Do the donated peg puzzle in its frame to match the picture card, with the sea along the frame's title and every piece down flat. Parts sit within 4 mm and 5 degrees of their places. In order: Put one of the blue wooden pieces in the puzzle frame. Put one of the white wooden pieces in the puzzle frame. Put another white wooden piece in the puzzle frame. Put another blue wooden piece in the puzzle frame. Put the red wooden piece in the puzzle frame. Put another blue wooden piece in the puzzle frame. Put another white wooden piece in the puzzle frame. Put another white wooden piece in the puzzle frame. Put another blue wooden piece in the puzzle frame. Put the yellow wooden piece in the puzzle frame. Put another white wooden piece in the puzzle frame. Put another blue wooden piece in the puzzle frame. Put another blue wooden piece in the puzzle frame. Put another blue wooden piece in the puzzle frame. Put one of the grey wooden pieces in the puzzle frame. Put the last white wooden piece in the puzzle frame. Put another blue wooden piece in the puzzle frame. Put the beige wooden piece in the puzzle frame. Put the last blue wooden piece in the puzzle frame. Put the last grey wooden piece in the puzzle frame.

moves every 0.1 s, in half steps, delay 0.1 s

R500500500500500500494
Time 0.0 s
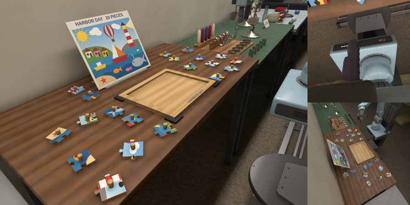C532 R590547481500600500562500578072e647454440

R499504498500496500500
R495510496500488500488
R491520487500480500500
R485534476500472500493
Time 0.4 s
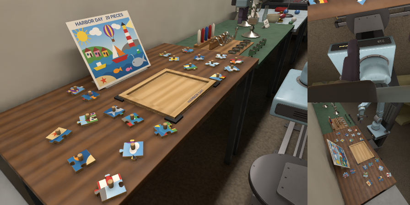C532 R589548480500600500557500582059e646454440

R483544468500466500500
R482546467500466500493
R482548467500466500500
R479550466500466500494
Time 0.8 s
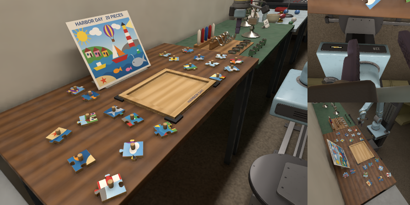C532 R585558473500600500535500594047e642455442

R479552466500466500500
R479552466501466502493
R480550467500466500500
R481544469500466500493
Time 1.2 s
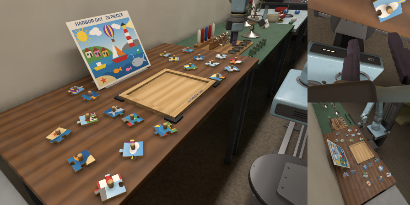C532 R581569466500600500510500600035e633458446

R486536474500470500500
R491524482500478500500
R494512494500488500500
R499504498
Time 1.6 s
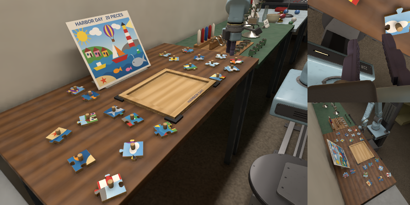C532 R578576461501600500489500599028e626460449

hold
R500500500
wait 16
R495506498
R489514497
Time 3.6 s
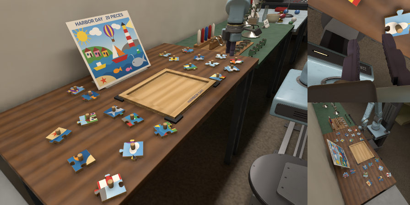C532 R578576461500600500489500599028e626461449

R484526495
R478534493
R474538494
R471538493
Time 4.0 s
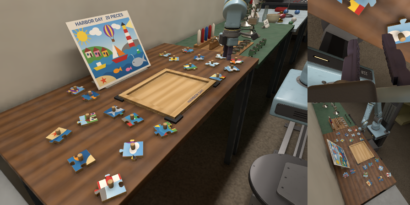C532 R574581460501600500489500599028e620463450

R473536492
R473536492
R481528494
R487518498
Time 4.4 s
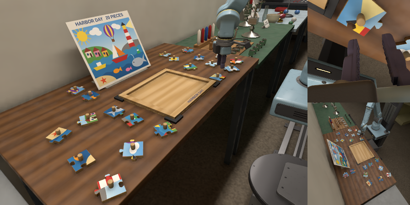C532 R568590459501600500489500599028e610469452

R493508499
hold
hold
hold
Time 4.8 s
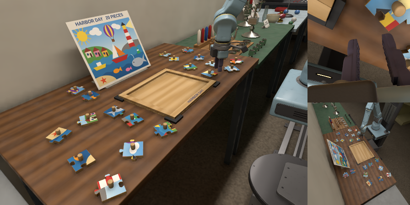C532 R566592458501600500489500599028e607471452

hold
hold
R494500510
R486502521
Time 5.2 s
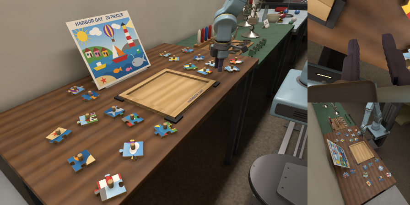C532 R566592458500600500489500599028e607471452

R477502533
R473502542
R470504546
R472504545
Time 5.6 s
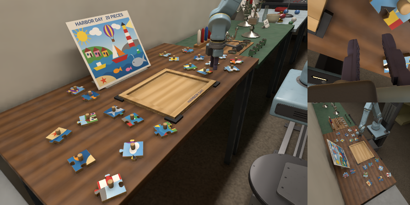C532 R562593465500600500488500599028e605473456

R479504536
R485502526
R491502514
hold
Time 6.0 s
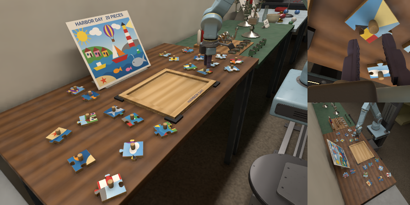C532 R557593473501600500489500599028e603476461

hold
hold
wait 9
R499504503
R496508505
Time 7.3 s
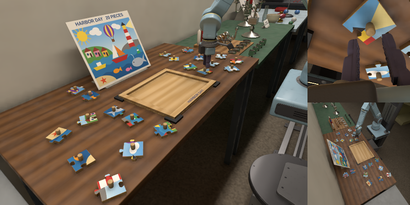C532 R557593473500600500489500599028e603476462

R493512508
R494514510
R495518507
R496520505
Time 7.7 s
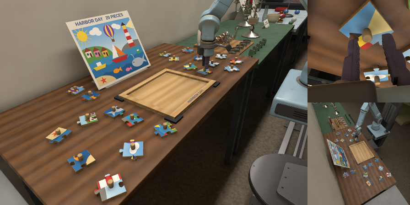C532 R556596475501600500489500599028e601478463

R496516502
R500512500
R500506500
R500502500
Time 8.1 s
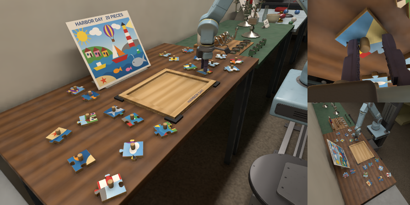C532 R555599476500600500489500599028e599481464

hold
hold
R500500500500500500471
hold
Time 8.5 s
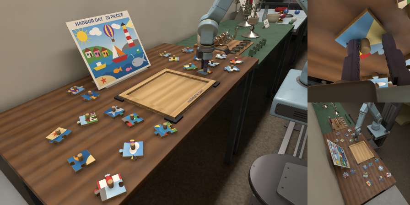C532 R555600476500600500489500599028e599481464

hold
hold
hold
hold
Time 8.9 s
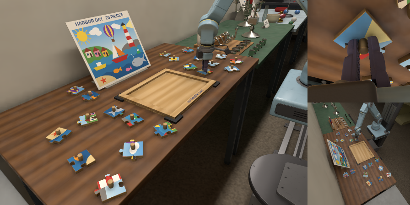C532 R555600476500600500489500599011e599481464

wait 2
R500496500
R500492500
R500488500
R500484500
R502476499
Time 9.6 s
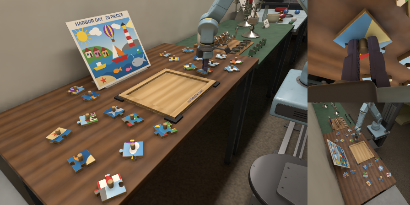C532 R555598476500600500489500599011e600480464

R500470500500504500500
R497466499500512500500
R491464500498520501500
R478468498498528501500
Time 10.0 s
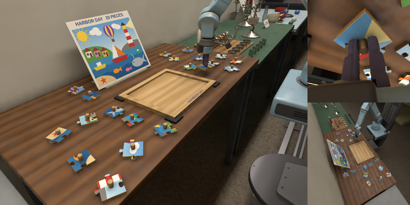C532 R555592476500600500493500600011e603476462

R467474497500534500500
R459482495500536500500
R454490495500536500500
R451496497500536500500
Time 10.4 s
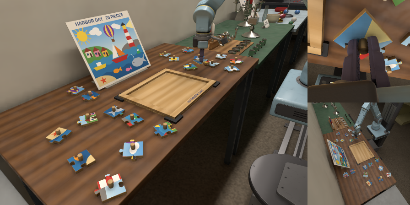C532 R548586475500600500517500599011e602476459

R450498495500536500500
R452500496501536502500
R452500494501536502500
R453500493500536500500
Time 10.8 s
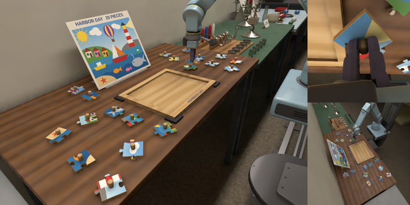C532 R538585474499600500543500590011e596480455

R453500493500534500500
R454500495500536500500
R455498497500536500500
R454500495501536502500
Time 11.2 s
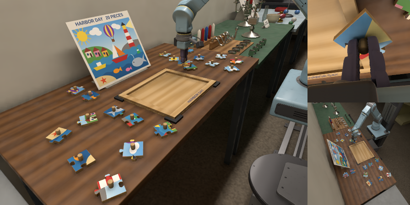C532 R527585473500600500566500575011e589485452

R452502496501536502500
R452504496500534500500
R454508495498534501500
R460514494499530503500
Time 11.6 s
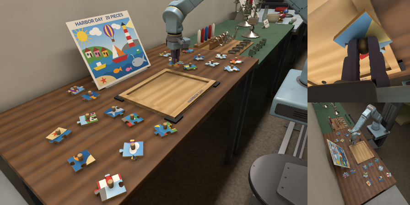C532 R517585472499600501584500554011e582491448

R468520495500524500500
R478526498500516500500
R489528501500508500500
R498524501
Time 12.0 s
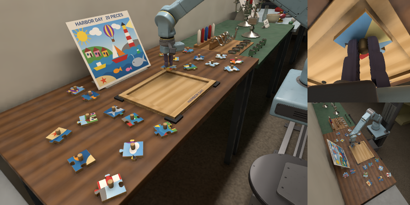C532 R510590471499600500593501537011e577498447

R501520497
R502514499
R500508500
hold
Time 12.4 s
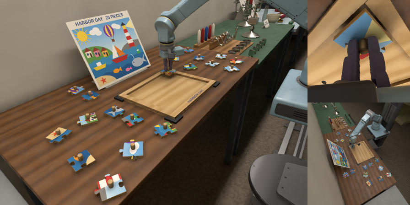C532 R510594471499600500593501536011e575500447

hold
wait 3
R500500500
R500502500500502500500
R500504500
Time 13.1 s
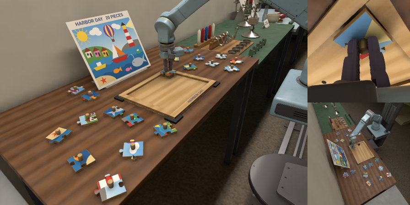C532 R510595471499600500593501536011e575501447

R498504501
R500502500501500497500
hold
R499500498500500500500
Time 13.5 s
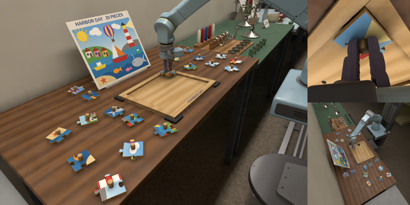C532 R510595471500600501593500536011e575501447

hold
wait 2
R500502500
hold
R500502500
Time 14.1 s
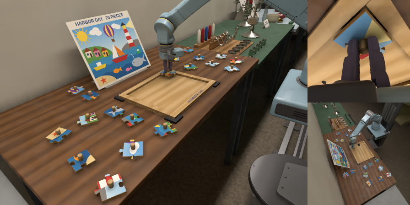C532 R509596471500600501593500535011e575501447

R500502500
hold
R498504501
R500504500
R500504500
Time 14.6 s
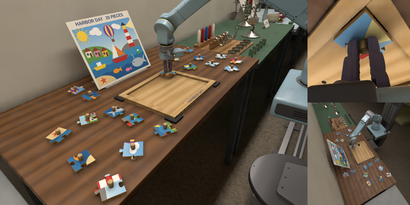C532 R509596471500600501593500535011e574502447

R502502499
R500504500
R499504498
R499504498
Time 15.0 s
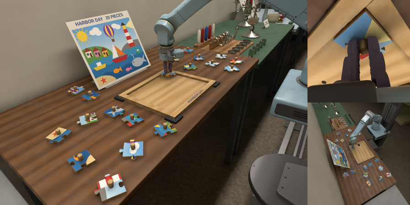C532 R509597471500600501593500535011e574502447

R500504500
R500504500
hold
R500502500
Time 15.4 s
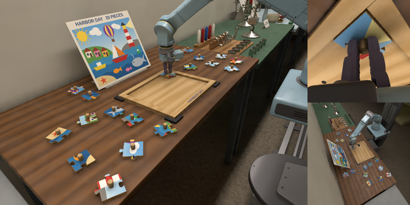C532 R509598471500600501594500535011e574503447

hold
R500502500
R500504500
hold
R500500500
hold
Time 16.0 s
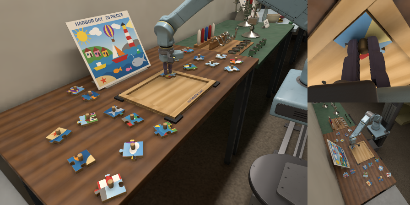C532 R509598471500600501593500535011e574503447

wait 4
R500500500500500500516
hold
hold
hold
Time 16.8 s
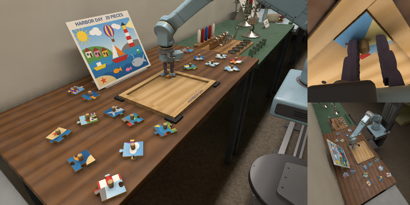C532 R509598471500600501593500535026e574503447

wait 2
R500494500
R500484500
R500470500
R500458500
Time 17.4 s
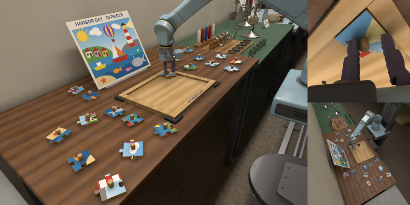C532 R509597471500600501593500535027e574502447

R514450506500496500500
R534450516500490500500
R556468529500484500500
R570488537500482500500
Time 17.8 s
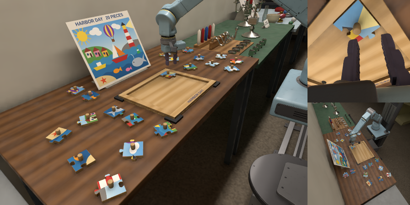C532 R513586472500600501592500539027e579495447

R575496539500480500500
R576498541499480498500
R579500542499480498500
R580502539500480500500
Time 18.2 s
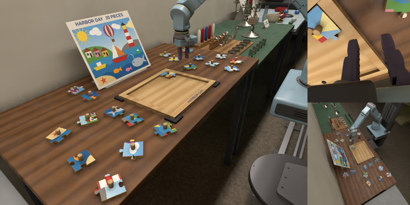C532 R529585481500600501585500552027e589485453

R579500537500480500500
R579498537500480500500
R580498539500480500500
R583500540499480498500
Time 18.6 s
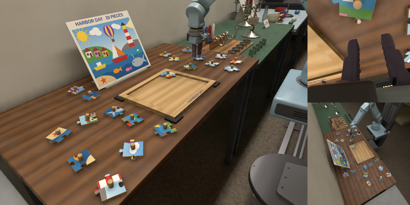C532 R546585489499600500576500565027e599478459

R574512537499482498500
R564522534500482500500
R548530526500484500500
R535534518500490500500
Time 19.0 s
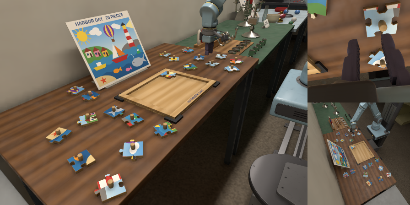C532 R563587497500600500566500575027e607475466

R521528509500494500500
R513516507
hold
hold
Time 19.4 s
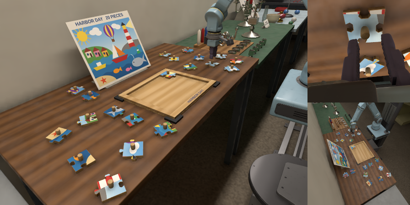C532 R568593500499600500562501579027e608477470

R500500500
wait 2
R500504500
R499510498
R499516498
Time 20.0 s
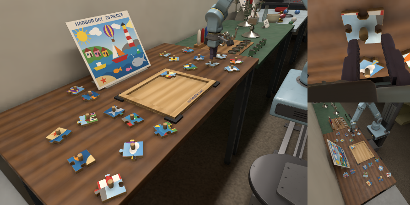C532 R568594500499600500562501579027e608477470

R501518497
R502520499
R500518500
R500516500
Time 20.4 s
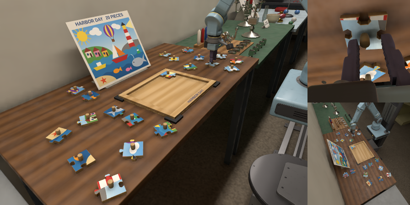C532 R568598500499600500562501579027e606479472

R500512500
R500506500
hold
hold
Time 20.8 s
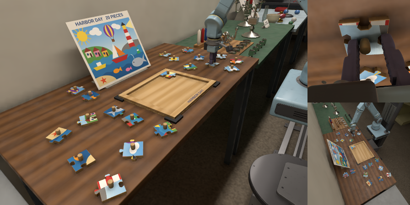C532 R568600500499600500562501579027e604481473

R500500500502500499472
hold
R500500500500500500500
hold
hold
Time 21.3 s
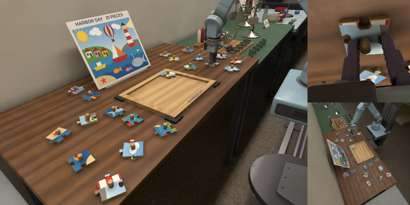C532 R568600500500600500562500579027e604480472

hold
hold
hold
hold
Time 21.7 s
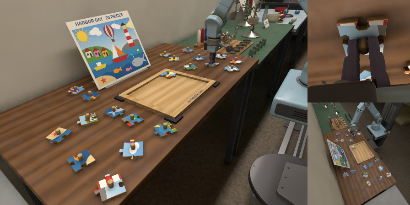C532 R568600500500600500562500579011e604480472

hold
R500496500
R500492500
R499486498
R499480498
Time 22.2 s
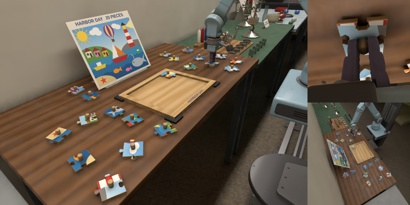C532 R568599500500600500562500579011e604480472

R500470500500502500500
R500462500500504500500
R494456497500512500500
R487456489499520498500
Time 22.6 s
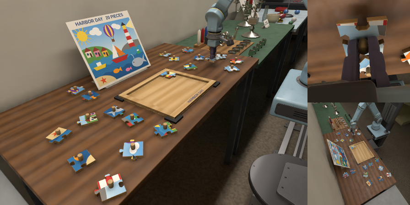C532 R568591499500600500564500577011e607476469

R471468475499528498500
R456482465500532500500
R451494458500534500500
R450498457500536500500
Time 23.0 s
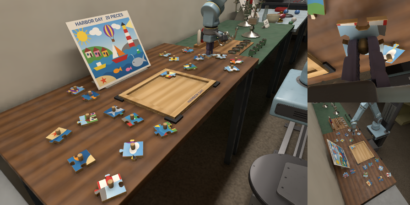C532 R561585493500600500579500561011e606474462

R450500457500536500500
R448500458500536500500
R450502457500536500500
R451502456501536502500
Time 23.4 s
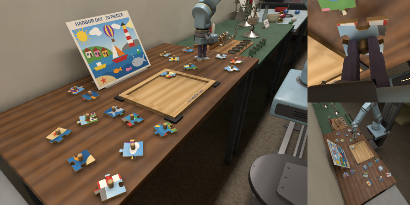C532 R550585484500600500593500537011e599476454

R451500456501536502500
R450500457498536501500
R451500458498536501500
R451502460500536500500
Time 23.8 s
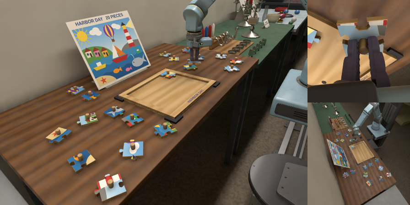C532 R539585474500600500600500510011e593480446

R449502459500536500500
R449502459500536500500
R449498459500536500500
R451496458500534500500
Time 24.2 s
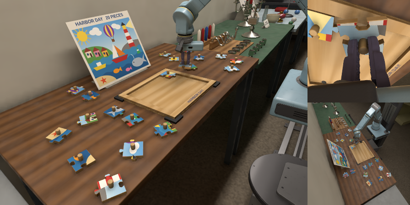C532 R527586465500600500598500481011e586485438

R451500458500534500500
R449504459501536502500
R452510462501530502500
R462516468500522500500
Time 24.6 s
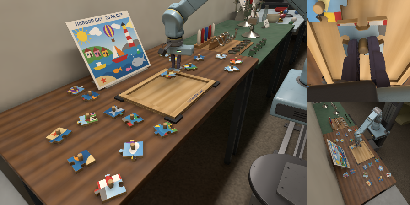C532 R516586457500600500590500456011e581491430

R475526479498514501500
R488534490498506501500
R497532499500502500500
R500524500
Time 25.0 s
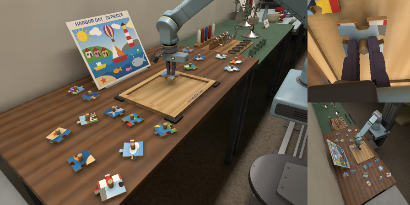C532 R512592453500600500586500448011e576497427

R500516500
R500510500
hold
hold
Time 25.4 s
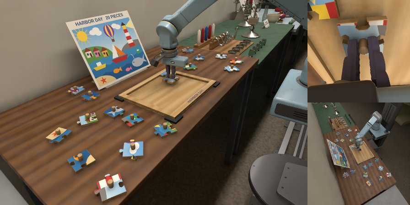C532 R512595453500600500585500448011e575499427

R500500500
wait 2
R502500499
R501502497
R501502497
R502504499
R502504499
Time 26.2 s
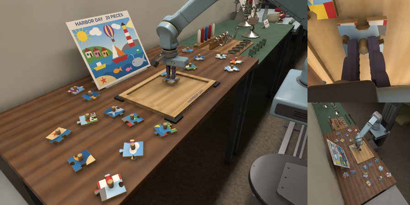C532 R512596452500600500586500448011e574499427

R500504500
R500504500
R500504500
hold
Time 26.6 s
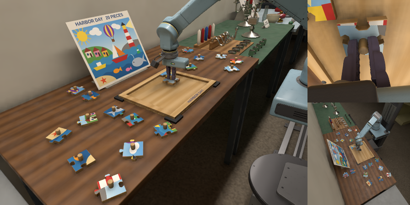C532 R512596452500600500586500448011e574500427

R500502500
R500504500
hold
R500504500
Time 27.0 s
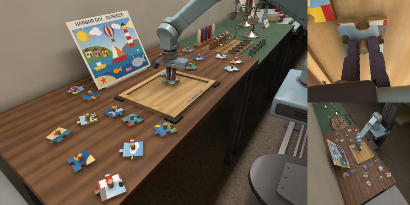C532 R512597452500600500586500448011e574500427

hold
R501502497
hold
R500500500
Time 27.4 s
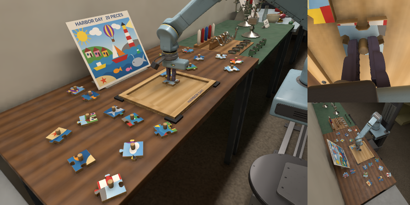C532 R512598452500600500586500448011e574500426

hold
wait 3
R497500504
hold
hold
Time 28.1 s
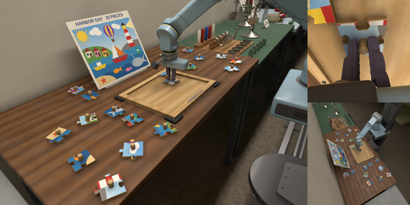C532 R512598453500600500585500448011e574500427

R500502500
hold
R500502500
R500502500
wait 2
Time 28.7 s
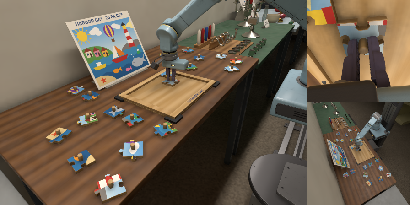C532 R512598453500600500586500448011e573501427

hold
R500502500
hold
R500500500
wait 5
R500500500500500500516
hold
hold
hold
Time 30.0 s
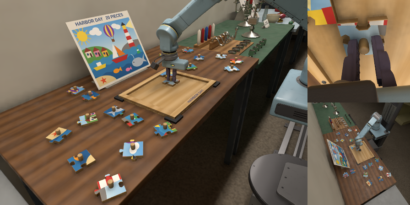C532 R512598453500600500586500448021e573501427

hold
hold
R500496500
R500488500
R500476500
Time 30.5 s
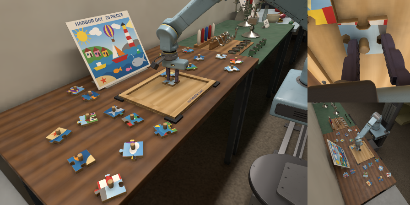C532 R512598453500600500585500448027e574501427

R500466500
R502456504
R507452512
R524460532
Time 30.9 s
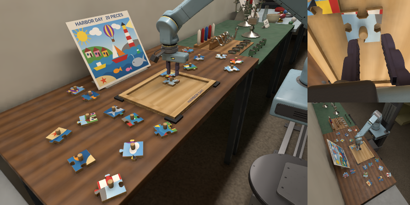C532 R512590453500600500586500448027e576497427

R545476551
R560488561
R564496561
R564500561
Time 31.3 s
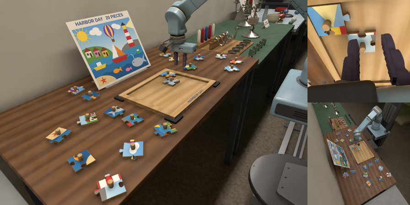C532 R522585464500600500586500448027e582489431

R565500563
R564500565
R562502564
R562502564
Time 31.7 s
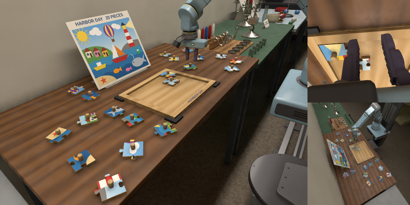C532 R537585478500600500586500448027e588483439

R563502566
R562500564
R564500564
R567498566
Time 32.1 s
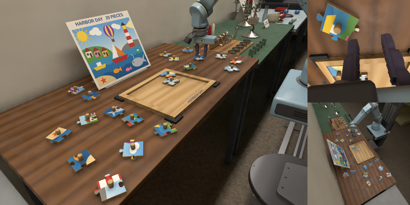C532 R551585492500600500586500448027e593480448

R565498567
R565500567
R564500565
R564500564
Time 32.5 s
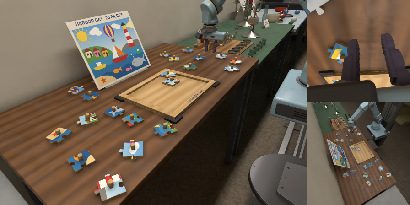C532 R565585506500600500586500448027e599478457

R562500564
R558504562
R554510558
R546518548
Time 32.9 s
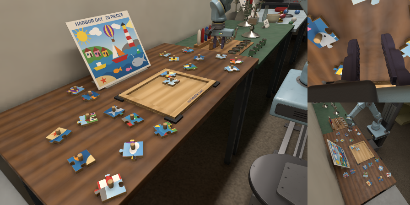C532 R579586520500600500586500448027e604478467

R537522535
R526526523
R517526516
R510518510
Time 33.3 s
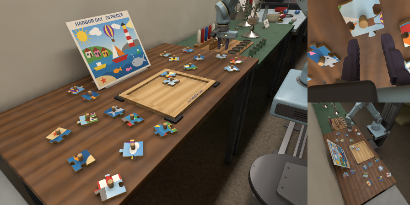C532 R586591527500600500586500448027e606480474

R506510506
hold
R501502502
hold
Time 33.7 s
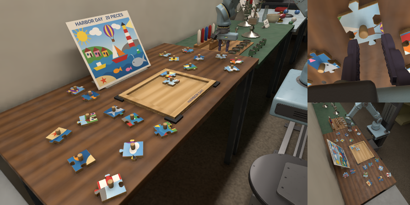C532 R587593528500600500586500448027e606482477

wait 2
R500504500
R501508502
R501516502
R501520502
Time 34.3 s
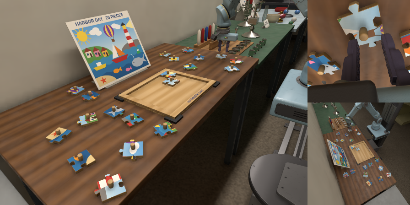C532 R587594529500600500586500448027e606482477

R501520502
R501520502
R501516502
R501510502
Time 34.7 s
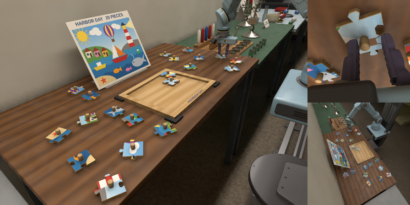C532 R587599529500600500586500448027e605485480

R500504500
hold
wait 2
R500500500500500500472
hold
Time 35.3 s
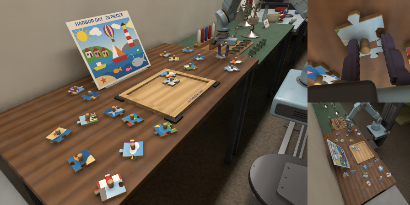C532 R587600529500600500586500448027e604485480

hold
hold
hold
hold
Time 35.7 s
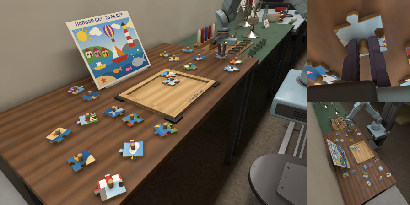C532 R587600529500600500586500448012e604485480

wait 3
R501498502
R501496502
R500492500
R498488501
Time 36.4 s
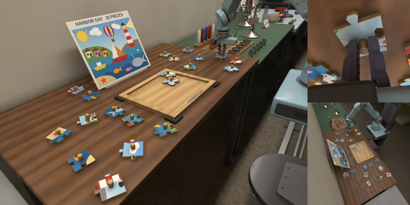C532 R588599529500600500585500448011e605485480

R498486501
R500484500
R502480499
R500476500
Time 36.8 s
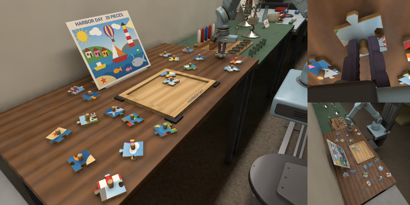C532 R587596529500600500586500448011e605484479

R500476500
R497472499500498500500
R495472496500494500500
R489474488500488500500
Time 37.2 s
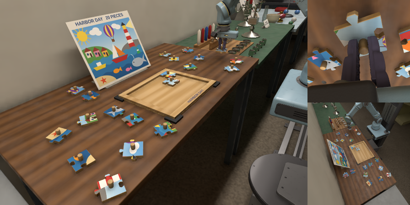C532 R587590529500600500586500449011e607481476

R481478478500484500500
R475484470500478500500
R470492466500474500500
R468496465500470500500
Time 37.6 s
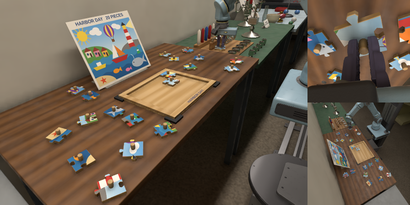C532 R583586524500600500593500462011e608478472

R469498464500466500500
R467500463500464500500
R465502464500464500500
R465502464500466500500
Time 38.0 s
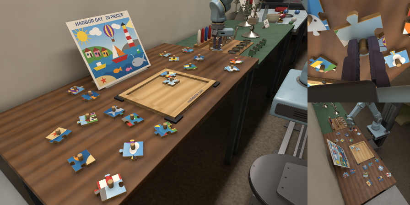C532 R575585516500600500599500487011e607476469

R466500466500464500500
R468500465500464500500
R469500464500464500500
R469500462500464500500
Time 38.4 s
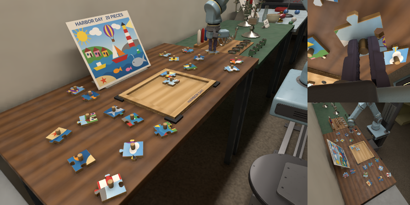C532 R568586508500600500599500514011e606476466

R467500463500464500500
R468498465500464500500
R467498463498464501500
R467500463498466501500
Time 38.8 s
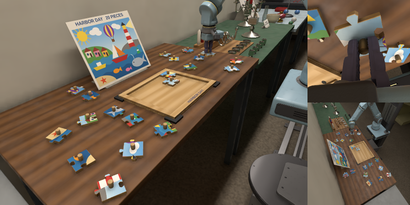C532 R561585500500600500591500541011e604476463

R467502463500464500500
R468500461500464500500
R468500461500464500500
R464500463500464500500
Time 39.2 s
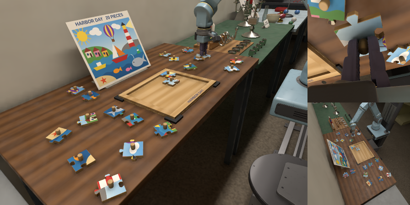C532 R553586492500600500576500565011e602477461

R462500463500464500500
R465500464500464500500
R464498463500464500500
R466500462500464500500
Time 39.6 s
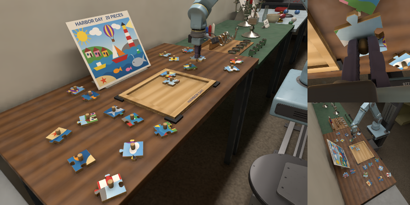C532 R545585484500600500555500583011e599478460

R469500462500464500500
R469500464500464500500
R469500462500466500500
R467500463500464500500
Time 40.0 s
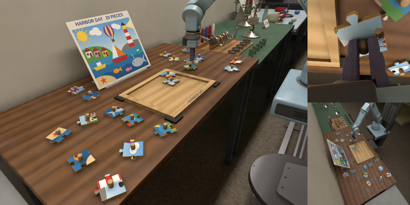C532 R538585476500600500531500595011e596480458

R468500465501464502500
R468500465499464503500
R469500462500464500500
R466502462500464500500
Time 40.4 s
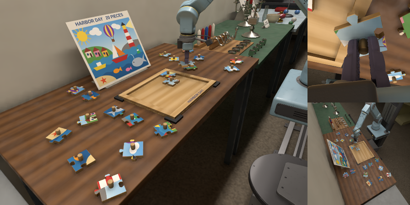C532 R531585468500600500503500600011e593482456

R465502460500464500500
R466500462500464500500
R466498462500464500500
R468498461500464500500
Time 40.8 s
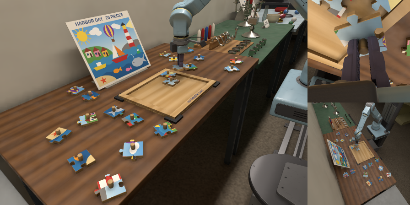C532 R523586459500600500476500597011e589485454

R467500463500464500500
R467500463498464501500
R469498464500466500500
R469498464500470500500
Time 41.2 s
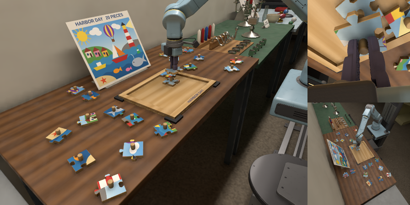C532 R516585451500600500450500587011e585489452

R470500466500474500500
R474504469500476500500
R475504470500480500500
R476508477500488500500
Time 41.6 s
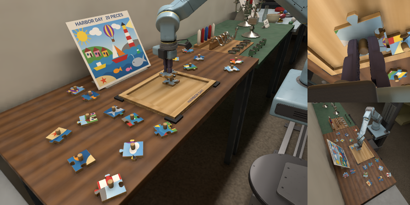C532 R510585444500600500434500575011e581493450

R479512482499492503500
R485518485
R492522489500498500500
R494522494
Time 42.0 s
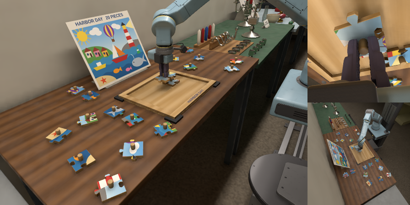C532 R506589440500600500430500571011e577498448

R498520496
R499518498
R500514500
R500510500
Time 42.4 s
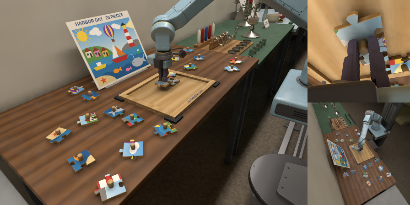C532 R505593439500600500430500571011e575500447

R500508500
R500508500
hold
hold
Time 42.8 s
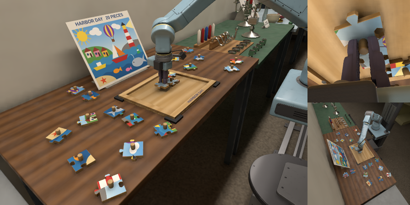C532 R505595439500600500430500571011e575501447

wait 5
R498502501
hold
R500504500
hold
hold
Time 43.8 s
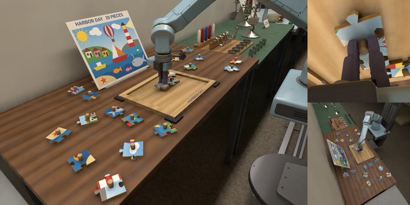C532 R505595440500600500430500571011e574502447

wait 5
R500502500
hold
R499504498
R499504498
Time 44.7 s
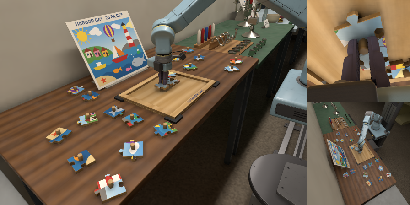C532 R505596440500600500430500571011e574502447

R500504500
R500504500
R500504500
R500504500
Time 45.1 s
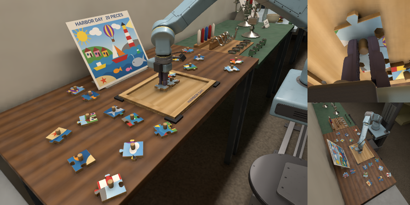C532 R505597439500600500430500571011e574503447

R500504500
hold
hold
R500500500
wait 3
R501500502
R502500504
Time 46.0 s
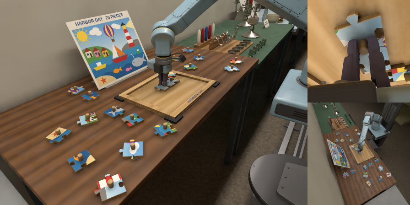C532 R505598439500600500430500571011e574503447

R501502502
hold
hold
R502502499
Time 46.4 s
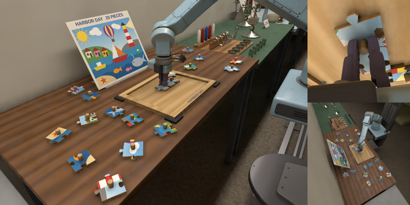C532 R505598440500600500430500571011e574503448

hold
R500502500
R501502502
hold
R500504500
hold
R500500500
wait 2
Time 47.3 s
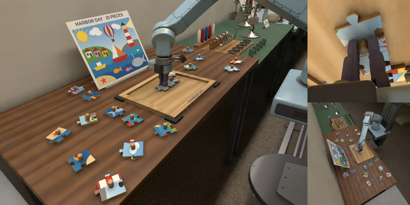C532 R506598440500600500430500571011e574503448

hold
hold
hold
R500500500500500500516
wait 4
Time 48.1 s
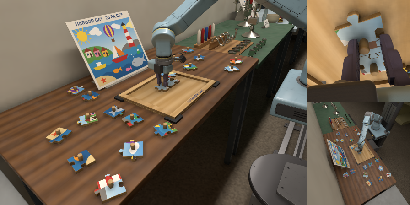C532 R506598440500600500430500571027e574503448

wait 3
R500496500
R500490500
R500480500
R500470500
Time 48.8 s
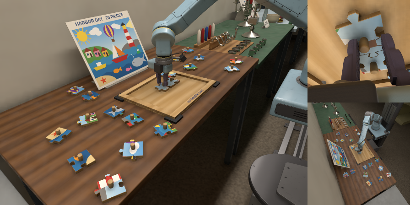C532 R506597440500600500430500571027e574502448

R503460501
R504452507
R511458528
R518472551500502500500
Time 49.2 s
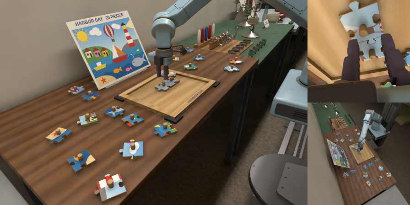C532 R506589440500600500430500571027e577498448

R525486573500506500500
R529496584500506500500
R530500590500506500500
R530498590500508500500
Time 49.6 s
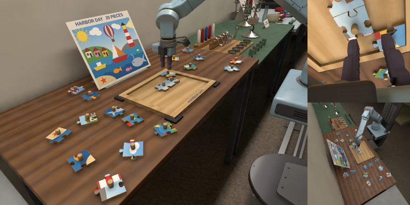C532 R511585455500600500432499573027e582493455

R530500590500508500500
R529504591500508500500
R529502589499510498500
R533498587499508498500
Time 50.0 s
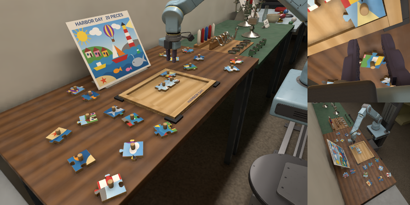C532 R518585475499600500437500577027e587492465

R531498588500508500500
R530498590500508500500
R529500589500508500500
R528500587500508500500
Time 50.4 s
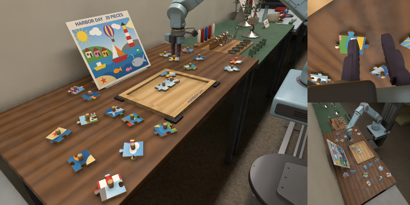C532 R525585494500600500442500581027e592492475

R529500589500508500500
R531500592500508500500
R531500592500510500500
R531500588500510500500
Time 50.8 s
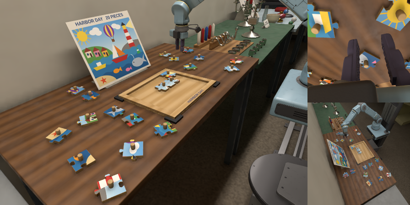C532 R532585514500600499447501585027e597495484

R530500586502508499500
R528500587502508499500
R528502587500508500500
R532502585500508500500
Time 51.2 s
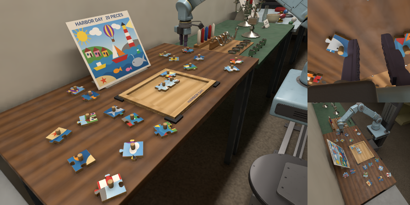C532 R538585533500600500453500588027e600500492

R529504575500508500500
R525510568501508502500
R520522558500506500500
R513526545500504500500
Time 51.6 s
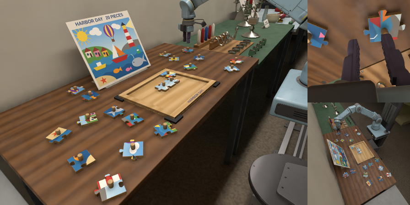C532 R545586550500600500458500591027e603507500

R507528530
R506524524500502500500
R504518516
R502512508
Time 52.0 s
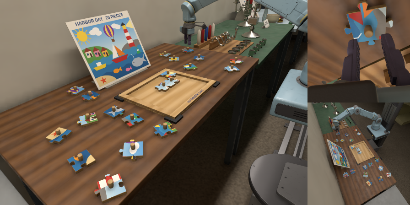C532 R547591558500600499460501592027e603514505

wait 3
R500500500
hold
hold
R500504500
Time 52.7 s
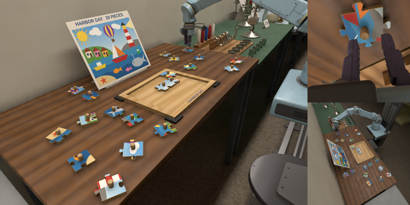C532 R547593559500600499460501592027e603516505

R500510500
R500516500
R500518500
R500520500
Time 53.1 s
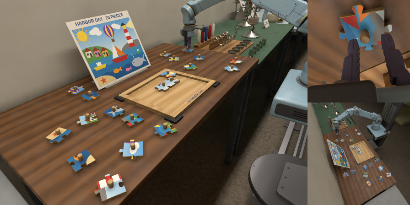C532 R547596559500600499460501592027e602517506

R500520500
R500518500
R500514500
hold
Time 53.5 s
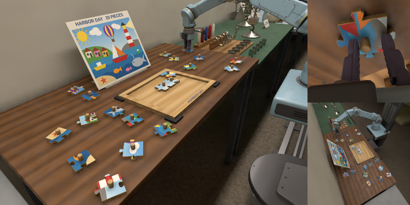C532 R547600559500600499460501592027e602519506

hold
hold
R500500500500500500472
hold
hold
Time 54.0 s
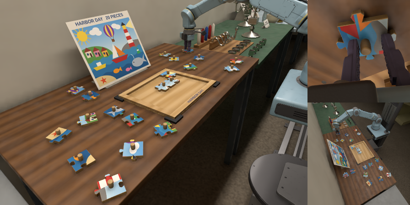C532 R547600559500600499460501592025e602519506

hold
hold
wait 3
R500498500
R500496500
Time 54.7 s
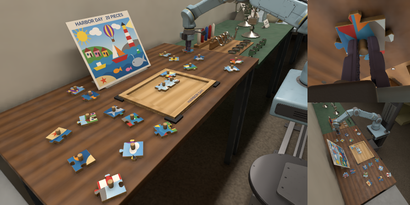C532 R547600559500600499460501592011e602519506

R500492500
R500490500
R500486500
R500484500
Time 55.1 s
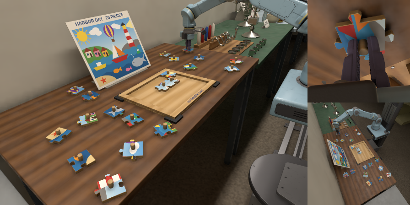C532 R547599559500600499460501592011e602518506

R500480500
R500476500
R501472502
R500470500500502500500
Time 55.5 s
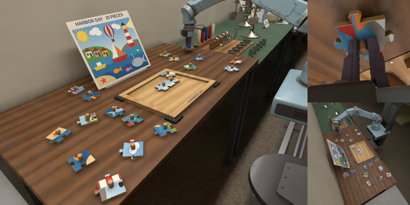C532 R547594559500600499461501592011e602516505

R499470494500508500500
R496470484500512500500
R494474472500516500500
R491484462500522500500
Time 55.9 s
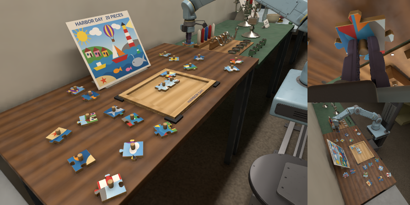C532 R547588557500600499465500594011e603512503

R489490454500528500500
R488496452500530500500
R489498449500534500500
R490500447500536500500
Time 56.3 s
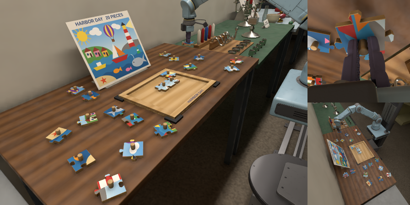C532 R545585548500600500485500599011e602505498

R489500445499536498500
R490500447499536498500
R488500448500534500500
R491500448500536500500
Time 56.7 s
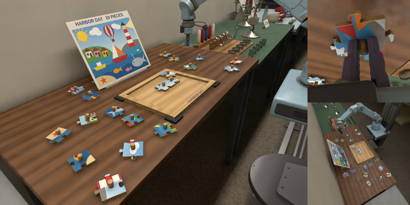C532 R542585536500600500512500599011e599499490

R488500448500536500500
R488500448500534500500
R488500448500536500500
R491500448500536500500
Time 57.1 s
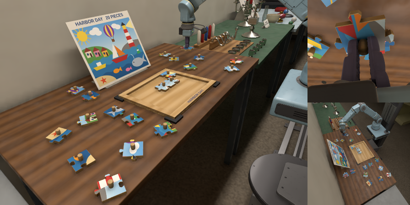C532 R540585525500600500538500592011e597494482

R491502448500534500500
R491500448499536498500
R490500447499536498500
R490498447500536500500
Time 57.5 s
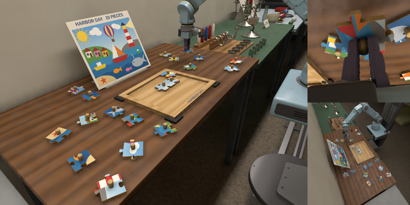C532 R537586513500600500562500578011e594491474

R490498447500536500500
R490498447500536500500
R490500447500536500500
R489500449500534500500
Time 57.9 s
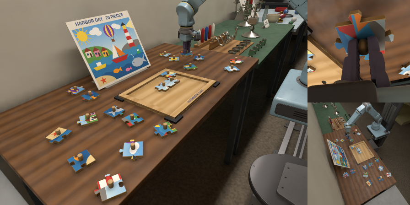C532 R535585501500600500581500558011e592488465

R489500449500534500500
R488500448500536500500
R490500447500536500500
R490500448500536500500
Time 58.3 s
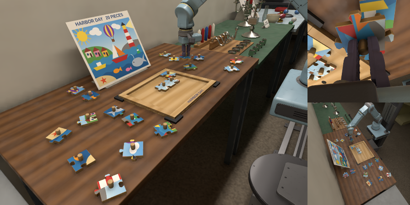C532 R532585490500600500594500534011e589486456

R491498448500536500500
R490498447500536500500
R488498448500536500500
R488498448498536501500
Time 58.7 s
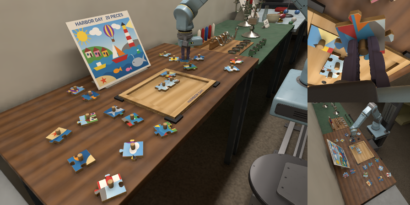C532 R530585478500600501600500507011e587485447

R488500448500534500500
R490500447500534500500
R490502447500536500500
R489500449500536500500
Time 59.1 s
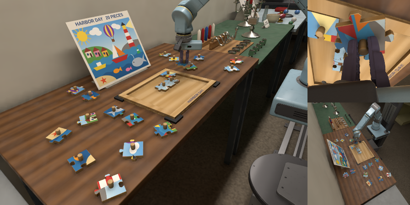C532 R527585467500600500598501479011e586485437

R489502449499534498500
R489502449500532500500
R490502451500528500500
R493502454500524500500
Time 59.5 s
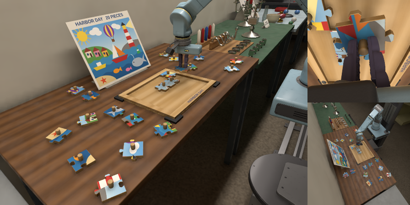C532 R525585455500600501589500454011e585486428

R493506461500518500500
R494510467498514501500
R495516473498508501500
R496520480500504500500
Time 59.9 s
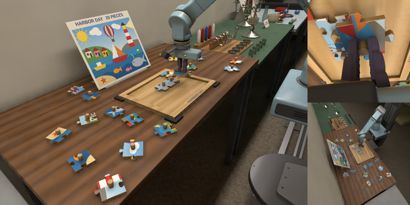C532 R523587447500600500581500442011e584487421

R496524488
R498526496
R500522500e493508508
R500516500
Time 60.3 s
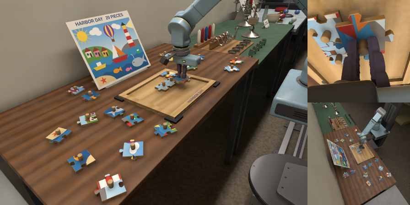C532 R522592444500600500580500440011e582490420

R500512500
R499512498
R500508500
hold
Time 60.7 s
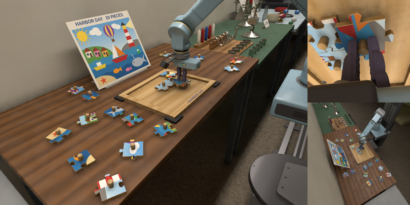C532 R522595444500600500580500440011e581491421

R500500500
hold
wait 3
R500498500
R502494499500496500500
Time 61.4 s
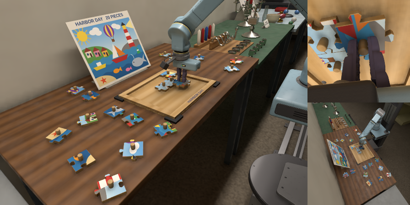C532 R522595444500600500580500440011e580492421

R502492499500492500500
R500494500500488500500
R499496498500484500500
R499496498500482500500
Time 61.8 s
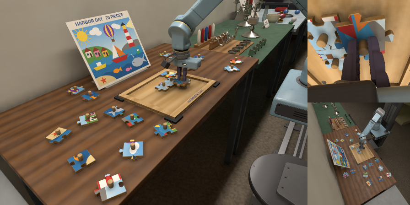C532 R523594443500600500584500446011e581491421

R500496500500478500500
R498496501500472500500
R499496498500468500500
R499498498500466500500
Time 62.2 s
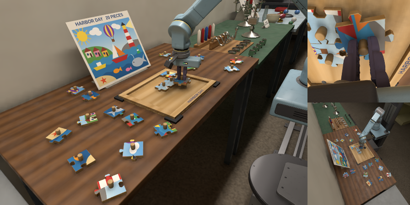C532 R522593443500600500593500463011e582490423

R499500498500466500500
R499500498500466500500
R501500497500466500500
R502500499500466500500
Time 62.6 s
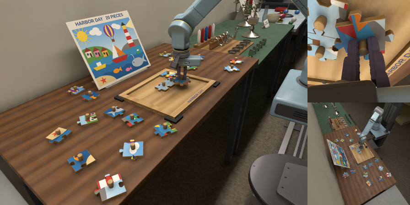C532 R522593443500600500599500489011e582489426

R502500499500466500500
R502500499500466500500
R500500500500466500500
R499500498500466500500
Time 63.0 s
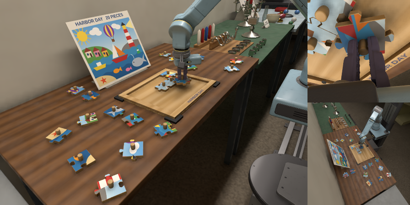C532 R523593443500600500599500515011e583488429

R499500498500466500500
R500500496500466500500
R501500497500466500500
R502498499500468500500
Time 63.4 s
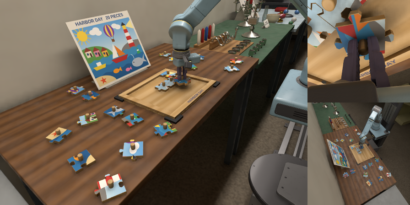C532 R522593442500600500592500540011e583488432

R502498499500468500500
R501498497500466500500
R501500497500466500500
R502500499500464500500
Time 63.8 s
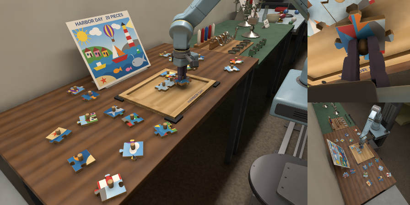C532 R523593442500600500578500562011e583488434

R501500497500466500500
R500500500500466500500
R502500499500466500500
R503500501500466500500
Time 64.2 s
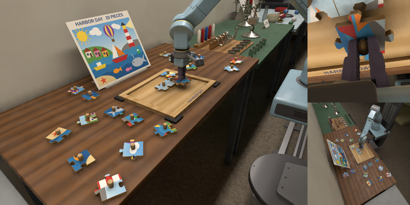C532 R523593442500600500559500581011e584488437

R502500499500466500500
R502500499500466500500
R502500499500466500500
R502500499500466500500
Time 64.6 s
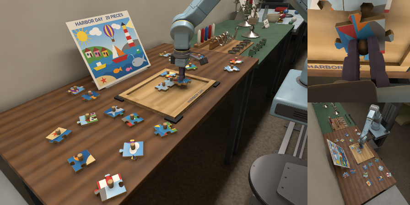C532 R523593441500600500536500593011e584487440

R502500499500466500500
R502500499500466500500
R503500501500466500500
R502500499500466500500
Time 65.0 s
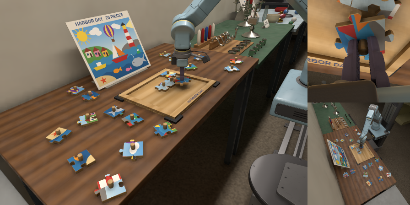C532 R524593441500600500511500599011e584487442

R501498502500466500500
R500498500500466500500
R502498499500466500500
R503500501500466500500
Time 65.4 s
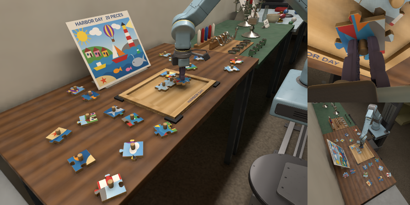C532 R524593441500600500484500599011e585488445

R503500501500466500500
R500500500500466500500
R501500502500466500500
R501500502500466500500
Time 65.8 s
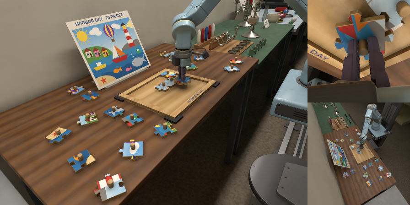C532 R524593441500600500459500591011e585488448

R503500501500466500500
R503500501500466500500
R502502504500468500500
R503504501498470501500
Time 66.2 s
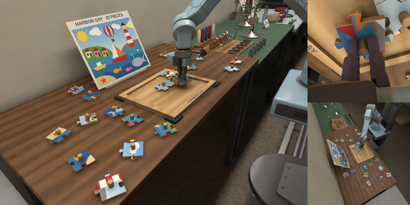C532 R525593442500600500437500578011e586488450

R503504501500476500500
R502504499500480500500
R499506498500484500500
R501506502500486500500
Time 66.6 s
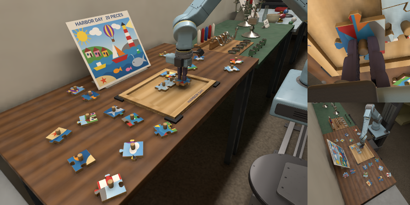C532 R525594442500600500424500565011e586489452

R501504502500490500500
R500504500
R498504501500498500500
hold
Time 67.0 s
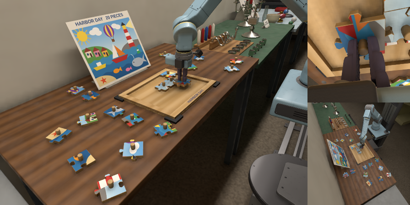C532 R525595442500600500420501561011e585490453

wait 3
R502500499
hold
R500502500
R500504500
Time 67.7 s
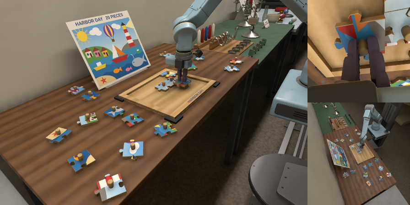C532 R525595442500600500420500560011e585490453

hold
R500502500
hold
hold
hold
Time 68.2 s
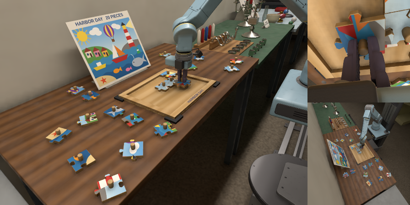C532 R525596442500600500420500560011e585490453

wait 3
R500502500
R500502500500498500500
R500502500
hold
hold
R503500501
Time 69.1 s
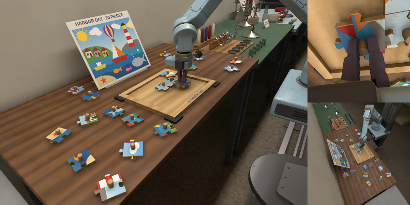C532 R525596442500600500420500559011e584490453

hold
R500500500
hold
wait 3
R500500500499502498500
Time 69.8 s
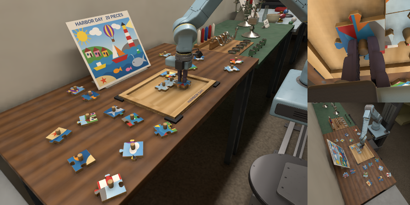C532 R525596442500600500420500559011e584490453

R500502500
hold
R498502501
R498504501
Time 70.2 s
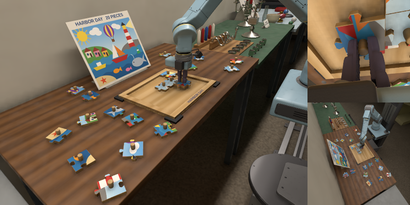C532 R525596442501600499420501560011e584491454

hold
R500502500
R500502500
hold
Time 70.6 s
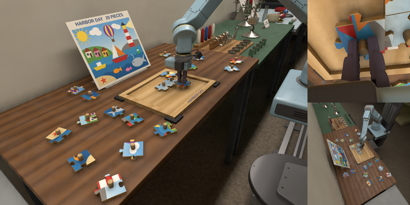C532 R525597442501600499420501560011e584491454

R502502499
hold
R500500500
hold
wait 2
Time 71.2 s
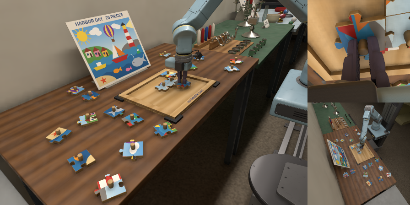C532 R525597442501600499420501560011e584491454

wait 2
R500502500
R500502500500498500500
R500502500
R500502500
R500502500
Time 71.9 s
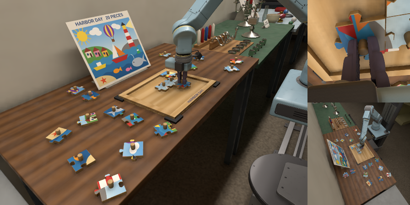C532 R525598442501600499420501559011e584491454

R502502499
hold
R500500500
hold
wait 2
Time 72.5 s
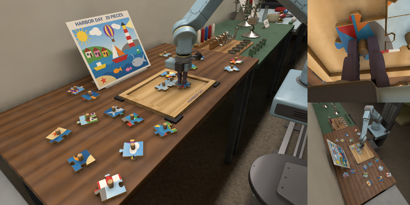C532 R525598442501600499420501559011e583492454

hold
R500502500499500503500
hold
R500502500500500500500
R499502498
hold
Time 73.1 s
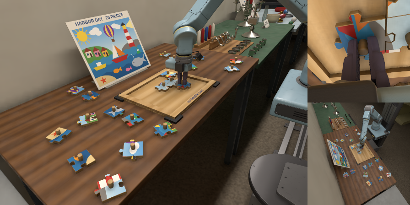C532 R525598442500600499420501559011e584492454

R500500500
hold
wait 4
R500500500500500500516
hold
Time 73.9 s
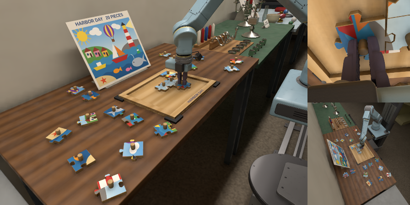C532 R525599442500600499420501559011e583492454

hold
hold
hold
hold
R500494500
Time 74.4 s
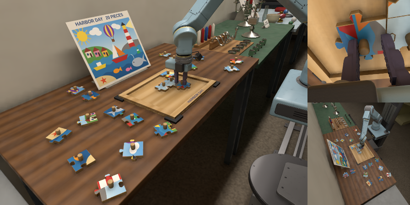C532 R525599442500600499420501559027e583492454

R500488500
R500476500
R502466499
R506456503
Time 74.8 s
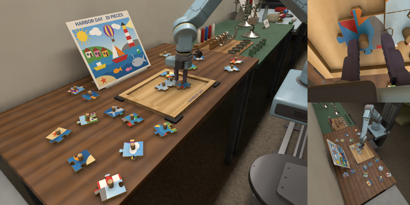C532 R525595442500600499420501559027e585490454

R515452510
R535462527500502500500
R553476544500504500500
R564488556500504500500
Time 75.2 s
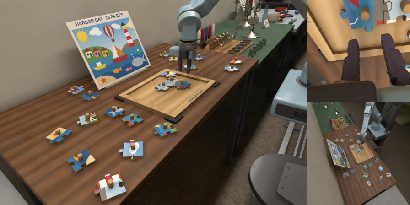C532 R531586446500600499420501560027e591483455

R570496558500504500500
R571498557500506500500
R572498559500506500500
R572498559500506500500
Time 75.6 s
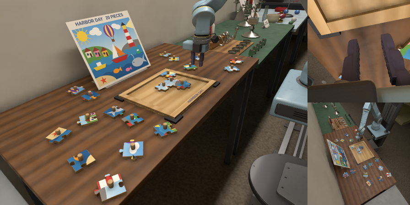C532 R546585459500600499423500563027e602476460

R574498558499506498500
R571498557499506498500
R567500557502506499500
R570500558502506499500
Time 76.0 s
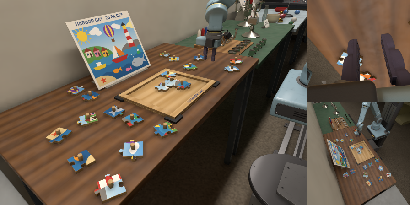C532 R562584471500600499426501567027e613471465

R574500558500506500500
R572502559500506500500
R569502556500504500500
R565502554500504500500
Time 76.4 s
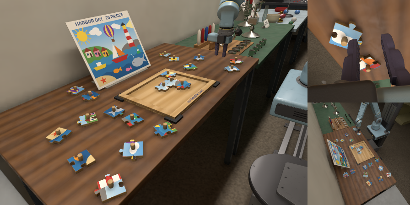C532 R578585484500600499429500570027e623468469

R567504557500506500500
R566508555500506500500
R564510552502506499500
R556516545502506499500
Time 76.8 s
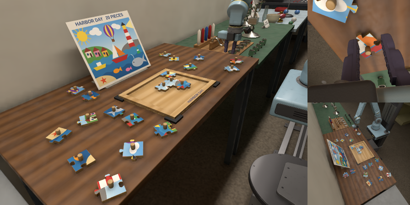C532 R592586496500600499432500573027e632467474

R544522535500504500500
R532526526
R521526518500502500500
R512520510
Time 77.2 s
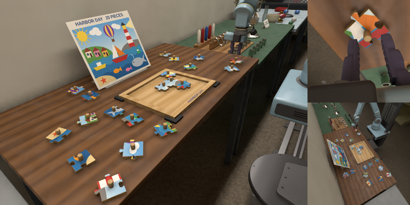C532 R601591503500600499433500575027e636469480

R507512505
R504504503
hold
R500500500
hold
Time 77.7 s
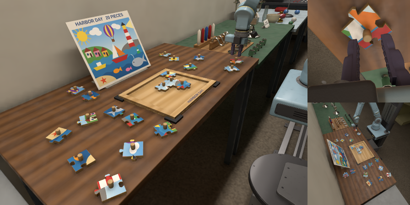C532 R603593504500600500434500575027e635471482

hold
R501504502
R500510504
R500516504
R500518504
R502520504
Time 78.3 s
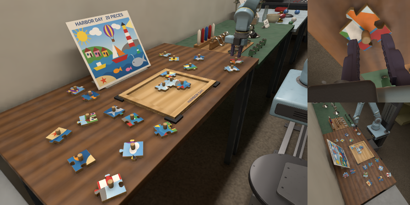C532 R603595505500600500434500575027e634472483

R502520504
R501516502
R498512501
hold
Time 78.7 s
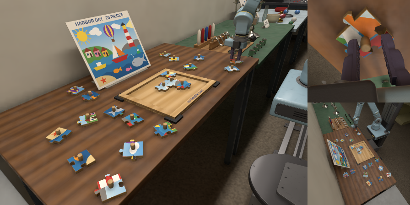C532 R603599505500600499434500575027e632474486

R500502500
hold
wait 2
R500500500500500500473
hold
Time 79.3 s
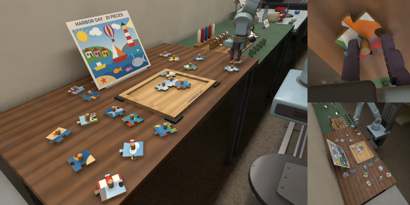C532 R603600505500600500434500575027e631475486

hold
hold
hold
hold
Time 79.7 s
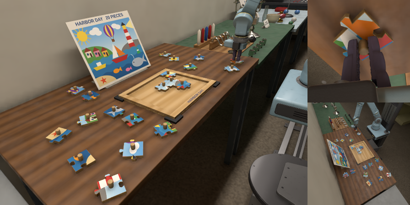C532 R603600505500600500434500575011e631475486

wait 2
R500496500
R500494500
R500488500
R500482500
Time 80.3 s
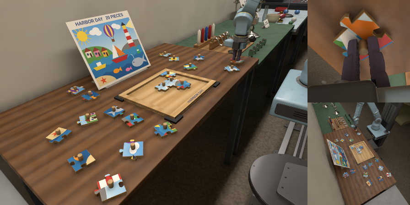C532 R603599505500600500434500575011e632474486

R501478502
R501474502
R500468500500502500500
R498464496499504498500
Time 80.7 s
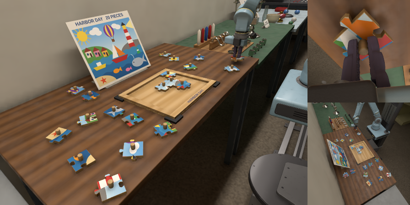C532 R603595506500600500434500575011e635472484

R488464490499508498500
R477468483500514500500
R464478471500520500500
R458490464500526500500
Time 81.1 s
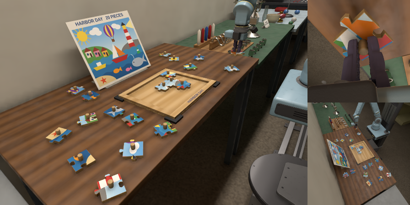C532 R601587503500600500439500579011e637468478

R450496457500532500500
R447498456500534500500
R447502456500534500500
R450502457500534500500
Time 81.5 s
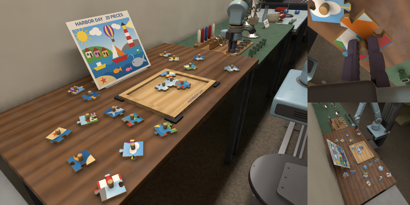C532 R590585495500600500459500591011e630467472

R450500457500534500500
R450500457500534500500
R449502455500534500500
R448500458500534500500
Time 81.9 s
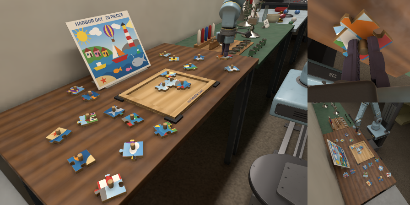C532 R579586485500600500484500599011e621468466

R447500456500534500500
R447502456500536500500
R447500456500534500500
R447498456500534500500
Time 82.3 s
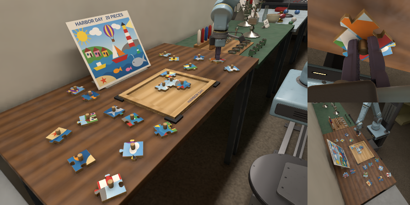C532 R567586476500600500511500599011e613469460

R449498455500536500500
R449498455500536500500
R449498455500534500500
R447500456501534502500
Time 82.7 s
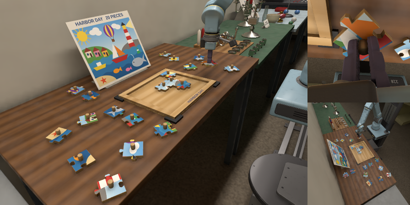C532 R555585466500600500537500593011e606472452

R447500456501534502500
R447500456498534501500
R450500457498534501500
R448498458500534500500
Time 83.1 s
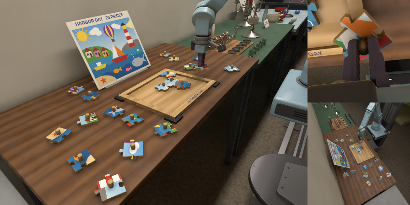C532 R544585456500600500560500580011e599475445

R450500457500534500500
R448502458500536500500
R448502458500536500500
R449500455500534500500
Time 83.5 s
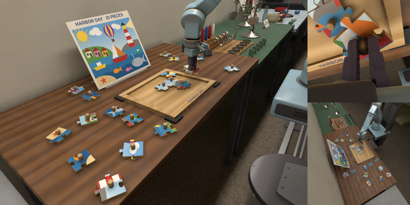C532 R532585447500600500579500561011e592479437

R451500458500532500500
R451500460500528500500
R453504464500522500500
R461510469500518500500
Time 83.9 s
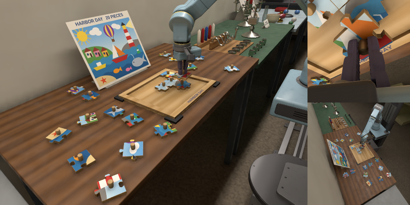C532 R521585438500600500591500540011e586485429

R469520476499510503500
R477526483499504503500
R488528490
R495526496
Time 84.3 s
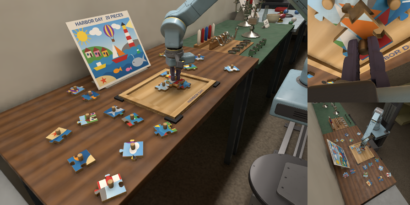C532 R514589432499600500595501532011e581491425

R499524498
R500518500
R500512500
R500506500
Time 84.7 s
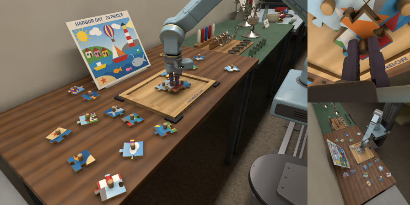C532 R513594432499600500595501532011e578494425

R500502500
hold
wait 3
R503500501502502499500
R505502502
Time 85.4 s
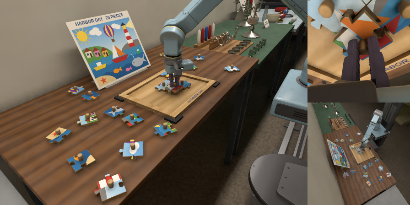C532 R513595432499600500595501532011e578494425

hold
hold
R500500500
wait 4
R498502501499498498500
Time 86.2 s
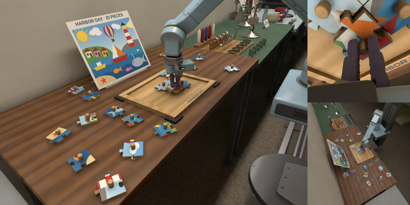C532 R514595432500600501595500531011e578494425

hold
R499502503
R500502500
hold
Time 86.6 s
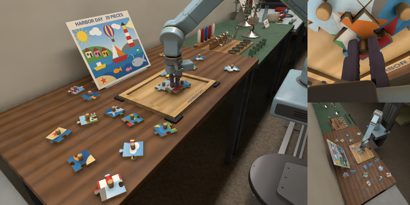C532 R514596432500600500595500532011e578495425

hold
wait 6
R501502502
hold
R500504500
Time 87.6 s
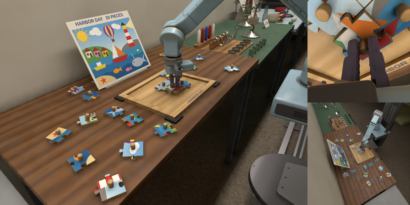C532 R514596432500600500595500532011e578495425

hold
R499502498
hold
hold
hold
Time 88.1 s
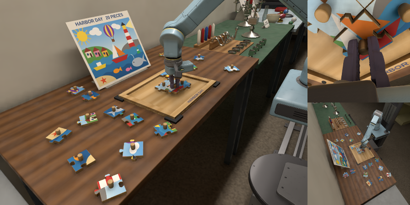C532 R514597432500600500595500532011e577495425

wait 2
R500502500
hold
R502502499
R503502501
hold
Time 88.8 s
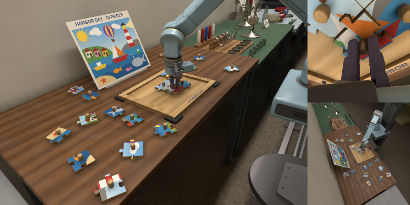C532 R514597432500600500595500532011e577495425

R500502500
hold
R500504500
hold
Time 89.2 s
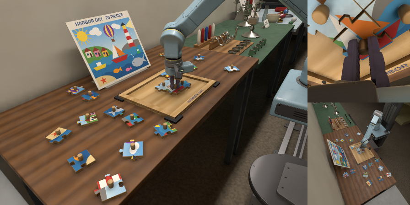C532 R514598432500600500595500532011e577495425

hold
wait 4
R499502498503500501500
hold
R499502498
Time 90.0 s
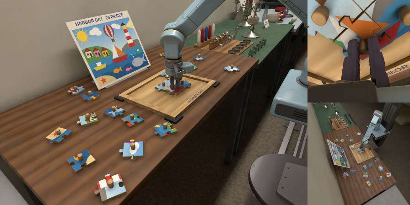C532 R514598432500600501595500532011e577496425

R499502503
R498502501
R500504500
hold
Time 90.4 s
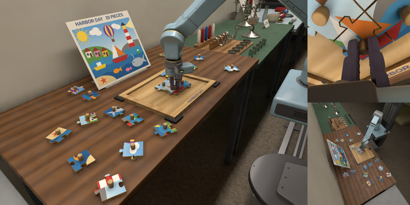C532 R514598432500600501595500532011e577496424

R500500500
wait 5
R500500500500500500516
hold
hold
hold
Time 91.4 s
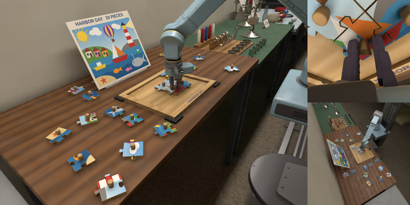C532 R514598432500600501595500532022e577496424

hold
hold
R500496500
R500488500
R500476500
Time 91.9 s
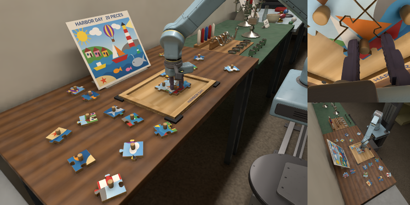C532 R514598432500600501595500532027e577496424

R500464500
R501454506
R507452517
R518464542500502500500
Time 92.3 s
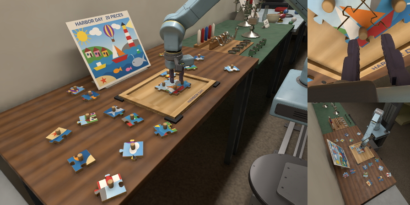C532 R514589433500600501595500532027e580492424

R529478566
R534490580498502501500
R536496585500504500500
R537498587499504498500
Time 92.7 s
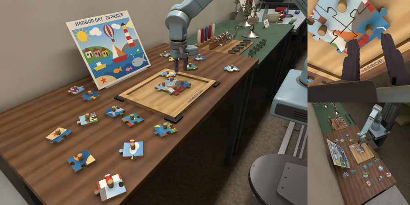C532 R521585447500600501595500531027e585486432

R536500585
R536500585500504500500
R536500585
R537500587500504500500
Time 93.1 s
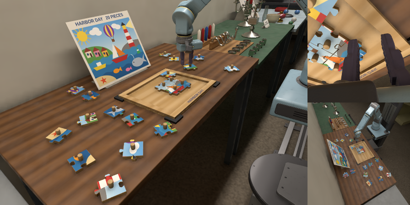C532 R529585466500600501596500528027e588483442

R538500588500504500500
R539500586500504500500
R540500587500504500500
R538498588
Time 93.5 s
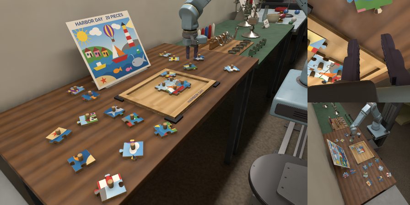C532 R538585485500600500597500525027e592482452

R537496587500504500500
R539498586
R538498584500504500500
R538502584
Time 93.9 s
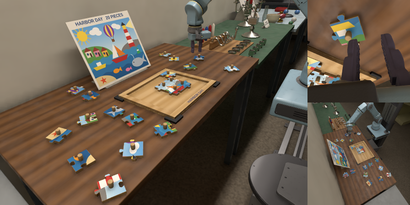C532 R546585504500600500597500523027e596483463

R536508580500504500500
R527516567
R522524554500502500500
R515530537
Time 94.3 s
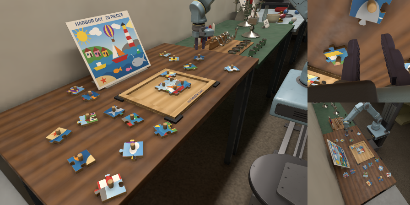C532 R553587520500600500598500521027e598486473

R511530526500502500500
R506522515
R503514510
hold
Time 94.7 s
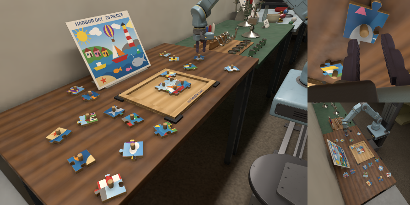C532 R556593525500600500598500520027e598490478

R500502500
hold
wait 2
R499504498
R499508498
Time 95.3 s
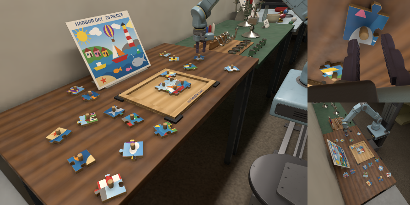C532 R556593526500600500598500520027e597490479

R500514500
R502518499
R502520499
R500520500
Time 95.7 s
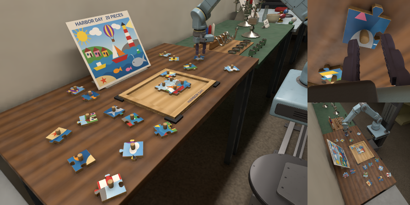C532 R556596526500600500598500520027e597492479

R500516500
R500512500
hold
hold
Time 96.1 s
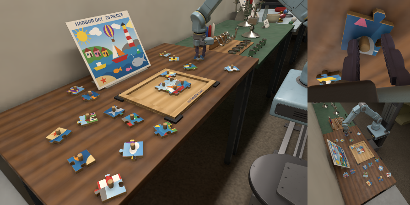C532 R556599525500600500598500520027e596493480

R500500500
hold
hold
R500500500500500500473
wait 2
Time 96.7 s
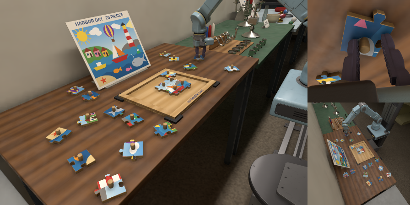C532 R556600526500600500598500520025e596494480

hold
hold
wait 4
R500498500
R500496500
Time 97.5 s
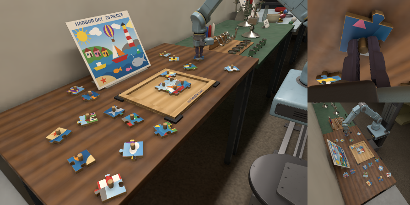C532 R556600526500600500598500520011e596494480

R500492500
R500490500
R500488500
R498484501
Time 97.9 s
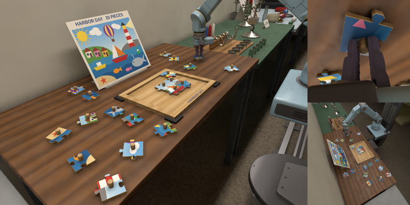C532 R556598526500600500598500520011e596493480

R498482501
R500480500
R502478499500498500500
R502476499500496500500
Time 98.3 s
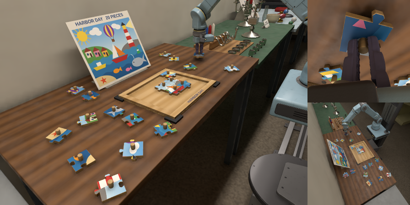C532 R555594526500600500598500520011e597491479

R502474499500492500500
R499472494500486500500
R496474484500482500500
R494480476500478500500
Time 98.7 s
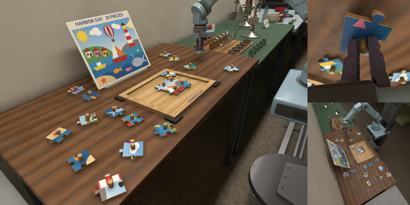C532 R556589525500600500597500526011e599488477

R493486470500474500500
R493492465500468500500
R491496462500466500500
R493500461500464500500
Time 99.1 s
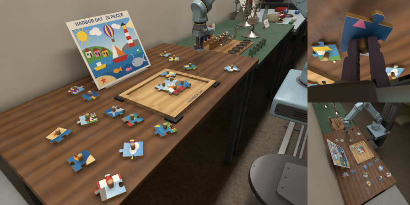C532 R554585519500600500589500545011e601484474

R493500461500464500500
R493500461500466500500
R490500460500464500500
R489500458500464500500
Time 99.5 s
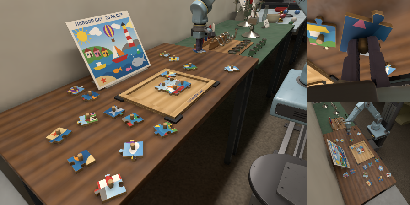C532 R552585510499600500574500567011e602482472

R491498457500466500500
R491498457500464500500
R492498459500464500500
R492500459500466500500
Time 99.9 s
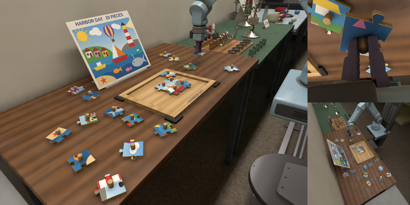C532 R550585501500600500553500585011e603480469

R492502459500464500500
R492502459500464500500
R493500461500464500500
R493498461500466500500
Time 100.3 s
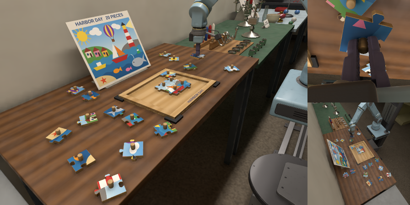C532 R548585492500600500528500596011e603479467

R493500461500466500500
R493500458500464500500
R492500459500464500500
R492500459500464500500
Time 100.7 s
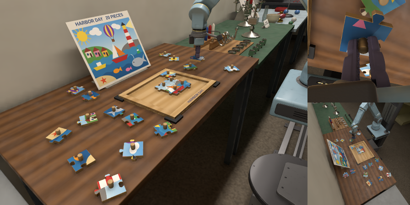C532 R547585483500600500501500600011e603478465

R492502459500466500500
R493500461500466500500
R493498461498464501500
R493498461500464500500
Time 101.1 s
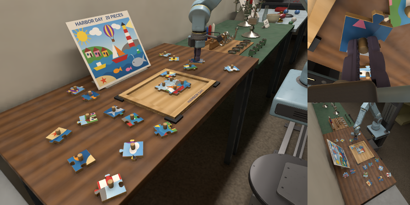C532 R545585474500600500474500597011e602477462

R493500461500464500500
R492500459500464500500
R492500459500466500500
R492500459500464500500
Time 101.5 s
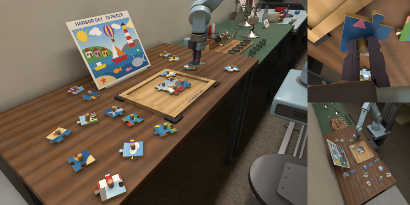C532 R543585465500600500449500586011e601477461

R492500459499464498500
R493500461499464498500
R494500460500464500500
R494498460500464500500
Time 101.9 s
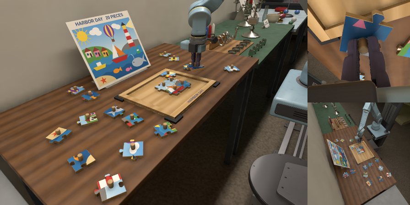C532 R541585457501600500428501569011e600478459

R493498458500466500500
R492500459498466501500
R493500461498466501500
R492500464500468500500
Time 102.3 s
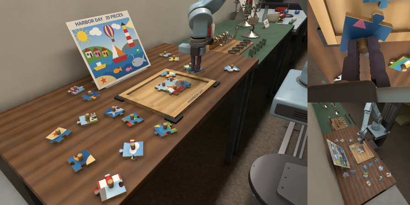C532 R540585447501600500412501547011e598478457

R494502463500470500500
R493506465500474500500
R495510469500480500500
R495512473500486500500
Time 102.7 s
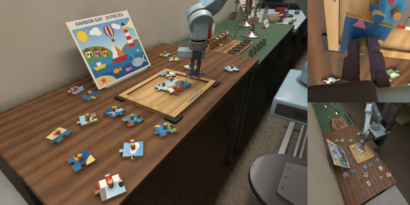C532 R538586439501600500403501526011e596479455

R495514478500490500500
R495518487
R497522495
R499520498
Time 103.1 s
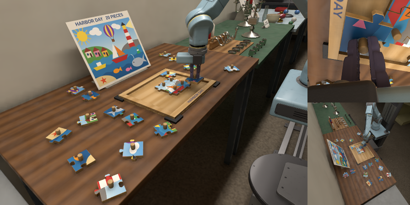C532 R537589435501600500402501518011e593482453

R499518498
R500516500
R500514500
R500510500
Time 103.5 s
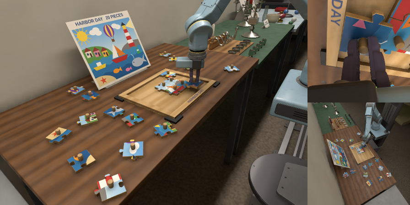C532 R537593434501600500402501518011e590484453

R500506500
R500504500
hold
R502500499500498500500
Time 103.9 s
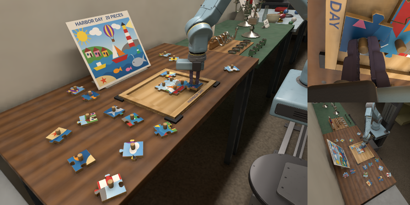C532 R537595434501600500402501518011e590485453

hold
R500500500
hold
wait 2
R498500501501502502500
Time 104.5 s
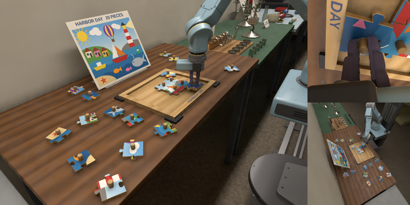C532 R537595434501600500402501517011e590485453

R497500499
R497502499
hold
R500502500
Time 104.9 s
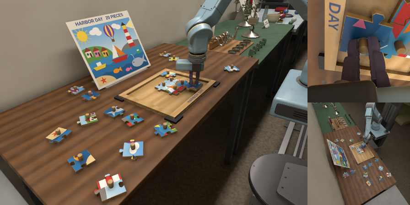C532 R536595434500600500402500518011e589485453

R500502500
hold
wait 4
R502500499
R501502497500498500500
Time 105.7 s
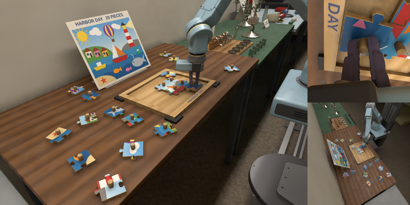C532 R536595434500600500402500518011e589485453

R501502497
hold
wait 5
R501500502
hold
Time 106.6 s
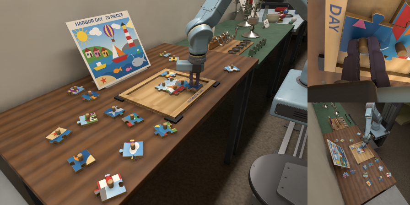C532 R536596434500600500402500517011e589485453

hold
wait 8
R498502501
hold
R500502500
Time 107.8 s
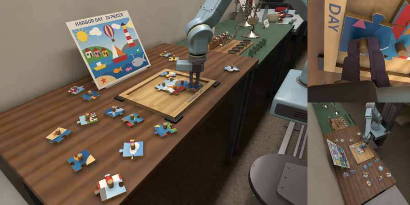C532 R536596434500600500402500517011e589485453

R500502500
R500504500
hold
hold
hold
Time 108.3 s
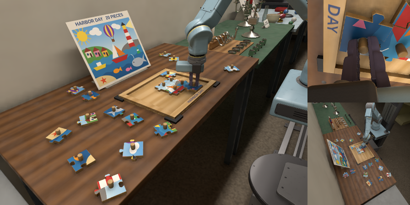C532 R536597434500600500402500517011e589486453

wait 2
R502500499500502500500
R502502499
R500502500
R500502500
R500502500
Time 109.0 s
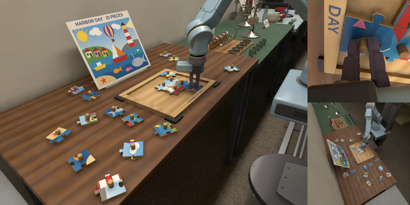C532 R537597434500600500402500518011e588486453

R500502500
R500504500
hold
R500502500
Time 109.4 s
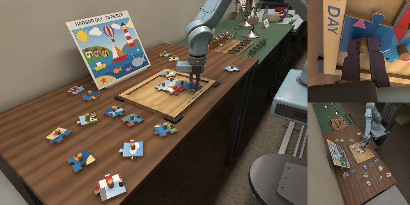C532 R537597434500600500402500518011e588486453

R500502500
hold
hold
hold
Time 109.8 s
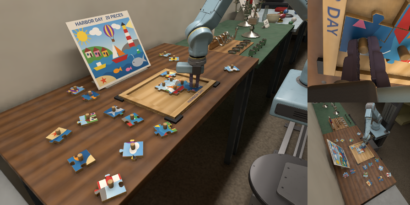C532 R537598434500600500402500518011e588486453

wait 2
R500502500
R500502500501498502500
R500502500
R500502500
hold
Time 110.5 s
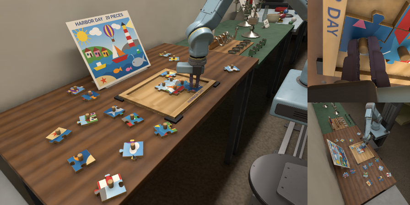C532 R537598434499600500402499517011e588486452

R500500500
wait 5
R500500500500500500516
hold
hold
hold
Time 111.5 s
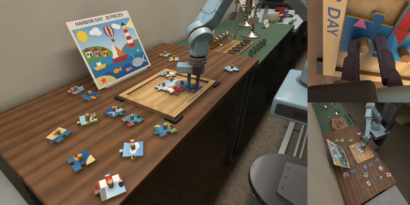C532 R537598434499600501402499517026e588486452

hold
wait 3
R500496500
R502490499
R502480499
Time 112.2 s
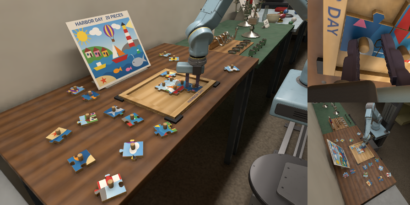C532 R537597434499600501402499517027e588486452

R501470502
R500458504
R500452509
R496460531502498499500
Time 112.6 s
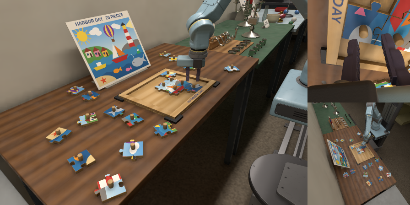C532 R537590435499600501402499517027e592482453

R489472556504494498500
R482486577504490498500
R480496586506486499500
R478502591509484500500
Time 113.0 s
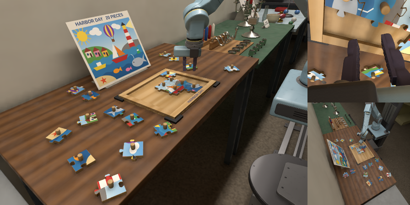C532 R534585448500600503401500512027e596481458

R477502592509482500500
R478500594509482500500
R480500590509484500500
R479500588510484502500
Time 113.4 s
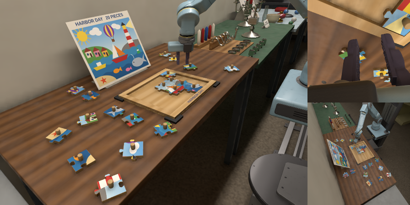C532 R530585468500600510400500498027e595484465

R480500590510482502500
R481500592509482500500
R481500592510484502500
R482502594510484502500
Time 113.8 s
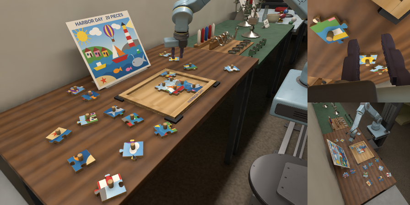C532 R525585488498599516401500485027e595489472

R481500592510482502500
R477500589510482502500
R476500586509484504500
R480500590509484504500
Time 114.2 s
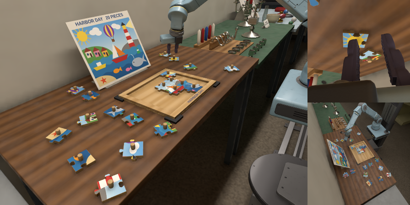C532 R521585508494597523404500472027e594495480

R484500593509482504500
R482500589509482504500
R479500584509482504500
R481502578508484502500
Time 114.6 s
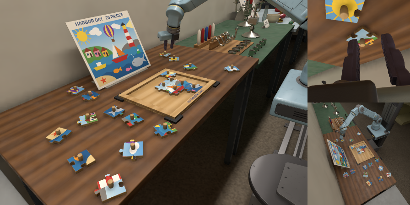C532 R517585528488595528408500460027e594502488

R482508573508484502500
R485516560507486505500
R488524545505490504500
R491526530504494503500
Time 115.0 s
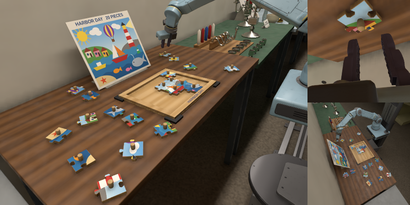C532 R514587543482593531413500450027e593512494

R493524522503496501500
R497516515
R498510508
R499506503
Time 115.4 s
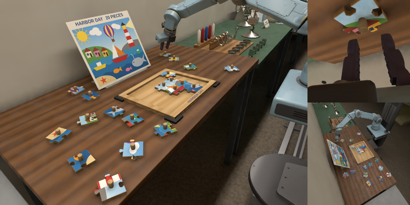C532 R512592547481593532415500448027e592518497

hold
hold
R501504502
R501508502
R501514502
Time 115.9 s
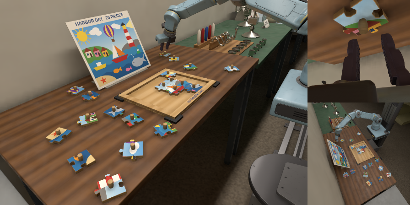C532 R512593547481593532415500448027e591519497

R501518502
R498520501
R498520501
R500516500
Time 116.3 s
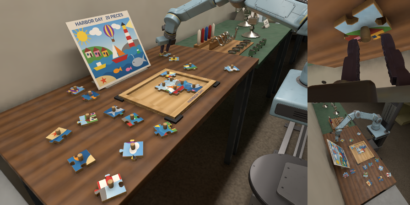C532 R512596548481593532415500448027e591521497

R502512499
hold
hold
hold
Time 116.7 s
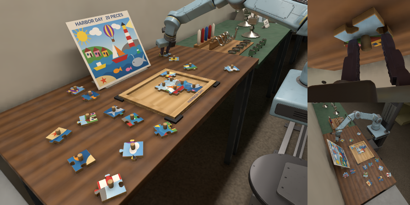C532 R512599548481593532415500448027e590522498

R500500500500500500472
hold
hold
hold
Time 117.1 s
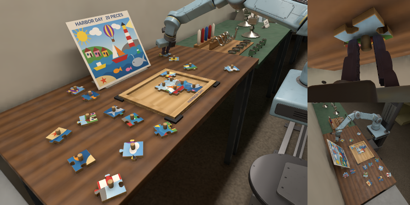C532 R512599548481593532415500448013e590522498

hold
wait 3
R500498500
R500496500
R500494500
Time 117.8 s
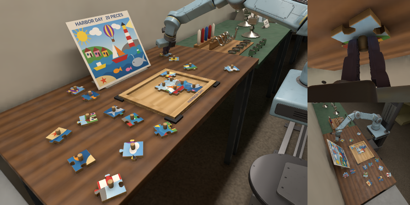C532 R512599548481593532415500448011e590522498

R500494500
R500492500
R500490500
R500488500
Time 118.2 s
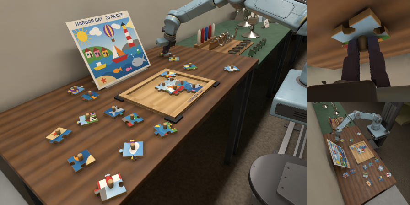C532 R512597548481593532415500448011e591521497

R498486501
R500482500
R500480500
R500478500
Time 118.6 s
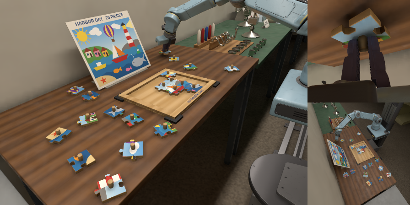C532 R512594548481593532415500448011e591520497

R500476500500502500500
R500474496500506500500
R501472493500510500500
R499476485500514500500
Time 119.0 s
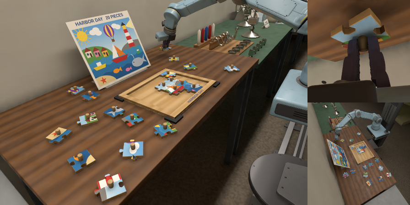C532 R512589547481593532414500450011e591517496

R496482475500518500500
R494488467500524500500
R497492465500526500500
R497496461500530500500
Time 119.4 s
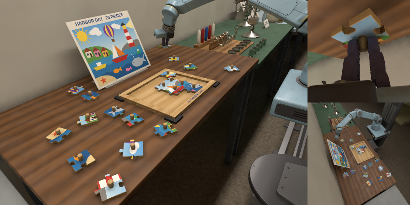C532 R512585542486593534407500462011e589514491

R494498460500534500500
R493500456502536499500
R497500456502536499500
R497500456499536498500
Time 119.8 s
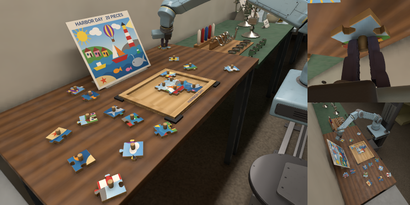C532 R511584534495593537401500486011e585512484

R495500457499536498500e481508476
R494502455500536500500e480508475
R497502456500536500500e479508470
R494502455500536500500
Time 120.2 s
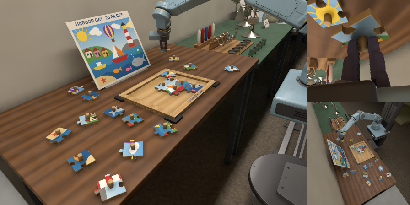C532 R510584524505593537401500514011e580513478

R493500456500536500500
R495500457500536500500
R500498457500536500500
R497500456499536498500
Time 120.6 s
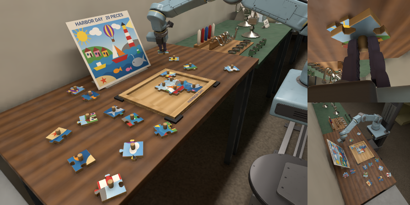C532 R508584515515593534409500541011e575515471

R494502455499536498500
R494500455500536500500
R496496454500536500500
R494500455500534500500
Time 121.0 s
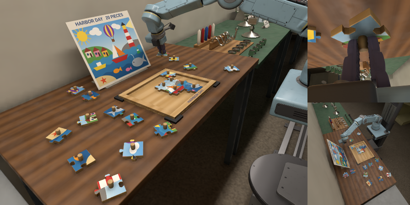C532 R507584505524593528423500564011e571519466

R494502455500536500500
R495500457500536500500
R495500457499536498500
R494502455499536498500
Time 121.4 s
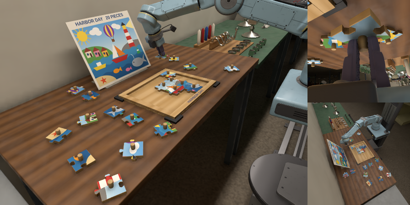C532 R506584495530593521443500582011e568523461

R493502454500536500500
R494500455500536500500
R494502455500536500500
R494502455500536500500
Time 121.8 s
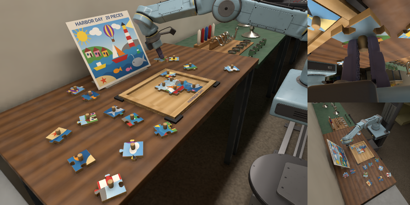C532 R505584485535593512468500595011e565529458

R495500457499536498500
R495500457499536498500
R494502455500536500500
R496500454500536500500
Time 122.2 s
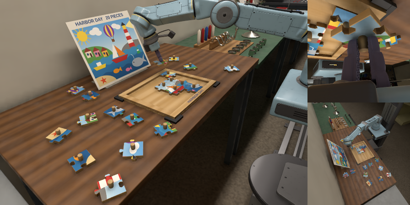C532 R503585476538593502496500600011e563533455

R496498454500536500500
R493500454500536500500
R492500452498536501500
R493502454498534501500
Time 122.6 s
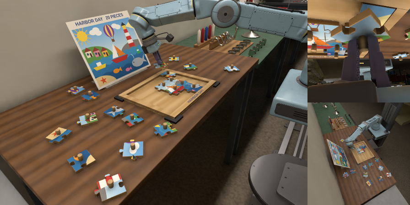C532 R502585465537593492523500597011e563531452

R493500454500536500500
R492498455500536500500
R491498457500536500500
R490498460500536500500
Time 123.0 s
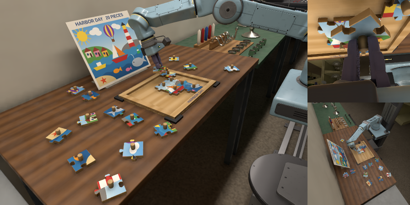C532 R500585455533593482549500587011e563528450

R489498458500536500500
R490500456500536500500
R492500455500536500500
R493500458500532500500
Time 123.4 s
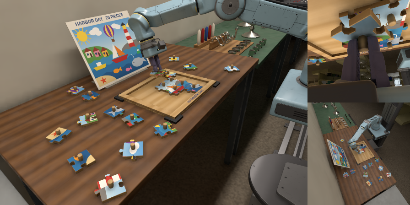C532 R498585446527593474571500571011e564524447

R494498460498528501500e509476495
R494500463498524501500
R493502465500520500500
R494506467500516500500
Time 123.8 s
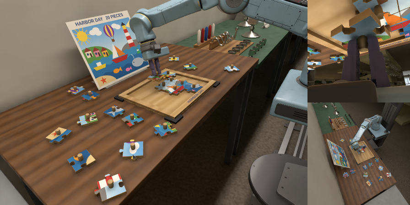C532 R497585437520593468585500553011e566519445

R494508472500510500500
R495512478500506500500
R495516482
R498518488500502500500
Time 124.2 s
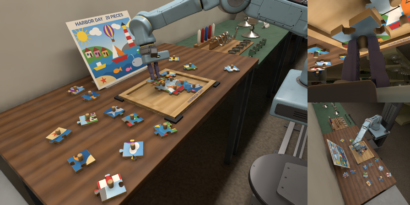C532 R495586431517593467589500546011e565519442

R499518494
R499516498
R498516501
R498514501
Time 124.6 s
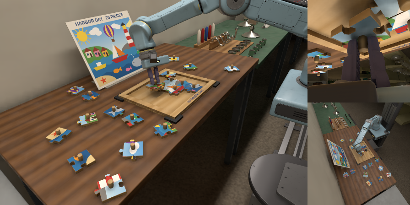C532 R495590429517593467589500545011e564521442

R501510502
R501508502
R500508500
hold
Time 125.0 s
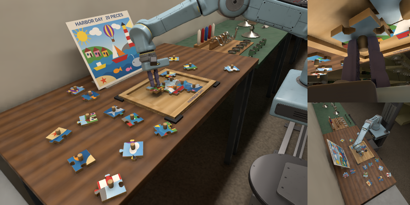C532 R495593429517593467589500545011e564522442

R500502500
hold
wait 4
R501502497
hold
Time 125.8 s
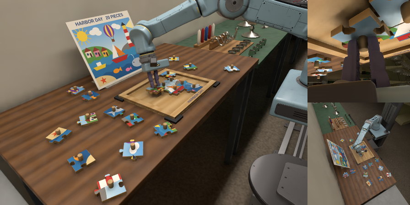C532 R495594429517593467589500545011e564522442

R501502497
R500502500
R500504500
hold
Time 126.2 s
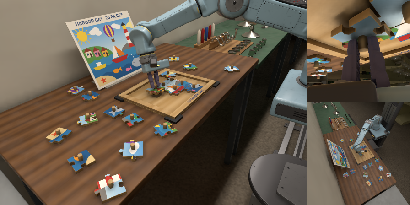C532 R495594429517593467589500545011e564522442

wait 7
R500502500
R500504500501498502500
hold
R499502498
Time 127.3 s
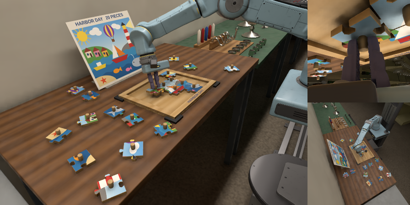C532 R495595429517593467589500545011e564522442

hold
R500504500
hold
R500504500
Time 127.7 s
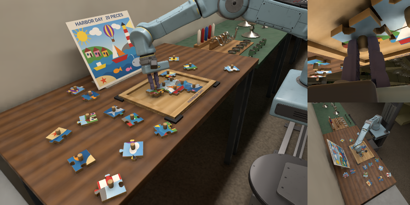C532 R495595428516593467589501546011e564523441

hold
hold
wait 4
R500502500
R500504500
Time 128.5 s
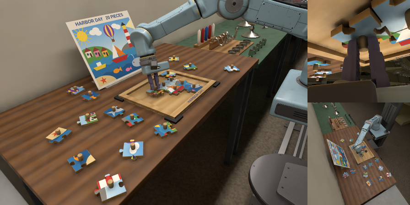C532 R495596428516593467589500546011e564523441

hold
R500502500
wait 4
R500500500498502501500
hold
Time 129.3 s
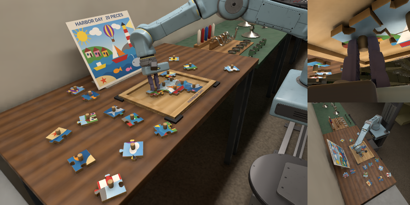C532 R495597428516593467589500546011e564523441

R503500501
R502502499
hold
hold
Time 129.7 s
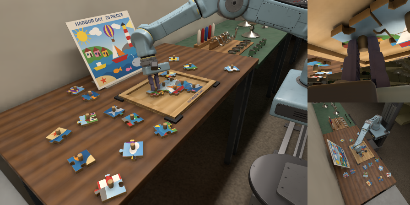C532 R495597428516593466589501545011e564523442

R500502500
hold
R500502500
R500502500
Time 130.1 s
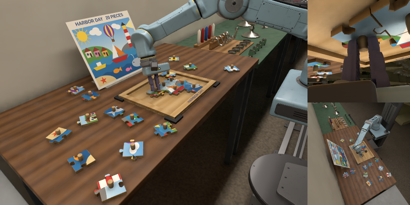C532 R495597428516593466589501545011e564523442

hold
hold
R500500500
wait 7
R498500501
hold
hold
hold
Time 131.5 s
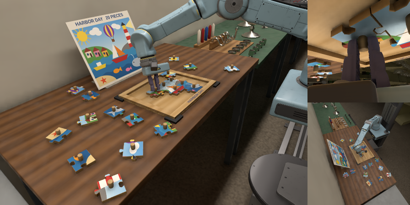C532 R495597429516593466589501545011e564523442

R500500500500500500516
hold
hold
hold
hold
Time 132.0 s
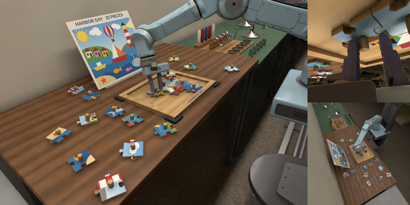C532 R495597429516593466589501545027e564523442

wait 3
R500496500
R500490500
R499478498
R499468498
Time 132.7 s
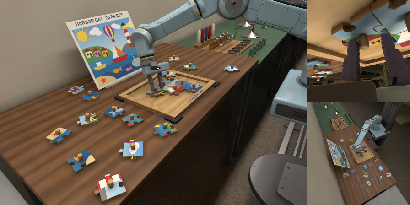C532 R495596429516593466589501545027e564523442

R504458503
R514456509
R535462522503502501500
R555474534504504503500
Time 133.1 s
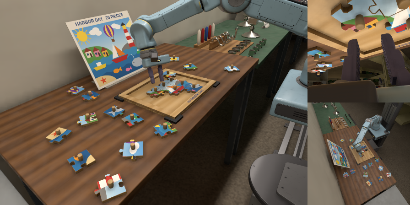C532 R496588429516593466589501545027e566517442

R570488542506504503500
R577498547508506502500
R579500546508506502500
R577500547508506502500
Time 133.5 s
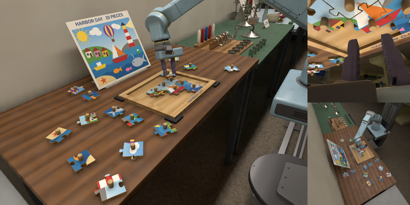C532 R510585438512595470591501542027e576499446

R576500545511506503500
R575500546511508503500
R575500546508508502500
R576500548508506502500
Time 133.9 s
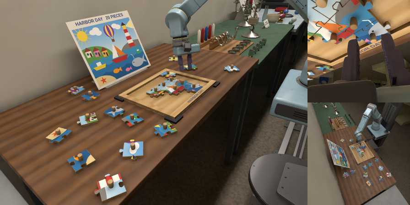C532 R527585447508597476593501537027e587486449

R577500547510506502500
R580498548510506502500
R581500545510506502500
R581500545511508503500
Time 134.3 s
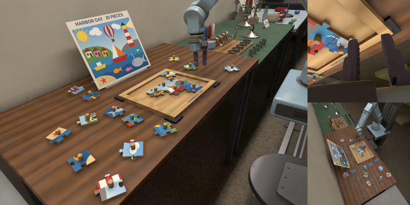C532 R544585458505598482595501532027e597477451

R578500544511508503500
R579498546510506502500
R580498543508506502500
R579500542508506502500
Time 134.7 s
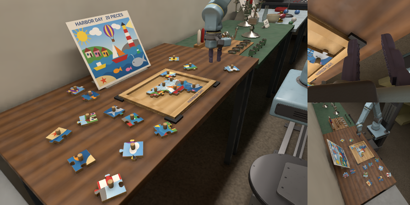C532 R562585468502599490596501527027e607470452

R575504542510506502500
R566508539510506502500
R556516533509506500500
R544526527507506501500
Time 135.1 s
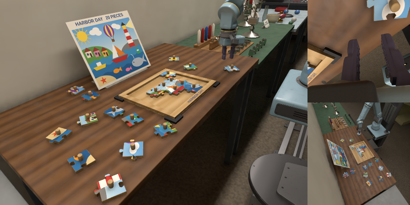C532 R578586477499600496597501523027e615466454

R531528520504504500500
R521524514
R513518507
R507512505
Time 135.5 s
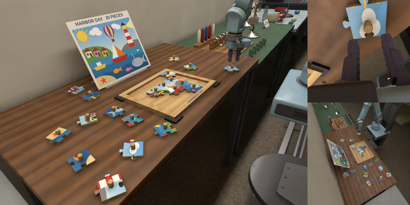C532 R586591481499600500598501520027e615468457

hold
R501502502
hold
hold
R500504500
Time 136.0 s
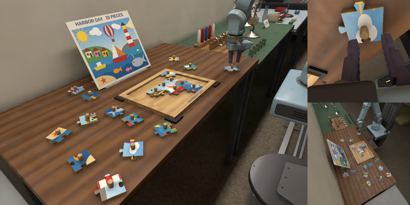C532 R587593482499600500598501520027e614468459

R500510500
R500516500
R500520500
R500522500
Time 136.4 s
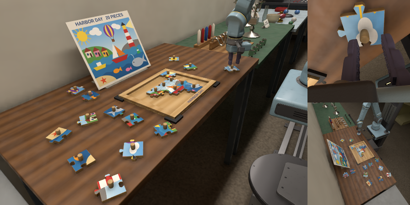C532 R587595482499600500598501520027e613470460

R502520499
R502516499
R503512501
hold
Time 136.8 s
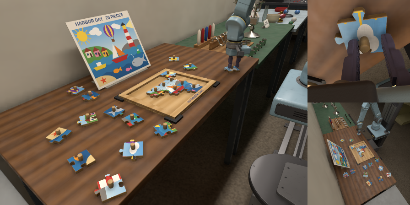C532 R587600482500600500598501520027e610472462

hold
hold
R500500500500500500472
hold
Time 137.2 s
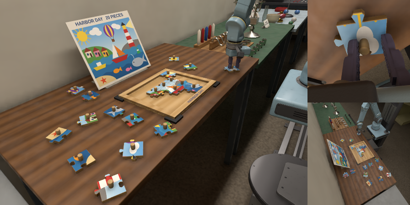C532 R587600482499600500598501520027e610473463

hold
hold
hold
hold
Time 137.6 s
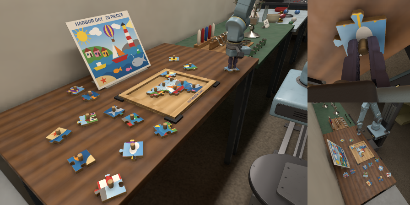C532 R587600482499600500598501520011e610473463

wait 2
R498498501
R498496501
R498492501
R500488500
R500484500
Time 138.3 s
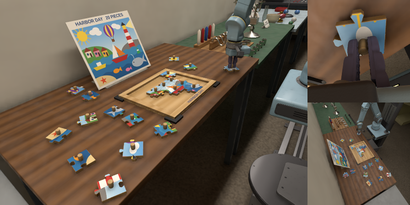C532 R587599482499600500598501520011e610472463

R502482499
R500476500
R498472501
R497468499500498500500
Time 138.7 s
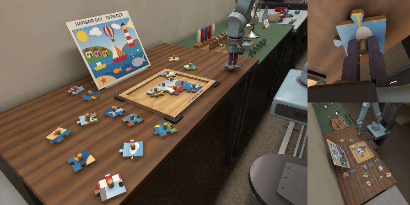C532 R587595482499600500598501520011e613469460

R496466497500494500500
R487466493500488500500
R474472489500484500500
R464484483500476500500
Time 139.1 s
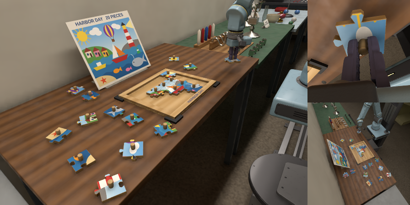C532 R586588481499600500597501525011e618466456

R457494480500472500500
R452498478500468500500
R449500477500464500500
R447500478501464502500
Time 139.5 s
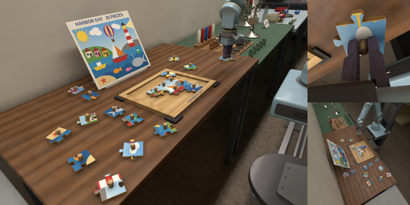C532 R577585477500600500590500544011e615466453

R447502476501466502500
R448500475500466500500
R449500477500464500500
R450500479500464500500
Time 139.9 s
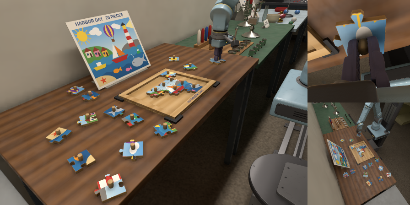C532 R565585472499600500575500567011e610469453

R450500479500466500500
R449500477500466500500
R447498476500464500500
R447500476498464501500
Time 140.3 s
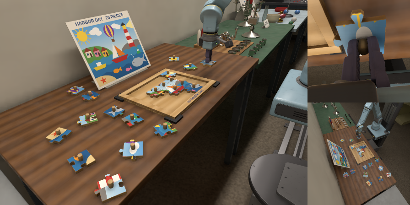C532 R554585468500600500554500584011e605472453

R447500478498464501500
R450500479501466502500
R449500477501466502500
R449502477500464500500
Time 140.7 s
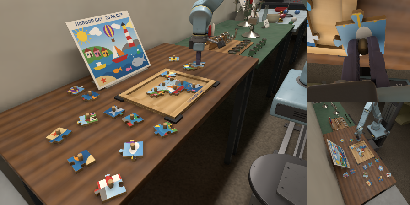C532 R542585463500600499529501596011e599476453

R447504478500464500500
R447502478500466500500
R449498477500466500500
R451498476500466500500
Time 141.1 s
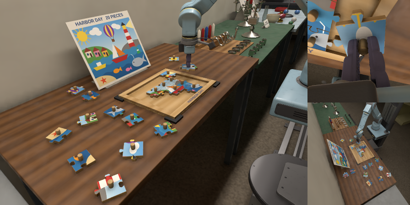C532 R531586458500600499502501600011e593482454

R452500474500464500500
R451502476500464500500
R449502477499464503500
R450502479499466503500
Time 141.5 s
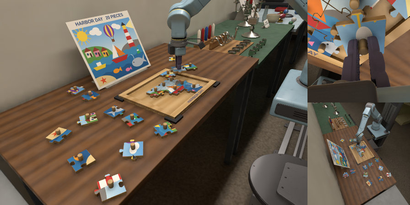C532 R520585453501600499475501597011e587488453

R451500476500466500500
R448500476500464500500
R447502476500464500500
R448500480500464500500
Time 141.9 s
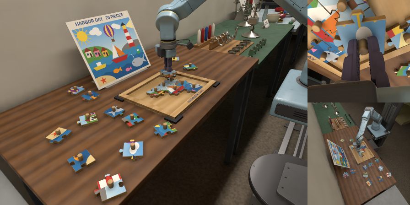C532 R509586448500600499450501587011e580495452

R450500479500466500500
R452498478501468502500
R452498478501470502500
R456500481500474500500
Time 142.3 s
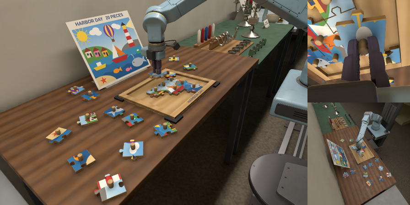C532 R498586443500600499429501571011e573505449

R461506482500480500500
R466512484500486500500
R473518487500492500500
R482524492
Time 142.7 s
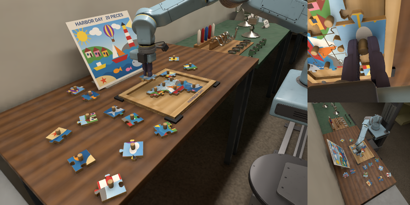C532 R489587439501600500419501558011e567515445

R491526496
R497522499
R499522498
R500516500
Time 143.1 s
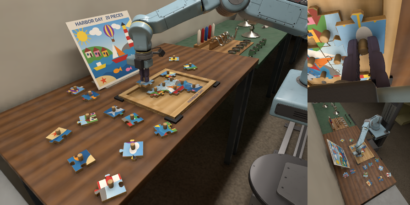C532 R486592438501600500418501557011e565520444

R500514500
R500510500
R500506500500498500500
hold
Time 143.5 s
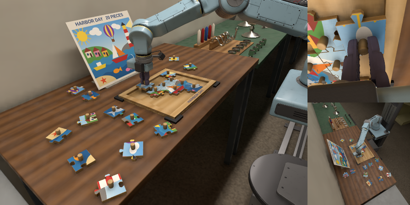C532 R486595438501600500418501557011e564522444

hold
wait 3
R499502498
R497502499
R497502499
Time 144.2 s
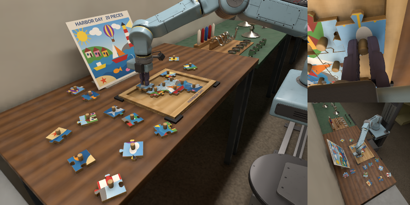C532 R486595438501600500418501557011e564522444

R500502500
R500502500
hold
hold
hold
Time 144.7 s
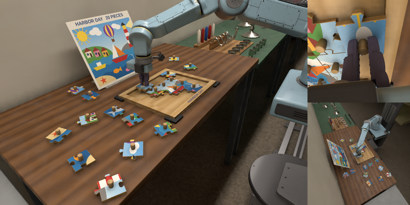C532 R486596438501600500418501557011e564523444

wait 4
R500502500
hold
R500504500
R501504497
hold
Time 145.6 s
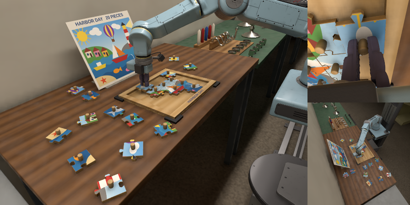C532 R486596438501600500418501557011e564523444

R499502498
R500502500
R500502500
hold
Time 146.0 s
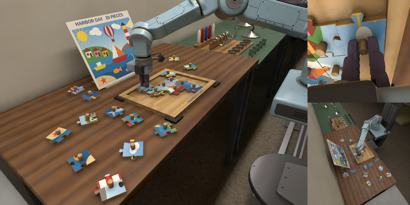C532 R486597437501600500418501557011e564523444

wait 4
R498502501
R500504500
hold
R500502500
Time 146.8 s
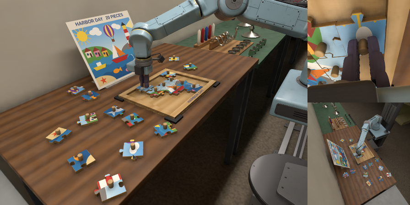C532 R486598437501600500418501557011e564524444

hold
hold
R501502502
hold
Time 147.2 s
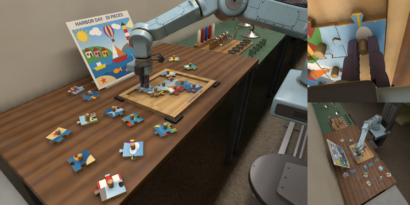C532 R486598438501600500418501557011e564524444

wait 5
R500502500
hold
R500504500
hold
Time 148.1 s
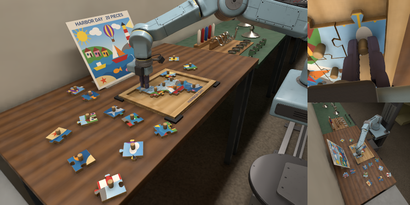C532 R486598438501600500418501557011e564524444

R500500500
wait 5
R500500500500500500516
hold
hold
hold
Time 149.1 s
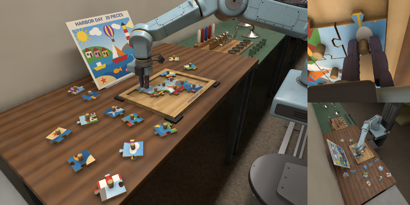C532 R486598438501600500418501557019e564524444

hold
hold
R499494498
R501486497
R502470499
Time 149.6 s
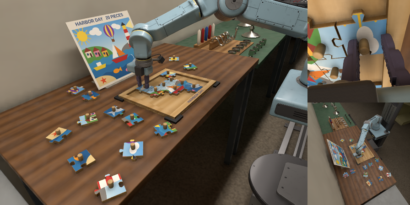C532 R486598438501600500418501557027e564524444

R505458504
R515448515500502500500
R529448525
R544464544500504500500
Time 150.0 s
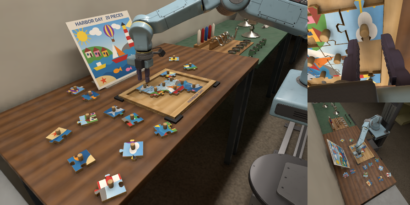C532 R488590439501600500418501557027e566518445

R557486560500504500500
R564496568500506500500
R566496564500506500500
R567500566500504500500
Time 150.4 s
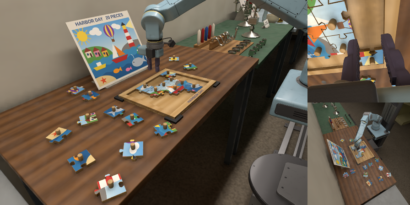C532 R499585450500600500420500560027e575504454

R566502569500504500500
R565502567499506498500
R567500566499506498500
R565500567500506500500
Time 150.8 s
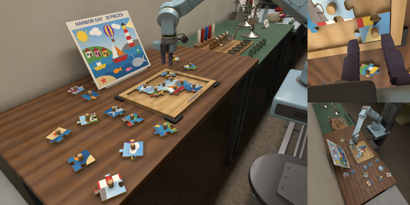C532 R514585465500600499422501563027e585494463

R564500565
R564502564500504500500
R563504566500506500500
R557512560500506500500
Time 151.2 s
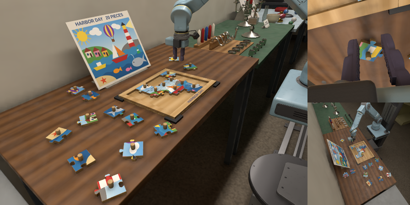C532 R528585479500600499425500566027e595488471

R550520551499504498500
R539528538499504498500
R527530529
R514524518
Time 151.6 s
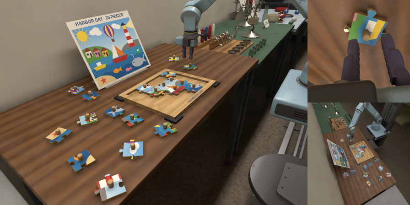C532 R539589491500600499427501569027e601486477

R508516511
hold
hold
hold
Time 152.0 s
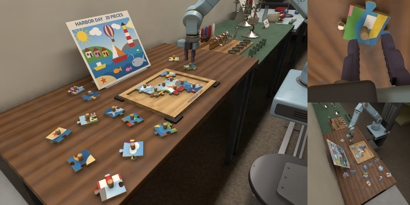C532 R542593493500600499427501569027e601488479

R500504500
R500508500
R500514500
R500518500
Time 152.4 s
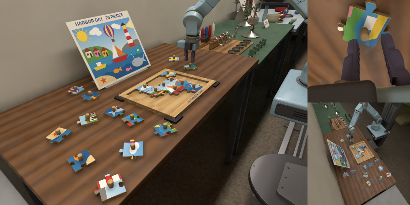C532 R542594493500600499427501569027e600488480

R500520500
R500520500
R500516500
R500512500
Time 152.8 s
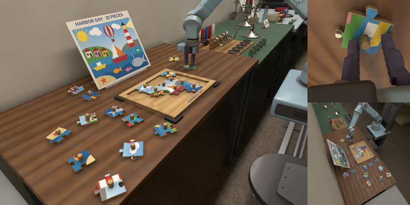C532 R542598493500600499427501569027e599490480

R500506500
hold
hold
R500500500500500500473
hold
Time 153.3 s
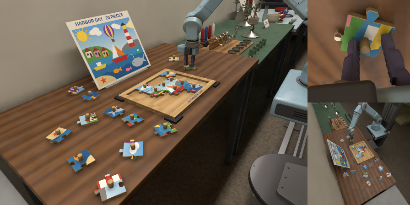C532 R542600493500600499427501569027e598491481

hold
hold
hold
hold
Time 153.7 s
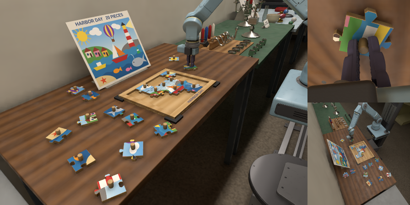C532 R542600493500600499427501569011e598491481

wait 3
R498498501
R498494501
R500490500
R500488500
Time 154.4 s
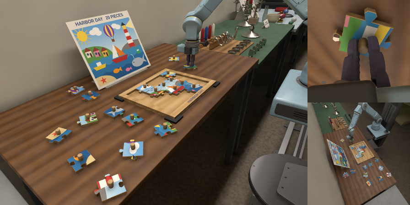C532 R542599493500600499427501569011e598491481

R500486500
R500482500
R500478500
R500474500500502500500
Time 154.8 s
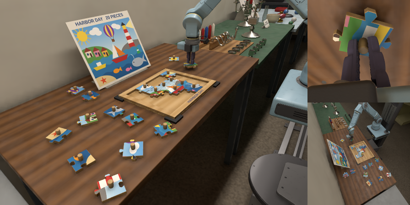C532 R542595493500600499427501569011e600489480

R499472498500504500500
R498470496500508500500
R496470493500514500500
R492474484500518500500
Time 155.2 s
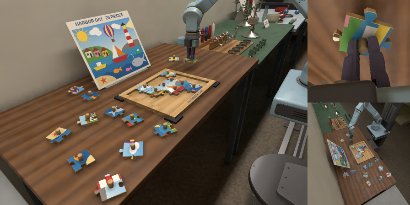C532 R541589493500600499431501572011e602486478

R486480474500524500500
R481488465502530499500
R479494461502532499500
R478498459500534500500
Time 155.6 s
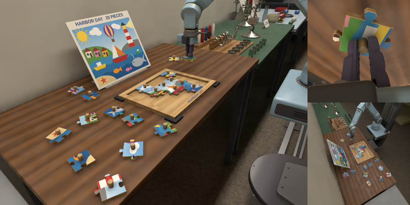C532 R538585487500600500447500585011e601484473

R477500458500536500500
R477500458500536500500
R478500459500536500500
R479500461500536500500
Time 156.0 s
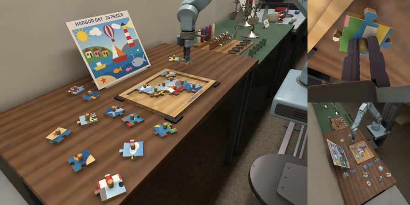C532 R533585478500600500471501596011e596484466

R477502458500536500500
R480502459500536500500
R480500463500536500500
R479500461500536500500
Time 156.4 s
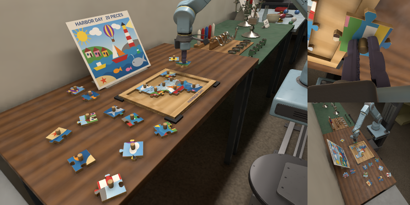C532 R528585469500600500499500600011e592484459

R477502462500534500500
R479502461500534500500
R479500461500536500500
R479498461500536500500
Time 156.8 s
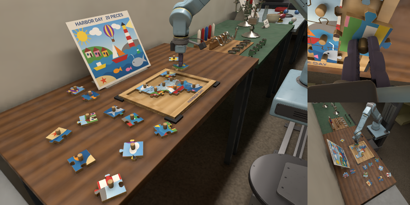C532 R524586460500600500526501597011e589485452

R479500461500536500500
R478500459500536500500
R479498457500536500500
R479498461500536500500
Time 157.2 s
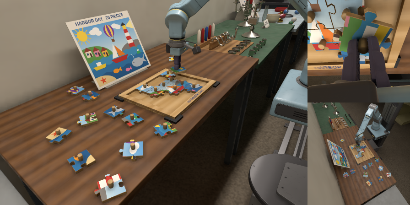C532 R519585451500600500551500586011e585487444

R478498459500536500500
R478500459500534500500
R476502459500536500500
R476502459500536500500
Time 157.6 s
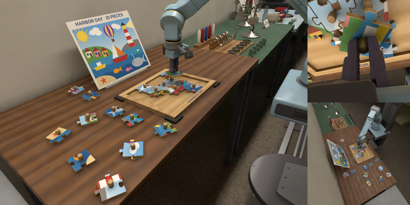C532 R514585443500600500573500568011e582489436

R478500459500536500500
R481500460499536503500
R480502459500536500500
R478500459500534500500
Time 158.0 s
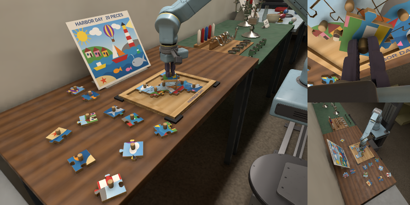C532 R509585434499600500589501545011e580492429

R477500458500534500500
R478500459500536500500
R479498461500536500500
R481498460500536500500
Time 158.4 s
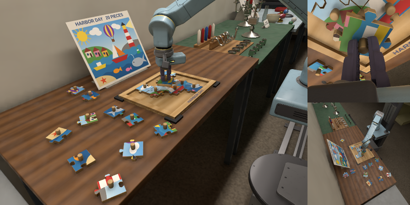C532 R504585424500600500598500519011e577496421

R480500463498534501500
R479504466498530501500
R481506469500526500500
R483508468501520502500
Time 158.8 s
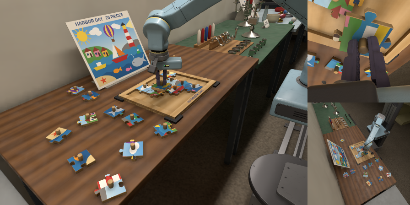C532 R500586417500600500600500495011e575501415

R487512471500516500500
R489516479500510500500
R492520486
R496520493500502500500
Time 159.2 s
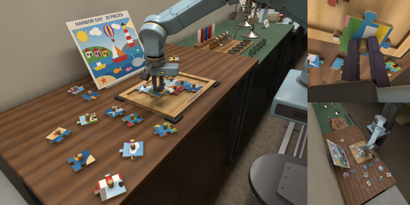C532 R497589411499600500599501484011e573506411

R499522498
R500520500
R499516498
R499512498
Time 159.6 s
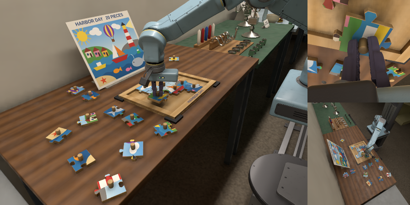C532 R497593410500600500599501484011e572508410

R500510500
R500506500
R500504500
hold
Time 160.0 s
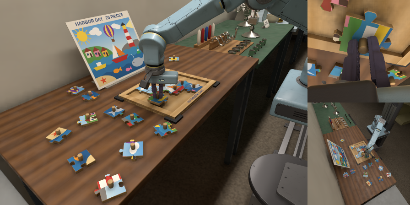C532 R496595410499600500599501484011e571510410

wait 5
R501502502
hold
R500502500
hold
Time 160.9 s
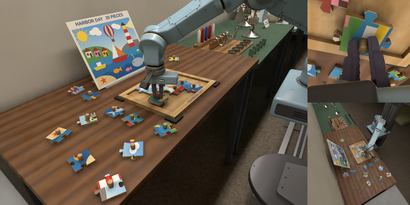C532 R497595410499600500599501484011e571510410

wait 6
R500502500
hold
R500502500
R500502500
R500504500
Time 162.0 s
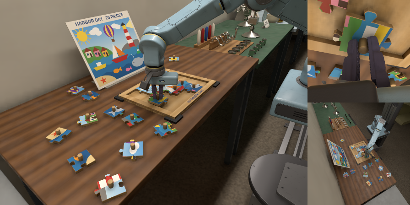C532 R497596410499600500599501484011e571510410

R500504500
R500504500
R500504500
hold
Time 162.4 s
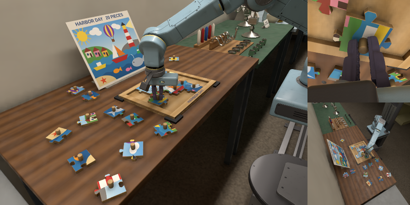C532 R497597410500600500599501484011e571510410

hold
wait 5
R500502500
hold
R498504501
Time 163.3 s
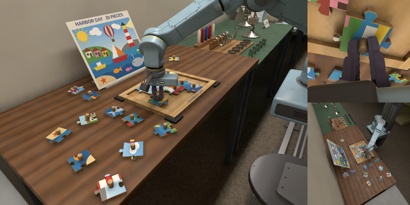C532 R497597410499600500599501484011e570511410

hold
hold
R500500500
hold
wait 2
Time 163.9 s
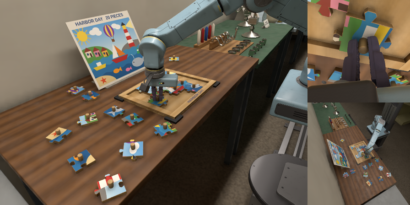C532 R496598410499600500599501484011e570511410

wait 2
R501500497
hold
R500502500
hold
R500502500
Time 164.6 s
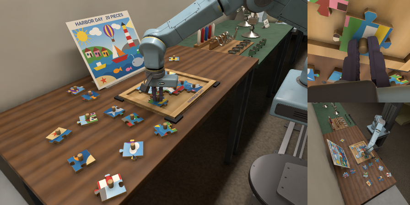C532 R496598410500600500599501484011e570511410

R500502500
hold
R500502500
R500500500
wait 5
R500500500500502500516
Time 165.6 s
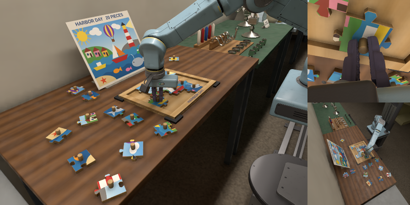C532 R496598410499600500599501484011e570511410

hold
hold
hold
hold
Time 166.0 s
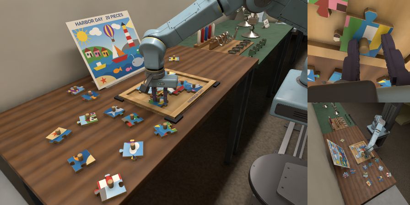C532 R496598410500600500599501483027e570511410

hold
R500496500
R500490500
R498478501
R496468502
R498458505
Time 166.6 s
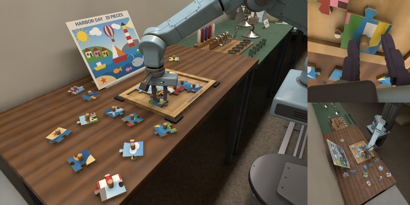C532 R496596410499600500599501483027e571510410

R500454513
R505460536500502500500
R512474561500504500500
R516488580500508500500
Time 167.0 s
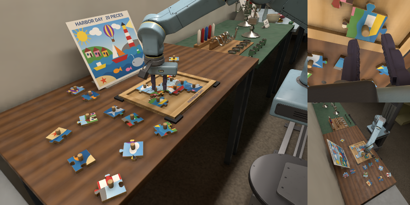C532 R497587414499600500598501482027e573505412

R518496588500512500500
R519500590500514500500
R521502593500514500500
R521500593500514500500
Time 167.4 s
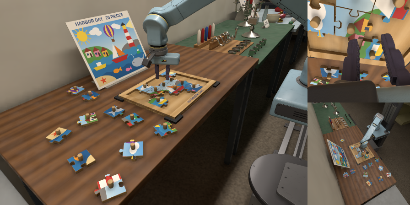C532 R501585433499600500597501474027e574500421

R520500592500514500500
R520500592502514499500
R520502592502514499500
R520500592500514500500
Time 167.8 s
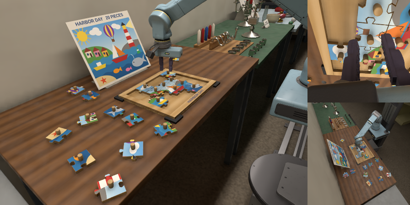C532 R505585453499600501593501464027e575498430

R520498592500514500500
R520498592500514500500
R519498594500514500500
R518500597500514500500
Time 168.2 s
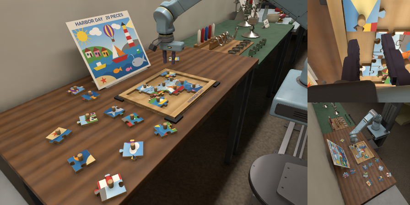C532 R510585473500600501589501455027e576498441

R519502594500514500500
R518502593500514500500
R518500593500514500500
R518500593500514500500
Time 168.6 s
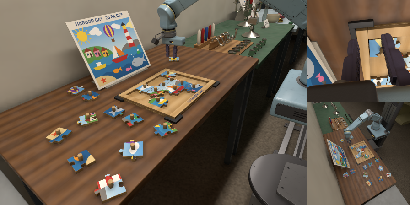C532 R514585494500600501584501445027e576501453

R519500590500514500500
R518504584500514500500
R515510574500514500500
R512516564501512502500
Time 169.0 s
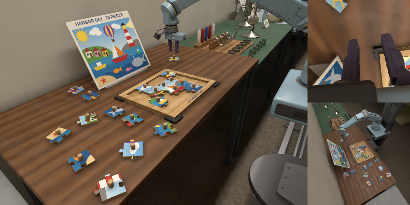C532 R518585514500600500577500436027e577506464

R509524552501508502500
R505526536500504500500
R503524523500502500500
R504518512
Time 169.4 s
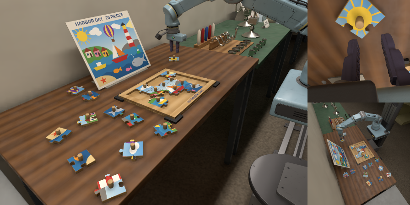C532 R520590525500600500573500431027e577513472

R504510507
R502506504
R501502502
hold
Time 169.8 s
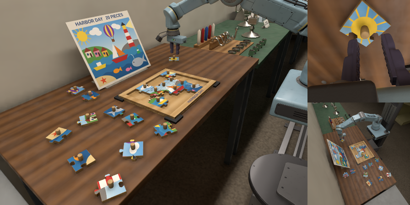C532 R521593527499600501573501431027e577515474

hold
R499504498
R499510498
R502518499
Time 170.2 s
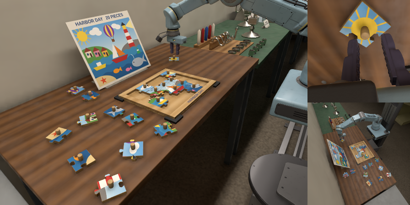C532 R521593527499600501573501431027e577515474

R502522499
R502522499
R500518500
R500514500
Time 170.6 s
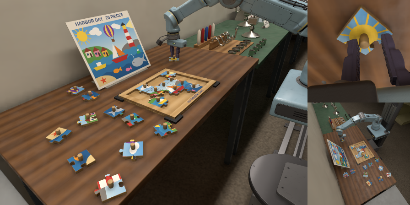C532 R521598527500600501573501431027e576517474

R500510500
hold
hold
hold
R500500500500500500472
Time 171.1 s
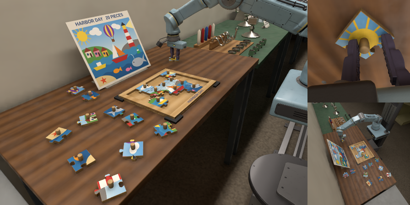C532 R521600527499600501573501431027e576518474

hold
hold
hold
hold
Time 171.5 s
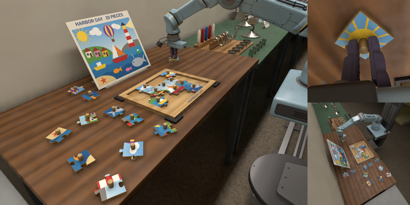C532 R521600527499600501573501431011e576518474

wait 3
R500498500
R500496500
R500490500
R500484500
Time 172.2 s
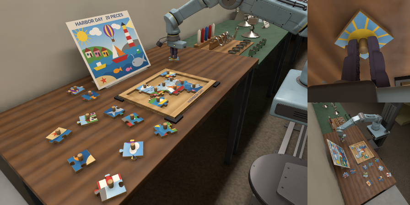C532 R521599527499600501573501431011e576517474

R500478500500498500500
R500476500500492500500
R500474500500482500500
R500472500500474500500
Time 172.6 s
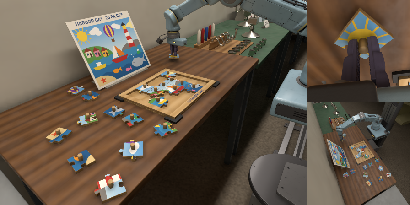C532 R521595527499600501574501433011e577515474

R500472500500470500500
R502472499500468500500
R504476495500466500500
R510476493500466500500
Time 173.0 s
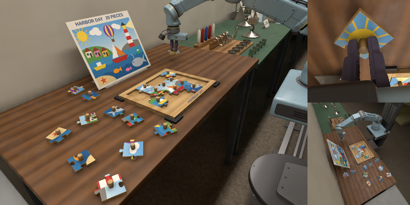C532 R521589527499600501587501451011e579512474

R513478491500468500500
R518482486499468498500
R520486482499466498500
R520490482500466500500
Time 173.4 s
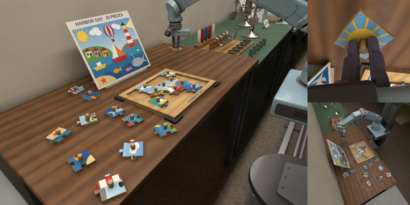C532 R524584525499600500597501475011e582505474

R520494482500466500500
R518496483500468500500
R515498485500468500500
R513498491500470500500
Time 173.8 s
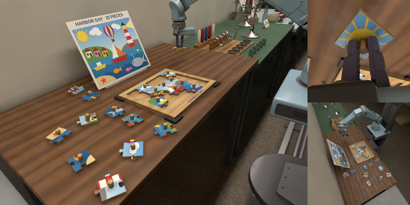C532 R528583521499600500600501500011e586499472

R510498493500476500500
R507498496500484500500
hold
R500500500
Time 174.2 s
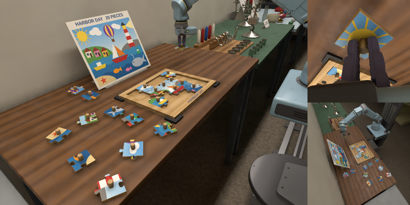C532 R531582519499600500598501519011e588496473

hold
hold
B500503500
B500513500
B500526500
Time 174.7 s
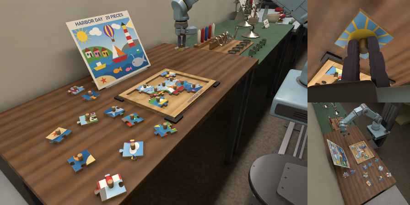C532 R530582518499600500598501519011e588496472

B500539500
B500549500
B500555500
B500558500
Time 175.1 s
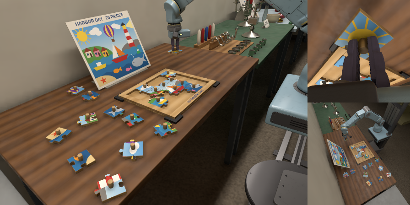C532 R519582504499600500598501519011e578496460

B500558500
B500554500
R500500500 B500547500
B500537500
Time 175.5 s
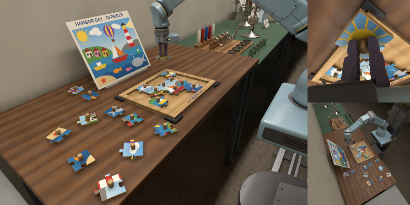C532 R503582484499600500598501519011e563496440

R501500502500498500500 B500520499
hold
B500498506
B500499519
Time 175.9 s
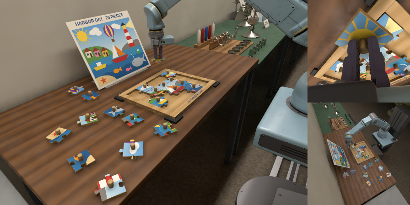C532 R499582479499600500598501520011e556496432

B500500535
B500500548
B500500560
B500501566
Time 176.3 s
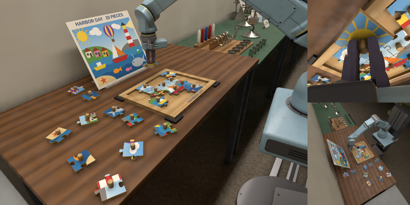C532 R489582462499600500595501531011e552496424

B500501569
B500500565
B500500560
B500500550
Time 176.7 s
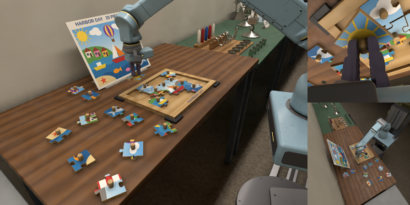C532 R475582429499600500587501550011e545496405

B500500536
B500500520
hold
hold
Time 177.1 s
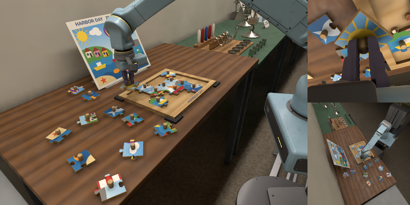C532 R471582413499600500581501558011e543496394

hold
hold
hold
R500500502500496500500
R500500504500488500500
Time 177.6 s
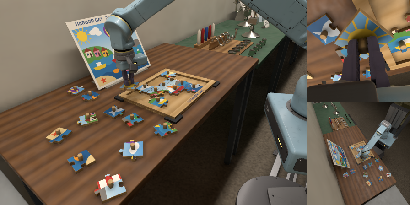C532 R471582414499600500582501558011e543496394

R503500508500480500500
R505502510500472500500
R505502514500468500500
R507502517500466500500
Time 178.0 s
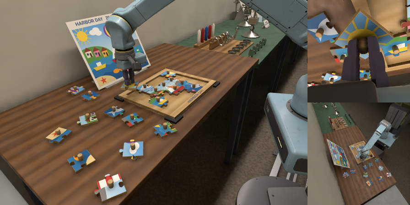C532 R472582415499600499572501569011e543496397

R509502517500464500500
R510502519500464500500
R508504519500466500500
R508504521500466500500
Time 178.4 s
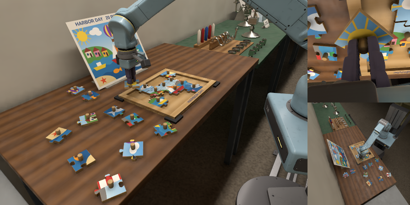C532 R474583419500600499551501586011e544495401

R508506519500466500500
R508508519500466500500
R507512517500464500500
R505514514500464500500
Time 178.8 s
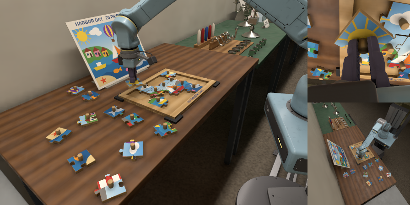C532 R475584424500600499527501596011e545495406

R503516510500466500500
R501520508500466500500
R500520504500466500500
R500520502500466500500
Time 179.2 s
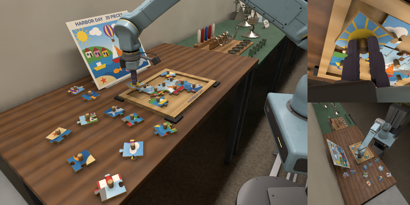C532 R476588426500600499500501600011e545497410

R500520500500474502500
R502520500500482502500
R502516500500490500500
R500512500
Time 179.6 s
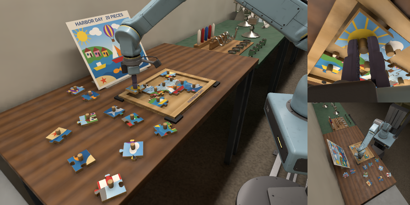C532 R476592426500600499480501598011e545499412

R498508500
R500504500
hold
hold
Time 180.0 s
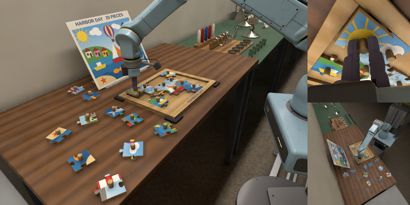C532 R476594426500600499478501598011e544500413

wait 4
R500502500
R500504500
R500504500
R500504500
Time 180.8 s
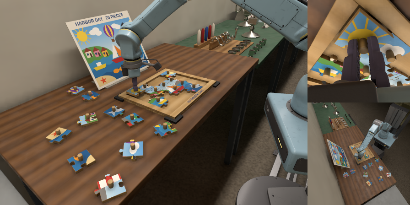C532 R476595426500600499479501598011e544500413

hold
hold
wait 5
R500502500
hold
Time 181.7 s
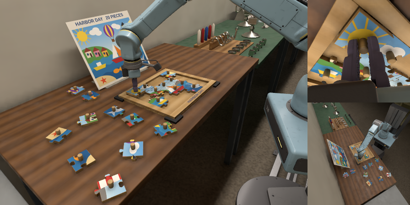C532 R476595426500600499479501598011e544501413

R500502500
R500502500
R500504500
R500504500
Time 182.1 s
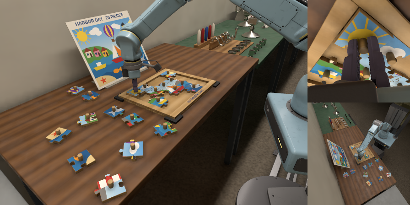C532 R476596426500600499479501598011e544501413

R500504500
hold
R500502500
R500502500
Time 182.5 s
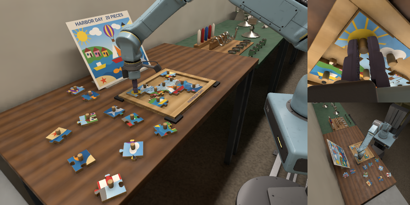C532 R476597426500600499479501598011e543501413

hold
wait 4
R500502500
hold
R500502500
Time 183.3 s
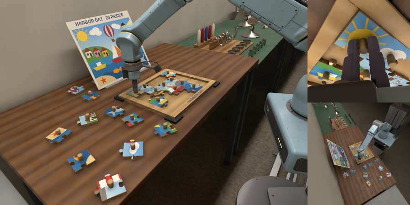C532 R476597426500600499479501598011e543502413

R500502500
hold
R500502498
R500502498502498500500
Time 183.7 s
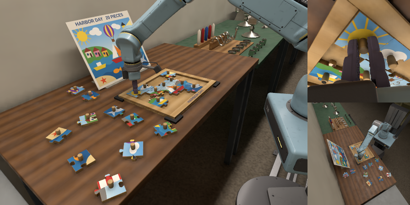C532 R476598426500600499479501598011e543502413

hold
R500500500500500500500
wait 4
R500502500
hold
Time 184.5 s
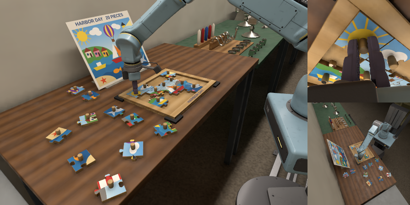C532 R476598426500600500478500598011e543502413

R500502500
R500502500
hold
R500504500
hold
R500500500
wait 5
R500500500500500500516
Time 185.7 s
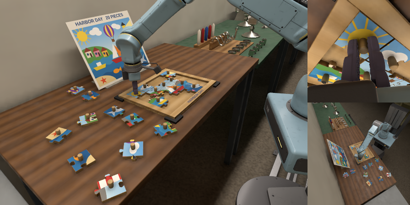C532 R476598426500600500478500598011e543502413

hold
hold
hold
hold
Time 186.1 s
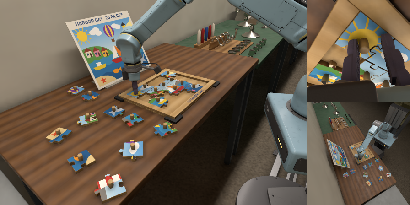C532 R476598426500600500478500598027e543502413

hold
R500494500
R500488500
R500478498
R500468496
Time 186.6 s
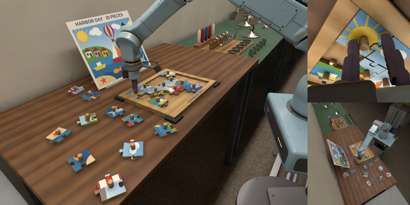C532 R476596426500600500478500598027e543501412

R501458492
R501452484500502500500
R497460460498506500500
R493472436498508500500
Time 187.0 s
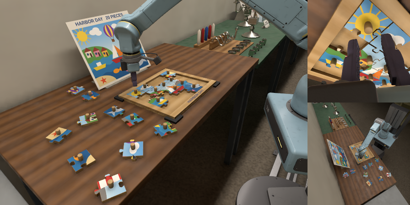C532 R476587423500600500479500598027e546497410

R494486418500512500500
R495496414502516500500
R493502410500518500500
R491504410500518500500
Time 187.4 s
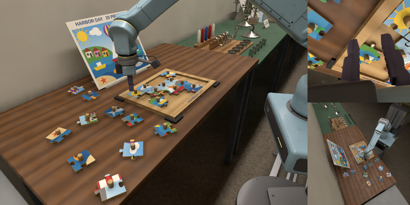C532 R475584405499600500489500599027e546493401

R493504412500518498500
R493502410500518498500
R493500410500518500500
R495500412500516500500
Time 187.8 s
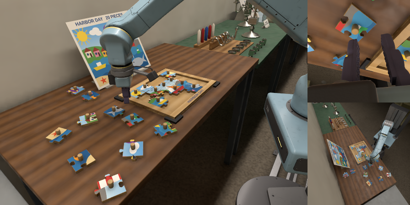C532 R473585386500600500504500600027e544494389

R495500412498516500500
R495500410500518500500
R495498408500518500500
R495500410500518500500
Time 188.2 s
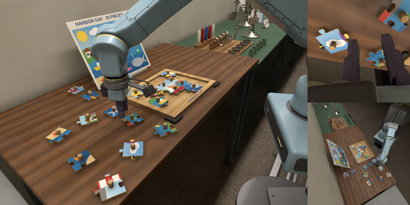C532 R472585366500600500517500599027e543495377

R497500412500518500500
R497500412500518500500
R497500410500518500500
R497502410500518500500
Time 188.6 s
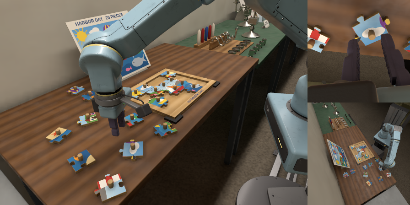C532 R471585346500600500531500595027e543499365

R495504414500518500500
R496506422498516500500
R497516434498514500500
R496524450500512502500
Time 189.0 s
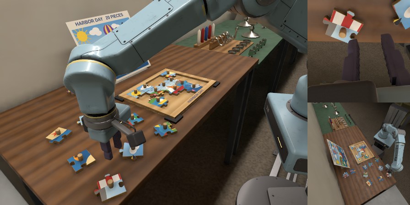C532 R470586328500600499543501591027e542505354

R495530464500508500500
R498528476500504500500
R499520484
R499510488
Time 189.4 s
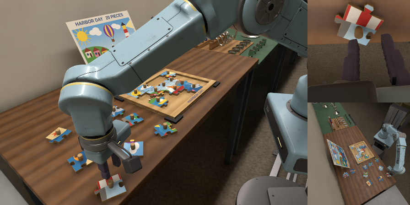C532 R469592321500600500547501588027e541511348

R498504496
hold
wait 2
R500504498
R498510498
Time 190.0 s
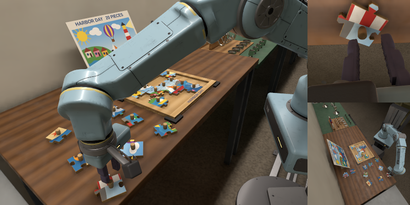C532 R469593320499600499547501588027e541513347

R498516496
R498520498
R500520498
R500520498
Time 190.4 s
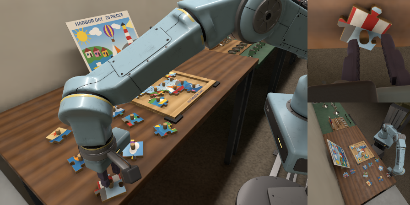C532 R469596320500600499547501588027e540515347

R500516498
R500512500
R500506500
hold
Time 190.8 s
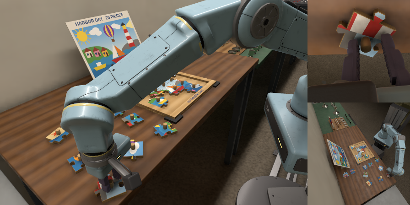C532 R469599319499600499547501588027e539517346

hold
hold
R498500500500500500473
hold
hold
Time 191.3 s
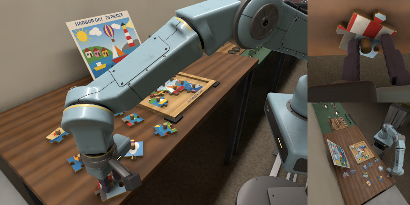C532 R468600319499600499547501588026e539517346

hold
hold
hold
hold
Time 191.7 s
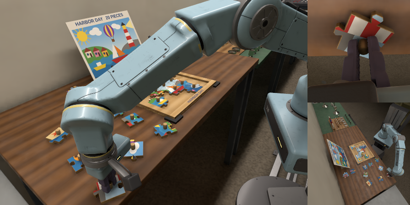C532 R468600319499600499547501588011e539517346

hold
R500496500
R500494500
R500488500
R500482500
R500474502
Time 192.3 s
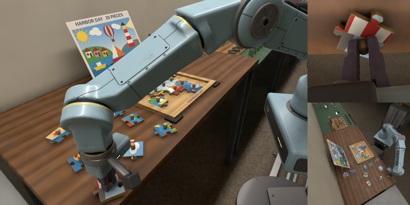C532 R468598319499600499547501588011e539516346

R500468502
R500460504
R503456508500498500500
R510464521500494500500
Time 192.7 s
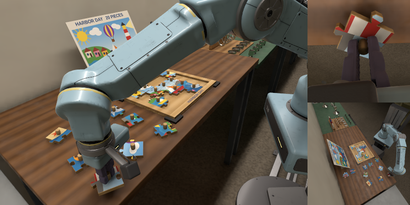C532 R468591320499600499547501588011e541513347

R517472539500488500500
R522484556500482500500
R525494566500476498500
R530500574500470498500
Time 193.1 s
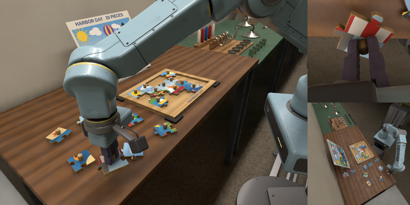C532 R472585328499600499539501592011e544503352

R532502578500466500500
R532500580500466500500
R532500580500466500500
R530498578500466500500
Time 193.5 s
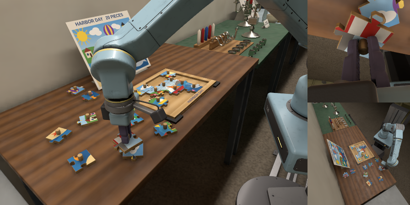C532 R479585345500600499516501599011e547494364

R528498576502466500500
R526498576502466500500
R526500578500466500500
R526498578500466500500
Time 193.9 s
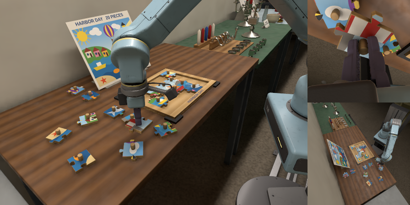C532 R485585362500600499489501599011e550487376

R528498578500466498500
R528496578500466498500
R526498578500466500500
R528500578500466500500
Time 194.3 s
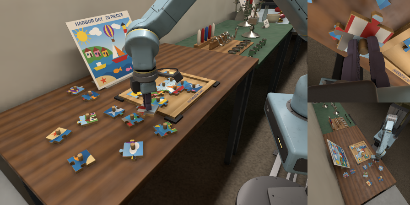C532 R491585379501600499464501593011e554483388

R530500578500464500500
R528500578500464500500
R530498580500466500500
R530500578500466500500
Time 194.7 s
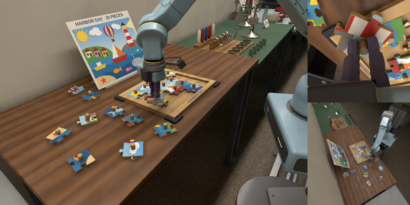C532 R498585396501600499440501580011e558480400

R532500580500466500500
R530500578500466500500
R528502578500466500500
R526502578500466500500
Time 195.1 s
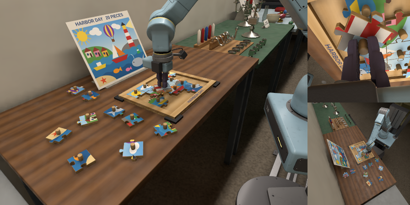C532 R505585413501600499421501561011e564478411

R528500578500464500500
R528500576500464500500
R530500576500466500500
R530500578500466500500
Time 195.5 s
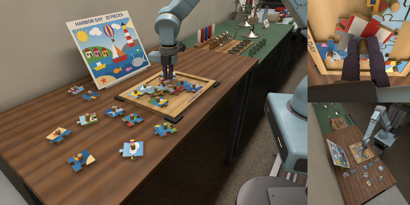C532 R511585430501600500407501538011e570478422

R530500578500466500500
R526502574500470500500
R524502570500474500500
R523502562500480500500
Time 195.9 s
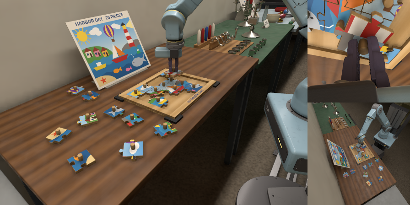C532 R517585447501600500401501513011e576480432

R522506556500486500500
R520514547500492500500
R515520537
R510526523
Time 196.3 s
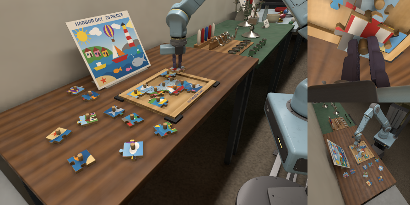C532 R522586459501600500400501502011e580482439

R505530512
R502528502
R500522498
R500514498
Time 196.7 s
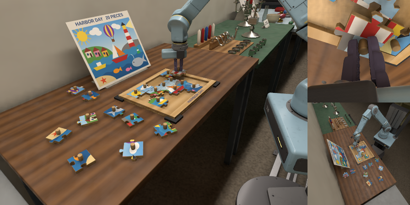C532 R524593463501600500400501502011e579485442

R500510500
hold
hold
hold
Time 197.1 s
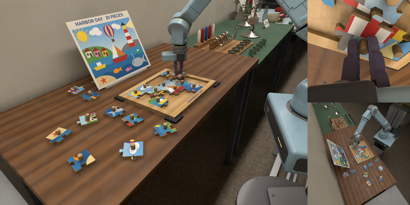C532 R524595463501600500400501502011e578486443

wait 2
R500500500500498500500
R498500498500498502500
hold
R500502500
hold
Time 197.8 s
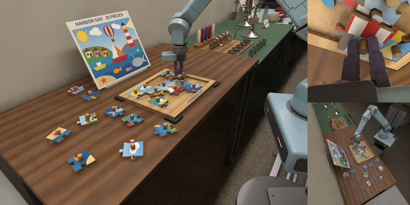C532 R523595462500600500400500501011e578486443

R500502500
hold
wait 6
R500502500
R500504500
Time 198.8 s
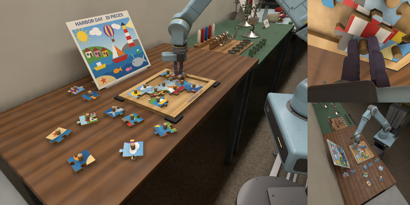C532 R523595462500600500400500501011e578487443

hold
R500502500
R500502500
R500502500
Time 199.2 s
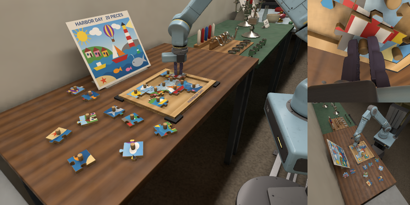C532 R523596462500600500400500501011e577487443

R500502500
R500504500
hold
R500502500
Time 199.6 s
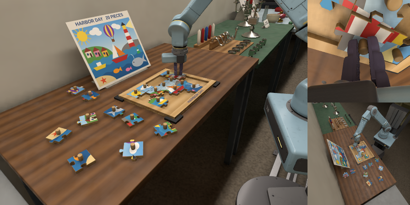C532 R523597462500600500400500501011e577487444

R500502502
hold
R500500500
hold
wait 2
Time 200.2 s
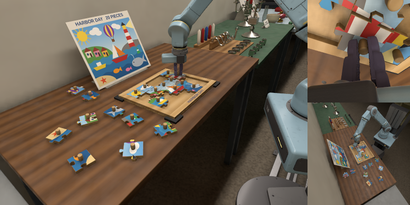C532 R523597462500600500400500501011e577487444

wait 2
R500502500
hold
R500502500
R500502500
R500504500
hold
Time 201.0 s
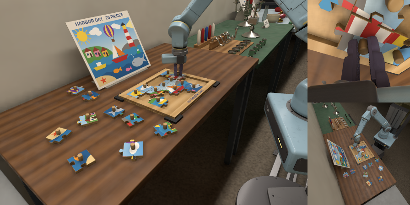C532 R523597462500600500400500501011e577488444

hold
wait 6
R500502502
hold
R500502500
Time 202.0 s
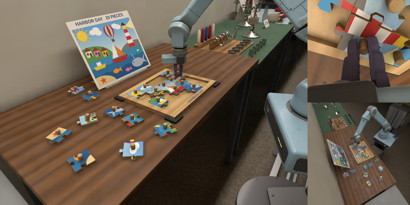C532 R523598463500600500400500501011e577488444

hold
R500502500
R502502500
hold
R500502500
hold
R500500500
hold
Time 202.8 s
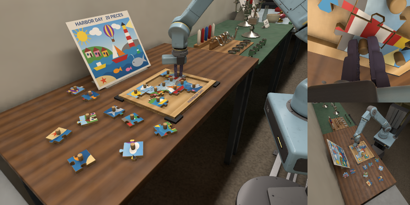C532 R523598463500600500400500501011e576488444

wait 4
R500500500500500500516
hold
hold
hold
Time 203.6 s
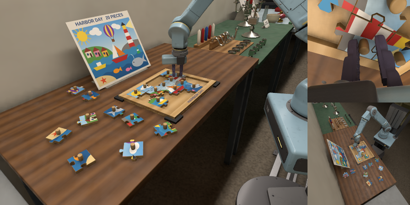C532 R523598463500600500400500501026e576488444

hold
hold
R500494500
R500484500
R502472500
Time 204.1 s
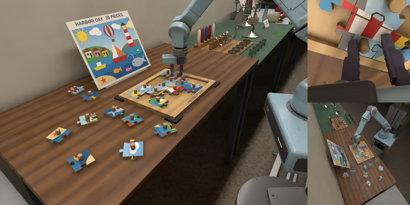C532 R523597462500600500400500501027e577488444

R500460496
R493452485
R484452469
R472466448500502500500
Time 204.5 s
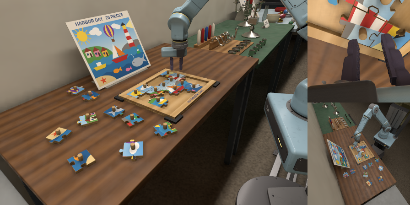C532 R522588460500600500400500501027e580483441

R460484429500504500500
R451496418500504500500
R449500418500504500500
R451500418500504500500
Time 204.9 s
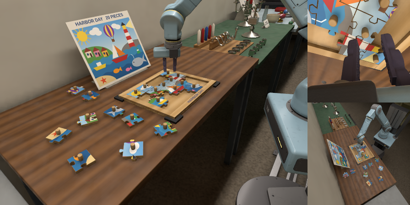C532 R513585445500600500400500503027e575481433

R454498419500504500500
R453500417500504500500
R453502417500504500500
R453500417500506500500
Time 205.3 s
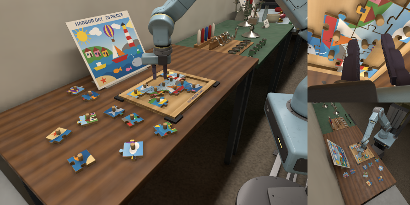C532 R503585427500600500400500507027e567482424

R456496419
R454496419498504500500
R452500420498504500500
R451504418500504500500
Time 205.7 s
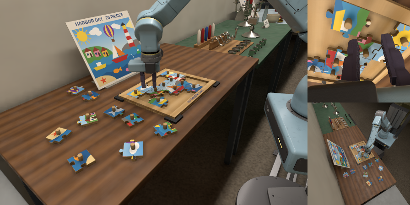C532 R493584409500600499401500510027e559484415

R453506417500504500500
R460512427500504500500
R465520441500504500500
R473528456
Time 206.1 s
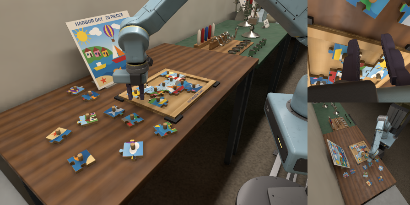C532 R483586392501600500401501513027e550489405

R480532469
R489524483
R493516490
R496506496
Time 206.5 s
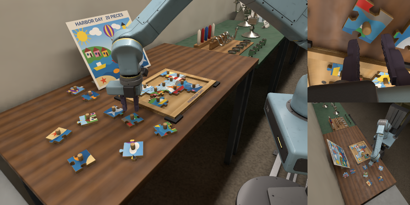C532 R479592386501600500401501514027e545495401

hold
hold
hold
R500504500
R498510500
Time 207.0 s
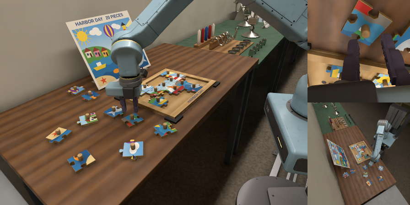C532 R479593386500600500401500514027e544496401

R498516498
R498518498
R498518500
R500518500
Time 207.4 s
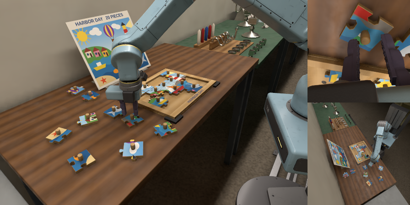C532 R478596386501600500401501514027e543497401

R500516500
R500514500
hold
hold
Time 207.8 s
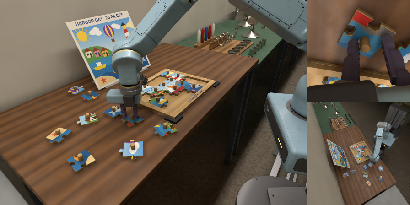C532 R478600386501600500401501514027e541499401

hold
R500500500500502500473
hold
R500500500500500500500
hold
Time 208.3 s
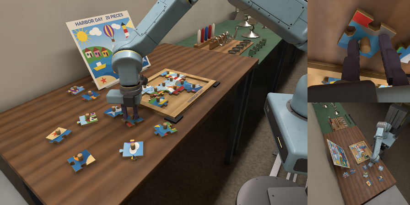C532 R478600386500600500401501515020e541500401

hold
hold
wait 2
R500496500
R500490500
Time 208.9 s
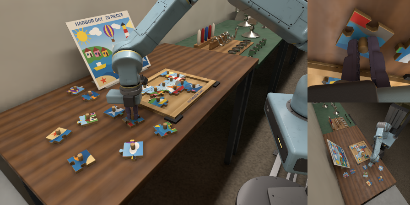C532 R478600386500600500401501514011e541500401

R500480498
R500472498
R500462500500502500500
R502454504500506500500
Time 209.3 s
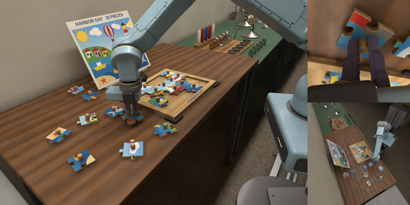C532 R478596385500600500401500515011e543497400

R515454517500514500500
R529462534500522500500
R540476551500530500500
R545490561500534498500
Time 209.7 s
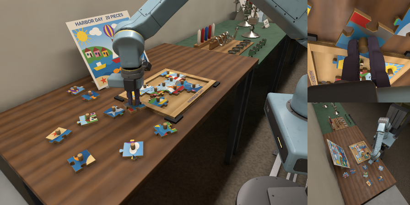C532 R481586389500600500403500525011e548490402

R547496565500536498500
R549498562500536500500
R553500564500536500500
R551500562500536500500
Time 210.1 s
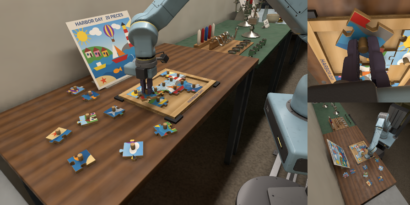C532 R492585403500600499413500550011e556484407

R551500562500536500500
R551500558500534500500
R549500560500536500500
R549498562500536498500
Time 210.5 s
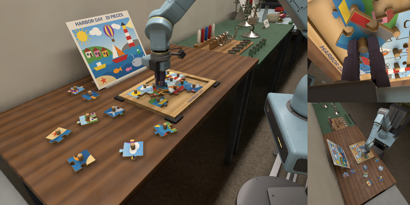C532 R503585416500600499430500571011e563479411

R551498564500536498500
R551500562500534500500
R549502560502534500500
R549502558502536500500
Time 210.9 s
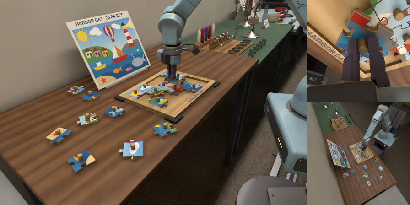C532 R514585430500600499452501587011e570475416

R549500558500536500500
R549498560500534500500
R547502559500530500500
R544508553500526498500
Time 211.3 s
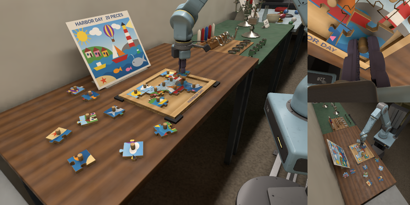C532 R525585443500600500477500597011e575473419

R535522539500518498500
R522534524500508500500
R509536513
R502530504
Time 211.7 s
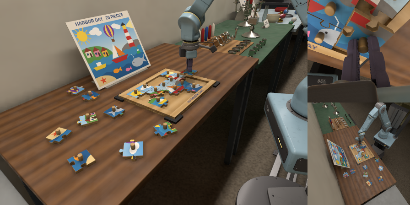C532 R533589452500600499491501600011e576475424

R500522500
R500512500
hold
R500502500
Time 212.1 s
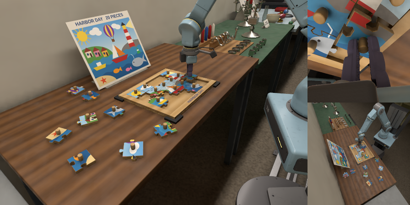C532 R533594452500600499491501600011e574478427

R500500500500502500500
hold
hold
R500502500
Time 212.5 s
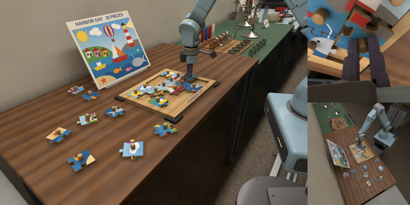C532 R533594452500600499492501600011e574478427

hold
R500504500
hold
R500502500
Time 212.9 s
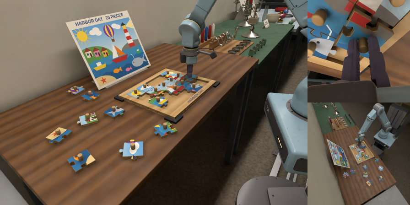C532 R533595452500600499492501600011e574478427

R500502500
hold
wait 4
R500500502
R498500502
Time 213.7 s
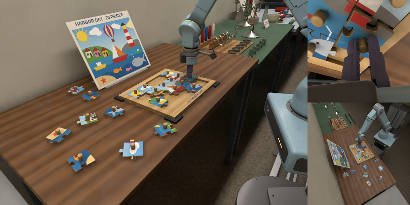C532 R533595452500600499492501600011e574478427

hold
hold
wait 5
R500502500
hold
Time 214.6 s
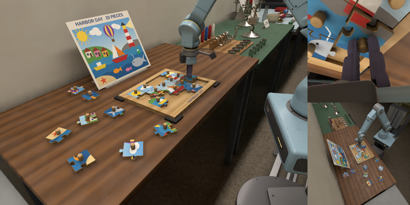C532 R533595453500600499492501600011e573478427

R500502500
R500502500
R500504500
R500504500
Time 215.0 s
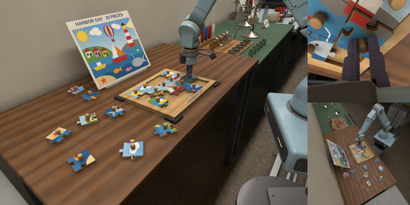C532 R533596453500600499492501600011e573479427

hold
R500502500
hold
R500502500
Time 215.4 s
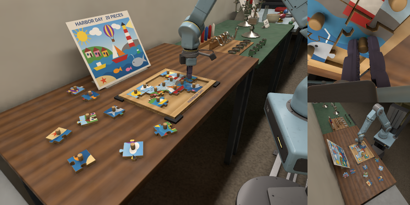C532 R533597453500600499492501600011e573479428

hold
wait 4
R500500500502502500500
hold
R500502500
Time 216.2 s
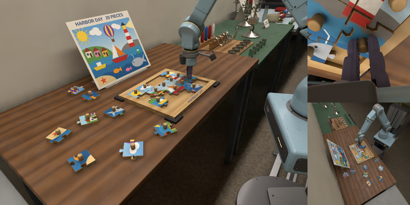C532 R533597453500600500493500600011e572479427

R500504502
hold
hold
R500502500
hold
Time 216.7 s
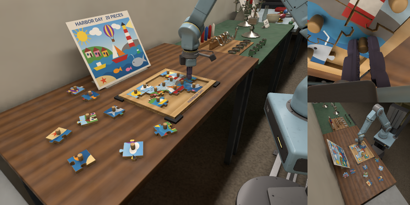C532 R533597453500600500493500600011e572479427

hold
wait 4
R500502500
hold
R500502500
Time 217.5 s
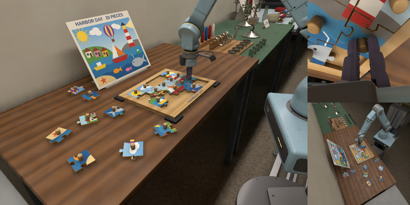C532 R533598453500600500493500600011e572480427

R500502500
hold
R498504498
hold
R500500500
hold
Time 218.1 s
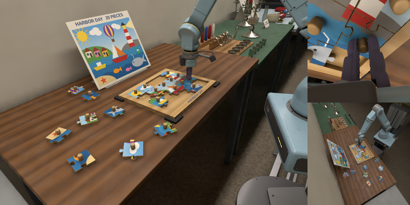C532 R533598453500600500493500600011e572480428

hold
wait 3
R500500500500500500516
hold
hold
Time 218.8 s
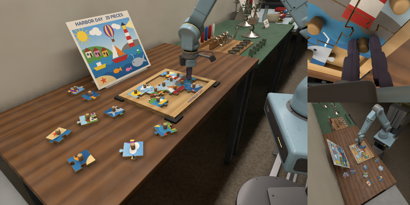C532 R533598453500600500493500600018e572480428

hold
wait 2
R500494498
R500484498
R498470498
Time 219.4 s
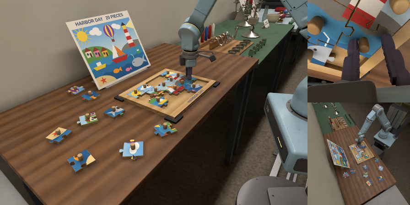C532 R533598453500600500493500600027e572479427

R498460496
R495450482
R487448465500504500500
R478466444500508500500
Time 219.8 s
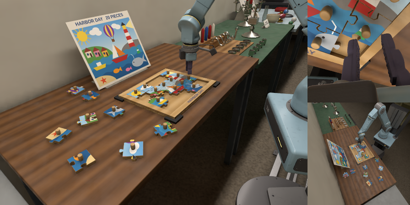C532 R532589451500600500493500600027e576475423

R470484424500512500500
R467494414500514500500
R469498412500514500500
R469500412498514500500
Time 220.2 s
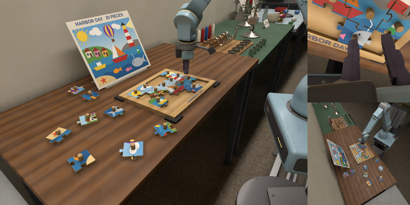C532 R526584436500600501501499600027e575471413

R467500410498516500500
R467498410500516500500
R467498412500514500500
R467500412500514500500
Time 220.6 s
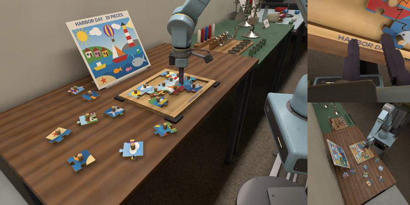C532 R519584416500600500513500599027e570471402

R467502414498514500500
R467502412498514500500
R467504414500516500500
R465504414500516500500
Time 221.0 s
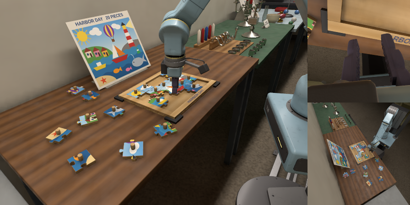C532 R512584397500600500523500597027e566472391

R465506414500514500500
R470514424500514500500
R477522434498514500500
R484528451498510500500
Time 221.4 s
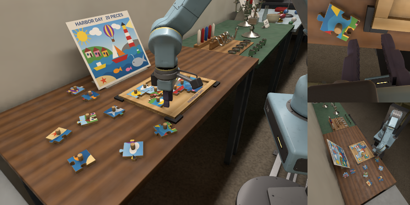C532 R504586379500600500535500594027e561476380

R489530467
R492524481500502502500
R495514490
R500506496
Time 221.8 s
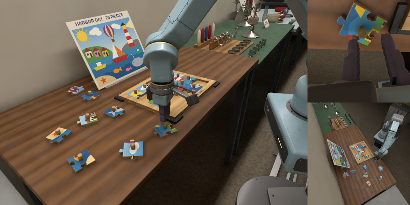C532 R502592371500600500539500592027e557480375

R500502498
hold
hold
R500504500
R502510500
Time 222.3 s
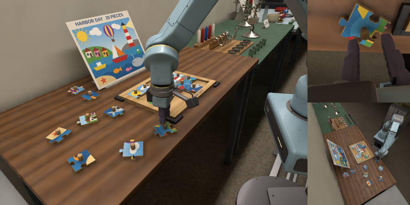C532 R501593370499600500539501592027e556481374

R502516500
R502520498
R500520498
R500520500
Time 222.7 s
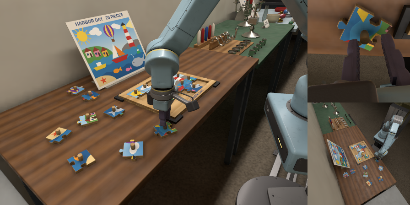C532 R502596370499600500539501592027e555482374

R500516502
R500512502
R500506500
hold
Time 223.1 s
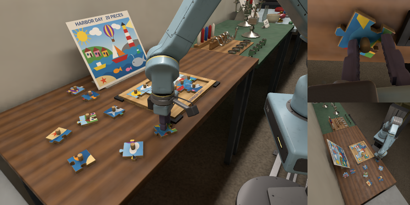C532 R502599370499600500539501592027e553484374

hold
R500500500500500500472
hold
hold
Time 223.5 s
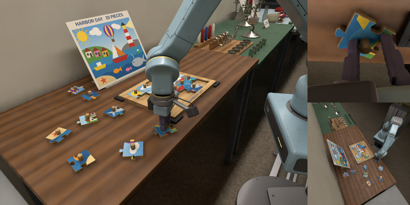C532 R502600370499600500539501592024e553485374

hold
hold
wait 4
R500498500
R500494500
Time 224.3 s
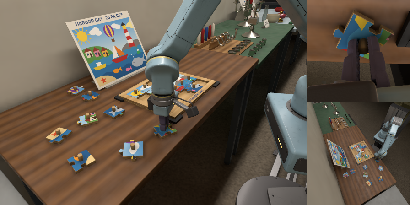C532 R502600370499600500539501592011e553485374

R500490500
R500488500
R500486500
R500482500
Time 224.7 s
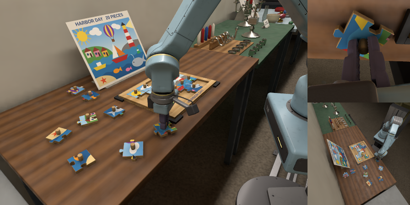C532 R502598370499600500539501592011e554483374

R500480500500496498500
R500478500500490500500
R500476500500486500500
R500472502500480500500
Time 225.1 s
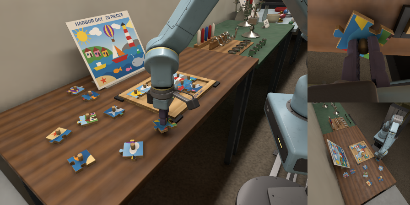C532 R502593370499600500536501593011e556481375

R500470506500472500500
R503472516500468500500
R504478526500466500500
R504486532500464500500
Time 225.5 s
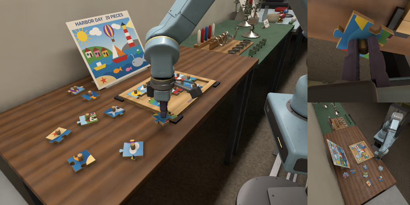C532 R502587372499600500517500599011e559478378

R503492534500464500500
R503494534500466500500
R505498536500466500500
R505500536500464500500
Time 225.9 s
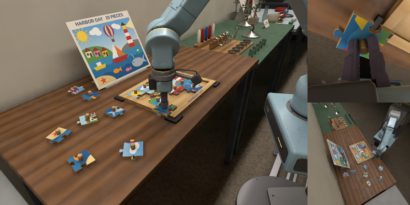C532 R503585379500600499490501600011e561476385

R503500536500464500500
R503500536500464500500
R505500534500464500500
R507500536500464500500
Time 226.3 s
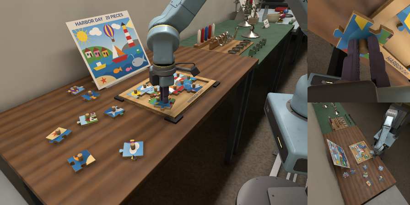C532 R504585387500600499463501593011e561476392

R507500534500466500500
R505500534500466500500
R503500534500464500500
R503500536500464500500
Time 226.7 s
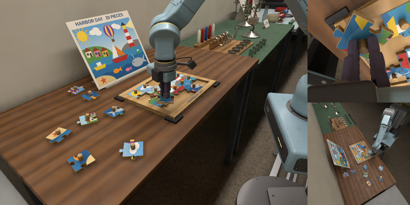C532 R505585394500600499440501580011e562476399

R503500536500464500500
R503500534500464500500
R503500536500466500500
R503500536500466500500
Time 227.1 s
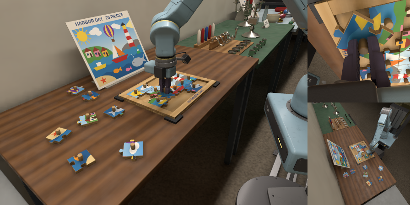C532 R506585402500600499420501560011e564477405

R505500536500464500500
R505500534500464500500
R505502536500464500500
R503502536500466500500
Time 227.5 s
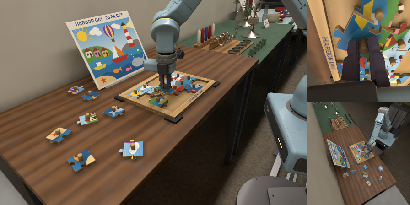C532 R507585410500600500407501536011e565477412

R503502536500466500500
R505506534500466500500
R504512530500470500500
R504518522500476500500
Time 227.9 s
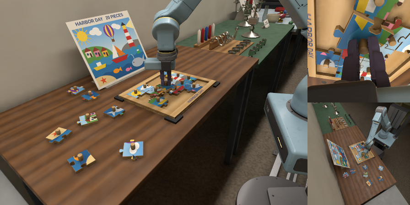C532 R508586417501600500401501510011e567479418

R503522514500482500500
R500522506500490500500
R500520502500496500500
R500516500
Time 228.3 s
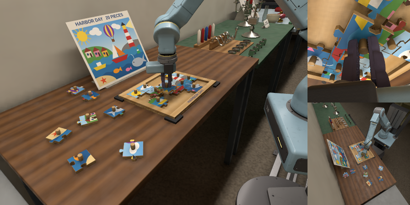C532 R508590421501600500400501496011e565482422

R500514500
R500512500
R500510500
R500506500
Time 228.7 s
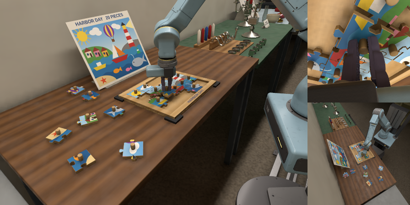C532 R508593421501600500400501496011e564483423

hold
R500502500
hold
hold
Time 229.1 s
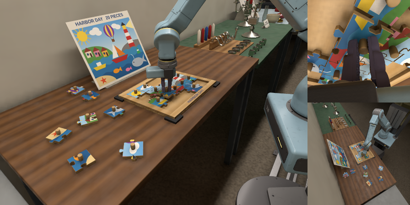C532 R508594421501600500400501496011e563484423

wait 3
R500500500500498500500
R502502500
R502504500
hold
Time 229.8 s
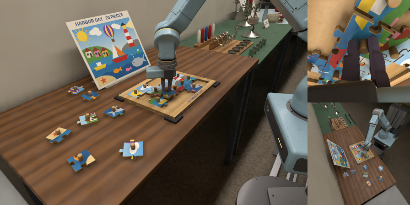C532 R508595421501600500400501495011e563484423

R500502500
hold
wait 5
R500500498
R500502498
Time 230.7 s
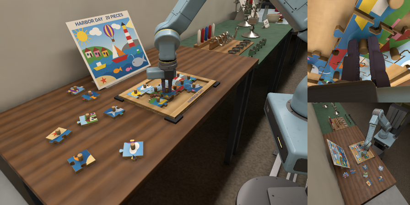C532 R508595421501600500400501495011e563484423

R500504500
hold
R500502500
R500502500
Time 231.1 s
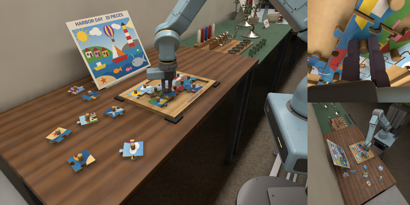C532 R508596421501600500400501495011e563484423

R500504502
hold
R500502500
R500502498500500502500
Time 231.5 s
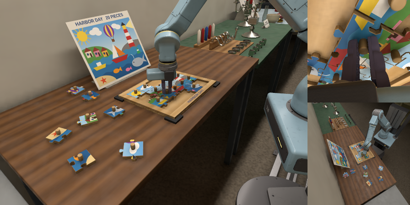C532 R508596421501600500400501495011e562485423

hold
hold
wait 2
R498500502
hold
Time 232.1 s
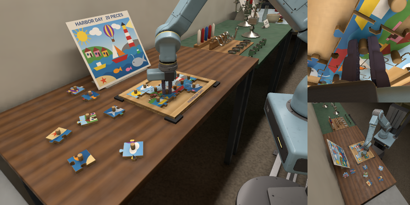C532 R508597421500600500400500495011e562485423

R500502500
hold
R500504500
hold
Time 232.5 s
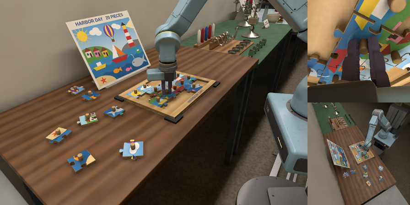C532 R508597421500600500400500495011e562485423

R500502500
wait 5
R500500502
R500502502498502500500
R502502500
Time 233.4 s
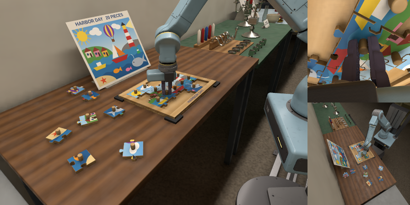C532 R508597421500600500400500495011e562485423

hold
R500502498
hold
R498502500
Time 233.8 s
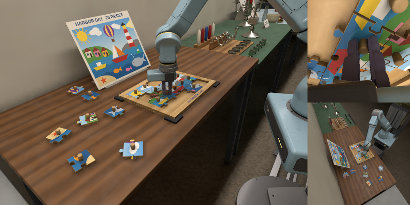C532 R508598421500600499400500496011e562485424

hold
R500502500
R500504500
hold
R500500500
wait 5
R500500500500500500516
hold
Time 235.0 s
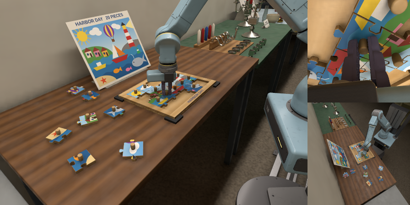C532 R508598421500600499400500496011e562486424

hold
hold
hold
hold
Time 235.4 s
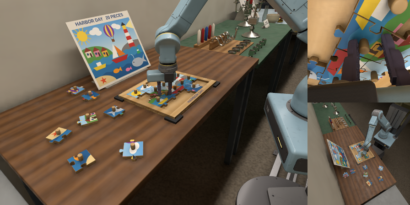C532 R508598421500600499400500496027e562486424

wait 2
R500492500
R500480500
R500462500
R496450498500502500500
R475452488500508498500
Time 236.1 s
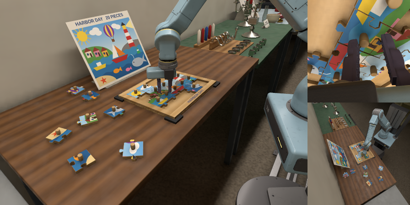C532 R508594421500600499400500496027e564483423

R450462474500512498500
R431478463500514500500
R423490460502516500500
R417498460502518500500
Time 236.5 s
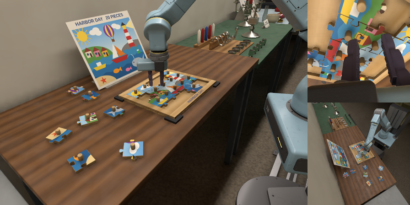C532 R499585416500600499400500504027e562483419

R415502460500516500500
R417500460500516500500
R419500462500516500500
R419508464500516500500
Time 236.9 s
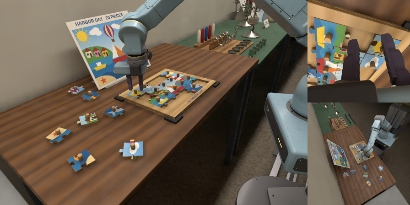C532 R480585408501600499401501517027e550492412

R423518468500516500500
R438528473500514502500
R456534479500512502500
R475528488
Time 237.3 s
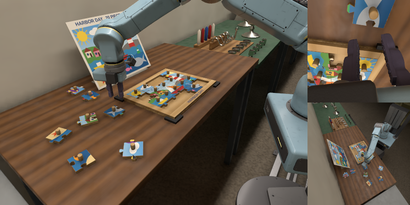C532 R464588400501600499404501528027e539505405

R485520493500502500500
hold
hold
R500500500
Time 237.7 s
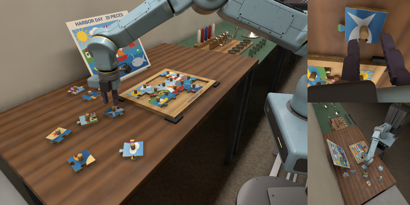C532 R460593399501600499405501531027e535511403

hold
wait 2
R500504500
R502508500
R502512498
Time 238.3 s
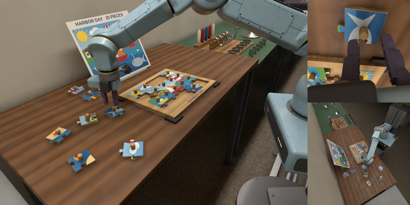C532 R460593399501600499405501531027e535511403

R500516498
R500520498
R500520500
R502516500
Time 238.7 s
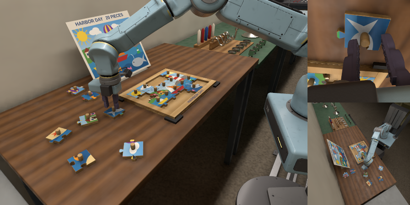C532 R460597398501600499405501531027e535513403

R502512500
R500506500
hold
hold
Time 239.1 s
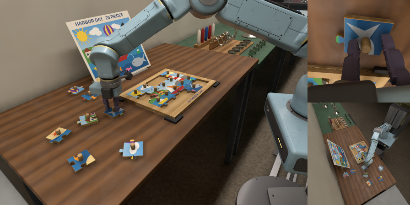C532 R460599398501600499405501531027e534514404

hold
R500500500500500500472
hold
hold
hold
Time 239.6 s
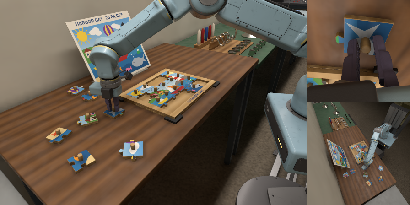C532 R460599398501600499405501531013e534514404

hold
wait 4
R500498500
R500496500
R500492500
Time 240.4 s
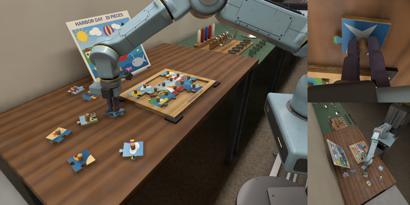C532 R460599398501600499405501531011e534514404

R500490500
R500488500
R500488498
R500486498
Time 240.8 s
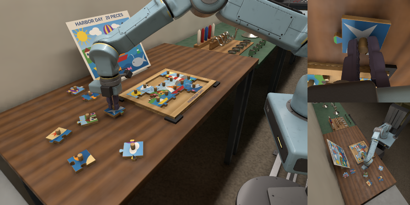C532 R460597398501600499405501531011e534513403

R500484500
R500482502
R502480502500502500500
R502478500500504500500
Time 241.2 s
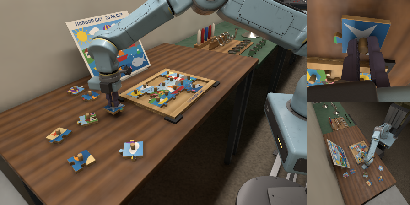C532 R460594398501600499405501531011e535511403

R500476500500506500500
R502476502500510500500
R508476505500516500500
R515478509500520500500
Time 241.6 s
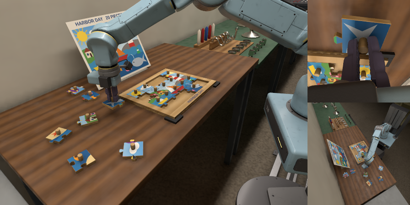C532 R461589399500600499407501536011e537508403

R521484512500526500500
R525490516500530500500
R529494518500532500500
R531496518500534498500
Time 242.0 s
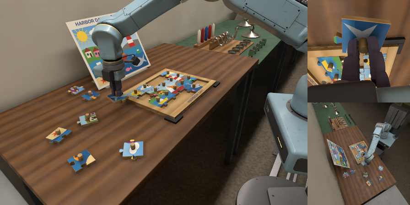C532 R465585401500600499415500553011e540502404

R533498517500536498500
R532498520502536500500
R532498520502536500500
R531498518500536500500
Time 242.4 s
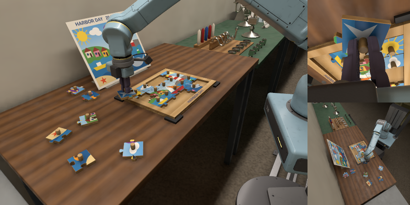C532 R472585405500600500433500574011e545496404

R531498518500536500500
R532498520500536500500
R532500520500534500500
R534502519500536498500
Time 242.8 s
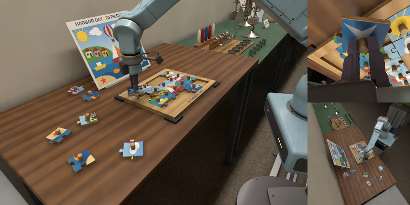C532 R479584409500600500456500590011e549491405

R531500518500536500500
R531500518500536500500
R534500519500536500500
R534502521500536500500
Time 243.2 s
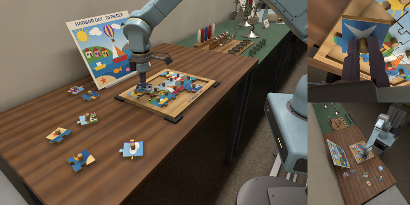C532 R486584413500600499482501598011e553486404

R532500520500536500500
R529500518500536498500
R531500516500534498500
R533500517500536500500
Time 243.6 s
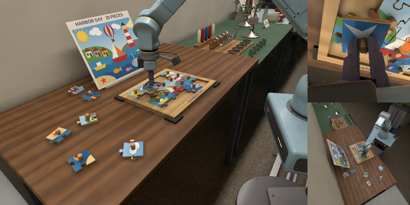C532 R494585417500600499510501600011e556483404

R534500519500536500500
R530500522500536500500
R530498522500536500500
R532498520500536500500
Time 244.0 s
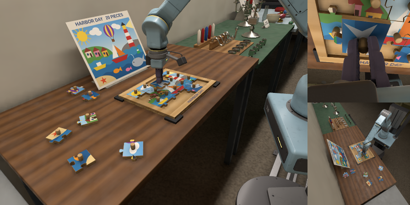C532 R501585422500600499537501593011e559480404

R530498520500536500500
R530500520500536500500
R532502520500534498500
R532500520500536498500
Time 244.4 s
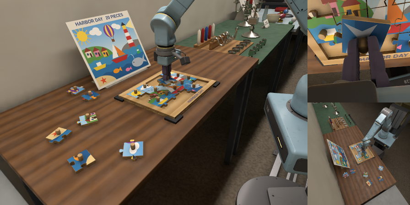C532 R507584426499600499561501579011e562477403

R532500520500536500500
R534500519502536500500
R536500519500536500500
R534500519500536500500
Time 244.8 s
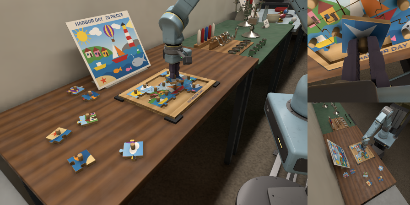C532 R515585430500600500580500560011e565475403

R532500520500536500500
R532500520500536500500
R534500519500536500500
R533500517500536500500
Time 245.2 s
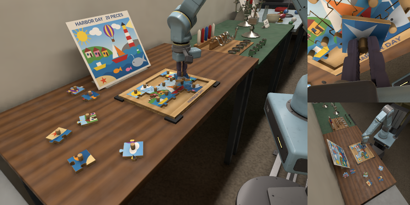C532 R522585434499600500594501535011e567473403

R531500518500536500500
R532500520500534500500
R532500520500536498500
R532500520500536498500
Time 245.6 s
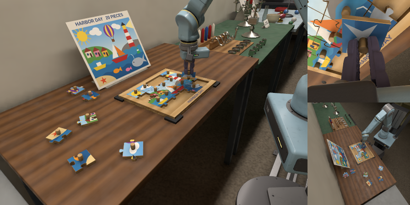C532 R529585438499600500600501509011e569472403

R529500518500534500500
R529502516500530500500
R525504514500526500500
R525506514500522500500
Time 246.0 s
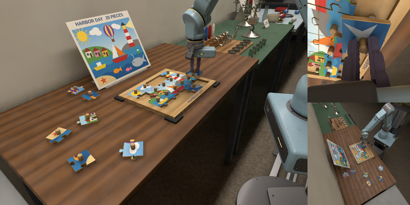C532 R536585442500600500599500483011e571471403

R523508514500516500500
R521512512500512500500
R517516509500508500500
R513518507500506500500
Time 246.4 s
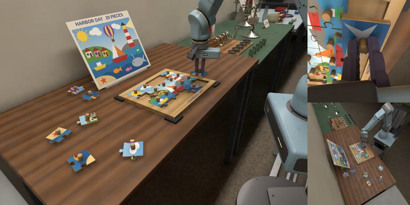C532 R541587445499600500595501470011e571471405

R506518506
R502516502
R502514500
R500514500
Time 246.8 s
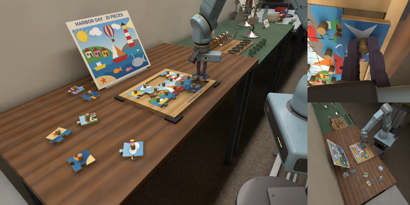C532 R543591446500600500594501467011e570473407

R500512500
R500510500
R500506500
R498506500
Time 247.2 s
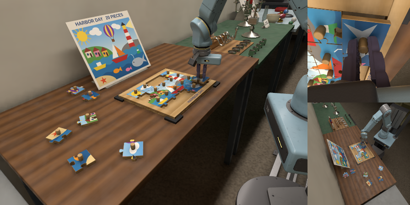C532 R543593446500600500594501467011e568474409

hold
R500502500
hold
hold
hold
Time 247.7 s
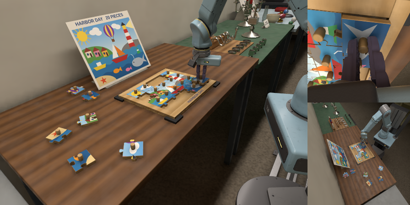C532 R543594446499600500594501467011e568475409

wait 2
R498500498
R498502498
hold
R500502500
R500502500
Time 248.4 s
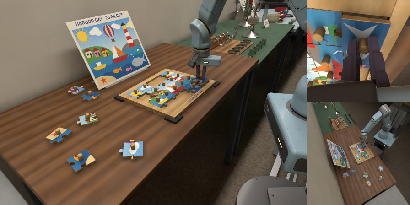C532 R542594446499600500594501467011e567475409

R500504500
hold
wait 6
R500502500
hold
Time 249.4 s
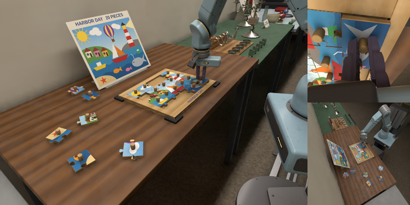C532 R542595446499600500594501467011e567475409

R500502500
R500502500
R500504500
R500504500
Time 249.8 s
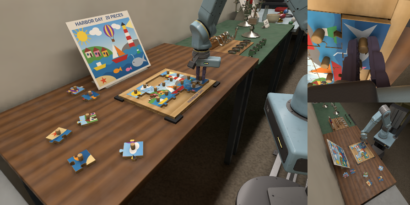C532 R542596446499600500594501467011e567476410

hold
R500502500502500500500
hold
R498502500
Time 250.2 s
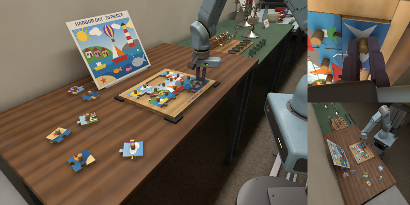C532 R542596446500600501594501467011e566476410

hold
hold
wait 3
R500502498
hold
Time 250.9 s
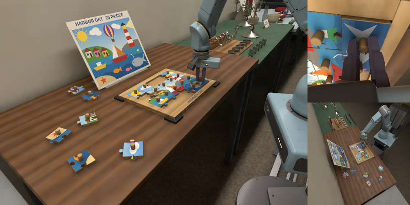C532 R542597446500600501594501467011e566476410

R500504500500498500500
hold
hold
R500502500
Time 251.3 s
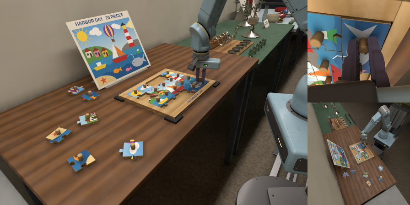C532 R542597446500600501595501468011e566476410

hold
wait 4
R502500500
hold
hold
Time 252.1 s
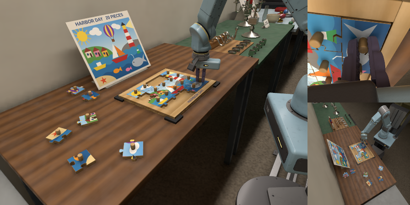C532 R542597446500600501595501468011e566477410

R500502502
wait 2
R500502500
hold
R500500500
hold
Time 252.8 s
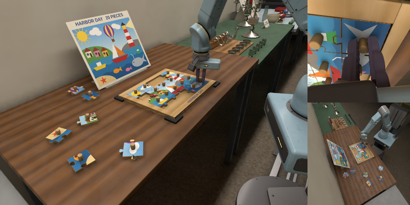C532 R542598446500600501595501468011e566477411

hold
hold
hold
hold
R500500500500500500516
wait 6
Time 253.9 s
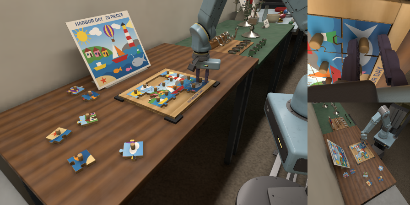C532 R542598446500600501595501468027e566477411

hold
R500496500
R500490500
R500480500
R498470498
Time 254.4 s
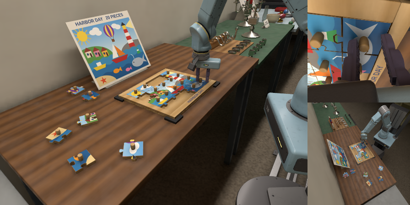C532 R542597446500600501595501468027e566476410

R494462496
R489456491
R478464472500496500500
R466474450500494500500
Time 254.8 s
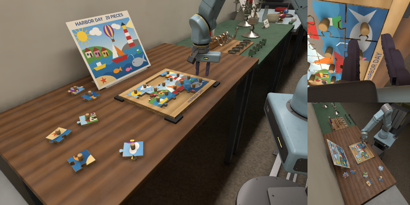C532 R541589445500600501595501468027e570472405

R457486433500490500500
R452496425500484500500
R450500424498482500500
R452500421498482500500
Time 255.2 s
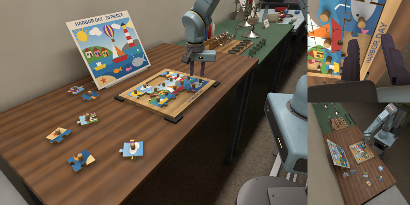C532 R532585432499600501597501476027e569471396

R452498423500480500500
R450498424500480500500
R450498428500482500500
R448498426500482500500
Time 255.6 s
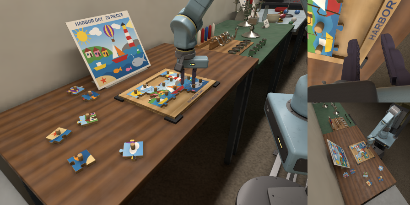C532 R521585415499600501599501490027e567472387

R448500424500480500500
R450502422500480500500
R450504424500482500500
R450504424498482500500
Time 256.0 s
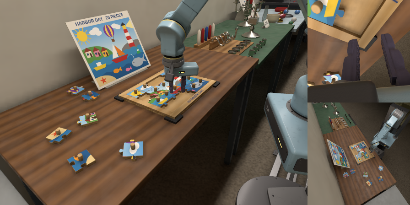C532 R510585399500600501600500505027e563475378

R450500426500482500500
R450496428500482502500
R448498424500480502500
R448500426500480500500
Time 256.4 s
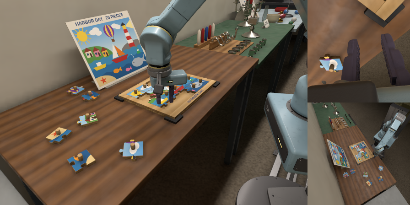C532 R499585382499600501598500518027e559479371

R450500424500480500500
R454502423498482500500
R456506427498482500500
R459510437500482500500
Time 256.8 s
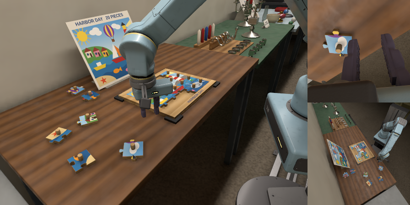C532 R488585365500600500595500533027e554486363

R466518448500484502500
R473526458500488502500
R480528471500494500500
R484524479500496500500
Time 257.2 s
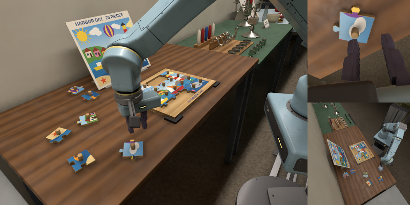C532 R480589354499600500590500543027e549493358

R491518487
R495510492
hold
hold
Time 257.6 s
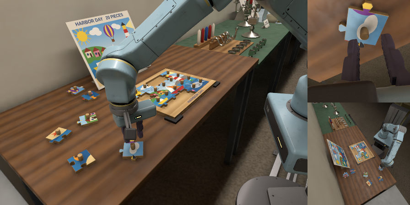C532 R478593350500600500589500545027e546497356

R500500500
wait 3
R500504500
R502510500
R502516498
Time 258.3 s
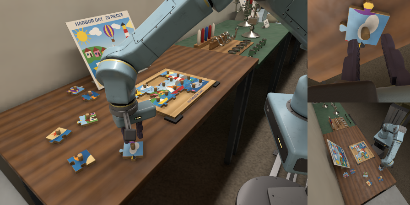C532 R477593350499600500589500545027e546498356

R502518498
R502520498
R502520500
R500516502
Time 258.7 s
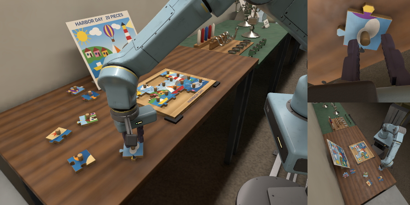C532 R478597350499600500589500545027e545499356

R500510502
hold
R500502500
hold
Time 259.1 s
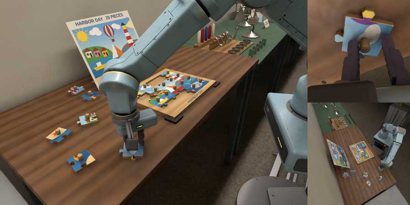C532 R478599350499600500589500545027e544501356

hold
hold
R500500500500500500473
hold
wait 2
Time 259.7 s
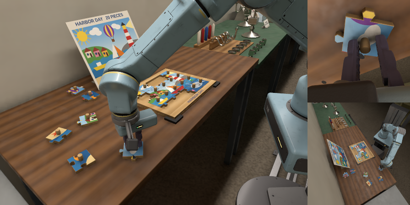C532 R478599350499600500589500545015e544501356

hold
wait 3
R500498500
R500496500
R500492500
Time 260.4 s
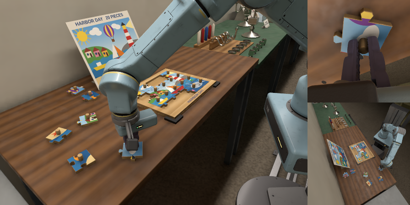C532 R478599350499600500589500545011e544501356

R500488500
R502484500
R502480500
R500478500
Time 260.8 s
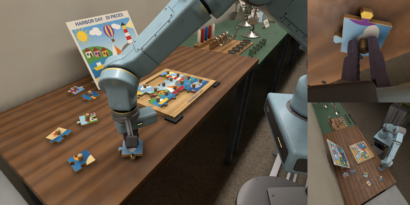C532 R478597350499600500589500545011e545499356

R500476500
R500472500500498500500
R500468502500496500500
R503470512500490500500
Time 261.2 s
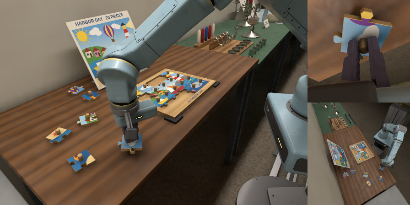C532 R478591350499600500589501546011e547496356

R506472524500484500500
R509478535500478500500
R509488543500474500500
R510496551500470500500
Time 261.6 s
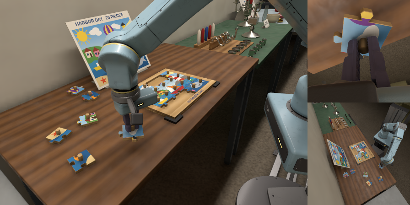C532 R479585355499600500583501555011e549492360

R510498553500468498500
R510500555500466498500
R512500555500464500500
R514502553500464500500
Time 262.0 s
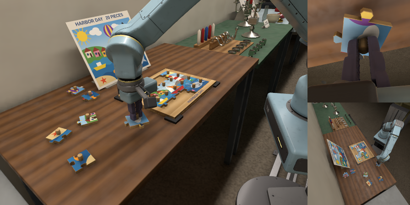C532 R482585366500600500567500574011e550489369

R512500553500464500500
R508500552500464500500
R508500552500466500500
R512500553500466500500
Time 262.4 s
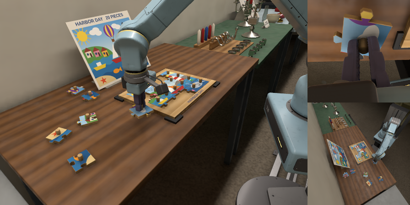C532 R484585378500600500544501590011e551486379

R512500555500464500500
R512502555500464500500
R512502555500464500500
R512498555500464500500
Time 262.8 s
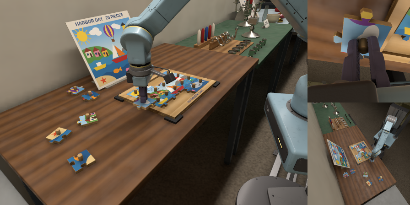C532 R487585390500600499518501598011e552485388

R512498553500466500500
R512500553500466500500
R510500551500464500500
R510498551500464500500
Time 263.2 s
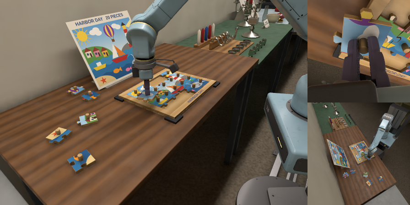C532 R490585402500600499491501600011e554484397

R512498551500466500500
R514498553500466500500
R512498553500464500500
R512498553500464500500
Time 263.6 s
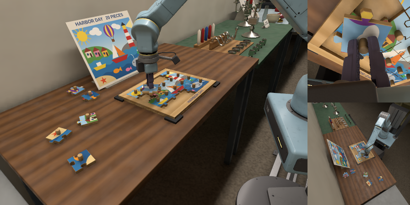C532 R492585413500600499465501594011e556483406

R514500555500464500500
R514502555500466500500
R512502555500466502500
R512502555500466502500
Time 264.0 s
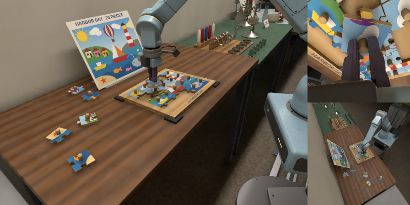C532 R495585425501600499440501580011e559484414

R514500553500464500500
R512500553500464500500
R512500551500466500500
R512500553500466500500
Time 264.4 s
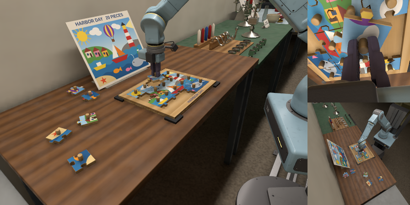C532 R498585437500600499421500561011e562485423

R510500555500464500500
R510500553500468500500
R512502549500472500500
R512504545500478500500
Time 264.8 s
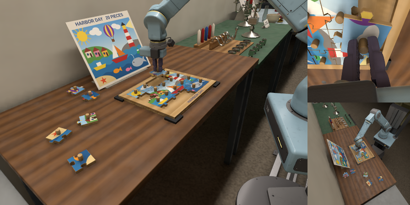C532 R501585449500600499408501539011e565487431

R511506539500482500500
R508512531500488500500
R506518528500494500500
R501522518
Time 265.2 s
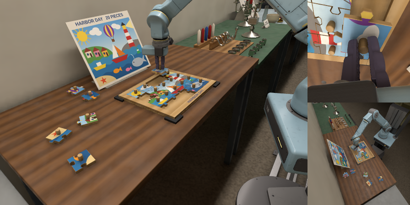C532 R503587457500600499403501525011e567490437

R501524510
R500522502
R500520500
R500516500
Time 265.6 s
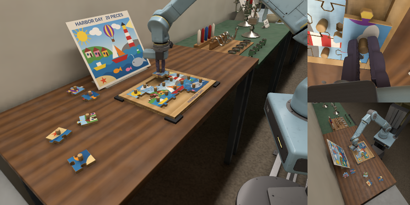C532 R504592460501600499403501525011e566493439

R500514500
R500508500
R500504500
R500502500
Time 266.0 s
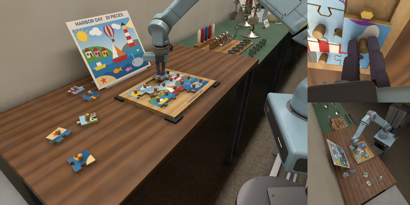C532 R504595460501600499403501525011e565494440

hold
hold
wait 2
R500500500500498500500
hold
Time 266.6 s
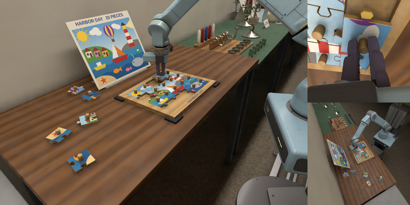C532 R504595460500600499403501524011e565494440

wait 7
R500502500
hold
R500502500
R500502500
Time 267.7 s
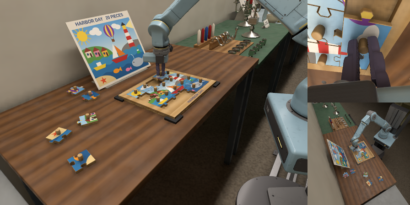C532 R504595460501600499403501524011e565494440

hold
R500502500
R500504500
hold
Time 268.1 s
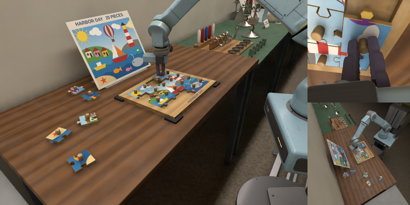C532 R503596460500600499403501524011e565495440

R500502500
R500502500
R500504500
hold
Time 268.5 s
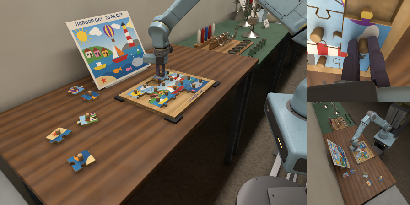C532 R503596460500600499403501524011e564495440

hold
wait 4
R500502500
R500502500500502500500
R500504500
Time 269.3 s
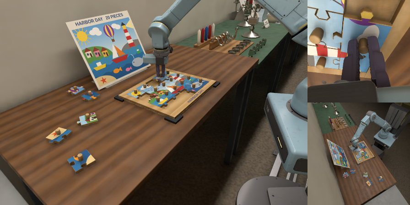C532 R503597460501600499403501524011e564495440

hold
R500502500
R500502500
hold
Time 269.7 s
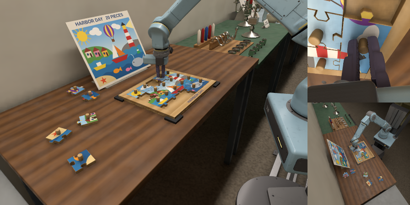C532 R503597460501600499403501525011e564496440

R500502500
hold
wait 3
R500500500502500502500
R500502500
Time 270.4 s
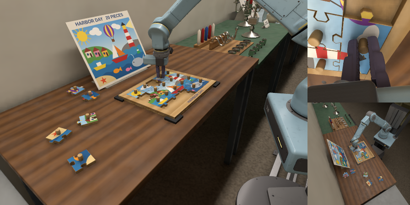C532 R503598460500600500403500525011e564496440

R500502498500500500500
hold
R500502500
R502504500
R500500500
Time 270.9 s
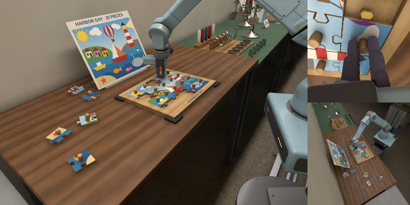C532 R503598460500600500403500525011e564496440

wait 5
R500500500500500500516
hold
hold
hold
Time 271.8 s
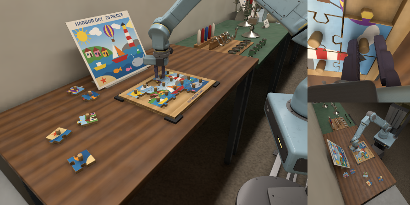C532 R503598460500600500403500525025e564496440

hold
hold
R500496500
R502492500
R502486500
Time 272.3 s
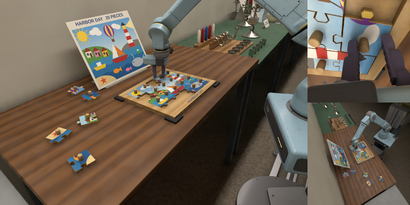C532 R503597460500600500403500525027e564495440

R500478500
R500468500
R500460498
R493458489500496500500
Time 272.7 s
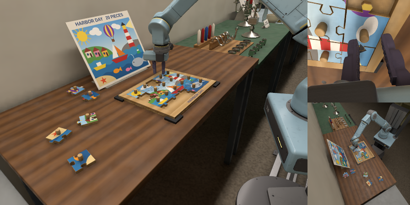C532 R504592460500600500403500525027e566493439

R480462477502490500500
R467476464504482500500
R458488455506474498500
R454494449508468497500
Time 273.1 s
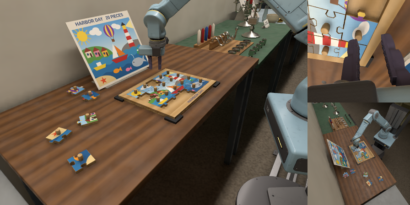C532 R499585454500600502401500515027e565490435

R452496448508466499500
R452500446508464501500
R452500446508464501500
R450500448508464501500
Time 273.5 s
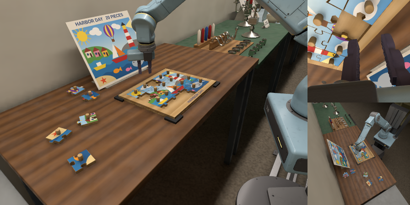C532 R488584442499600508401500488027e559492428

R448500450506464502500
R450502450506466502500
R452500448508466503500
R450498446508464503500
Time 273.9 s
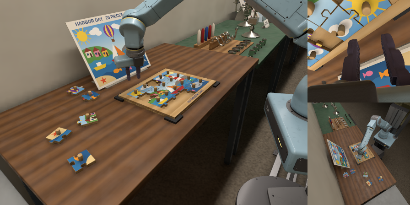C532 R477585431495599513407500462027e552495422

R448500448506464504500
R448502450506464506500
R448500446506464506500
R450500446506466506500
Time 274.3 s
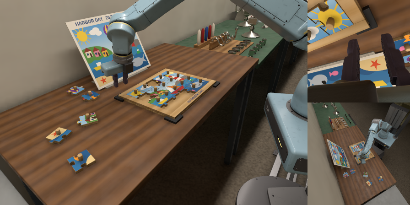C532 R465584420488598516421501438027e546499416

R448500448504466506500
R448500446504464506500
R448502448505464508500
R450504448505464508500
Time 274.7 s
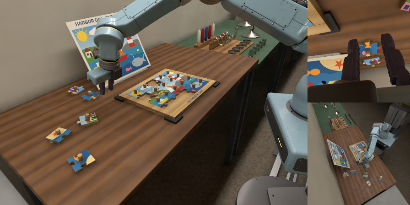C532 R454584408480597516441501419027e540505410

R454504449505466508500
R456508453503466508500
R463514459502466506500
R469520468502472506500
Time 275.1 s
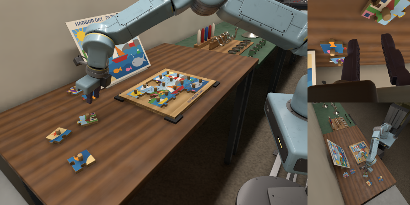C532 R444586397471595512464500407027e535511405

R478522474500480506500
R482520481500488504500
R487520487
R491514493500498500500
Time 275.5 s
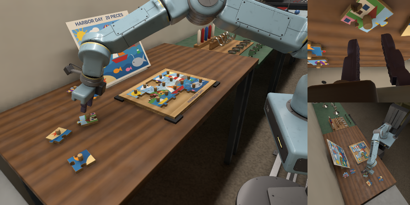C532 R439590392467594509476501403027e532517403

R498508496
hold
R500500498
hold
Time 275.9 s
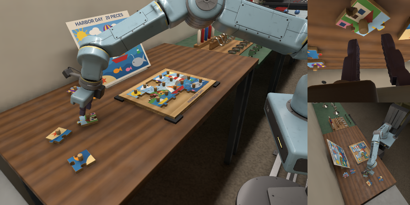C532 R438592391467594508477500403027e531519402

hold
R500504500
R498510502
R498516502
R500520500
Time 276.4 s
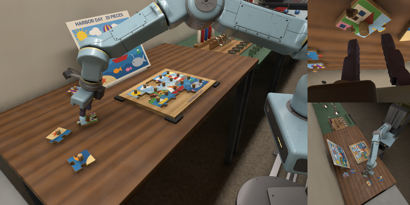C532 R438593391467594508477500403027e531520402

R500522500
R500520500
R500516500
R500510498
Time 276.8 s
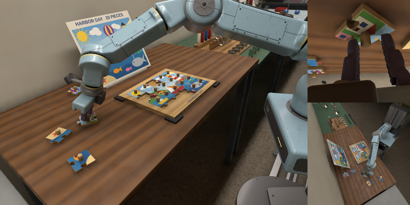C532 R438598391467594508477500403027e530522402

R500506500
hold
hold
hold
R500500500500500500472
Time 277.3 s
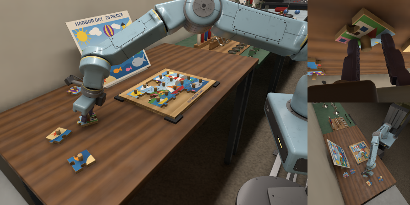C532 R438599391467594508477500403027e530523402

hold
hold
hold
hold
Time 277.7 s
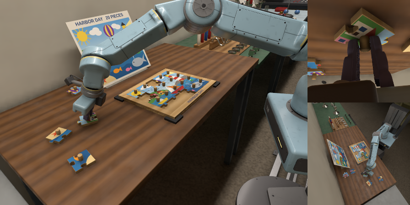C532 R438599391467594508477500403012e530523402

hold
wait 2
R502496498
R502490498
R500478498
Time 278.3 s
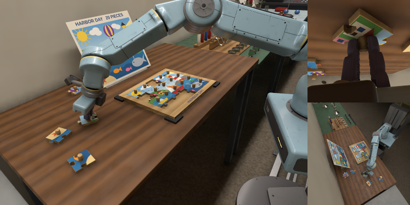C532 R438599391467594508477501403011e530523402

R500470498500502500500
R502458500500508500500
R504452504500516500500
R521454514500524500500
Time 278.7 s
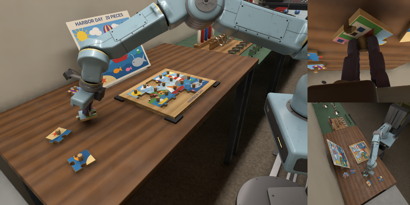C532 R438592391467594509474500403011e531519401

R540464527500532500500
R555480534500536500500
R561494535500536500500e531448516
R563498535500536498500e529452514
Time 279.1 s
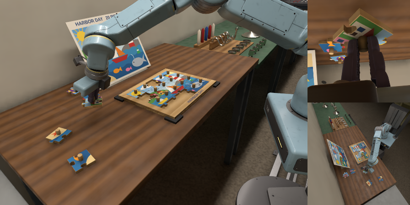C532 R446585396470594516453500412011e537508402

R563500535500536498500e529456506
R563502533500536500500e528458502
R563502535502536500500e526462502
R559498538500536500500e524466502
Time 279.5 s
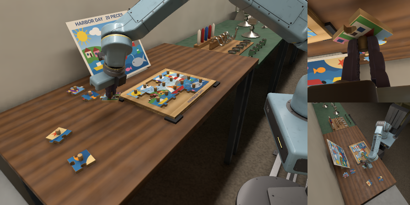C532 R460585403475594524431500428011e543498404

R559500538500536498500
R563500537500538498500
R563500533500536500500
R563502533500536500500
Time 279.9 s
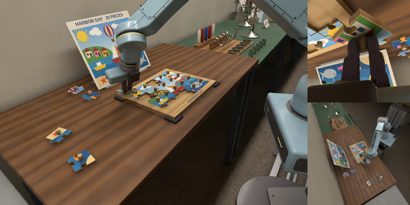C532 R474585412483594530414500450011e549490404

R559508534500534500500
R546520527500528500500
R533530517500520498500
R517534509500510498500
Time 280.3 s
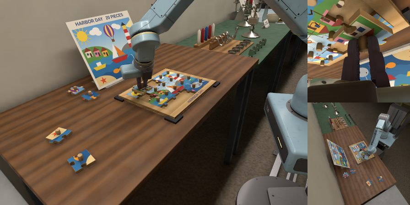C532 R486587418491594533404500473011e553486404

R506532504
R502524500
R500514498
hold
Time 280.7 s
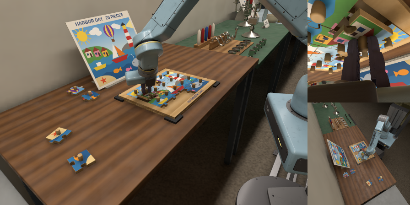C532 R489593420493594533403501477011e551488404

hold
hold
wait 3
R498502500
hold
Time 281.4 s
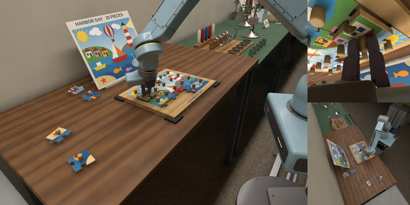C532 R488594419493594533403501477011e550489404

R500502502
hold
hold
hold
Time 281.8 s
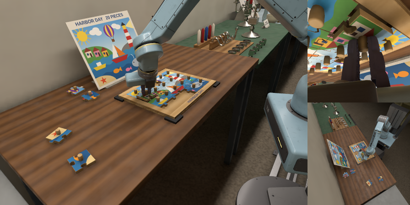C532 R488594420493594533403501477011e550489405

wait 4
R500502500
hold
R500502500
R500502500
R500504500
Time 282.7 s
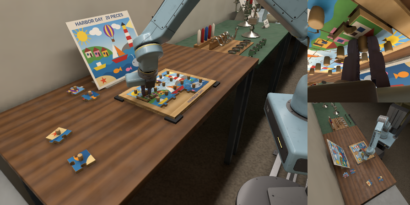C532 R488595420493594533403501477011e550489405

hold
R500502500
R500502500
hold
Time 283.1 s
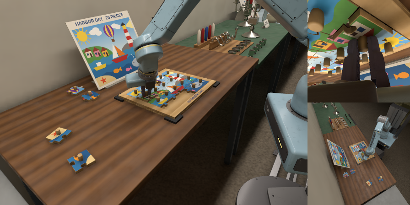C532 R488596420493594533403501477011e550490405

R500502500
hold
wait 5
R500502500
R500504500
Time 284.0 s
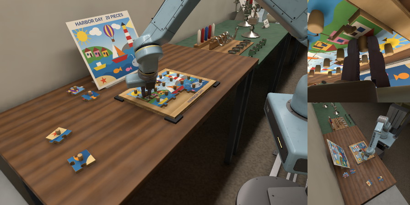C532 R488596420493594533403501477011e550490404

R500504500
R500502500
R500502500
R500502500
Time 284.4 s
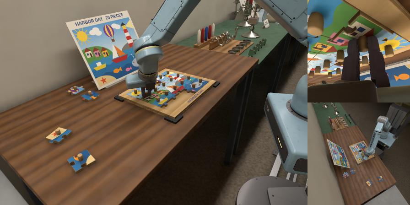C532 R488597420493594533403501477011e549490404

hold
hold
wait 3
R500502500500498502500
hold
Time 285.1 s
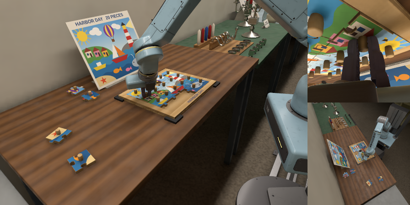C532 R488597420493594533403500477011e549490404

hold
R500502500
hold
R500502500
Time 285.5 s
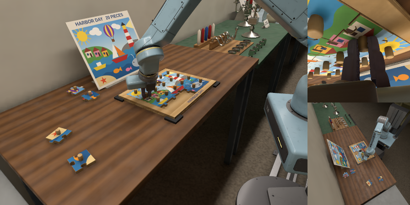C532 R488597420492594533403500476011e549490404

R500502500
hold
R502504502
hold
R500500500
R500500500
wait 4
R500500500500500500516
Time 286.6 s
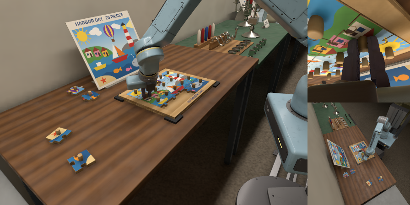C532 R488597420492594533403500476011e549490404

hold
hold
hold
hold
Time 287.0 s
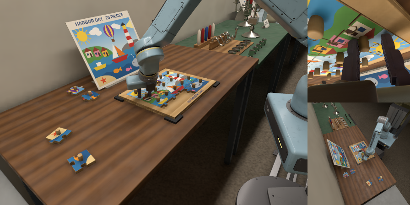C532 R488597420492594533403500476027e549490404

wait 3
R502494500
R502486500
R502472502
R500460502
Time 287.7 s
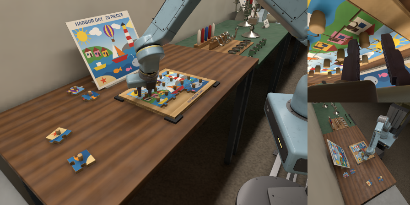C532 R489595420492594533403500476027e550490404

R488452505502492500500
R469450508506484500500
R445468512506476502500
R427486516508470503500
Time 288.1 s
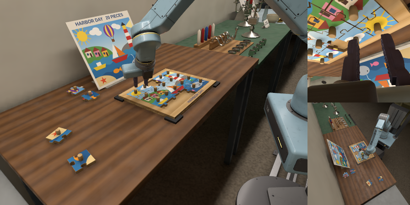C532 R484585421489593535405500468027e553486405

R421498518508468503500
R421498514508468505500
R421498516508468505500
R417500516508468505500
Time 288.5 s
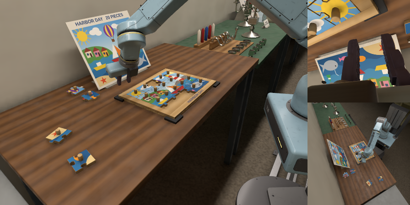C532 R467584425478590536415500447027e548493407

R415500519506466506500
R417500518507466508500
R419500516507468508500
R419504514507468508500
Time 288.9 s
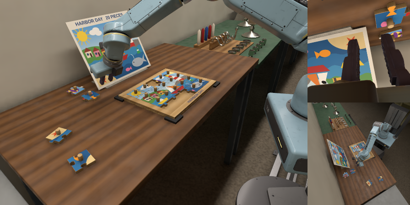C532 R449584429465587534431501428027e541503410

R423512514505468510500
R433522511505468510500
R448528508505474508500
R462530505502482506500
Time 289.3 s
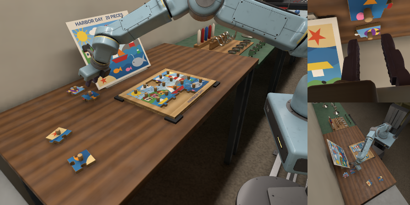C532 R433587432453584528450501414027e535517414

R478522504500490502500
R488514503
R494508500
hold
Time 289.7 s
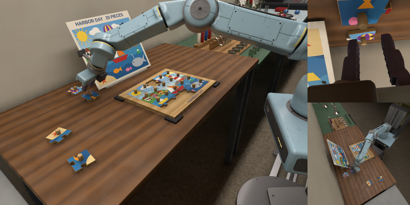C532 R429592432451583525455501411027e533526415

hold
hold
R500504500
R502508500
R502514500
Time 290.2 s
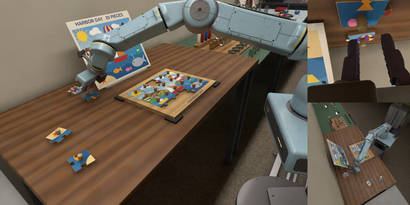C532 R429592432451583525455500411027e532526415

R502518502
R500520500
R500520500
R500516500
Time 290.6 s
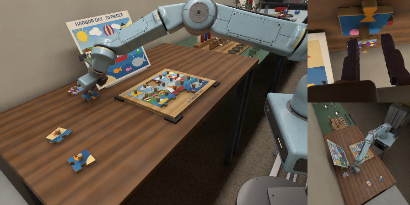C532 R429596432451583525455500411027e532528416

R500512502
hold
R500502500
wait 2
R500500500500500500473
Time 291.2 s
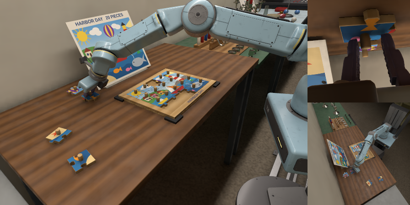C532 R429598433451583525455500411027e532529416

hold
hold
hold
hold
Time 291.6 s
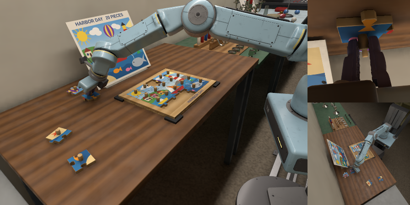C532 R429598433451583525455500411012e532529416

hold
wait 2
R502496500
R502490500
R500482500
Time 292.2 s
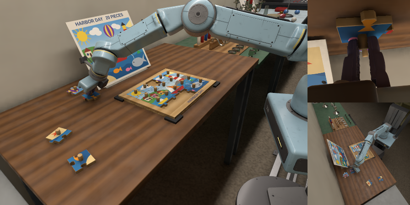C532 R429598433451583525455500411011e532529416

R500476500
R500466500
R502460500500502500500
R514456499500510500500
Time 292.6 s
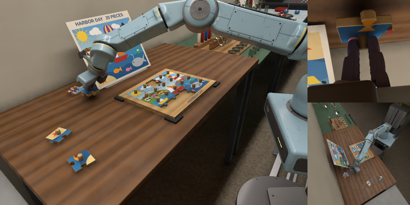C532 R429591433451583525455500411011e533526415

R528456498500516500500
R548468496500524500500
R566484495500532500500
R576494492500534500500e528430474
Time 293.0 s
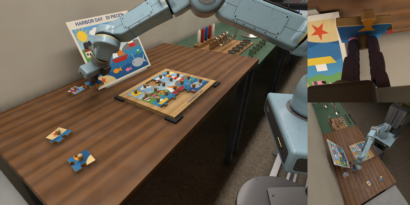C532 R437584432454583532443500418011e536515413

R580498496500536500500e528438472
R580500498500536498500e524446468
R580502496500536498500e521452466
R580502496500536500500e522460468
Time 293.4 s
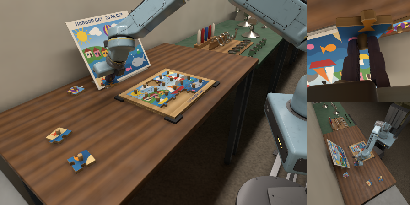C532 R455583431464583543423500436011e542500407

R580504496502538500500e520464470
R580504494500538498500e518468471
R580504494500536498500e518470473
R580502492500536498500
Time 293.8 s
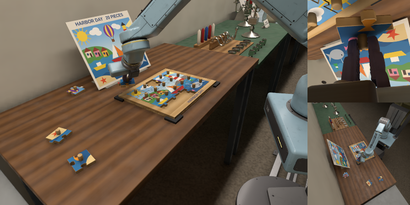C532 R472584430478583551408500460011e547492400

R580500492500536498500
R580500494500536498500
R580500492500536500500
R580500492500536500500
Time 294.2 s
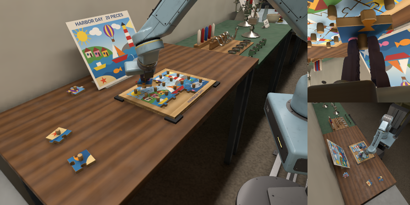C532 R490584428492583555401500486011e552485395

R582500492500536498500
R581500490500536498500
R579500488500536498500
R577500490500536498500
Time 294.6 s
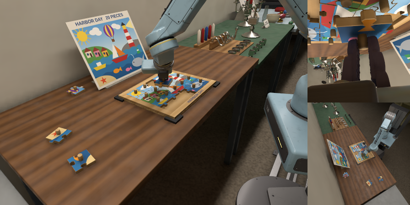C532 R508584426507583555401500513011e557480392

R575500490500534500500
R569504491500528500500
R560512493500520498500
R540524497500512498500
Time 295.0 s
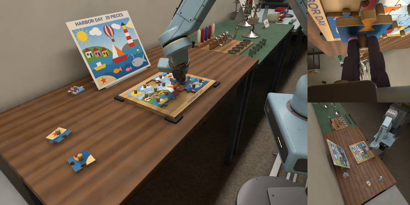C532 R524584424520583552407500536011e561476391

R522532496
R508532497
R502528498
R498520500
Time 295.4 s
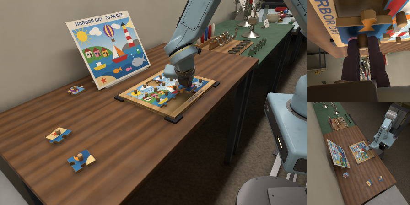C532 R528591423522583551408501539011e559478391

R498512500
hold
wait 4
R500502502
R500502502500502502500
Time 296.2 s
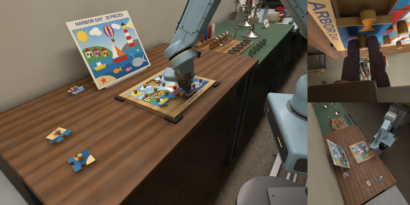C532 R528593423522583551408501539011e557480391

R500502500
R502504498500500500500
hold
R500502500
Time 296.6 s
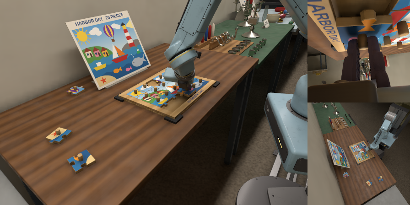C532 R528594423522583551408500539011e556480391

hold
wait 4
R500500502
hold
R500502500
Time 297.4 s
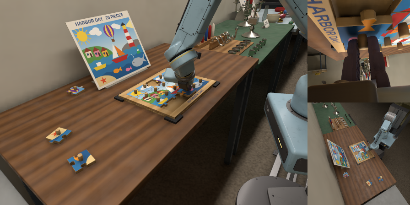C532 R528594424522583551408500539011e556480391

R498504500
R498504500
R500504502
hold
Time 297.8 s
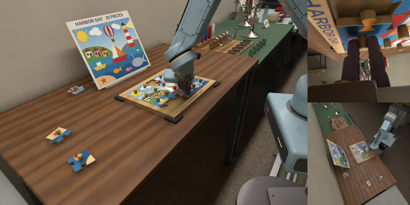C532 R528595424522583551408500539011e556481391

R500502500
R498502500
R498504500
hold
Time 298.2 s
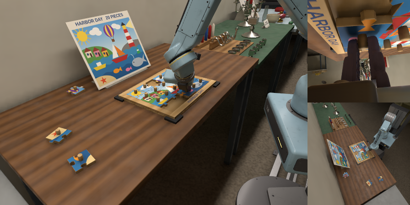C532 R528595424522583551408500539011e555481391

R500502498
hold
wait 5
R502502500
hold
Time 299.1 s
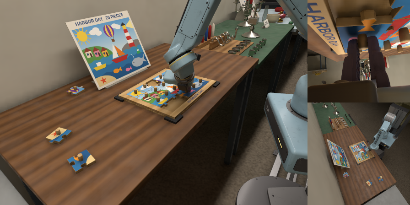C532 R528596424522583551408500539011e555482391

R502502500
R502502500
R500502500
hold
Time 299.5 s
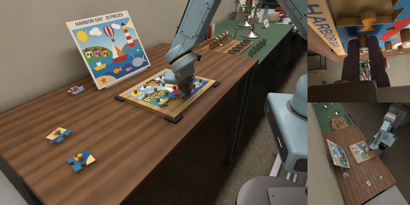C532 R528596424522583551408500539011e555482391

hold
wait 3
R502502500498498500500
hold
R500502502500500500500
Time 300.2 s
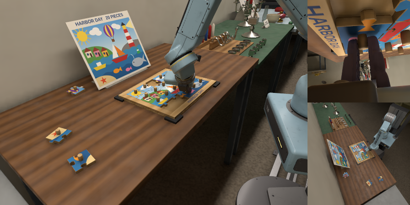C532 R528597424522583551408500538011e555482391

hold
R500500500
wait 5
R500500500500500500516
hold
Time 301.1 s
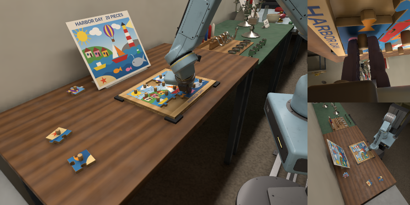C532 R528597424522583551408500539011e555482391

hold
hold
hold
hold
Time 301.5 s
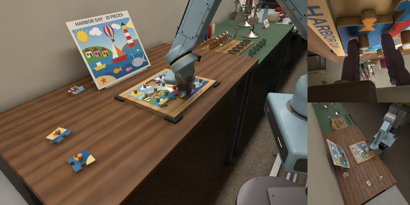C532 R528597424522583551408500539027e555482391

R500496500
R500492500
R502488500
R502482500
R502472500
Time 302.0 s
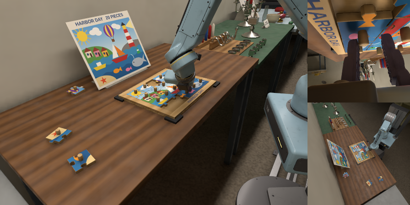C532 R528595424522583551408500539027e556481391

R500466498
R491464493
R479464488500496500500
R463472483500490500500
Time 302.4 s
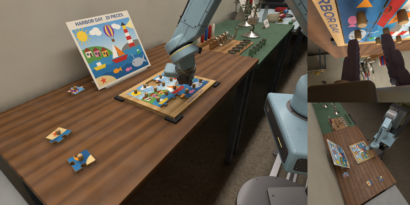C532 R528588423522583551408500539027e560477391

R450482478502484500500
R438492475502478500500
R432498471502470500500
R432502471502466500500
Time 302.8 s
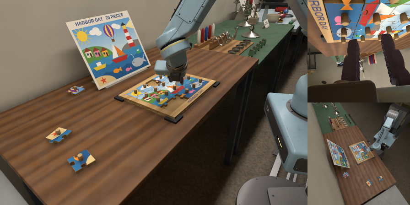C532 R517584418515583554404500528027e560477388

R431502469502466500500
R429500467502464500500
R431500469502464500500
R431498467502464500500
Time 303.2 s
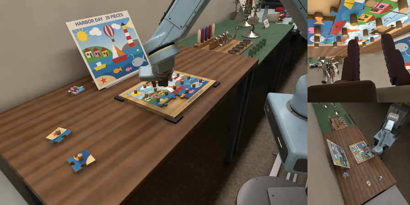C532 R502584412501582557400500502027e555481385

R431498467502464502500
R429498467502464502500
R429500469502464502500
R429502469502464502500
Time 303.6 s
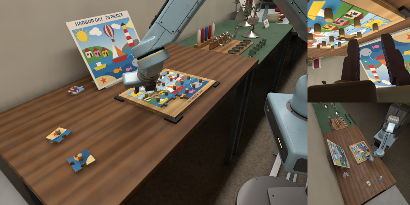C532 R486583405485581557403500474027e552485382

R429500467502464502500
R429500465502464500500
R431500467502464502500
R431500469500464502500
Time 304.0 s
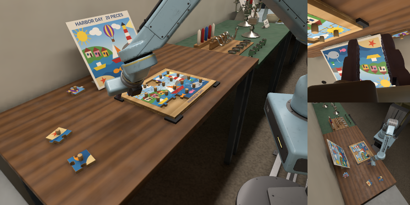C532 R471584398470580552414501449027e547490381

R429498465500462502500
R427500466502464502500
R427502466502464502500
R429502465500464502500
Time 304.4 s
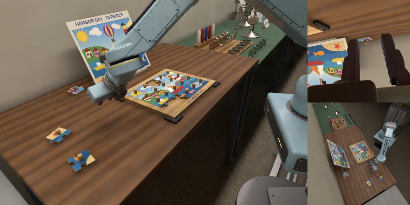C532 R455583390456579543431501428027e543496381

R429500465500462504500
R429498465500464504500
R431500465500464502500
R435502469500464502500
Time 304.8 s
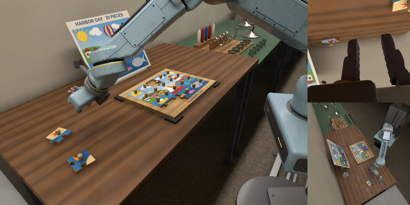C532 R439584383445578530453501412027e537504384

R440506473500464502500
R448512474500466502500
R456518475498470502500
R466522481498478502500
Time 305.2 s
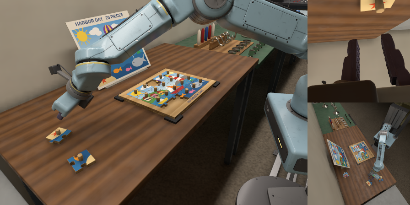C532 R426585376438577515478501402027e531516388

R477524490500486502500
R483522491500492502500
R487518493
R493512492
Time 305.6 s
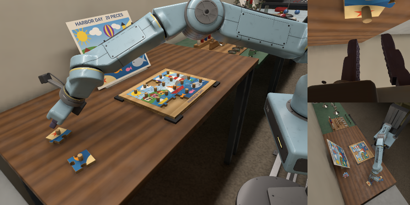C532 R421590373436577507490501400027e528525389

R496506496
R498504500
R498502500
hold
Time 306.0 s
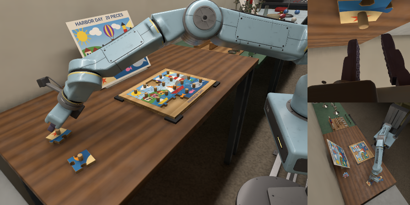C532 R419592372436577507490501400027e527528389

hold
hold
R502504500
R502510500
R500514498
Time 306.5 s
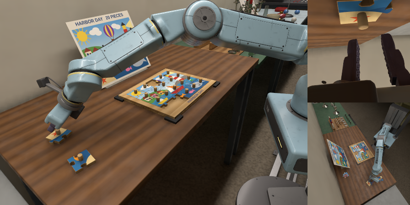C532 R419592372436577507490501400027e527528388

R500518498
R502518498
R502520500
R500516500
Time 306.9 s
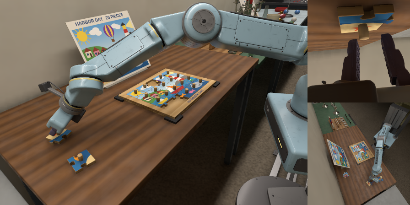C532 R420596372436577507490501400027e527529388

R500512500
hold
hold
hold
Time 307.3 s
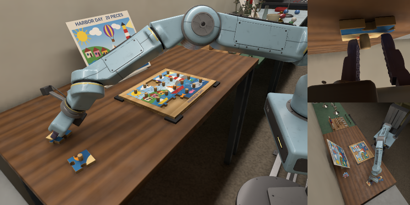C532 R420598372436577507490501400027e526531388

R500500500500500500472
hold
hold
hold
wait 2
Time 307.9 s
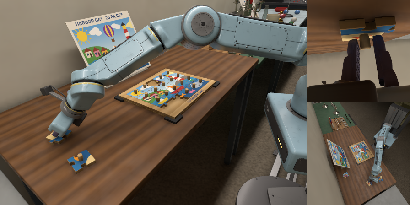C532 R420598372436577507490501400012e526531388

hold
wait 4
R500498500
R500496500
R500494500
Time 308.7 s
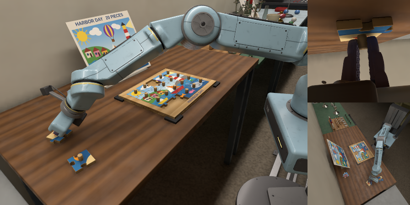C532 R420598372436577507490501400010e526531388

R500492500
R500492500
R500490500
R500490502
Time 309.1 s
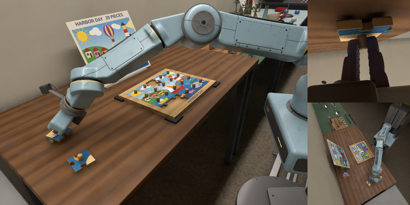C532 R420596372436577507490501400010e527530388

R500488502
R500486500
R500482500
R500482500
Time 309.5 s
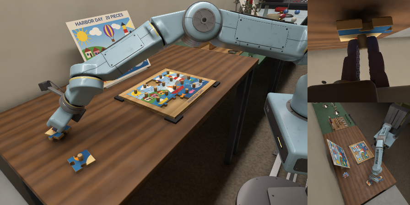C532 R420594372436577507490501400010e527528388

R500482500500504500500
R500480500500508500500
R502478502500512500500
R504476504500514500500
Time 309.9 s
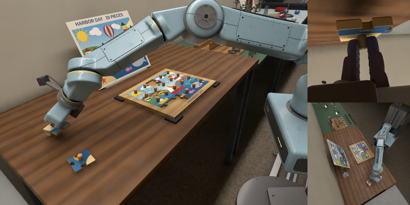C532 R420590372436577508487500401010e528526387

R510478505500518500500
R517482509500524500500
R523486512500528500500
R527490512500532500500
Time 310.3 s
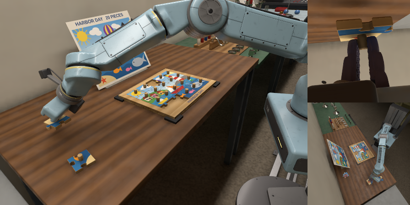C532 R422585373438577517474500404010e529522384

R531494516500536500500e508480479
R531496514502536500500
R531498516502536500500
R533498513500536500500
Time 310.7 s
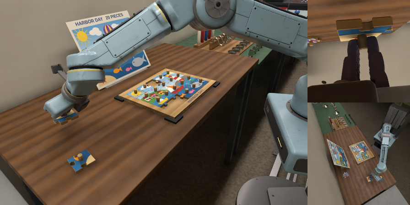C532 R428584377444576532450500413010e531517379

R535502515500536498500
R533502513500536498500
R533500513500538500500
R533498513500538500500
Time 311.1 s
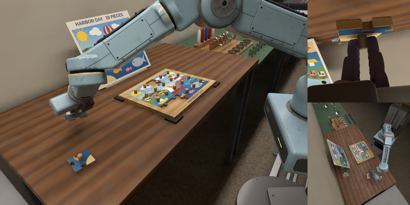C532 R436584380455577546429500430010e532515374

R533500513500536500500
R535502513500536500500
R535500513502536500500
R535498513502536498500
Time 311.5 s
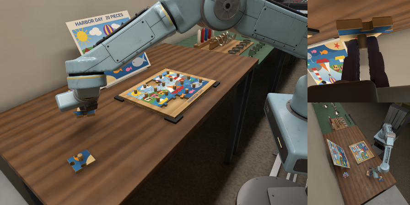C532 R443584383470577557412500453010e533515371

R535500511500536498500
R535500511500536500500
R535500513500536500500
R535500511500538500500
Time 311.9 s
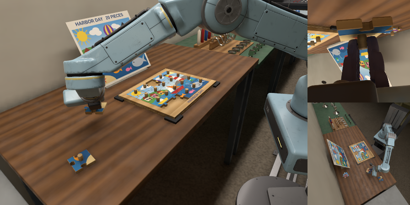C532 R451583385486577563402500479010e533516368

R535500511500538500500
R533500509500536498500
R535500511500536498500
R535500511500536500500
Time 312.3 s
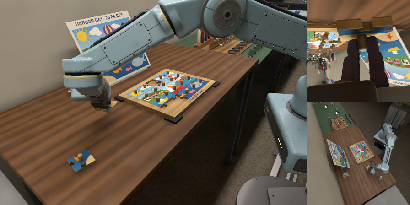C532 R459583388505577564400500507010e532518368

R535500513500536500500
R535500511500536500500
R535502509500536500500
R535500507500536500500
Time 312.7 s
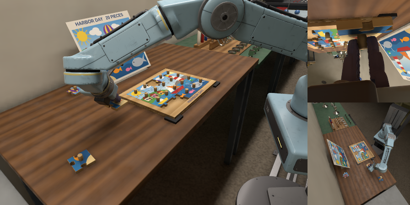C532 R466584390522577560406500534010e532518369

R535500509500536498500
R533498509500536498500
R533500509500536500500
R533500507500538500500e498494522
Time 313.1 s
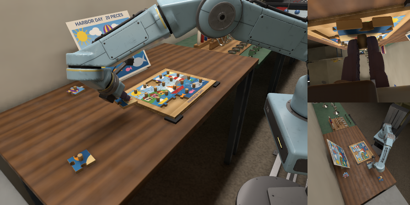C532 R474584392538577552419501558010e532518371

R533500505500538500500e500492524
R533500507500536498500
R535500507500536498500
R535500507500536500500
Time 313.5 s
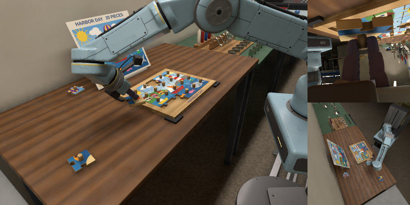C532 R481584394551577540438500579010e532516376

R535500509500536500500
R533500507500536500500
R531500508500536500500
R531500508500536500500
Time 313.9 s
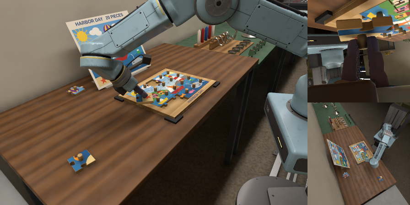C532 R489584395560577524462500593010e533512381

R531498508500536500500
R531500508500536500500
R531500506500536500500
R531500506500536500500
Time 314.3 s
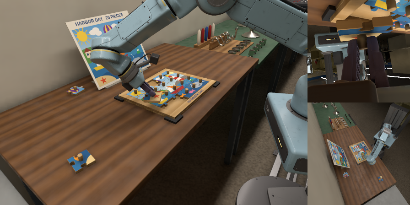C532 R496584397564577507489500599010e535507386

R529500506500534500500
R527500508500532500500
R527502508498530500500
R525502508498526500500
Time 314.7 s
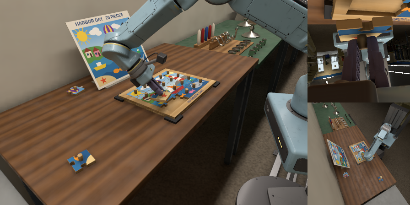C532 R502584398563577490516500599010e538502390

R523506506500520500500
R519510507500516500500
R516512505500512500500
R512514505500510500500
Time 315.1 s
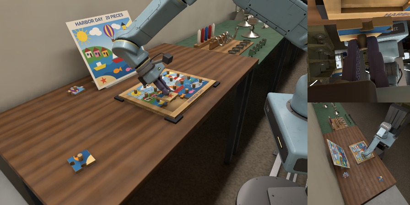C532 R507585400561577479531501595010e541499393

R508516501
R504518502
R502516500
R500514500
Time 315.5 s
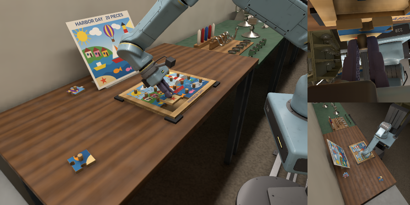C532 R509589400560577477536501593010e540499394

R500512500
R500510500
R500510500
R500508500
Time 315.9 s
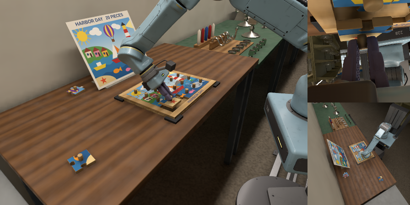C532 R509591400560577477536501593010e539501394

R498506498
R498506498
R500504500
hold
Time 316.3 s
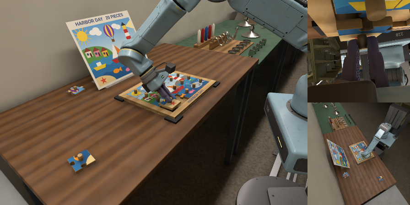C532 R509593400560577477536501593010e539502394

hold
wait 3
R500502500
hold
R500500500
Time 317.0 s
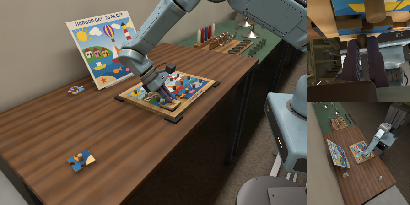C532 R509593400560577477536501593010e539502394

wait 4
R502502500
hold
R500502500
hold
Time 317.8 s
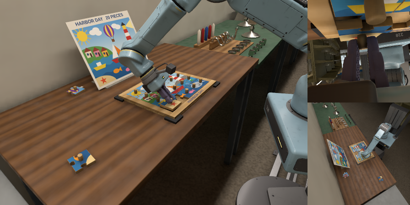C532 R509594400560577477536501593010e539502394

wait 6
R500502500
hold
R500504500500500498500
hold
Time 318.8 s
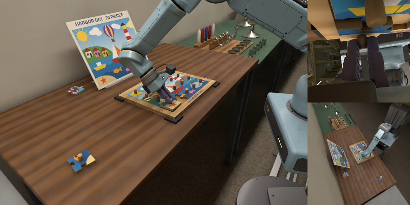C532 R509594400560577477536501593010e539502394

R498502500
R498502500
hold
R500502500
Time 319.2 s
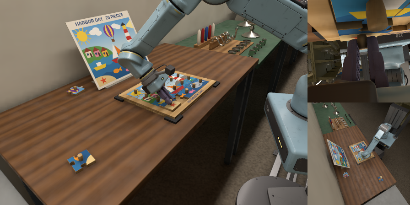C532 R509595400560576477536500593010e538503394

R502502500
hold
R500502500
hold
hold
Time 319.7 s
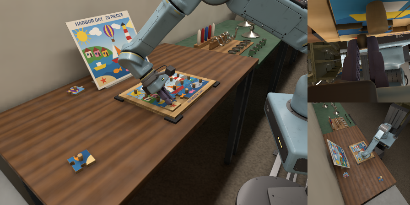C532 R509595400560576477536500593010e538504394

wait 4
R500502498
R502504498
R502504500
R500504500
hold
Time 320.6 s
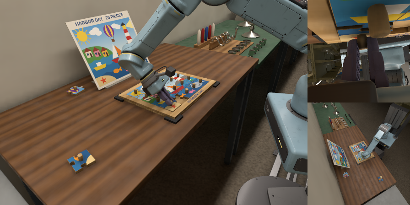C532 R509596400560576477536500593010e538504394

hold
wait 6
R500502500
hold
R500502500
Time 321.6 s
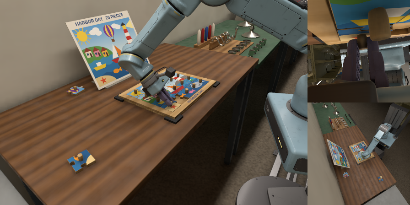C532 R509597400560576477536500593010e537504394

R500500500
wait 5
R500500500500500500517
hold
hold
hold
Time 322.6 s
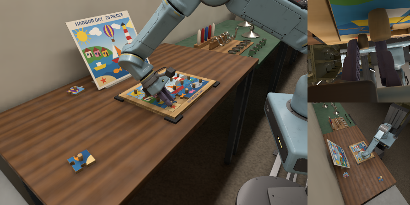C532 R509597400560576477536500593025e537504394

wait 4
R500498500
R500496502
R500492500
R500492500
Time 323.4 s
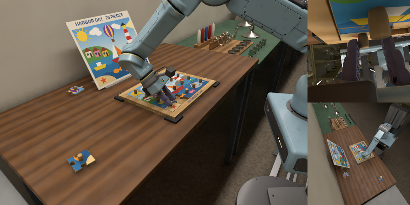C532 R509596400560576477536500593028e538504394

R500490500
R500488500
R500486498
R500486498
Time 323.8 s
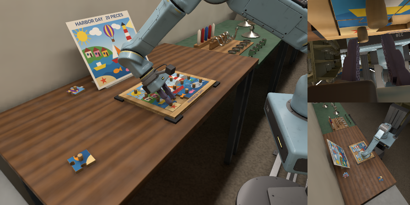C532 R509594400560576477536500593028e538503394

R498484498
R498482498
R500482498500498500500
R500482498500496502500
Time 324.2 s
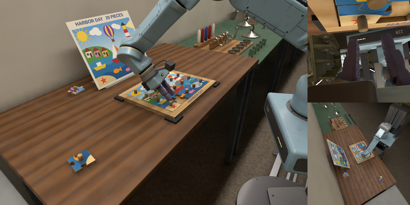C532 R509590400560576477536500593028e540501394

R496480496500494502500
R492482495500490500500
R487486489500484500500
R485490487500480502500
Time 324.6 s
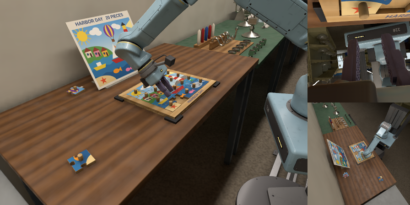C532 R508586399561577480531501595028e541499393

R485492485500476504500
R483494483500472504500
R479496482500470504500
R479498482500466504500
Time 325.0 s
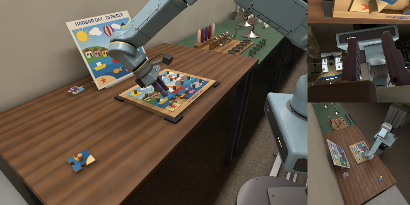C532 R504584396562578491513501599028e540499389

R479498484500464504500
R479500484500464504500
R477502484500464504500
R475502482500464504500
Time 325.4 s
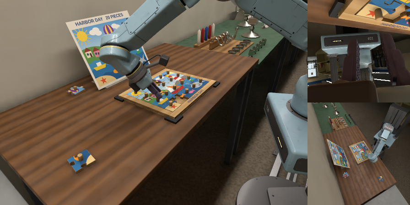C532 R500584392559580507487501599028e539501384

R475500482498464504500
R477502482498464504500
R477502482498464504500
R477500482498466504500
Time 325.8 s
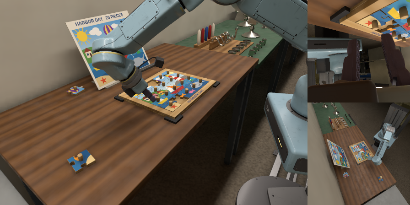C532 R494584388553582522460501592028e538502379

R475498484498464504500
R477498484498464504500
R477500484496464504500
R477500482496464504500
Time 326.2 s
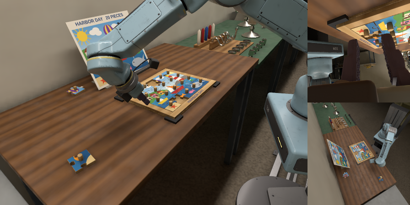C532 R489584384543584534437501577028e538503374

R477500482496466504500
R477502482496464502500
R476502480496464502500
R474502478496464502500
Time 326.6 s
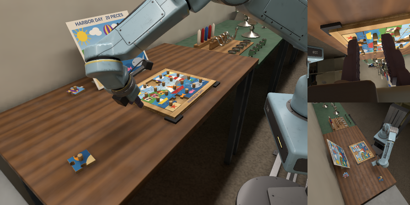C532 R483584380530586542418501557028e539502371

R474500480496464502500
R474500480496464502500
R476500478496464502500
R476500480496466502500
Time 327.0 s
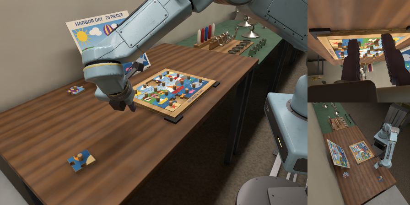C532 R478584376517587546405501532028e540502369

R476500480496464502500
R476500478496464500500
R476500478496464500500
R474502478496464500500
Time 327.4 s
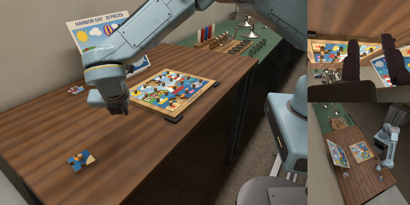C532 R473584371503589546400501506028e540501368

R474500478494464500500
R474500476494464500500
R476500478496464500500
R476500480496464498500
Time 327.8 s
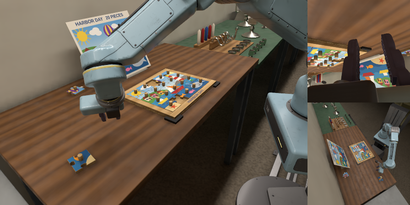C532 R467584366491590542403500478028e540501369

R476500480496464498500
R478500480496464498500
R478502476496464498500
R476502478496466498500
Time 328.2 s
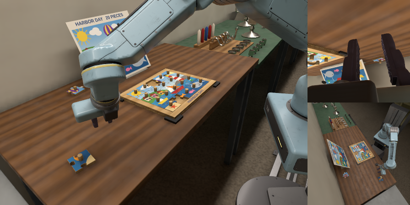C532 R462584361481592535412501452028e540502370

R474502478496466498500
R474500478496464498500
R476502476498464496500
R478504476498464496500
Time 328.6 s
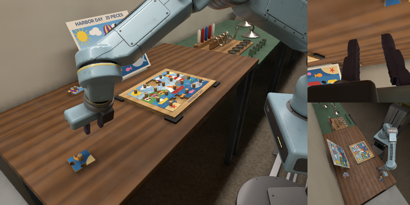C532 R456585356474593527428500430028e538504372

R480504477496464496500
R481504481496464496500
R483508481498464496500
R485508483498466498500
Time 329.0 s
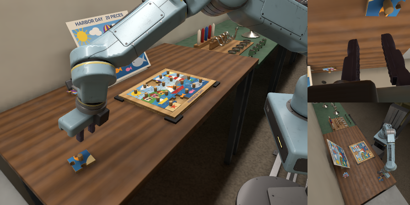C532 R452586351471594517450501413028e536508374

R487508485498468498500
R487510485500470496500
R489512487500474496500
R491512491498480498500
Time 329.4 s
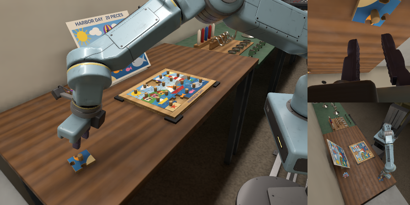C532 R449588348470595509474501404028e533512376

R491512493498484498500
R491512493500486498500
R493510492500492500500
R496508494500496500500
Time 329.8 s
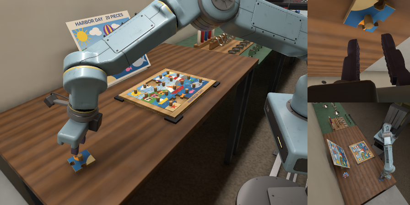C532 R447590346471596504487501401028e531516377

R498506494
R498506496
R498506496
R498506498
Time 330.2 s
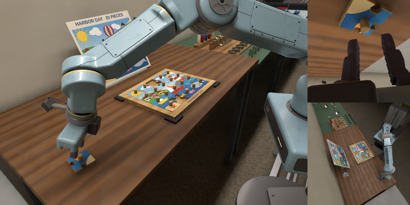C532 R446592345471596504489501401028e531518376

hold
R498500500
hold
hold
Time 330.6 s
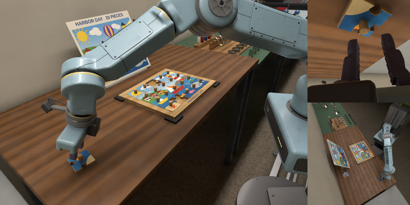C532 R445592345471596504489501401028e530519376

hold
R500504500
R500508498
R502514498
R502516498
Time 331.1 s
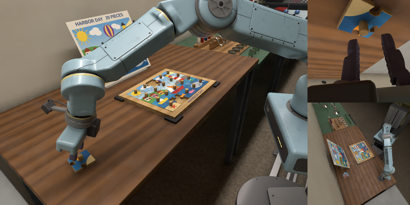C532 R445593344471596504488501401028e530519376

R500518500
R500518500
R500516500
R502512500
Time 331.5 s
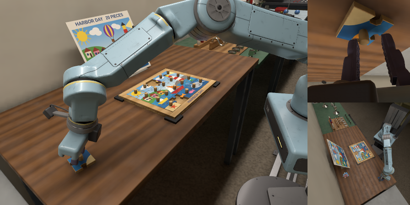C532 R445597344471596504488501401028e530521376

hold
hold
hold
R498500500500498500472
hold
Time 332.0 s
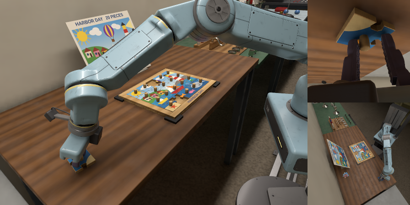C532 R446599344471596504489501401028e529521376

hold
hold
hold
hold
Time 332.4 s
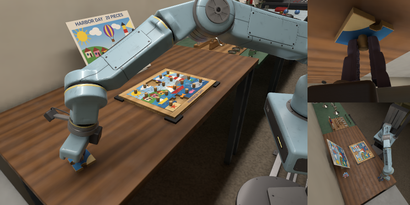C532 R445599344471596504489501401012e529522376

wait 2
R500496500
R500490500
R502480500
R502472500
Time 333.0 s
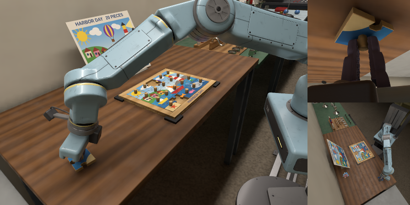C532 R445598344471596504489501401011e530521376

R500462500500502500500
R502456504500506500500
R515456517500512500500
R531462532500518500500
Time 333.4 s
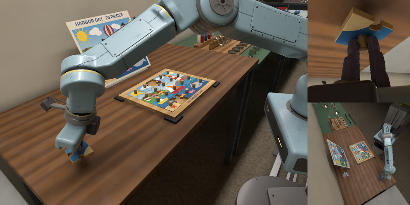C532 R446590344471596504487500401011e531517376

R548476546500526500500
R558492554500532498500
R561500559500534498500e531444532
R561500561500534500500e532448530
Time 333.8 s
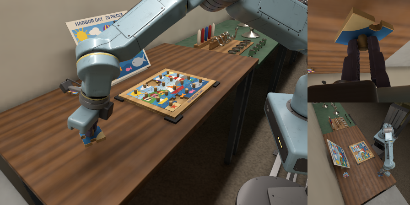C532 R455585353472596509469500405011e537504381

R561498561500534500500e534450523
R563498559500536500500e536452519
R563500561500536498500
R563500561500534498500
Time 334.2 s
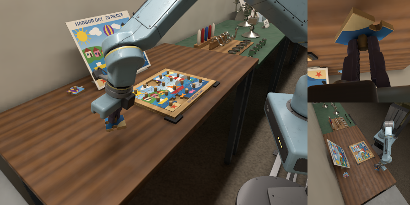C532 R469584367475596516445500416011e545492387

R561500561502534500500
R561500559502534500500
R561500557500534500500
R561498559500536498500
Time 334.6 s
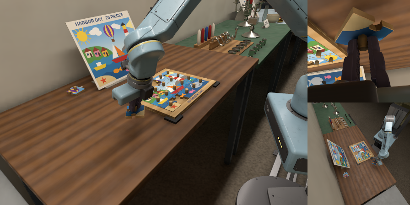C532 R483585380480596522426500433011e552484390

R561496557500534498500
R562498553500534500500
R564498553500534500500
R563500557500534500500
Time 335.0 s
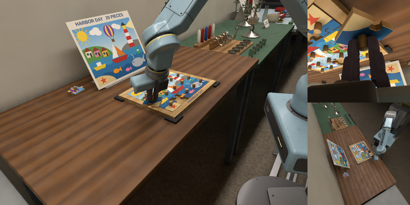C532 R497584393487596526411500455011e559478392

R561502559500534500500
R561502559500534498500
R556504556500528498500
R550510550502522500500
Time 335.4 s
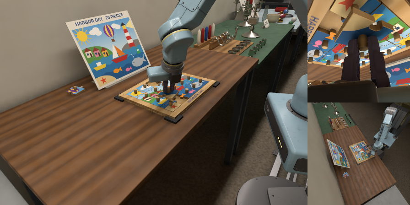C532 R510584405494596528402500480011e566473395

R537522533502514500500
R521532518500506500500
R509536509
R502530502
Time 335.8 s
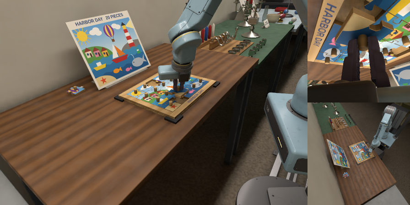C532 R519589413498596529400500491011e566473397

R500520498
R500512500500500500500
R500506500
hold
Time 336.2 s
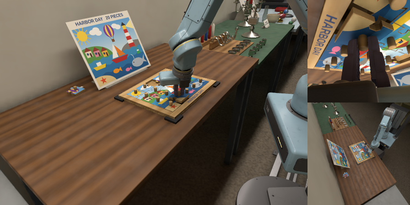C532 R519594413498596529400500491011e563475397

hold
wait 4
R500502500
hold
hold
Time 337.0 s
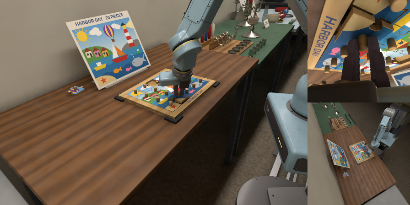C532 R519594413498596529400500491011e563476397

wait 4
R502502502
hold
hold
R500502500
hold
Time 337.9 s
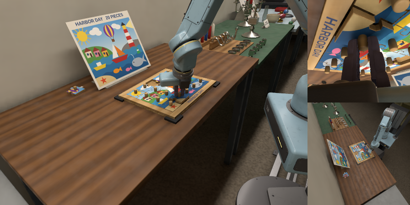C532 R519595414498596529400500491011e562476397

hold
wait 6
R500498498
hold
R500500500
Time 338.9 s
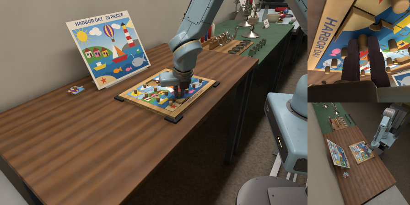C532 R519595413498596529400500491011e562476397

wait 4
R500502500
R500502498
R500502498
R500502500
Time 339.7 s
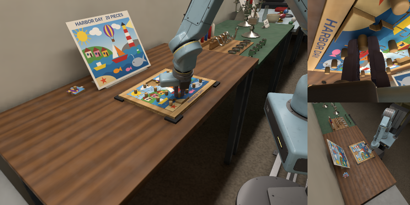C532 R519595413498596529400500491011e562476397

hold
R500502500
R502502500
hold
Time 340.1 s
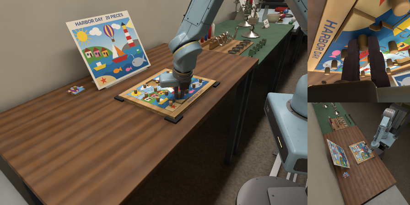C532 R519595413498596529400500491011e562476397

R500502500
hold
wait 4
R500502502
hold
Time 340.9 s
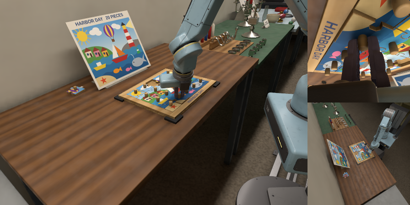C532 R519596413498596529400500491011e561477397

R500502500
R502502500
R502504500
hold
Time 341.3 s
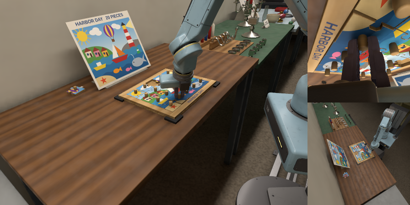C532 R519596413498596529400500491011e561477397

hold
hold
R498502500
hold
R500500500
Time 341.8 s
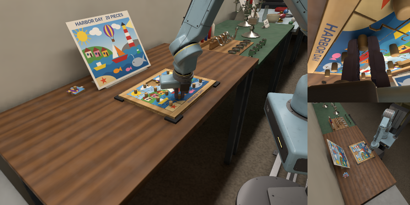C532 R519597413498596529400500491011e561477397

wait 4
R500500498
R500502498
hold
R500502500
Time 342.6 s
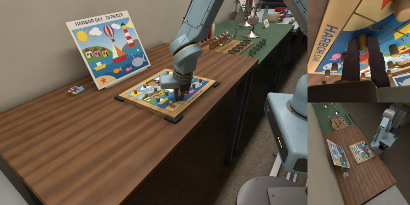C532 R519597413498596529400500491011e561477397

hold
R500502500
hold
R500504500
R500500500
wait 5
R500500500500502500516
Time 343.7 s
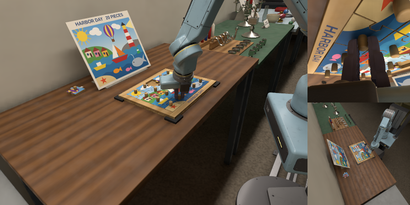C532 R519597413498596529400500491011e560477397

hold
hold
hold
hold
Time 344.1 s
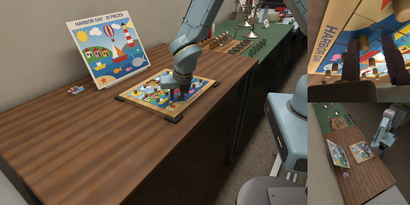C532 R519597413498596529400500492027e560477397

hold
R500496500
R500490502
R500480502
R500470500
R498458498500498500500
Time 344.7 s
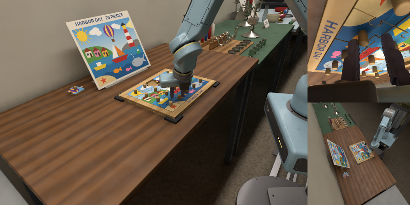C532 R519595413498596529400500492027e562476397

R492450501502496500500
R468454502506492502500
R440464503512488501500
R422478504518482503500
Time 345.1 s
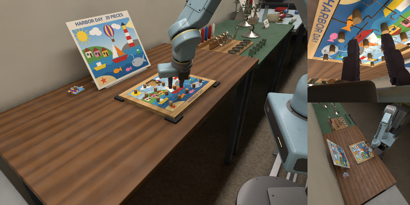C532 R516585414496595531401500489027e568472397

R414488505522476504500
R410496505525474506500
R408498507525474508500
R410498507525474510500
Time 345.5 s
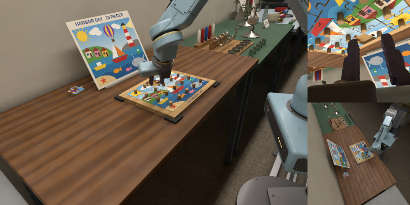C532 R498582415488589544404500473027e560477392

R410496507525472510500
R410496507523472510500
R408496507523474512500
R408498505521474514500
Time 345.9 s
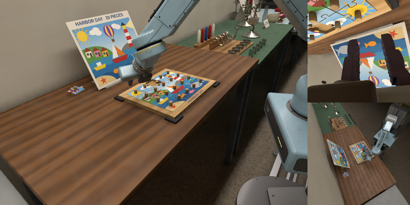C532 R478581416472579555411501454027e552485386

R408500503521472514500
R408498505521472516500
R406498505519474519500
R406500509518474519500
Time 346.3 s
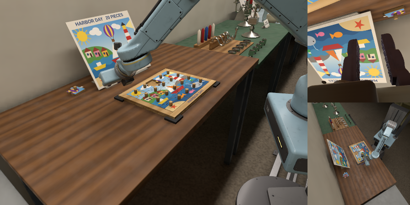C532 R458580418453565560422501438027e544494381

R407502519517472519500
R414508533515474517500e465560515
R423516544513478515500e466562531
R434520549509484511500
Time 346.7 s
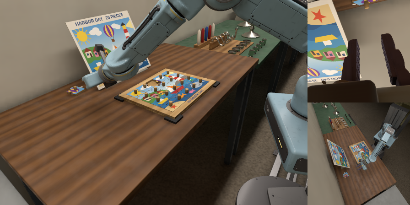C532 R438581422435551556435500424027e536506381

R441518547505490508500
R451514544
R457514541
R466512531
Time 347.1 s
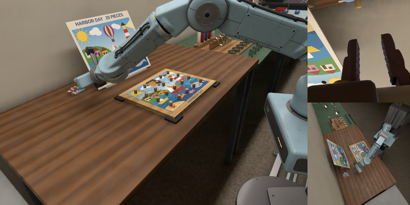C532 R426584432428544553441500419027e530519388

R476510522
R483506513
R489506511
hold
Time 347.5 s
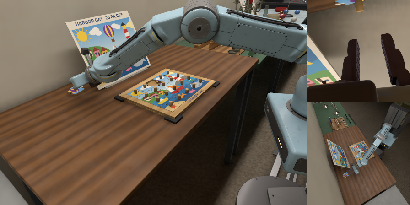C532 R420587437428544553441500419027e528527393

hold
hold
R500502500
R498504502
R496506502
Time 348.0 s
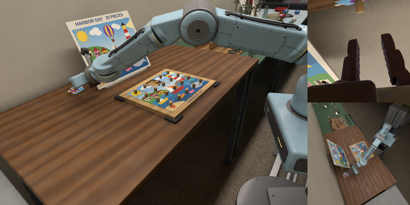C532 R419587438428544553441500419027e527528394

R494508504
R492508505
R492508507
R494508504
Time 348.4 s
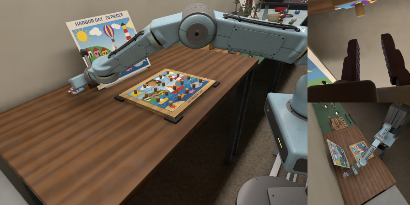C532 R418588439428544553441500419027e527531395

R494508504
R494508504
R494508504
R494508504
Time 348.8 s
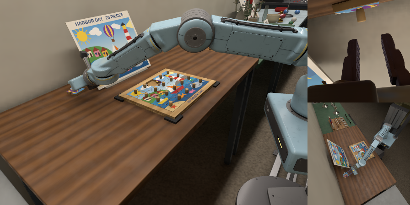C532 R417590440428544553441500419027e526534397

R492508505
R492508505
R492508507
R494510506
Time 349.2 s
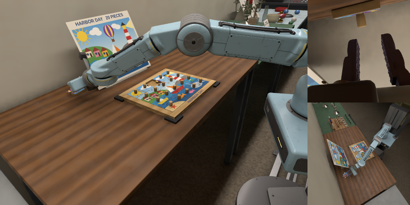C532 R415592441428544553441500419027e526538398

R494508506
R494506502
R492508505
R494508506
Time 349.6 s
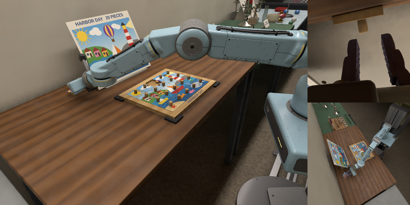C532 R414594442428544553441500419027e525541400

R494506506
R492506505
R492508505
R492506507
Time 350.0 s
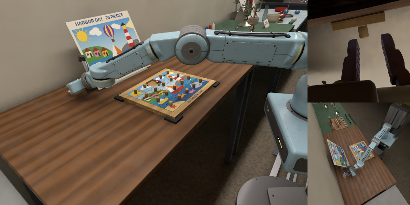C532 R413595443428544553441500419027e525546402

R492506505
R492508507
R492506507
R492506507
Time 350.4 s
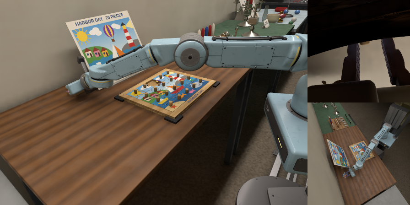C532 R411597444428544553441500419027e525552403

R494504504
R496502502
hold
hold
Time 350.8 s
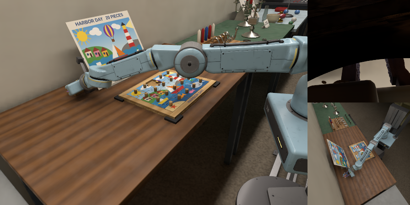C532 R410598446428544553441500419027e525558404

R500500500
hold
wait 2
R500500500500500500472
hold
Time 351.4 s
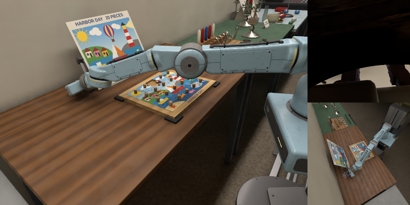C532 R410598446428544553441500419027e525559404

hold
hold
hold
hold
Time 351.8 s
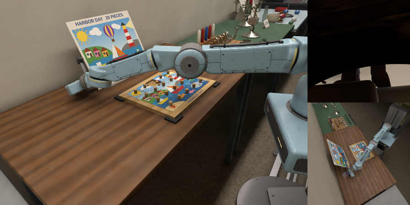C532 R410598446428544553441500419011e525559404

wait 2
R500494498
R502488494
R509478487
R517472481
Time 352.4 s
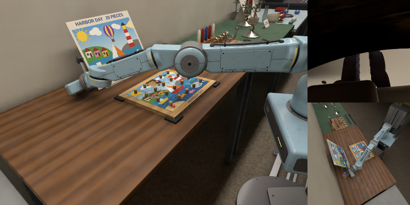C532 R410597445428544553441500419011e525556404

R528478472
R540490469500500500500
R547494464e510418449
R555494458e514422449
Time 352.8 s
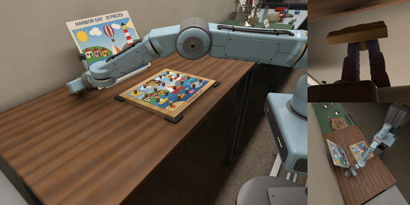C532 R415593439427544553442500419011e526537396

R557498453e516432451
R558500451e517438459
R557502455
R555502456
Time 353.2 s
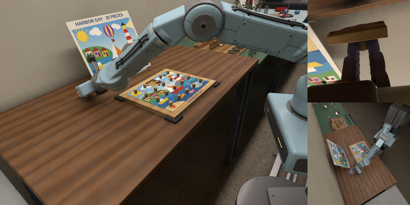C532 R428592430427544553441500419011e529522386

R556500451
R558500451
R559502453
R559508455
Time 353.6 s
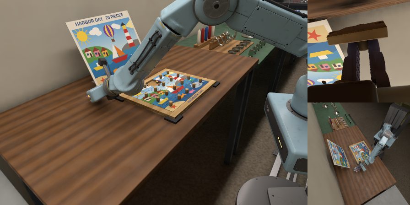C532 R440592420427544553442500419011e533511380

R551514460
R538522469
R524524476
R515520485
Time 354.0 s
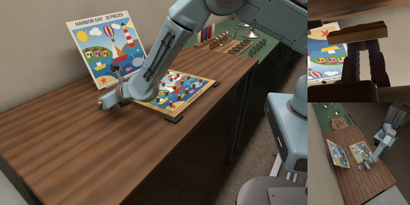C532 R451594411427544553441500419011e536506375

R508512493
hold
hold
hold
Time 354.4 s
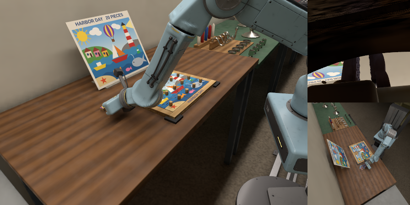C532 R453597409427544553441500419011e536508373

hold
R500502500
hold
R500502500
R500502500
hold
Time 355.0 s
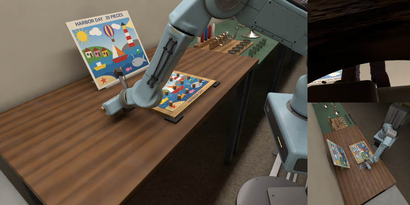C532 R453598409427544553441500419011e536508373

R500502500
hold
hold
R500500500
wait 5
R500500500500500500516
hold
hold
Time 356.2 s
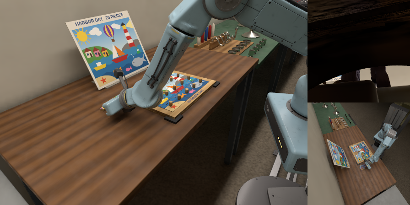C532 R453598409427544553441500419014e536508373

hold
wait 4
R502498500
R504496502500500498500
R504496502496500494500
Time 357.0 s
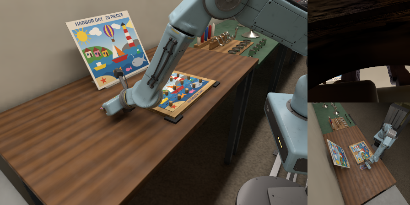C532 R454598409427544553441500419027e536508373

R502498504491500489500
R502500504486500481500
R502500502484500475500
R502498500482500475500
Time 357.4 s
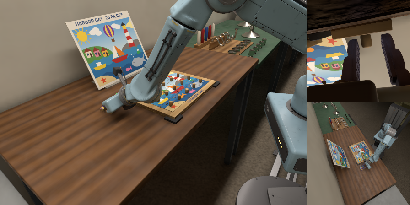C532 R454597410432553550441500419027e537505376

R502500500484500479500
R500498500486500481500e505490514
R500500498486500481500e502492530
R500500500487502483500e502492546
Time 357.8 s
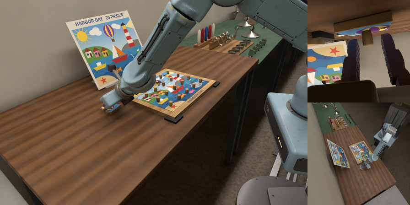C532 R455597410442569543441501419027e539502377

R502502500487500483500e501496564
R502502500484500479500e503500584
R502502500484500477500e501508588
R500502500482500473500e498518582
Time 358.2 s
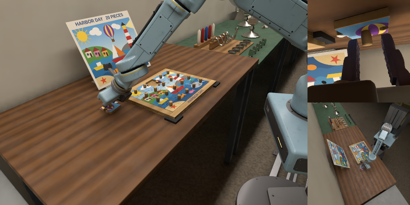C532 R455597410452580535441500419027e539501391

R500502500482500471500
R502502500480498471500
R502502500480498473500
R500502500480500473500
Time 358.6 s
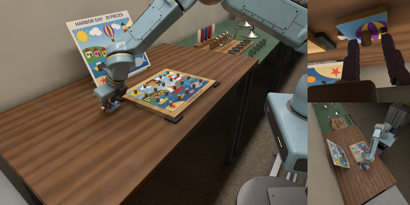C532 R455597409470593523441501419027e538506406

R502504498480500471500
R502504500482500473500
R500504500482500475500
R500506498486500481500
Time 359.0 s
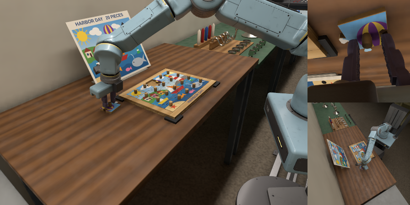C532 R455598409489599508441501419027e535515412

R500506498491500487500
R500504496495500492500
R498506498
hold
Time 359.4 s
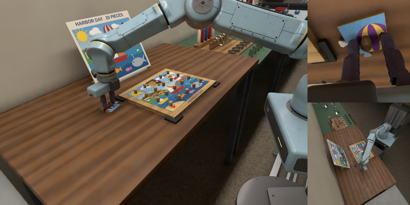C532 R455599409500600500441500419027e533522412

hold
hold
R500500500500500500472
hold
hold
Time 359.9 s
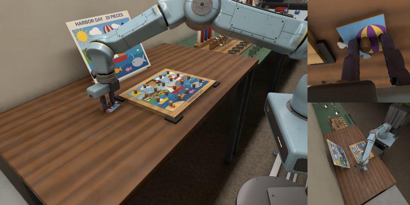C532 R455599409500600500441501419025e532523411

hold
hold
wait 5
R500498500
hold
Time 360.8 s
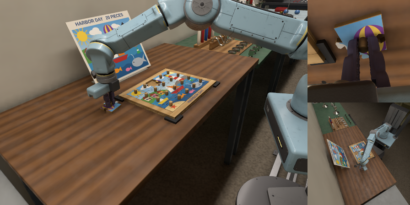C532 R455599409500600500441501419011e532523411

R500496498
R500494498
R502492500
R502492502
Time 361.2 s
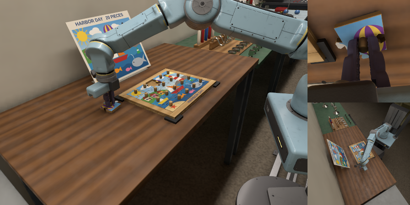C532 R455598409500600500441501419011e532522411

R500490502
R500490500
R502488500
R500488500
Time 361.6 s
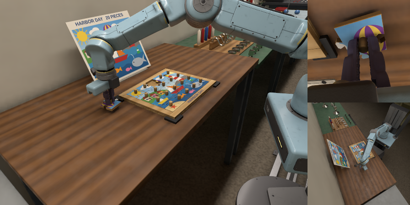C532 R455596409500600500441501419011e533521411

R500486500500504500500
R500486500500508500500
R500484500500514500500
R498484500500516500500
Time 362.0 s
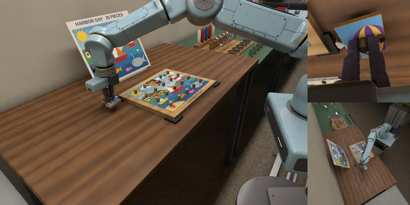C532 R455593409500600500438500422011e533520411

R500482500500520500500
R502480500500524500500
R504480502500530500500
R506482506500532500500
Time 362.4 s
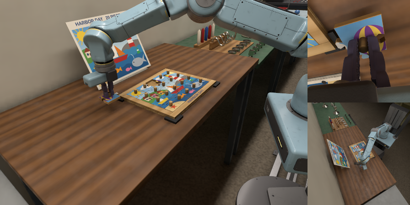C532 R455589409500600500426500433011e534517410

R509484509500534500500
R511486513500536500500
R513492515500536500500
R515494517500534500500
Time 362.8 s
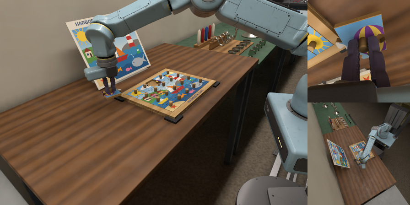C532 R457586411500600500410500456011e536514410

R515496517500536500500
R516498519500536500500
R516498519500536500500
R515498517500536500500
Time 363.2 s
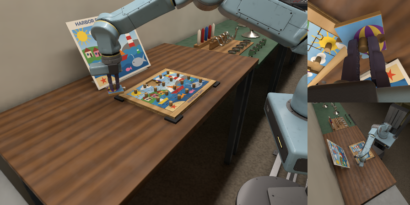C532 R461585415500600500402500481011e538510412

R513500515500536500500
R513498515500534500500
R515498517500534500500
R515500517500536498500
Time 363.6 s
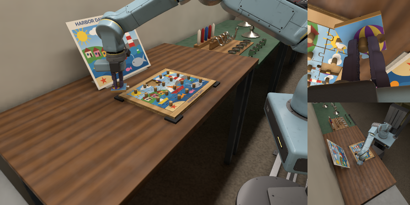C532 R464585418500600500400500508011e540506413

R516500519500536498500
R515500517500536500500
R517500517502536500500
R517502517500536500500
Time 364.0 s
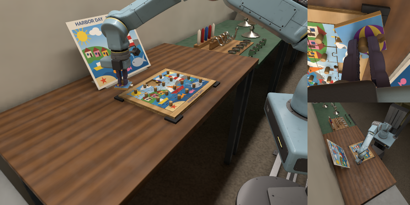C532 R468585422501600500407501536011e542504414

R515500517500534500500
R518500519500536500500
R515500517500536500500
R515500517500534500500
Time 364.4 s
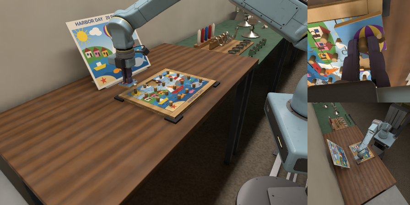C532 R471585426500600500420501560011e544501415

R513498517500534500500
R513498515500536500500e509492507
R515500517500536500500
R517500517500536500500
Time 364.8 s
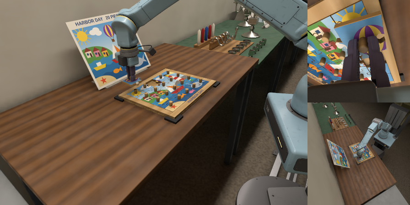C532 R474585430500600499439501579011e546499416

R515500517500536500500
R515500517500536500500
R515500517500534498500
R515500517500534500500
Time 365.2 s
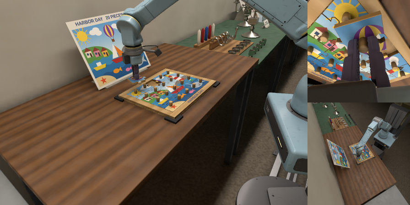C532 R478585433500600499463501593011e548496416

R515500515500536500500
R517498515500536500500
R515498515500534500500
R515498517500534500500
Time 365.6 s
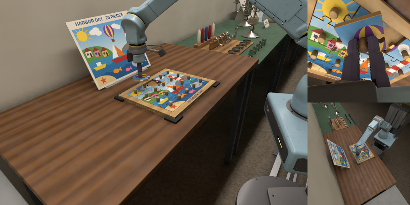C532 R482585437500600499489501599011e550494416

R514500519500536498500
R513502517500536498500
R515502515500536500500
R515500515500536500500
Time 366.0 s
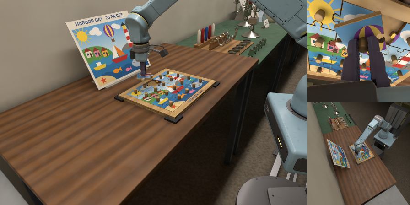C532 R485585441500600499517501599011e550493416

R515500517502534500500
R515504517502534500500
R517504515500534500500
R515504515500534500500
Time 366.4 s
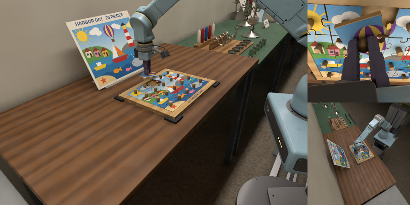C532 R488585444500600500542500591011e551492415

R513504515500530500500
R513508513500526500500
R511512511500522500500
R509512509500518500500
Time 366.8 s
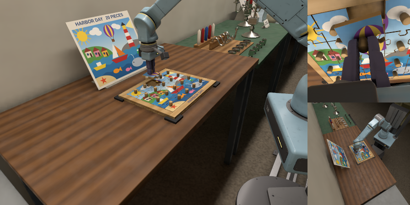C532 R491587447500600500561500579011e552491415

R507512508500514500500
R504514504500510500500
R502514500500506500500
R500514500
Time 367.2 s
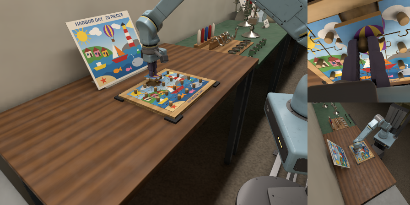C532 R493590448500600500569500573011e551492415

R500512502
R500510500
R500508500
R500508500
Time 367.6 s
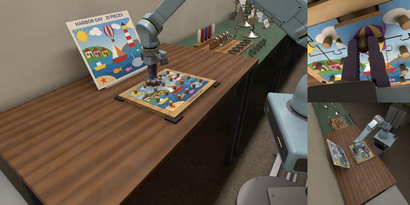C532 R493592448500600500569500572011e550493415

R500508500
R500506500
R498504500
R498502500
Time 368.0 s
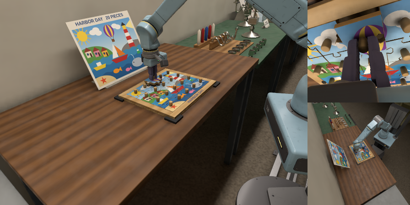C532 R493594448500600500569500572011e550494416

R500502500
hold
hold
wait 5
R500500500500502500500
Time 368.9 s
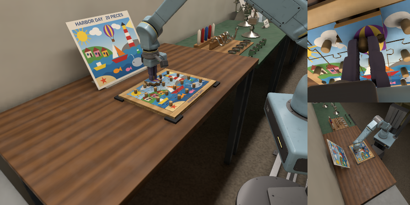C532 R492594448500600500569500572011e549494416

R500502500
R500504500
hold
R502502500
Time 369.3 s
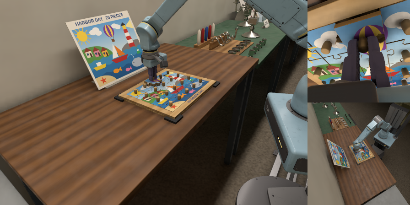C532 R492595448500600500570500572011e549495416

hold
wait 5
R498500500
R498502500
hold
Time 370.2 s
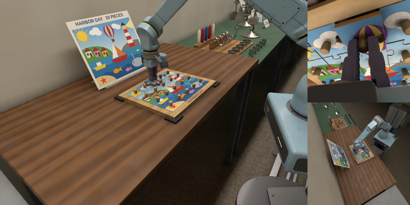C532 R493595448500600500570500572011e549495416

R500502500
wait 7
R500502500
hold
R500502500
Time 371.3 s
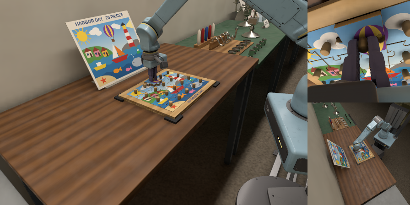C532 R492595448500600500570500572011e549495416

R500504500
hold
hold
hold
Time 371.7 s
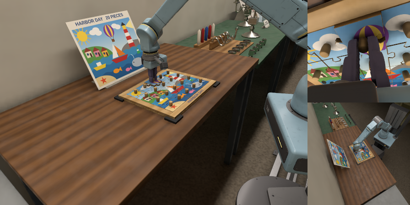C532 R492596448500600500570500572011e549496416

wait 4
R500502500
hold
R500504500
hold
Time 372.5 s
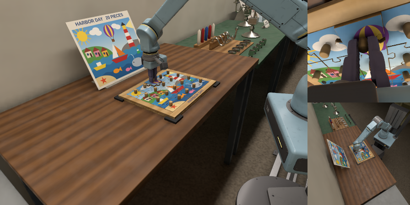C532 R492596448500600500570500572011e549496416

R500502500498498498500
R500502500
R500504500500500500500
hold
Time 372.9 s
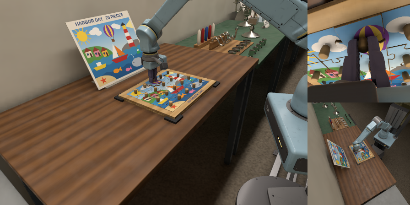C532 R492597449500600499569501572011e548496417

R500502498
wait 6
R500502500
hold
hold
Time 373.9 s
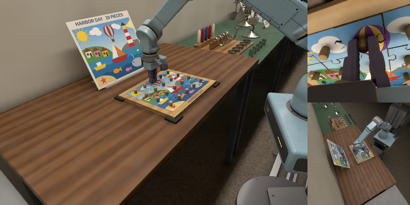C532 R492598448500600499569501572011e548496416

R500502500
hold
hold
R500500500
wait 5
R500500500500500500516
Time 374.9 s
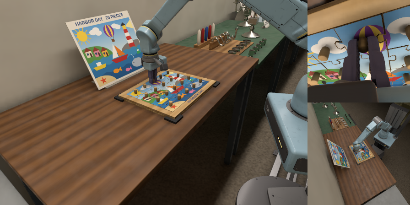C532 R492598448500600499569501572011e548497416

hold
hold
hold
hold
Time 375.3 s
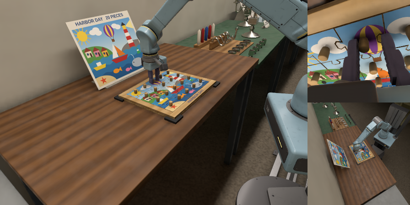C532 R492598448500600499569501572027e548497416

hold
R500494500
R500486500
R498474500
R498462500
R500446498
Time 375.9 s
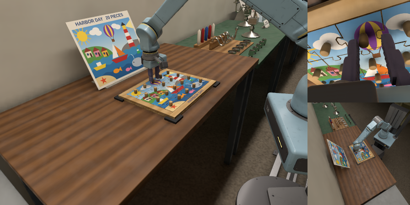C532 R492595448500600499569500572027e549495416

R504434496
R513430487498500498500
R526434478496500496505
R544444467493500492500
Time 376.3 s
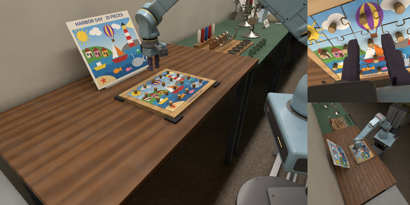C532 R493581447500600499569501572027e554488413

R557458457491500491511
R565466453491500491500
R566468451491500489507
R566470451489500489500
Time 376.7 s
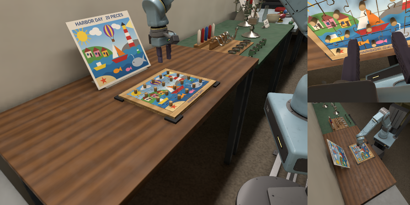C532 R505571438506600493569501572040e563478408

R564470451489500489508
R566470451489500489500
R564472451491500489508
R567470453491500489500
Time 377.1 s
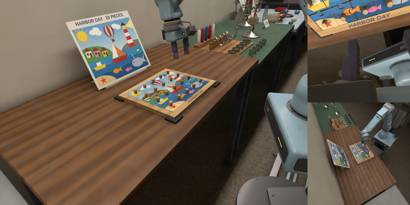C532 R519564427513598486570501572053e573470404

R567470455489498489507
R561472457489498489500
R557472459489500489506
R546478466491500491500
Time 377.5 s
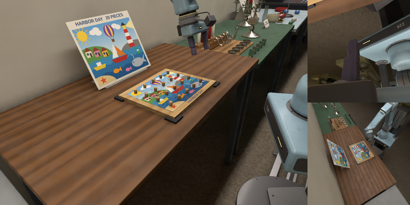C532 R533558418521596479569501572066e584463400

R536482475493500490500
R523488484496500494500
R513494491
R506498496
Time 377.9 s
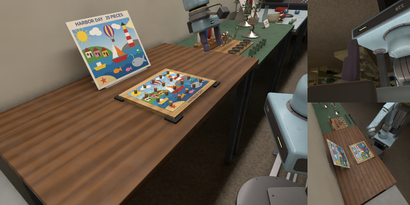C532 R541554412526593474570500572072e589460397

hold
R500500500
hold
hold
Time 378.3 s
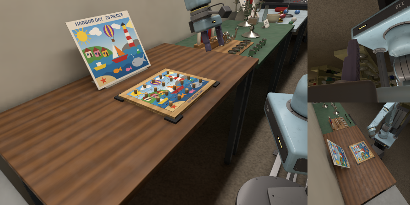C532 R542553411526593474570500572072e590460397

hold
hold
hold
hold
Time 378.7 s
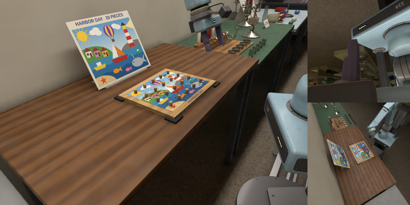C532 R542553411526593474570500572072e590460397

hold
hold
hold
hold
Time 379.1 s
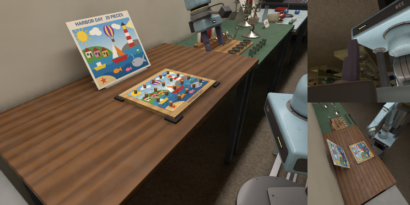C532 R542553411526593474570500572072e590460397

done
